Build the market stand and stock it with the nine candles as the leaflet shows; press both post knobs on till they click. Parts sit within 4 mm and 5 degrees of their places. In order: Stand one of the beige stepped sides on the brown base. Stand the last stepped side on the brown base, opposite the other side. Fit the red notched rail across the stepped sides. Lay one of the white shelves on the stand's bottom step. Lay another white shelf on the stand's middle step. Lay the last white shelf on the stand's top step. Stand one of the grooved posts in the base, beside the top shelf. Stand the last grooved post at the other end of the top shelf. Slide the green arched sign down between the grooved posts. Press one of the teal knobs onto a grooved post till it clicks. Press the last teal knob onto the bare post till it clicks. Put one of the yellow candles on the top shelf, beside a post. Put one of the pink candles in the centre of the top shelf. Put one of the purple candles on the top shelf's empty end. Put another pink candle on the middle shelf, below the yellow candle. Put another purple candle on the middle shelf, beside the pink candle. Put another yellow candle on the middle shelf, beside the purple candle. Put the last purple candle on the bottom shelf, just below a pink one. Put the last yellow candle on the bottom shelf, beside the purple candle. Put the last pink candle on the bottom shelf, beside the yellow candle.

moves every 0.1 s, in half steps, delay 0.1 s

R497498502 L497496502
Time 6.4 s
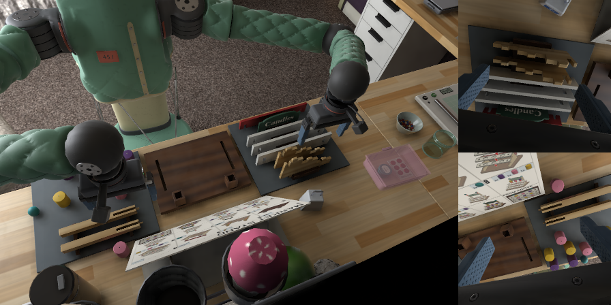C557 R453663321500600500405500470110e333645332 L573678381500600500405500470110e603676492

L498496501 B497504502
B488513507
B477523512
B469532516
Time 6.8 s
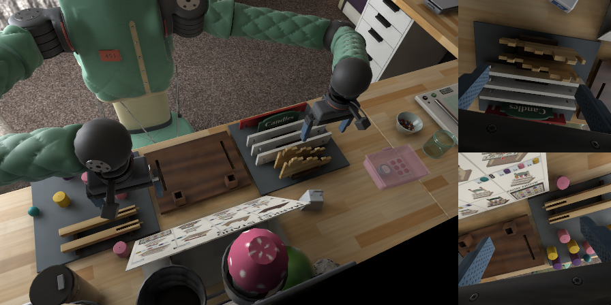C557 R458664325500600501405500469110e337645334 L577679388500600501405500469110e605676497

R502490509 B465537519
B465536519
B469531517
B479522513
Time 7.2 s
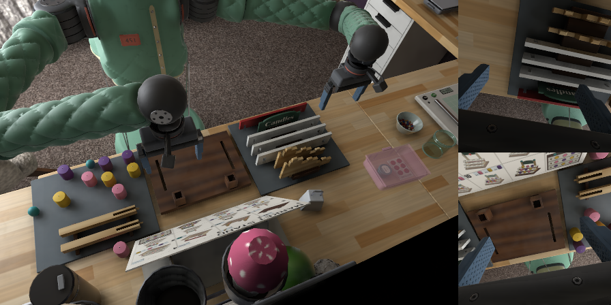C557 R478663350499600500407499463110e355645349 L594679418499600500407499464110e615675527

B490512507
hold
hold
hold
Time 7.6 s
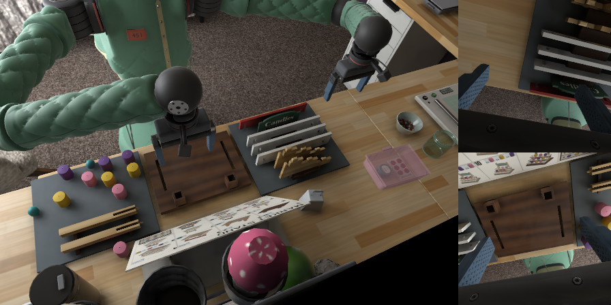C557 R483664354500600501408500462110e362646355 L597679425500600501407500462110e618676537

hold
hold
hold
hold
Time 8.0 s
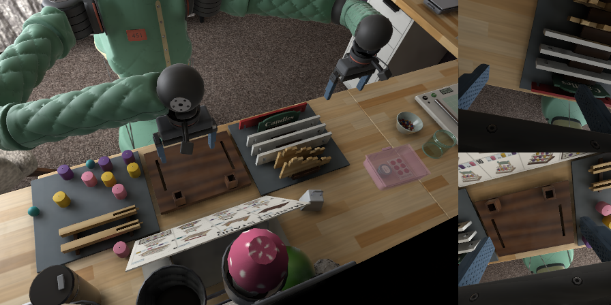C557 R484663355500600500408500462110e363645355 L598678426500600500408500462110e618676539

hold
hold
hold
hold
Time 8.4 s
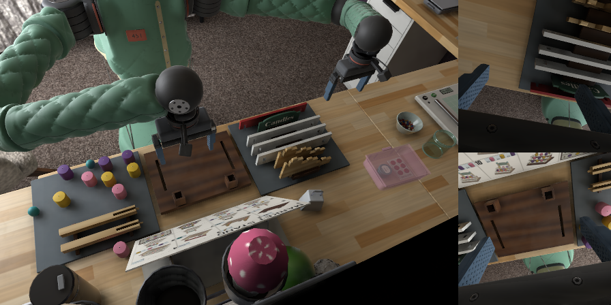C557 R483664355500600500408500462110e363645355 L598678425500600501407500462110e618676538

hold
Re509504498 L497498500e499500493
R497500500 Le499496493
Re506500498 Le499494496
Re506498498 Le500494497
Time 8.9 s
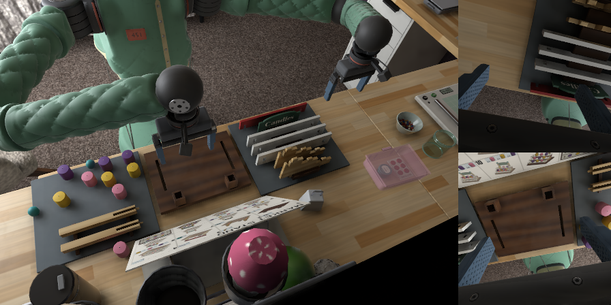C557 R483663355500600500408500462110e363645355 L598679425500600500407500462110e618675538

Re506496498 Le499492498
R497498502e508496497 Le499490498
Re506496498 Le499486498
Re506496498 Le499486498
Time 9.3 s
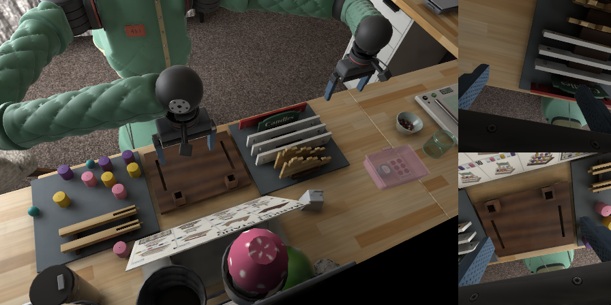C557 R483663355500600500408500462110e362643355 L598678425500600500407500462110e618671540

Re506494498 Le499484498
Re506490498 L497496502e498480501
Re506490498 L497498502e498480501
Re506490498 Le498478501
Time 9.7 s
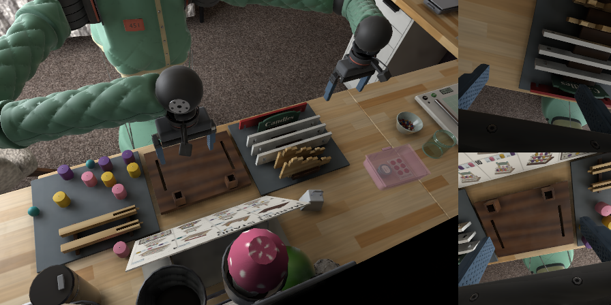C557 R483664355500600500408500462110e361640354 L598679425500600501407500462110e618666542

Re506488498 Le498476501
Re506486498 Le498476501
Re506486498 Le499474498
Re506488498 Le499472498
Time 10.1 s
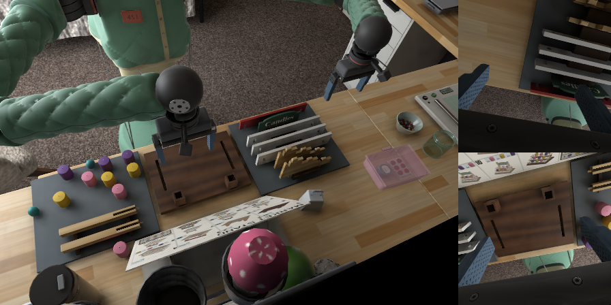C557 R483664355500600500408500462110e360636354 L598679426500600501407500462110e618660545

Re506486498 Le499472498
R497498500e504484499 Le499472498
Re506486498 Le498474497
Re506486498 Le499474496
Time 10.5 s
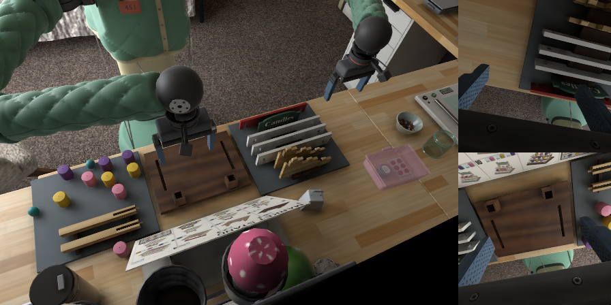C557 R483664355500600500408500462110e359632354 L598679426500600501407500462110e617652547

Re507488499 Le499476496
R497498502e507490499 Le498480494
Re507486499 Le498476494
Re507482499 Le498472494
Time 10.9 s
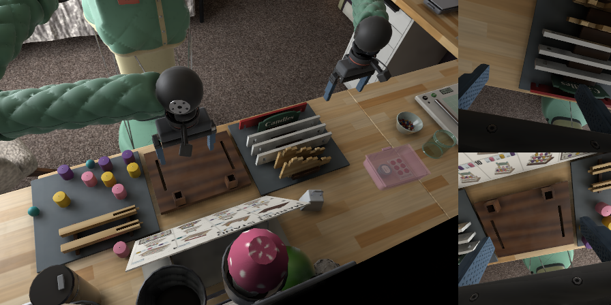C557 R483664355500600500408500462110e358628354 L598679426500600501407500462110e617645548

Re507482499 Le498470494
Re507484499 Le499470493
Re507486499 Le498476491
Re508486501 Le498478491
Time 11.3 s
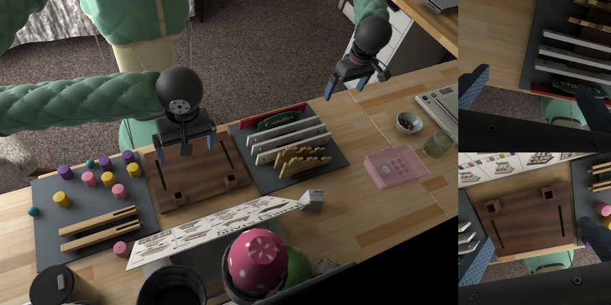C557 R483664355500600500408500462110e358623354 L598679426500600501407500462110e617637550

Re508482501 Le498474491
Re508482501 Le498474491
Re508482501 Le499474488
Re508482501 Le499476488
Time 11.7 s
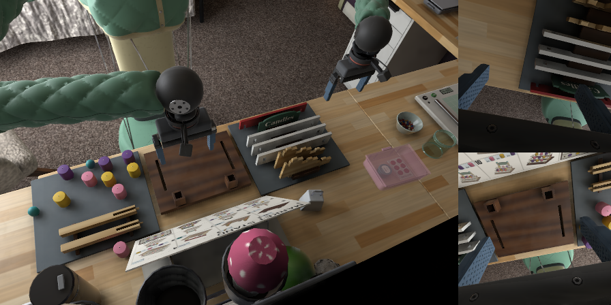C557 R483664355500600500408500462110e357618354 L598679426499600501407500462110e616630551

Re508486501 Le499478488
Re508486501 Le499480488
Re511486501 Le499482488
Re511486501 Le497482487
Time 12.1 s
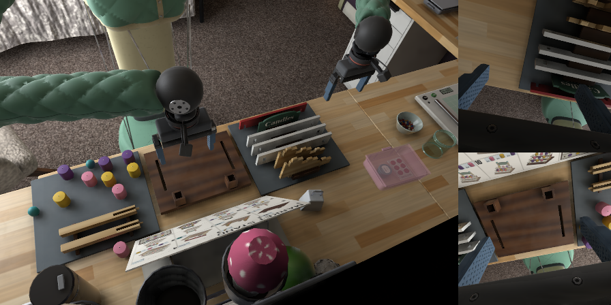C557 R483664355500600500408500462110e357614355 L598679425499600501407500462110e616623551

R497496502e510484503 Le497478487
Re510482503 Le497476487
Re511484501 Le499482486
Re511490501 Le499490486
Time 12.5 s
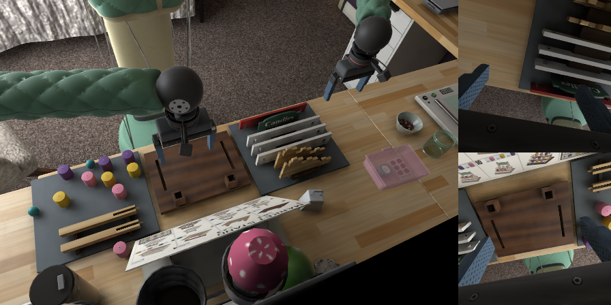C557 R483664355500600500408500462110e357609355 L598679426499600501407500462110e616616551

Re511494501 L498494501e499494486
Re511492501 Le499492486
Re511494501 Le499496486
Re511496501 Le499500486
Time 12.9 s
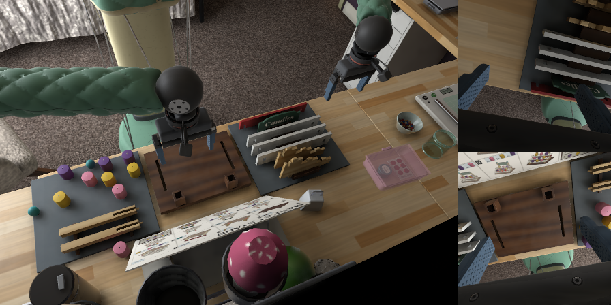C557 R483664355500600500408500462110e357606355 L598679426499600501407500462110e615612551

Re511498501 Le499500486
hold
Re513500500 Le499504486
R497496500
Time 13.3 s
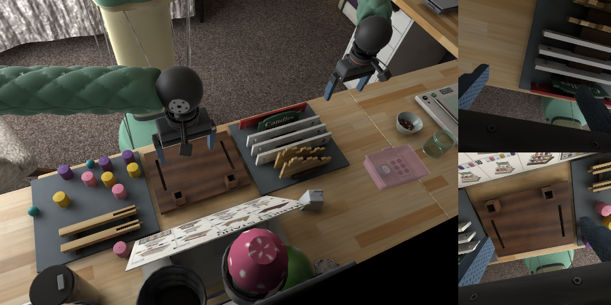C557 R483664355500600500408500462110e357605356 L598679426500600501407500462110e615610551

hold
R497496502
hold
hold
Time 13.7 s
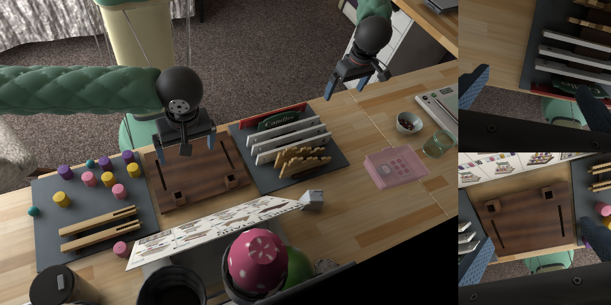C557 R483664355500600500408500462110e357604356 L598679426500600500407500462110e615609550

hold
R482500504502500496500 L493496495500506500500
R467504506503500490500 L489498489500512500500
R445510507506500482500 L482500481500520500500
R425516511510500477500 L481502472500530500500
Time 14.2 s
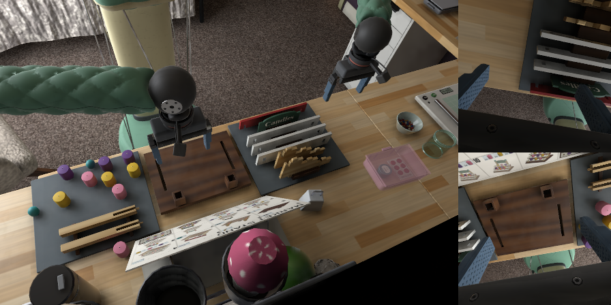C557 R480664355503600501408503462110e351605357 L597679424499600501406499466110e615610549

R410520512512500473500 L477506467500534500500
R406518513512500470480 L477508464499536498460
R403518515512500470500 L478508462499538498460
R405518515512500470500 L476508463500536500460
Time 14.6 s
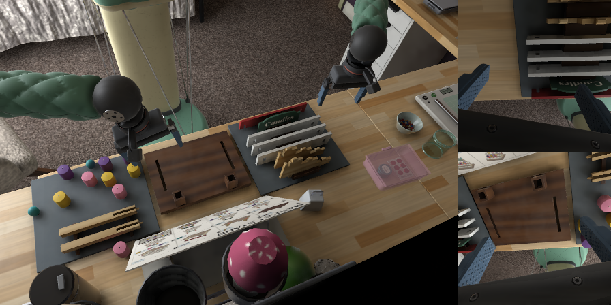C557 R462669357522597509410524463110e324612365 L593681417499600500400500491110e615615542

R410518515512500470500 L477508464500536500460
R409516513513500472500e389500569 L477508464500538500460
R404516514513500472500 L475508461500538500473
R403516512512500470500 L476508460500536500500
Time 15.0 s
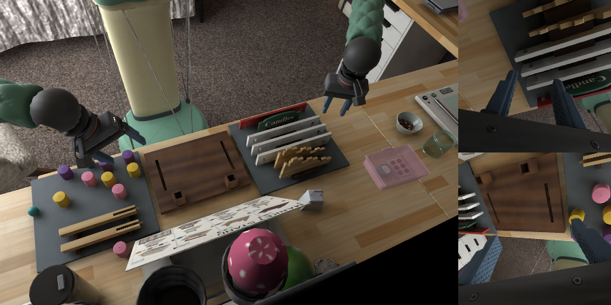C557 R442673361543588518418547466090e296614380 L588683409499600501402499519033e613620533

R410516512512500473500 L475506461500538500500
R426512509510500477500 L474504464499538498500
R442510507508500481500 L476508463499538498500
R461508508506500488500 L475510461500536500500
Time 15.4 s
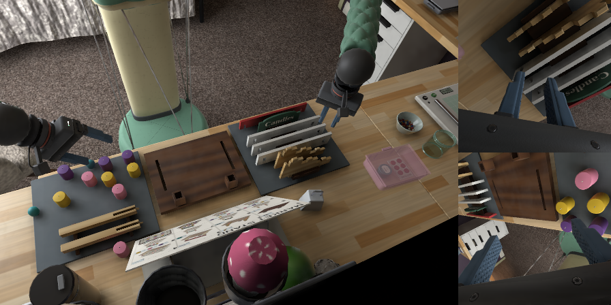C557 R423677363560576525430565471090e275611397 L583685400500600501412499547026e612623523

R474504505504500492500 L476508463500536500500
R484502505 L477508464500536500500
R491500505502500499500 L476508466500536500500e488510449
L474508467500536500500
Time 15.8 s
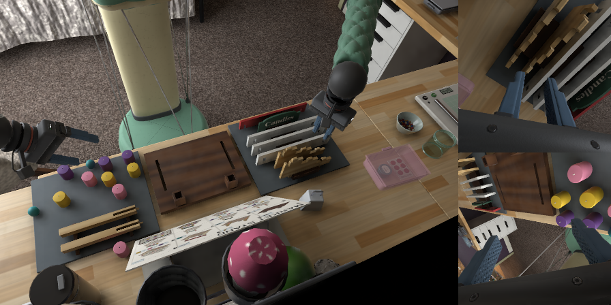C557 R416679363565571527434570473090e270609403 L577688391500600501428499570026e609627513

L477506467500536500500
L480506468498536501500
L482514471498532501500
L486520475499524498500
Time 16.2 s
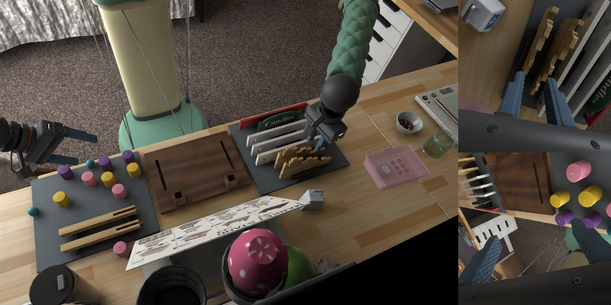C557 R416679363565571528434571473090e270609403 L572690383500600501450499587026e607628504

L490526485499514498500
L498528494500506500500
R502496503 L500524500
L500516503498502501500
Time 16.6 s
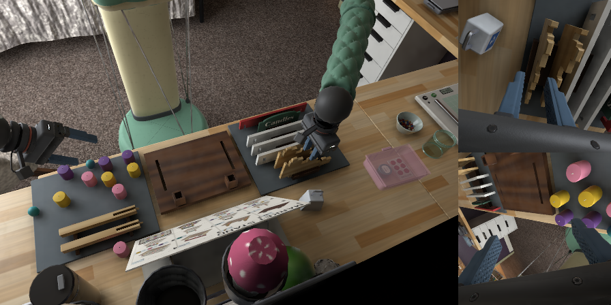C557 R416679363565571528434571473090e270609403 L570696379500600501461499592026e605631500

hold
hold
hold
hold
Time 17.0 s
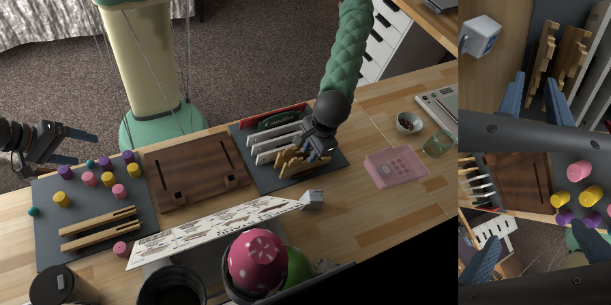C557 R416679364565571528434571473090e270609403 L570698379500600501462499593026e604632500

hold
R501494504 L501496504
L502496506
R501496504
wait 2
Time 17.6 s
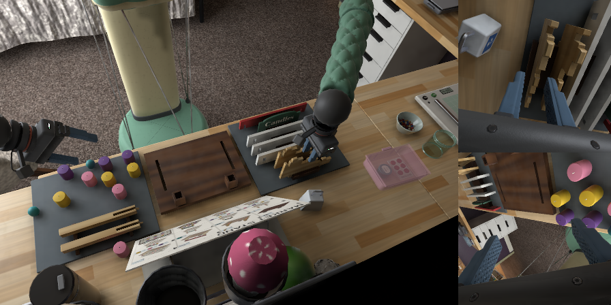C557 R416678364565571528434571473090e270609403 L570698379500600501462499593026e605632501

L502512506
L503528510
L504544515499500498500
L505550513
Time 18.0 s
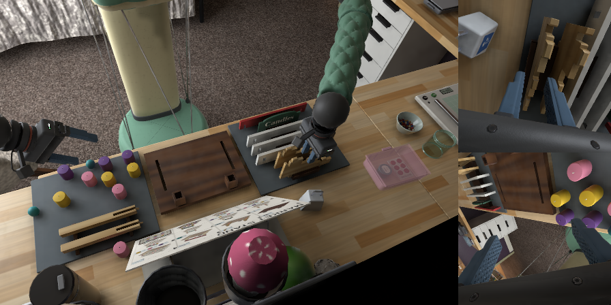C557 R416678364565571528434571473090e270609403 L571703380500600501462499593026e604633502

L503552510
L499546506e489516489
L500536503
L503528500
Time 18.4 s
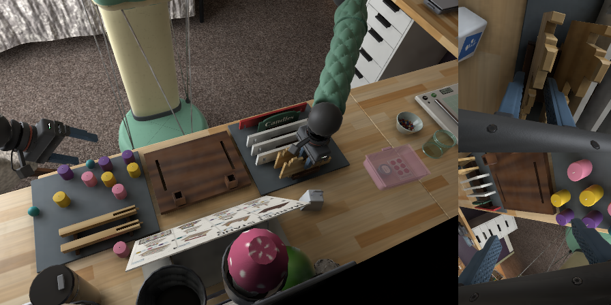C557 R416678364565571528434571473090e270609403 L571714382501600501462500593026e603636503

L501516502
hold
L501498502
L501498502500500500474
L500498503
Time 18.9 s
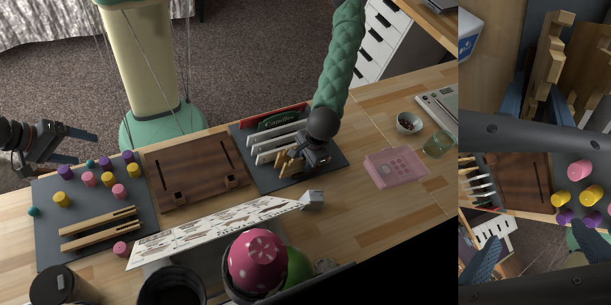C557 R416678364565571528434571473090e270609403 L571717382501600501462500593026e602638502

L500498503
hold
hold
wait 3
L500484503
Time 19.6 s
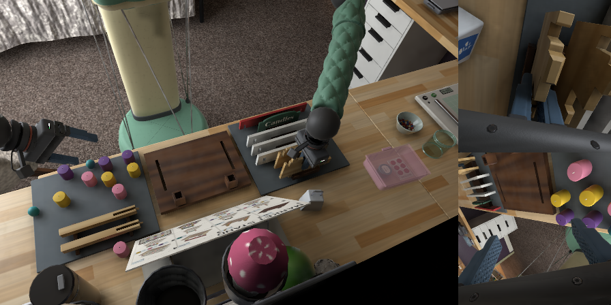C557 R416678364565571528434571473090e270609403 L571717382501600501462500593009e602638502

L500464503
L500436500
L500412500
L500398500
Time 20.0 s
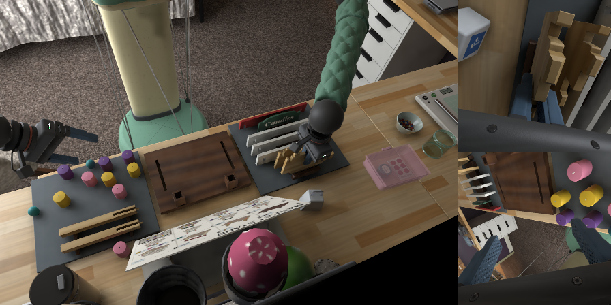C557 R416678364565571528434571473090e270609403 L571710382501600501462500593009e604635503

L498394501
L495392504e510464487
L487394503500496500500e509464483
L467406500500486500500
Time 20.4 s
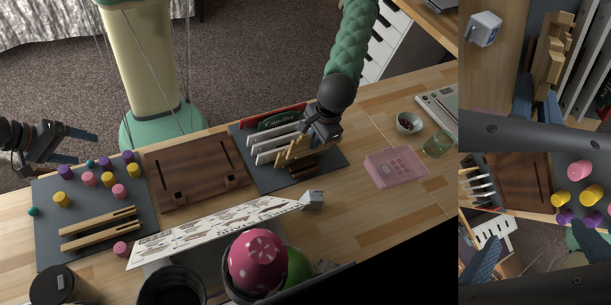C557 R416678364565571528434571473090e270609403 L570684382501600500462500592009e607627503

L446430499501478502500
L425460495501470502500
L410488492500466500500
L408510493500464500500
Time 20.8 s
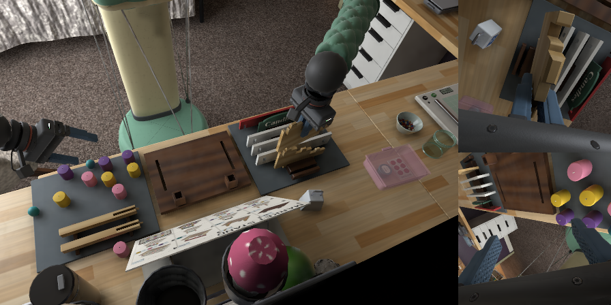C557 R416678364565571528434571473090e270609403 L557672380501600501445500584009e606624498

L408520496500464500500
L408524496500464500500
L407524494498464501500e461538447
L403526492498462501500e457540445
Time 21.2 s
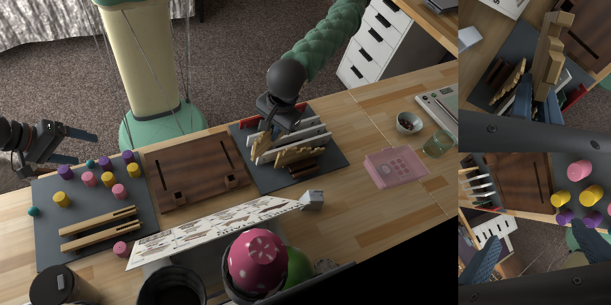C557 R416678364565571528434571473090e270609403 L536677378501600501424500565009e600632488

L404526494500462500500
L405526495500462500500
L408526496500464500500
L411528496500464500500
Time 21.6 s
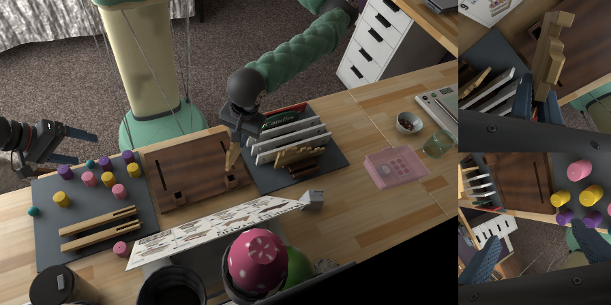C557 R416678364565571528434571473090e270609403 L515683377501600501409500541009e591641478

L409528495498464501500
L408526496498462501500
L409524495500464500500
L408524493500464500500e433540453
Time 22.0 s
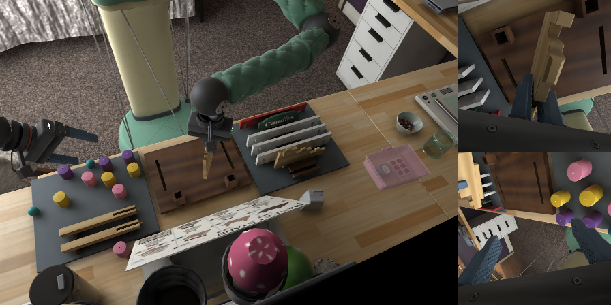C557 R416678364565571528434571473090e270609403 L494690375500600501401500513009e579652469

L411526493498464501500
L408528493498462501500
L412528495500464500500
L411526496500466500500
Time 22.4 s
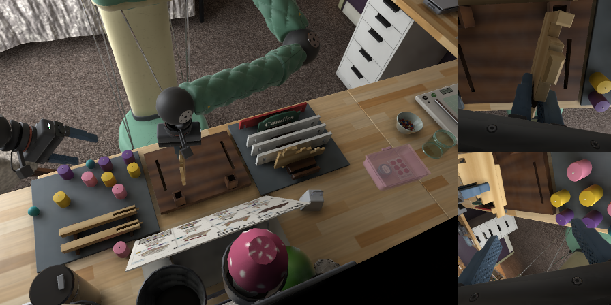C557 R416678364565571528434571473090e270609403 L474697373500600501401500485009e565661461

L421526496497470500500
L444530496497478500500
L463532498500486500500
L482528504500492500500
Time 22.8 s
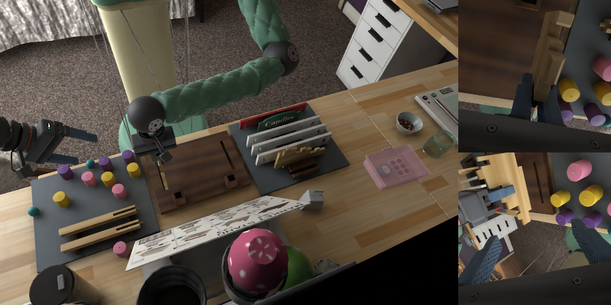C557 R416678364565571528435571473090e270609403 L458704371500600501406500465009e550670456

L492520503e489504496
L500514503
L501508502
L500504503
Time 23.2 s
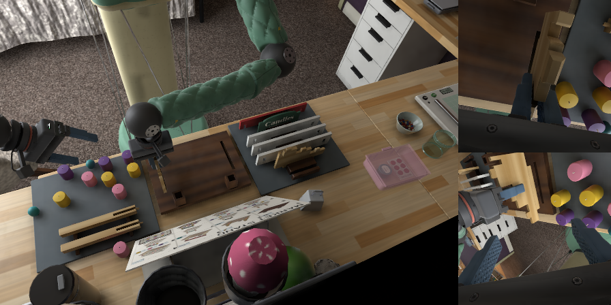C557 R416678364565571528434571473090e270609403 L457708371500600501407500463009e548672457

L500500503
hold
L501498502
hold
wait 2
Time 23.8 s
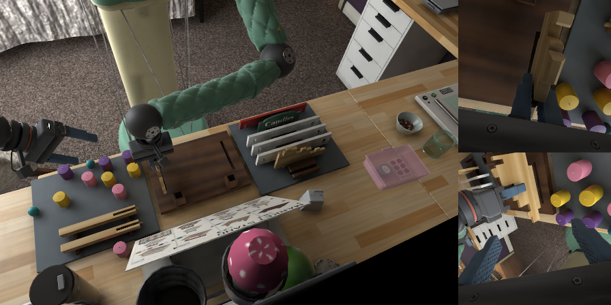C557 R416678364565571528434571473090e270609403 L456710371500600501407500463009e548672457

L501500502
L503502500
L503504500
L503506500
L503506500497500500500
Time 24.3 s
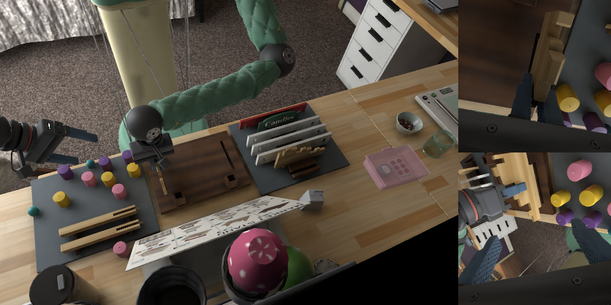C557 R416678364565571528434571473090e270609403 L457710371500600501407500463009e548672457

L503506500
L503508500
L501508502
L501506502
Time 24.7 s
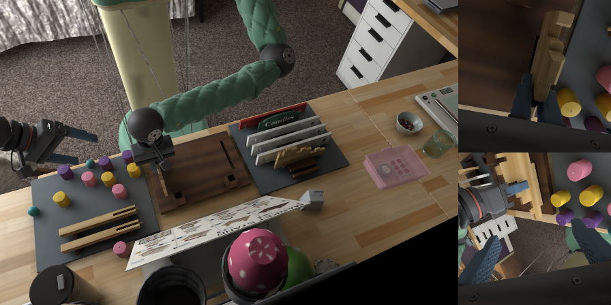C557 R416678364565571528434571473090e270609403 L457713370500600500407500463009e548673458

L502506503
L502508503
L502510503
L501514504
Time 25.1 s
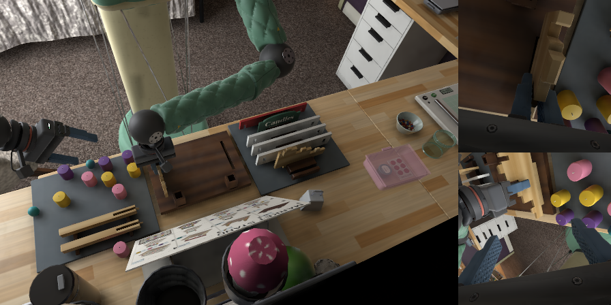C557 R416678364565571528434571473090e270609403 L457714370500600500407500463009e547673458

L501520504
L501498502500500500500
L501498504500500500500
hold
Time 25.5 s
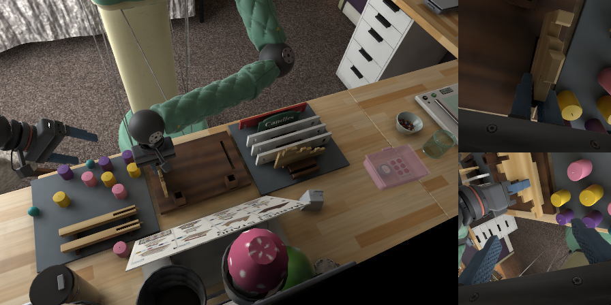C557 R416678364565571528434571473090e270610403 L457714370500600500407500463009e547674458

hold
hold
hold
L501494504
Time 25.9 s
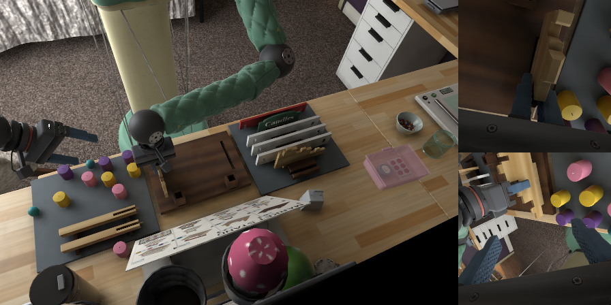C557 R416678364565571528434571473090e270609403 L457714370500600500407500463009e547674458

L501490504
L501490502
L501490502
hold
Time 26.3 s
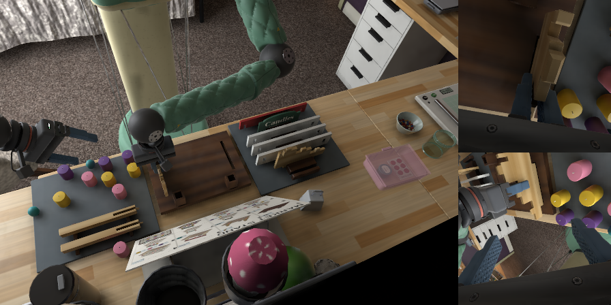C557 R416678364565571528434571473090e270609403 L457713371500600500407500463009e547673458

L501496502
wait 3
L504498502
L506500501500498500500
L506504501
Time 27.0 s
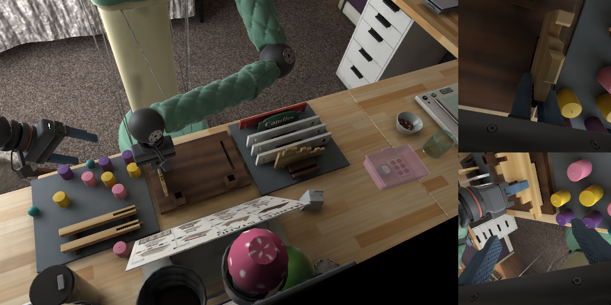C557 R416678364565571528434571473090e270609403 L458713370500600500407500463009e548673458

L501506502
L501508502
L500508503
L500508503
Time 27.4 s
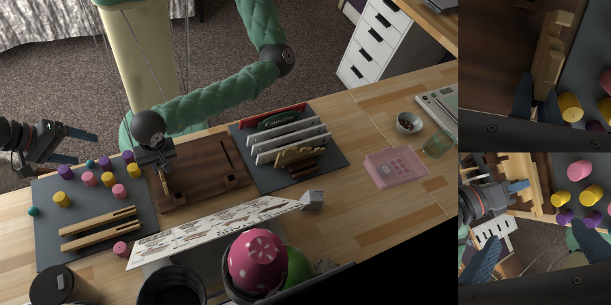C557 R416678364565571528434571473090e270609403 L458715370500600500407500462009e547674459

L500508503
L501508502
L501506502
hold
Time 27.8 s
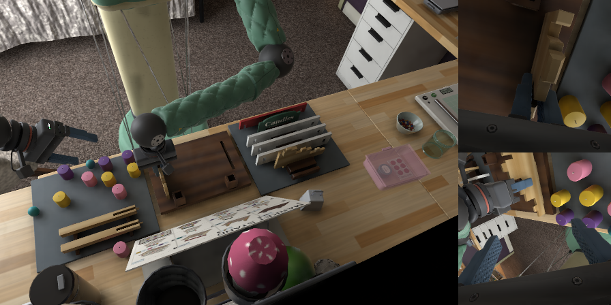C557 R416678364565571528434571473090e270609403 L458718370500600500407500462009e547675459

hold
L501496502
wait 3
L500498503500500500519
hold
hold
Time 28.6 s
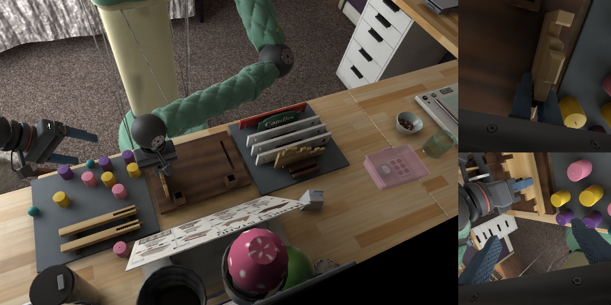C557 R416678364565571528434571473090e270609403 L458718370500600500407500462009e547675459

hold
hold
L500486503
L500472503
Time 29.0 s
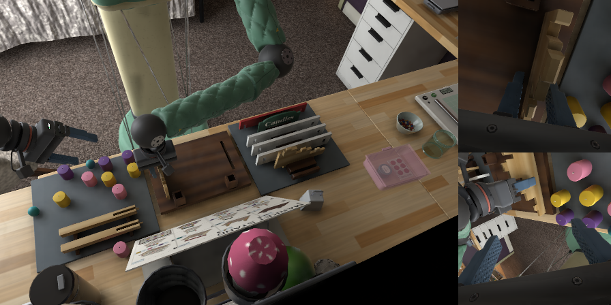C557 R416678364565571528434571473090e270609403 L458718370500600500407500462028e547675459

L500448503
L501426502
L503406500e511460466
L502398503500502500500e535422447
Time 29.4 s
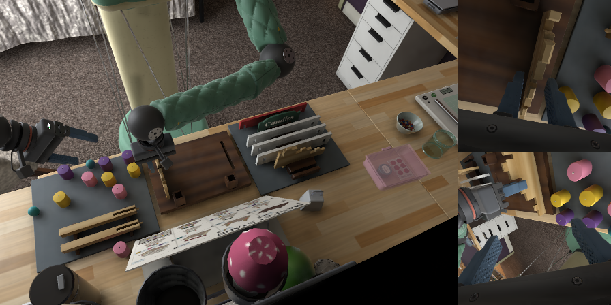C557 R416678364565571528435571473090e270609403 L458707370500600500407500462028e548672457

L516392505499506498500e560384438
L532398508500512500500e569376451
L553420512501520502500e563408484
L574446516501528502500
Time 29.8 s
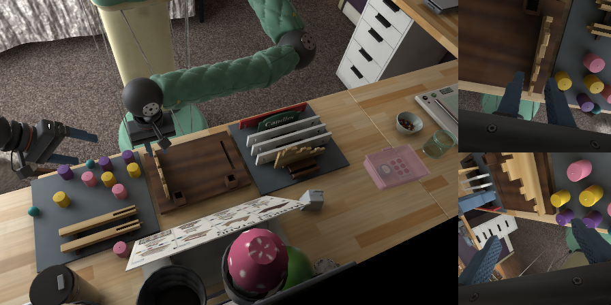C557 R416678364565571528435571473090e270609403 L460688370501600499406500465028e560651447

L584476520503534500500
L590498521502536499500
L589512519500536500500
L590516518500536500503
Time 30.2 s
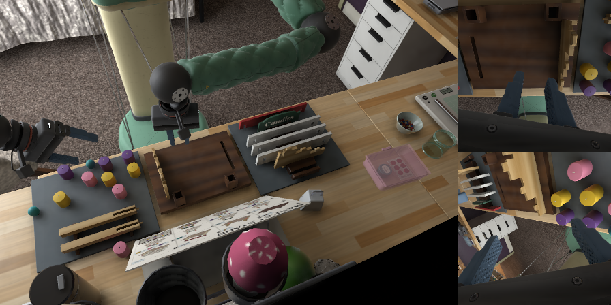C557 R416678364565571528434571473090e270609403 L478679374500600500400500490028e574641454

L588514518500534500500
L590512518500536500496e549474550
L588512518500536500500e545472548
L590512518500536500500e543474548
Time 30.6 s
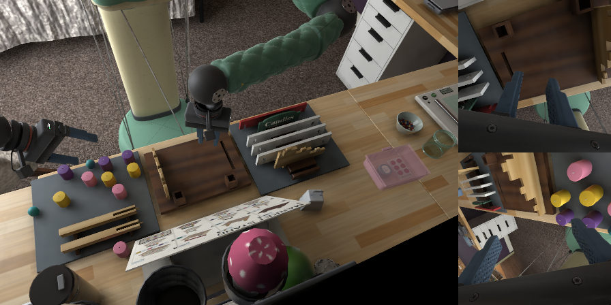C557 R416678364565571528434571473090e270609403 L498683378500600500402500518031e587637467

L589512519502536499500
L589512519500536500500
L586512519500534500500
L590514521500534500500
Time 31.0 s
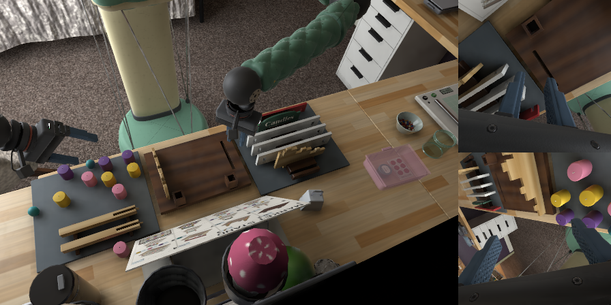C557 R416678364565571528434571473090e270609403 L517686381500600500410500544026e597631480

L590514521500536500500
L589516519499536498500
L585516518499536498500e521476537
L588514518500536500500
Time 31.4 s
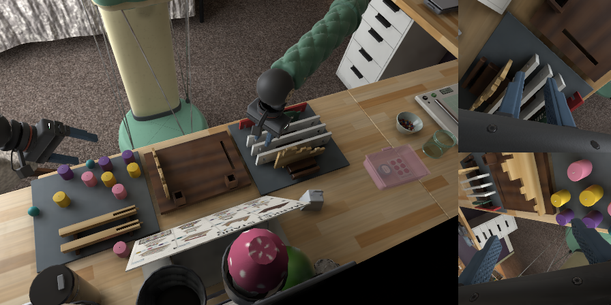C557 R416678364565571528434571473090e270609403 L537690385500600500426500567026e604627493

L588512518500534500500
L586512519500534500500
L579510517500532500500
L569510514499528498500
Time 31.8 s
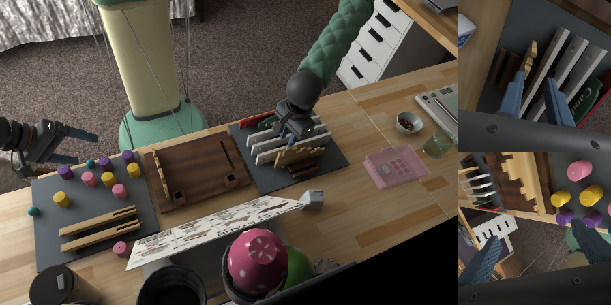C557 R416678364565571528434571473090e270609403 L556694389500600500446500584026e609621503

L551512511499522498500
L535514509500514500500
L518512506500508500500
L508510504
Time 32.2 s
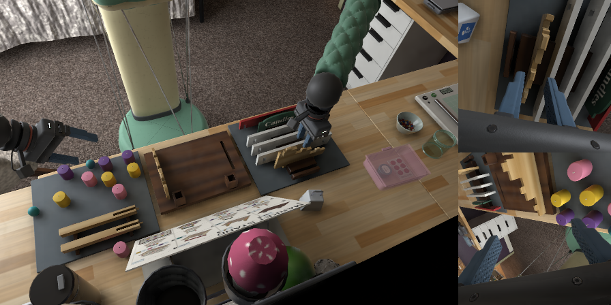C557 R416678364565571528434571473090e270609403 L568697391500600500461500592026e611620509

L501506502
hold
L500498503
hold
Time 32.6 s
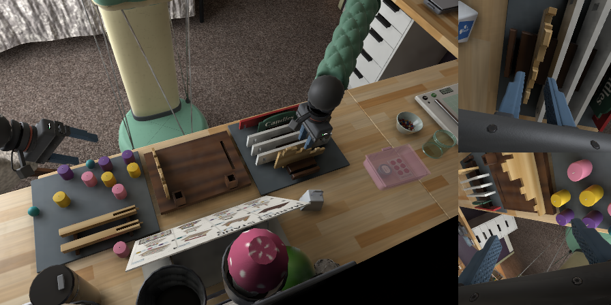C557 R416678364565571528434571473090e270609403 L569699391500600500463500593026e611620509

hold
L500508503
L500524503
L500538503502500499500
L497548502e489518476
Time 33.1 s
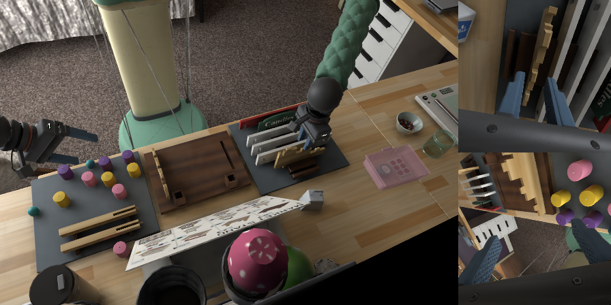C557 R416678364565571528434571473090e270609403 L569702391500600500463500593026e610621509

L497552502
L501546502
L502540503
L501530502
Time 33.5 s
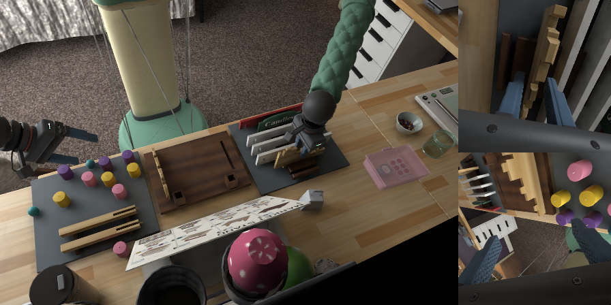C557 R416678364565571528434571473090e270609403 L568713391501600501463500593026e609625507

L500516503
L498506504
L498500501
hold
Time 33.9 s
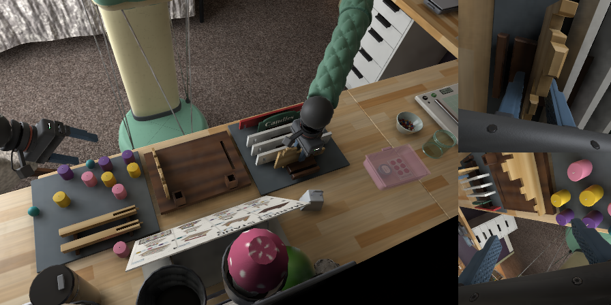C557 R416678364565571528434571473090e270609403 L568717391501600501463500593026e608627507

L501498502500500500474
hold
hold
hold
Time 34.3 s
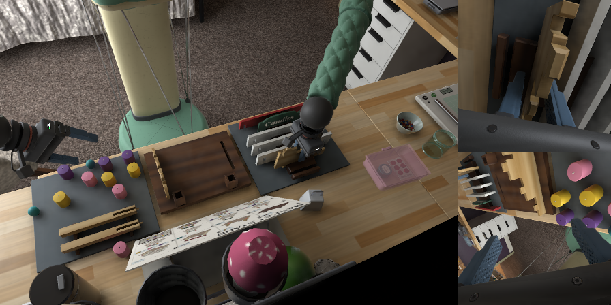C557 R416678364565571528434571473090e270609403 L568718391501600501463500593026e608627506

hold
hold
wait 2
L501482502
L500464500
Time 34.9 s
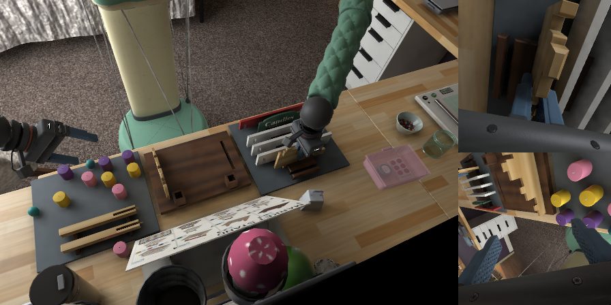C557 R416678364565571528434571473090e270609403 L568717391501600501463500593009e608627506

L498438501
L494416502500496500500
L488408504500490500500
L478414504500484500500e505474491
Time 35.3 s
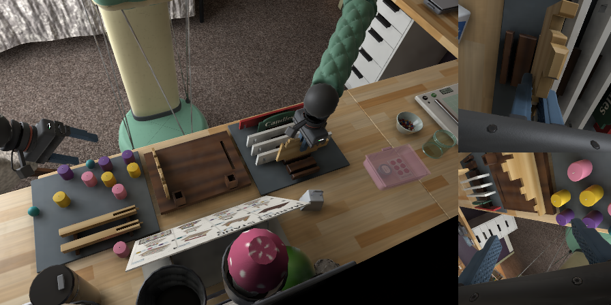C557 R416678364565571528434571473090e270609403 L568705391501600501461500592009e609623508

L465434504500476500500
L458454505501468502500
L457478503501466502500
L457494503500464500500
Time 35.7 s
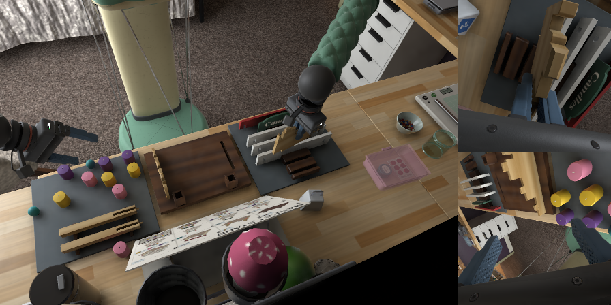C557 R416678364565571528434571473090e270609403 L560690392501600501443500582009e610619507

L455502504500464500500
L457502503498466501500
L456504502498464501500
L457504503500464500500
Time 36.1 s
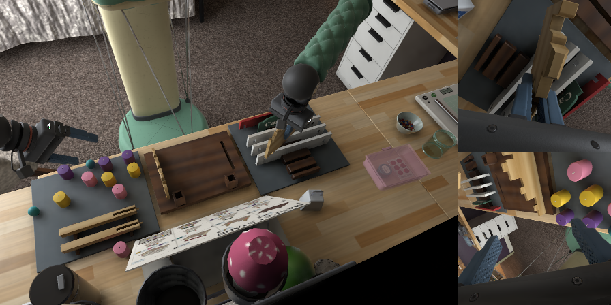C557 R416678364565571528434571473090e270609403 L550691392500600501422500563009e609622504

L457502503500464500500e486518473
L455502504500464500500e486518473
L454502506500464500500e486522475
L455502504500466500500e485522474
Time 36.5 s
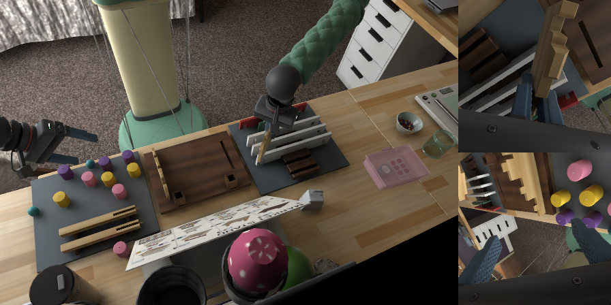C557 R416678364565571528434571473090e270609403 L540692392500600501408500539009e606626500

L454502503500464500500
L456502502500464500500
L455502504498464501500
L454502506498464501500
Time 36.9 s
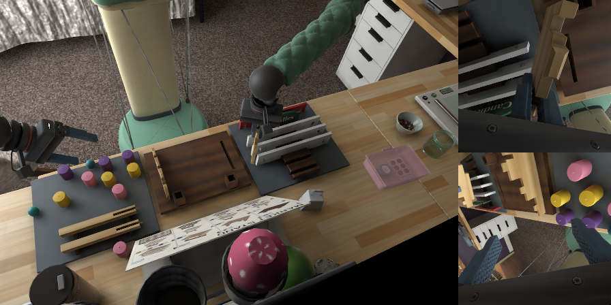C557 R416678364565571528434571473090e270609403 L530693392500600501401500512009e603631495

L455502504500464500500
L457502503500464500500
L454504503500464500500
L460508504500468500500
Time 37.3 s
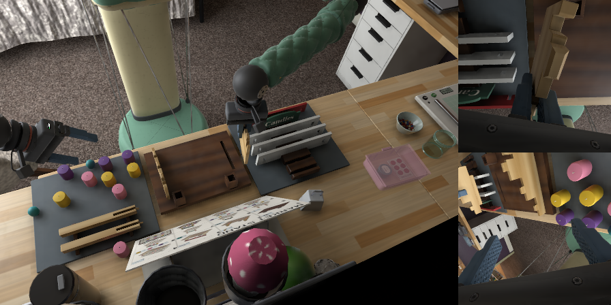C557 R416678364565571528434571473090e270609403 L519695393500600501401500484009e599637491

L462524504498472501500
L472538504498476501500e479528486
L481546505500484500500
L493540501500494500500
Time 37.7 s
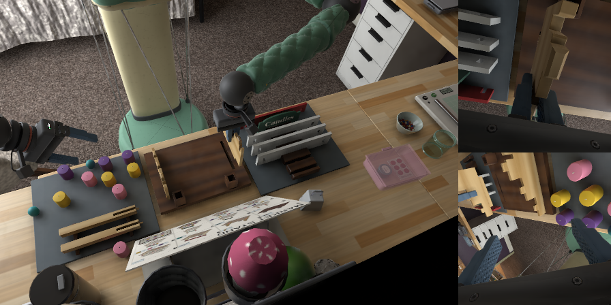C557 R416678364565571528434571473090e270609403 L512701393500600501406500465009e595643489

L497532502500498500500
L498522504
L499514506
L500508503
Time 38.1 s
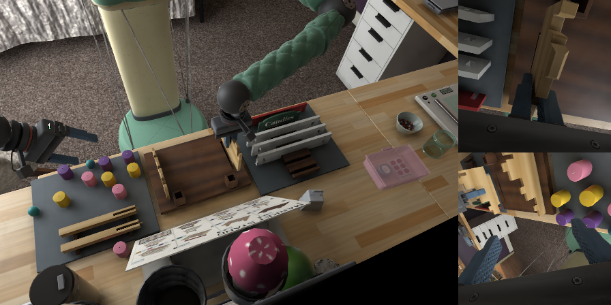C557 R416678364565571528434571473090e270609403 L511708393500600501407500463009e593646489

hold
L500500503
hold
hold
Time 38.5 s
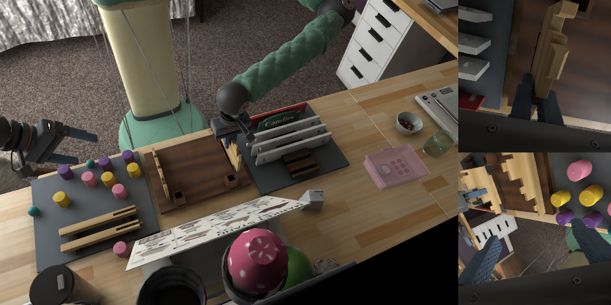C557 R416678364565571528434571473090e270609403 L511710393500600501407500463009e593647489

hold
L501498502
L501502502
L501506502500498500500
L501508502
L500508503
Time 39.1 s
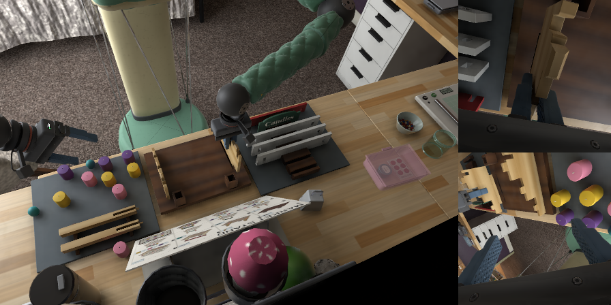C557 R416678364565571528434571473090e270609403 L511711393500600501407500462009e593648489

L500508503
L501508502
L501506502
L500506503
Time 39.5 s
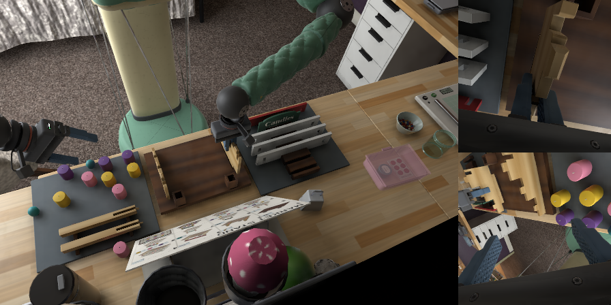C557 R416678364565571528434571473090e270609403 L511713393500600501407500462009e592649489

L500508503
L500508503
L500508503
L501508502
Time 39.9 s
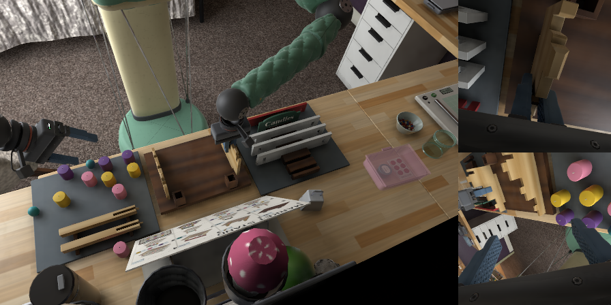C557 R416678364565571528434571473090e270609403 L511715393500600501407500462009e592650489

L501508502
L501508502
L501508502
L501504502
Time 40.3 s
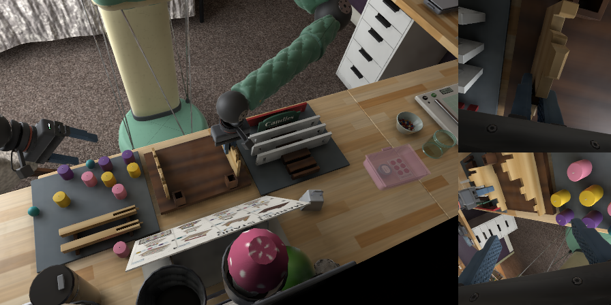C557 R416678364565571528434571473090e270609403 L511718393500600501407500462009e591651490

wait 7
L501496502
hold
hold
L500498503500500500519
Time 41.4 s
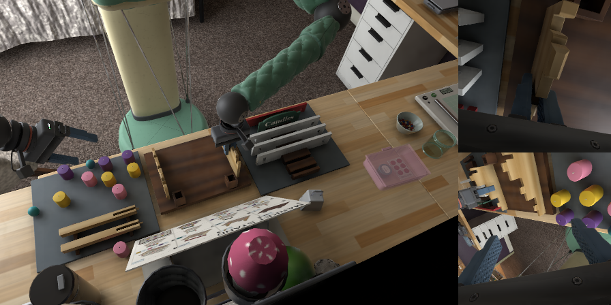C557 R416678364565571528434571473090e270609403 L511718393500600501407500462009e591651490

hold
hold
hold
L501494502
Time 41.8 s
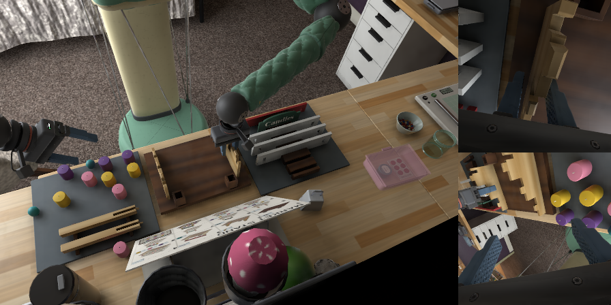C557 R416678364565571528434571473090e270609403 L511718393500600501407500462028e591651490

L502480503
L501462504
L501436504
L503416508498504501500
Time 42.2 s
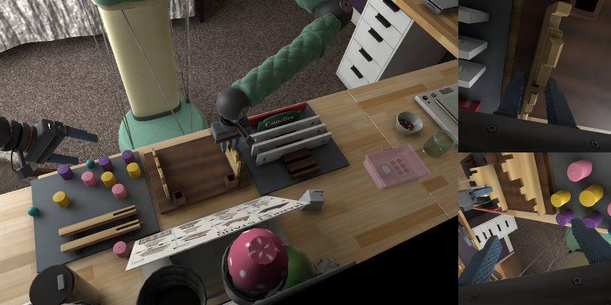C557 R416678364565571528434571473090e270609403 L511713393500600501407500462028e592650490

L512416516498514501500
L520432525501522502500
L527458532501530502500e525462516
L534484537500534500500
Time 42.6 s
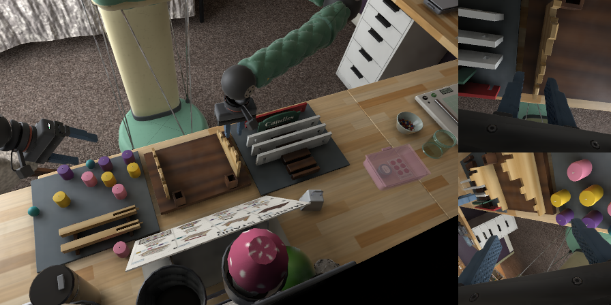C557 R416678364565571528435571473090e270609403 L514697397499600501403499474028e596642491

L538498539500538500500
L538506542500538500503
L534506540500536500500
L534508540500538500496
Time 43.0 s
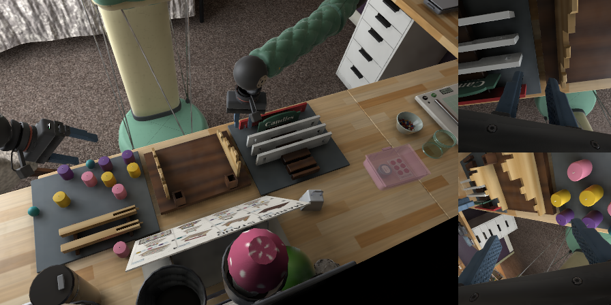C557 R416678364565571528434571473090e270609403 L522697405499600501400499502031e603636500

L534508540500538500500
L535508541500538500500
L536506540500538500500
L536506540500538500500
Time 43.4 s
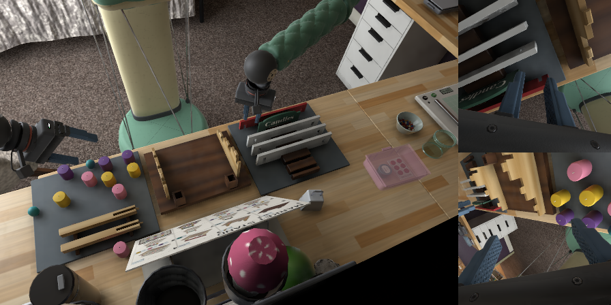C557 R416678364565571528434571473090e270609403 L529699414500600501405500531026e607631510

L535506541500538500500
L534506540500536500500
L536504540500538500500
L536504540500538500500
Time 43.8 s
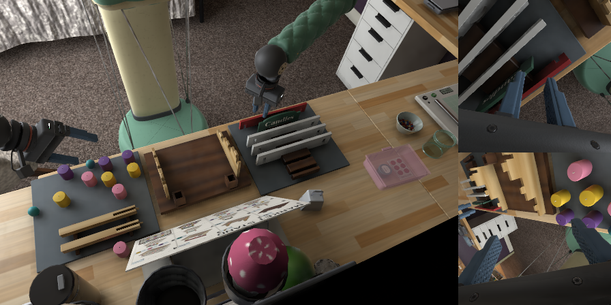C557 R416678364565571528434571473090e270609403 L537701422500600501418500557026e611626521

L535506541500538500500e511474537
L535508541500538500500e511472537
L535506539500538500500
L532508538500536500500
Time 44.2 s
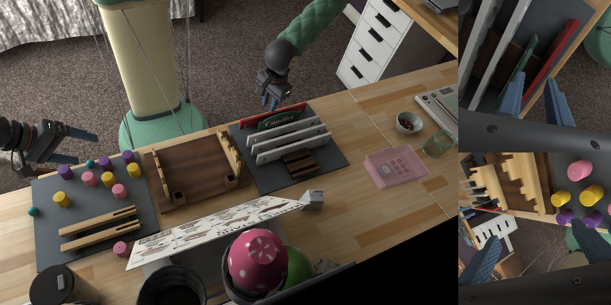C557 R416678364565571528434571473090e270609403 L544703431500600501438500578026e613619531

L531508537500534500500
L526506530500528500500
L520508522500520500500
L514512517500514500500
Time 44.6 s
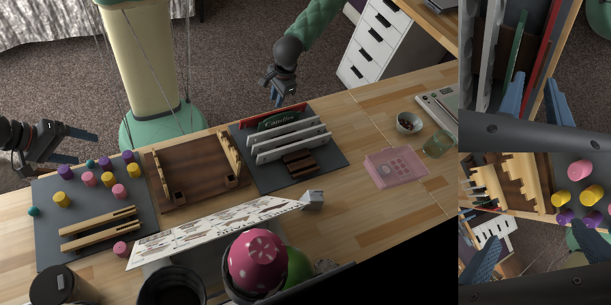C557 R416678364565571528434571473090e270609403 L551705437500600501458500591026e615615540

L507512509
L501510504500502500500
hold
hold
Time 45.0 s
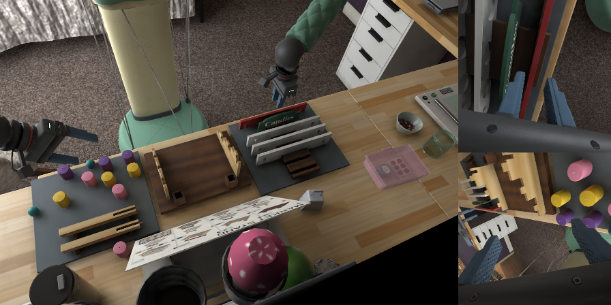C557 R416678364565571528434571473090e270609403 L552708439500600501463499593026e615614542

hold
hold
L500498500
R498498501
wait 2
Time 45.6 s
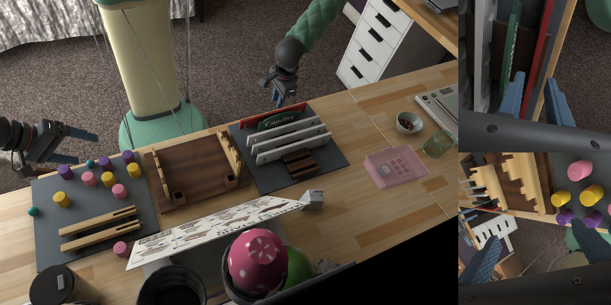C557 R416678364565571528434571473090e270609403 L552708439500600501463499593026e615614542

L498498501
L498508501
L500520503
L500536503
R500496503 L500548503497500500500
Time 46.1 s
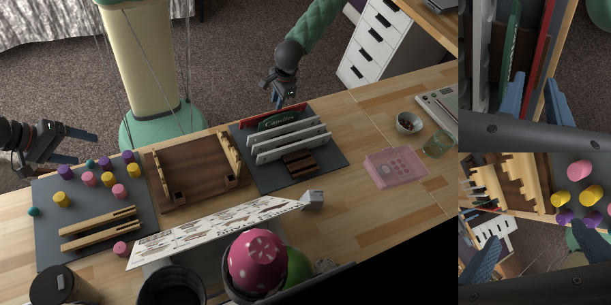C557 R416678364565571528434571473090e270609403 L552710439500600501463499593026e614616541

L498548501
L498540501
L497530502
L500518500
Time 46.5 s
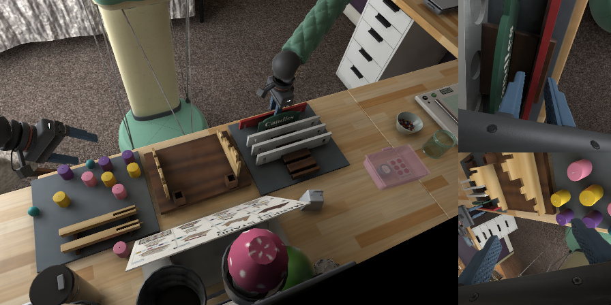C557 R416678364565571528434571473090e270609403 L552719439500600500463500593026e613620540

L500508500
hold
hold
L498498501500500500474
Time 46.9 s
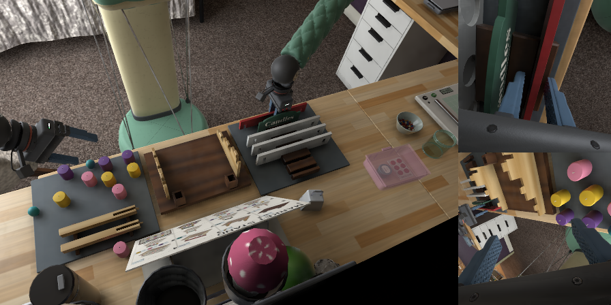C557 R416678364565571528434571473090e270609403 L552723438500600500463500593026e613621539

hold
hold
hold
hold
hold
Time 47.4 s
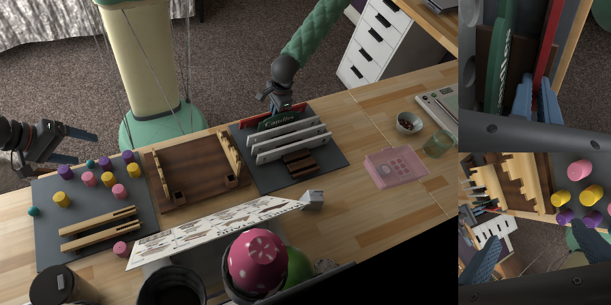C557 R416678364565571528434571473090e270609403 L552723438500600500463500593008e613622539

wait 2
L498484501
L498466501
L496440495e507478492
L490422487
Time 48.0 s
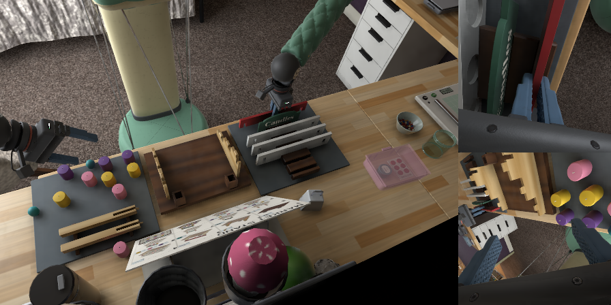C557 R416678364565571528434571473090e270609403 L551720438500600500463500593008e613620539

L473416473
R498498501 L460426458
L449440441
L441456432
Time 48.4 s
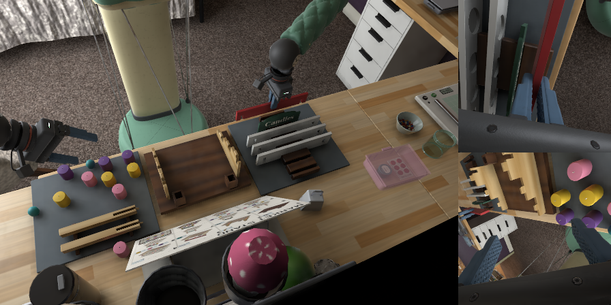C557 R416678364565571527434571473090e270609403 L546703432500600500463501593008e614617534

L438464427
L437470430e478524398
L436472428e474522396
L436472428e469522395
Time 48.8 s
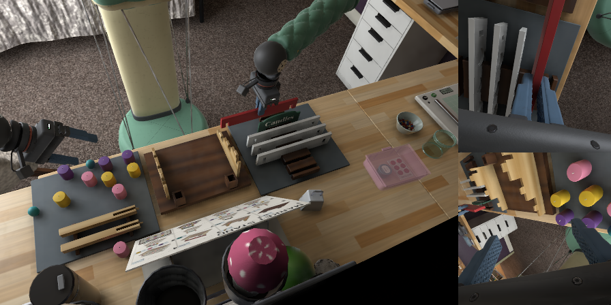C557 R416678364565571528434571473090e270609403 L533695416500600500463500593008e611623514

L434474425e465522393
L435476426
L437474425
L438472427
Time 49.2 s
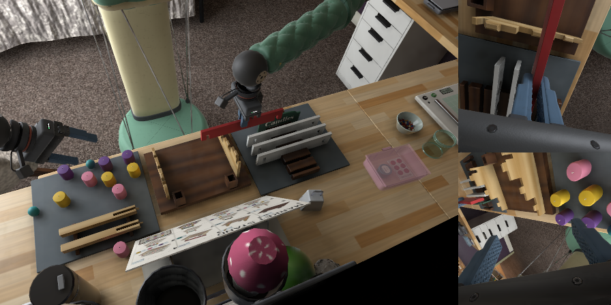C557 R416678364565571528434571473090e270609403 L518690399500600500463500593008e604627492

L437470425
L437472425
L439474428
L439478428e441500412
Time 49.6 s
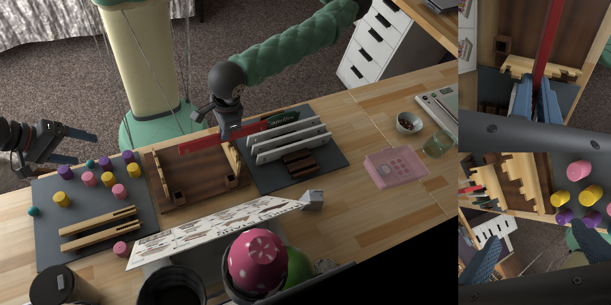C557 R416678364565571528434571473090e270609403 L504685382500600500463500593008e594629472

L446498438e445506426
L461518454e454514447
L475530471e464522467
L489532486e476518483
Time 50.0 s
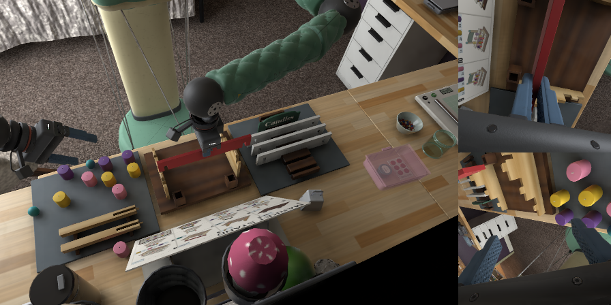C557 R416678364565571528435571473090e270609403 L493685368501600500463500593008e583630457

L498528497
L501520502
L501512502
L501506502
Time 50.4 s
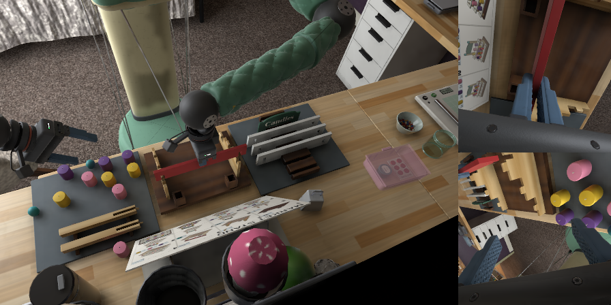C557 R416678364565571528434571473090e270609403 L491691366500600500463500593008e580633456

L500504503
hold
L501498502
hold
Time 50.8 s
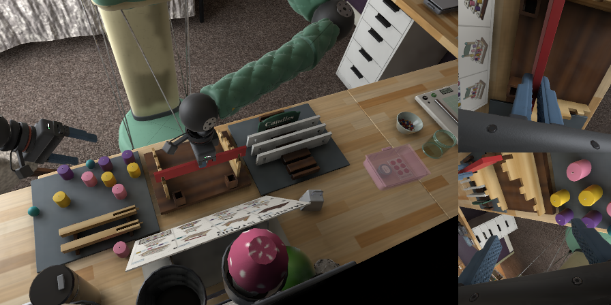C557 R416678364565571528434571473090e270609403 L491693366500600500463500593008e580634456

hold
hold
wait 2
L500500503
L500504503
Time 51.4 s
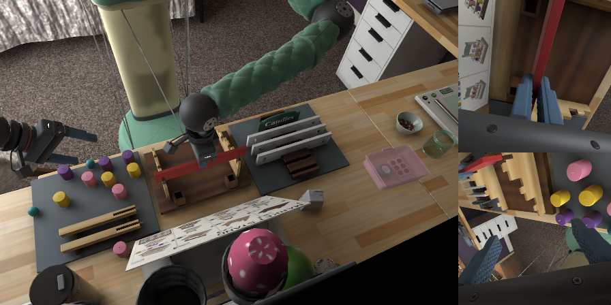C557 R416678364565571528434571473090e270609403 L491693366500600500463500593008e580634456

L500506503
L500508503
L500508503
L500508503
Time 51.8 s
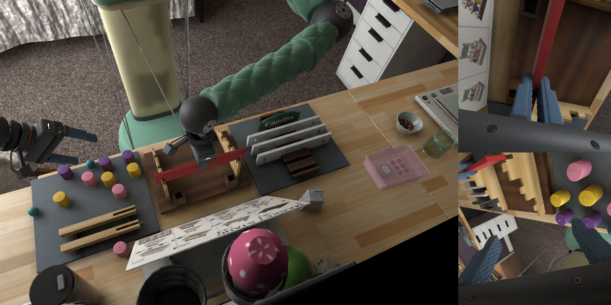C557 R416678364565571528434571473090e270609403 L491695366500600500463500593008e580635456

L500506503
L500508503
L501508504
L502508503
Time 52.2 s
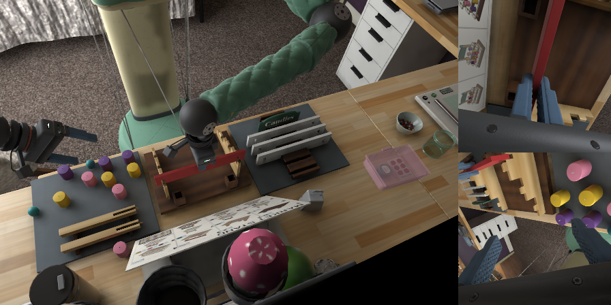C557 R416678364565571528434571473090e270609403 L491697366500600500463500593008e579636456

L501506502
L501508502
L502508503
L502508503
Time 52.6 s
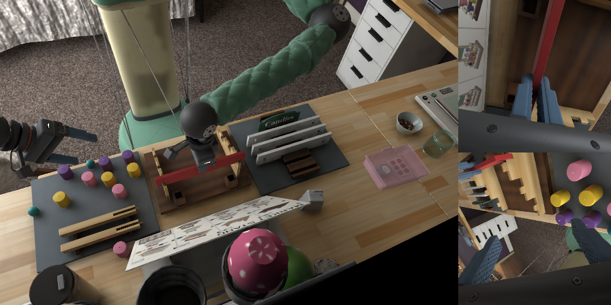C557 R416678364565571528434571473090e270609403 L491700366500600500463500593008e579637456

L500506503
L500508503
L501508502
L501508502
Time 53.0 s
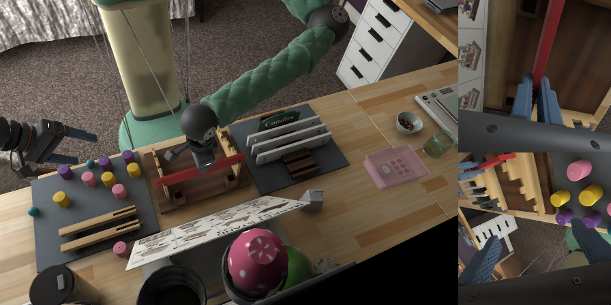C557 R416678364565571528434571473090e270609403 L491702366500600500463500593008e579638457

L501506502
L500506503
L500508503
L501508502
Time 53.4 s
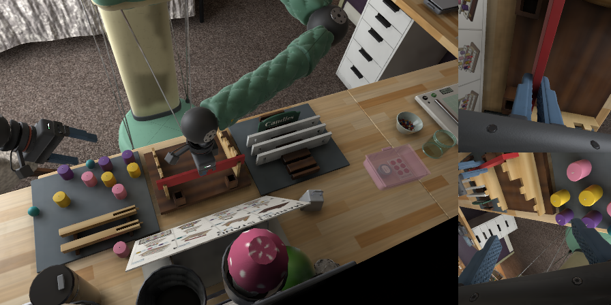C557 R416678364565571528434571473090e270609403 L491704366500600500463500593008e578639457

L501508502
L501508502
L500508503
L500506503
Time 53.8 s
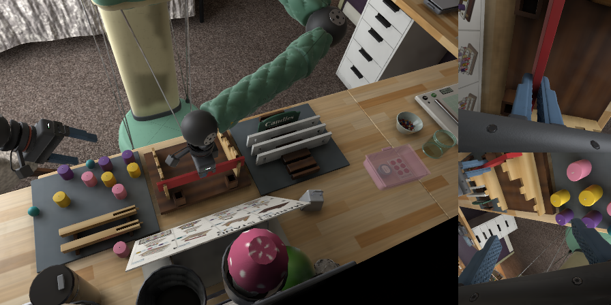C557 R416678364565571528434571473090e270609403 L491707365500600500463500593008e578640457

L501504502
hold
hold
hold
L500496503500500500520
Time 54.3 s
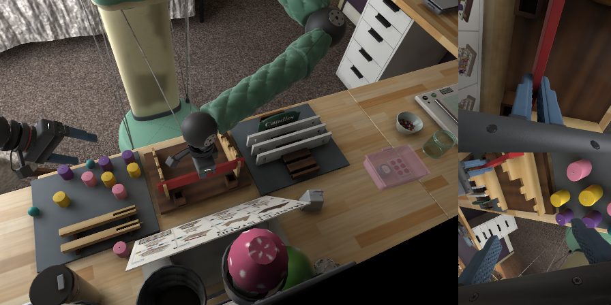C557 R416678364565571528434571473090e270609403 L491708365500600500463500593008e577641457

hold
hold
L502498503
L502490503
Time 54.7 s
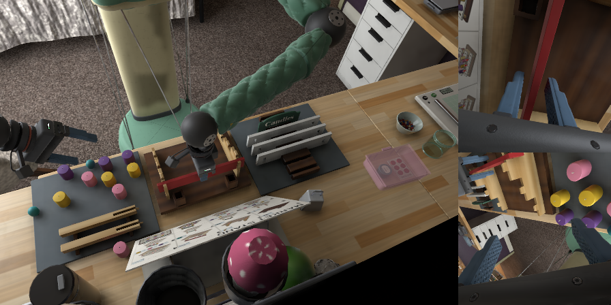C557 R416678364565571528434571473090e270609403 L491708365500600500463500593028e577641457

L502474503
L508456507
L520442515e518472501
L540444525e531468517
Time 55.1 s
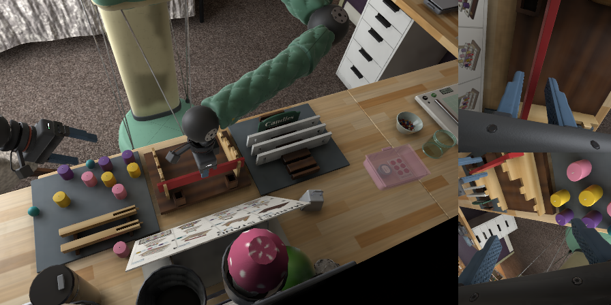C557 R416678364565571528435571473090e270609403 L492702366500600500463500593028e579639457

L566464532
L583488542
L591502545
L600506546500500500503
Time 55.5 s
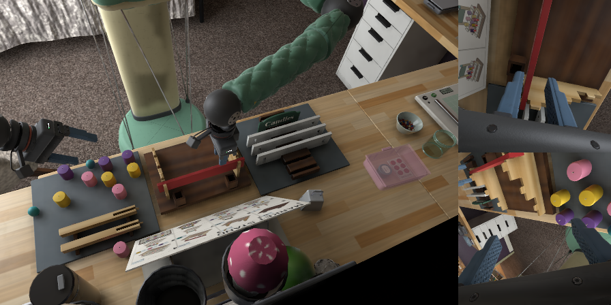C557 R416678364565571528434571473090e270609403 L507696374500600500463500593028e589633467

L601506545
L600504544501498502495e542480566
L596504542e538478564
L598504545502500499500e535480567
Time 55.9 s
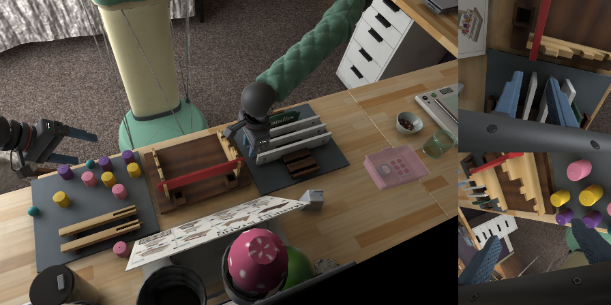C557 R416678364565571528434571473090e269609403 L529698383500600500462500592031e600629484

L595506547e532480567
L598506548
L597504546
L597504543
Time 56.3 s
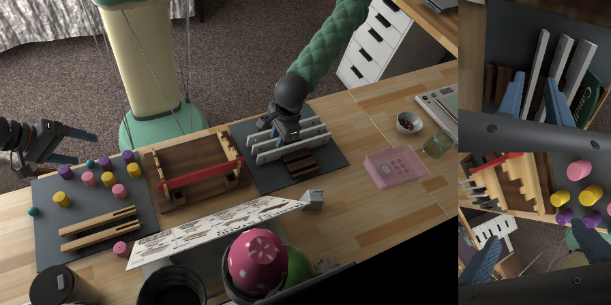C557 R416678364565571528434571473090e269609403 L550699393500600501462499593026e608624501

L598504545
L596504545
L598506548e514478557
L588506545e513476549
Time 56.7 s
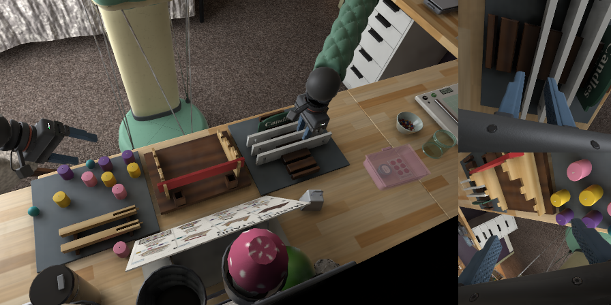C557 R416678364565571528434571473090e269609403 L569700401500600501462499593026e612619517

L578502538
L563504529
L543510520500500500500
L521514511
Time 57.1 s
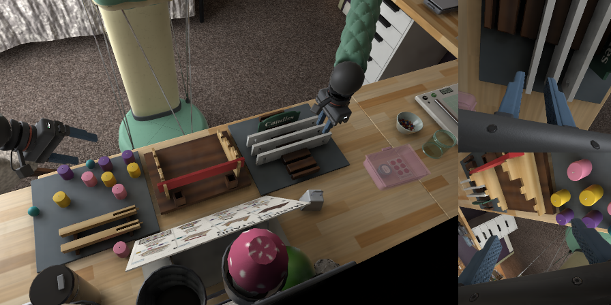C557 R416678364565571527434571473090e269609403 L588702410500600501462499593026e615614528

L508512507
L501506504
L500500503
hold
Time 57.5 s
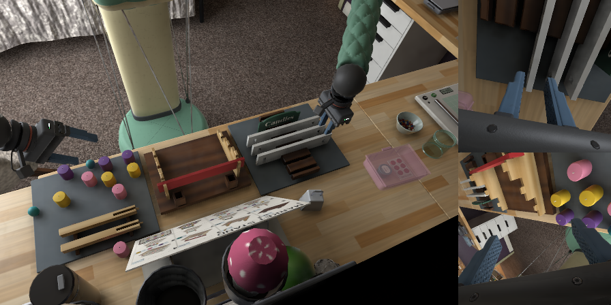C557 R416678364565571528434571473090e270609403 L589705411500600501462499593026e615614530

hold
L498508501
L498522501
L500536500
L498544501
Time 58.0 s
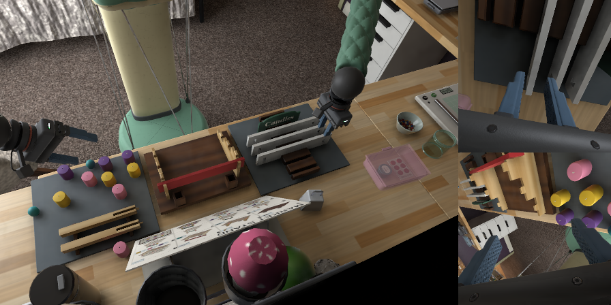C557 R416678364565571528434571473090e270609403 L590709411500600501462499593026e615615529

L498546501
L498540501
L498530501
L500520503
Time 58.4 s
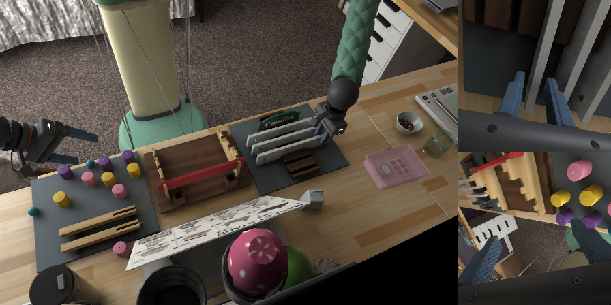C557 R416678364565571528434571473090e270609403 L589719411500600501462499593026e613620527

L501508502
L498502501
hold
L498498501499502498474
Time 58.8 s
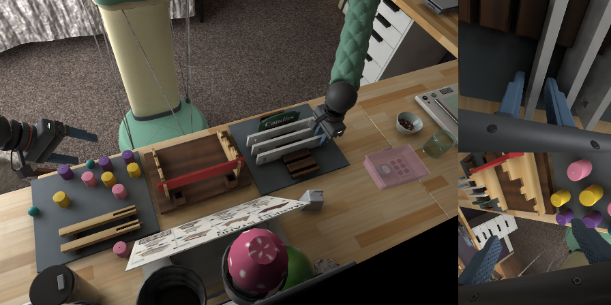C557 R416678364565571528434571473090e270609403 L589721411500600501462499593026e613621527

hold
L498498501500500500500
hold
hold
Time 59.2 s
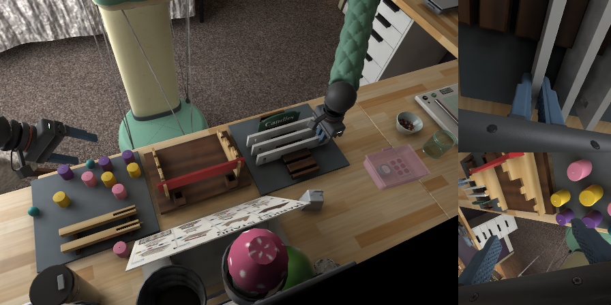C557 R416678364565571528434571473090e270609403 L589721411500600501463500593009e613621527

hold
R513494507 L500482503
R529490515497502500500 L498462501e503484495
R554486524496504498500 L496434501500498503500
R573484532496504498500 L485414504501494504500
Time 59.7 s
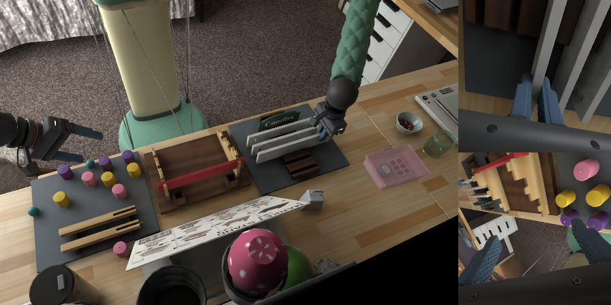C557 R420677366565571526434570473090e271610402 L589716410500600501463499593009e613619527

R586482539496506498500 L468412507503484508500
R595478540495506497486 L446420509505478513500
R594478539493506498500e565530450 L433446509506472518500
R596478539493506498500e572528446 L428464508506468518500
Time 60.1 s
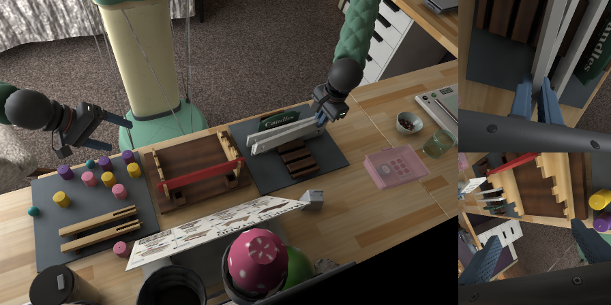C557 R437674373567571522434571473089e280616394 L582700412495600502453495588009e615614530

R593476541495506497500e575530449 L423478509506468518500
R590476541495506497500 L423482509508470519500
R596476545495506497500 L423480509508468519500
R593478541493506498500 L425480508506468518500e497508487
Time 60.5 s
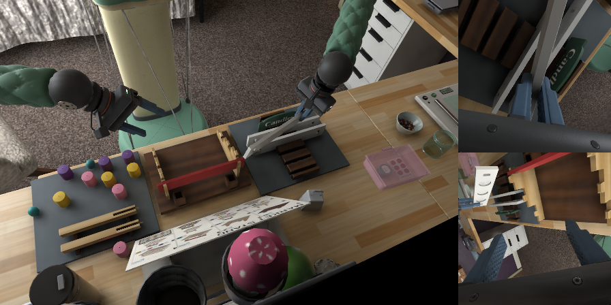C557 R461669382570570515434571473076e295622384 L564694413479598505433482572009e615615529

R588480538493506498500 L422482508508468519500
R579482532495506497500 L421482506508468519500
R563486529 L418480506506468518500
R550486525498504497500 L418474506506468518500
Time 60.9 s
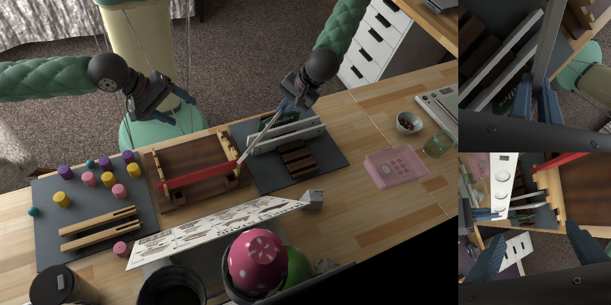C557 R481666390571570509434571473076e314630376 L547691415465594503420468552009e614617528

R534492517 L422474505506470518500
R523500513 L422476505506468518500
R511504507e522504493 L424476503506468518500e495510491
R507504505 L424476503506468518500
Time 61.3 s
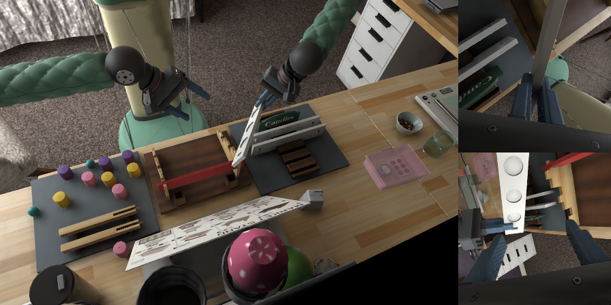C557 R488665393572569508435571474076e323635373 L530686415453588498415455529009e613619528

R502502503 L427478504506470518500
R500502503 L425480505506470518500
R498500501 L424478503506468518500
L426476502506468518500
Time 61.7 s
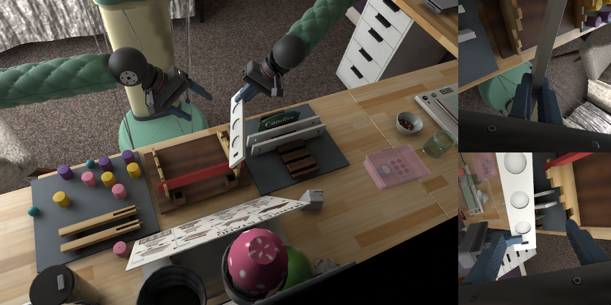C557 R489666394572569508435571474076e325635373 L514682416443582490418443506009e613622528

L427476504506470518500
L432478505505470516500
L442482504504474515500
L451486503503480513500e494514489
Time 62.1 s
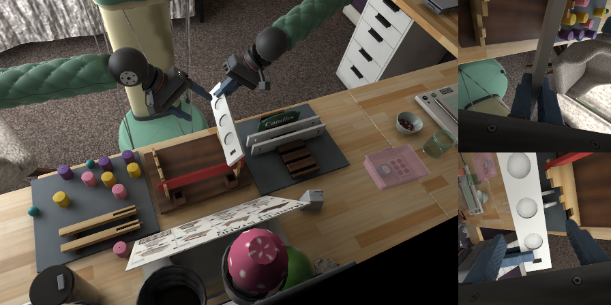C557 R489666393572569508435571474076e325635373 L499678417437575480427434484009e611626527

L466488501502486509500
L474490503502490506500
L481494502500494503500
L488494501498496501500
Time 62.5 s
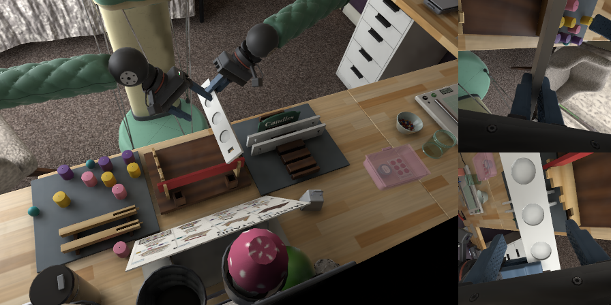C557 R489666393572569508435571474076e325635373 L493676417434571475433430475009e611628526

L492496503
L492496503501498502500
hold
hold
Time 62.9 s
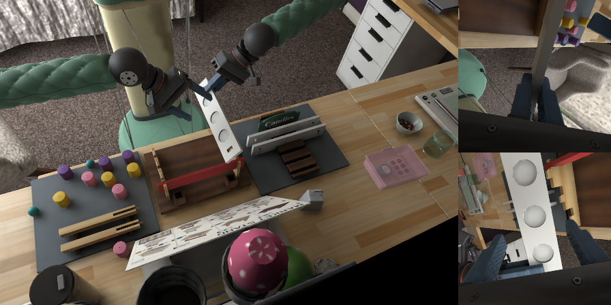C557 R489666394572569508435571474076e325635373 L491676417434570474435429473009e610628526

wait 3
L496498501
R496498501
L496496501
hold
hold
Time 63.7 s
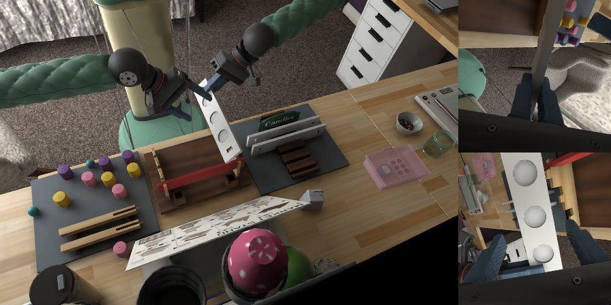C557 R489666393572569508435571474076e324635373 L491676417434570474435429473009e610629526

R510508503498500501500
R521520504
R528528506 L498498501
R532530505
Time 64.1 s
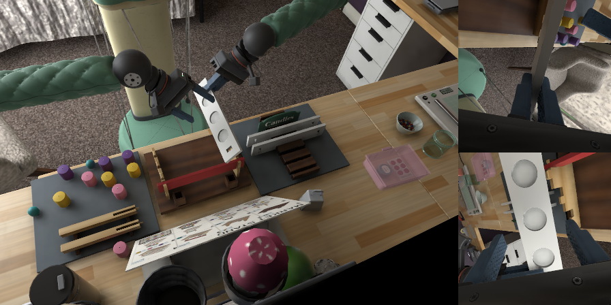C557 R491669394572570507434570473076e327637373 L491676417434570474435429473009e610629526

R531528504
R526524505
R521520504
R517516502
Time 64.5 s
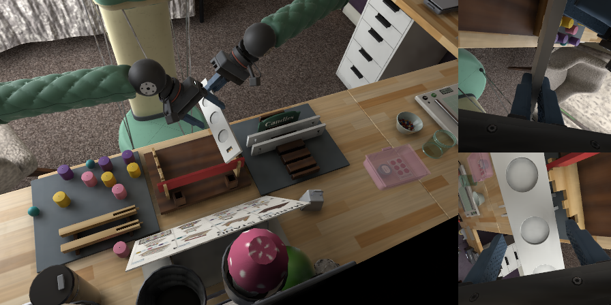C557 R498676394571570507434570473076e334642373 L491676417434570474435429473009e610629526

R508508501
R501502502
hold
hold
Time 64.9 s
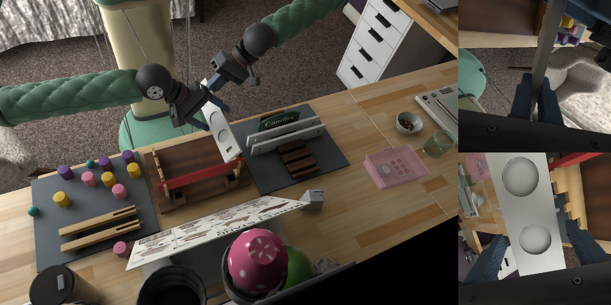C557 R501678394572570507434570473076e337644373 L491676417434570474435429474009e610629526

R497496502498502501460
R497496502498502501460
R498498501500500500460
R498498501500498500460
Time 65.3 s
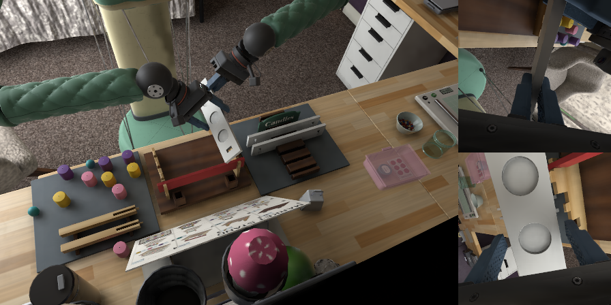C557 R501678395571570506434570473064e337644373 L491676417434570474435429474009e610629526

R497498502500500500490 L497496502497500500500
R497498502500500500490 L497496502
R497498500500500500490
hold
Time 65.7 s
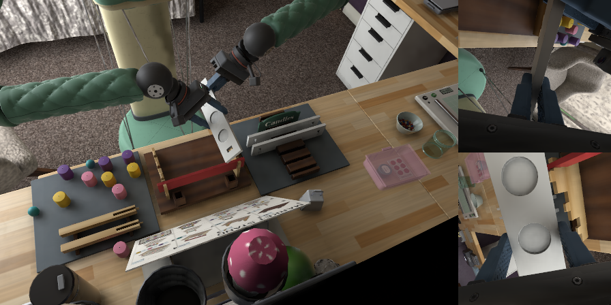C557 R501678395571570506434570473057e337644373 L491676417434570474435429474009e610629526

hold
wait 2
L498498501500500500519
hold
hold
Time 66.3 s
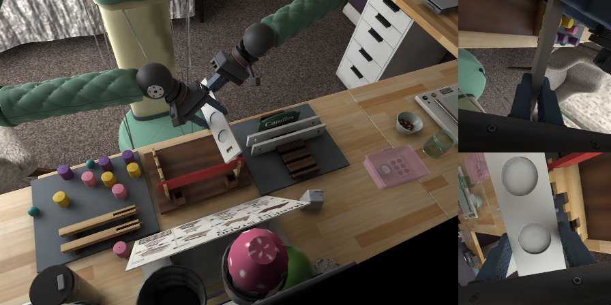C557 R501678394571570506433570473057e338644373 L491676417434570474435429473012e610629526

R497496502 L497496502
L501490504
L512480509
R497498502500502500500 L528470513499502498500
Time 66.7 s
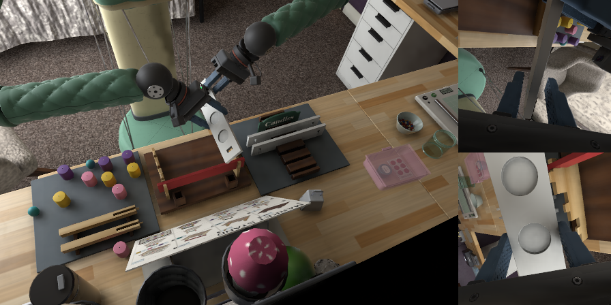C557 R501678394571570506434570473057e337644373 L492674417434570474435429474028e610628526

R494500502501506502500 L544464517499504496500
R490504503503514508500 L554474514497510492500
R486508501504522512500 L552496508495520491500
R483510501505528513500 L554514504495526487500
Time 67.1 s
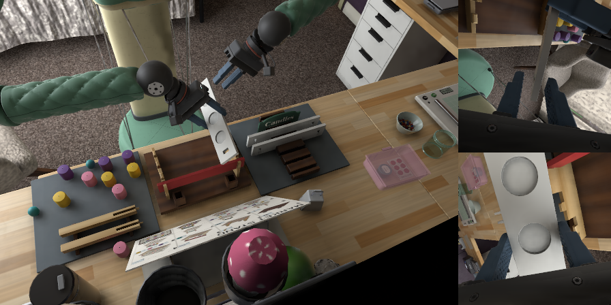C557 R500680395568573502429567480057e338645373 L502669420435572476431431479028e613621533

R480514500507530515500 L558522503494530482500
R480516503508532517500 L558524503494532482503
R480516503506532518500 L559524504494532482500e504488492
R481514502506532518500 L558524506494532482500
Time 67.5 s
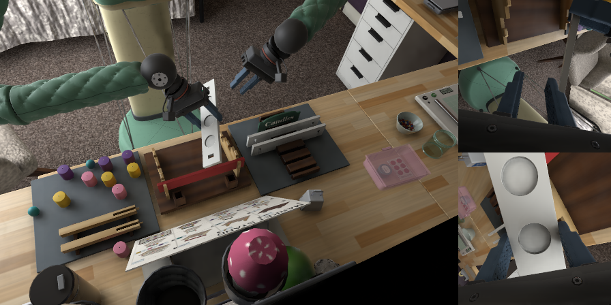C557 R496683395559581492419559501057e340650375 L515675421440579487420439500031e614618535

R480514503506532518500 L561526506492532481495
R478514504506530518500 L559524504494530482500
R479514506508532517500 L561524500494532482500
R481514505508532517500 L560524499494532482500
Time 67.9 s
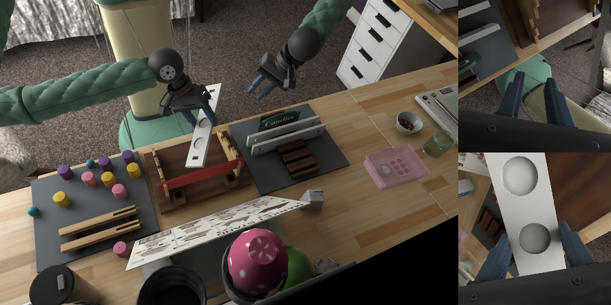C557 R492687395544588484415547525057e346653376 L530681422449586496416451523026e614616535

R480514503506532518500 L560524499494530482500
R478512504506532518500 L564524501492532481500
R478512504506532518500 L564524501492532481500
R478512507506532518500 L563522499491532482500
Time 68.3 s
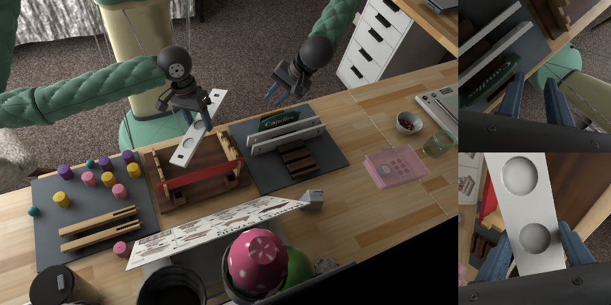C557 R488691396527594480419534548057e351656377 L544687421461592502419464546026e615615535

R479512509506532518500 L562520502492532483500
R478512507505532516500 L559520504494530482500
R478512507508532517500e529488488 L561522503492530481500e501494492
R478512507508530517500e529458469 L561522500492532481500
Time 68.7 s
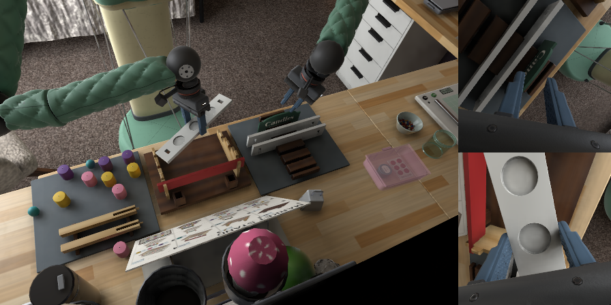C557 R484694397509598480430521568057e357660378 L558692421474596505429477566026e615614536

R479510506506530518500e533448464 L566520497492532481500
R479512509506532518500e531452468 L567522498494530482500
R479510509508532517500e527462476 L564520498492530483500
R479518509507530515500e522472483 L559518497492530483500
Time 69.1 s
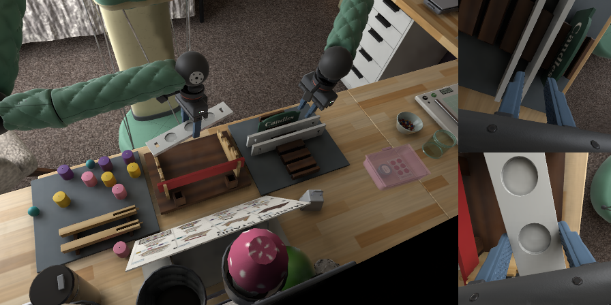C557 R480698399492599485447508584057e363650372 L573698421488599504445490583026e615612536

R482536506507524512500e520478487 L548514500495526484500
R487546505505518509500e519480488 L538514500495520487500
R492546503502510506500e517488492 L527516499495514491500
R497538502501504502500 L517516499498508494500
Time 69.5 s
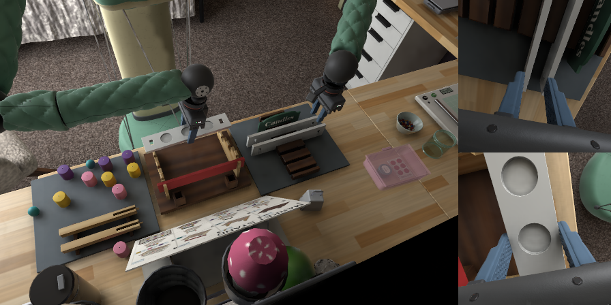C557 R477706400481598491461501592057e366645368 L584702420498600501460498592026e615612538

R497528502 L504512499
R497518502 L498506501499502498500
R497510500
R499506498 L498498501
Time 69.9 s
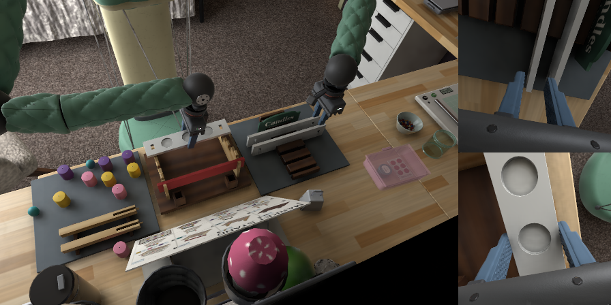C557 R477713400481598492462500592057e366646369 L586705420500600500463500593026e615613538

R498504501
R498500501
hold
hold
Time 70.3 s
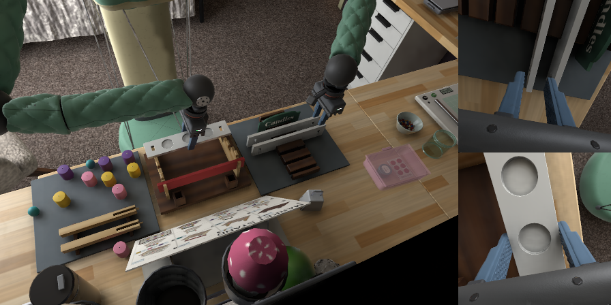C557 R477714400481598492462500592057e367646369 L586705420500600500463500593026e615613538

hold
R498500501500502500500
R497502500
R499504498
R499504498
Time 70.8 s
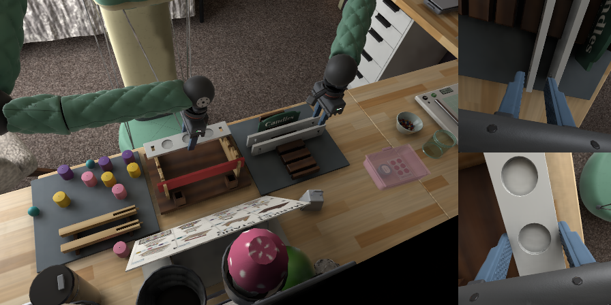C557 R477714399481598492463500593057e367646369 L586705420500600500463500593026e615613538

R500504500
R500506500498500501500
R500506500
R498506501
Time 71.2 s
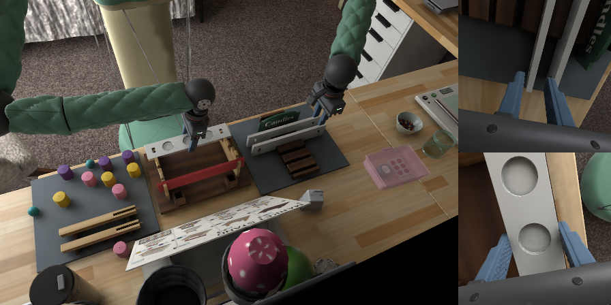C557 R477716399480598492463500593057e367647370 L586705420500600500463500593026e615613538

R496506501
R496506501
R498506501
R498506501
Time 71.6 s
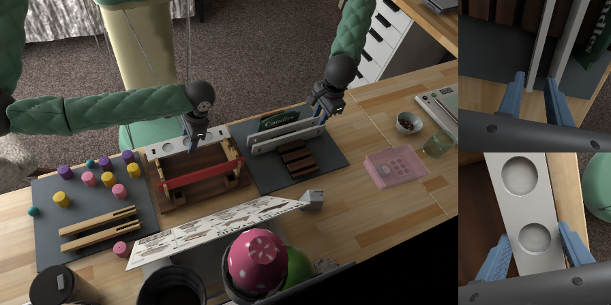C557 R477718399480598491462500593057e367648370 L586705420500600500463500593026e615613538

R498506501
R498506501
R498504501
hold
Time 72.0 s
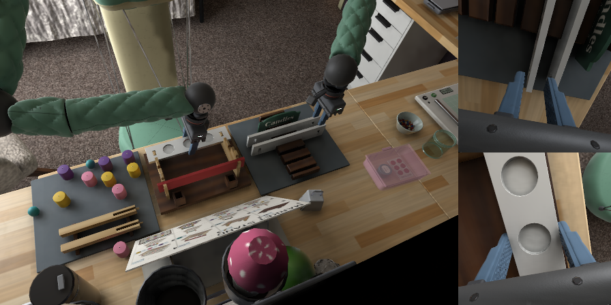C557 R477720399480598492462500593057e367649370 L586705420500600500463500593026e615613538

hold
R498498501500500500515 L496508501
L496522501
L497536500
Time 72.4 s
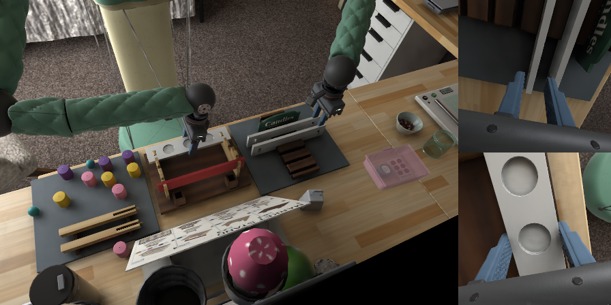C557 R477720399480598492462500593057e367649370 L585707420500600500463500593026e615613537

L499546498
L498546501
L500538503
L497526502
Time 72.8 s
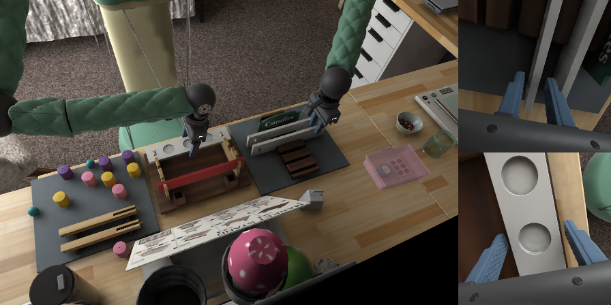C557 R477721399480598492462500593072e367649370 L586716420500600500463500593026e614617535

L496518501
L497508500
hold
hold
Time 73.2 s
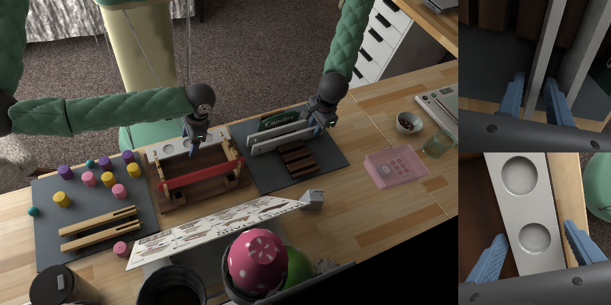C557 R477720399480598492462500593072e367649370 L585721420500600500463500593026e614619534

L498496501500500500474
hold
hold
hold
hold
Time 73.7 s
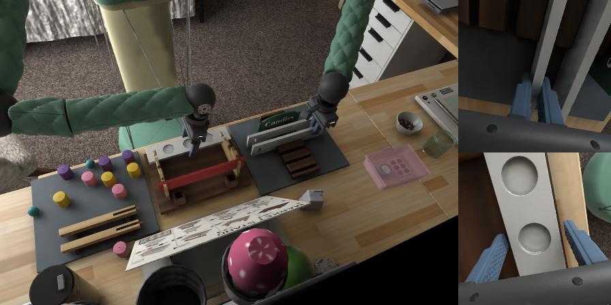C557 R477721399480598492462500593072e367649370 L586721420500600500463500593010e614619534

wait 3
R496480501 L497482500
R496462501500500500504 L496464501
R498442501500496497500 L492434499501496502500
R498434501498492494500 L484412500501494504500
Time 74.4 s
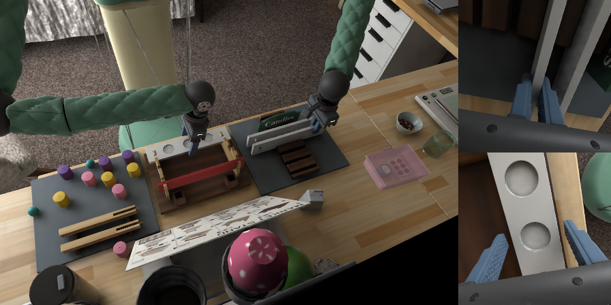C557 R477717399480598492462500593076e367647370 L585718420500600500463500593010e614618535

R502444499495484491500 L467412500503486508500e505476491
R503458495495476487500 L450422501504478512500
R504468492493470485500 L436444499507472515500
R507468492492468483500 L426466499508468517500
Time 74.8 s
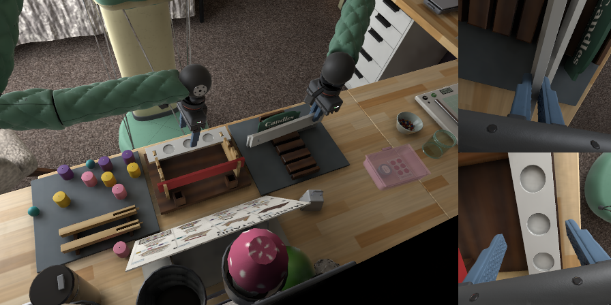C557 R478705398488598487452506587076e364641367 L579701420495600502453496588010e615612536

R507466492494468482500 L423476499508468519500
R507466492494468482500 L427480501508470519500
R508464494494468482500 L427480504506468518500
R506464495494468482500 L426482502506468518500
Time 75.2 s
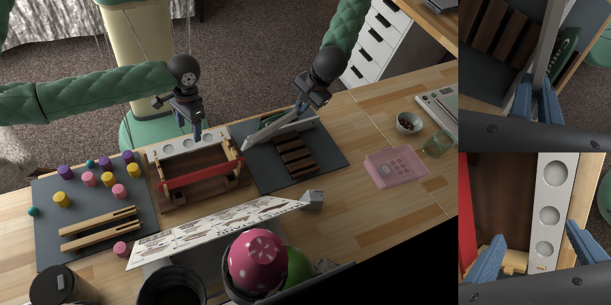C557 R479699397503598482435516575076e359635364 L565695419483598505437485576009e615614534

R508464497492466481500 L424480501506468518500
R508464494492466481500 L426478499506470518500
R508466494494468482500 L427476501506468518500e496510485
R506466495492468483500 L426476502508468519500e497510487
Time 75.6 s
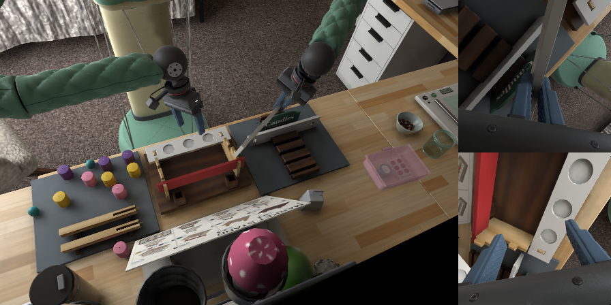C557 R482692395521595479422529555076e351629363 L549692420469595504423472557009e614617532

R506464498492468483500 L427476501506470518500e496514488
R507464499494468482500 L429478500506468518500e494518489
R509462498492468481500 L428480498506468518500e494520489
R506464498492468481500 L425482498505470519500e495518487
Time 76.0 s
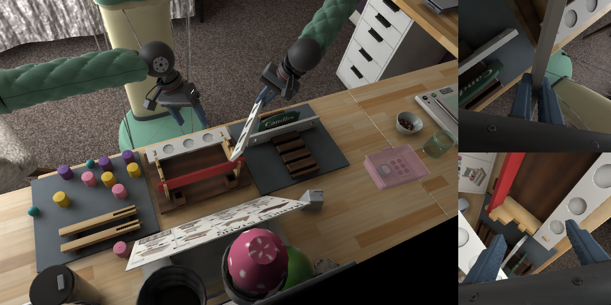C557 R484683394541590482415544529076e343624363 L531687419455589499415457532009e614619531

R504462499494466482500 L425480495505468519500e493518485
R503462500494466482500 L429478497506468518500
R506462501494468482500 L432480497506468518500
R506464501494468482500 L432480497506468518500
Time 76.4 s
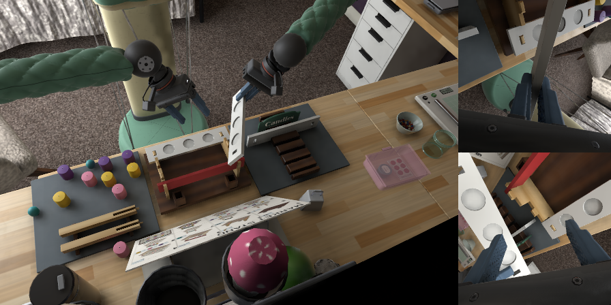C557 R485675394556582490418557505076e334619364 L515683418444582491417445508009e613622530

R504464499494468482500 L432478497506470518500
R500466497494472482500 L433478499505472516500
R500472500495476487500 L442480497504474515500
R501478502497480490500e492474496 L450482498504478512500
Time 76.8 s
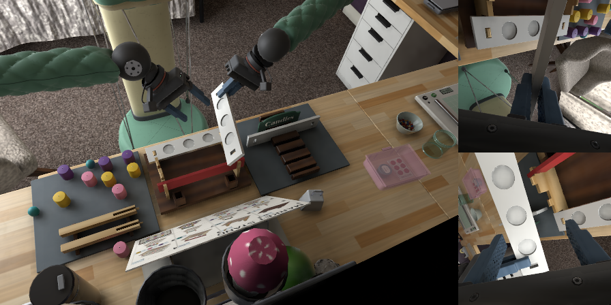C557 R487668393568574500427567483076e328614364 L501679418437575481426435486009e611626528

R504486502499486493500e501480494 L464486500502486509500
R504494502499492496500e505492496 L474490500501490504500
R505500503498496497500 L484492500500494503500
R505502503499498498500 L489492499500496503500
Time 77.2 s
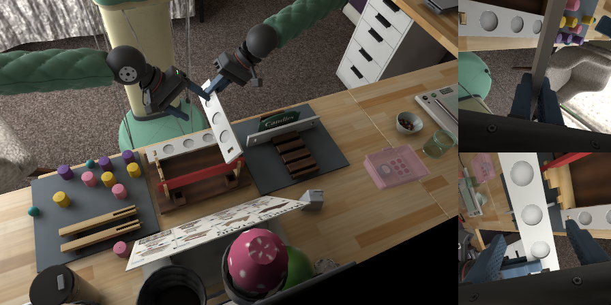C557 R488666393571570507434570474076e326610364 L493677417435572475433430476009e610630527

R504504505 L490496500
L491496502500498500500
hold
hold
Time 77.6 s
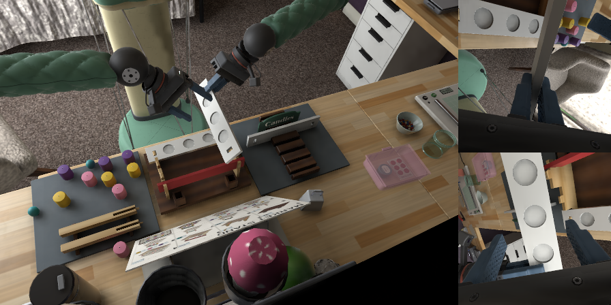C557 R489666393572569507434571473076e327611364 L491676417434571474434429474009e610630526

hold
R510510503
R520522502
R528528503
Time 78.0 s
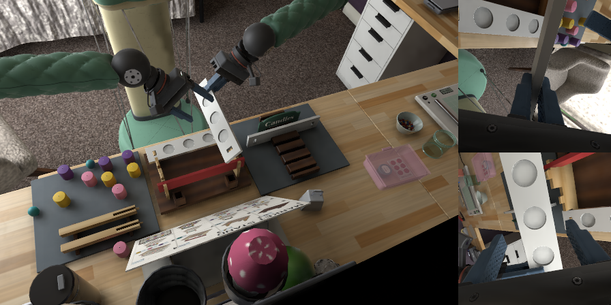C557 R491668394572569507434571473076e329612364 L491676417435571474434429474009e610630526

R531528504
R531528507
R525526506e535520496
R521522504e532514495
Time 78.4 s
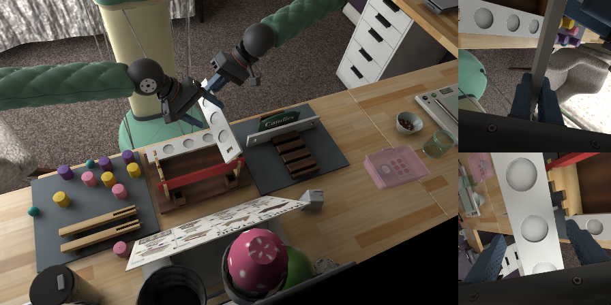C557 R498675394572569507434571473076e336618363 L491676417434571474434429474009e610630526

R517516502e525510496
R510508503
R501502502
hold
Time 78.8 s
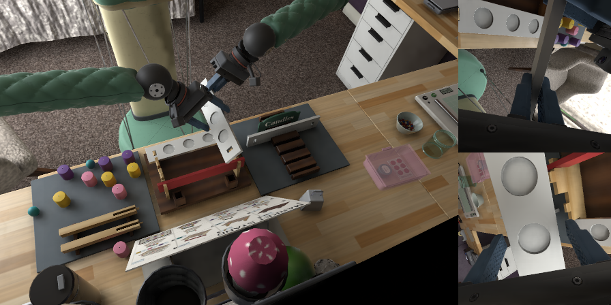C557 R501678394572569507434571473076e340620362 L491676417434571474434429474009e610630526

R497498502502500499460
R498498501502500499460
R498498501500500500460
R497498502500500500460
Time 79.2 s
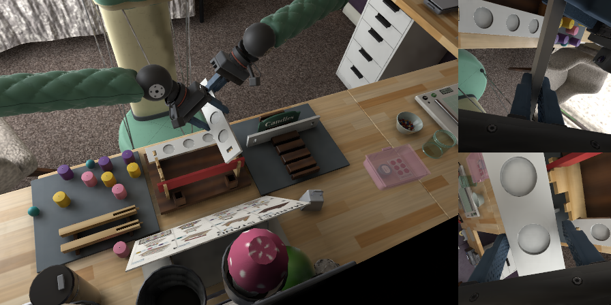C557 R501679394572569507435571474059e340621362 L491676417434571474434429474010e610630526

R497498502500500500490
R497498502500500500490
R497498502500500500490
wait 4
L497498500500498500519
hold
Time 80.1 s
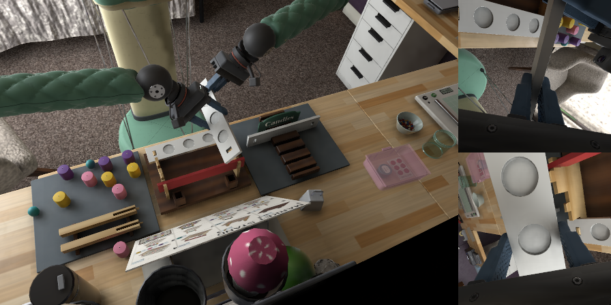C557 R501679394572569508434571474057e340621362 L491676417434571474434429473009e610630526

hold
hold
L504490505
L513480507
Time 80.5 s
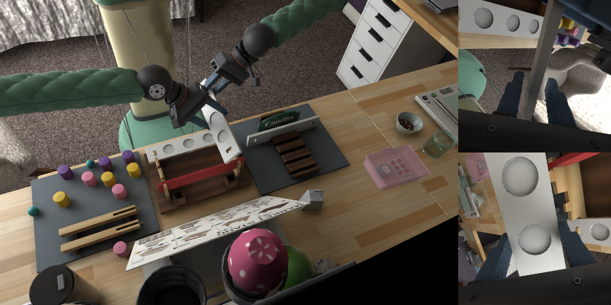C557 R501679395572569507434571474057e340621362 L491676417434571474435429473028e610630526

R497496500500502500500 L527470512499502498500
R496498498500506503500 L542464518498506497500
R493504498502514506500 L552472518498512494500
R489508496504522512500 L551494513495520491500
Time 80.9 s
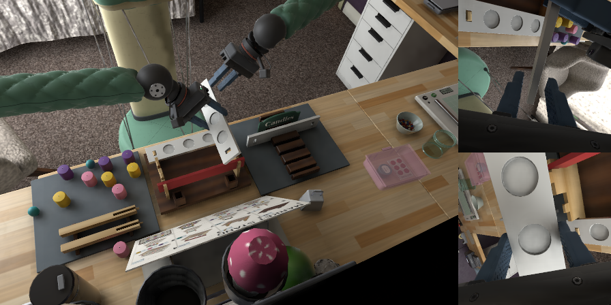C557 R501679394571570505432570476057e341621363 L499670420435571475433430476028e612625532

R487510493505526513500 L551514511495526487500
R485512491507530515500 L553522512494530482500e504486499
R484514492508532517500 L554524511492532481503e504488499
R484510492506530518500 L556522510494532482500e503492498
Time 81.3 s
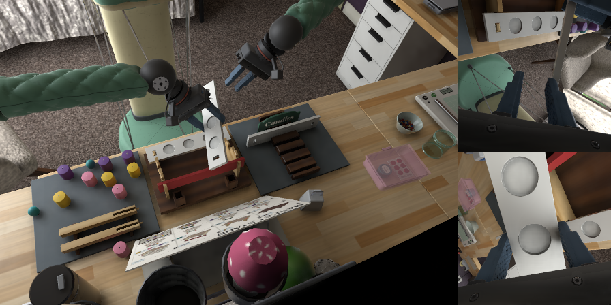C557 R499682392563578495422562495057e342626364 L511673422439577484422437494028e614619536

R482510494505530516500 L557522511494532482500e502492496
R484512495505530516500 L557524511494532482494
R484512495508532517500 L559524510492532481500
R485512494508532517500 L560522509494530482500
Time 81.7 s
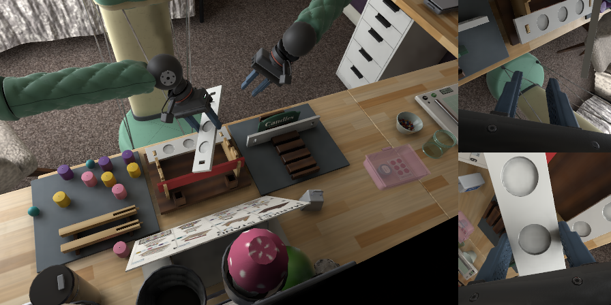C557 R496686390550586486416552518057e347628364 L525679424447584494416448517031e614617537

R484512492506530518500 L560522509494530482504
R484512492506530518500 L557524508494532482500
R482512494506532518500 L559524507492532481500
R484510495507530515500e533502497 L557522508491532482500
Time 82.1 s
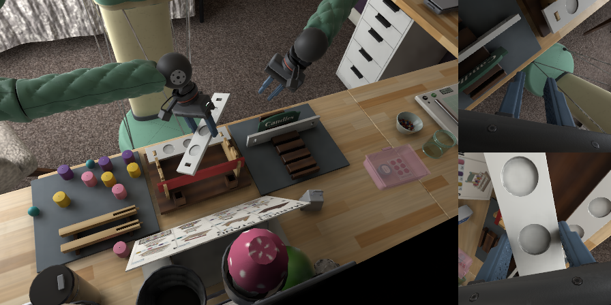C557 R492689388533592481417538541057e352630363 L539685426458591501417461540025e615615539

R484508495507530515500 L559522510494530482500
R481510495506530518500 L559524510494530482500
R482512496506530518500 L559522507492532481500
R485510497506532518500 L562522505492532481500
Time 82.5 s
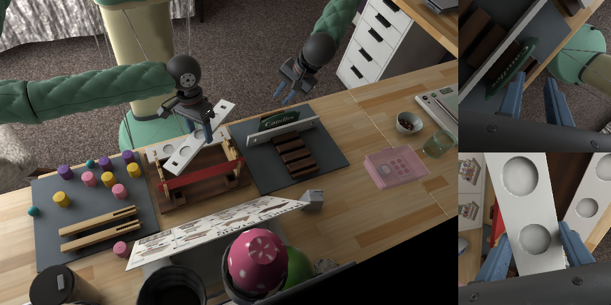C557 R489692387517597480425526561057e358631363 L552691428471595504425474561025e615614540

R484510495508532517500 L561520503494532482500
R484510495507530515500 L559520504494532482500e502494496
R484510495505530516500 L559520504491532482500
R483508498506530518500 L559520504491530482500
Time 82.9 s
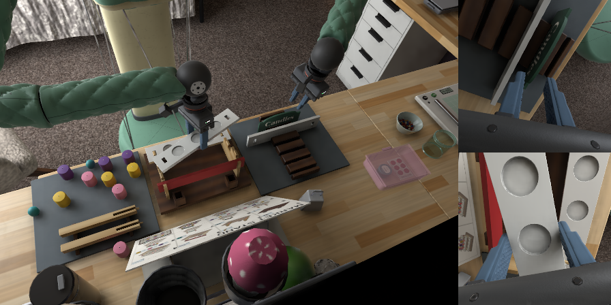C557 R486695386500599483440513579057e363634364 L567696428485599504440487579025e615612542

R484508500507528515500 L558522506494528482500
R486510498507526515500 L552520505495526484500
R487516500505522513500 L539518505496520488500
R490526500503516508500 L525518503495514491500
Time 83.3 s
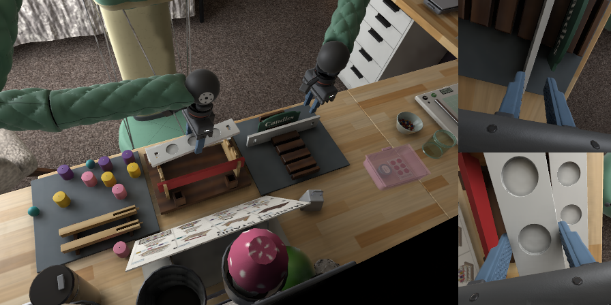C557 R483698385485598490456502590057e368636364 L579701429497600502457497590025e615611545

R493528501501510504500 L514516502498508494500
R494524499 L504512502
R498516501 L498506501
R500510503
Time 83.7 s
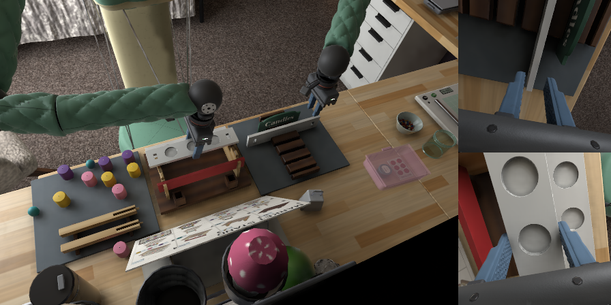C557 R482704385481598492462500593057e369639366 L582705429500600500462500592025e615611545

R500504503
R497502502
hold
hold
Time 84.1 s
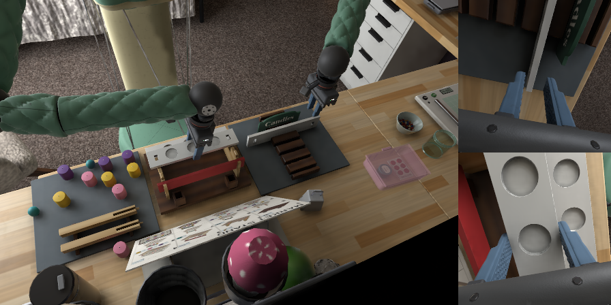C557 R483706385481598492462500593057e369640366 L582705429500600500462500592025e615611545

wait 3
R500500500
R499504498
R499504498
R499504498
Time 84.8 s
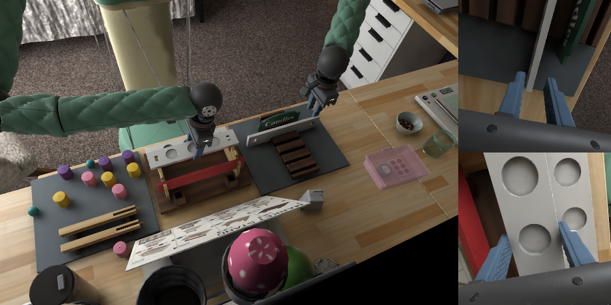C557 R483707385481598492462500593057e369641366 L582705429500600500462500592025e615611545

R499504498
R499506498
R497506500
R498506501
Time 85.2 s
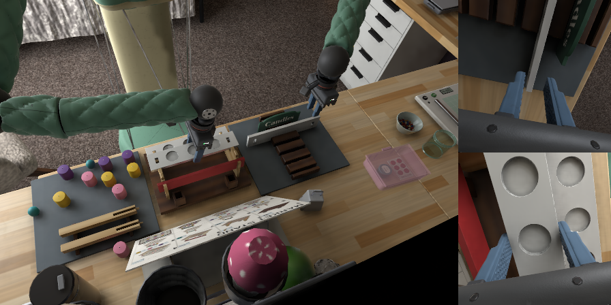C557 R483708384481598492462500593057e369641367 L582705429500600500462500592025e615611545

R498506501
R498508501
R498508501
R498506501
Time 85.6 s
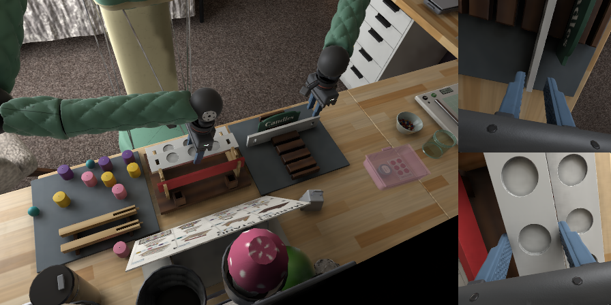C557 R483711384481598492462500593057e369642367 L582705429500600500462500592025e615611545

R498508501
R497508502
hold
hold
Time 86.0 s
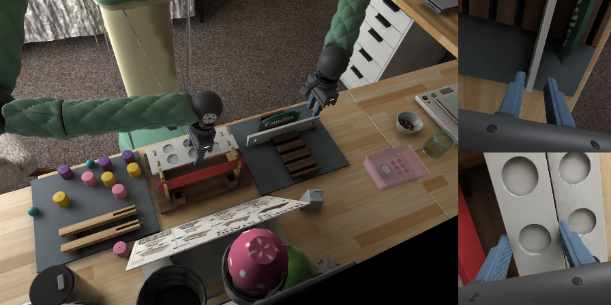C557 R483713384481598492462500593057e370643367 L582705429500600500462500592025e615611545

R498498501
hold
hold
hold
R497498500500500500515 L496508501500502500500
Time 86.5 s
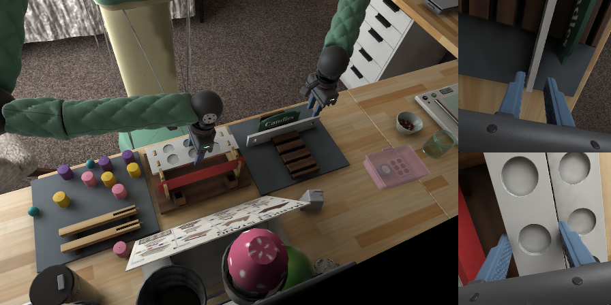C557 R483713384481598492462500593057e370643367 L582705429500600500462500592025e615611545

L496520501
L497534502
L497544502
R497496502 L498544501
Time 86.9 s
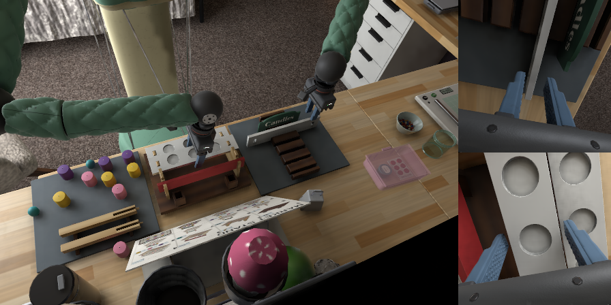C557 R483713384481598492462500593072e370643367 L582712429500600501463499593025e615613544

L500540500
L498528501499502498500
L497518500
L497508500
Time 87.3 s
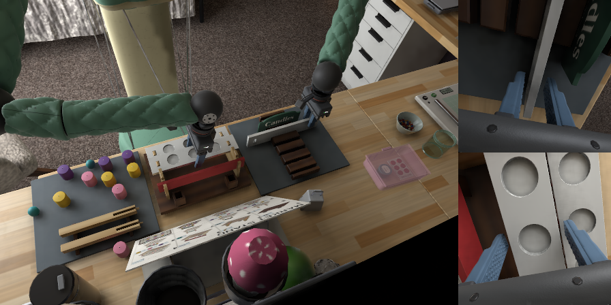C557 R483713384481598492462500593072e370643367 L582720429500600500463500593025e614617542

R498498501
hold
L498496501500500500474
hold
hold
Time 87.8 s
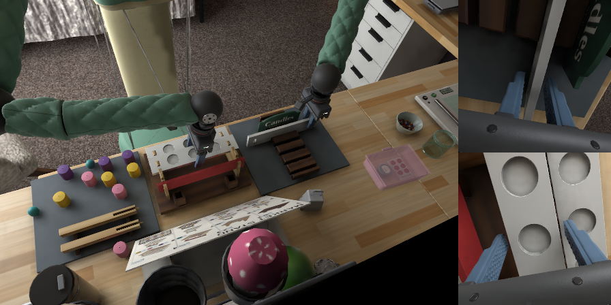C557 R483713384481598492462500593072e370643367 L582721429500600500463500593025e614618542

hold
hold
hold
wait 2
R497482500 L498482501
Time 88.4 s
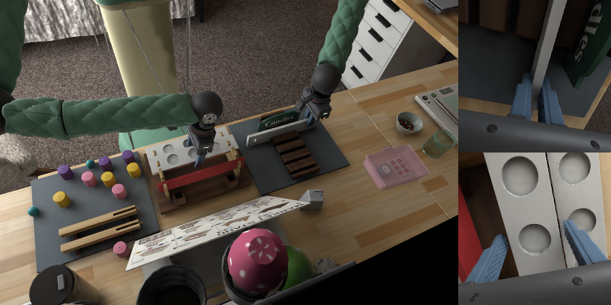C557 R483713384481598492462500593072e370643367 L582721429500600500463500593009e614618542

R496462501499500498504 L497462500
R497442502499496496500 L491434502500498503500
R498432501499490496500 L483416501501494504500
R501446502497484492500 L466414499503486508500
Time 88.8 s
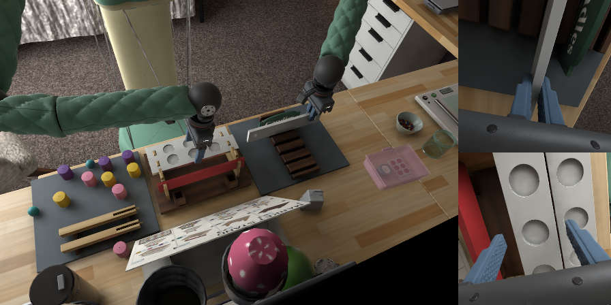C557 R483704384483598491460501592076e368640366 L581711429500600500462500593009e614615544

R501466504495476487500 L450426498505478513500e504486482
R500472503492470483500 L438446495507472515500e502498476
R502472503492468483500 L429464494508468517500
R504474505494468482500 L429476494508468519500
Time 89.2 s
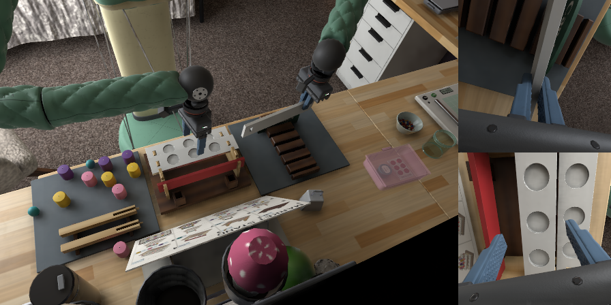C557 R484696385495599484444510582076e364634364 L570698428490599503447492584009e615611543

R504472505494468482500 L428478493508468519500
R502470506492466481500 L427478494508468519500
R501470507491468482500 L428478493506468518500
R499470508492468483500 L427478491506468518500
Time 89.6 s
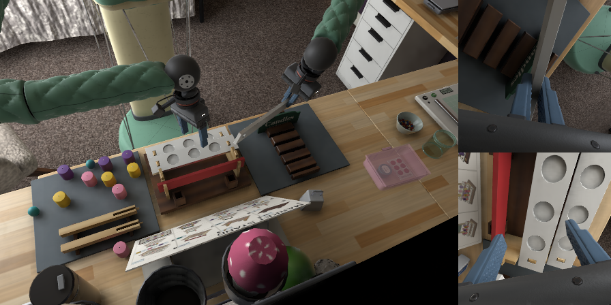C557 R485690386513597480427523564076e357630363 L554693427475597505429479567009e615614539

R499472508494468482500 L428478493506470518500
R501470507494466482500 L428478493506468518500
R501468507494468482500 L430478491506468518500e497514480
R502468509494468482500 L430480491508468519500e497514480
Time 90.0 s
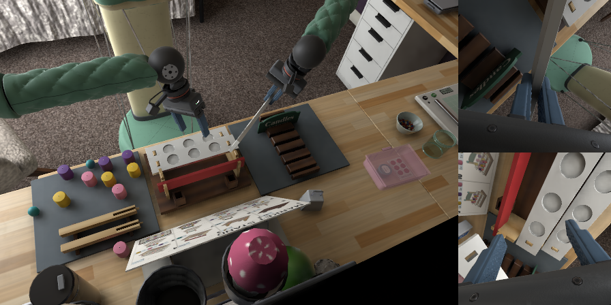C557 R485684387531593480417536543076e348627363 L539689425462593502419466547009e614618536

R502470509492468481500 L431478490508468519500
R503470510492468481500 L431478490506468518500
R502470509494468482500 L430478491505468516500
R502470509492468483500 L428478493506470518500
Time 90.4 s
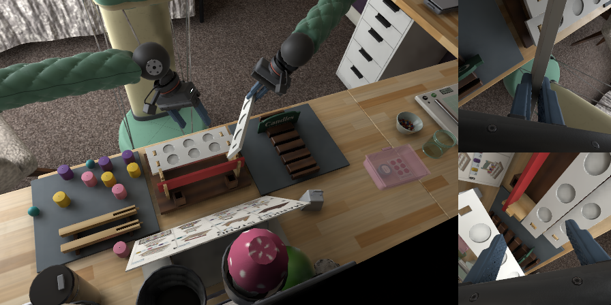C557 R486678389548586485416550520076e339624364 L524685422450587496415452523009e613621533

R502470509494468482500 L428476493506470518500
R500472510494468482500 L431476490506468518500
R500470513494468482500 L431476490506468518500
R500470513494468482500 L431476490506468518500e492520481
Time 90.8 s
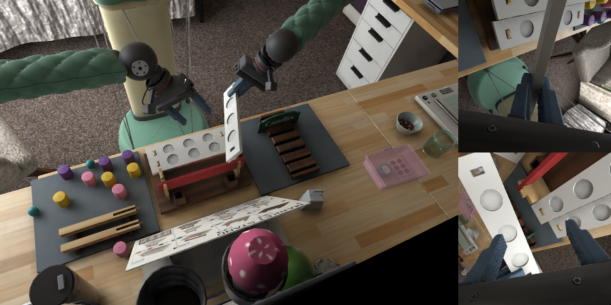C557 R487672391561579494421561496076e332621365 L509681420441580488420440500009e612625531

R500472510492470483500 L437476491505470516500
R499476508495476487500 L444480493504474515500
R498482507497482490500 L454484496503480513500
R501490504497486492500 L466488496502486509500
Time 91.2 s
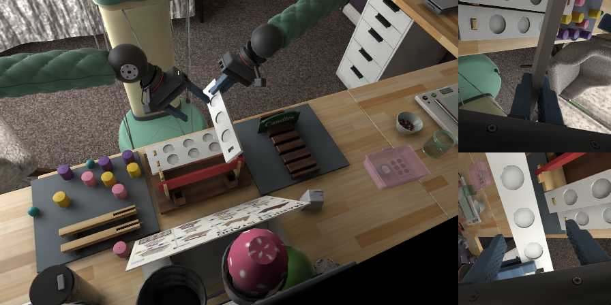C557 R487666393570571504431569478076e326617366 L496677418436573478429432481009e610629528

R504494505499490496500e503488495 L475492497502490506500
R505498503500496497500 L484494500500492503500
R505502503 L490496500
R502504503 L493496501500498500500
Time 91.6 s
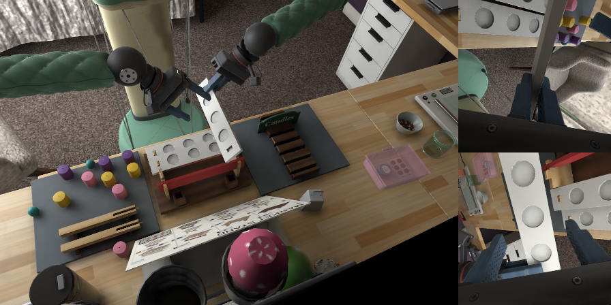C557 R488666393572569507435571474076e326615365 L491676417434571474434429475009e609631527

R500500503 L493496501501498502500
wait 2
R498498501
hold
R500500503
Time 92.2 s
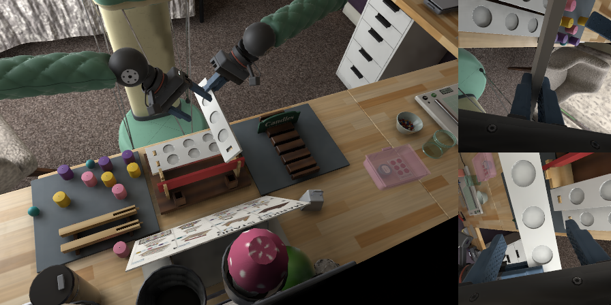C557 R489667393572569507435571474076e326616365 L491675417434571474435429474009e609632527

R508508504
R518518504
R528526503
R532528505
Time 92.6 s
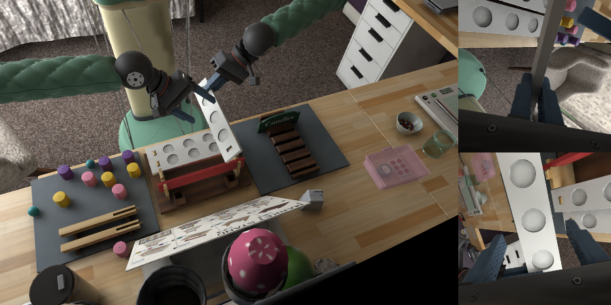C557 R492670394572569507434571474076e329618365 L491675417434571474435429474009e609632527

R531526504
R525526503
R521522504500498500500e532508493
R514516502
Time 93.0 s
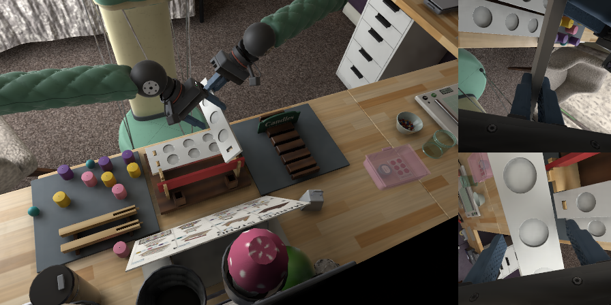C557 R499677394572569507434571474076e336624364 L491676417434571474435429474009e609632527

R510506503
hold
hold
R496498501500502500460
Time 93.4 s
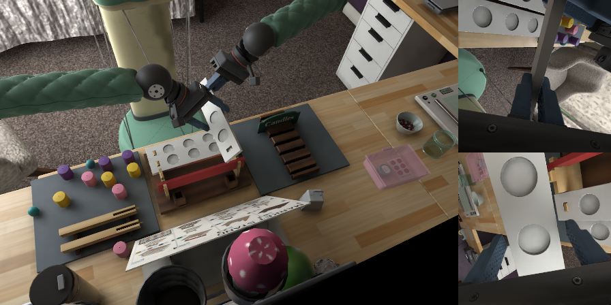C557 R501678394572569508435571473076e339624364 L491675417434571474435429474009e609632527

R497498502500500500460
R498498501500500500460
R498498501500500500460
R498498501500500500490
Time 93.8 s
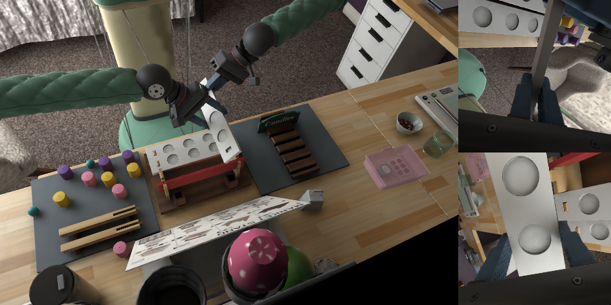C557 R501678395572569508434571473057e339624364 L491676417434570474435429474010e609632527

R498498501500500500490
R497496502500500500490
hold
hold
R498498501
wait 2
L497498502499500498519
hold
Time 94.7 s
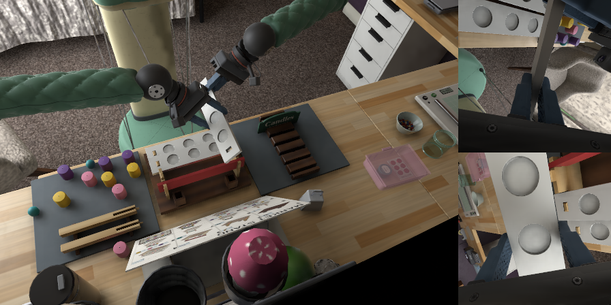C557 R501678395572569508434571473057e340624364 L491675417434571474435429474009e609632527

hold
L497496500500500500500
L498496501
L508486507
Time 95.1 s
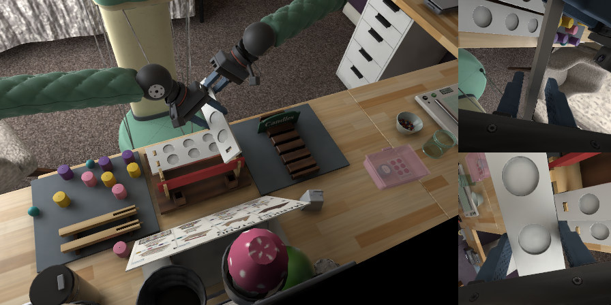C557 R501678395571570508434571473057e340624364 L491675417434571474434429474028e609632527

R496498501500502500500 L521474511500500500540
R494498499500506503500 L542460515500500500540
R495500497501510504500 L562450520500500500540
R494504489503518510500 L580454521499500498536
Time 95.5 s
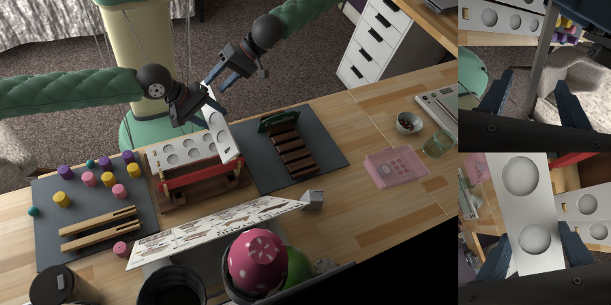C557 R501679394571571506433570476057e340625364 L498669419434571474435429474064e611627532

R492508486505526513500 L589466517e516442559
R491510482507530515500 L583476512
R488512479508532517500 L566482507
R488512479506532518500 L545488506
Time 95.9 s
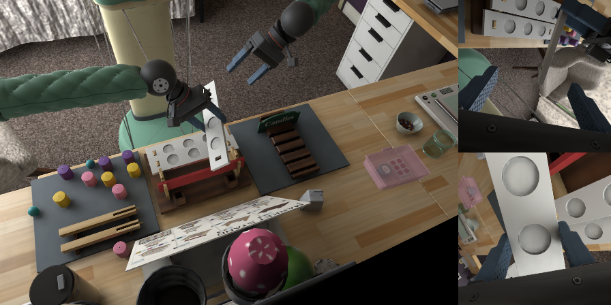C557 R500681390563578496422563493057e342628364 L517663423435571473434429474090e615614546

R487510480506532518500 L531490504
R488508481506532518500 L518492504
R488508481506534518500 L511494504
R488510481505532516500 L507494502
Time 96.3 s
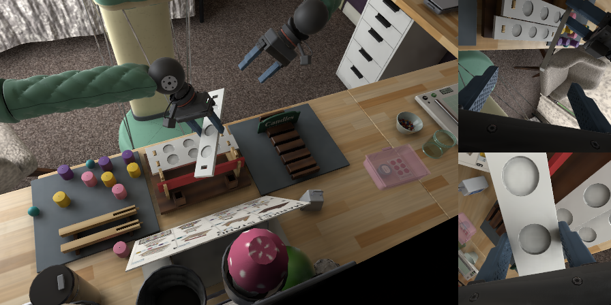C557 R498684386549586487416551517057e347630364 L524661423435571473434429474090e615610551

R488510481506532518500 L504494502
R486510483508532517500 L501496502
R486508483508532517500e536498494
R488508481506532518500
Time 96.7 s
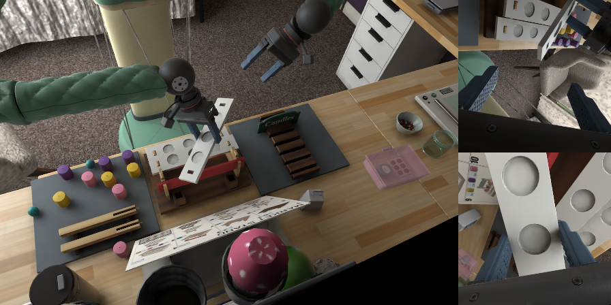C557 R495687381534592481417539540057e353631363 L525661424435571473434429474090e615609552

R489508483506532518500
R488510484506532518500
R488508484506532518500
R486508483508532517500
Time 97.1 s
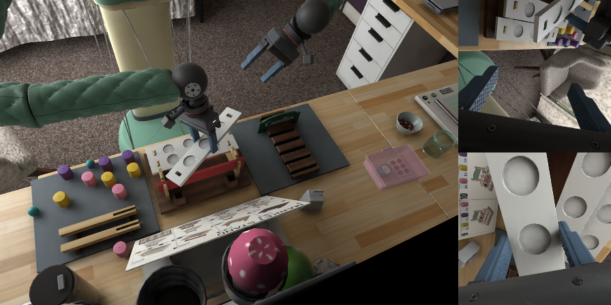C557 R493690377516597480425525562057e360631362 L525661424435571473434429474090e615609552

R487508487508532517500
R487508487506532518500
R489508486506532518500
R490508487505532516500
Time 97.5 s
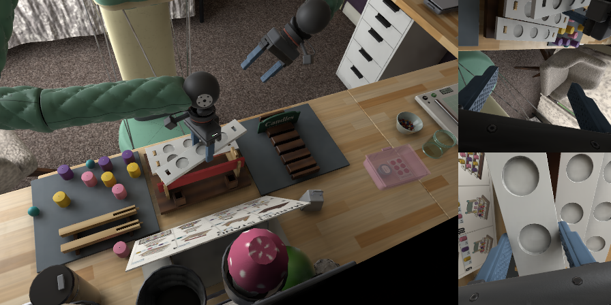C557 R491692373498599484441511580057e366632363 L525661424435571473434429474090e615609552

R489508489507528515500
R489506489505524513500
R491504492503518510500
R493506495502512506500
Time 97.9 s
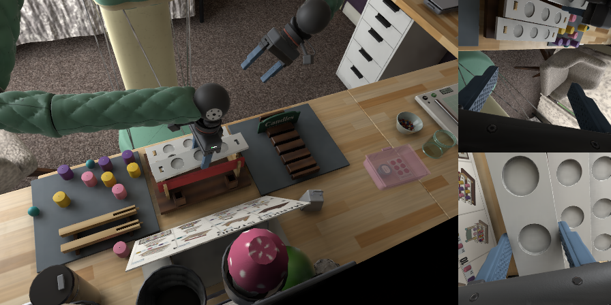C557 R489694371485598490456503590057e371633363 L525661424435571473434429474090e615609552

R494508499502508503500
R496508501
R497506500
R497504500
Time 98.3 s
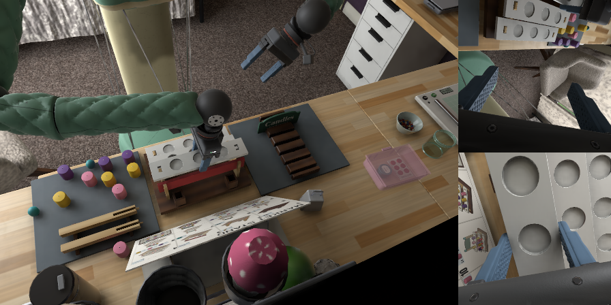C557 R489697370481598493462500593057e373635364 L525661424435571473434429474090e615609552

R498502501
hold
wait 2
R498498501
R498502501
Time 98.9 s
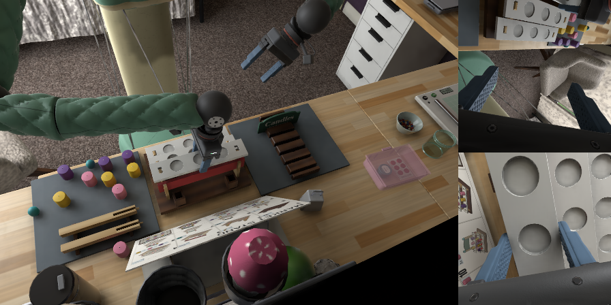C557 R489698370481598492462500593057e373635364 L525661424435571473434429474090e615609552

R498504501
R498504501500498500500
R498506501
R497506500497498500500
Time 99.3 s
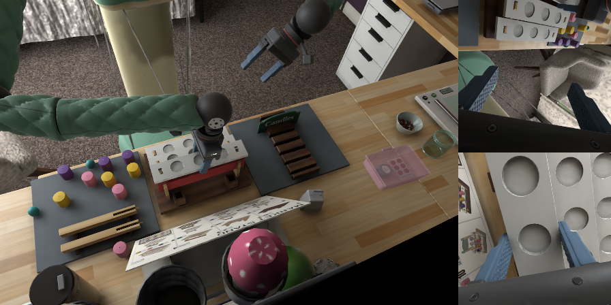C557 R489699370481598492462500592057e373636364 L525661424435571473434429474090e615609552

R497506500
R497506502
R497508502
R498508501
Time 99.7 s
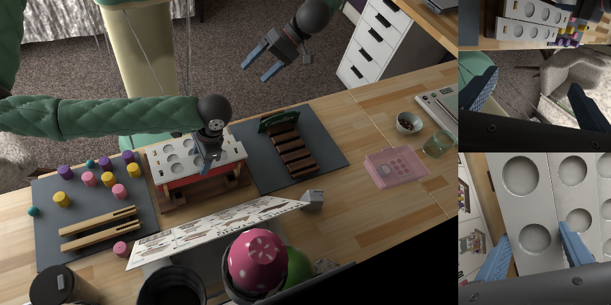C557 R489701370482598491461501592057e373636364 L525661424435571473434429474090e615609552

R498506501
R498506501
R498506501
R498504501
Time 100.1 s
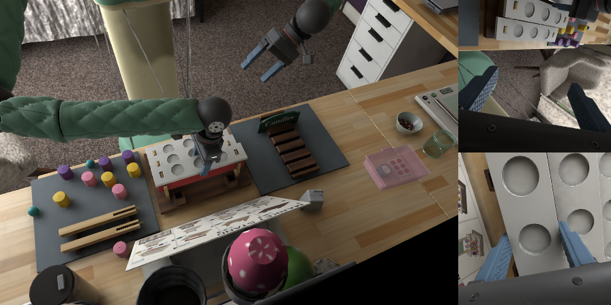C557 R489704370482598491461501592057e373637365 L525661424435571473434429474090e615609552

R498502501
hold
R498500501500500500500
hold
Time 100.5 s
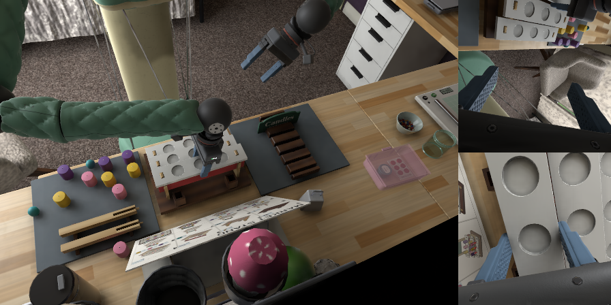C557 R489705370482598491461501592057e373638365 L525661424435571473434429474090e615609552

hold
hold
R497498500500500500515
hold
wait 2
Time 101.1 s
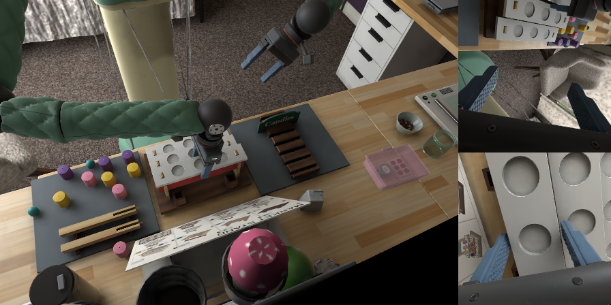C557 R489705370481598492461500592073e374638365 L525661424435571473434429474090e615609552

R497494502
R497480502
R497464502
R489452499
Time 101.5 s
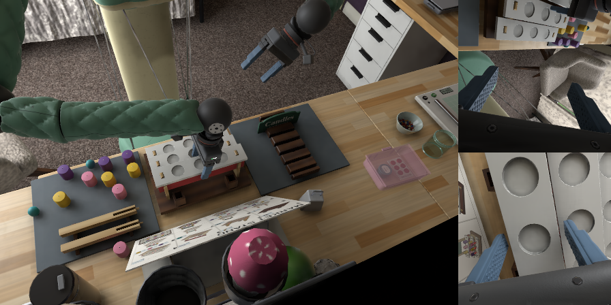C557 R489703370481598492461500592072e373637365 L525661424435571473434429474090e615609552

R478448494500500497500
R454464480502500496500
R431488467502500496500
R415502460503500495500
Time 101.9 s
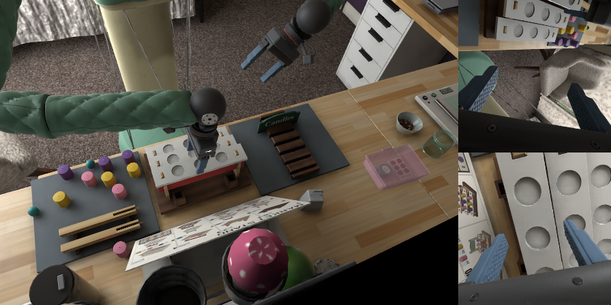C557 R484694368483598492461501592072e367632363 L525661424435571473434429474090e615609552

R407508456503500495460
R402510452502502493500
R403510454502502493500
R403510451503500495500
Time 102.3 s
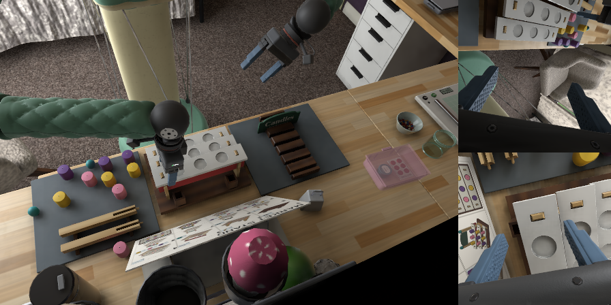C557 R465696358487599494461501592071e345630364 L525661424435571473434429474090e615609552

R405510450503500495500
R403510451502500493500
R403510454502500493500
R404510455502500493500
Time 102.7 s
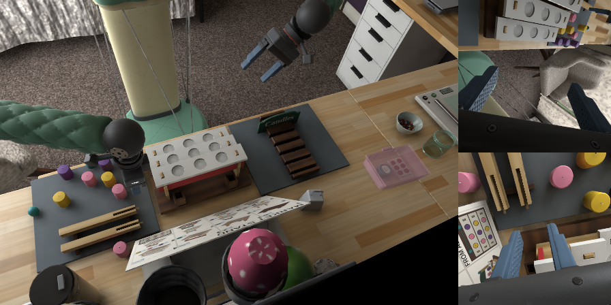C557 R444699347492600496461500592032e324627370 L525661424435571473434429474090e615609552

R407510456502502493500
R406510454503502495500
R406510454503500495500
R418516460501500494500
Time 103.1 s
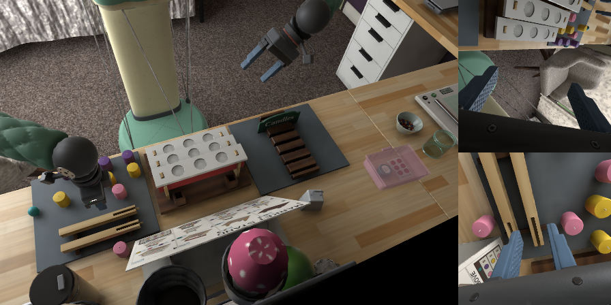C557 R423701336497600499462500592032e306623377 L525661424435571473434429474090e615609552

R434524468501500494500
R458530479
R481532492
R494526499
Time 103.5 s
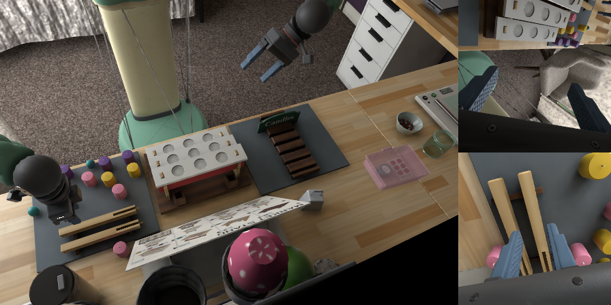C557 R409707329500600500462500592032e297622382 L525661424435571473434429474090e615609552

R498514501
hold
hold
hold
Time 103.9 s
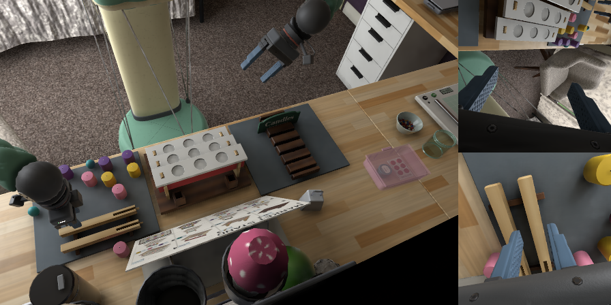C557 R408711329500600500462500592032e297623383 L525661423435571473434429474090e615609552

hold
hold
R500498500
hold
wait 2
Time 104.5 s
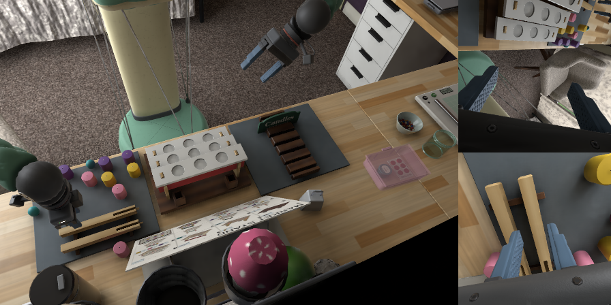C557 R408711329500600500462500592032e298623383 L525661423435571473434429474090e615609552

R501508502
R502520503
R502536503
R500548503500502500500
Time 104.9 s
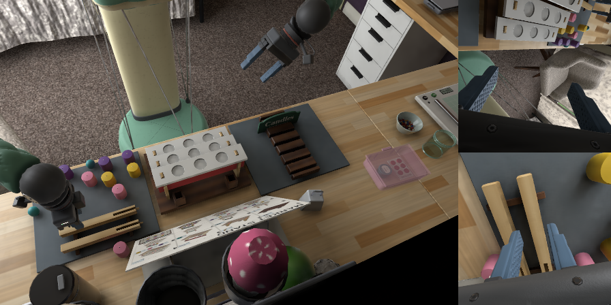C557 R409714329500600500462500592032e298625382 L525661424435571473434429474090e615609552

R499550506
R500538503
R498528501
R497518502
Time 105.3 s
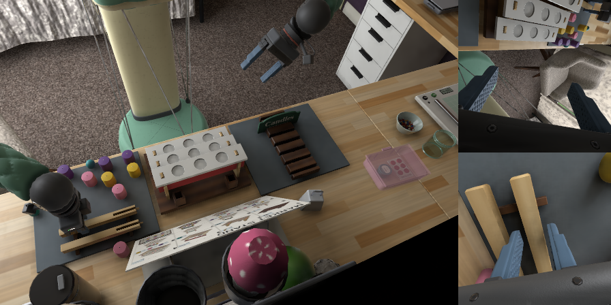C557 R409724329500600500462500593032e301629383 L525661423435571473434429474090e615609552

R498508501
hold
R498498501
R498498501500500500468
hold
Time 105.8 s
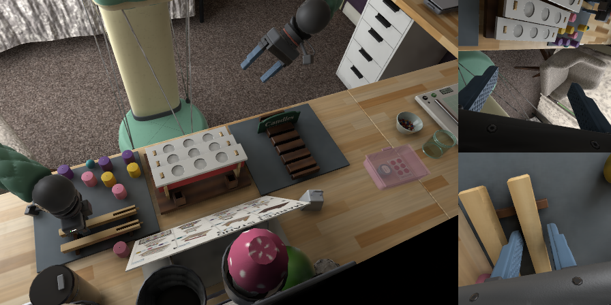C557 R409727329500600500462500593032e301630383 L525661424435571473434429474090e615609552

hold
hold
hold
hold
R498482501e505492493 L493494495503498500500
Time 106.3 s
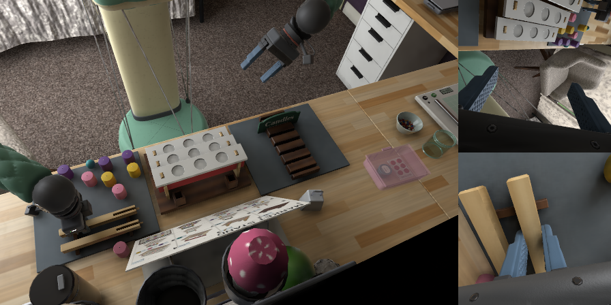C557 R409727329500600500462500593019e301630383 L525661424435571473434429474090e615609552

R500464503 L489492486508494501500
R502440506500502497500 L483492475518492501500
R508422514501504494500 L477490467526488500500
R523416530500510487500 L474486460528486501500
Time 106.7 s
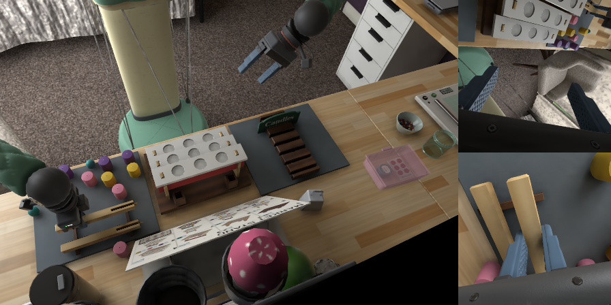C557 R409717330501600500464500593019e299627383 L522660419435573478436432464090e615612546

R539420550502516480500 L471486457531486501460
R548440561502520476500 L471486454532486503460
R552460566502522473500 L471484454531486501460
R555468567502522470500 L471484454531486501460e485514400
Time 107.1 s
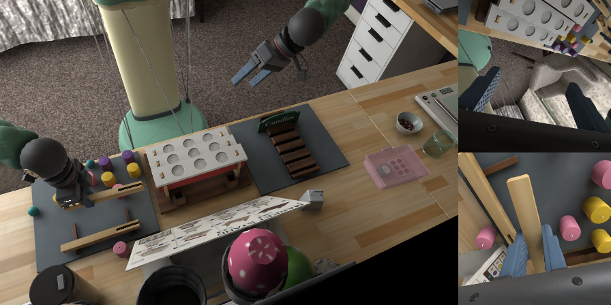C557 R418703341516599499476505597019e294623385 L517657409436576488442443442073e614618528

R556470568501522469500e490510513 L470484455531486501480
R556470568501522472500 L471484454531486501500
R556470568501524472500 L473482455531484501500
R555470567501524472500 L473484455531484501500
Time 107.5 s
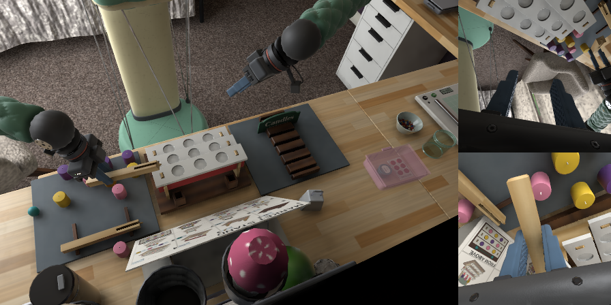C557 R431696355537593496495507600019e290625389 L510654398436577501450459423042e611620509

R555470567501522472500 L474482454531486501500
R556470565501522472500 L474484454531486501500
R557470567502522470500 L474486454531486501500
R559470566501522472500 L475486458530486502500
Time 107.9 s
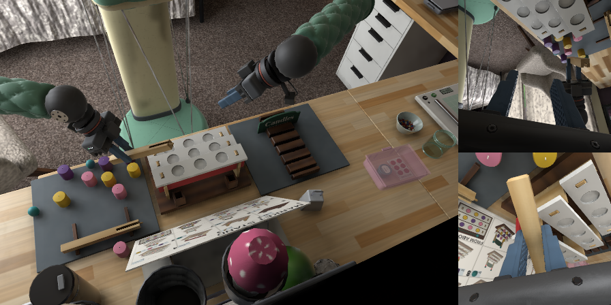C557 R443690369554583488514505599019e289631393 L504651387435575512460480411042e605621491

R560470564499522473500e527554509 L476486463526488500500
R567476560500516477500 L479492473520490500500
R567484550500510484500 L479496483516492500500
R558490538499506493500 L482504494508496501500
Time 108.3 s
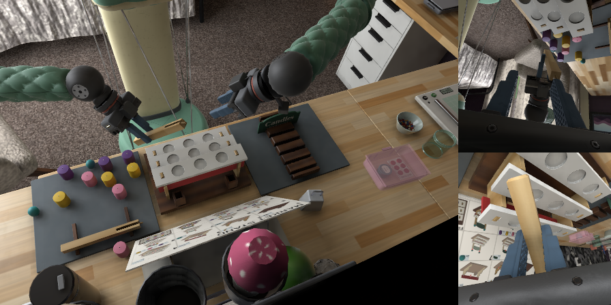C557 R457685382566572480528500596019e293642395 L499649380433571520468497405042e600621479

R544492527500504497500 L486510501503498500500
R532494521 L489510506
R522496516499500498500e527514489 L491506505
R513498510
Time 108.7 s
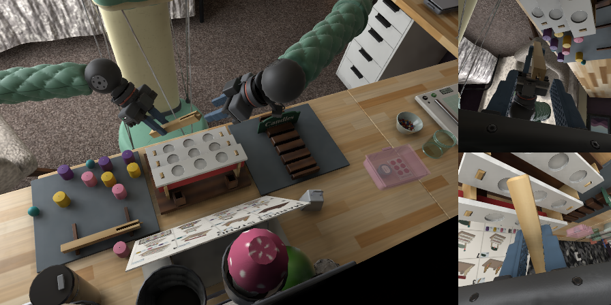C557 R466684387567571479531500595019e303652395 L496652379432570521469499405042e598622476

R509498505 L497500502
R505498503
R504498505
R502496503
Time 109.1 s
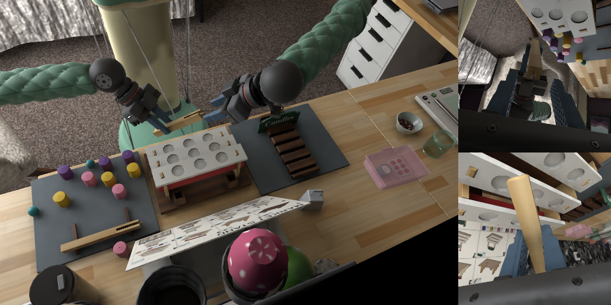C557 R468684388568570479530500595019e305653394 L496652379432570521469499405042e598623476

hold
hold
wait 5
L491506507
L481516512
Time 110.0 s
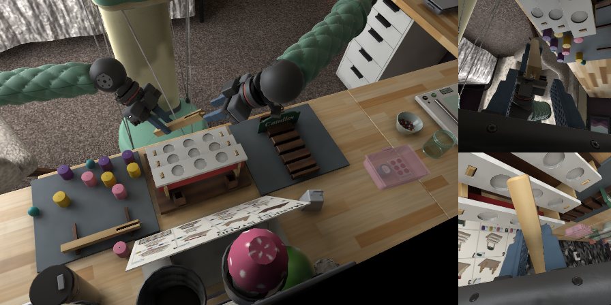C557 R468684388568570479530500595019e305653394 L496652379432570521469499405042e598623476

L474524513
L471528512e489514489
L471528512
L473524511
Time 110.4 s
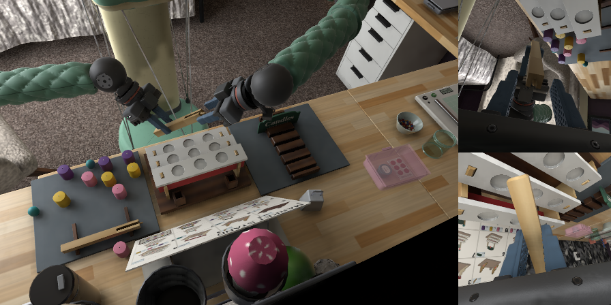C557 R468684388568570479530500595019e305653394 L492656381432570521469499405042e597625475

L477520510
L483514508
L491506505
L495502504
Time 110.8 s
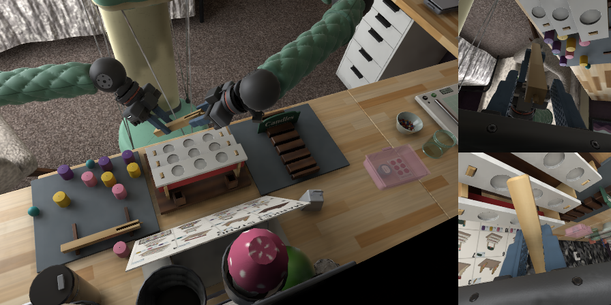C557 R468684388568570479530500595019e305653394 L486662383432570521469499405042e596628475

hold
L500498503500500500460
L500496503500500500460
L500496503500500500463
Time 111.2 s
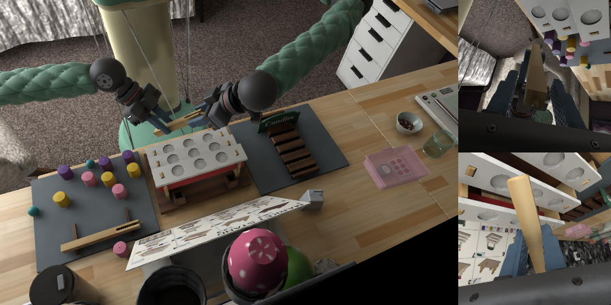C557 R468684388568570479530500595019e305653394 L485663383432570521469499405037e595628475

hold
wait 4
R500498503500500500523
hold
hold
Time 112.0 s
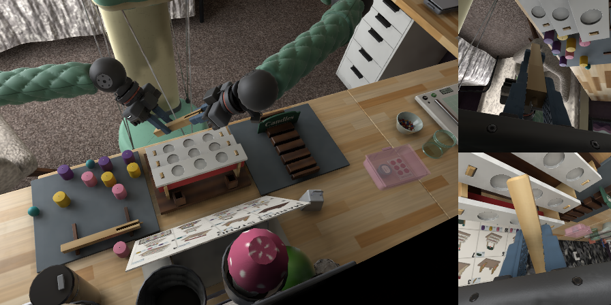C557 R468684388568570479530500595022e305653394 L485663383432571521470499405020e595628475

hold
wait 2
R495492504
R485482507
R472472507 L498496501498504501500
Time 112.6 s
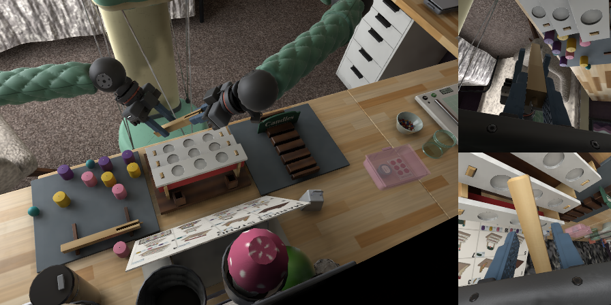C557 R468683388568570479530500595042e305653394 L485663383432571521469499405020e595628475

R458464505500498503500 L499494498496508501500
R450476488499494508500 L498490497492514499500
R452500464500488516500 L495486494489524499500
R453522443500484520500e481438479 L494486489487530500500
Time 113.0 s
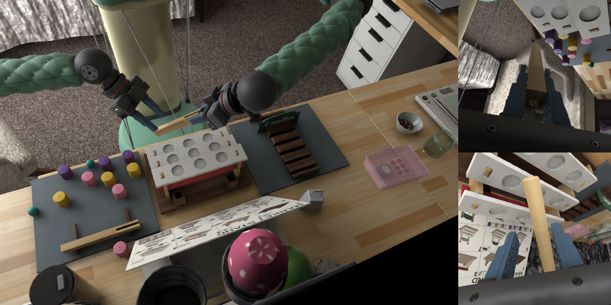C557 R459678388566572480528501596042e297645394 L485662383434571523463496407020e594628473

R452532429500480523500 L495486487487532500500
R447534419498478527490 L493484488484534500500
R446534418499478528500 L494482489484536500500
R446534421499478528500 L495482491484536500500
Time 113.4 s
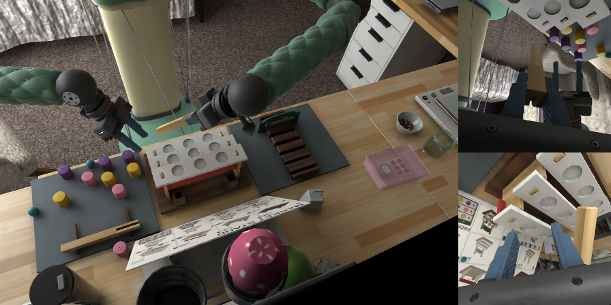C557 R448685372555583488514505599042e292633391 L484660379441574531442487420020e590627465

R448532424498478527500 L497484490484534500500
R449532425498478527500 L494484489484534500500
R448534421498480527500 L494482489484534500500
R446534418498480527500 L496482488484534500500e475480458
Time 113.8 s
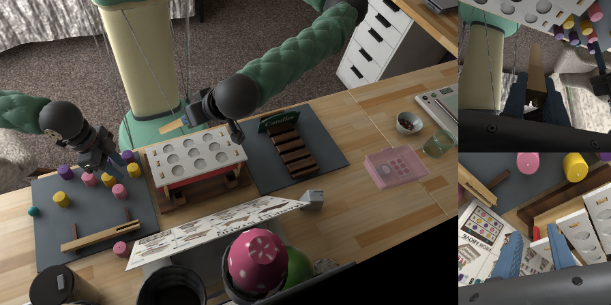C557 R436693354538592495495507600032e293627387 L482657376450579537423479440020e586624457

R443532417498478527500e530490474 L497484487486534498500
R442530416498478527500e536492472 L497484487484534500500
R444528419498478527500e541494471 L496484488484534500500
R452528426498480527500 L496484488484534500500
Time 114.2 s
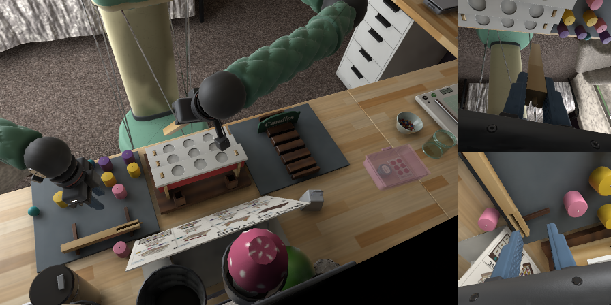C557 R424701335520598500478505597032e297624383 L481654373461583539410474465020e582620450

R458524434497484522500 L497482487483534498500
R467524447498488517500 L497484487483534498500
R479522466499492511500 L495484487484534500500
R489518483499494508500 L495482487484536500500e481468469
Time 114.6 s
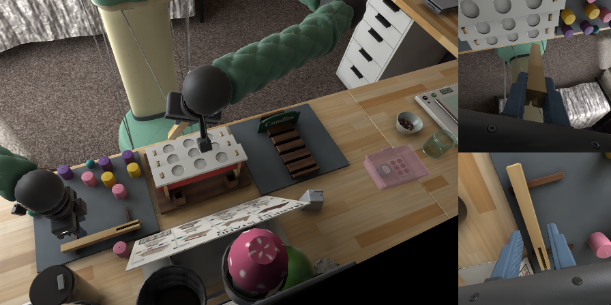C557 R414708320504600501465501594032e303623379 L480651369472588537404472493020e578616444

R496512495 L496482488484536500500e487446470
R498506501 L496482488484534500500e482458471
L496482485484534500500e482476476
R502498503 L496484485484534500500
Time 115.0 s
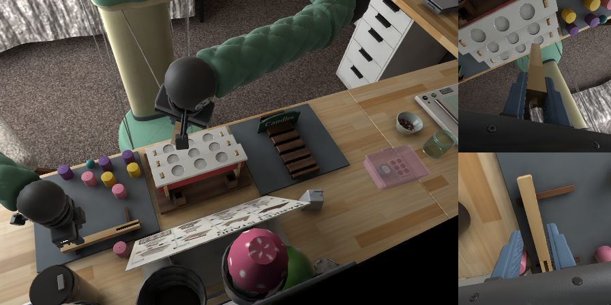C557 R412711318500600501462500593032e305624378 L479648366482593533406474522020e576607440

L496482485484534500500
L495484487484534500500
L493484485484534500500
L494484482484534500500
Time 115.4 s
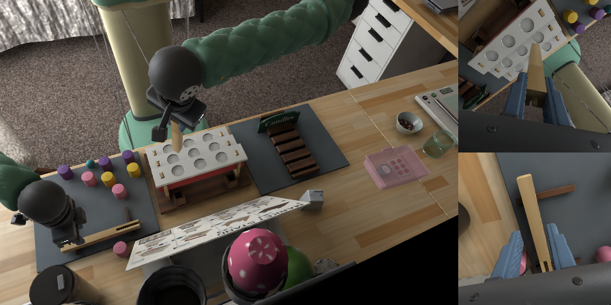C557 R413712318500600500462500593032e305624378 L478645362490596526416478549020e573603436

L494482482484534500500
L494482482484534500500
L494482482484534500500
L495486484484534500500
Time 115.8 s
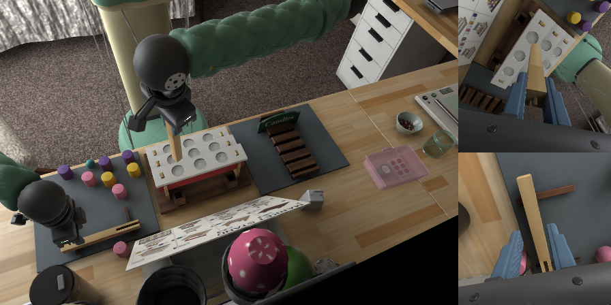C557 R413712318500600500462500593032e305624378 L476642357496599516432486572020e571600434

L495490484484534500500e489488489
L493506485486532498500
L493528491487528500500
L493556495490520500500
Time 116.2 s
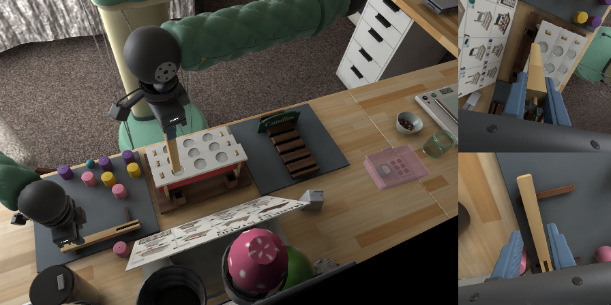C557 R413712318500600500462500593032e305624378 L475641352500600505453495588020e570597433

L496576495494512499500
L498578497497506500500
L500564503
L501544504
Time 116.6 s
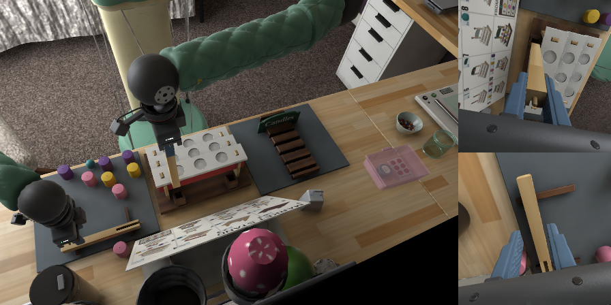C557 R413712318500600500462500593032e305624378 L474657351501600501462500593020e569605433

L501528504
L501518504e491510495
L501512504
L501504502
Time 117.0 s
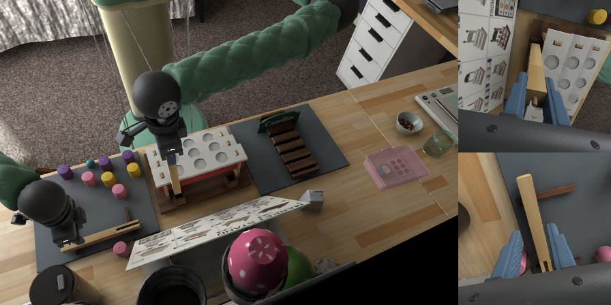C557 R413712318500600500462500593032e305624378 L474665351501600500463500593020e569609434

L501502502
L501500502
hold
hold
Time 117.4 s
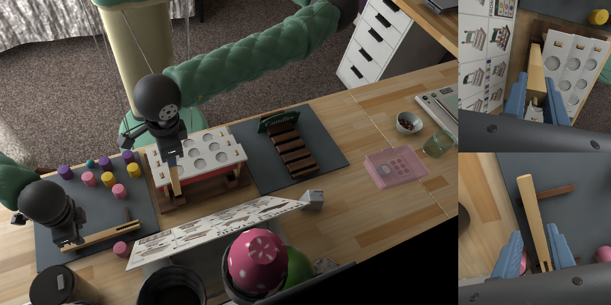C557 R413712318500600500462500593032e305624378 L474666351500600500462500593020e569610434

hold
hold
R501496504 L502496503
L504496505
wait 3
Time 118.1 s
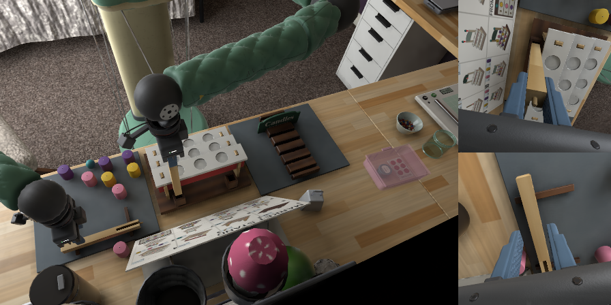C557 R413712318500600500462500593032e305624378 L474666351500600500462500593020e570610435

L500500503
L500504503
L500506503
L501506504
L502506503
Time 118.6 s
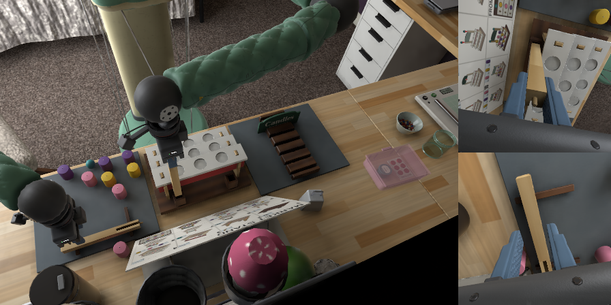C557 R413712318500600500462500593032e305624378 L474667351500600500462500593020e569611435

L502508503
L500508503
L500508503
L500508503
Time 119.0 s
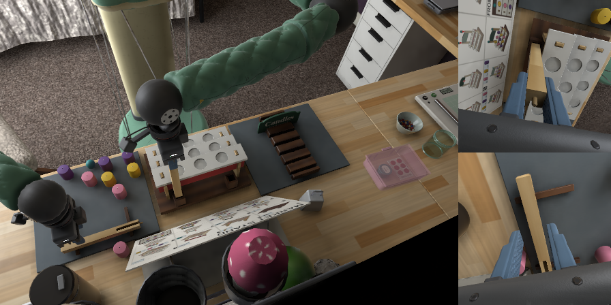C557 R413712318500600500462500593032e305624378 L474670351500600500462500593020e569612435

L500508503
L500508503
L501508504
L502508503
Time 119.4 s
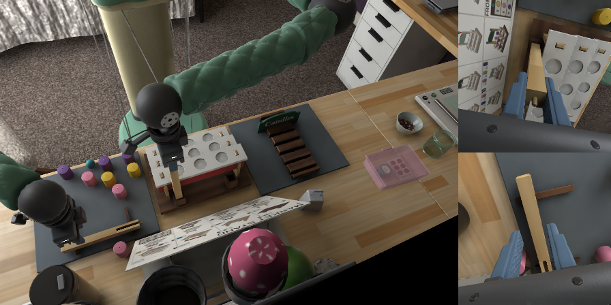C557 R413712318500600500462500593032e305624378 L474672351501600500462500593020e569613435

L502508503
L501508504
L501508504
L501506502
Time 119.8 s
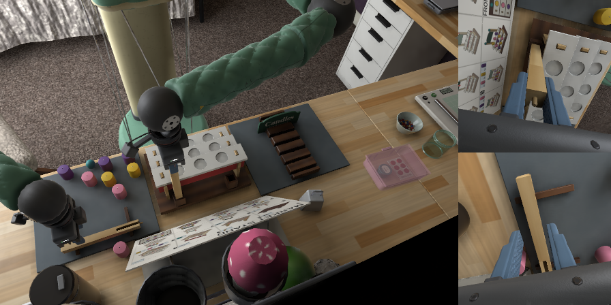C557 R413712318500600500462500593032e305624378 L474675351500600500462500593020e569615435

L501506502
L501508502
L502508503
L502508503
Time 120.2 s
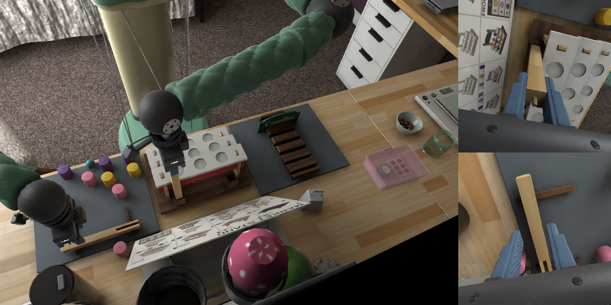C557 R413712318500600500462500593032e305624378 L474677351500600500462500593020e569616435

L500508503
L500508503
L501508502
L502508503
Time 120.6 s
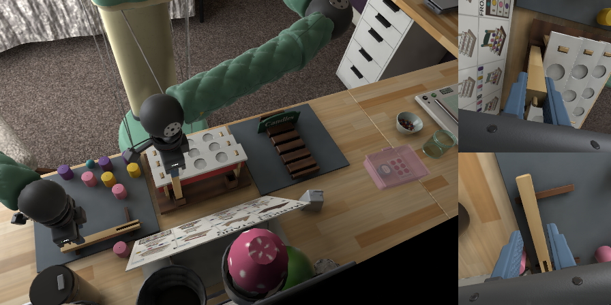C557 R413712318500600500462500593032e305624378 L474680351500600500462500593020e568617436

L502508503
L502504503
hold
R501496502
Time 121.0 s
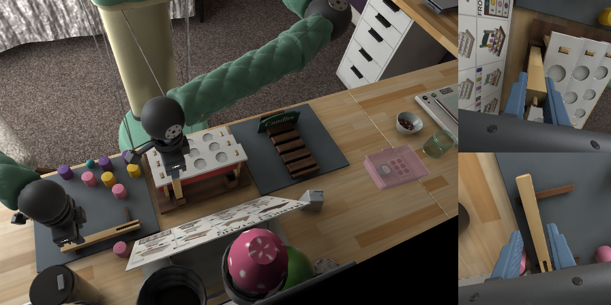C557 R413712318500600500462500593032e305624378 L474681351500600500463500593020e568618436

hold
hold
L501496502
hold
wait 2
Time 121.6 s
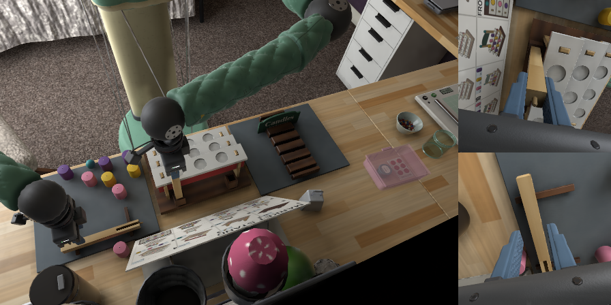C557 R413712318500600500462500593032e305624378 L474681351500600501462500593020e568618436

R501512504 L501498504498500501522
R502530503
R502546503
R501554502
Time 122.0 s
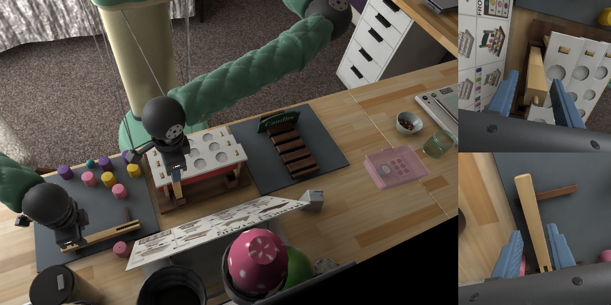C557 R413716318500600500462500593032e306626378 L474681351500600500462500593042e569618436

R500546503
R501528502497500500500
R501514502
hold
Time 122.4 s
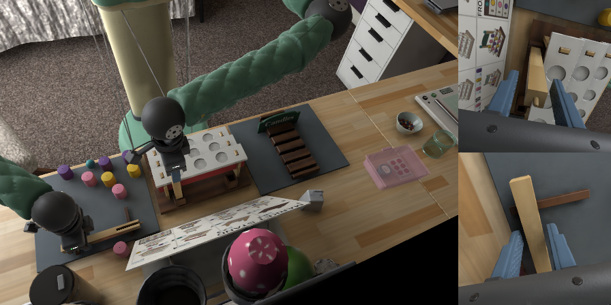C557 R413726318500600500462500593032e308630379 L474682351500600500462500593042e568618436

hold
R501496502500500500468
R501498502
hold
hold
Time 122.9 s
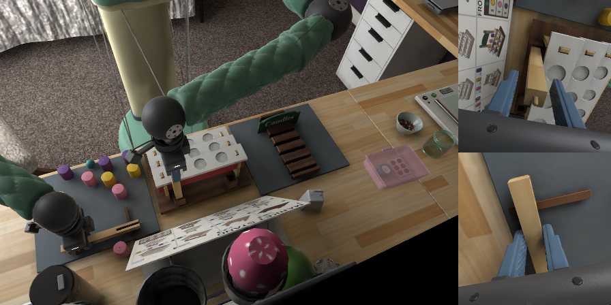C557 R413726318500600500462500593019e309630379 L474681351500600500462500593042e568618436

hold
hold
R501482504 L501482502
R501464504 L501464504
R505438509502500499500 L507438515498500504500
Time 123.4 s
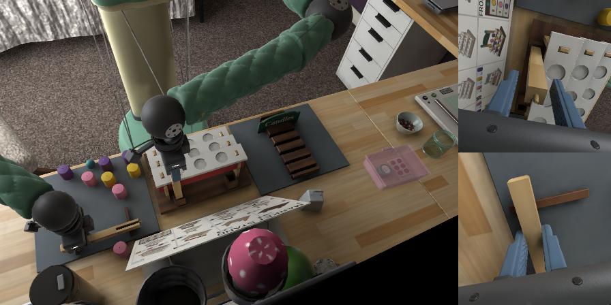C557 R413724318500600500462501593019e308630379 L474679351500600500462500593042e569618436

R512420519503500495500 L516422530496500511500
R526414536504500489500 L532426551492500522500
R539422556506500482500 L543440568488500530500e579508585
R555438577510500474500 L550452577486500534500
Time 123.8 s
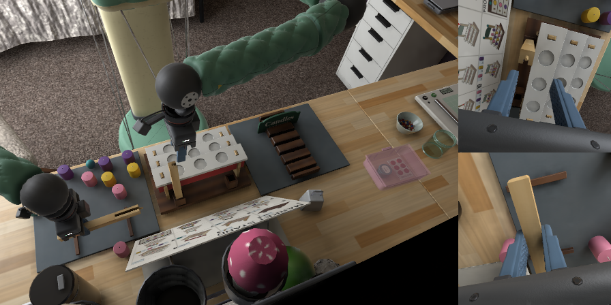C557 R417708323507600502462501593019e304625379 L479664359488599495462500593042e578614444

R561454584512500470500e490508510 L550460577487500535500
R562464589514500469500e493512511 L547462580487500535500
R562466589514500469500e493514511 L547462583487500535500
R558470594514500469500 L548462584486500537500
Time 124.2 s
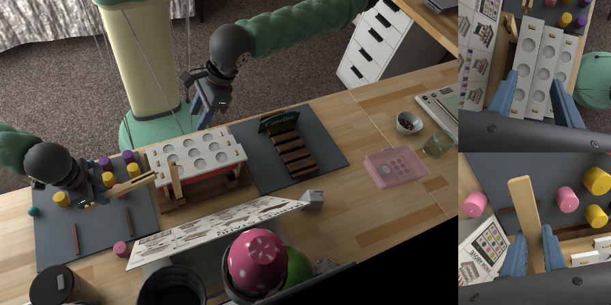C557 R430698342528595511462501593019e299624382 L489655376463592484462501593042e597618470

R559468596514500469500 L547462583486500537500
R561466594513500467500 L540468570487502533500
R566464591514500466500 L532478557489502529500
R566466585514500469500 L510498535493500521500
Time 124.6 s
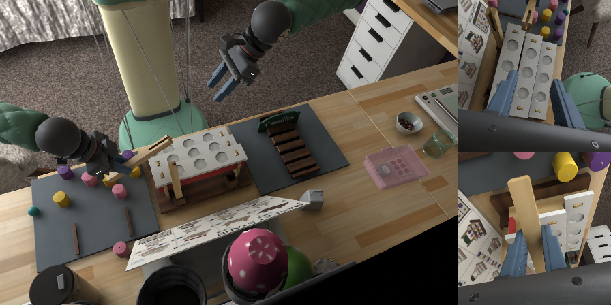C557 R443691362549585519463501593019e295628386 L498648393442578476463501593042e609620500

R564472579512500473500 L490516516495500514500
R565478566508500478500 L481520502
R563484558506500485500 L485516497500500503500
R556486545503498490500e542526485 L488510497
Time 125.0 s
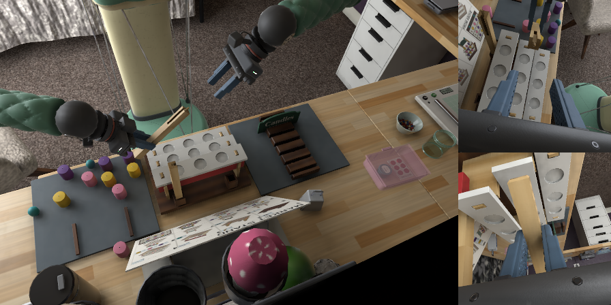C557 R458685378563573526463500593019e298635388 L497651395435572474463500593042e610623510

R542490531502500496500e538516483 L493506501
R530494519502500499500 L495502504
R520496512500500497500
R512496506
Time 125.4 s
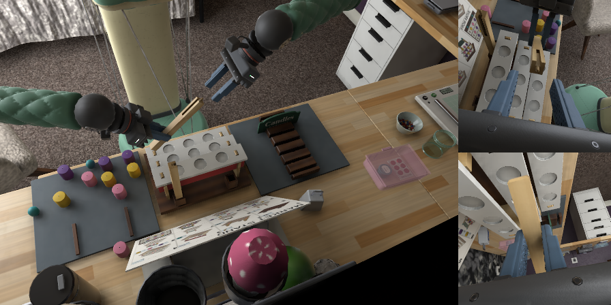C557 R467684384565571527462500593019e305639385 L496653395435571474463500593042e609625509

R507496502
R504496502
R502496503
hold
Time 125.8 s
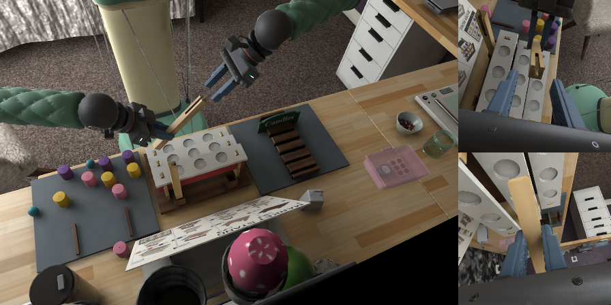C557 R468684385566570527462500593019e307640384 L496653395435571474463500593042e609625509

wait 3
R498498501
R497498500 L497498500
hold
R498498501
L497498502
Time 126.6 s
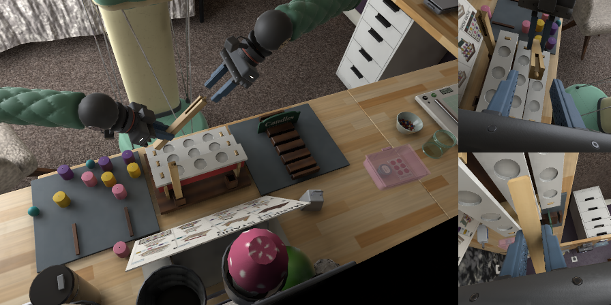C557 R468684384566570527462500593019e307640384 L496653395435571474463500593042e609625508

hold
L497498502
L489506499
L479518496498500501500
L475524494e489514476
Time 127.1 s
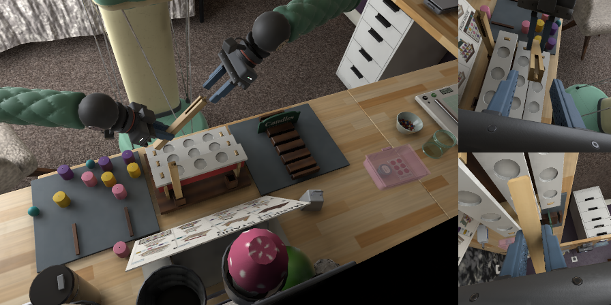C557 R468684384566570527462500593019e307640384 L494654394435571474463500593042e609625507

L471526492e487518474
L474524493
L475524494
L478520494
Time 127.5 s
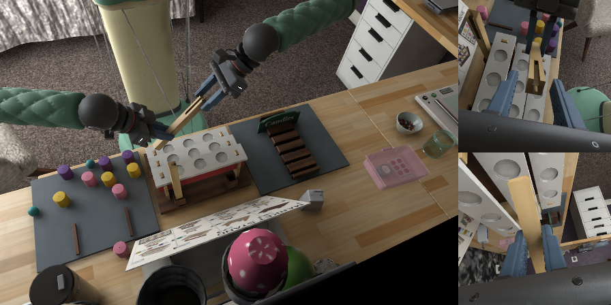C557 R468684384566570527462500593019e307640384 L489660392435571473463500593042e606629504

L482514496
L490506497
L496500501
hold
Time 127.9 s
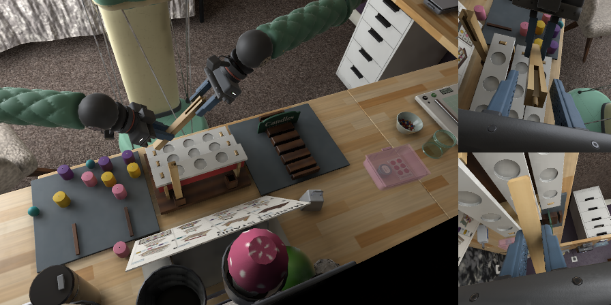C557 R468684384566570527462500593019e307640384 L486663391435571473463500593042e605632501

L500498503500500500460
L498498501500500500460
L498498501500500500460
hold
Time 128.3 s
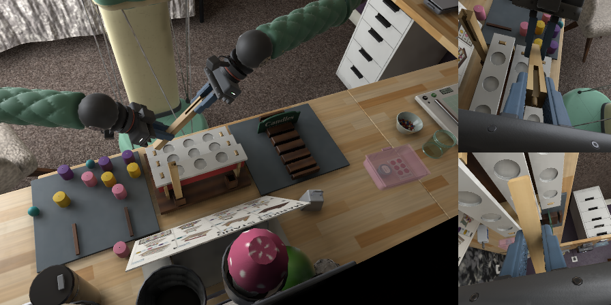C557 R468684384566570527462500593019e307640384 L485664391435571473463500593020e604632501

hold
hold
hold
hold
R500498503500500500523
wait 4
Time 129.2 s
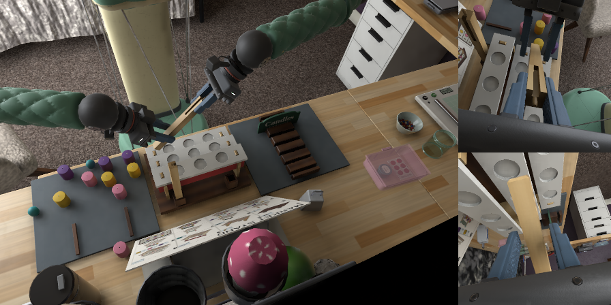C557 R468684384566570527462500593042e307640384 L485664391435571473463500593020e604632501

hold
R494492499
R484482495
R471468489500500500540 L502494499500500497500
R458454482502500496540 L506488495502500493500
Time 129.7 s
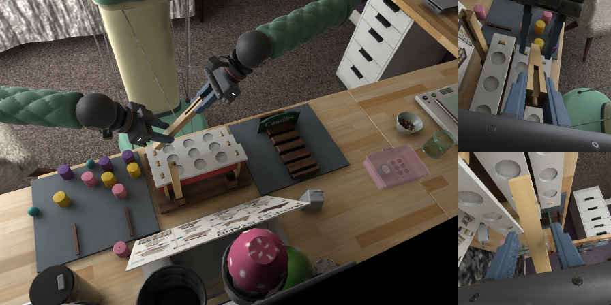C557 R467683384566570527462500593042e305639385 L485664391435571473463500593020e604632501

R459452474504500489540 L515480486506500485500
R473462468508500481527 L526472477508500478500
R484470464510500474500 L537464469511498471500
R489474463513500467500 L541460465513500467500
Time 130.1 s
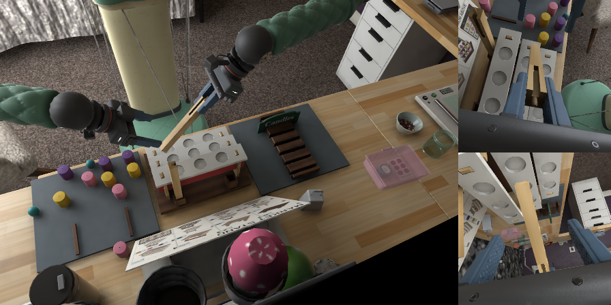C557 R459674378571564529462500593082e296634388 L489660388442578476463500593020e604627495

R486474460514500466500 L544458463514500466500
R486476460514500466500 L546456464514500466500
R487474464514500466500 L546454464513500467500e483440430
R487474467513500467500 L543452461513500467500
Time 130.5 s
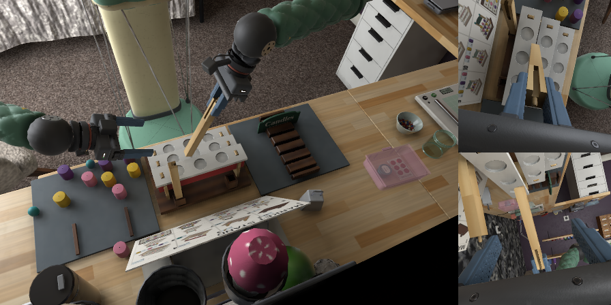C557 R456668368584541535462500593090e292640395 L499652379464592485462500593020e603616481

R488476469512500470500 L543460464513500467500
R492480473510500474500 L541474468513500467500
R495484481507500479500 L539496472511500471500
R496488488505500486500 L533526477507500477500
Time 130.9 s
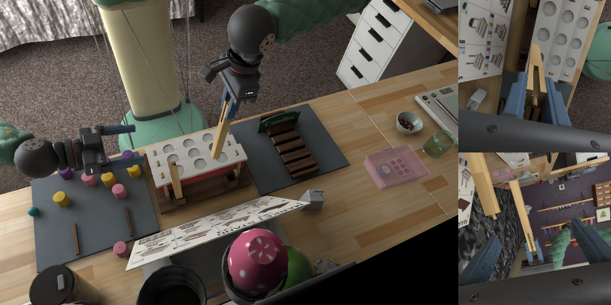C557 R453664361591518538462499592090e292649401 L508644371487599495463500593020e599604468

R498490494504500492500 L523552484505500484500
R499492498503500495500 L512566493
R500494500502500496500 L504564499500500497500e488530491
R501496502500500497500 L501554504e491524495
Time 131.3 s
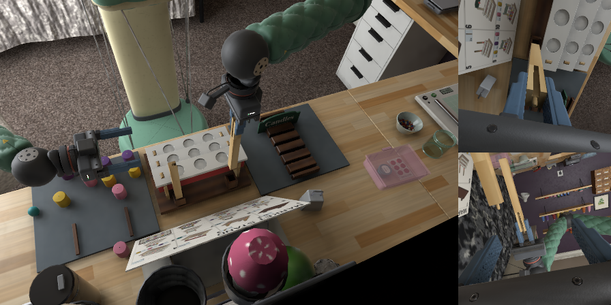C557 R452662358592510538462499592090e293653403 L513654367500600500463500593020e596605463

R500496500 L501538504e493516495
L501526504e493516495
L500514503
L500508503
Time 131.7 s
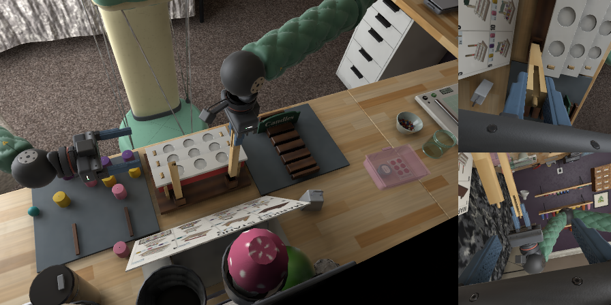C557 R452662358592509538462500592090e294654404 L513664367501600500463500593020e595608464

L500506503
hold
L501498502
hold
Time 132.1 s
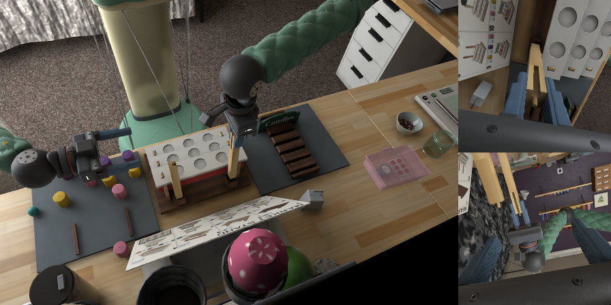C557 R452662358592509538462500592090e294654403 L513666367501600500463500593020e595609464

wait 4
R504496505 L502496506
hold
L502498503
L501498502
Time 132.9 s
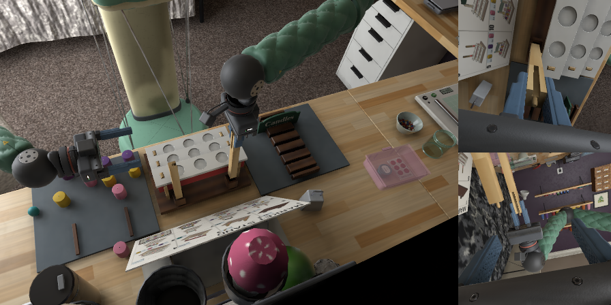C557 R453662358592509538462500592090e294654403 L513666367500600500463500593020e595609464

hold
hold
L501502504
L501506504
L502508503
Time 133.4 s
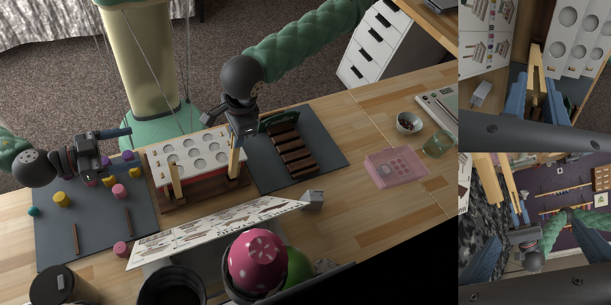C557 R452662358592509538462500592090e294654403 L513667367500600500463500593020e595610464

L501506502
L500506503
L501506504
L501508504501498502500
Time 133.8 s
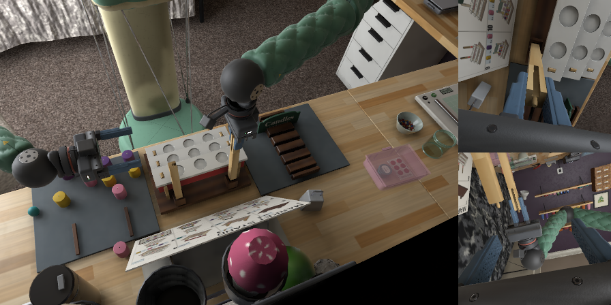C557 R453662358592509538462500592090e294654403 L513669367500600500463500593020e595611464

L501508504
L501508502500500500500
L501508502
L501508504
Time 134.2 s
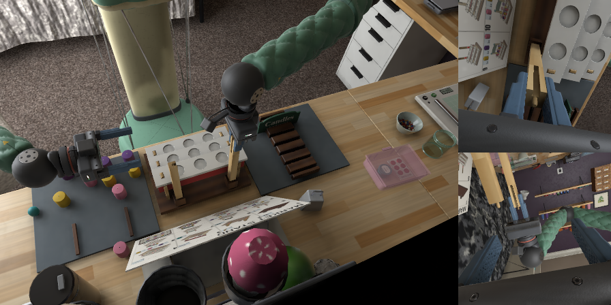C557 R453662358592509538462500592090e294654403 L513671367500600501462500592020e595612464

L501508504
L501510504
L501508502
L501506502
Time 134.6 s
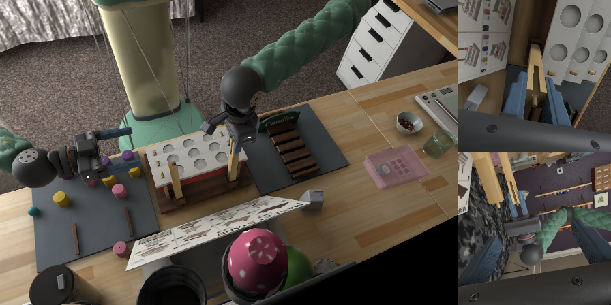C557 R452662358592509538462500592090e294654403 L513674367500600500462500592020e595613465

L500506503
L501508504
L501508504
L502508503
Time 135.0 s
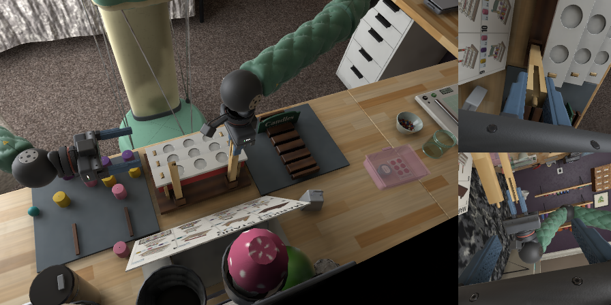C557 R452662358592509538462500592090e294654403 L513676367500600501462500592020e594614465

L501508504
L501508504
L500510503
L501510502
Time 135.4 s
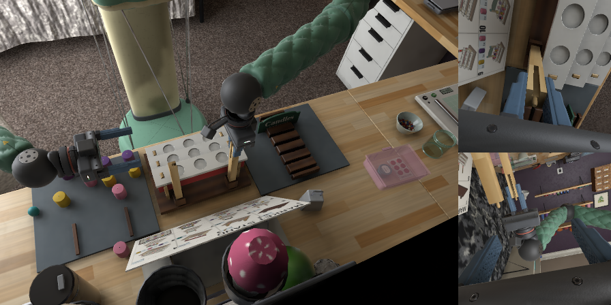C557 R453662358592509538462500592090e294654403 L513678368500600500462500592020e594616465

L501508502
L500506503
L500506503
hold
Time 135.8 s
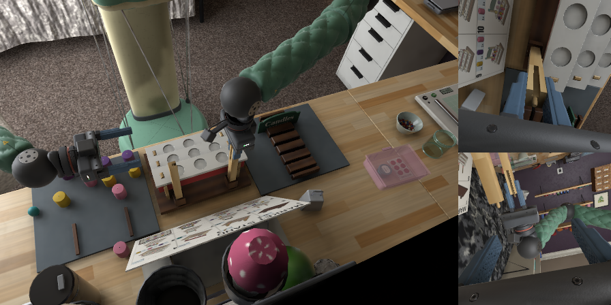C557 R452662358592509538462500592090e294654403 L513681367500600501462500592020e594617465

L502500503
hold
hold
L501498502
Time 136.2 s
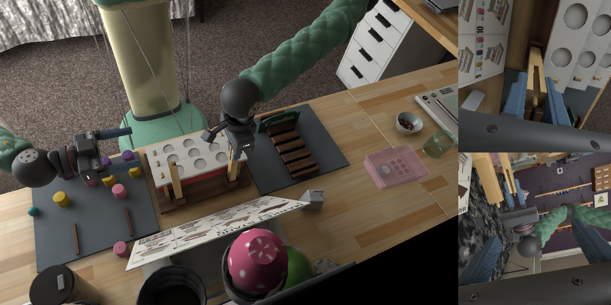C557 R452662358592509538462500592090e294654403 L513681367500600500462500592020e594617465

hold
hold
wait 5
L500496503500500500522
hold
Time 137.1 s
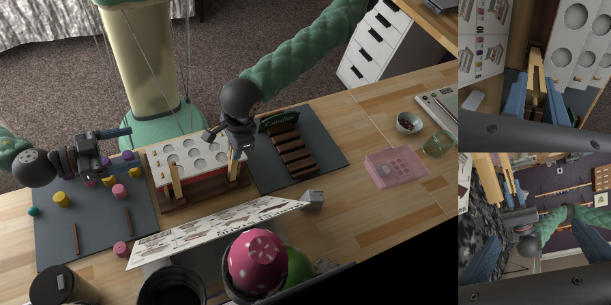C557 R452662358592509538462500592090e294654403 L513681367500600501462499592020e594617465

hold
L502498503
hold
L501488502
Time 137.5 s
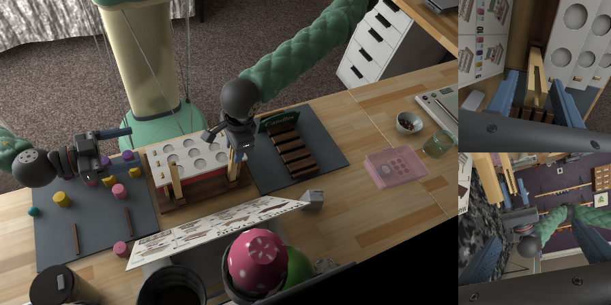C557 R452662358592509538462500592090e294654403 L513681367500600501462499592042e594617465

L500474503
L501450507
L504426512
L514416527
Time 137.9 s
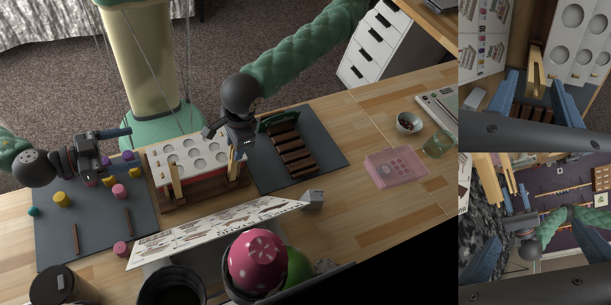C557 R453662358592509538462500592090e294654403 L513676368500600501462499592042e594615465

L530426548
L549454569500500500500e537476557
L558484581e542482574
L562508586
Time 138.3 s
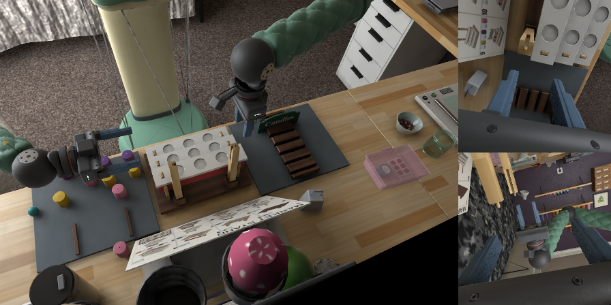C557 R452662358592509538462500592090e294654403 L519662377500600500462500593042e601608474

L561520584500500500484
L561526587
L558532587
L560534590
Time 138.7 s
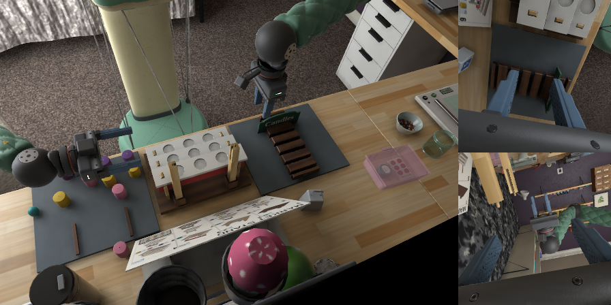C557 R453661358592509538462500592090e294654403 L533665395500600500462500593036e610607495

L558530587
L558534584e516490592
L554544585e512490590
L545556574e508498578
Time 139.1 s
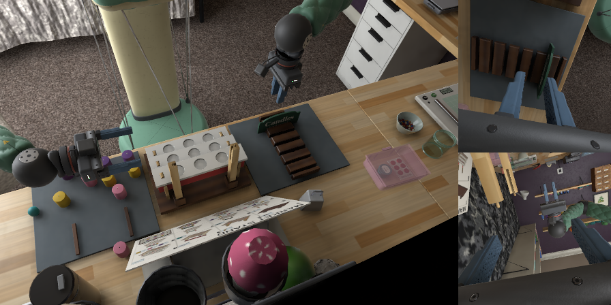C557 R453661358592509538462500592090e294654403 L546673415500600500462500593026e616606520

L541572562e501510560
L529578543e499514534
L517576525
L507564512
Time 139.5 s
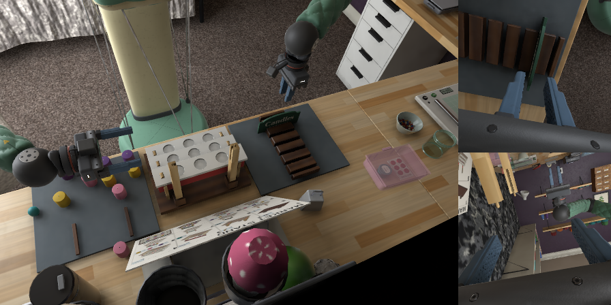C557 R453661358592509538462500592090e294654403 L555689428500600500462500593026e617606535

L501546504
L500528503
L498514501
L498504501
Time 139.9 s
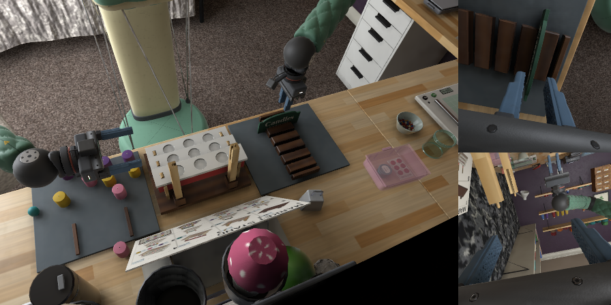C557 R453662358592509538462500592090e294654403 L556700430500600500462500593026e616609535

L497500502500502500500
hold
hold
hold
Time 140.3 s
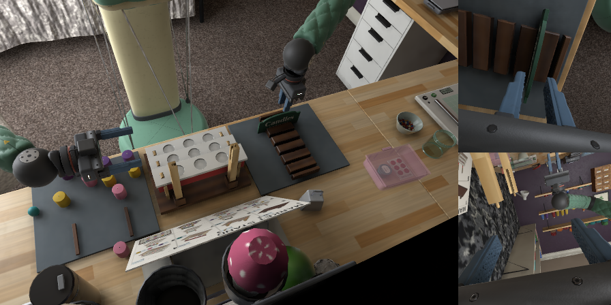C557 R453662358592509538462500592090e294654403 L556701430500600500463500593026e616610535

hold
R497498502
R496498501 L497496500
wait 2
L498500501
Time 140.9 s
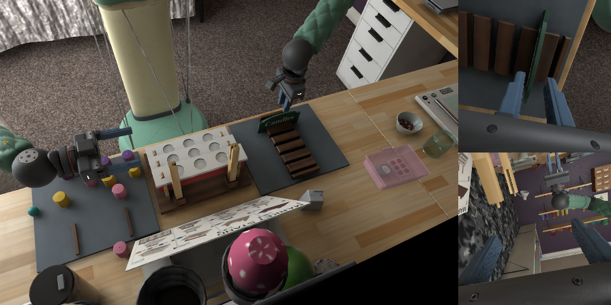C557 R452662358592509538462500592090e294654403 L556701429500600500463500593026e616610535

L498508501
L497520500
L496534498
L496544498499498498500
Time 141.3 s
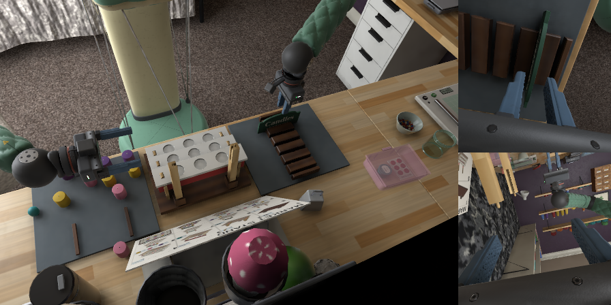C557 R452662358592509538462500592090e294654403 L555705429500600500463500593026e616611534

L499542498
L500538503
L501538502
L501536502
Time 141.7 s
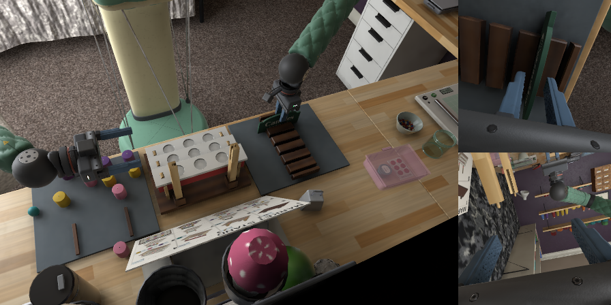C557 R453662358592509538462500592090e294654403 L556715429501600500462500593026e615615532

L500528503e495514484
L500522503e496508482
L498510501
L498500501
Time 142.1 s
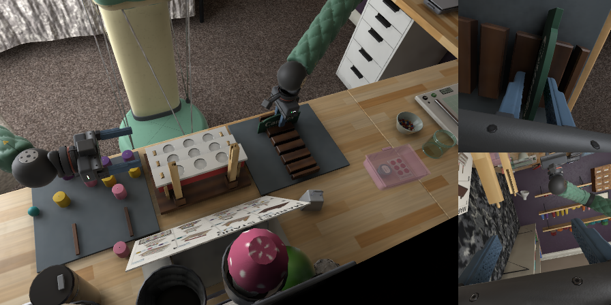C557 R453662358592509538462500592090e294654403 L556721429501600500462500593026e614618531

hold
L498498501500500500474
hold
hold
hold
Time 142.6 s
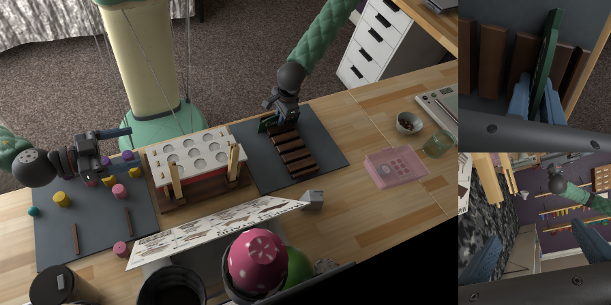C557 R452662358592509538462500592090e294654403 L556721429500600500462500593006e614618530

hold
hold
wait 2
L498482501
L497462500
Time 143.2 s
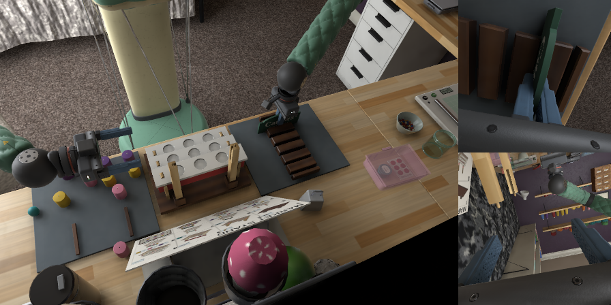C557 R453662358592509538462500592090e294654403 L556721429500600500462500593005e614618530

L491436495499500498500
L480416488496500498500
L460416475492500496500
L442422464488500494500
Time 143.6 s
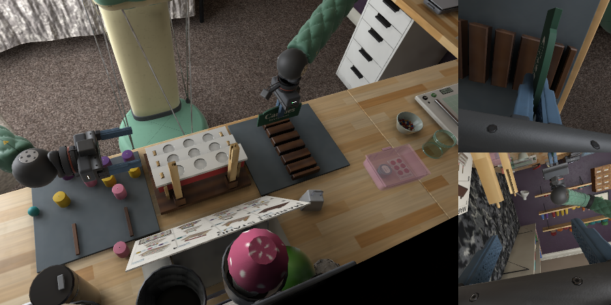C557 R453662358592509538462500592090e294654403 L553706427502600498462503593005e615614531

L428432457485502494500e494504441
L422434452485500494500
L423438451485500494500
L424438448484500495500
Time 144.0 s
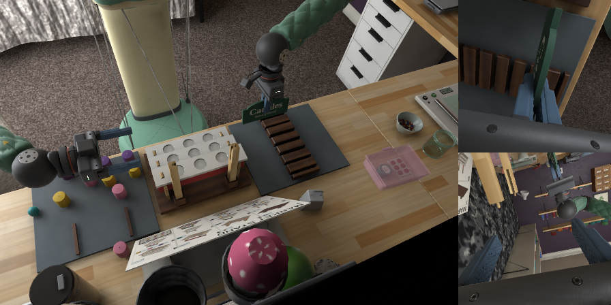C557 R452662358592509538462500592090e294654403 L537692417506599487463514592005e614614520

L426436444484500495500
L430438440485500494500e476508404
L433438433484500492500e471506398
L440442430485500494500e471500404
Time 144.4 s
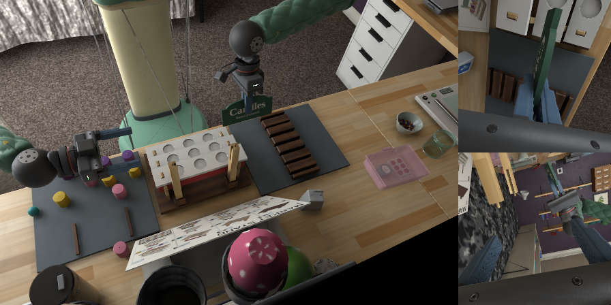C557 R452662358592509538462500592090e294654403 L521678403511596475464527589005e610617502

L444442425485500494500
L448440421485500494500
L453442420486500495500
L455442416485500494500
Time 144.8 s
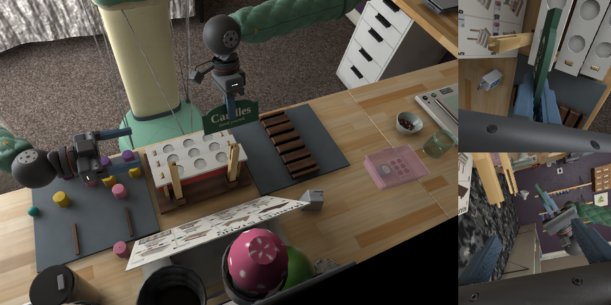C557 R452662358592509538462500592090e294654403 L510668388515593466465537586005e603616482

L455444416485500494500
L454448419486500495500
L456462428486502495500
L463484440486502495500e461496444
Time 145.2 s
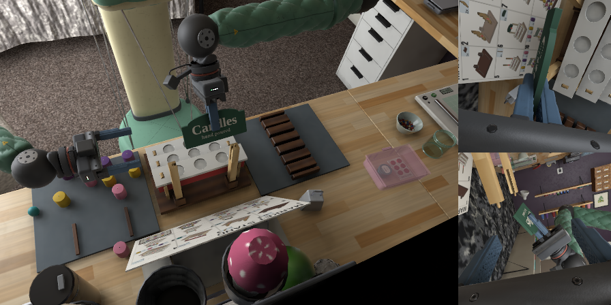C557 R452662358592509538462500592090e294654403 L499655366519588456467548581005e594614463

L476512463
L488532481496500498500
L498534494497500500500
L500524500
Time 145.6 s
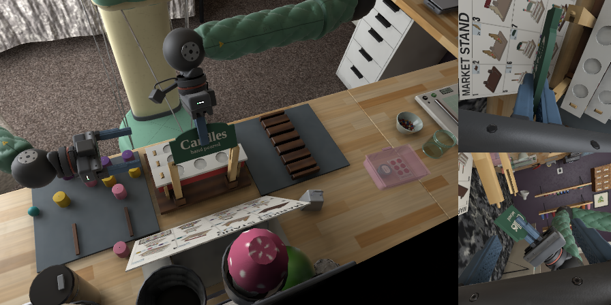C557 R452662358592509538462500592090e294654403 L494659359521585452469553579005e588615455

L500514503
L500508503
L500504503
L501502504
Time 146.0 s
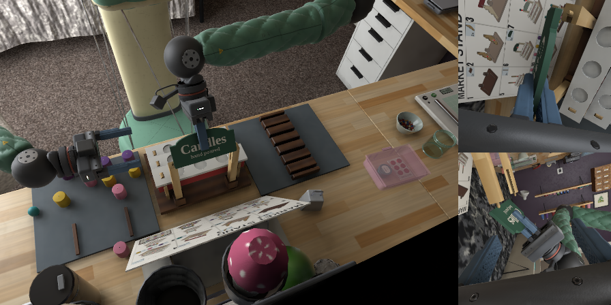C557 R452662358592509538462500592090e294654403 L494662358521585451468553579005e587617456

L501500504
hold
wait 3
L504496505
hold
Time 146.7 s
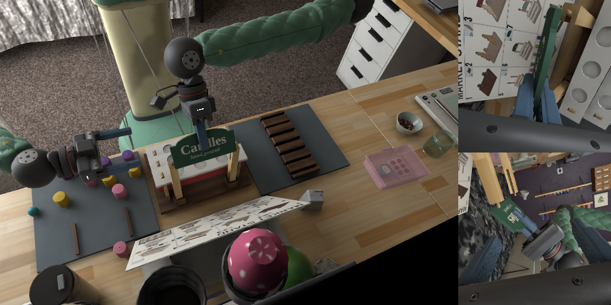C557 R452662358592509538462500592090e294654403 L494663358520585451468553579005e587618456

hold
hold
L501498504
L499500508500498500500
L497502510
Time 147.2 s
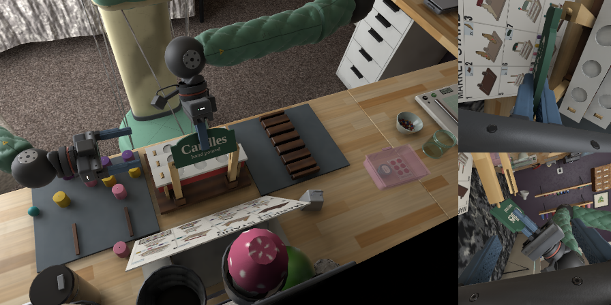C557 R452662358592509538462500592090e294654403 L494663359520585451468553579005e587618456

L497502510
L497502510
L497502510
L497502510
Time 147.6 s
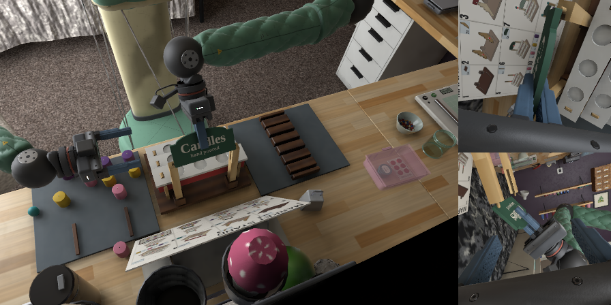C557 R452662358592509538462500592090e294654403 L493664360521585452468553579005e587619456

L499500511
L499500511
L497500510
L497502510
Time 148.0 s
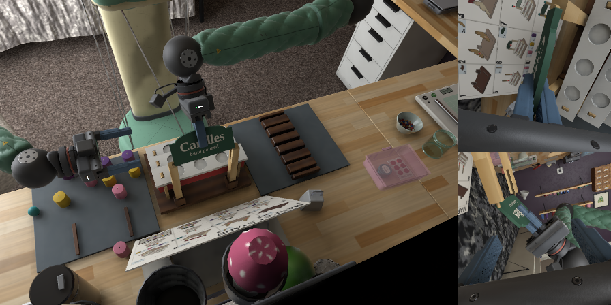C557 R452662358592509538462500592090e294654403 L493665362521585452468553579005e587619457

L497502510
L499500508
L499498506
L501498504504500502500
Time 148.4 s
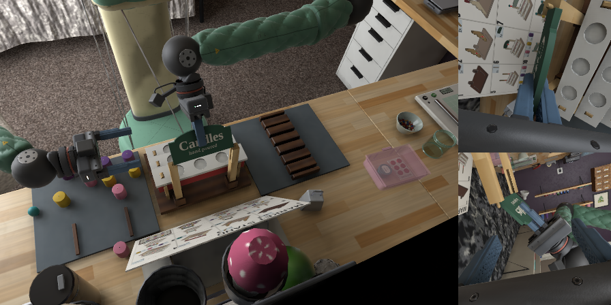C557 R452662358592509538462500592090e294654403 L492666363521585452468553579005e587620457

L503496500512500506500
L503496498519500508500
L503496498520500510500
L503496498520500510500
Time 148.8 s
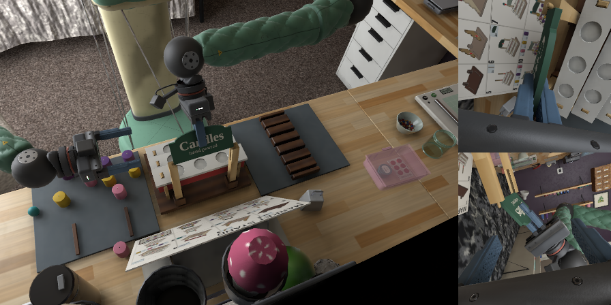C557 R452662358592509538462500592090e294654403 L492666363518589459466545583005e587619456

L503494498519500508500
L503496498519500508500e490492485
L505498496519500508500
L503498498519500508500
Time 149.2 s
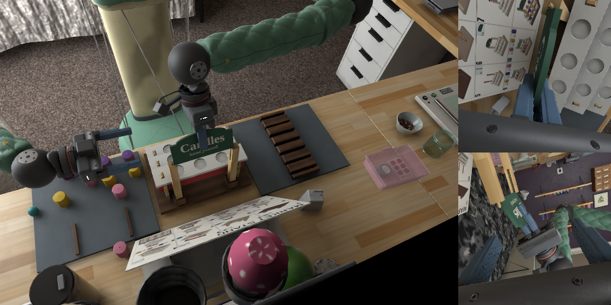C557 R452662358592509538462500592090e294654403 L493666362512596473464529588005e586618454

L503498498519500508500
L503500498518500506500
L502502499515500506500
L502502499515500506500
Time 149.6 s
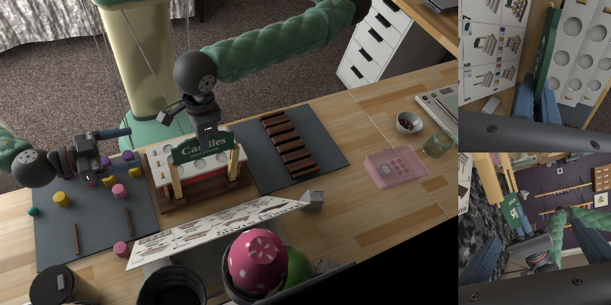C557 R452662358592509538462500592090e294654403 L493666361506599487462514592005e584618452

L503502498515500506500
L502504499512500506500
L503506500508500504500
L502508503504500502500
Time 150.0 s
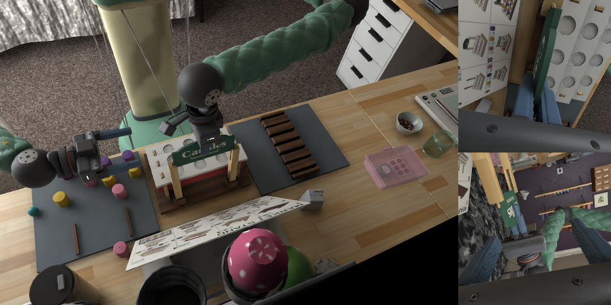C557 R452662358592509538462500592090e294654403 L494668360501600498462502592005e582619450

L502510503
L502510503
L501508502
L500508503
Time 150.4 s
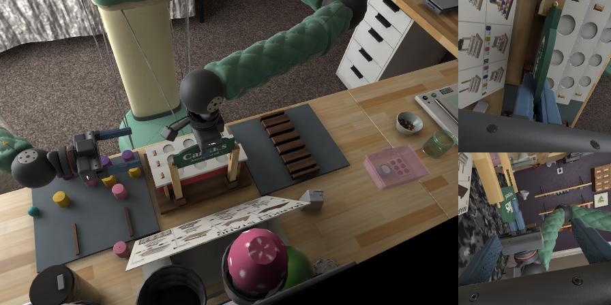C557 R452662358592509538462500592090e294654404 L494670360501600500462500592005e582620450

L500508503
L502508503
L502508503
L501508504
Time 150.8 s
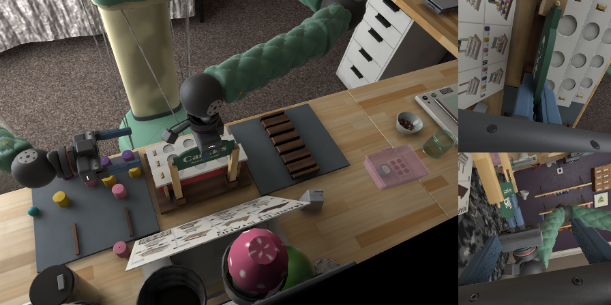C557 R452662358592509538462500592090e294654404 L494673359501600500462500592005e582621451

L500508503
L500508503
L500508503
L501508502
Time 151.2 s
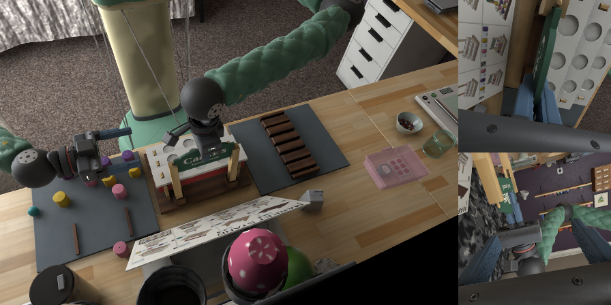C557 R452662358592509538462500592090e294654404 L494675360501600500462500592005e581623451

L502508503
L502508503
L501508502
L500508503
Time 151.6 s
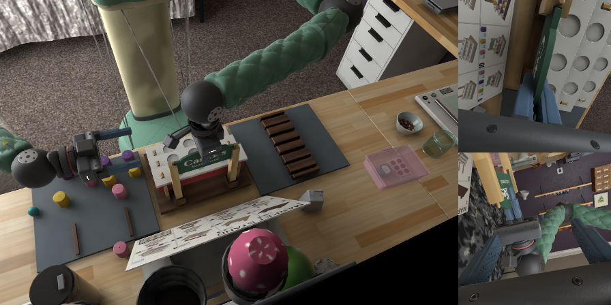C557 R452662358592509538462500592090e294654403 L494678360501600500462500592005e581624451

L500510503
L500510503
L500508503
L501504502
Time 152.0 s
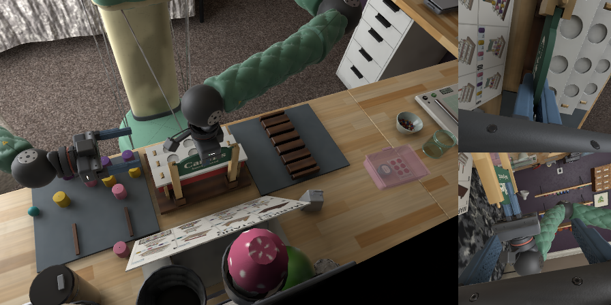C557 R452662358592509538462500592090e294654403 L494680360501600500462500592005e581625451

hold
hold
L500500503500500500523
hold
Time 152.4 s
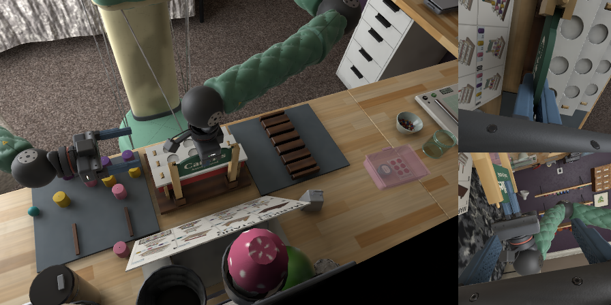C557 R452662358592509538462500592090e294654403 L494681359500600500462500592005e581625452

hold
hold
hold
hold
R500494503 L502492503
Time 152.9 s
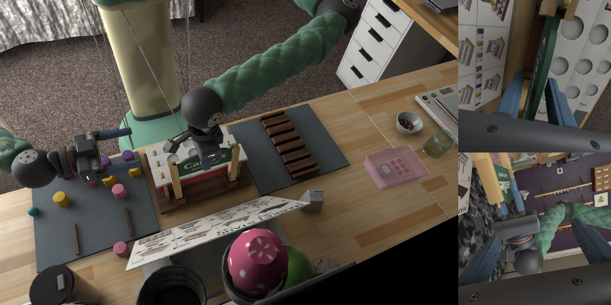C557 R452662358592509538462500592090e294654403 L494681359500600500462500592028e580626451

R497486502498500501500 L502480503
R490484500497500505500 L501462502e499482488
R473498498495500514500 L504440502e502468486
R456518496492500522500 L507430505501496502540e503472490
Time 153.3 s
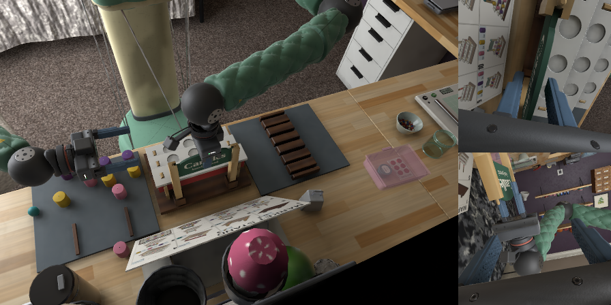C557 R451660358592511538462500592090e292651403 L494677359500600500462500592028e581623451

R443532492488500527500 L510442513505490506540
R437542488486500531500 L516462520509484511540
R436546486486500534500 L524480527511478514540
R432544485486500534460 L529488531514474517531
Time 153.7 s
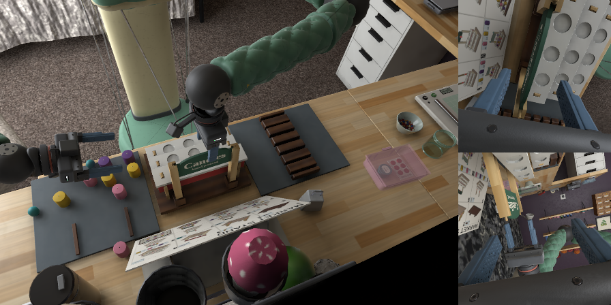C557 R439667356588531536462500592090e284640403 L496666361496600503456495590069e584619453

R432542487486500534460 L529492533515472516500
R430542489486500534460 L527490535515472516500
R429542490486500534460 L527488535514472517500
R429540487486500534500 L527490535515472519500
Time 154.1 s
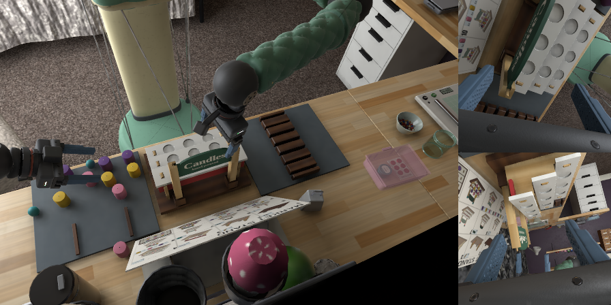C557 R424678352577556531462500593065e276629404 L502664368482598512440480577100e589622461

R431542486487500535500 L530488535515470519500
R431542486487500535500 L529488533514472517500
R431542486486500534500 L527488532514472517500
R429540487486500534500 L526490530514472517500
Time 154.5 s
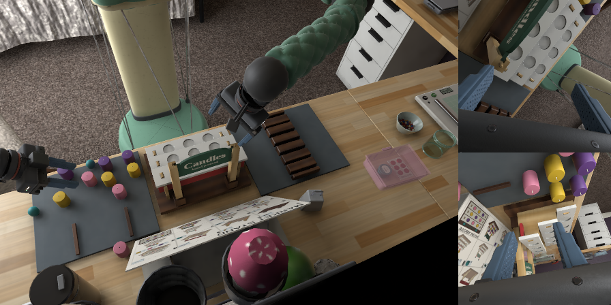C557 R408688348560577524463500593047e272621405 L508662375466593516428463559100e595625472

R429538487486500534500 L526490533514472517500
R429540487486498534500 L527488532514472517500e519506544
R426540487486500534500 L530488532515472519500e519506546
R426538487486500534500 L529488531515472519500e517506548
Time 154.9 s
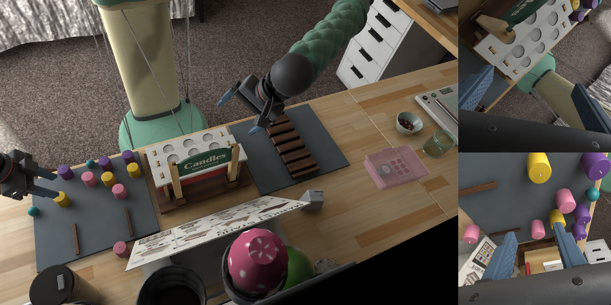C557 R392697345538591516462500593047e269617406 L513660382451586516423449538100e600627484

R426536484486500534500 L527490532515472519500
R432534485487500533500 L528488529514472517500
R438530485488500530500 L528488529514470517500
R450524491488500524500 L527486527514472517500
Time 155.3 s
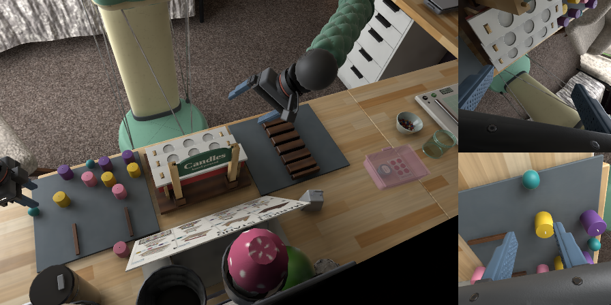C557 R378705342517598507462500593047e268615407 L519658387438577513425436518100e605628497

R465520494494500518500 L528488529514472517500
R479518496496500511500 L531490529514472517500
R492516499e513510487 L532490528515472519500
R497512502 L529488528515472519500
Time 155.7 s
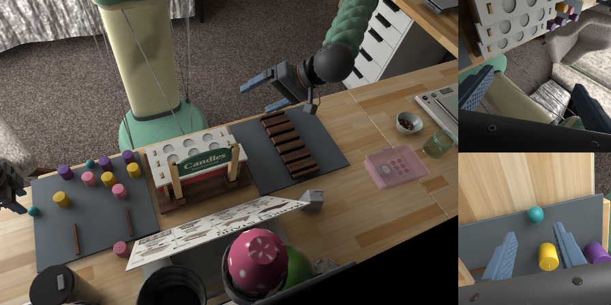C557 R368712339501600500462500593047e268616407 L525655394425566505434425492100e609627511

L527486527514472517500
L527486527514472517500
L530488525514472517500
R501498502 L528490523512474516500
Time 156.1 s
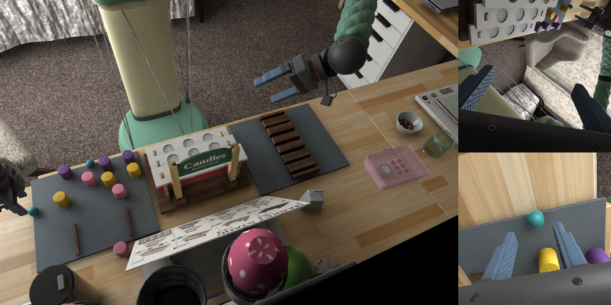C557 R367714339501600500462500593047e268616407 L532653399417555494449420470100e611625525

L523492520510480513500
L518492516509484511500
L513494513506488508500
L507494509502492506500e502492509
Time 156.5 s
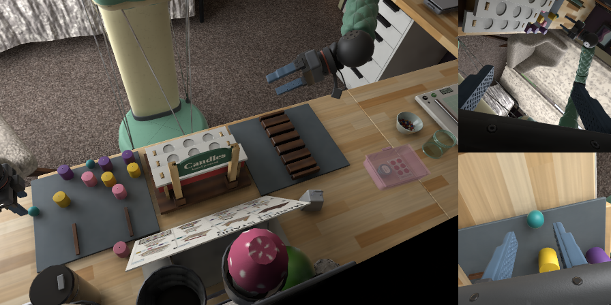C557 R367714339501600500462500593047e268616407 L537651403413548485463418456100e613623536

L505496506501496504500e501496502
L504496505501496502500
L504498505
hold
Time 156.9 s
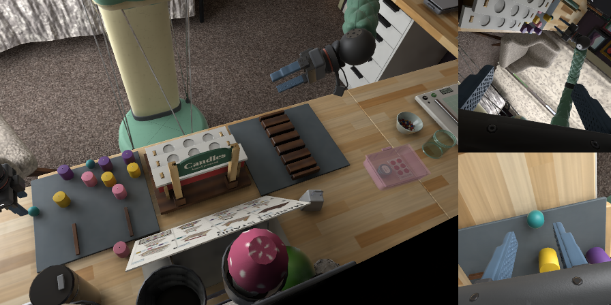C557 R367714339501600500462500593047e269616407 L538651404413545481468418453100e613620539

L502498503
hold
hold
hold
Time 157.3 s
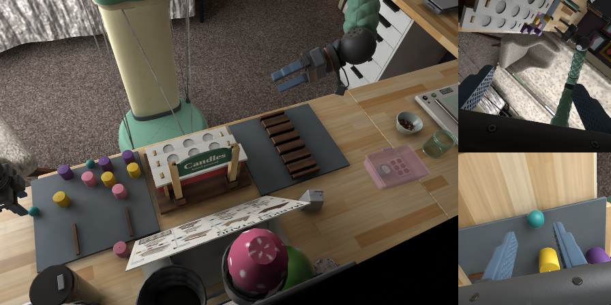C557 R367714339501600500462500593047e269616407 L539651405413545481468418453100e613620539

hold
hold
R501496502
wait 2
R501514504
R501532504
R501546504
R501552502
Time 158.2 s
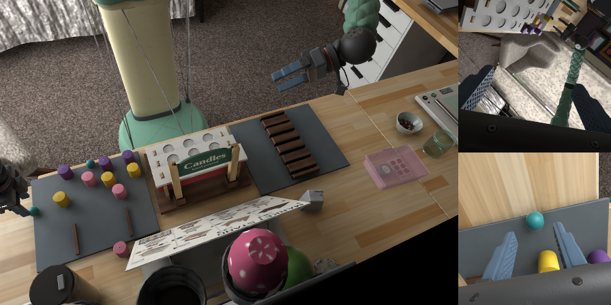C557 R368718339500600500462500593047e269618406 L539651405413545481468418453100e613620539

R498546501
R500528503498500501500
R500514503
hold
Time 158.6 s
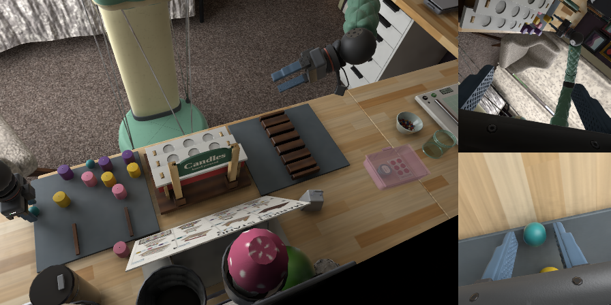C557 R368728339500600500462500593047e272622406 L539651405413545481468418453100e613620539

hold
R500496503500500500460
R498498501500500500460
R498498501500500500460
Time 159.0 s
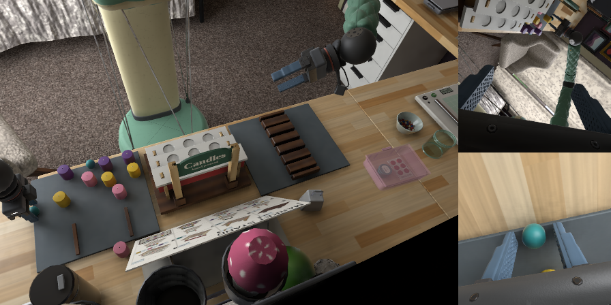C557 R368728339500600500462500593047e272623406 L539651405413545481468418453100e613620539

R498498501500500500461
hold
R500496503
hold
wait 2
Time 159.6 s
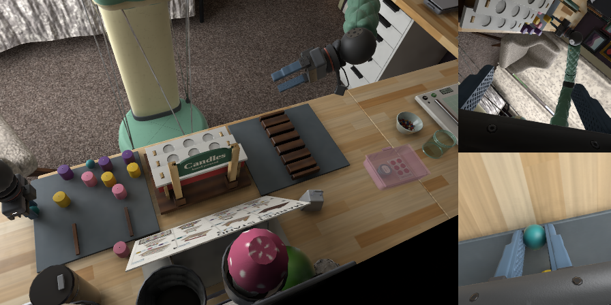C557 R367728339500600500462500593027e272623406 L539651405413545481468418453100e613620539

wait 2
R501482502
R504464502
R515440506
R531426514
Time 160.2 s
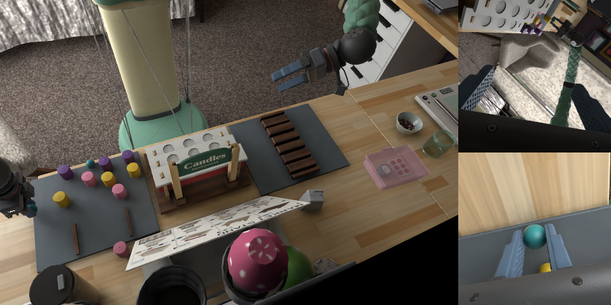C557 R368723340500600500462500593027e271621406 L539651405413545481468418453100e613620539

R553432522
R575442531
R587448536 L501498502501498502500
R588452541
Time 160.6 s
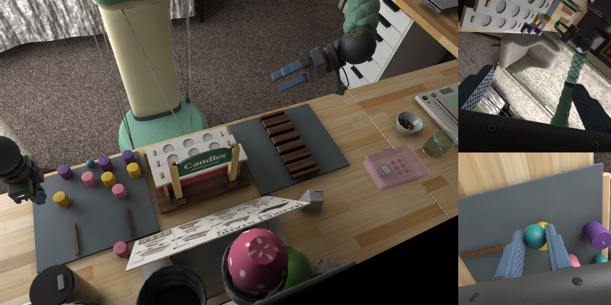C557 R381709345500600500462500593027e273620404 L539651405413545481468418453100e613620539

R588454541e548524460 L498498501500500500500
R585456540 L497496502
R586454542
R583454542
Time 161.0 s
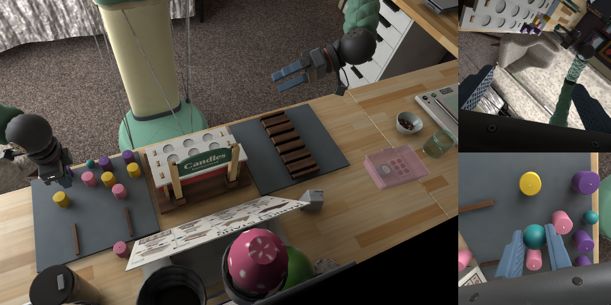C557 R401700353500600500462500593027e281625396 L539651405413545481468418452100e613620539

R587454536
R593456534
R590460531
R592460530
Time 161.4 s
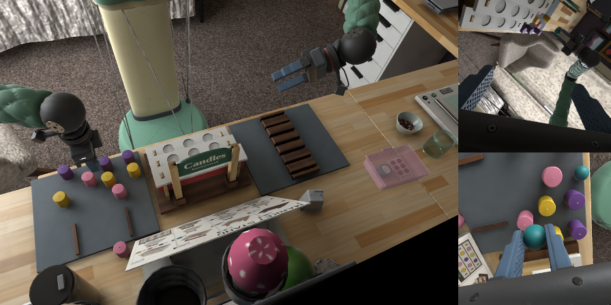C557 R421690361500600500462500593027e295631388 L539651405413545481468418452100e613620539

R594460526
R596460522
R595462517
R597464513
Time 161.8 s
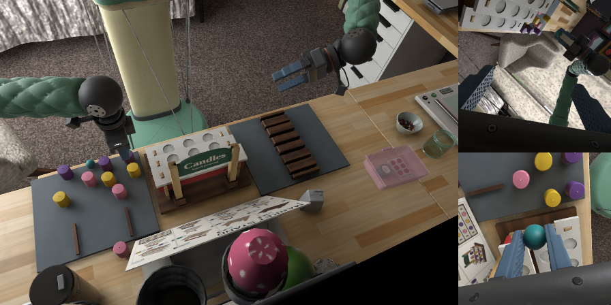C557 R442682366500600500462500593027e314637378 L539651405413545481468418452100e613620539

R601466510
R598468505
R598470502
R596470503e604474464
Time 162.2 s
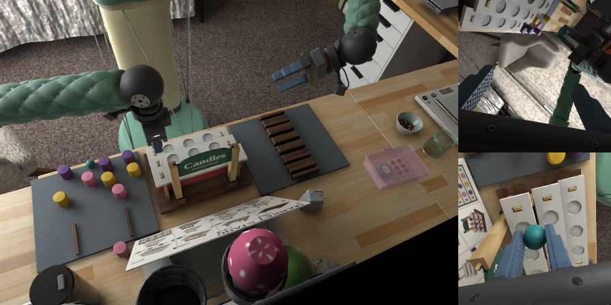C557 R465675368499600500462500593027e337639370 L539651405413545481468418452100e613620539

R596470503e602454461
R597466501
R597468501
R594468503
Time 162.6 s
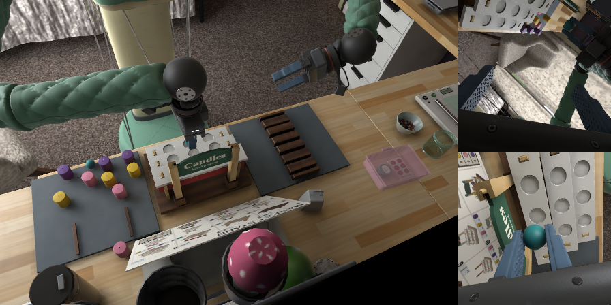C557 R487669368499600500462500593027e359633363 L539651405413545481468418452100e613620539

R589472504e600468488
R582476502e587450485
R567478501e575464492
R551482501
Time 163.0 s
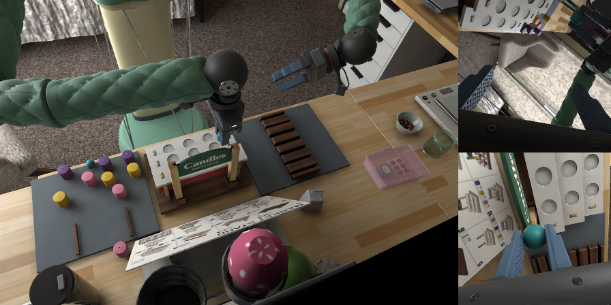C557 R507664368499600500462500593027e379625360 L539651405413545481468418452100e613620539

R533494500
R518502501
R507504499
R501504502
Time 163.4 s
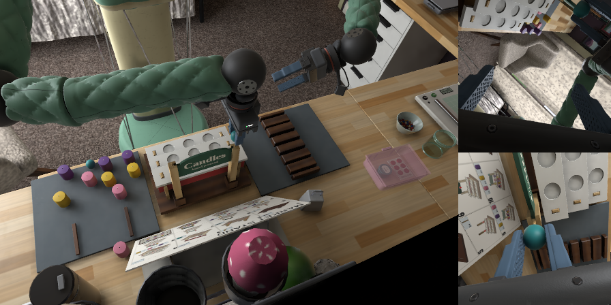C557 R514663368500600500462500593027e388623361 L539651405413545481468418452100e613620539

R498504501
R498502501
hold
R497498502
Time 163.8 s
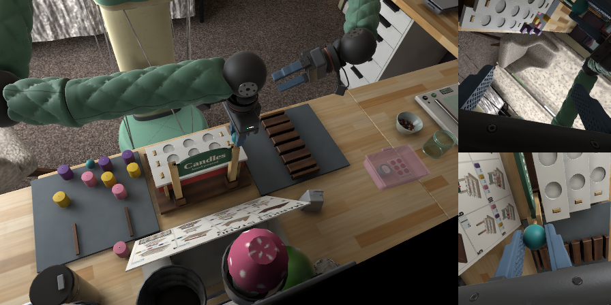C557 R514665368500600500462500593027e388624361 L539651405413545481468418452100e613620539

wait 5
R496496501
hold
hold
hold
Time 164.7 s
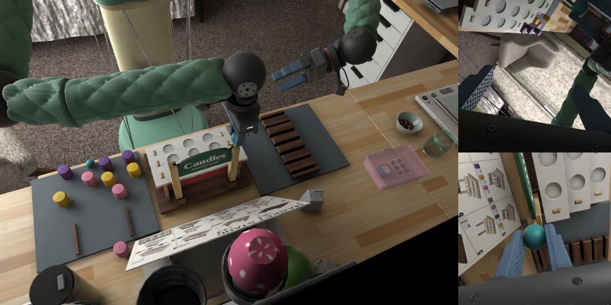C557 R514665368500600500462500593027e388624361 L539651405413545481468418452100e613620539

R497500502
R497504502
R496506501
R496506501
R496506501
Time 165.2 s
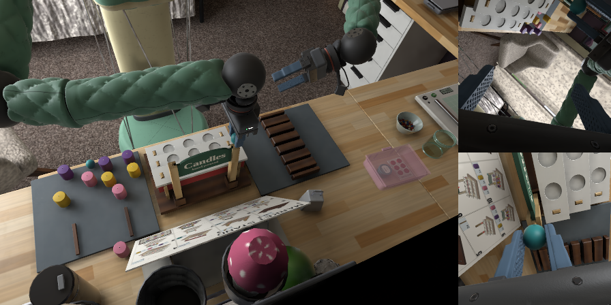C557 R514666368500600500462500593027e388625361 L539651405413545481468418452100e613620539

R496508501
R496508501
R497508500
R497508500500500500500
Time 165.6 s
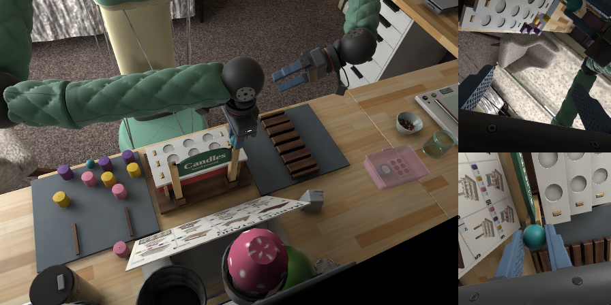C557 R513668368500600500462500593027e387626361 L539651405413545481468418452100e613620539

R496508501
R496506501
R496506501
R496508501
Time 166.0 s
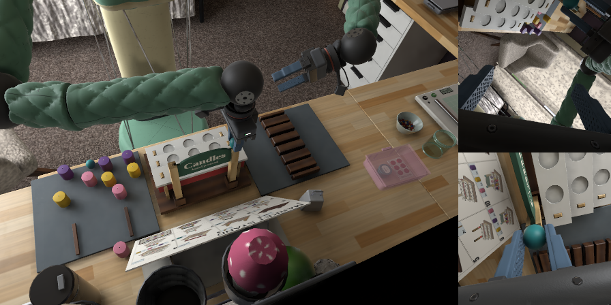C557 R513670368500600500462500593027e387627362 L539651405413545481468418452100e613620539

R496508501
R496506501
hold
hold
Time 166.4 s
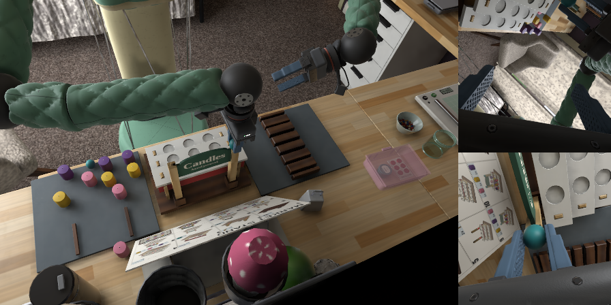C557 R513672368500600500462500593027e387627362 L539651405413545481468418452100e613620539

R498504501
R498502501501500502519
hold
hold
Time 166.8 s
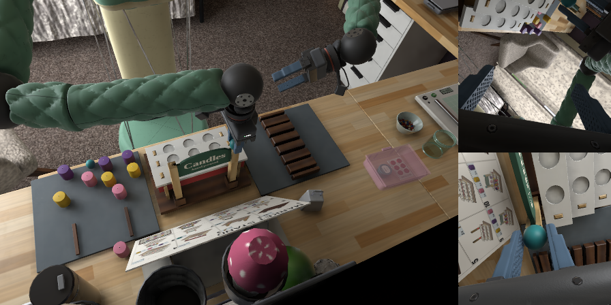C557 R513672368499600500462499593041e387627362 L539651405413545481468418452100e613620539

L497496502
R497492502
R496478501
R494464502
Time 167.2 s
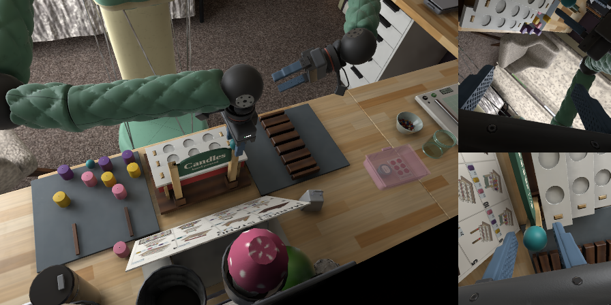C557 R513672368499600500462499593046e387627362 L539651405413545481468418452100e613620539

R485452504500502500500
R472446507500506500500
R446468509500510500500
R422498510500514500500
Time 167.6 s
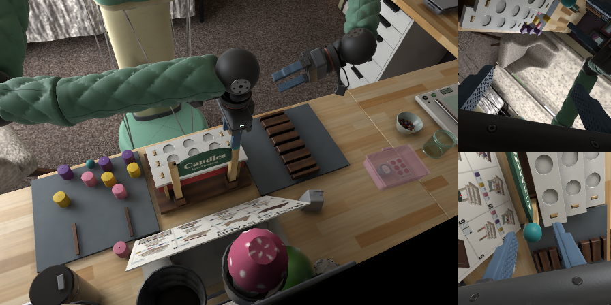C557 R509662368499600500465500594046e385623360 L539651405413545481468418452100e613620539

R406520513500518500500
R401528516500518500500
R397534514500520500500
R399536513500520500500
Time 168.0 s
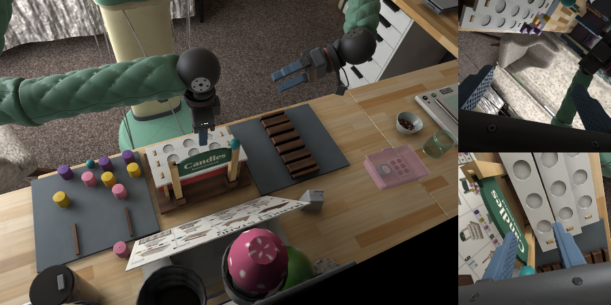C557 R489667371500600500478500597046e366626361 L539651405413545481468418452100e613620539

R399534513500520500500
R400532512500520500500
R397534512500520500500
R395536511501520502500
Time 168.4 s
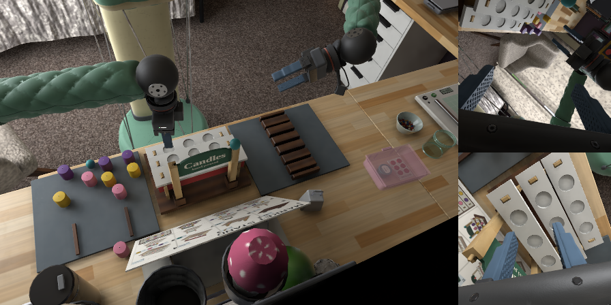C557 R467675373500600499493501600046e344630365 L539651405413545481468418452100e613620540

R397536512501520502500
R400534515500518500500
R398534516500518500500
R397532514502520499500
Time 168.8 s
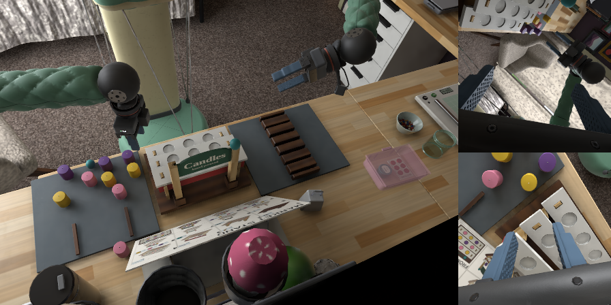C557 R444683376500600500508500600046e321632373 L539651405413545481468418452100e613620539

R397532512502520499500
R399536510500520500500
R400538512500520500500
R399538513500518500500
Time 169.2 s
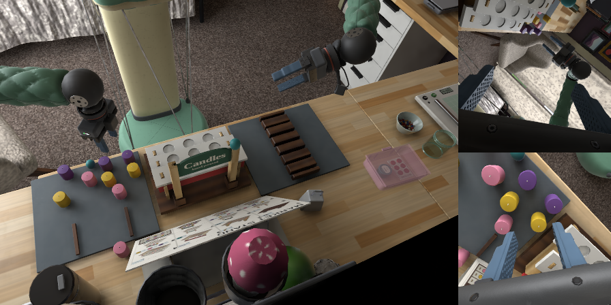C557 R422691378500600500523500597046e298629385 L539651405413545481468418452100e613620539

R403540512500518500500
R413546512500518500500
R433556509500512500500
R458562505500508500500
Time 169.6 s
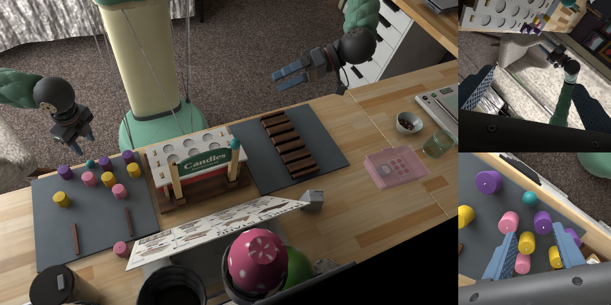C557 R402701381501600500536500593046e280624397 L539651405413545481468418452100e613620539

R478556502
R491540502
R498524501
R500512503
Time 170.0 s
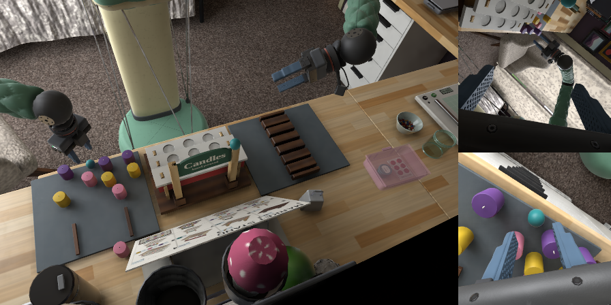C557 R398713381500600500538500592046e277626402 L539651405413545481468418452100e613620539

hold
R500498503
hold
hold
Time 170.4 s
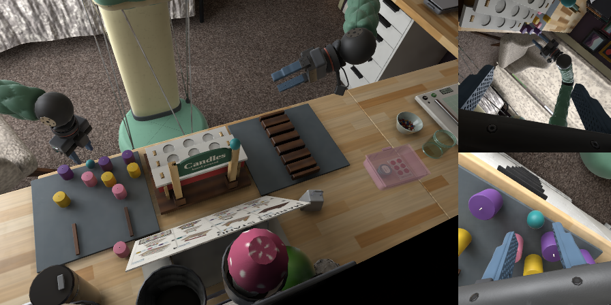C557 R398714381501600500538500592046e277626402 L539651405413545481468418452100e613620539

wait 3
R501500502 L496498501
hold
L498496501
hold
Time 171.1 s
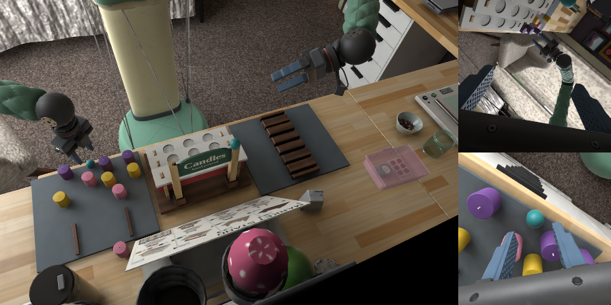C557 R399714381501600500538500592046e277627401 L538651405413545481468418452100e613621539

hold
R497514502
R498532504
R500546503498502501500e518522494
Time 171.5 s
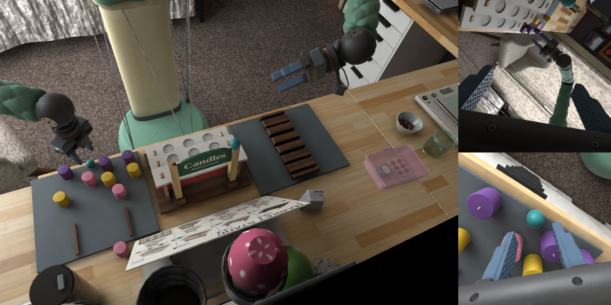C557 R398715381501600500538500592046e278627402 L539651405413545481468418452100e613620539

R501552502e519524492 L498498501
R500544503500500500500
R498528501
R497514500
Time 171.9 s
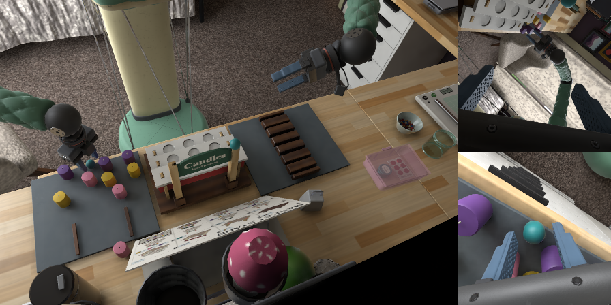C557 R399726381500600500539500592046e280632401 L539651405413545481468418452100e613621539

R498504501
hold
R498498501500500500460
R498498501500500500460
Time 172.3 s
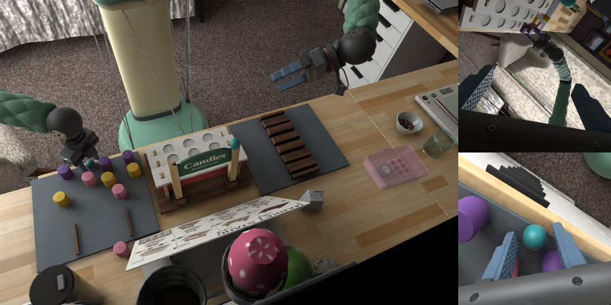C557 R399728381500600500539500592046e280632401 L539651405413545481468418452100e613620539

R498498501500500500460
R498498501500500500467
hold
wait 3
R498484501
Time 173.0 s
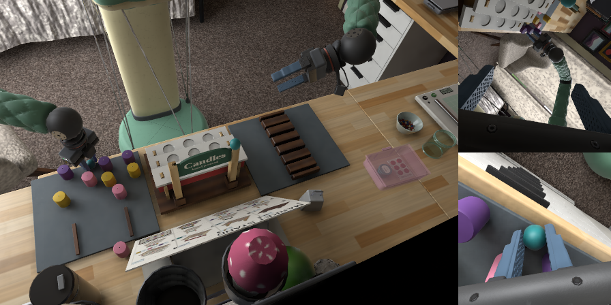C557 R398728381500600500539500592027e280632401 L539651405413545481468418452100e613621539

R501464502
R507440499500498500500
R515422496500496500500
R531412488500490500500
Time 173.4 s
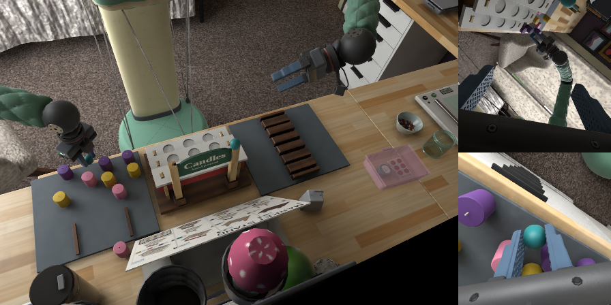C557 R400719381500600500538500593027e279630401 L539651405413545481468418452100e613620539

R548416480500486500500
R564424475500480500500
R575434472500478500500e570506443
R578444470500476500500
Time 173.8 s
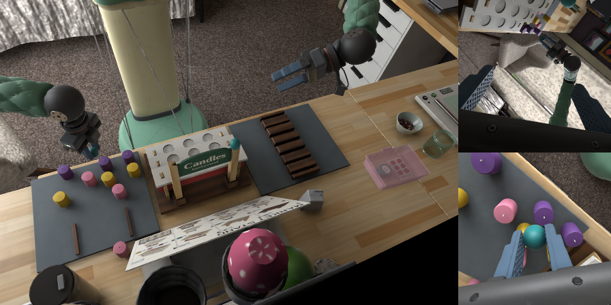C557 R412702376500600500526500597027e286628394 L539651405413545481468418452100e613621539

R579444468500474500500
R579446468500476500500
R581446467500476500500
R582446469500476500500
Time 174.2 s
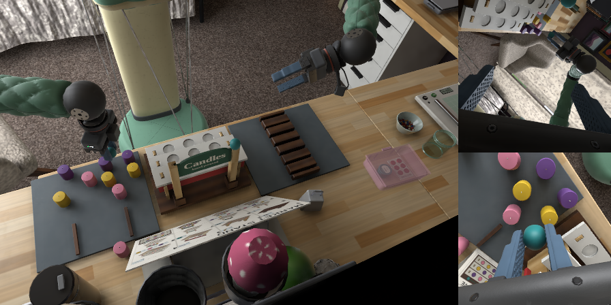C557 R430690369500600500508500600027e301629382 L539651405413545481468418452100e613620539

R581446470499476498500
R578446470499476498500
R575448469500476500500
R578446467500474500500
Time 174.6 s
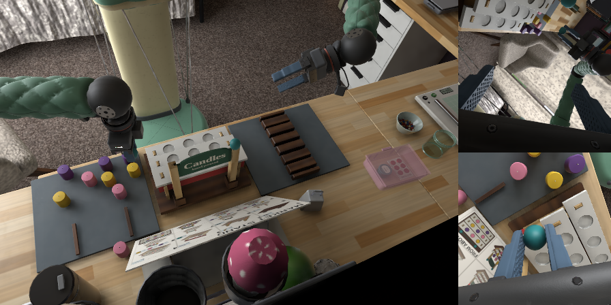C557 R448679362500600500489500599027e319629372 L539651405413545481468418452100e613620539

R581444467499474498500
R571448470499478498500
R562454475500480500500
R550462479500484500500
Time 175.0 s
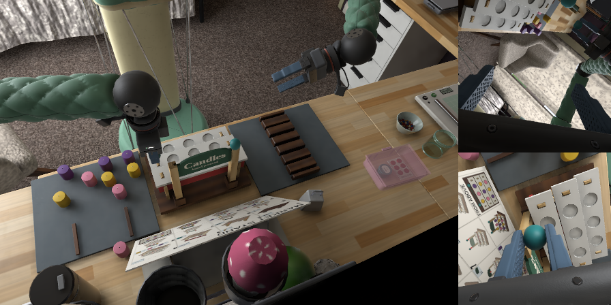C557 R465668355500600500471500596027e337625365 L539651405413545481468418452100e613620539

R536472484499488498500
R524486492499492498500
R515496496
R507502499500498500500
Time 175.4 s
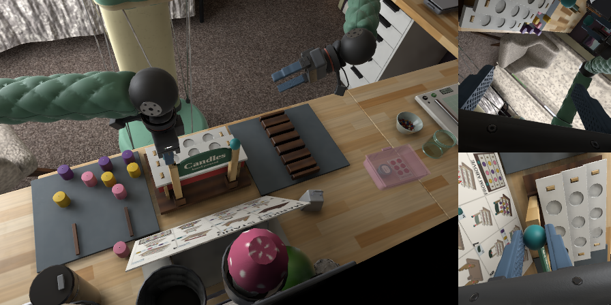C557 R473663352500600500463500593027e346622361 L539651405413545481468418452100e613620539

R501504502
R498504501
R498502501
hold
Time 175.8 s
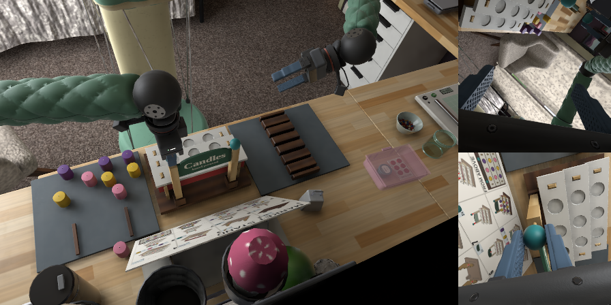C557 R474664351500600500462500593027e348622361 L539651405413545481468418452100e613620539

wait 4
R496498501
R494498502
hold
hold
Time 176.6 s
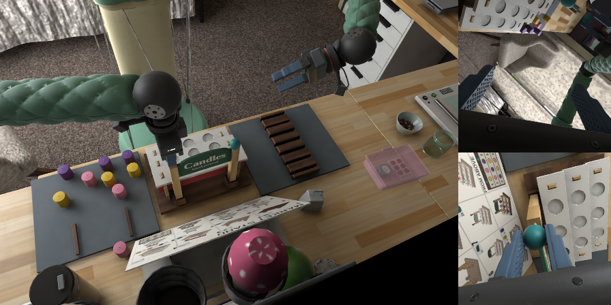C557 R474665352500600500463500593027e348622361 L539651405413545481468418452100e613620539

hold
R497498500
R497502500
R498506501
R497508502
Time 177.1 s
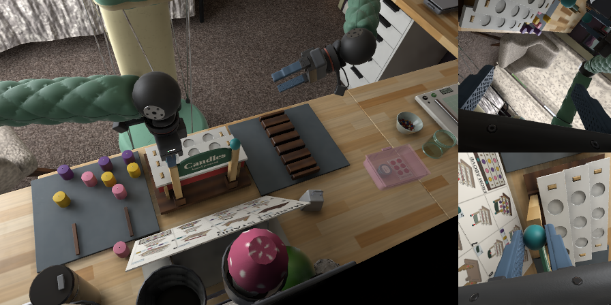C557 R474665351500600500463500593027e348623361 L539651405413545481468418452100e613620539

R496508501
R497508500
R498508501501500502500
R498508501
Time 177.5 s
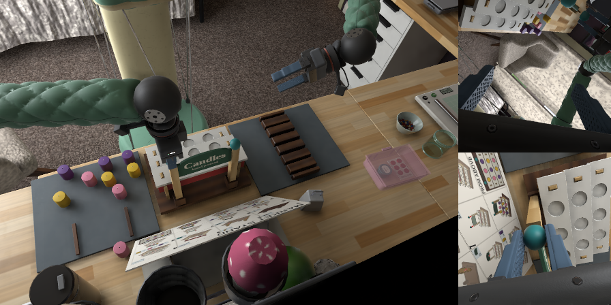C557 R474668351500600500462500593027e348624362 L539651405413545481468418452100e613620539

R498508501
R496506501
R496506501
R497506502
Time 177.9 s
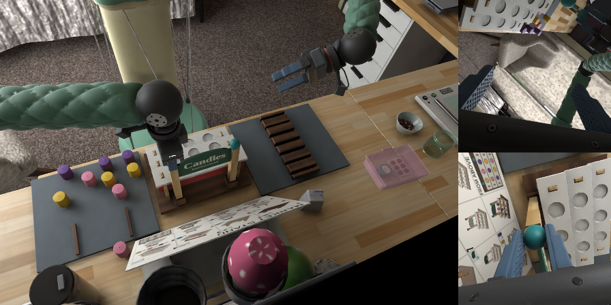C557 R473670351499600501462499593027e348624362 L539651405413545481468418452100e613620539

R498508501
R498508501
R498506501
R497506502
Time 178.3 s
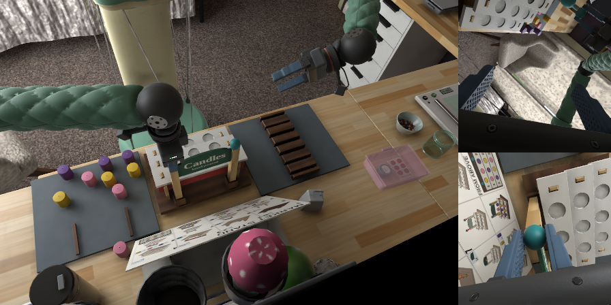C557 R474672352499600500462499593027e348625362 L539651405413545481468418452100e613620539

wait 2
R496504501
R496502501500500500519
R497500502
hold
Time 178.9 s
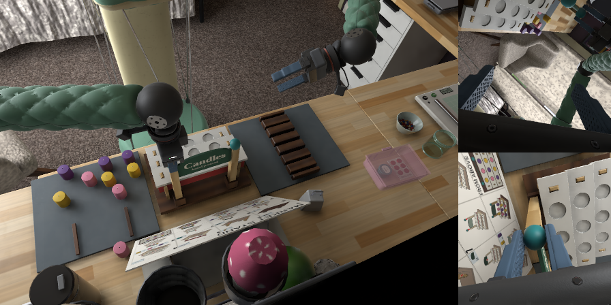C557 R474672351500600500462500593027e348625362 L539651405413545481468418452100e613620539

hold
R497494502
R496480501
R497464500
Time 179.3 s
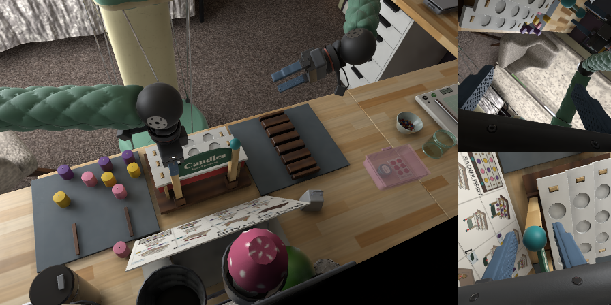C557 R474672352499600500462500593046e348625362 L539651405413545481468418452100e613620539

R497440502500498500500
R495424504500496500505
R489424506498490501500
R482438509497484502500
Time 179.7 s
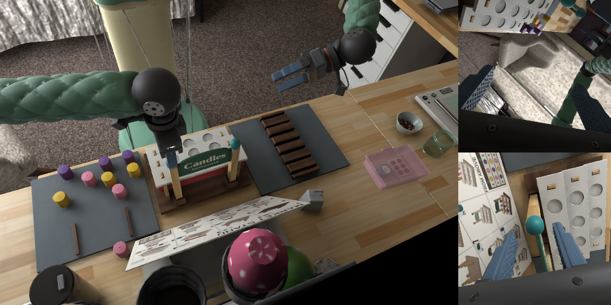C557 R473660352499600500461500592046e348620361 L539651405413545481468418452100e613620539

R475466514494478502497
R471492518494470502500
R468518517494466502500
R465536517492466503500
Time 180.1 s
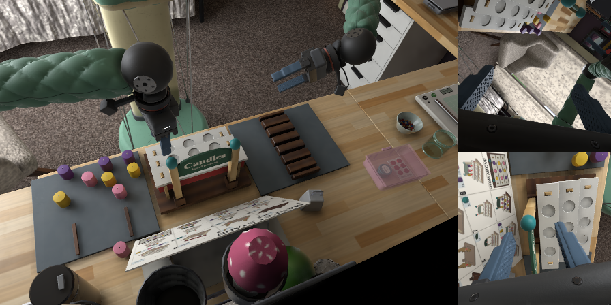C557 R469653354498600496446502584048e344615360 L539651405413545481468418452100e613620539

R465548520492464503500
R468548520492466503500
R466550519492466503500
R466548519491464502500
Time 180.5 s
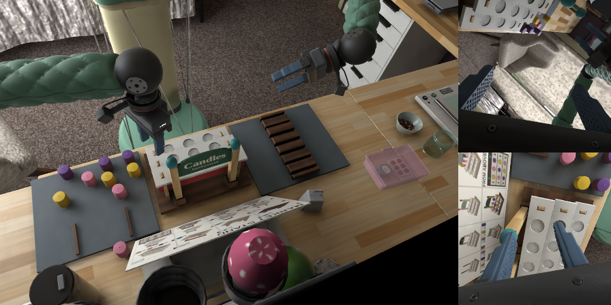C557 R462662358497599489426505567048e337617362 L539651405413545481468418452100e613620539

R468548517491466502500
R469548519492466503500
R468548520492464503500
R468548520492464503500
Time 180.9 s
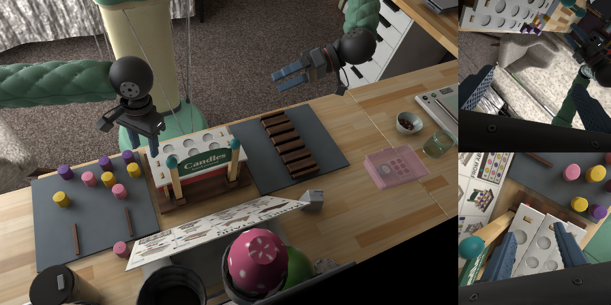C557 R455674362499598483410507544048e329619365 L539651405413545481468418452100e613620539

R469546519492466503500
R469546519492466503500
R466546519492466503500
R467546516491466502500
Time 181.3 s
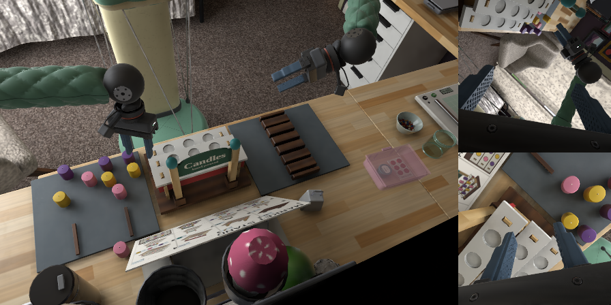C557 R448685366502597477402506517048e322621368 L539651405413545481468418452100e613620539

R468548517491466502500
R468550520492464503500
R469546519492466503500
R469544519492466503500
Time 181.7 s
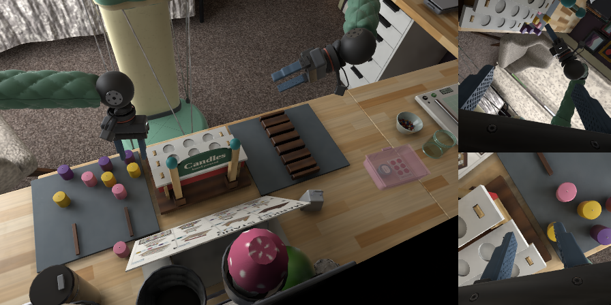C557 R442696370507596472401504490048e314622372 L539651405413545481468418452100e613620539

R475540520494468502500
R478534514494474502500e486502508
R483532511496482501500e494502505
R489526509497490500500
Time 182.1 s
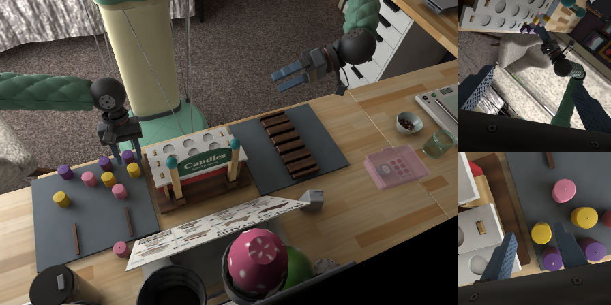C557 R436706373511594469406501467048e308623376 L539651405413545481468418452100e613620539

R492520506498494501500
R497512502500498500500
R498504501
hold
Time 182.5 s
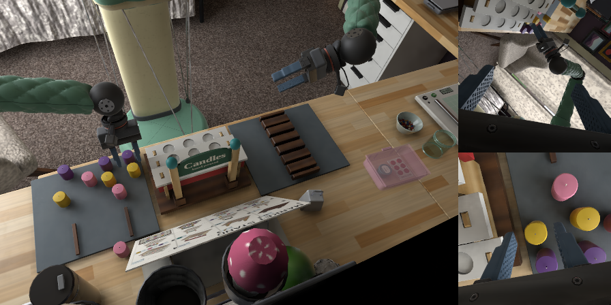C557 R435710374513594469408500462048e308624377 L539651405413545481468418452100e613620539

hold
hold
hold
R498510501
R498524501
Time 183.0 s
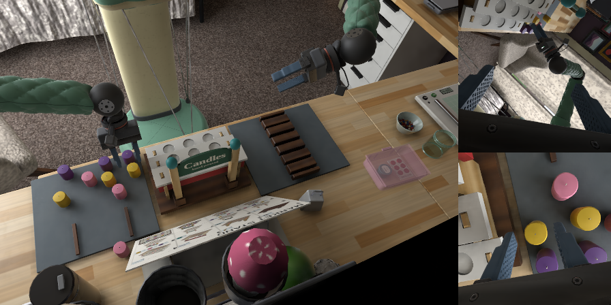C557 R435711374513594469407500462048e307624377 L539651405413545481468418452100e613620539

R501534502
R501540502
R500542503
R498538501
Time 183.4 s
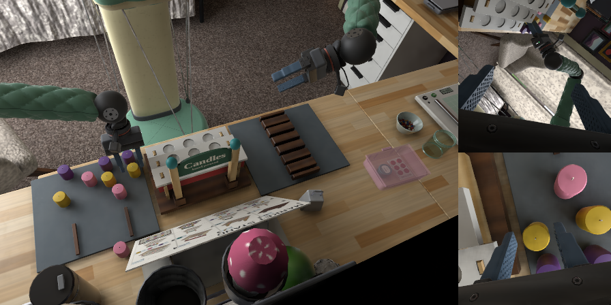C557 R435719374513594469407500462048e309628377 L539651405413545481468418452100e613620539

R497530500
R497520502
R497510502
R498502501
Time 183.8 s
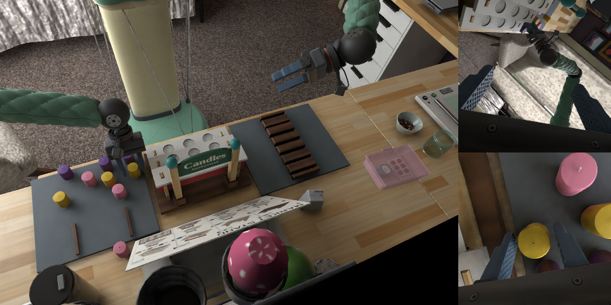C557 R435726375513594469407500462048e310631378 L539651405413545481468418452100e613620539

hold
R498498501500500500460
R498498501500500500460
R498498501500500500460
hold
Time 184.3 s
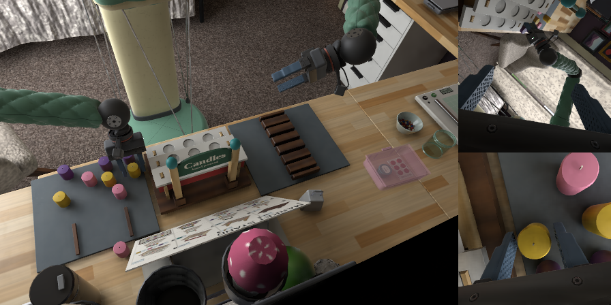C557 R435726375513594469407500462038e310632378 L539651405413545481468418452100e613620539

R498498501499500498490
R497498500499500498490
R497498500500500500490
hold
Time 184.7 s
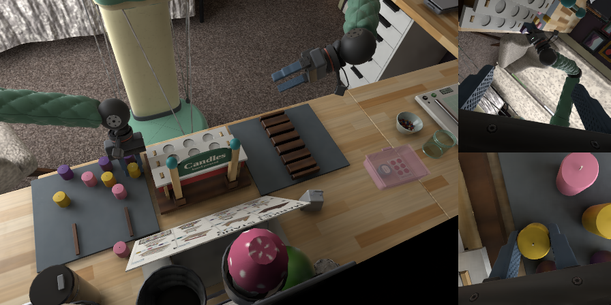C557 R435726374513594468407500462035e310632378 L539651405413545481468418452100e613620539

R498498501
hold
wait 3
R497482502
R497464502
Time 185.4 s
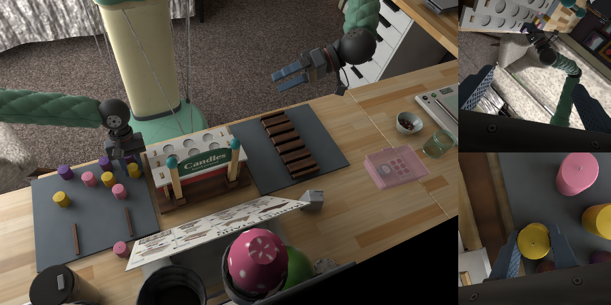C557 R435726374513594468407500462035e310632378 L539651405413545481468418452100e613620539

R500438503
R504418505
R516406508e513462477
R531406514
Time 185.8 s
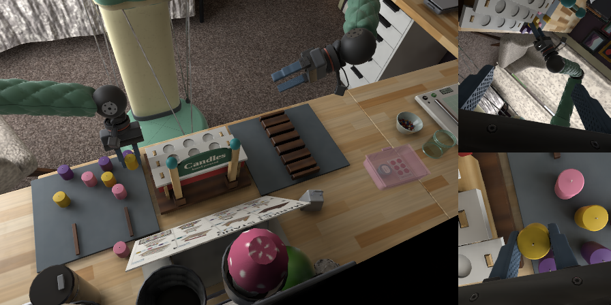C557 R436711375513594468407500462035e309627377 L539651405413545481468418452100e613620539

R547420521
R551444526
R547462524
R539474520
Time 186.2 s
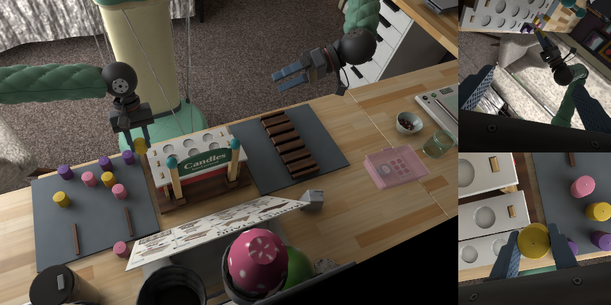C557 R447696380513594468407500462035e317622371 L539651405413545481468418452100e613620539

R537482522
R547482524
R568480523
R586478516
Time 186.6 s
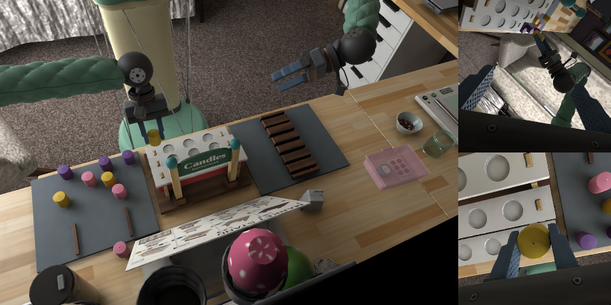C557 R457692384513594468407500462035e328624367 L539651405413545481468418452100e613620539

R598480502
R601484490
R595490482
R593492476
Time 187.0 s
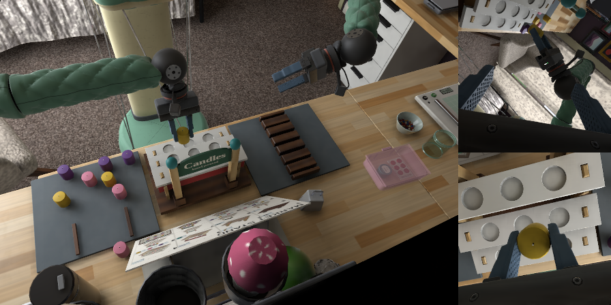C557 R477689384512594469407499462035e351626362 L539651405413545481469418452100e613620539

R586494474
R580494473
R564494478
R547496486
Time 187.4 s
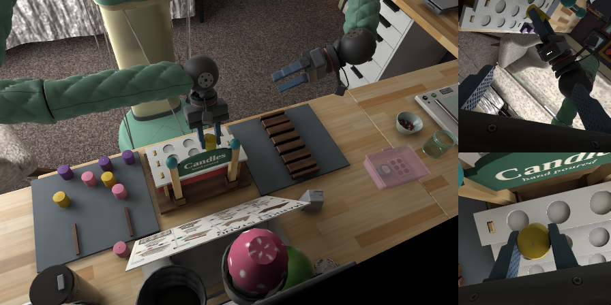C557 R498688378512594469407500462035e369626360 L539651405413545481468418452100e613620539

R531502491
R516506495
R506508498
R500506500
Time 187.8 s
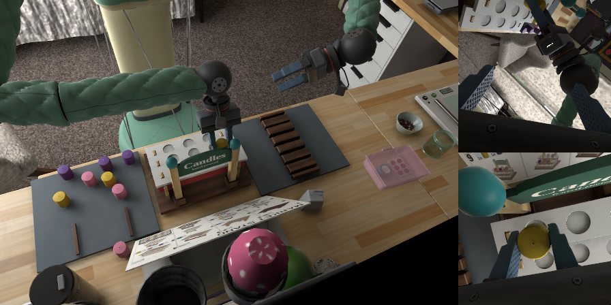C557 R505690376513594468407500462035e376626361 L539651405413545481468418452100e613620539

R497504500
R497502500
R498500501
hold
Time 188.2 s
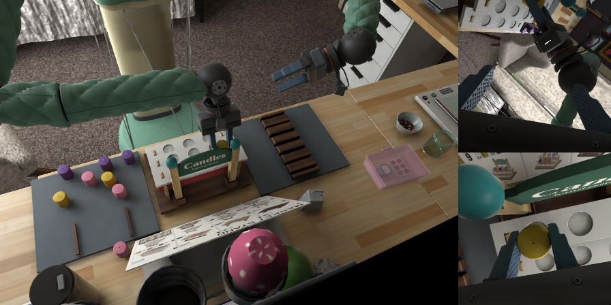C557 R505691375513594468407500462035e376627361 L539651405413545481468418452100e613620539

hold
hold
R496506501
R496516501
R498520501
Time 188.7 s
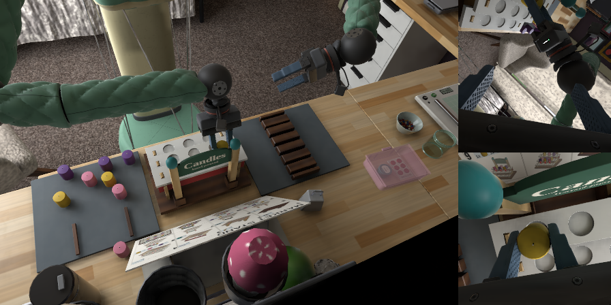C557 R505693376513594468407500462035e376628361 L539651405413545481468418452100e613620539

R498518501
R498516501
R498514501502500499500
R497512502
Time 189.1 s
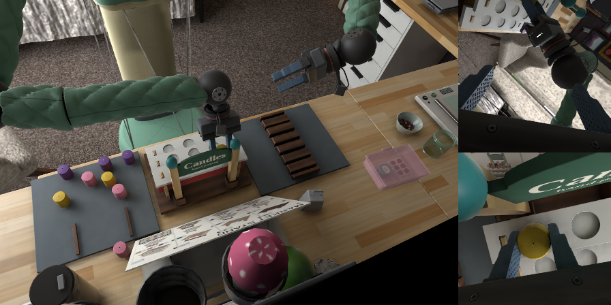C557 R505697375513594468407500462035e377630362 L539651405413545481468418452100e613620539

R497510502
R498504501
R498502501
hold
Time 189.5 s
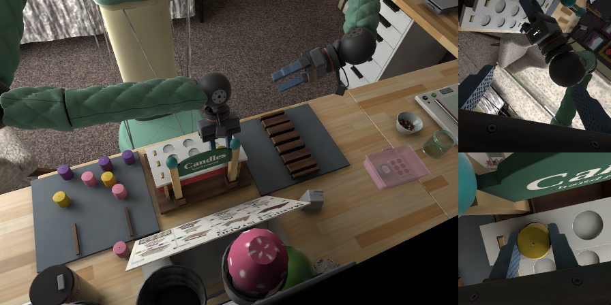C557 R505699376513594469407500462035e377631362 L539651405413545481468418452100e613620539

hold
hold
R497500502500500500515
R497500502500500500513
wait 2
R497494500
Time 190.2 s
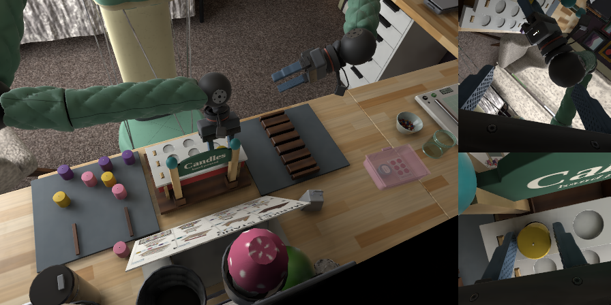C557 R505699376513594469407500462048e377631362 L539651405413545481468418452100e613620539

R497480500
R496464501
R493440501
R486424498
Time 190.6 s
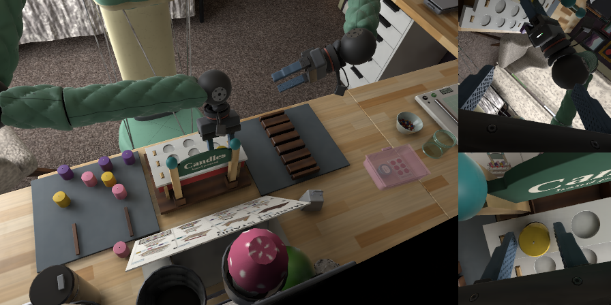C557 R505697376513594469407500462048e376629362 L539651405413545481468418452100e613620539

R468430495
R446452489
R421480480
R406506477
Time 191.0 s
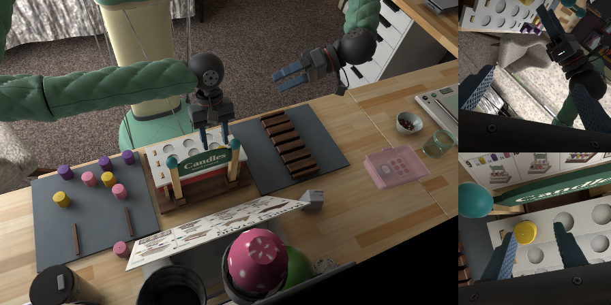C557 R498682374513594469407500462048e369621359 L539651405413545481468418452100e613620539

R401524474
R403530474
R405532475
R405532475
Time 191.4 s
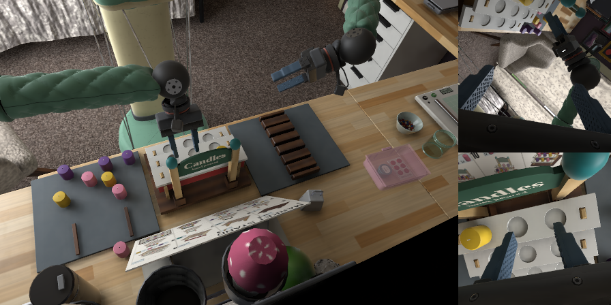C557 R478686368513594469407500462048e347620361 L539651405413545481468418452100e613620539

R405530475
R401528474
R402528475
R402532475
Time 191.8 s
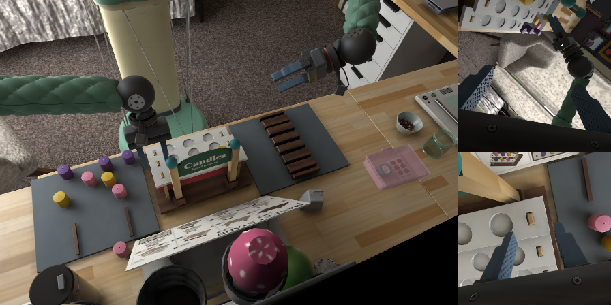C557 R457693362513594469407500462048e326620366 L539651405413545481468418452100e613620539

R406530477
R407530479
R421534480
R441538486
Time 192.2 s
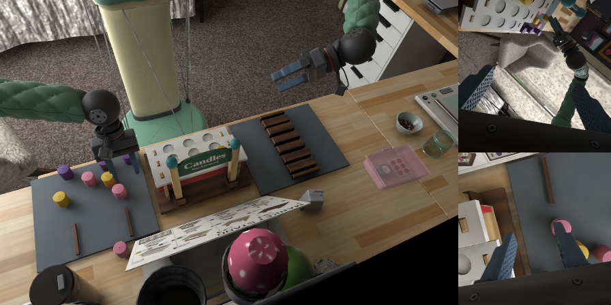C557 R438699358513594469407500462048e306617375 L539651405413545481468418452100e613620539

R464538493
R484532500
R494524502
R497514502
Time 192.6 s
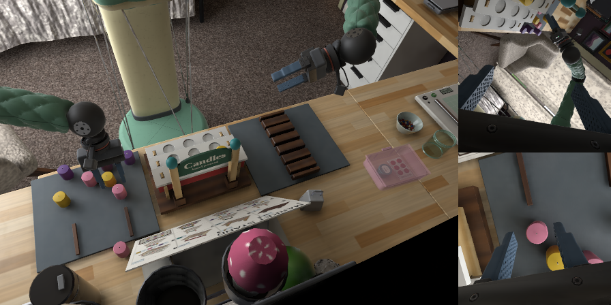C557 R427709355513594469407500462048e300619379 L539651405413545481468418452100e613620539

R498504501
hold
hold
hold
R498498501
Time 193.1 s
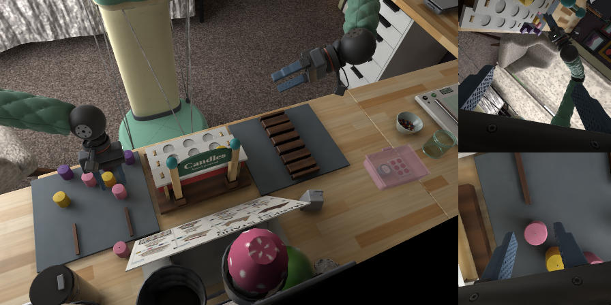C557 R427711355513594469407500462048e300620379 L539651405413545481468418452100e613620539

hold
R500498500
hold
R498498501
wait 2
R500510503
R500522503
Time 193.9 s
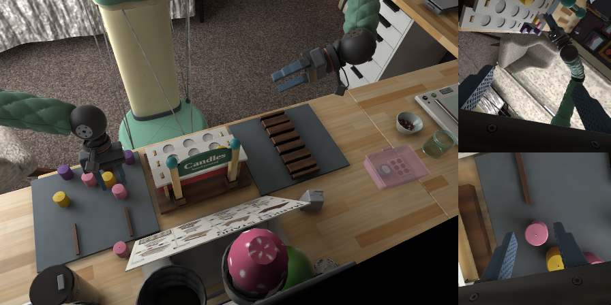C557 R428711355513594469407500462048e301620379 L539651405413545481468418452100e613620539

R500534503499500498500
R500542503
R500542503
R497536500
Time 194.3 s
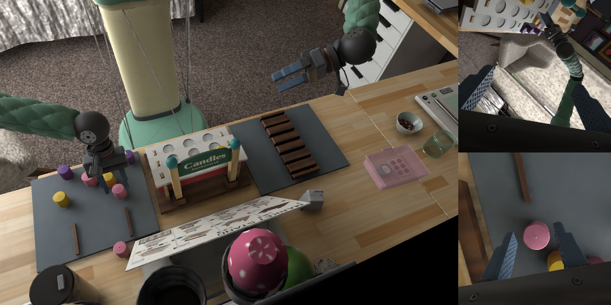C557 R428718355513594468407500462048e302624380 L539651405413545481468418452100e613620539

R497530500
R500520500
R500510503
hold
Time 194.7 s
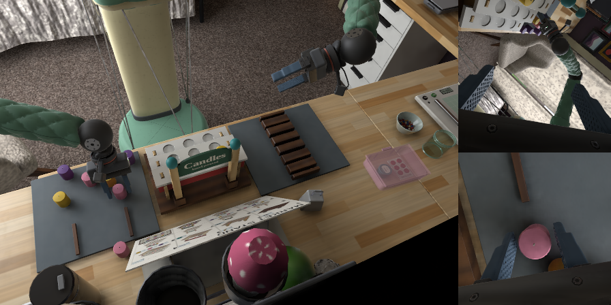C557 R428725355513594468407500462048e304627380 L539651405413545481468418452100e613620539

hold
R498498501500500500460
R498498501500500500460
R498498501500500500460
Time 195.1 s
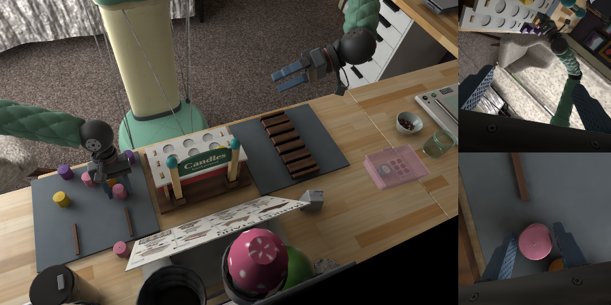C557 R428726355513594468407500462040e304627380 L539651405413545481468418452100e613620539

hold
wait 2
R496484501
R497466502
R507442509
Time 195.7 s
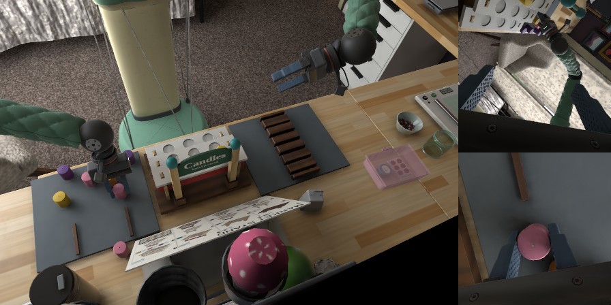C557 R428725355513594468407500462035e303627380 L539651405413545481468418452100e613620539

R519424518
R537426534e532482475
R555434551
R567438554
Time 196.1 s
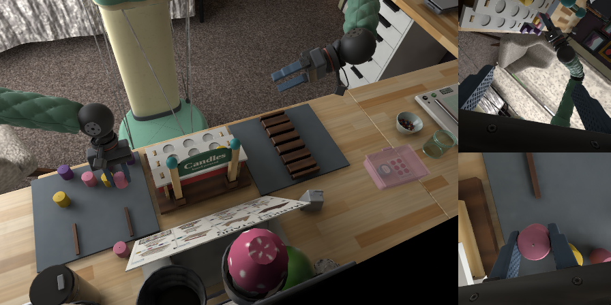C557 R433711359513594468407500462035e305622377 L539651405413545481468418452100e613620539

R569444550
R576446542
R581448533
R588452522
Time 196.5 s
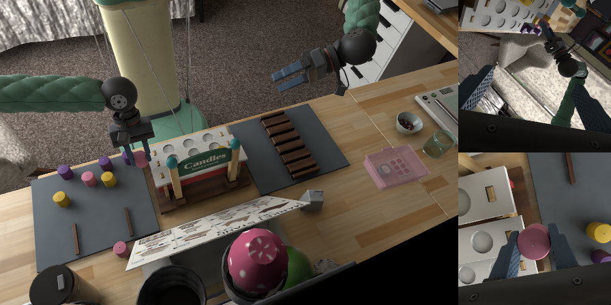C557 R449699370513594468407500462035e319623371 L539651405413545481468418452100e613620539

R591458510
R597462501
R595470489
R590474485
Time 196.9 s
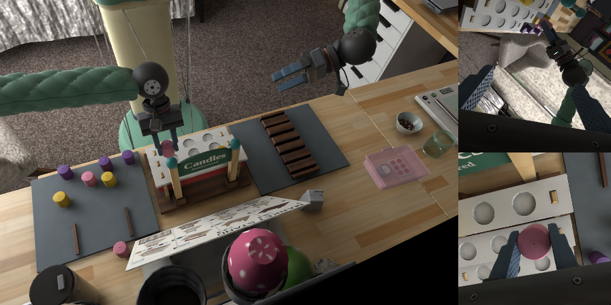C557 R469690373513594468407500462035e340624364 L539651405413545481468418452100e613620539

R577478485
R557494488
R538510493
R519518498
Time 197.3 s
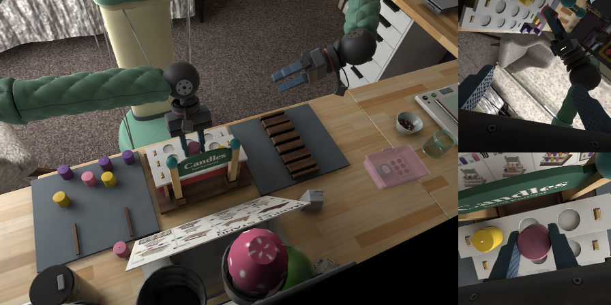C557 R487686369513594469407500462035e357624361 L539651405413545481468418452100e613620539

R504516499
R498512501
R497508500
R498506501
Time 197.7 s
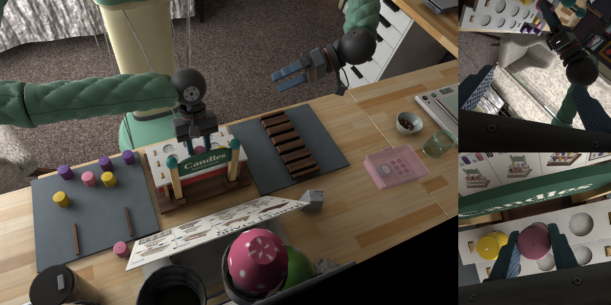C557 R490690369513594468407500462035e360626361 L539651405413545481468418452100e613620539

R497502502
hold
hold
hold
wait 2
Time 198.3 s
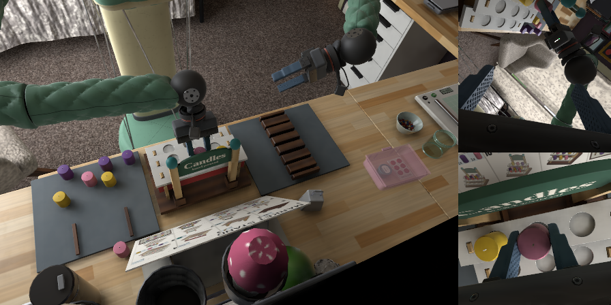C557 R490692369513594468407500462035e360627361 L539651405413545481468418452100e613620539

hold
R496496501
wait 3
R498506501
R500516503
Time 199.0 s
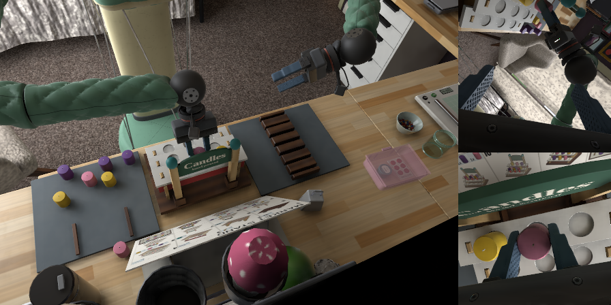C557 R490691369513594468407500462035e359626361 L539651405413545481468418452100e613620539

R500520503
R498518504
R497516502
R497512500
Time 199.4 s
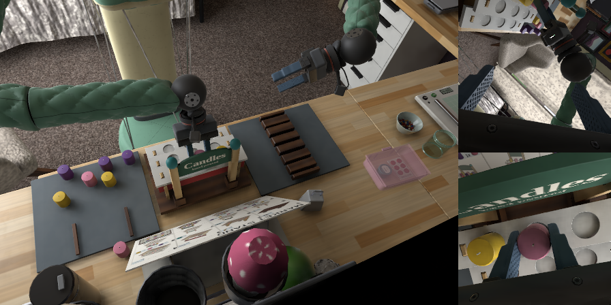C557 R490696369513594468407500462035e360629362 L539651405413545481468418452100e613620539

R497510500
R496508501
R496504501
hold
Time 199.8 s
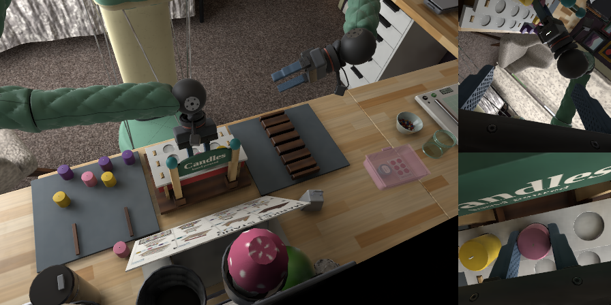C557 R490699369513594468407500462035e360630362 L539651405413545481468418452100e613620539

hold
hold
R497498502501500502514
R497498502500500500513
hold
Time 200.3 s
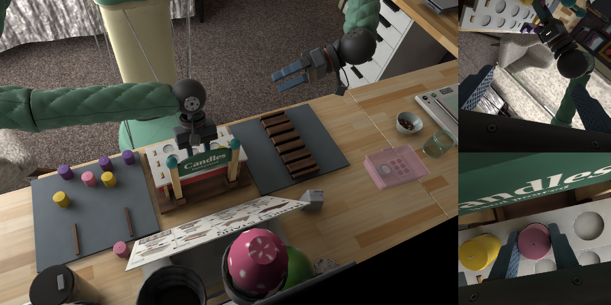C557 R490699369513594469407500462047e360630362 L539651405413545481468418452100e613620539

hold
R498494501
R498482501
R496466501
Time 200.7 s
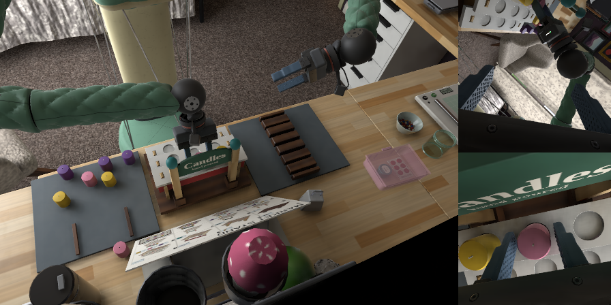C557 R490698369513594468407500462048e360630362 L539651405413545481468418452100e613620539

R492446503
R483434508
R461452512
R440482517
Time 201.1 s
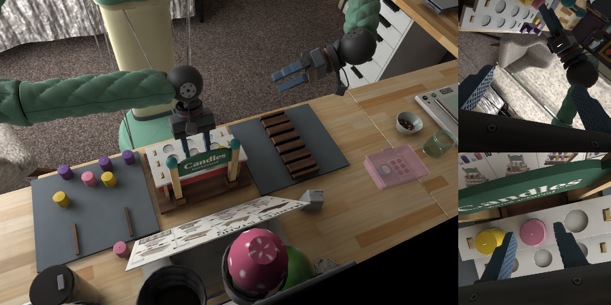C557 R487687370514594468407500462048e358625361 L539651405413545481468418452100e613620539

R422510520501500502500
R410528525
R404536529
R401538532
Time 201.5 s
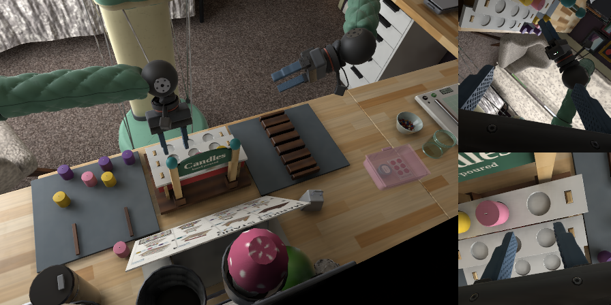C557 R470691375513594469407500462048e343624363 L539651405413545481468418452100e613620539

R403540528
R404542527
R407540527
R408538526
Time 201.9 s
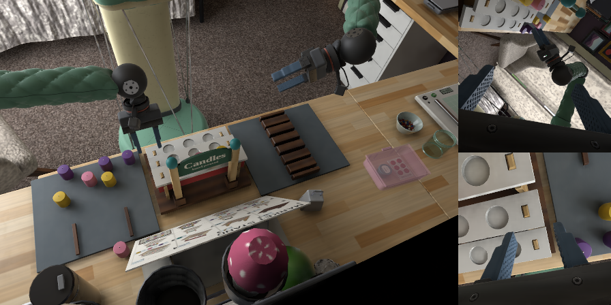C557 R449700381513594469407500462048e323626370 L539651405413545481468418452100e613620539

R414536524
R428530521
R448524515
R466522511
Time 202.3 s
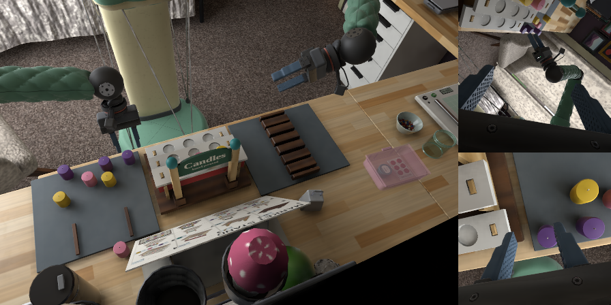C557 R432707385513594469407500462048e306626378 L539651405413545481468418452100e613620539

R484516505
R494512502
hold
hold
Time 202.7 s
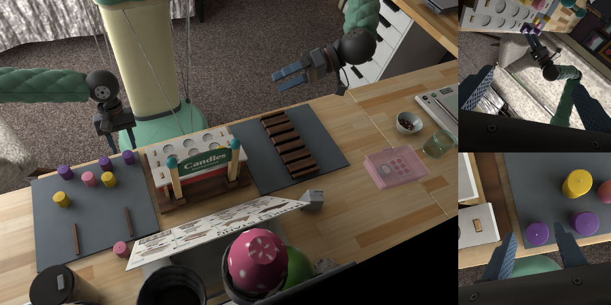C557 R429711386513594469407500462048e302627381 L539651405413545481468418452100e613620539

hold
hold
hold
L496496501
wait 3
R497508502
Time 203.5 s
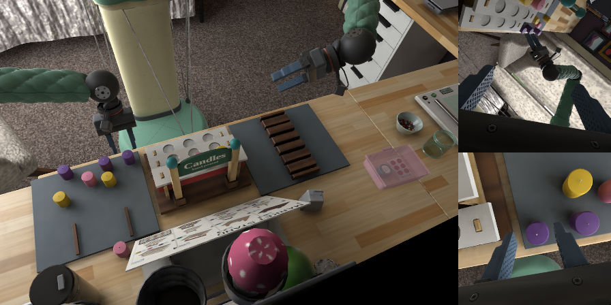C557 R429711386513594469407500462048e302627381 L539651405413545481468418452100e613620539

R497522502499500498500
R497534502
R498540501
R500540500
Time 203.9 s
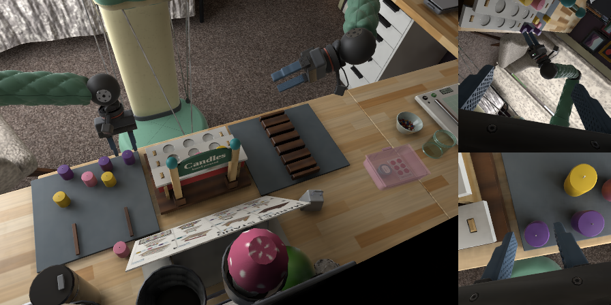C557 R429716387513594468407500462048e303629381 L539651405413545481468418452100e613620539

R498536501
R497528500
R497520500
hold
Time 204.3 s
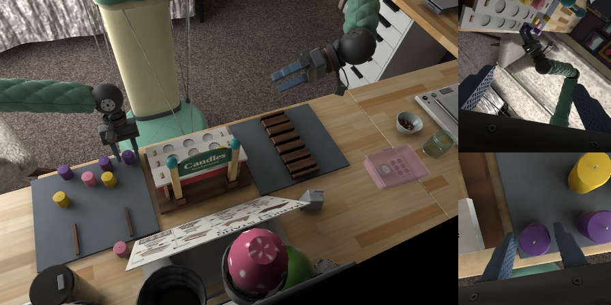C557 R429724386513594468407500462048e304633382 L539651405413545481468418452100e613620539

R497502500
R497498500499500498460
R498498501500500500460
R498500501500500500460
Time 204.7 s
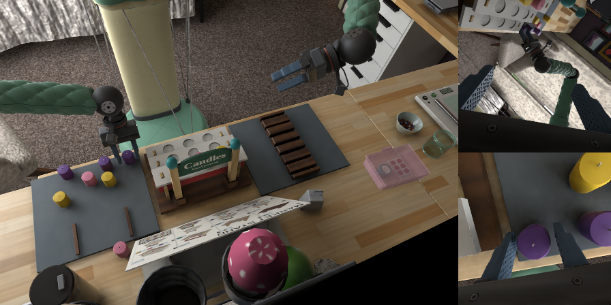C557 R429726386513594468407500462048e304634383 L539651405413545481468418452100e613620539

R498500501500500500465
hold
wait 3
R497486502
R498468501
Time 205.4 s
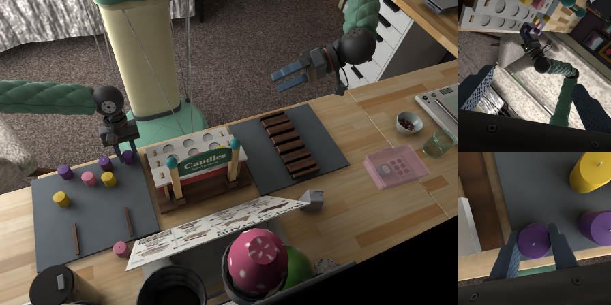C557 R429726386513594468407500462035e304634383 L539651405413545481468418452100e613620539

R507444502e506476485
R519422505e517472476
R538416503e535478470
R552420502e551486465
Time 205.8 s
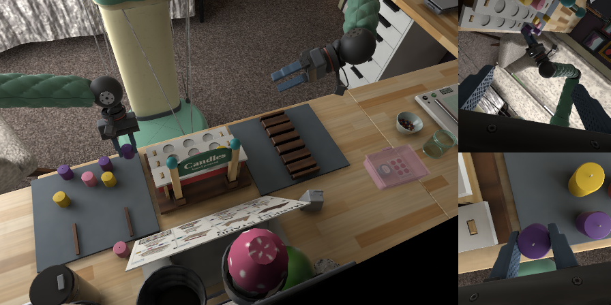C557 R431715387513594468407500462035e305629380 L538651405413545481468418452100e613620539

R566426497e568490460
R573434486
R575446469
R571460455
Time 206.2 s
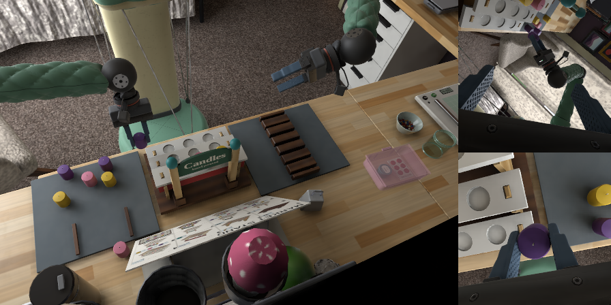C557 R445698385513594468407500462035e318626372 L539651405413545481468418452100e613620539

R571466442
R568474437
R562476439
R555478450
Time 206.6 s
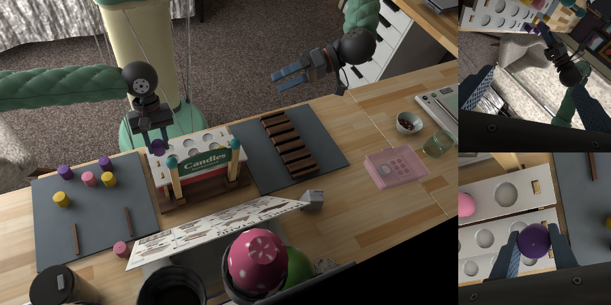C557 R462692373513594469407500462035e332624366 L539651405413545481468418452100e613620539

R542484462
R529492472
R521498481
R511504489
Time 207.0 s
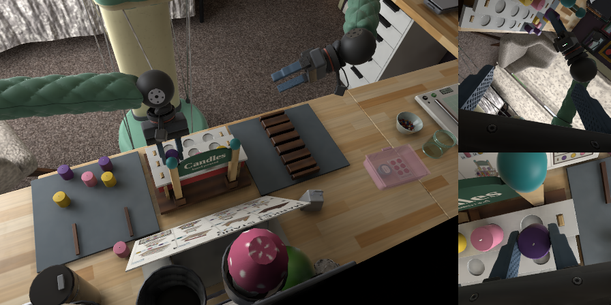C557 R472689364513594469407500462035e341622363 L539651405413545481468418452100e613620539

R503506495
R500506500
R498504501
R497502502
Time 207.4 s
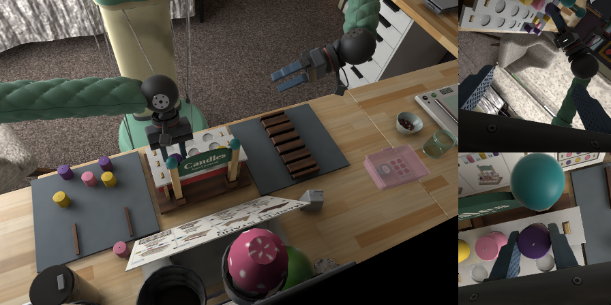C557 R474690362513594468407500462035e342623363 L539651405413545481468418452100e613620539

hold
hold
hold
R498508501
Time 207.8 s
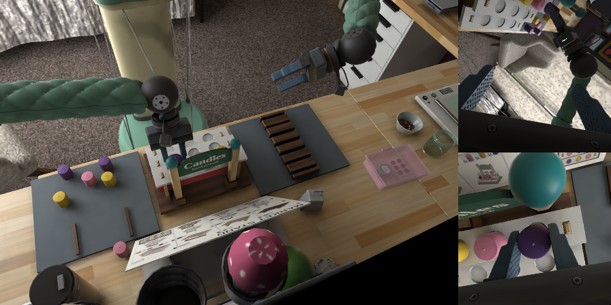C557 R474691362513594468407500462035e342623363 L539651405413545481468418452100e613620539

R498518501
R498520501
R498518501
R497516502501500502500
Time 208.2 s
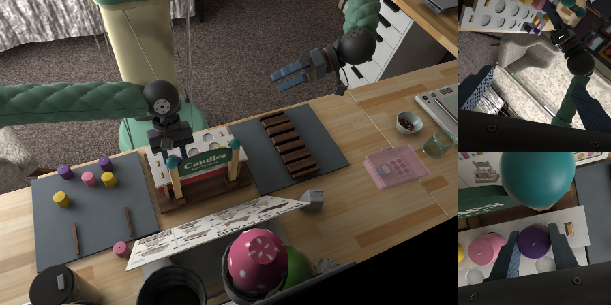C557 R474695362513594468407500462035e343625363 L539651405413545481468418452100e613620539

R497512502
R497510502
R498508501
R497504500
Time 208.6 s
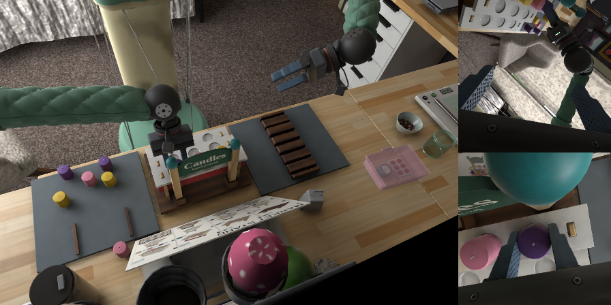C557 R474698362512594469407500462035e343626364 L539651405413545481468418452100e613620539

R497502500
hold
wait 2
R497500502500500500514
R497500502500500500513
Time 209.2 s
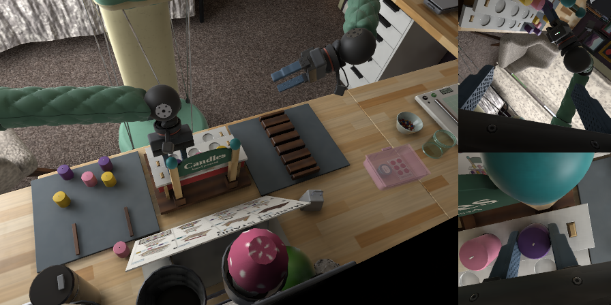C557 R474698362513594469407500462035e343627364 L539651405413545481468418452100e613620539

hold
L497496502
R498494501
R497480500
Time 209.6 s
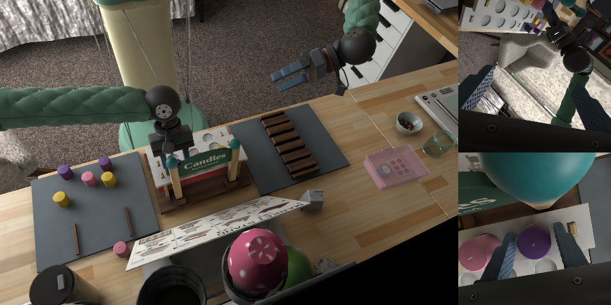C557 R474699363512594469407500462048e343627364 L539651405413545481468418452100e613620539

R496466501
R491448502500498500500
R482436504500496500500
R462450504500492500500
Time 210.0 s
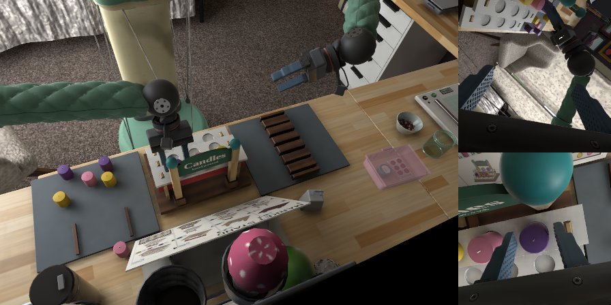C557 R473692363513594469408500462048e342624363 L539651405413545481468418452100e613620539

R441476503500488500500
R422504500502484499500
R410524502502482499500
R410532505499482498500
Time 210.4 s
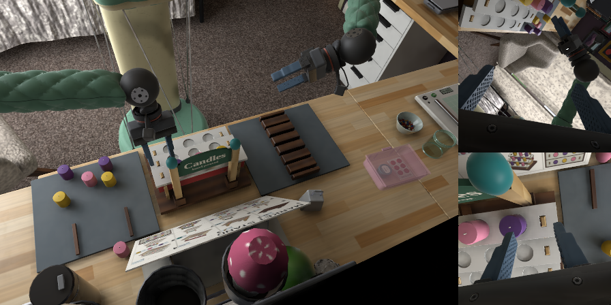C557 R461687363516594470411500454048e328618365 L539651405413545481468418452100e613620539

R408534506499480498500
R405534508500480500500
R403532509500480500500
R401532509500480500500
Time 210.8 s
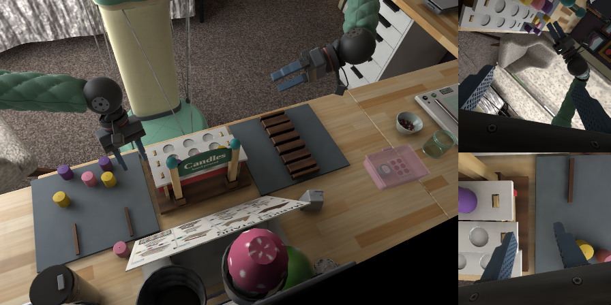C557 R442694364520594473419500441048e307616374 L538651405413545481468418452100e613620539

R405530508500480500500e422472546
R404532507500480500500e426470548
R406530503500480500500e431476551
R417524504500484500500
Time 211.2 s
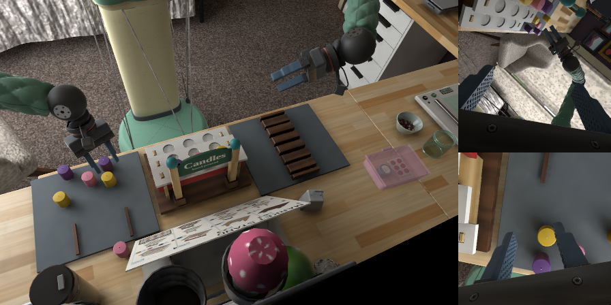C557 R420702365525594476430500429048e287610386 L538651405413545481468418452100e613620539

R430520504500486500500
R450520504501490502500
R468522502500494500500
R486518501
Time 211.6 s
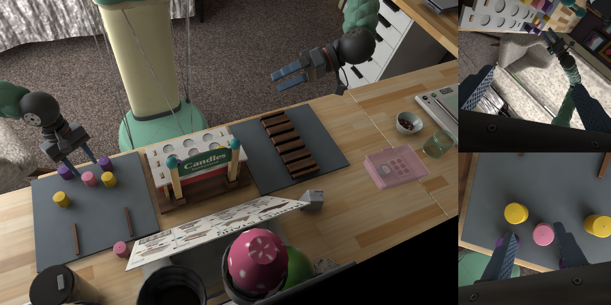C557 R405707366527594479438500422048e275606396 L538651405413545481468418452100e613620539

R493512501
R498506501
hold
hold
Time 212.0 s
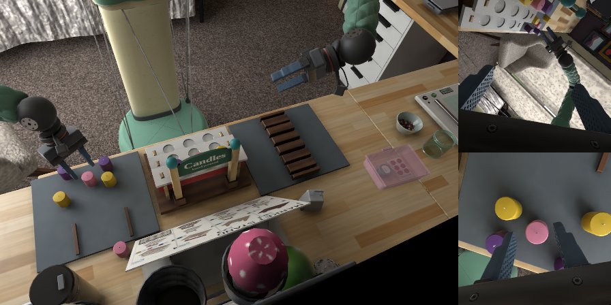C557 R403711365527594479439500421048e274607397 L538651404413545481468418452100e613620539

hold
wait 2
R501498502 L501498502
hold
L500498503
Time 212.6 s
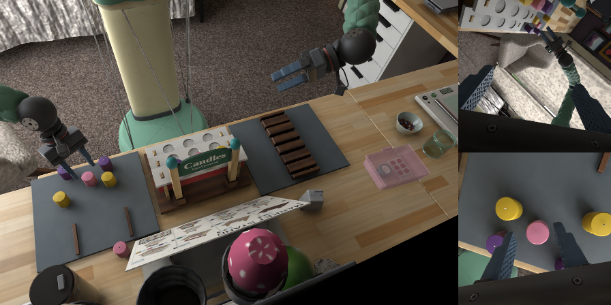C557 R403711366527594479439500421048e274607397 L539651405413545481468418452100e613620539

hold
hold
R501510502
R500524500501498502500
R498534501
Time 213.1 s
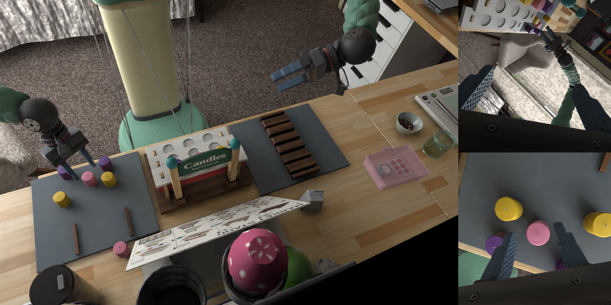C557 R403713366527594479439500421048e275608397 L539651405413545481468418452100e613620539

R498542501
R497542502
R498538501
R501528502
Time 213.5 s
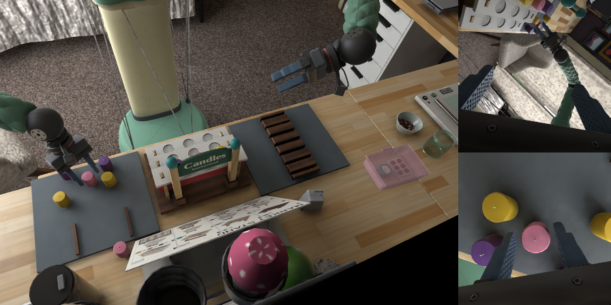C557 R403722365527594480439500421048e277612395 L539651405413545481468418452100e613620539

R501520502
R498510501
hold
R498498501
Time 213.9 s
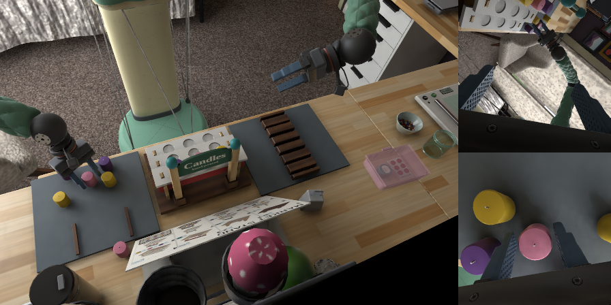C557 R403726365527594480439500420048e279614395 L539651405413545481468418452100e613620539

R498498501500500500460
R498498501500500500460
R498498501500500500460
R498498501500500500490
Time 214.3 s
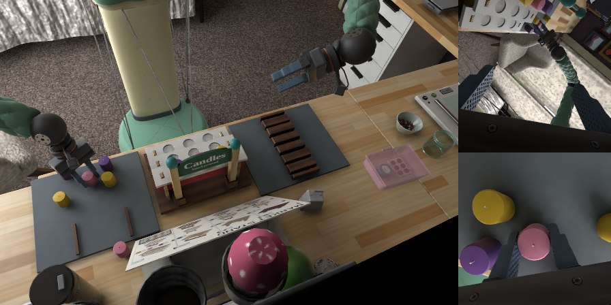C557 R403726365527594480439500420035e279614395 L539651405413545481468418452100e613620539

R498498501500500500490
R498498501499500498490
hold
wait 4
R498482501
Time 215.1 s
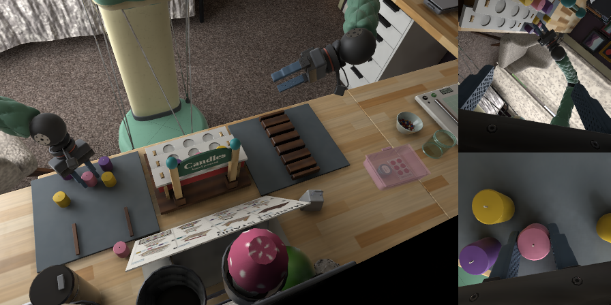C557 R403726365527594480439500420035e279614395 L539651405413545481468418452100e613620539

R500462503
R509438508500502500500e499476493
R522420516500504500500
R544422527501508502500
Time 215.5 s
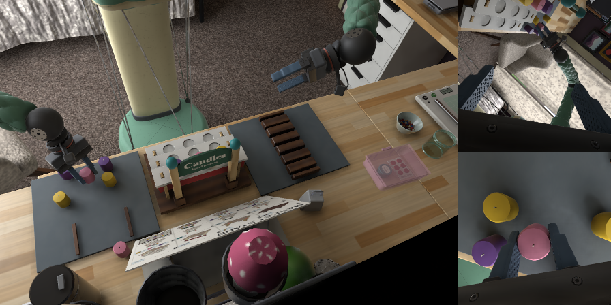C557 R404718366527594479439500421035e277611395 L539651405413545481468418452100e613620539

R566434540501512502500
R581454548498514501500
R585470553500516500500
R590476554500516500500e588540441
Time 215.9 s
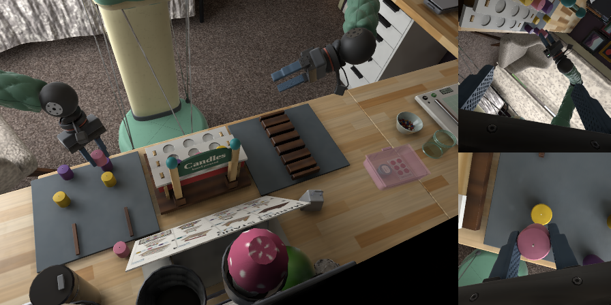C557 R417705374525594477432500426035e284612389 L539651405413545481468418452100e613620539

R596476552499516498500
R595478547499516498500
R593482541500516500500
R598484535500516500500
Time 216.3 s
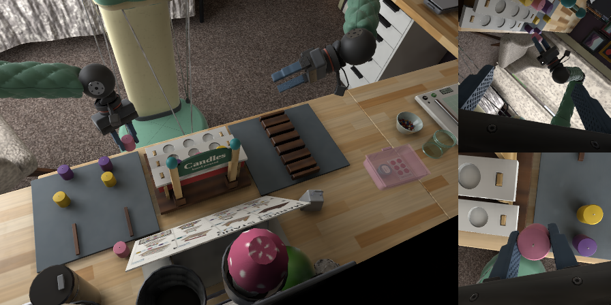C557 R438700385522594474424500435035e305622378 L539651405413545481468418452100e613620539

R602486527500516500500
R606490516500514500500
R606492506499514498500
R607494500499516498500
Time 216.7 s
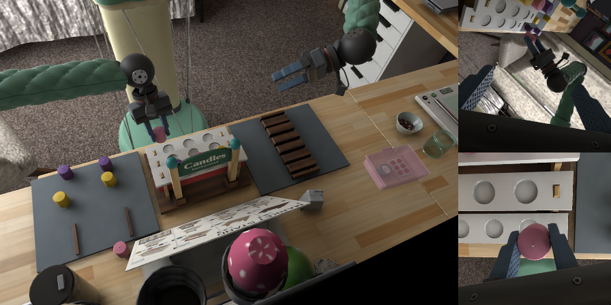C557 R461698390518594472417500445035e332632369 L539651405413545481468418452100e613620539

R603496498499516498500
R597496498500514500500
R590496498500512500500
R576494499499510498500
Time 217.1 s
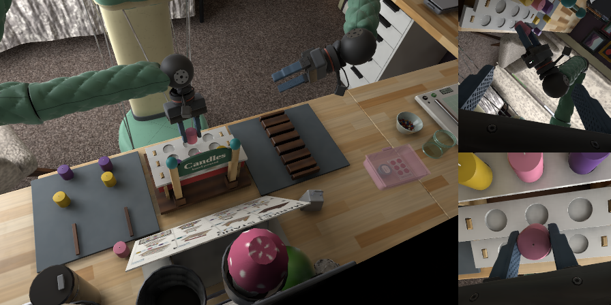C557 R484697390515594470411500455035e357637366 L539651405413545481468418452100e613620539

R556494500499508498500
R537500499499506498500
R522506498
R508508501
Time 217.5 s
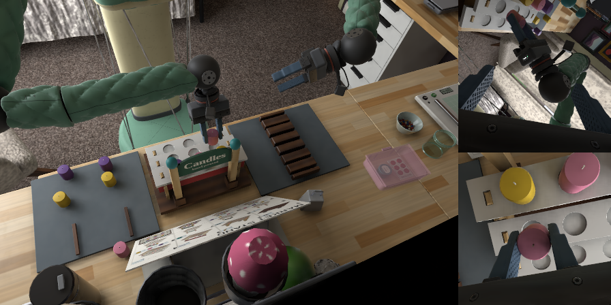C557 R498697390513594468408500461035e372639366 L539651405413545481468418452100e613620539

R501506502502502499500
R498504501
R498502501500500500500
hold
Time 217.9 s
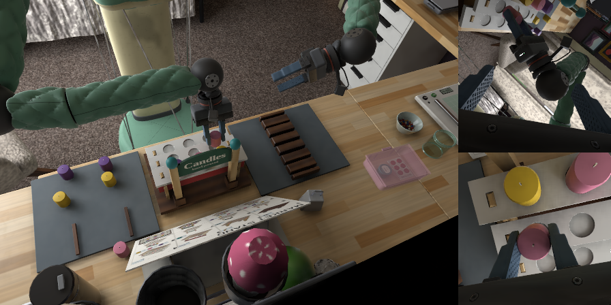C557 R500699389513594469407500462035e373640366 L539651405413545481468418452100e613620539

R497498502
hold
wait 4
R496496501
hold
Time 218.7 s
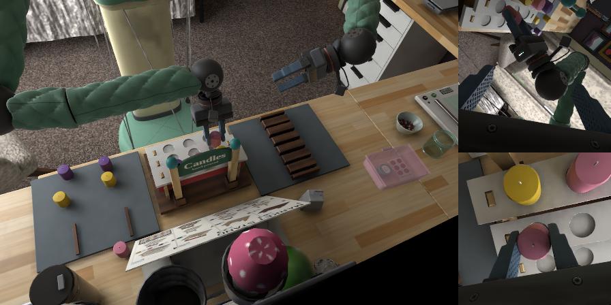C557 R500700389513594469408500462035e374641366 L539651405413545481468418452100e613620539

hold
hold
R498508501
R498516501
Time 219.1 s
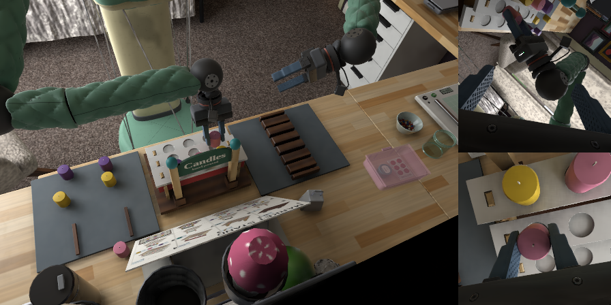C557 R500700389513594469408500462035e373640366 L539651405413545481468418452100e613620539

R497518502
R497518502
R500516503
R500512503
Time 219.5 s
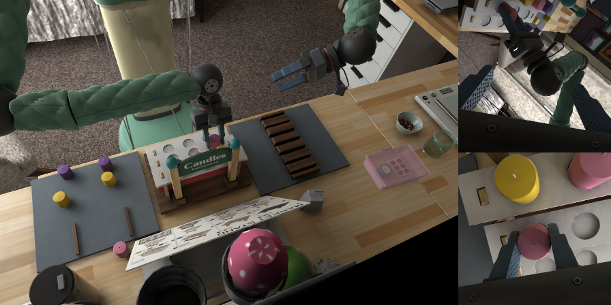C557 R500705390513594469408500462035e373642367 L539651405413545481468418452100e613620539

R498510501
R496508501
R496504501
hold
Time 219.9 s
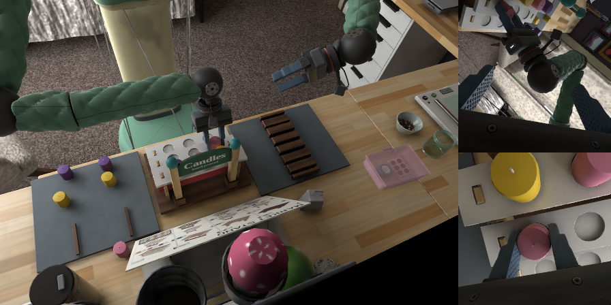C557 R500707390513594469407500462035e373643368 L539651405413545481468418452100e613620539

hold
hold
R497500502500500500514
R497500502500500500513
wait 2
R498494501
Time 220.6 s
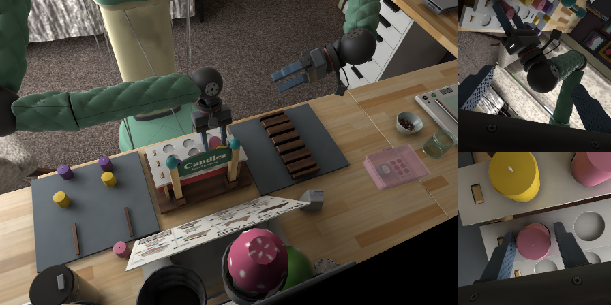C557 R500707390513594469408500462048e373644368 L539651405413545481468418452100e613620539

R498482501
R497464502
R490444500
R480432498
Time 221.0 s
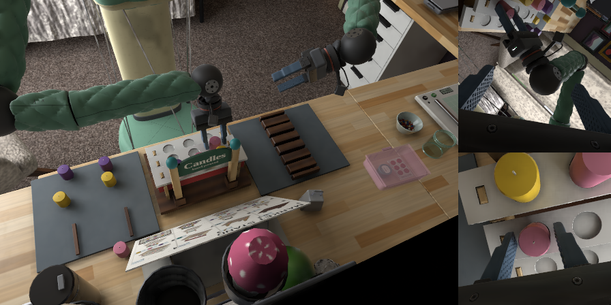C557 R500704390513594469408500462048e373642367 L539651405413545481468418452100e613620539

R456444496
R431468493
R411494491e417496504
R400510489
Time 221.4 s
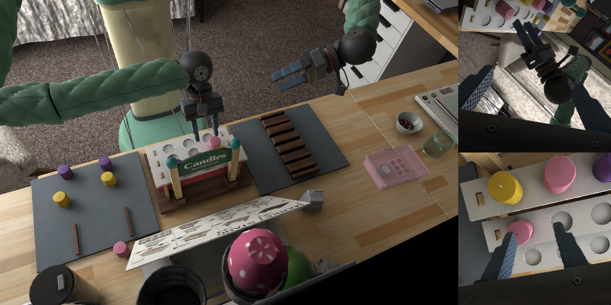C557 R491693389513594469408500462048e365636364 L539651405413545481468418452100e613620539

R399518490
R399520488
R397520489
R391520491
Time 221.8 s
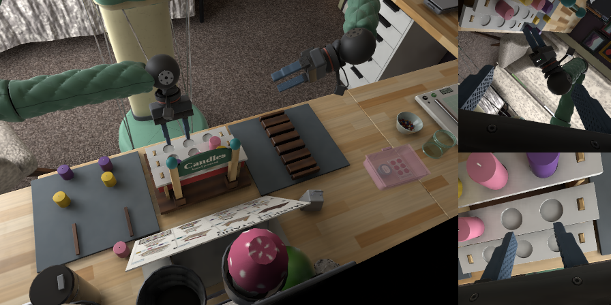C557 R469696386513594469408500462048e342634367 L539651405413545481468418452100e613620539

R394520491
R399520490
R397520492
R399518495
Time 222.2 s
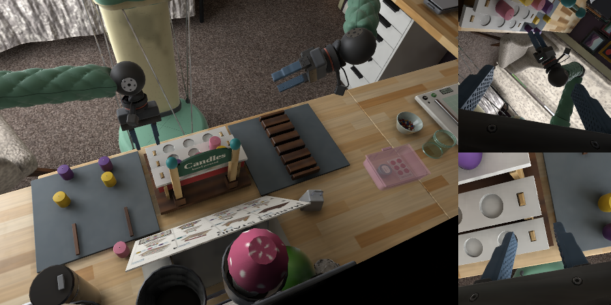C557 R446701384513594469408500462048e317630374 L539651405413545481468418452100e613620539

R397518492
R399518488
R411514486
R427512488
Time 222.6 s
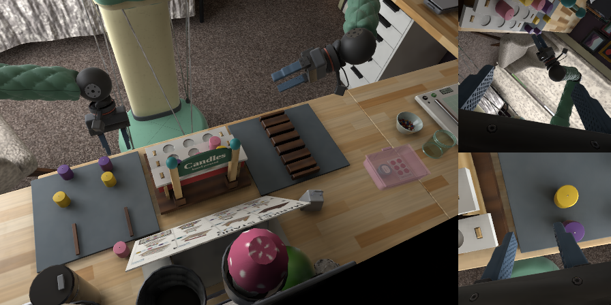C557 R424706382513594469408500462048e295624385 L539651405413545481468418452100e613620539

R448514492
R468516497
R483514501
R493510501
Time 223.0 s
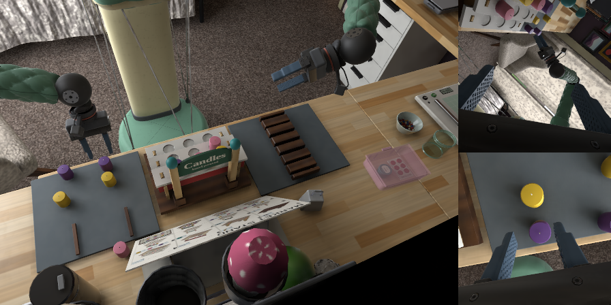C557 R412709380513594469408500462048e285620391 L539651405413545481468418452100e613620539

hold
R498500501
hold
hold
R498510501
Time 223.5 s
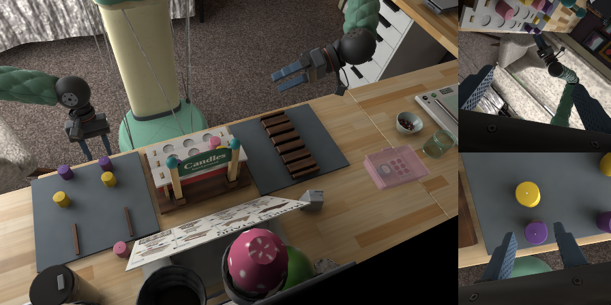C557 R411711379513594469408500462048e284620392 L539651405413545481468418452100e613620539

R498524501
R500534500
R500540500
R500542500499500498500
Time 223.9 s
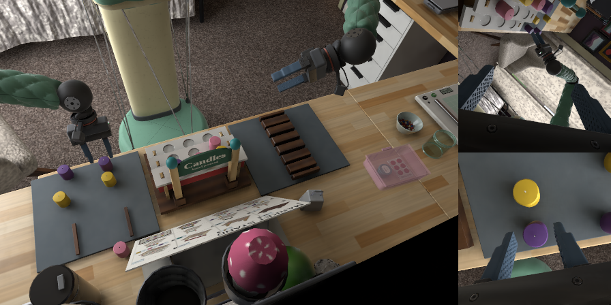C557 R411716379513594469407500462048e285622392 L539651405413545481468418452100e613620539

R501536502
R500528503e514510492
R498520501
R498508501
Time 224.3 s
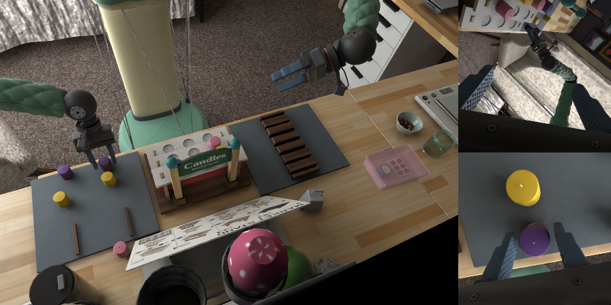C557 R412724379513594468408500462048e287626391 L539651405413545481468418452100e613620539

hold
R498500501
R498500501500500500460
R498498501500500500460
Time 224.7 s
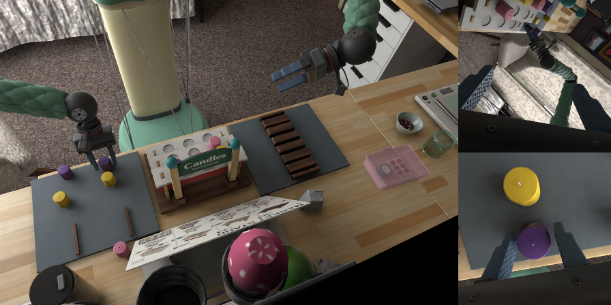C557 R412726379513594468407500462048e288626391 L539651405413545481468418452100e613620539

R498498501500500500460
R498498501500500500490
R498498501500500500490
R498498501500500500490
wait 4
R498484501
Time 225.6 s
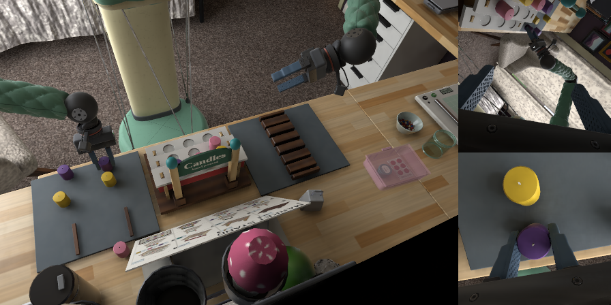C557 R412726379513594469408500462035e288627391 L539651405413545481468418452100e613620539

R502468503
R517454509
R535446519
R557448531
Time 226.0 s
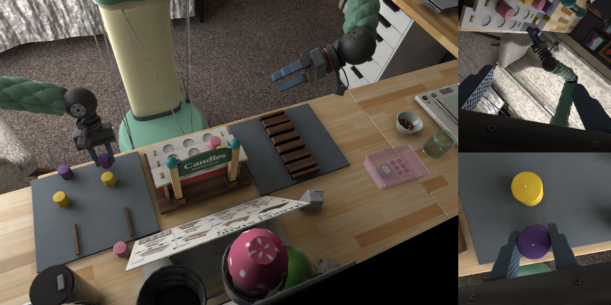C557 R414720380513594469408500462035e288625391 L539651405413545481468418452100e613620539

R575452541
R582456540
R586456539
R591460528e601526451
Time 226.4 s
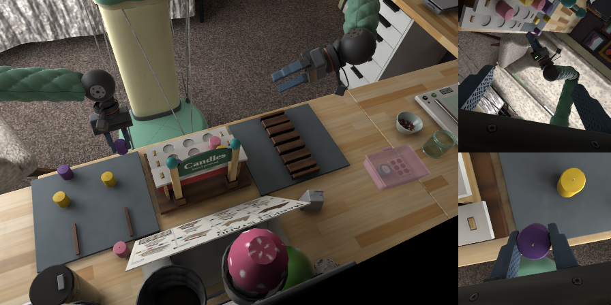C557 R429710388513594469408500462035e301630383 L539651405413545481468418452100e613620539

R594462516e607520452
R594470503
R598474492
R597480485
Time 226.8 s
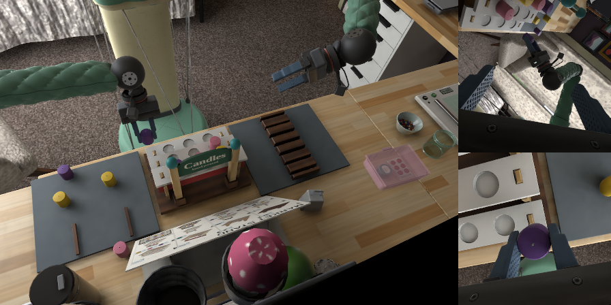C557 R450702391513594469407500462035e323635373 L539651405413545481468418452100e613620539

R595484479
R588484477
R578484480
R560486483
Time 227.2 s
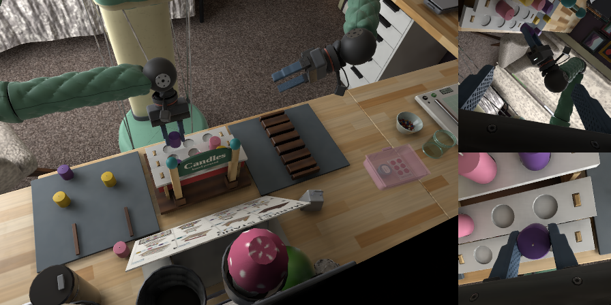C557 R471699387513594469407500462035e344637368 L539651405413545481468418452100e613620539

R543490487
R527498492
R515504496
R506506498
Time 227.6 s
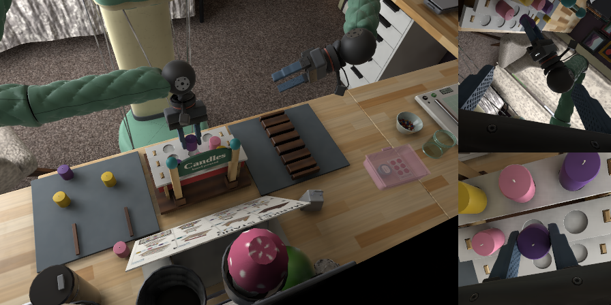C557 R483698384513594469407500462035e355637366 L539651405413545481468418452100e613620539

R502506499
R497504500
R498502501
hold
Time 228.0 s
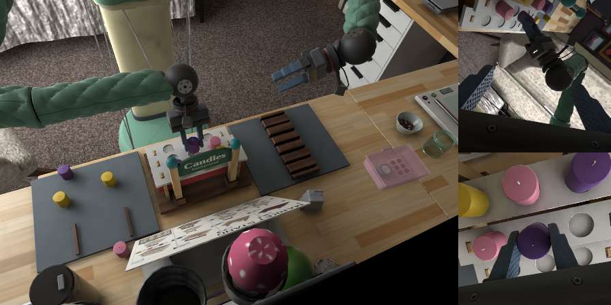C557 R484699383513594469408500462035e355638366 L539651405413545481468418452100e613620539

hold
hold
R497506502
R497514502
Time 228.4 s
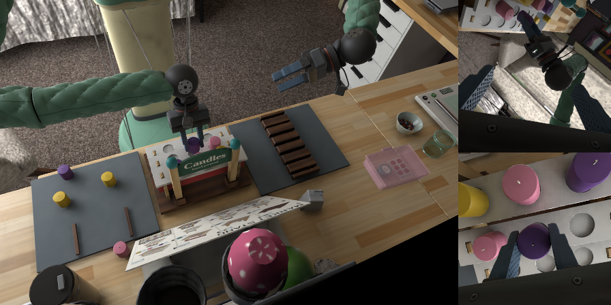C557 R484700383513594469408500462035e356638366 L539651405413545481468418452100e613620539

R497518502
R498518501
R498514501
R497510502
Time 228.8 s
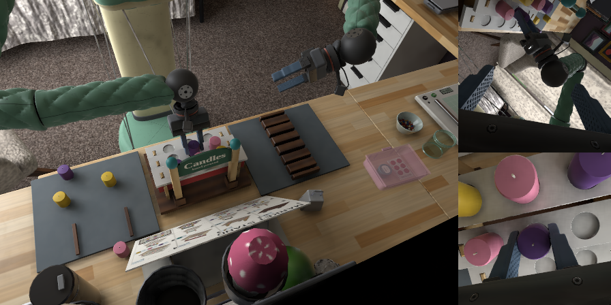C557 R484704383513594469407500462035e356640367 L539651405413545481468418452100e613620539

R497510502
R498510501
hold
R498500501
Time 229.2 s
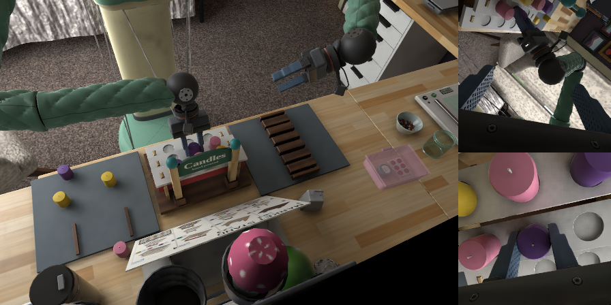C557 R484707383513594468408500462035e356641367 L539651405413545481468418452100e613620539

hold
hold
R498500501500500500514
R498500501500500500513
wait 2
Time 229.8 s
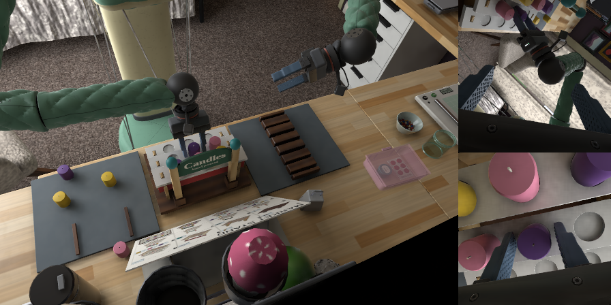C557 R484707383513594468408500462049e356641368 L539651405413545481468418452100e613620539

R497488502
R497472502
R493448501
R487426500
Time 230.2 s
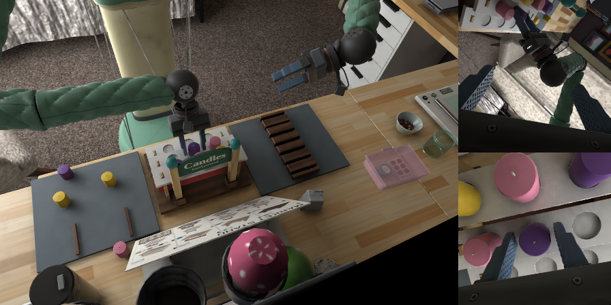C557 R484703383513594469408500462048e356640367 L539651405413545481468418452100e613620539

R469420493
R443442486
R421474480
R404504478
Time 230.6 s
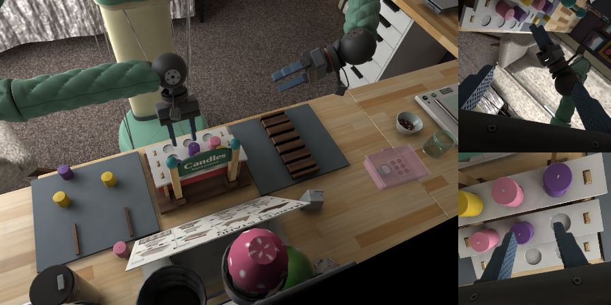C557 R475690381513594468407500462048e349632365 L539651405413545481468418452100e613620539

R399524478
R398532476
R395536473
R399534475
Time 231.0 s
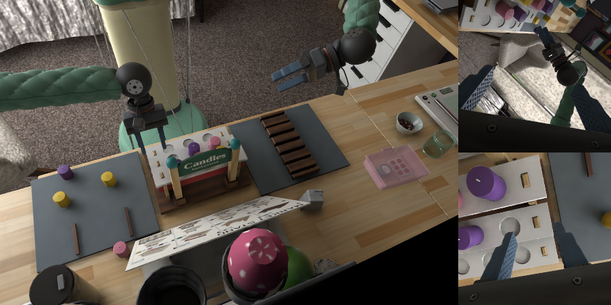C557 R453695376513594468408500462048e325629370 L539651405413545481468418452100e613620539

R398532473
R399530472
R403530474
R414528478
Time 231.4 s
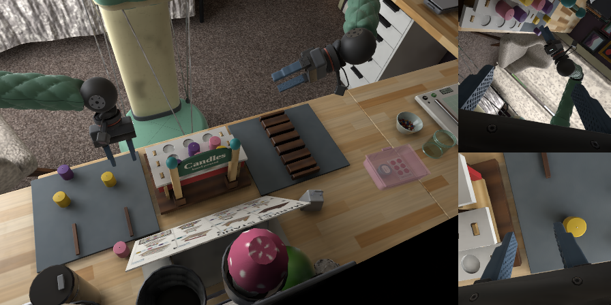C557 R431703369513594469408500462048e303624379 L539651405413545481468418452100e613620539

R431526483
R453524489
R471522492
R489514496
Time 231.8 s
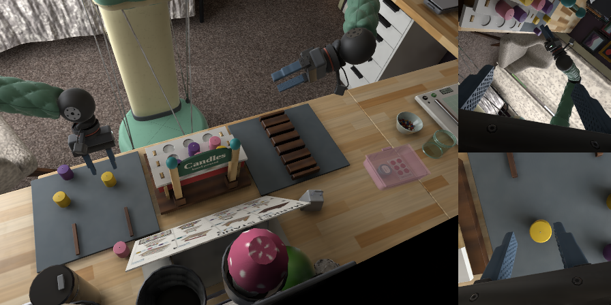C557 R418709366513594469408500462048e290621387 L539651405413545481468418452100e613620539

R497508500
hold
hold
hold
hold
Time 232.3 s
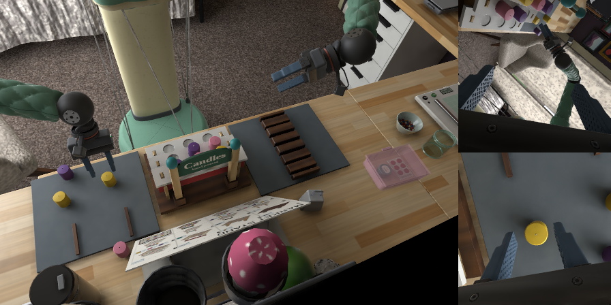C557 R417711365513594469407500462048e290621388 L539651405413545481468418452100e613620539

hold
R501498502
hold
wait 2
R498508501
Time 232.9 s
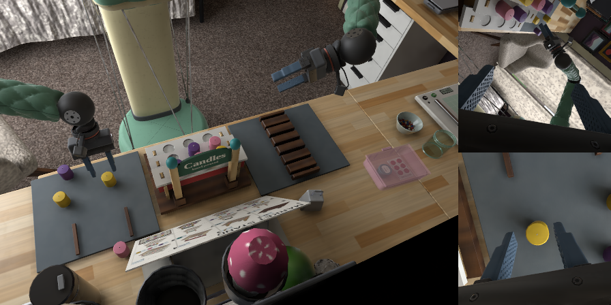C557 R418711365513594469408500462048e290622387 L539651405413545481468418452100e613620539

R498522501
R498534501
R498542501
R498540501
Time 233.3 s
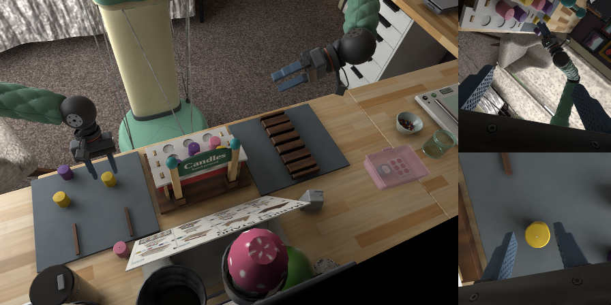C557 R418716365513594469408500462048e291624388 L539651405413545481468418452100e613620539

R497538502
R496530501
R497518500
R498510501
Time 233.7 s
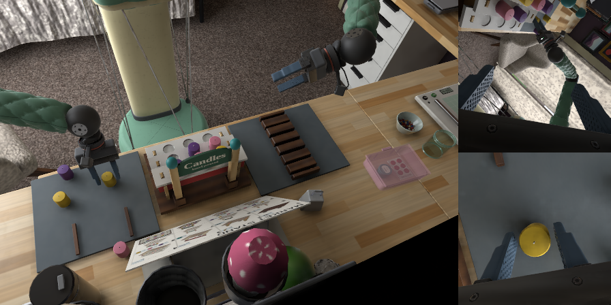C557 R417724365513594469408500462048e292628388 L539651405413545481468418452100e613620539

hold
hold
R498498501500500500460
R498498501500500500460
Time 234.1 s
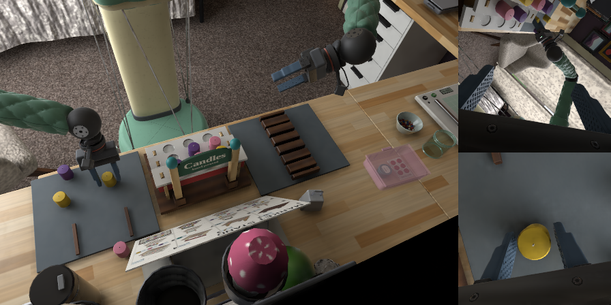C557 R417726365513594469408500462048e293628388 L539651405413545481468418452100e613620539

R498498501500500500460
R498498501500500500490
R498496501500500500490
R498496501500500500490
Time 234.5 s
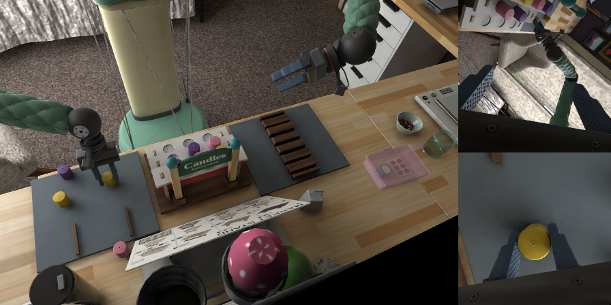C557 R417726365513594469408500462035e293628388 L539651405413545481468418452100e613620539

hold
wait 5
R498482501
R498462501
R508438504
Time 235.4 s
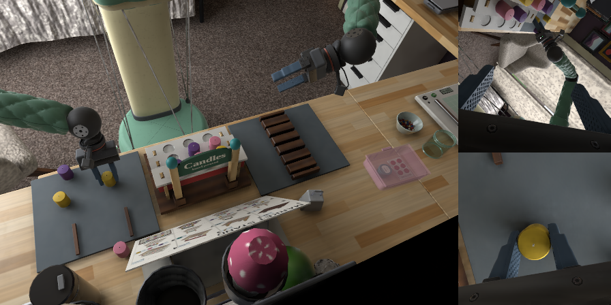C557 R418724365513594469408500462035e293628388 L539651405413545481468418452100e613620539

R523416507
R548416513
R574426516e560500456
R591446523e583512448
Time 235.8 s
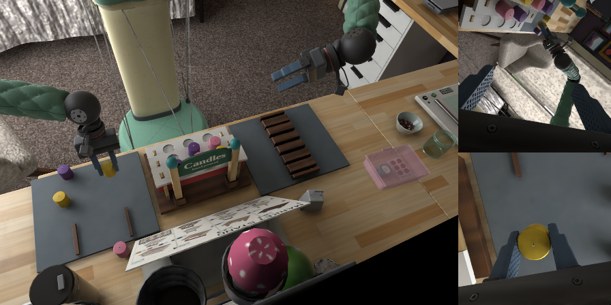C557 R423709367513594469408500462035e294624385 L539651405413545481468418452100e613620539

R600458524e596520448
R601468522
R601468522
R597468526
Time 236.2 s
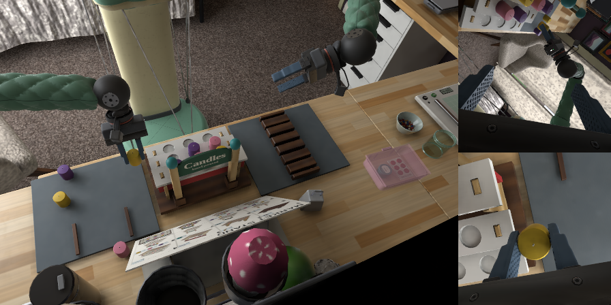C557 R444699371513594469407500462035e314627374 L539651405413545481468418452100e613620539

R590470524
R569486517
R550502512
R525514506
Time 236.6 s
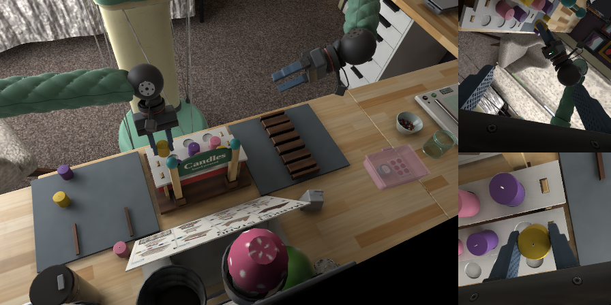C557 R464694376512594469407500462035e334631368 L539651405413545481468418452100e613620539

R509518505
R501516504
R500510503
R498504501
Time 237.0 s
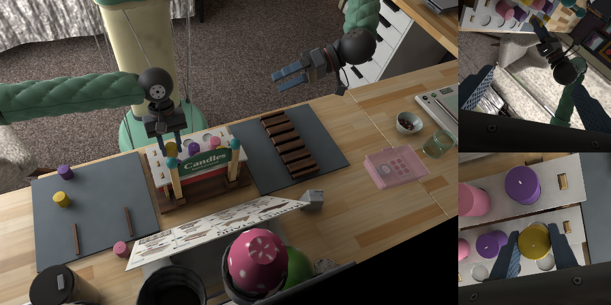C557 R468698377513594469407500462035e338634368 L539651405413545481468418452100e613620539

R498502501
hold
hold
hold
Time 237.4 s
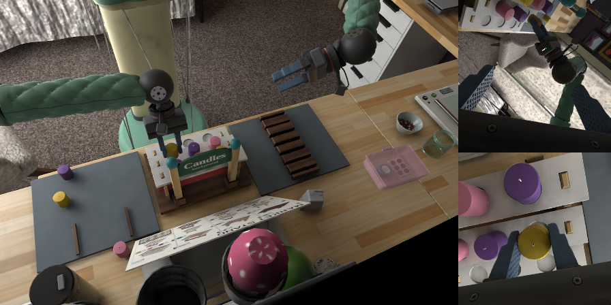C557 R468699377513594469408500462035e339635368 L539651405413545481468418452100e613620539

hold
hold
R496498501
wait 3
R497506500
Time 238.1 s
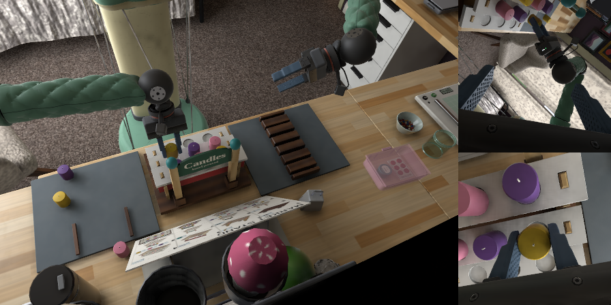C557 R468700377513594469408500462035e338635368 L539651405413545481468418452100e613620539

R498514501
R497518502502500499500
R497518502
R497516502
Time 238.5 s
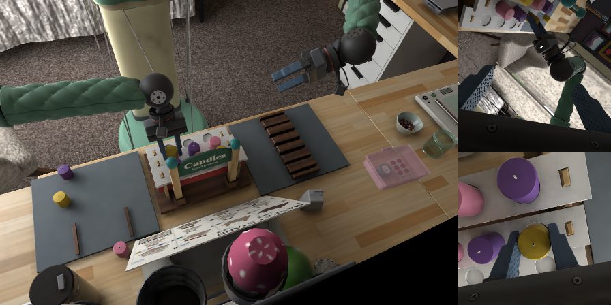C557 R468703377513594469407500462035e338636369 L539651405413545481468418452100e613620539

R500512503
R498510501
R498508501
hold
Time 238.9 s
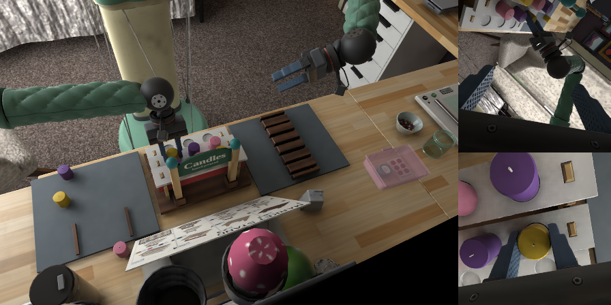C557 R468707377513594469408500462035e338638369 L539651405413545481468418452100e613620539

R497500500
hold
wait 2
R498498501500500500514
R498498501500500500513
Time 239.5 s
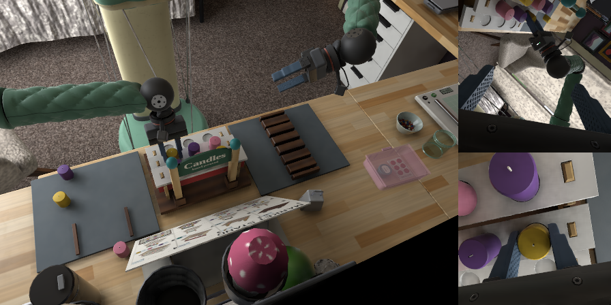C557 R468707377513594469408501462035e338638369 L539651405413545481468418452100e613620539

hold
hold
R497494502
R497482500
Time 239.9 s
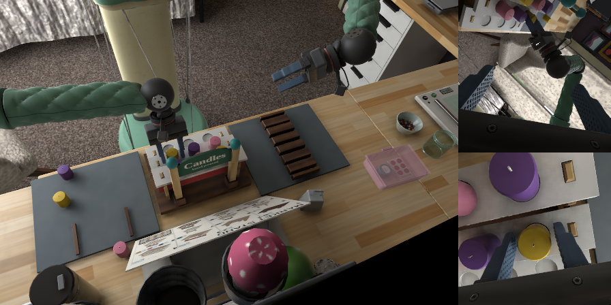C557 R468707377513594469408500462048e338638369 L539651405413545481468418452100e613620539

R497468500
R493448501
R483434501
R460444498
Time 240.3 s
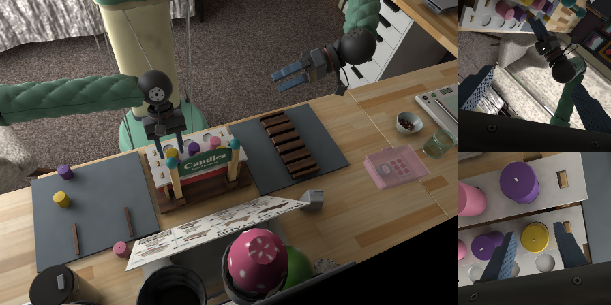C557 R468700377513594469408501462048e338635368 L539651405413545481468418452100e613620539

R436464496
R415494495
R402514495
R398522493
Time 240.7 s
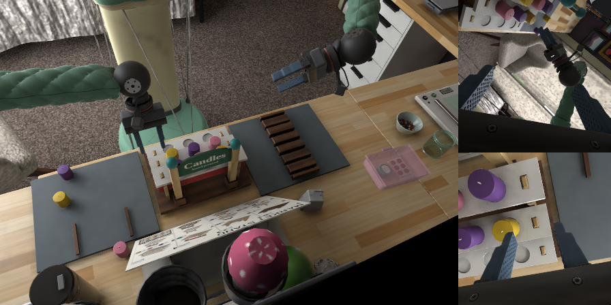C557 R452693376513594469408501462048e324628370 L539651405413545481468418452100e613620539

R398522493
R398520493
R399518495
R399518495
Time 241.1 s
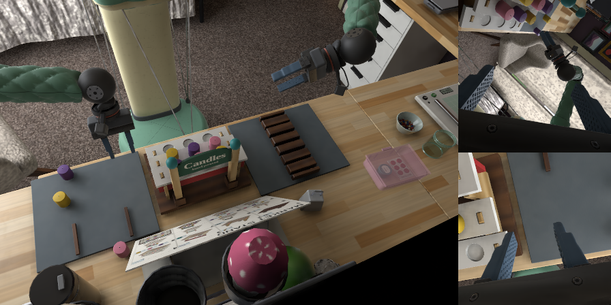C557 R430698374513594469408501462048e302624380 L539651405413545481468418452100e613620539

R393518492
R394518491
R396518490
R401518491
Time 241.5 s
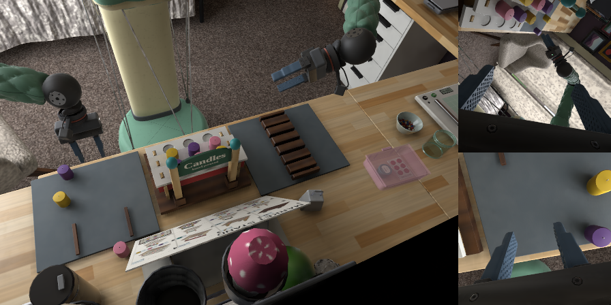C557 R408703372513594469408501462048e281616393 L539651405413545481468418452100e613620539

R404518494e439458552
R412516495e447462549
R428514495e460470539
R450514498
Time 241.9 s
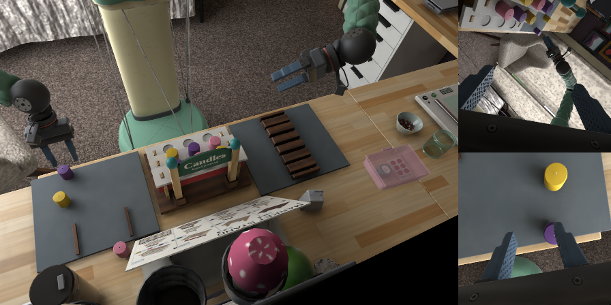C557 R387707370513594469408501462048e267607406 L539651405413545481468418452100e613620539

R470514501498500501500
R487512500
R497510500
hold
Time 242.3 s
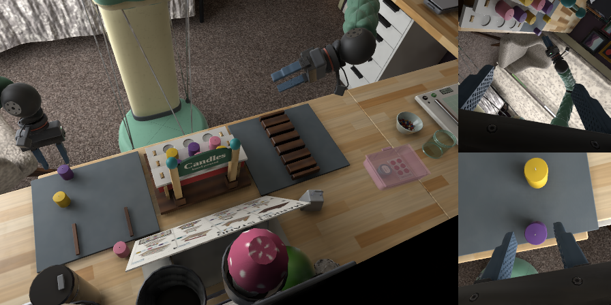C557 R382710370513594469408500462048e263604410 L539651405413545481468418452100e613621539

R500500503
hold
hold
hold
hold
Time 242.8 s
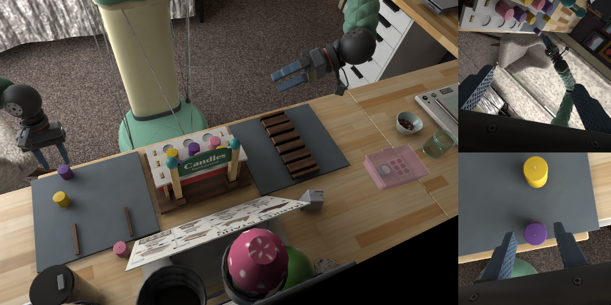C557 R382711370513594469408500462048e263605410 L538651405413545481468418452100e613621539

R501498502
R503498500
hold
hold
hold
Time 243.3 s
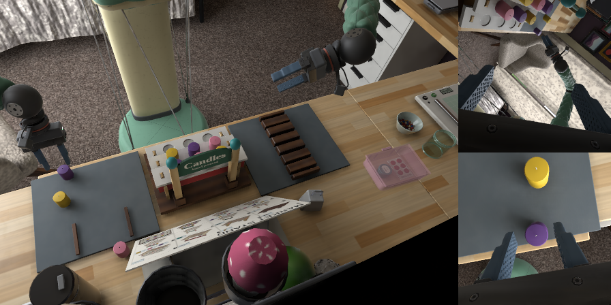C557 R382711370513594469408500462048e263605410 L539651405413545481468418452100e613621539

R500508503
R501522504
R502534503
R501540502
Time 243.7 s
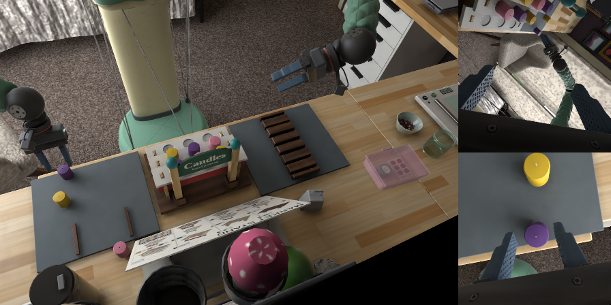C557 R383715370513594469408500462048e264606409 L539651405413545481468418452100e613621539

R500540500
R500536500
R498530501
R498522501
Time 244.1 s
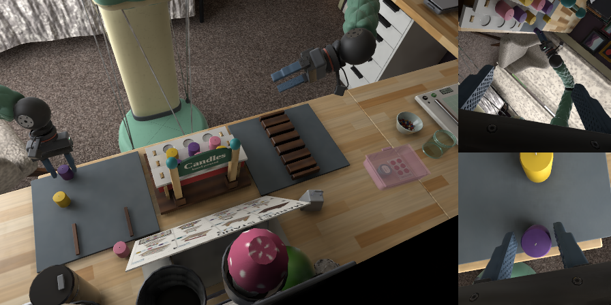C557 R383724370513594469408500462048e267611407 L539651405413545481468418452100e613621539

R500510503
hold
R500498503
R500498503499500498460
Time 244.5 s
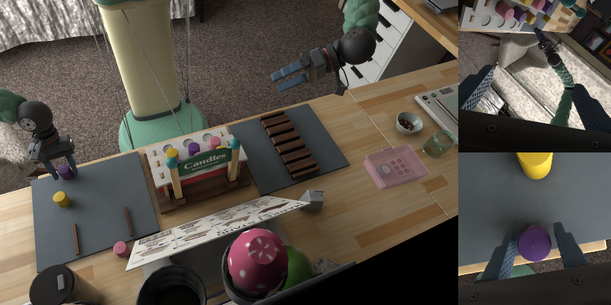C557 R383726370513594469408500462048e267612407 L539651405413545481468418452100e613620539

R500498503499500498460
R500498503500500500460
R500498503500500500490
R498498501500500500490
R498498501500500500490
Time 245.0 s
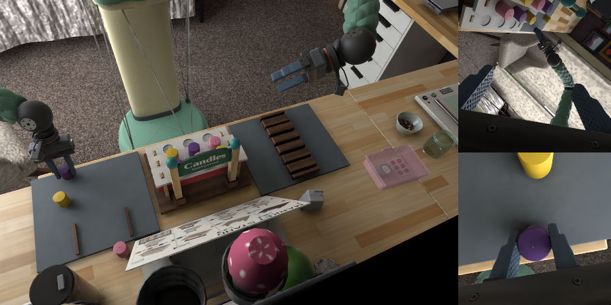C557 R383726370513594468408500462035e267612407 L539651405413545481468418452100e613621539

hold
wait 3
R500482503
R504466505
R520460512
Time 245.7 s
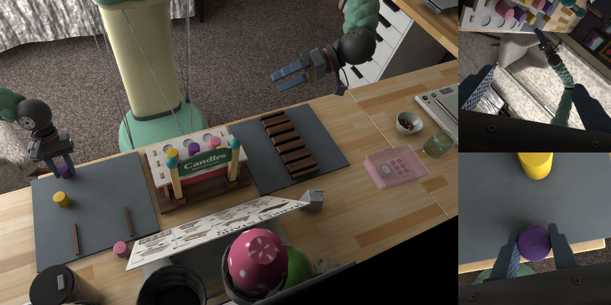C557 R383724370513594468408500462035e267612407 L539651405413545481468418452100e613621539

R540460522
R562466538e537522463
R578472548e551534452
R587472554
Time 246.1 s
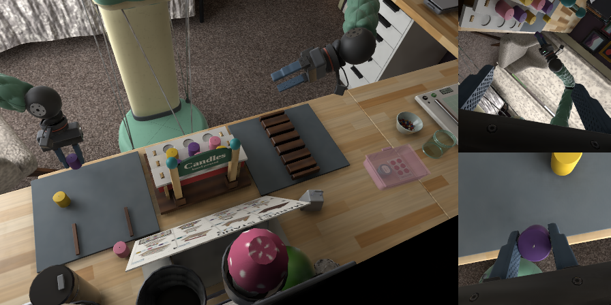C557 R393716376514594468408500462035e270613404 L539651405413545481468418452100e613621539

R590474557
R588476558
R591476558
R595476550e597554445
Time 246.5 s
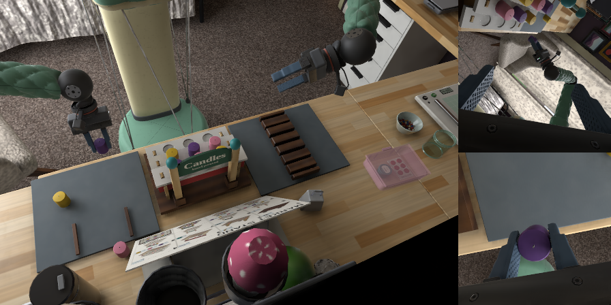C557 R413711388513594468408500462035e283624394 L539651405413545481468418452100e613621539

R598478545e607552445
R599482539e612552448
R600484536
R601486528
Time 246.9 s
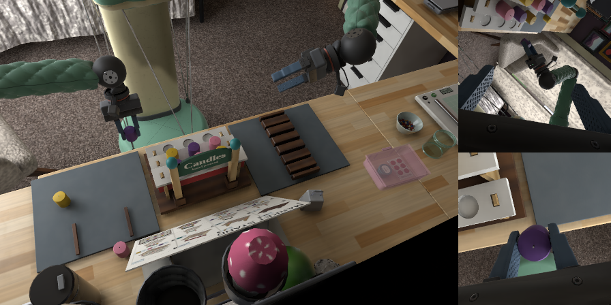C557 R435707397513594468408500462035e305635383 L539651405413545481468418452100e613620539

R607488523
R605492517
R604492513
R606494509
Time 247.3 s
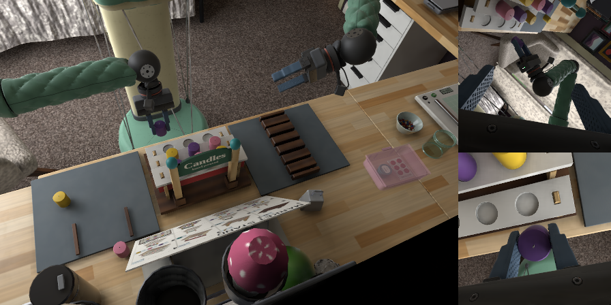C557 R459706402513594468408500462035e331645375 L539651405413545481468418452100e613620539

R605496507
R603498506
R596496503
R575494505
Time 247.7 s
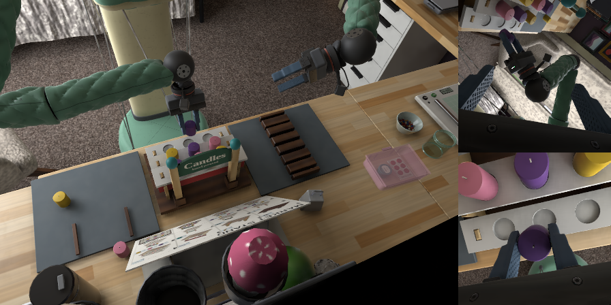C557 R482705403513594469408500462035e356650372 L539651405413545481468418452100e613620539

R552494505
R531500504
R517506502
R507508502
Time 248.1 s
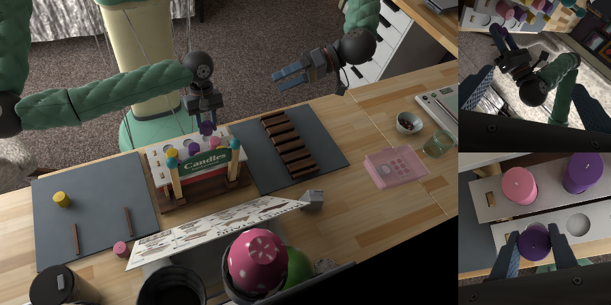C557 R493706404513594468408500462035e370651372 L539651405413545481468418452100e613620539

R501506502
R498504501
hold
hold
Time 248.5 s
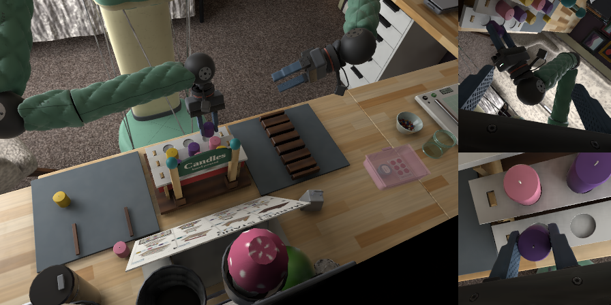C557 R494707404513594468408500462035e371652372 L539651405413545481468418452100e613620539

R498498501
Re504506505
hold
hold
hold
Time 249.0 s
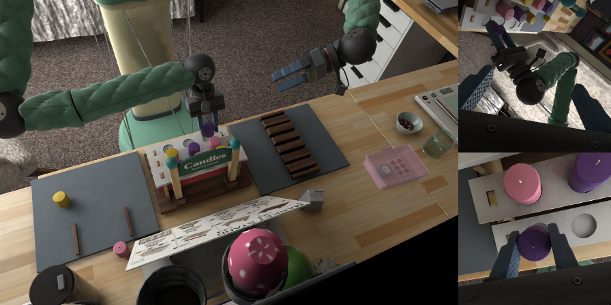C557 R494708404513594468408500462035e371653373 L539651405413545481468418452100e613620539

hold
R496496501
hold
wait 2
R497506502
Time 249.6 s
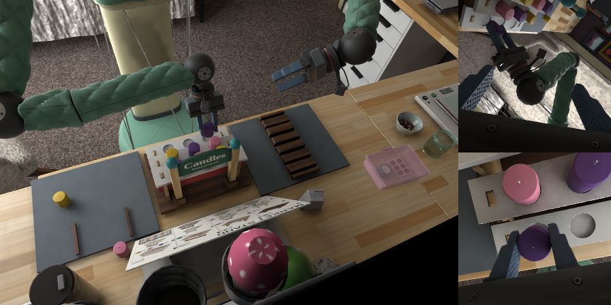C557 R494707404513594468408500462035e370653373 L539651405413545481468418452100e613620539

R497514502
R497518502
R497518502500500500500
R497516502
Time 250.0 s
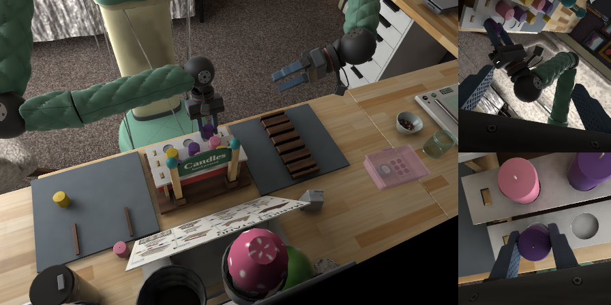C557 R494711404513594468408500462035e370654374 L539651405413545481468418452100e613620539

R498514501
R498512501
R497510502
hold
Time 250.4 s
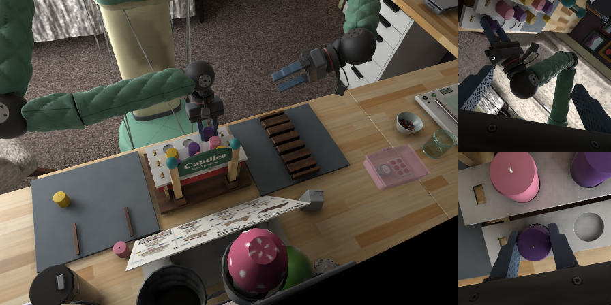C557 R494715404513594468408500462035e370655374 L539651405413545481468418452100e613620539

R497500500
hold
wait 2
R497498500500500500515
R497498500500500500513
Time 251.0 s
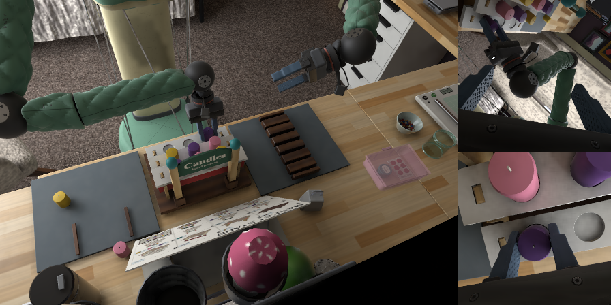C557 R494715404513594468408500462035e370655374 L539651405413545481468418452100e613620539

hold
hold
R497494502
R497482502
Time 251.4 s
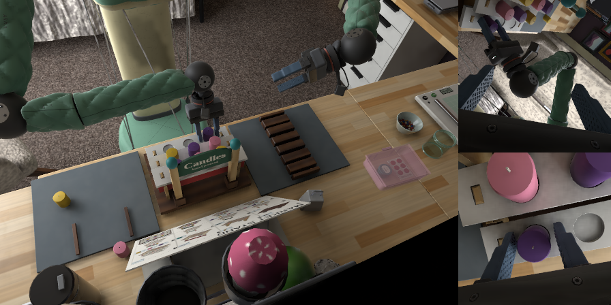C557 R494715404513594468408500462048e370655374 L539651405413545481468418452100e613620539

R497464500
R492442496e504482489
R484430492e495476487
R461440482e469470483
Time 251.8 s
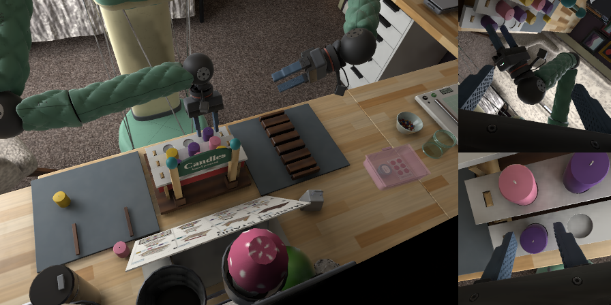C557 R493706403513594468408500462048e370653373 L539651405413545481468418452100e613620539

R435458469e439468487
R418482463e417474494
R410496456e403474499
R409504455e402474505
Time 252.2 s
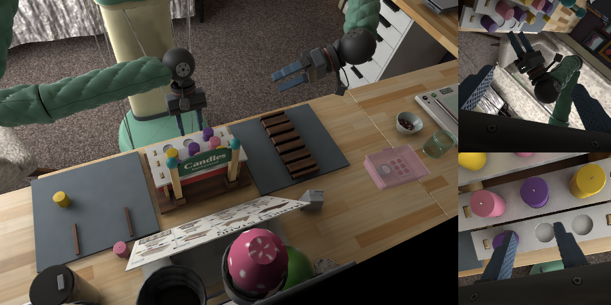C557 R478699396513594468408500462048e356646370 L539651405413545481468418452100e613620539

R406504451e398470509
R409504452e401470514
R408504450
R408502450
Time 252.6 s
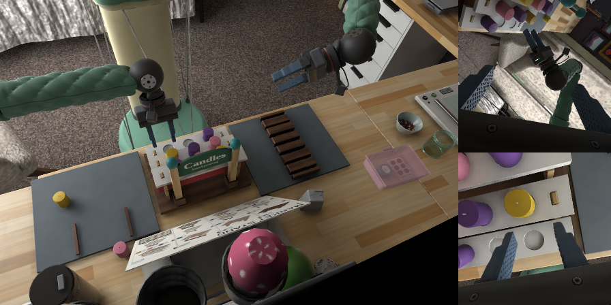C557 R458700385513594468408500462048e332640372 L539651405413545481468418452100e613620539

R411500451
R409500452
R406502454
R404506455
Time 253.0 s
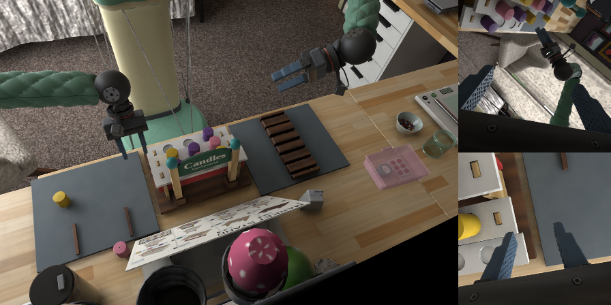C557 R438701374513594468408500462048e310631378 L539651405413545481468418452100e613620539

R404506455
R405504453
R407502453
R403504451
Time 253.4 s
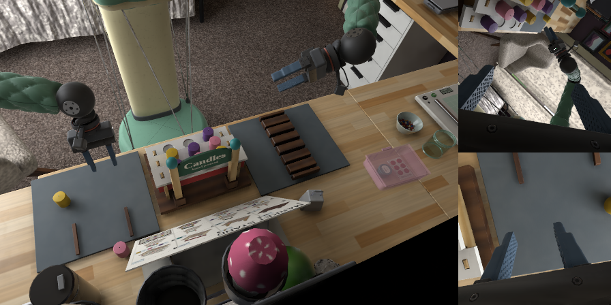C557 R418702364513594468408500462048e290622387 L539651405413545481468418452100e613620539

R403504451
R406502451
R410502456
R427510465e470474526
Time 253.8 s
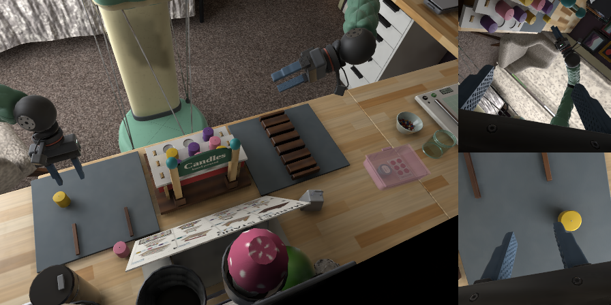C557 R397703353513594469408500462048e275612398 L539651405413545481468418452100e613620539

R442518472e484484515
R468524482e497498502
R485528494
R496520498
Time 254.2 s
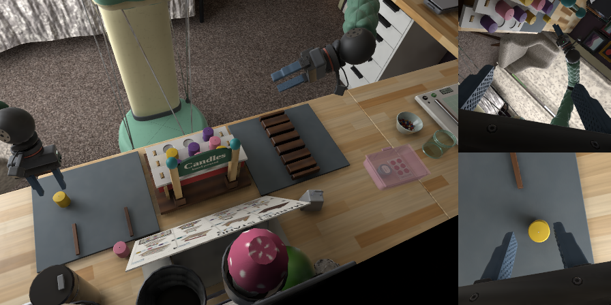C557 R387708347513594469408500462048e269608403 L539651405413545481468418452100e613620539

R497512500
hold
hold
R500498503
hold
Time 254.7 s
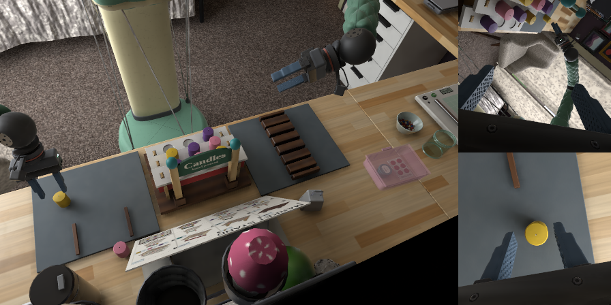C557 R386711347513594468408500462048e270609403 L538651405413545481468418452100e613620539

hold
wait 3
R501496502
hold
R500498503
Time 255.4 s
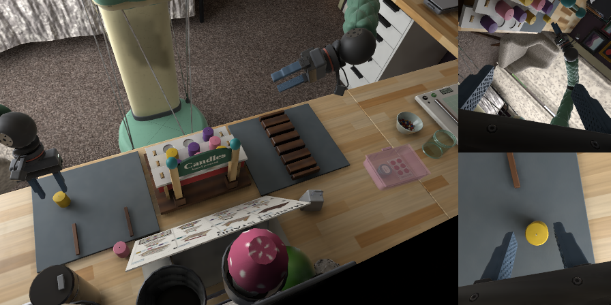C557 R387711347513594468408500462048e270609403 L539651405413545481468418452100e613620539

hold
R500504503
R498514501
R498526501
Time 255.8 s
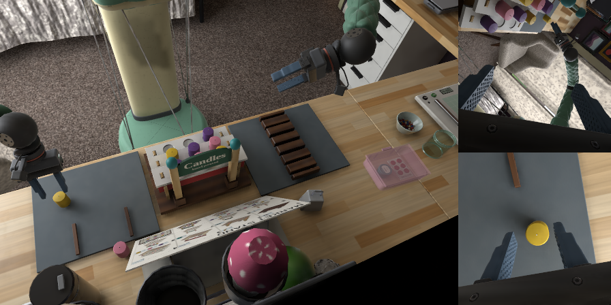C557 R387712347513594468408500462048e270609403 L539651405413545481468418452100e613620539

R498536501
R501540502500502500500
R501538502
R500532503
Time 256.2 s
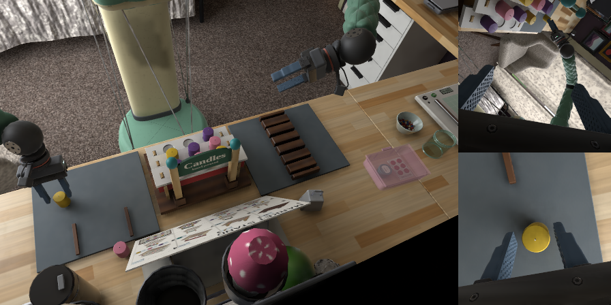C557 R387721347513594469407500463048e272613402 L539651405413545481468418452100e613620539

R497524502
R498514501
hold
hold
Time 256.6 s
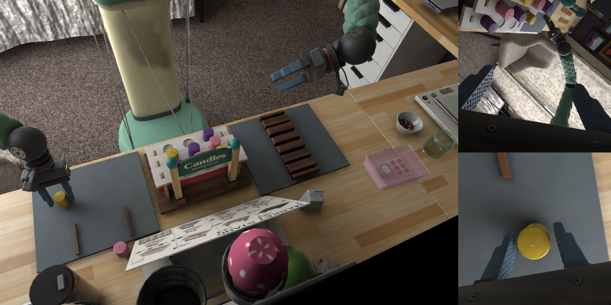C557 R386726347513594469407500463048e273615401 L539651405413545481468418452100e613620539

R500498503500500500460
R500498503500500500460
R498500501500500500460
R498498501500500500460
R498498501500500500490
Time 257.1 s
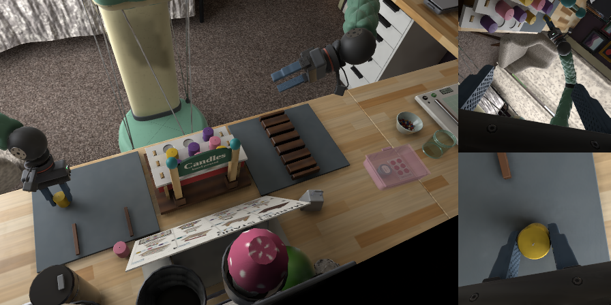C557 R386726347513594469407500463035e273616401 L539651405413545481468418452100e613620539

R500498500500500500490
R500498500500500500490
hold
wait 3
R500482503
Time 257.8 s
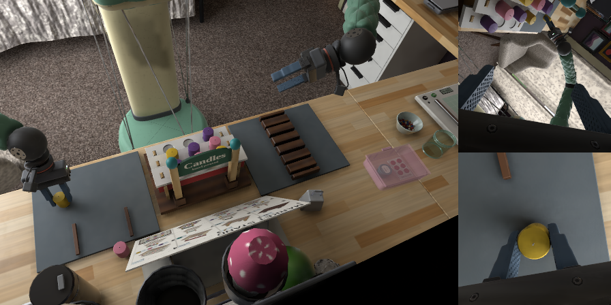C557 R386726347513594469407500463035e273616401 L539651405413545481468418452100e613620539

R502466506
R516460520
R533460535
R552466553
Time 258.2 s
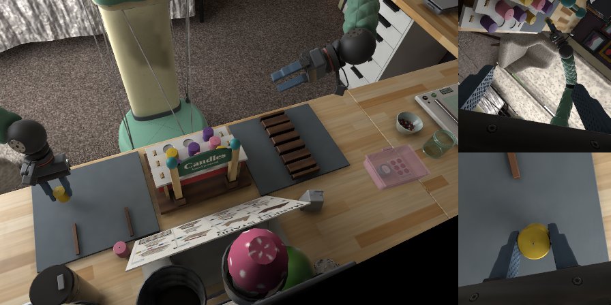C557 R389719350513594469407500463035e272614401 L538651405413545481468418452100e613620539

R567470567e535520470
R574474572
R577474572
R578476571
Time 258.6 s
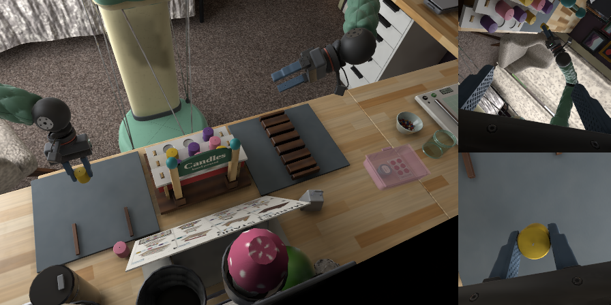C557 R404713364513594469407500463035e278617397 L539651405413545481468418452100e613620539

R576476568
R579478565
R585480563
R590482557e593546453
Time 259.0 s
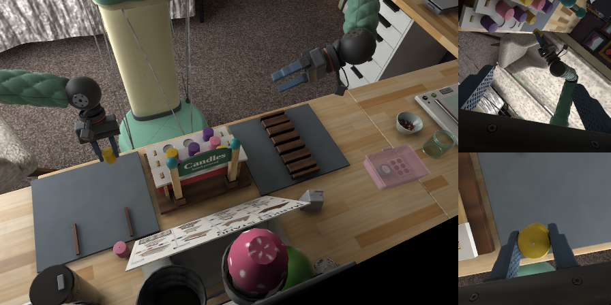C557 R422708379513594469407500463035e290627389 L539651405413545481468418452100e613620539

R596484552
R598486545
R599488539
R600490531
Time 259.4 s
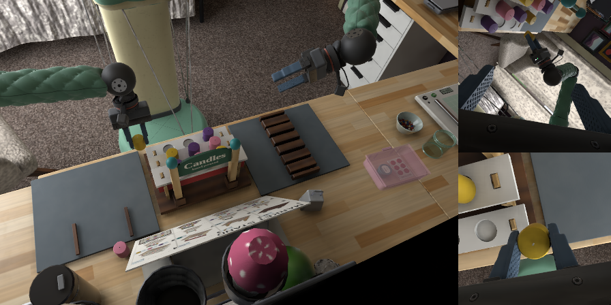C557 R444706389513594469407500463035e312637380 L539651405413545481468418452100e613620539

R598492525
R597492526
R590492524
R570494519500498500500
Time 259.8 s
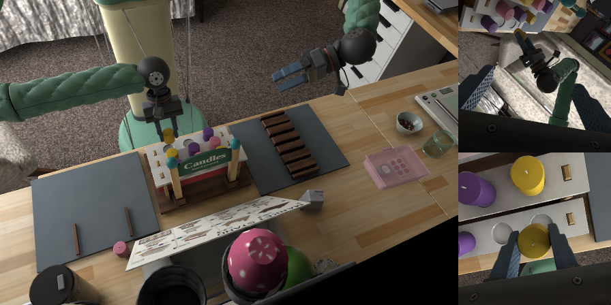C557 R466704395512594469407500463035e336646374 L539651405413545481468418452100e613620539

R551496513
R535502509
R521508507
R509510505
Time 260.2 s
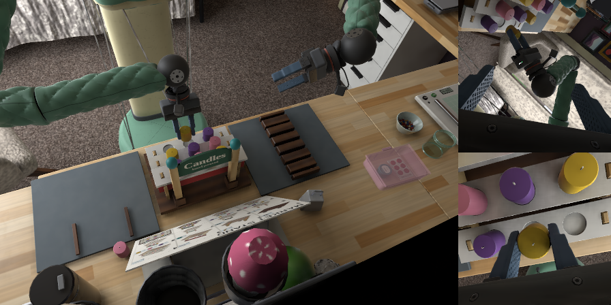C557 R477705398512594469408500462035e351649373 L539651405413545481468418452100e613620539

R501508502
R498506501
R497504502
hold
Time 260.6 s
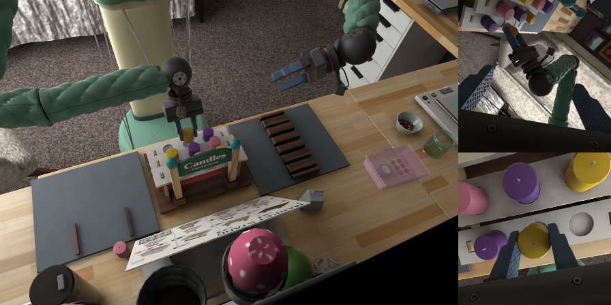C557 R478707398513594469408500462035e352650373 L539651405413545481468418452100e613620539

R498498501
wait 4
R496496501
hold
hold
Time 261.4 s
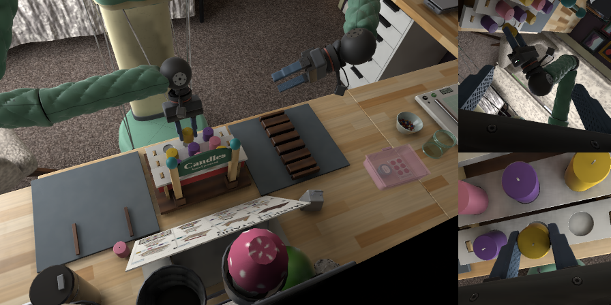C557 R478707398513594469408500462035e352650373 L539651405413545481468418452100e613620539

hold
R497508502
R497516502499500498500
R497518502
R498518501
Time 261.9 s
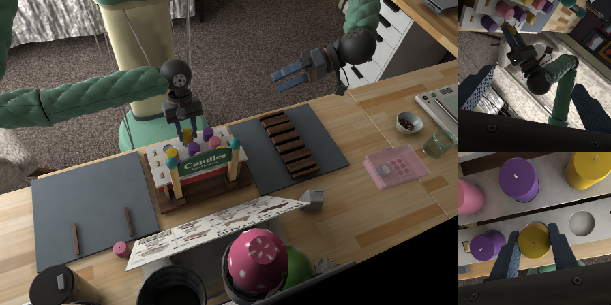C557 R477709398513594469408500462035e352651374 L539651405413545481468418452100e613620539

R500516500
R500514500
R498512501
R497508502
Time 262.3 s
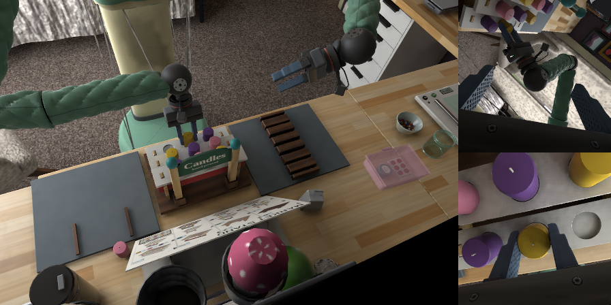C557 R478713398513594469408500462035e352653375 L539651405413545481468418452100e613620539

R497504502
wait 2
R498500501
R498498501500500500514
hold
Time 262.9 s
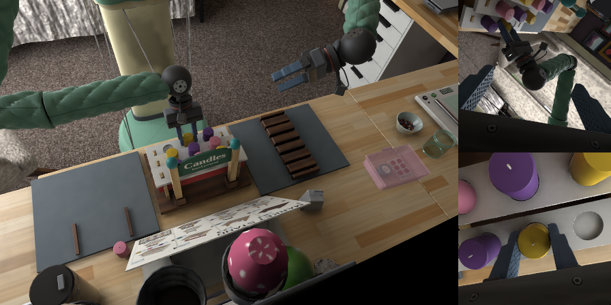C557 R478714398513594468408500462035e352653375 L539651405413545481468418452100e613620539

hold
hold
R498494501
R497482502
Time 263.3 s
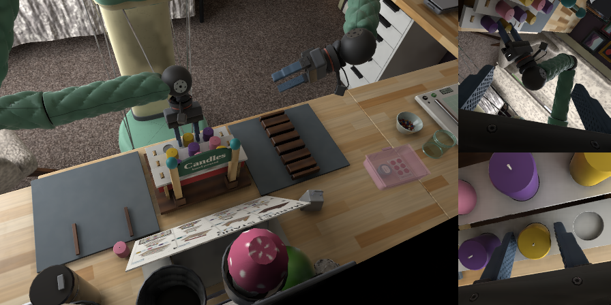C557 R478715398513594468408500462049e352653375 L539651405413545481468418452100e613620539

R496464501
R494438499e503482488
R493420495e502474483
R488410481500498500500e494460479
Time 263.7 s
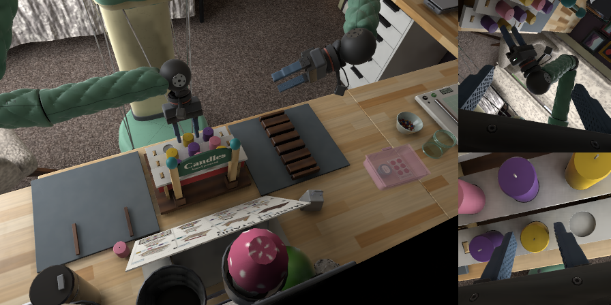C557 R477707398513594468408500462049e352651373 L539651405413545481468418452100e613620539

R480412462
R469428441500496500500
R459448425500492500500
R456474415500492500500
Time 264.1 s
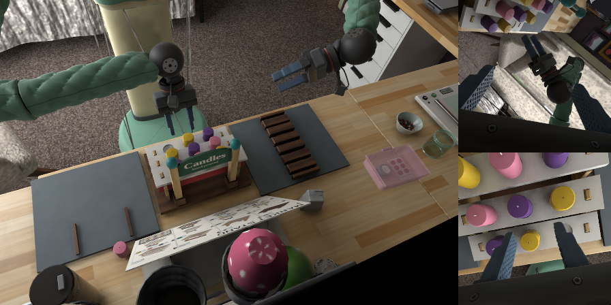C557 R474689390514594468408500460049e346640369 L539651405413545481468418452100e613620539

R455494410500492500500
R455502406500492500500
R455502403500492500495
R455502406500492500500
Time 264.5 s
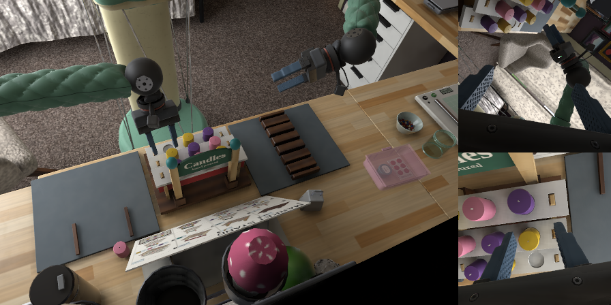C557 R464687370516594470411500454049e331631369 L539651405413545481468418452100e613620539

R451504409500492500500
R451504409500492500500
R453502407499492498500
R455502406499492498500
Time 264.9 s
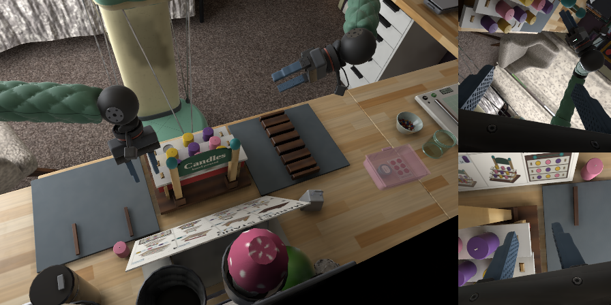C557 R454688349517594471414500449044e319624371 L539651405413545481468418452100e613620539

R456504405500492500500
R456508405498492501500
R456518408500492500500
R460540420500492500500
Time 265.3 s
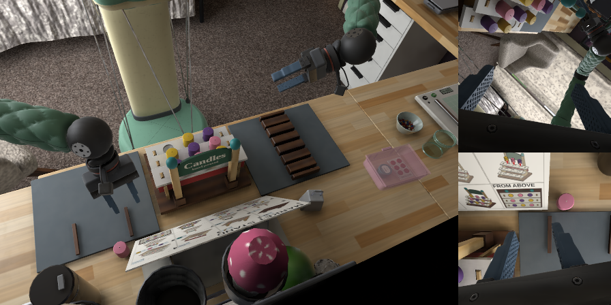C557 R445690328519594472418500443044e312620373 L539651405413545481468418452100e613620539

R468560436
R478572459499496498500
R487568480
R492556493
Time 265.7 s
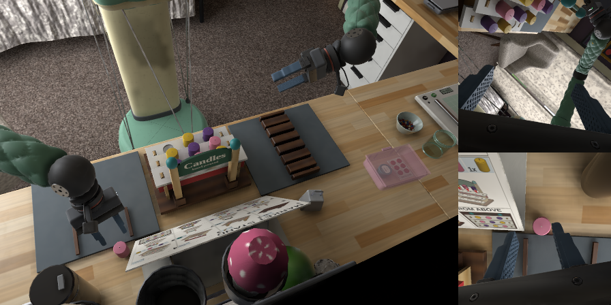C557 R438702313521594474420501440044e312623374 L539651405413545481468418452100e613620539

R497538500
R500524500
R501514502
R500506503
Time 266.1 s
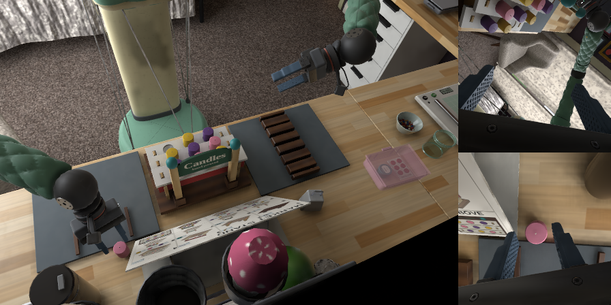C557 R438712311521594473421500439044e313627374 L539651405413545481468418452100e613620539

hold
hold
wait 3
L496496501
hold
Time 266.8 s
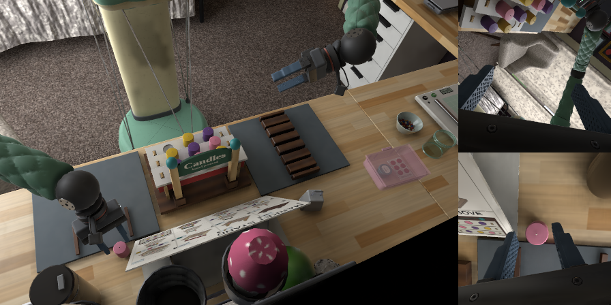C557 R438713312521594473420500439044e314627375 L539651405413545481468418452100e613620539

hold
hold
R498508501
R498522501
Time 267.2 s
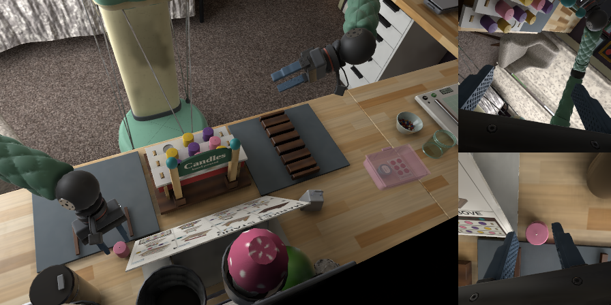C557 R438713312521594473420500439044e314627375 L539651405413545481468418452100e613620539

R497534502
R497538502498500501500
R498542501
R498540501500500500500
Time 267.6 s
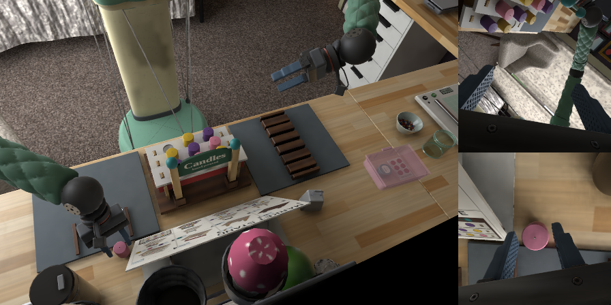C557 R438721312520594473421500439044e315630375 L539651405413545481468418452100e613620539

R498530501
R498518501
R498508501
R498502501
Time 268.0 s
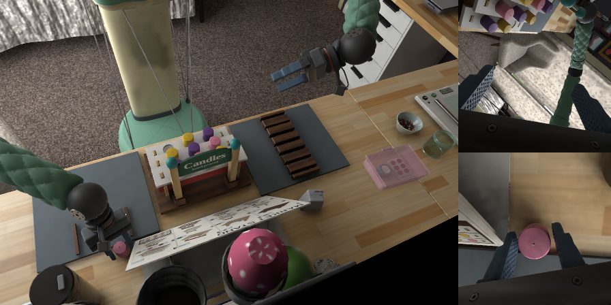C557 R438728312520594473420500439044e317633375 L539651405413545481468418452100e613620539

hold
R498498501500500500460
R497498500500500500460
R496498501500500500464
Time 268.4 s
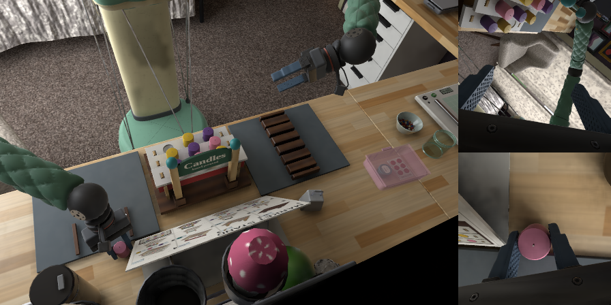C557 R438728312520594473420500439036e317634375 L539651405413545481468418452100e613620539

R497498502
hold
hold
R498482501
R500464503
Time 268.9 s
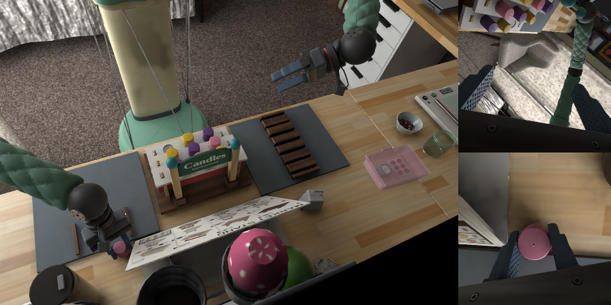C557 R438728312520594473420500439035e317634375 L539651405413545481468418452100e613620539

R499436506
R500416516
R501410534500502500500
R501414553500504500500
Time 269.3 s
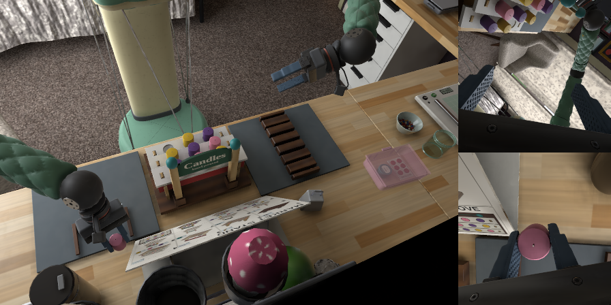C557 R438713314520594473420500440035e314629375 L539651405413545481468418452100e613620539

R503428572500506500500
R506448586502506499500
R511462598502506499500
R512474603500506500500
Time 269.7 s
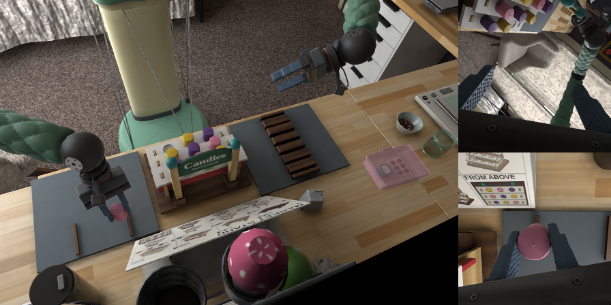C557 R440699331519594472418500443035e308624376 L539651405413545481468418452100e613620539

R511482605501508502500
R512484607501508502500
R519484602500508500500
R524484603500508500500
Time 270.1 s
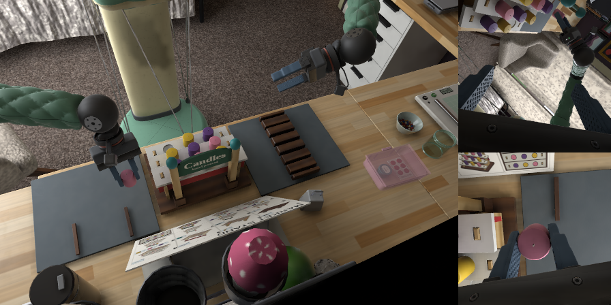C557 R443695354517594471415499448035e308626377 L539651405413545481468418452100e613620539

R533488601502510499500
R541492598502510499500
R550498593500510500500
R551504587500512500500
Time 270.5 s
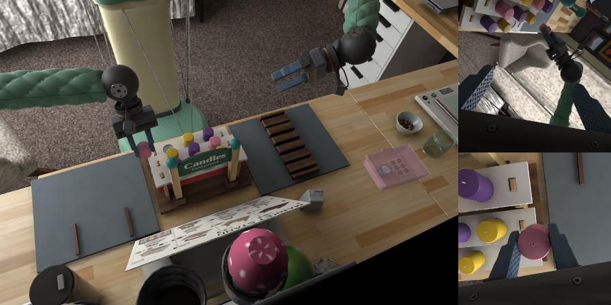C557 R450693373516594470411500454035e316633376 L539651405413545481468418452100e613620539

R546520578500510500500
R538536564500508500500
R522542538500506500500
R508540519
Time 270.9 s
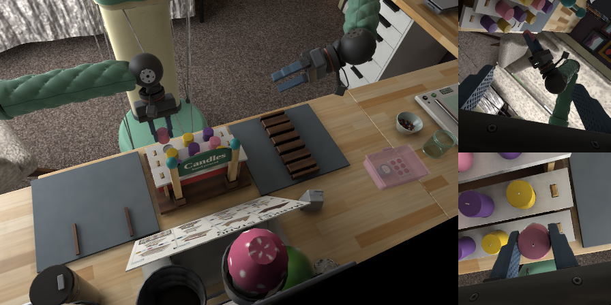C557 R461699391513594469408500461035e331643374 L539651405413545481468418452100e613620539

R502530509
R500522503
R499512498
R499506498
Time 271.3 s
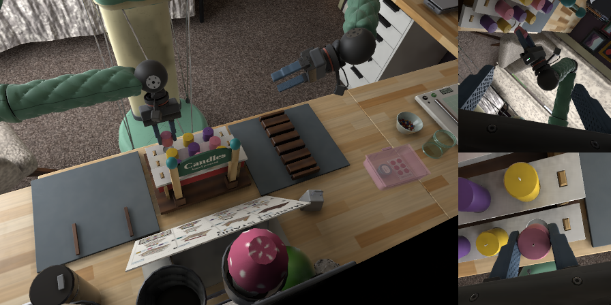C557 R462706392513594469408500462035e334648376 L538651405413545481468418452100e613620539

R497502500
R497502500
hold
hold
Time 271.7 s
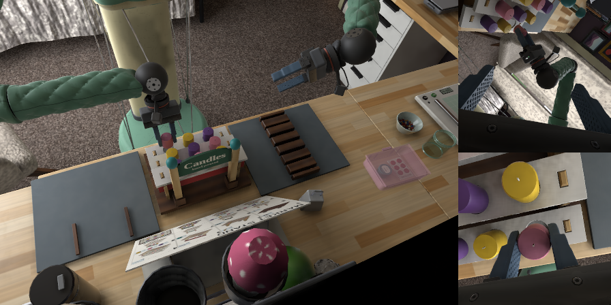C557 R462707392513594469408500462035e334648376 L539651405413545481468418452100e613620539

hold
R497506500
R499516498
R499518498
R498518501
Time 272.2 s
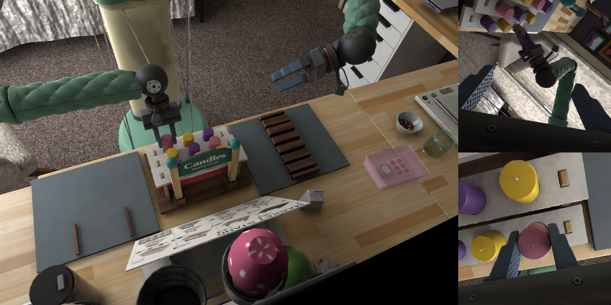C557 R462709391513594469408500462035e333649377 L539651405413545481468418452100e613620539

R498516501
R498514501
R498512501
R498510501
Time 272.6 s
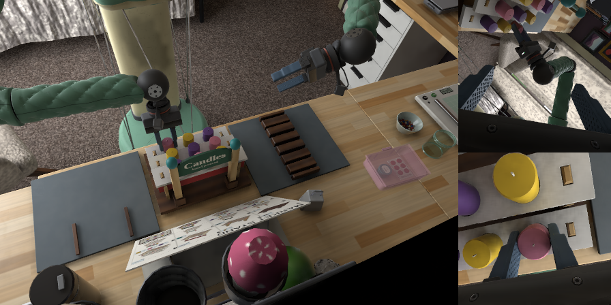C557 R462713391513594469408500462035e334650378 L539651405413545481468418452100e613620539

hold
hold
R498498501
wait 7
R498498501500500500514
R498498501500500500513
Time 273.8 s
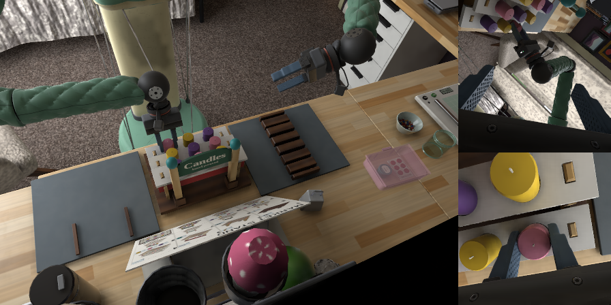C557 R462715391513594469408500462035e334651378 L539651405413545481468418452100e613620539

hold
hold
R496494501
R496482501
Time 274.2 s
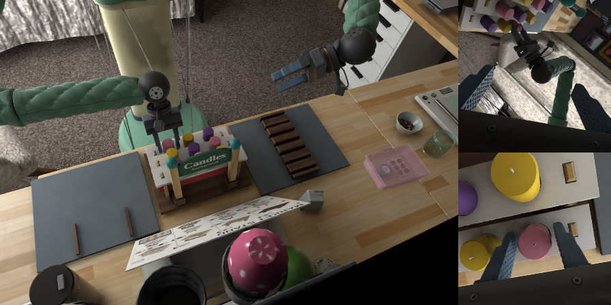C557 R462715391513594469408500462048e334651378 L539651405413545481468418452100e613620539

R497466500
R496442498
R489422496
R470416488
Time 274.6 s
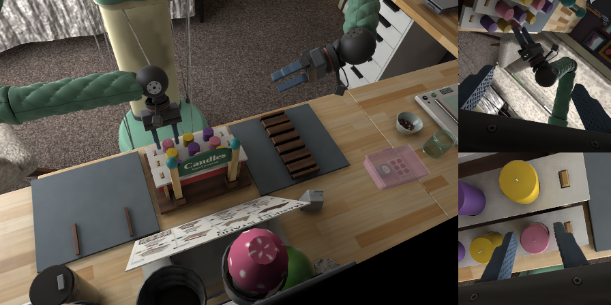C557 R462707391513594469408500462048e334648376 L539651405413545481468418452100e613620539

R450420478
R427434468
R415454462
R411468461
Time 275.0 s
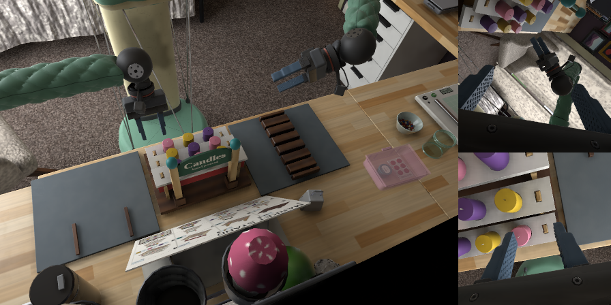C557 R452691386513594469408500462048e322637375 L539651405413545481468418452100e613620539

R416478464
R427482471
R442486477
R459490484
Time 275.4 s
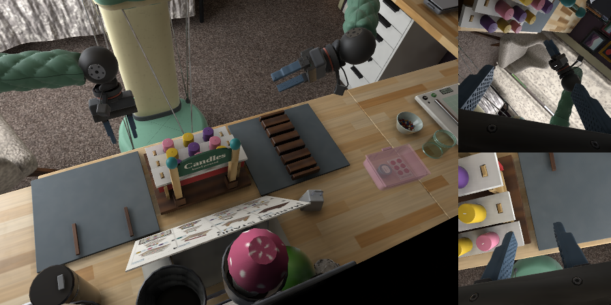C557 R436686379513594469408500462048e302626380 L538651405413545481468418452100e613620539

R473492488
R482494494
R488494497
R490496497
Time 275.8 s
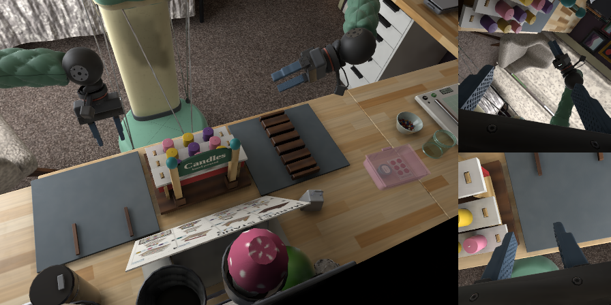C557 R428684375513594469408500462048e296622384 L539651405413545481468418452100e613620539

R493496498
R494498499
hold
hold
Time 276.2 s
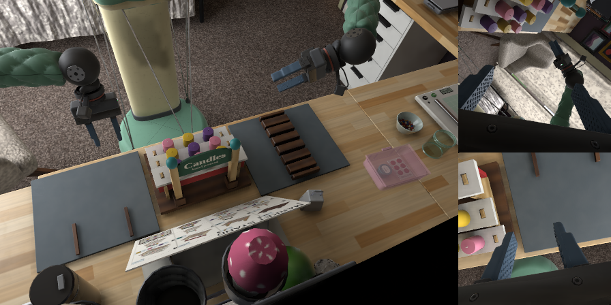C557 R426684375513594469408500462048e294622384 L538651405413545481468418452100e613620539

hold
hold
hold
hold
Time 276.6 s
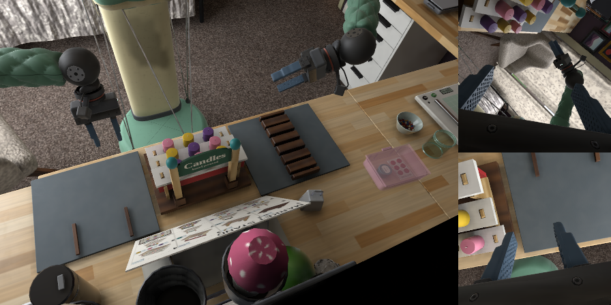C557 R426684375513594469408500462048e294622384 L539651405413545481468418452100e613620539

hold
hold
hold
hold
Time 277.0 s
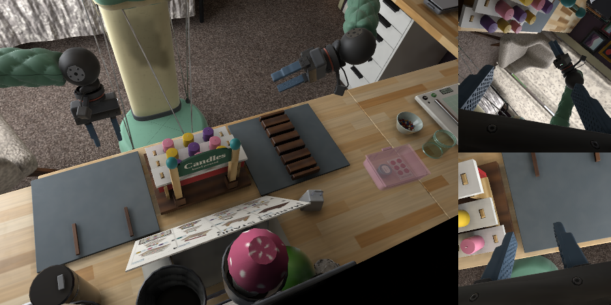C557 R426684375513594469408500462048e294622384 L539651405413545481468418452100e613620539

done
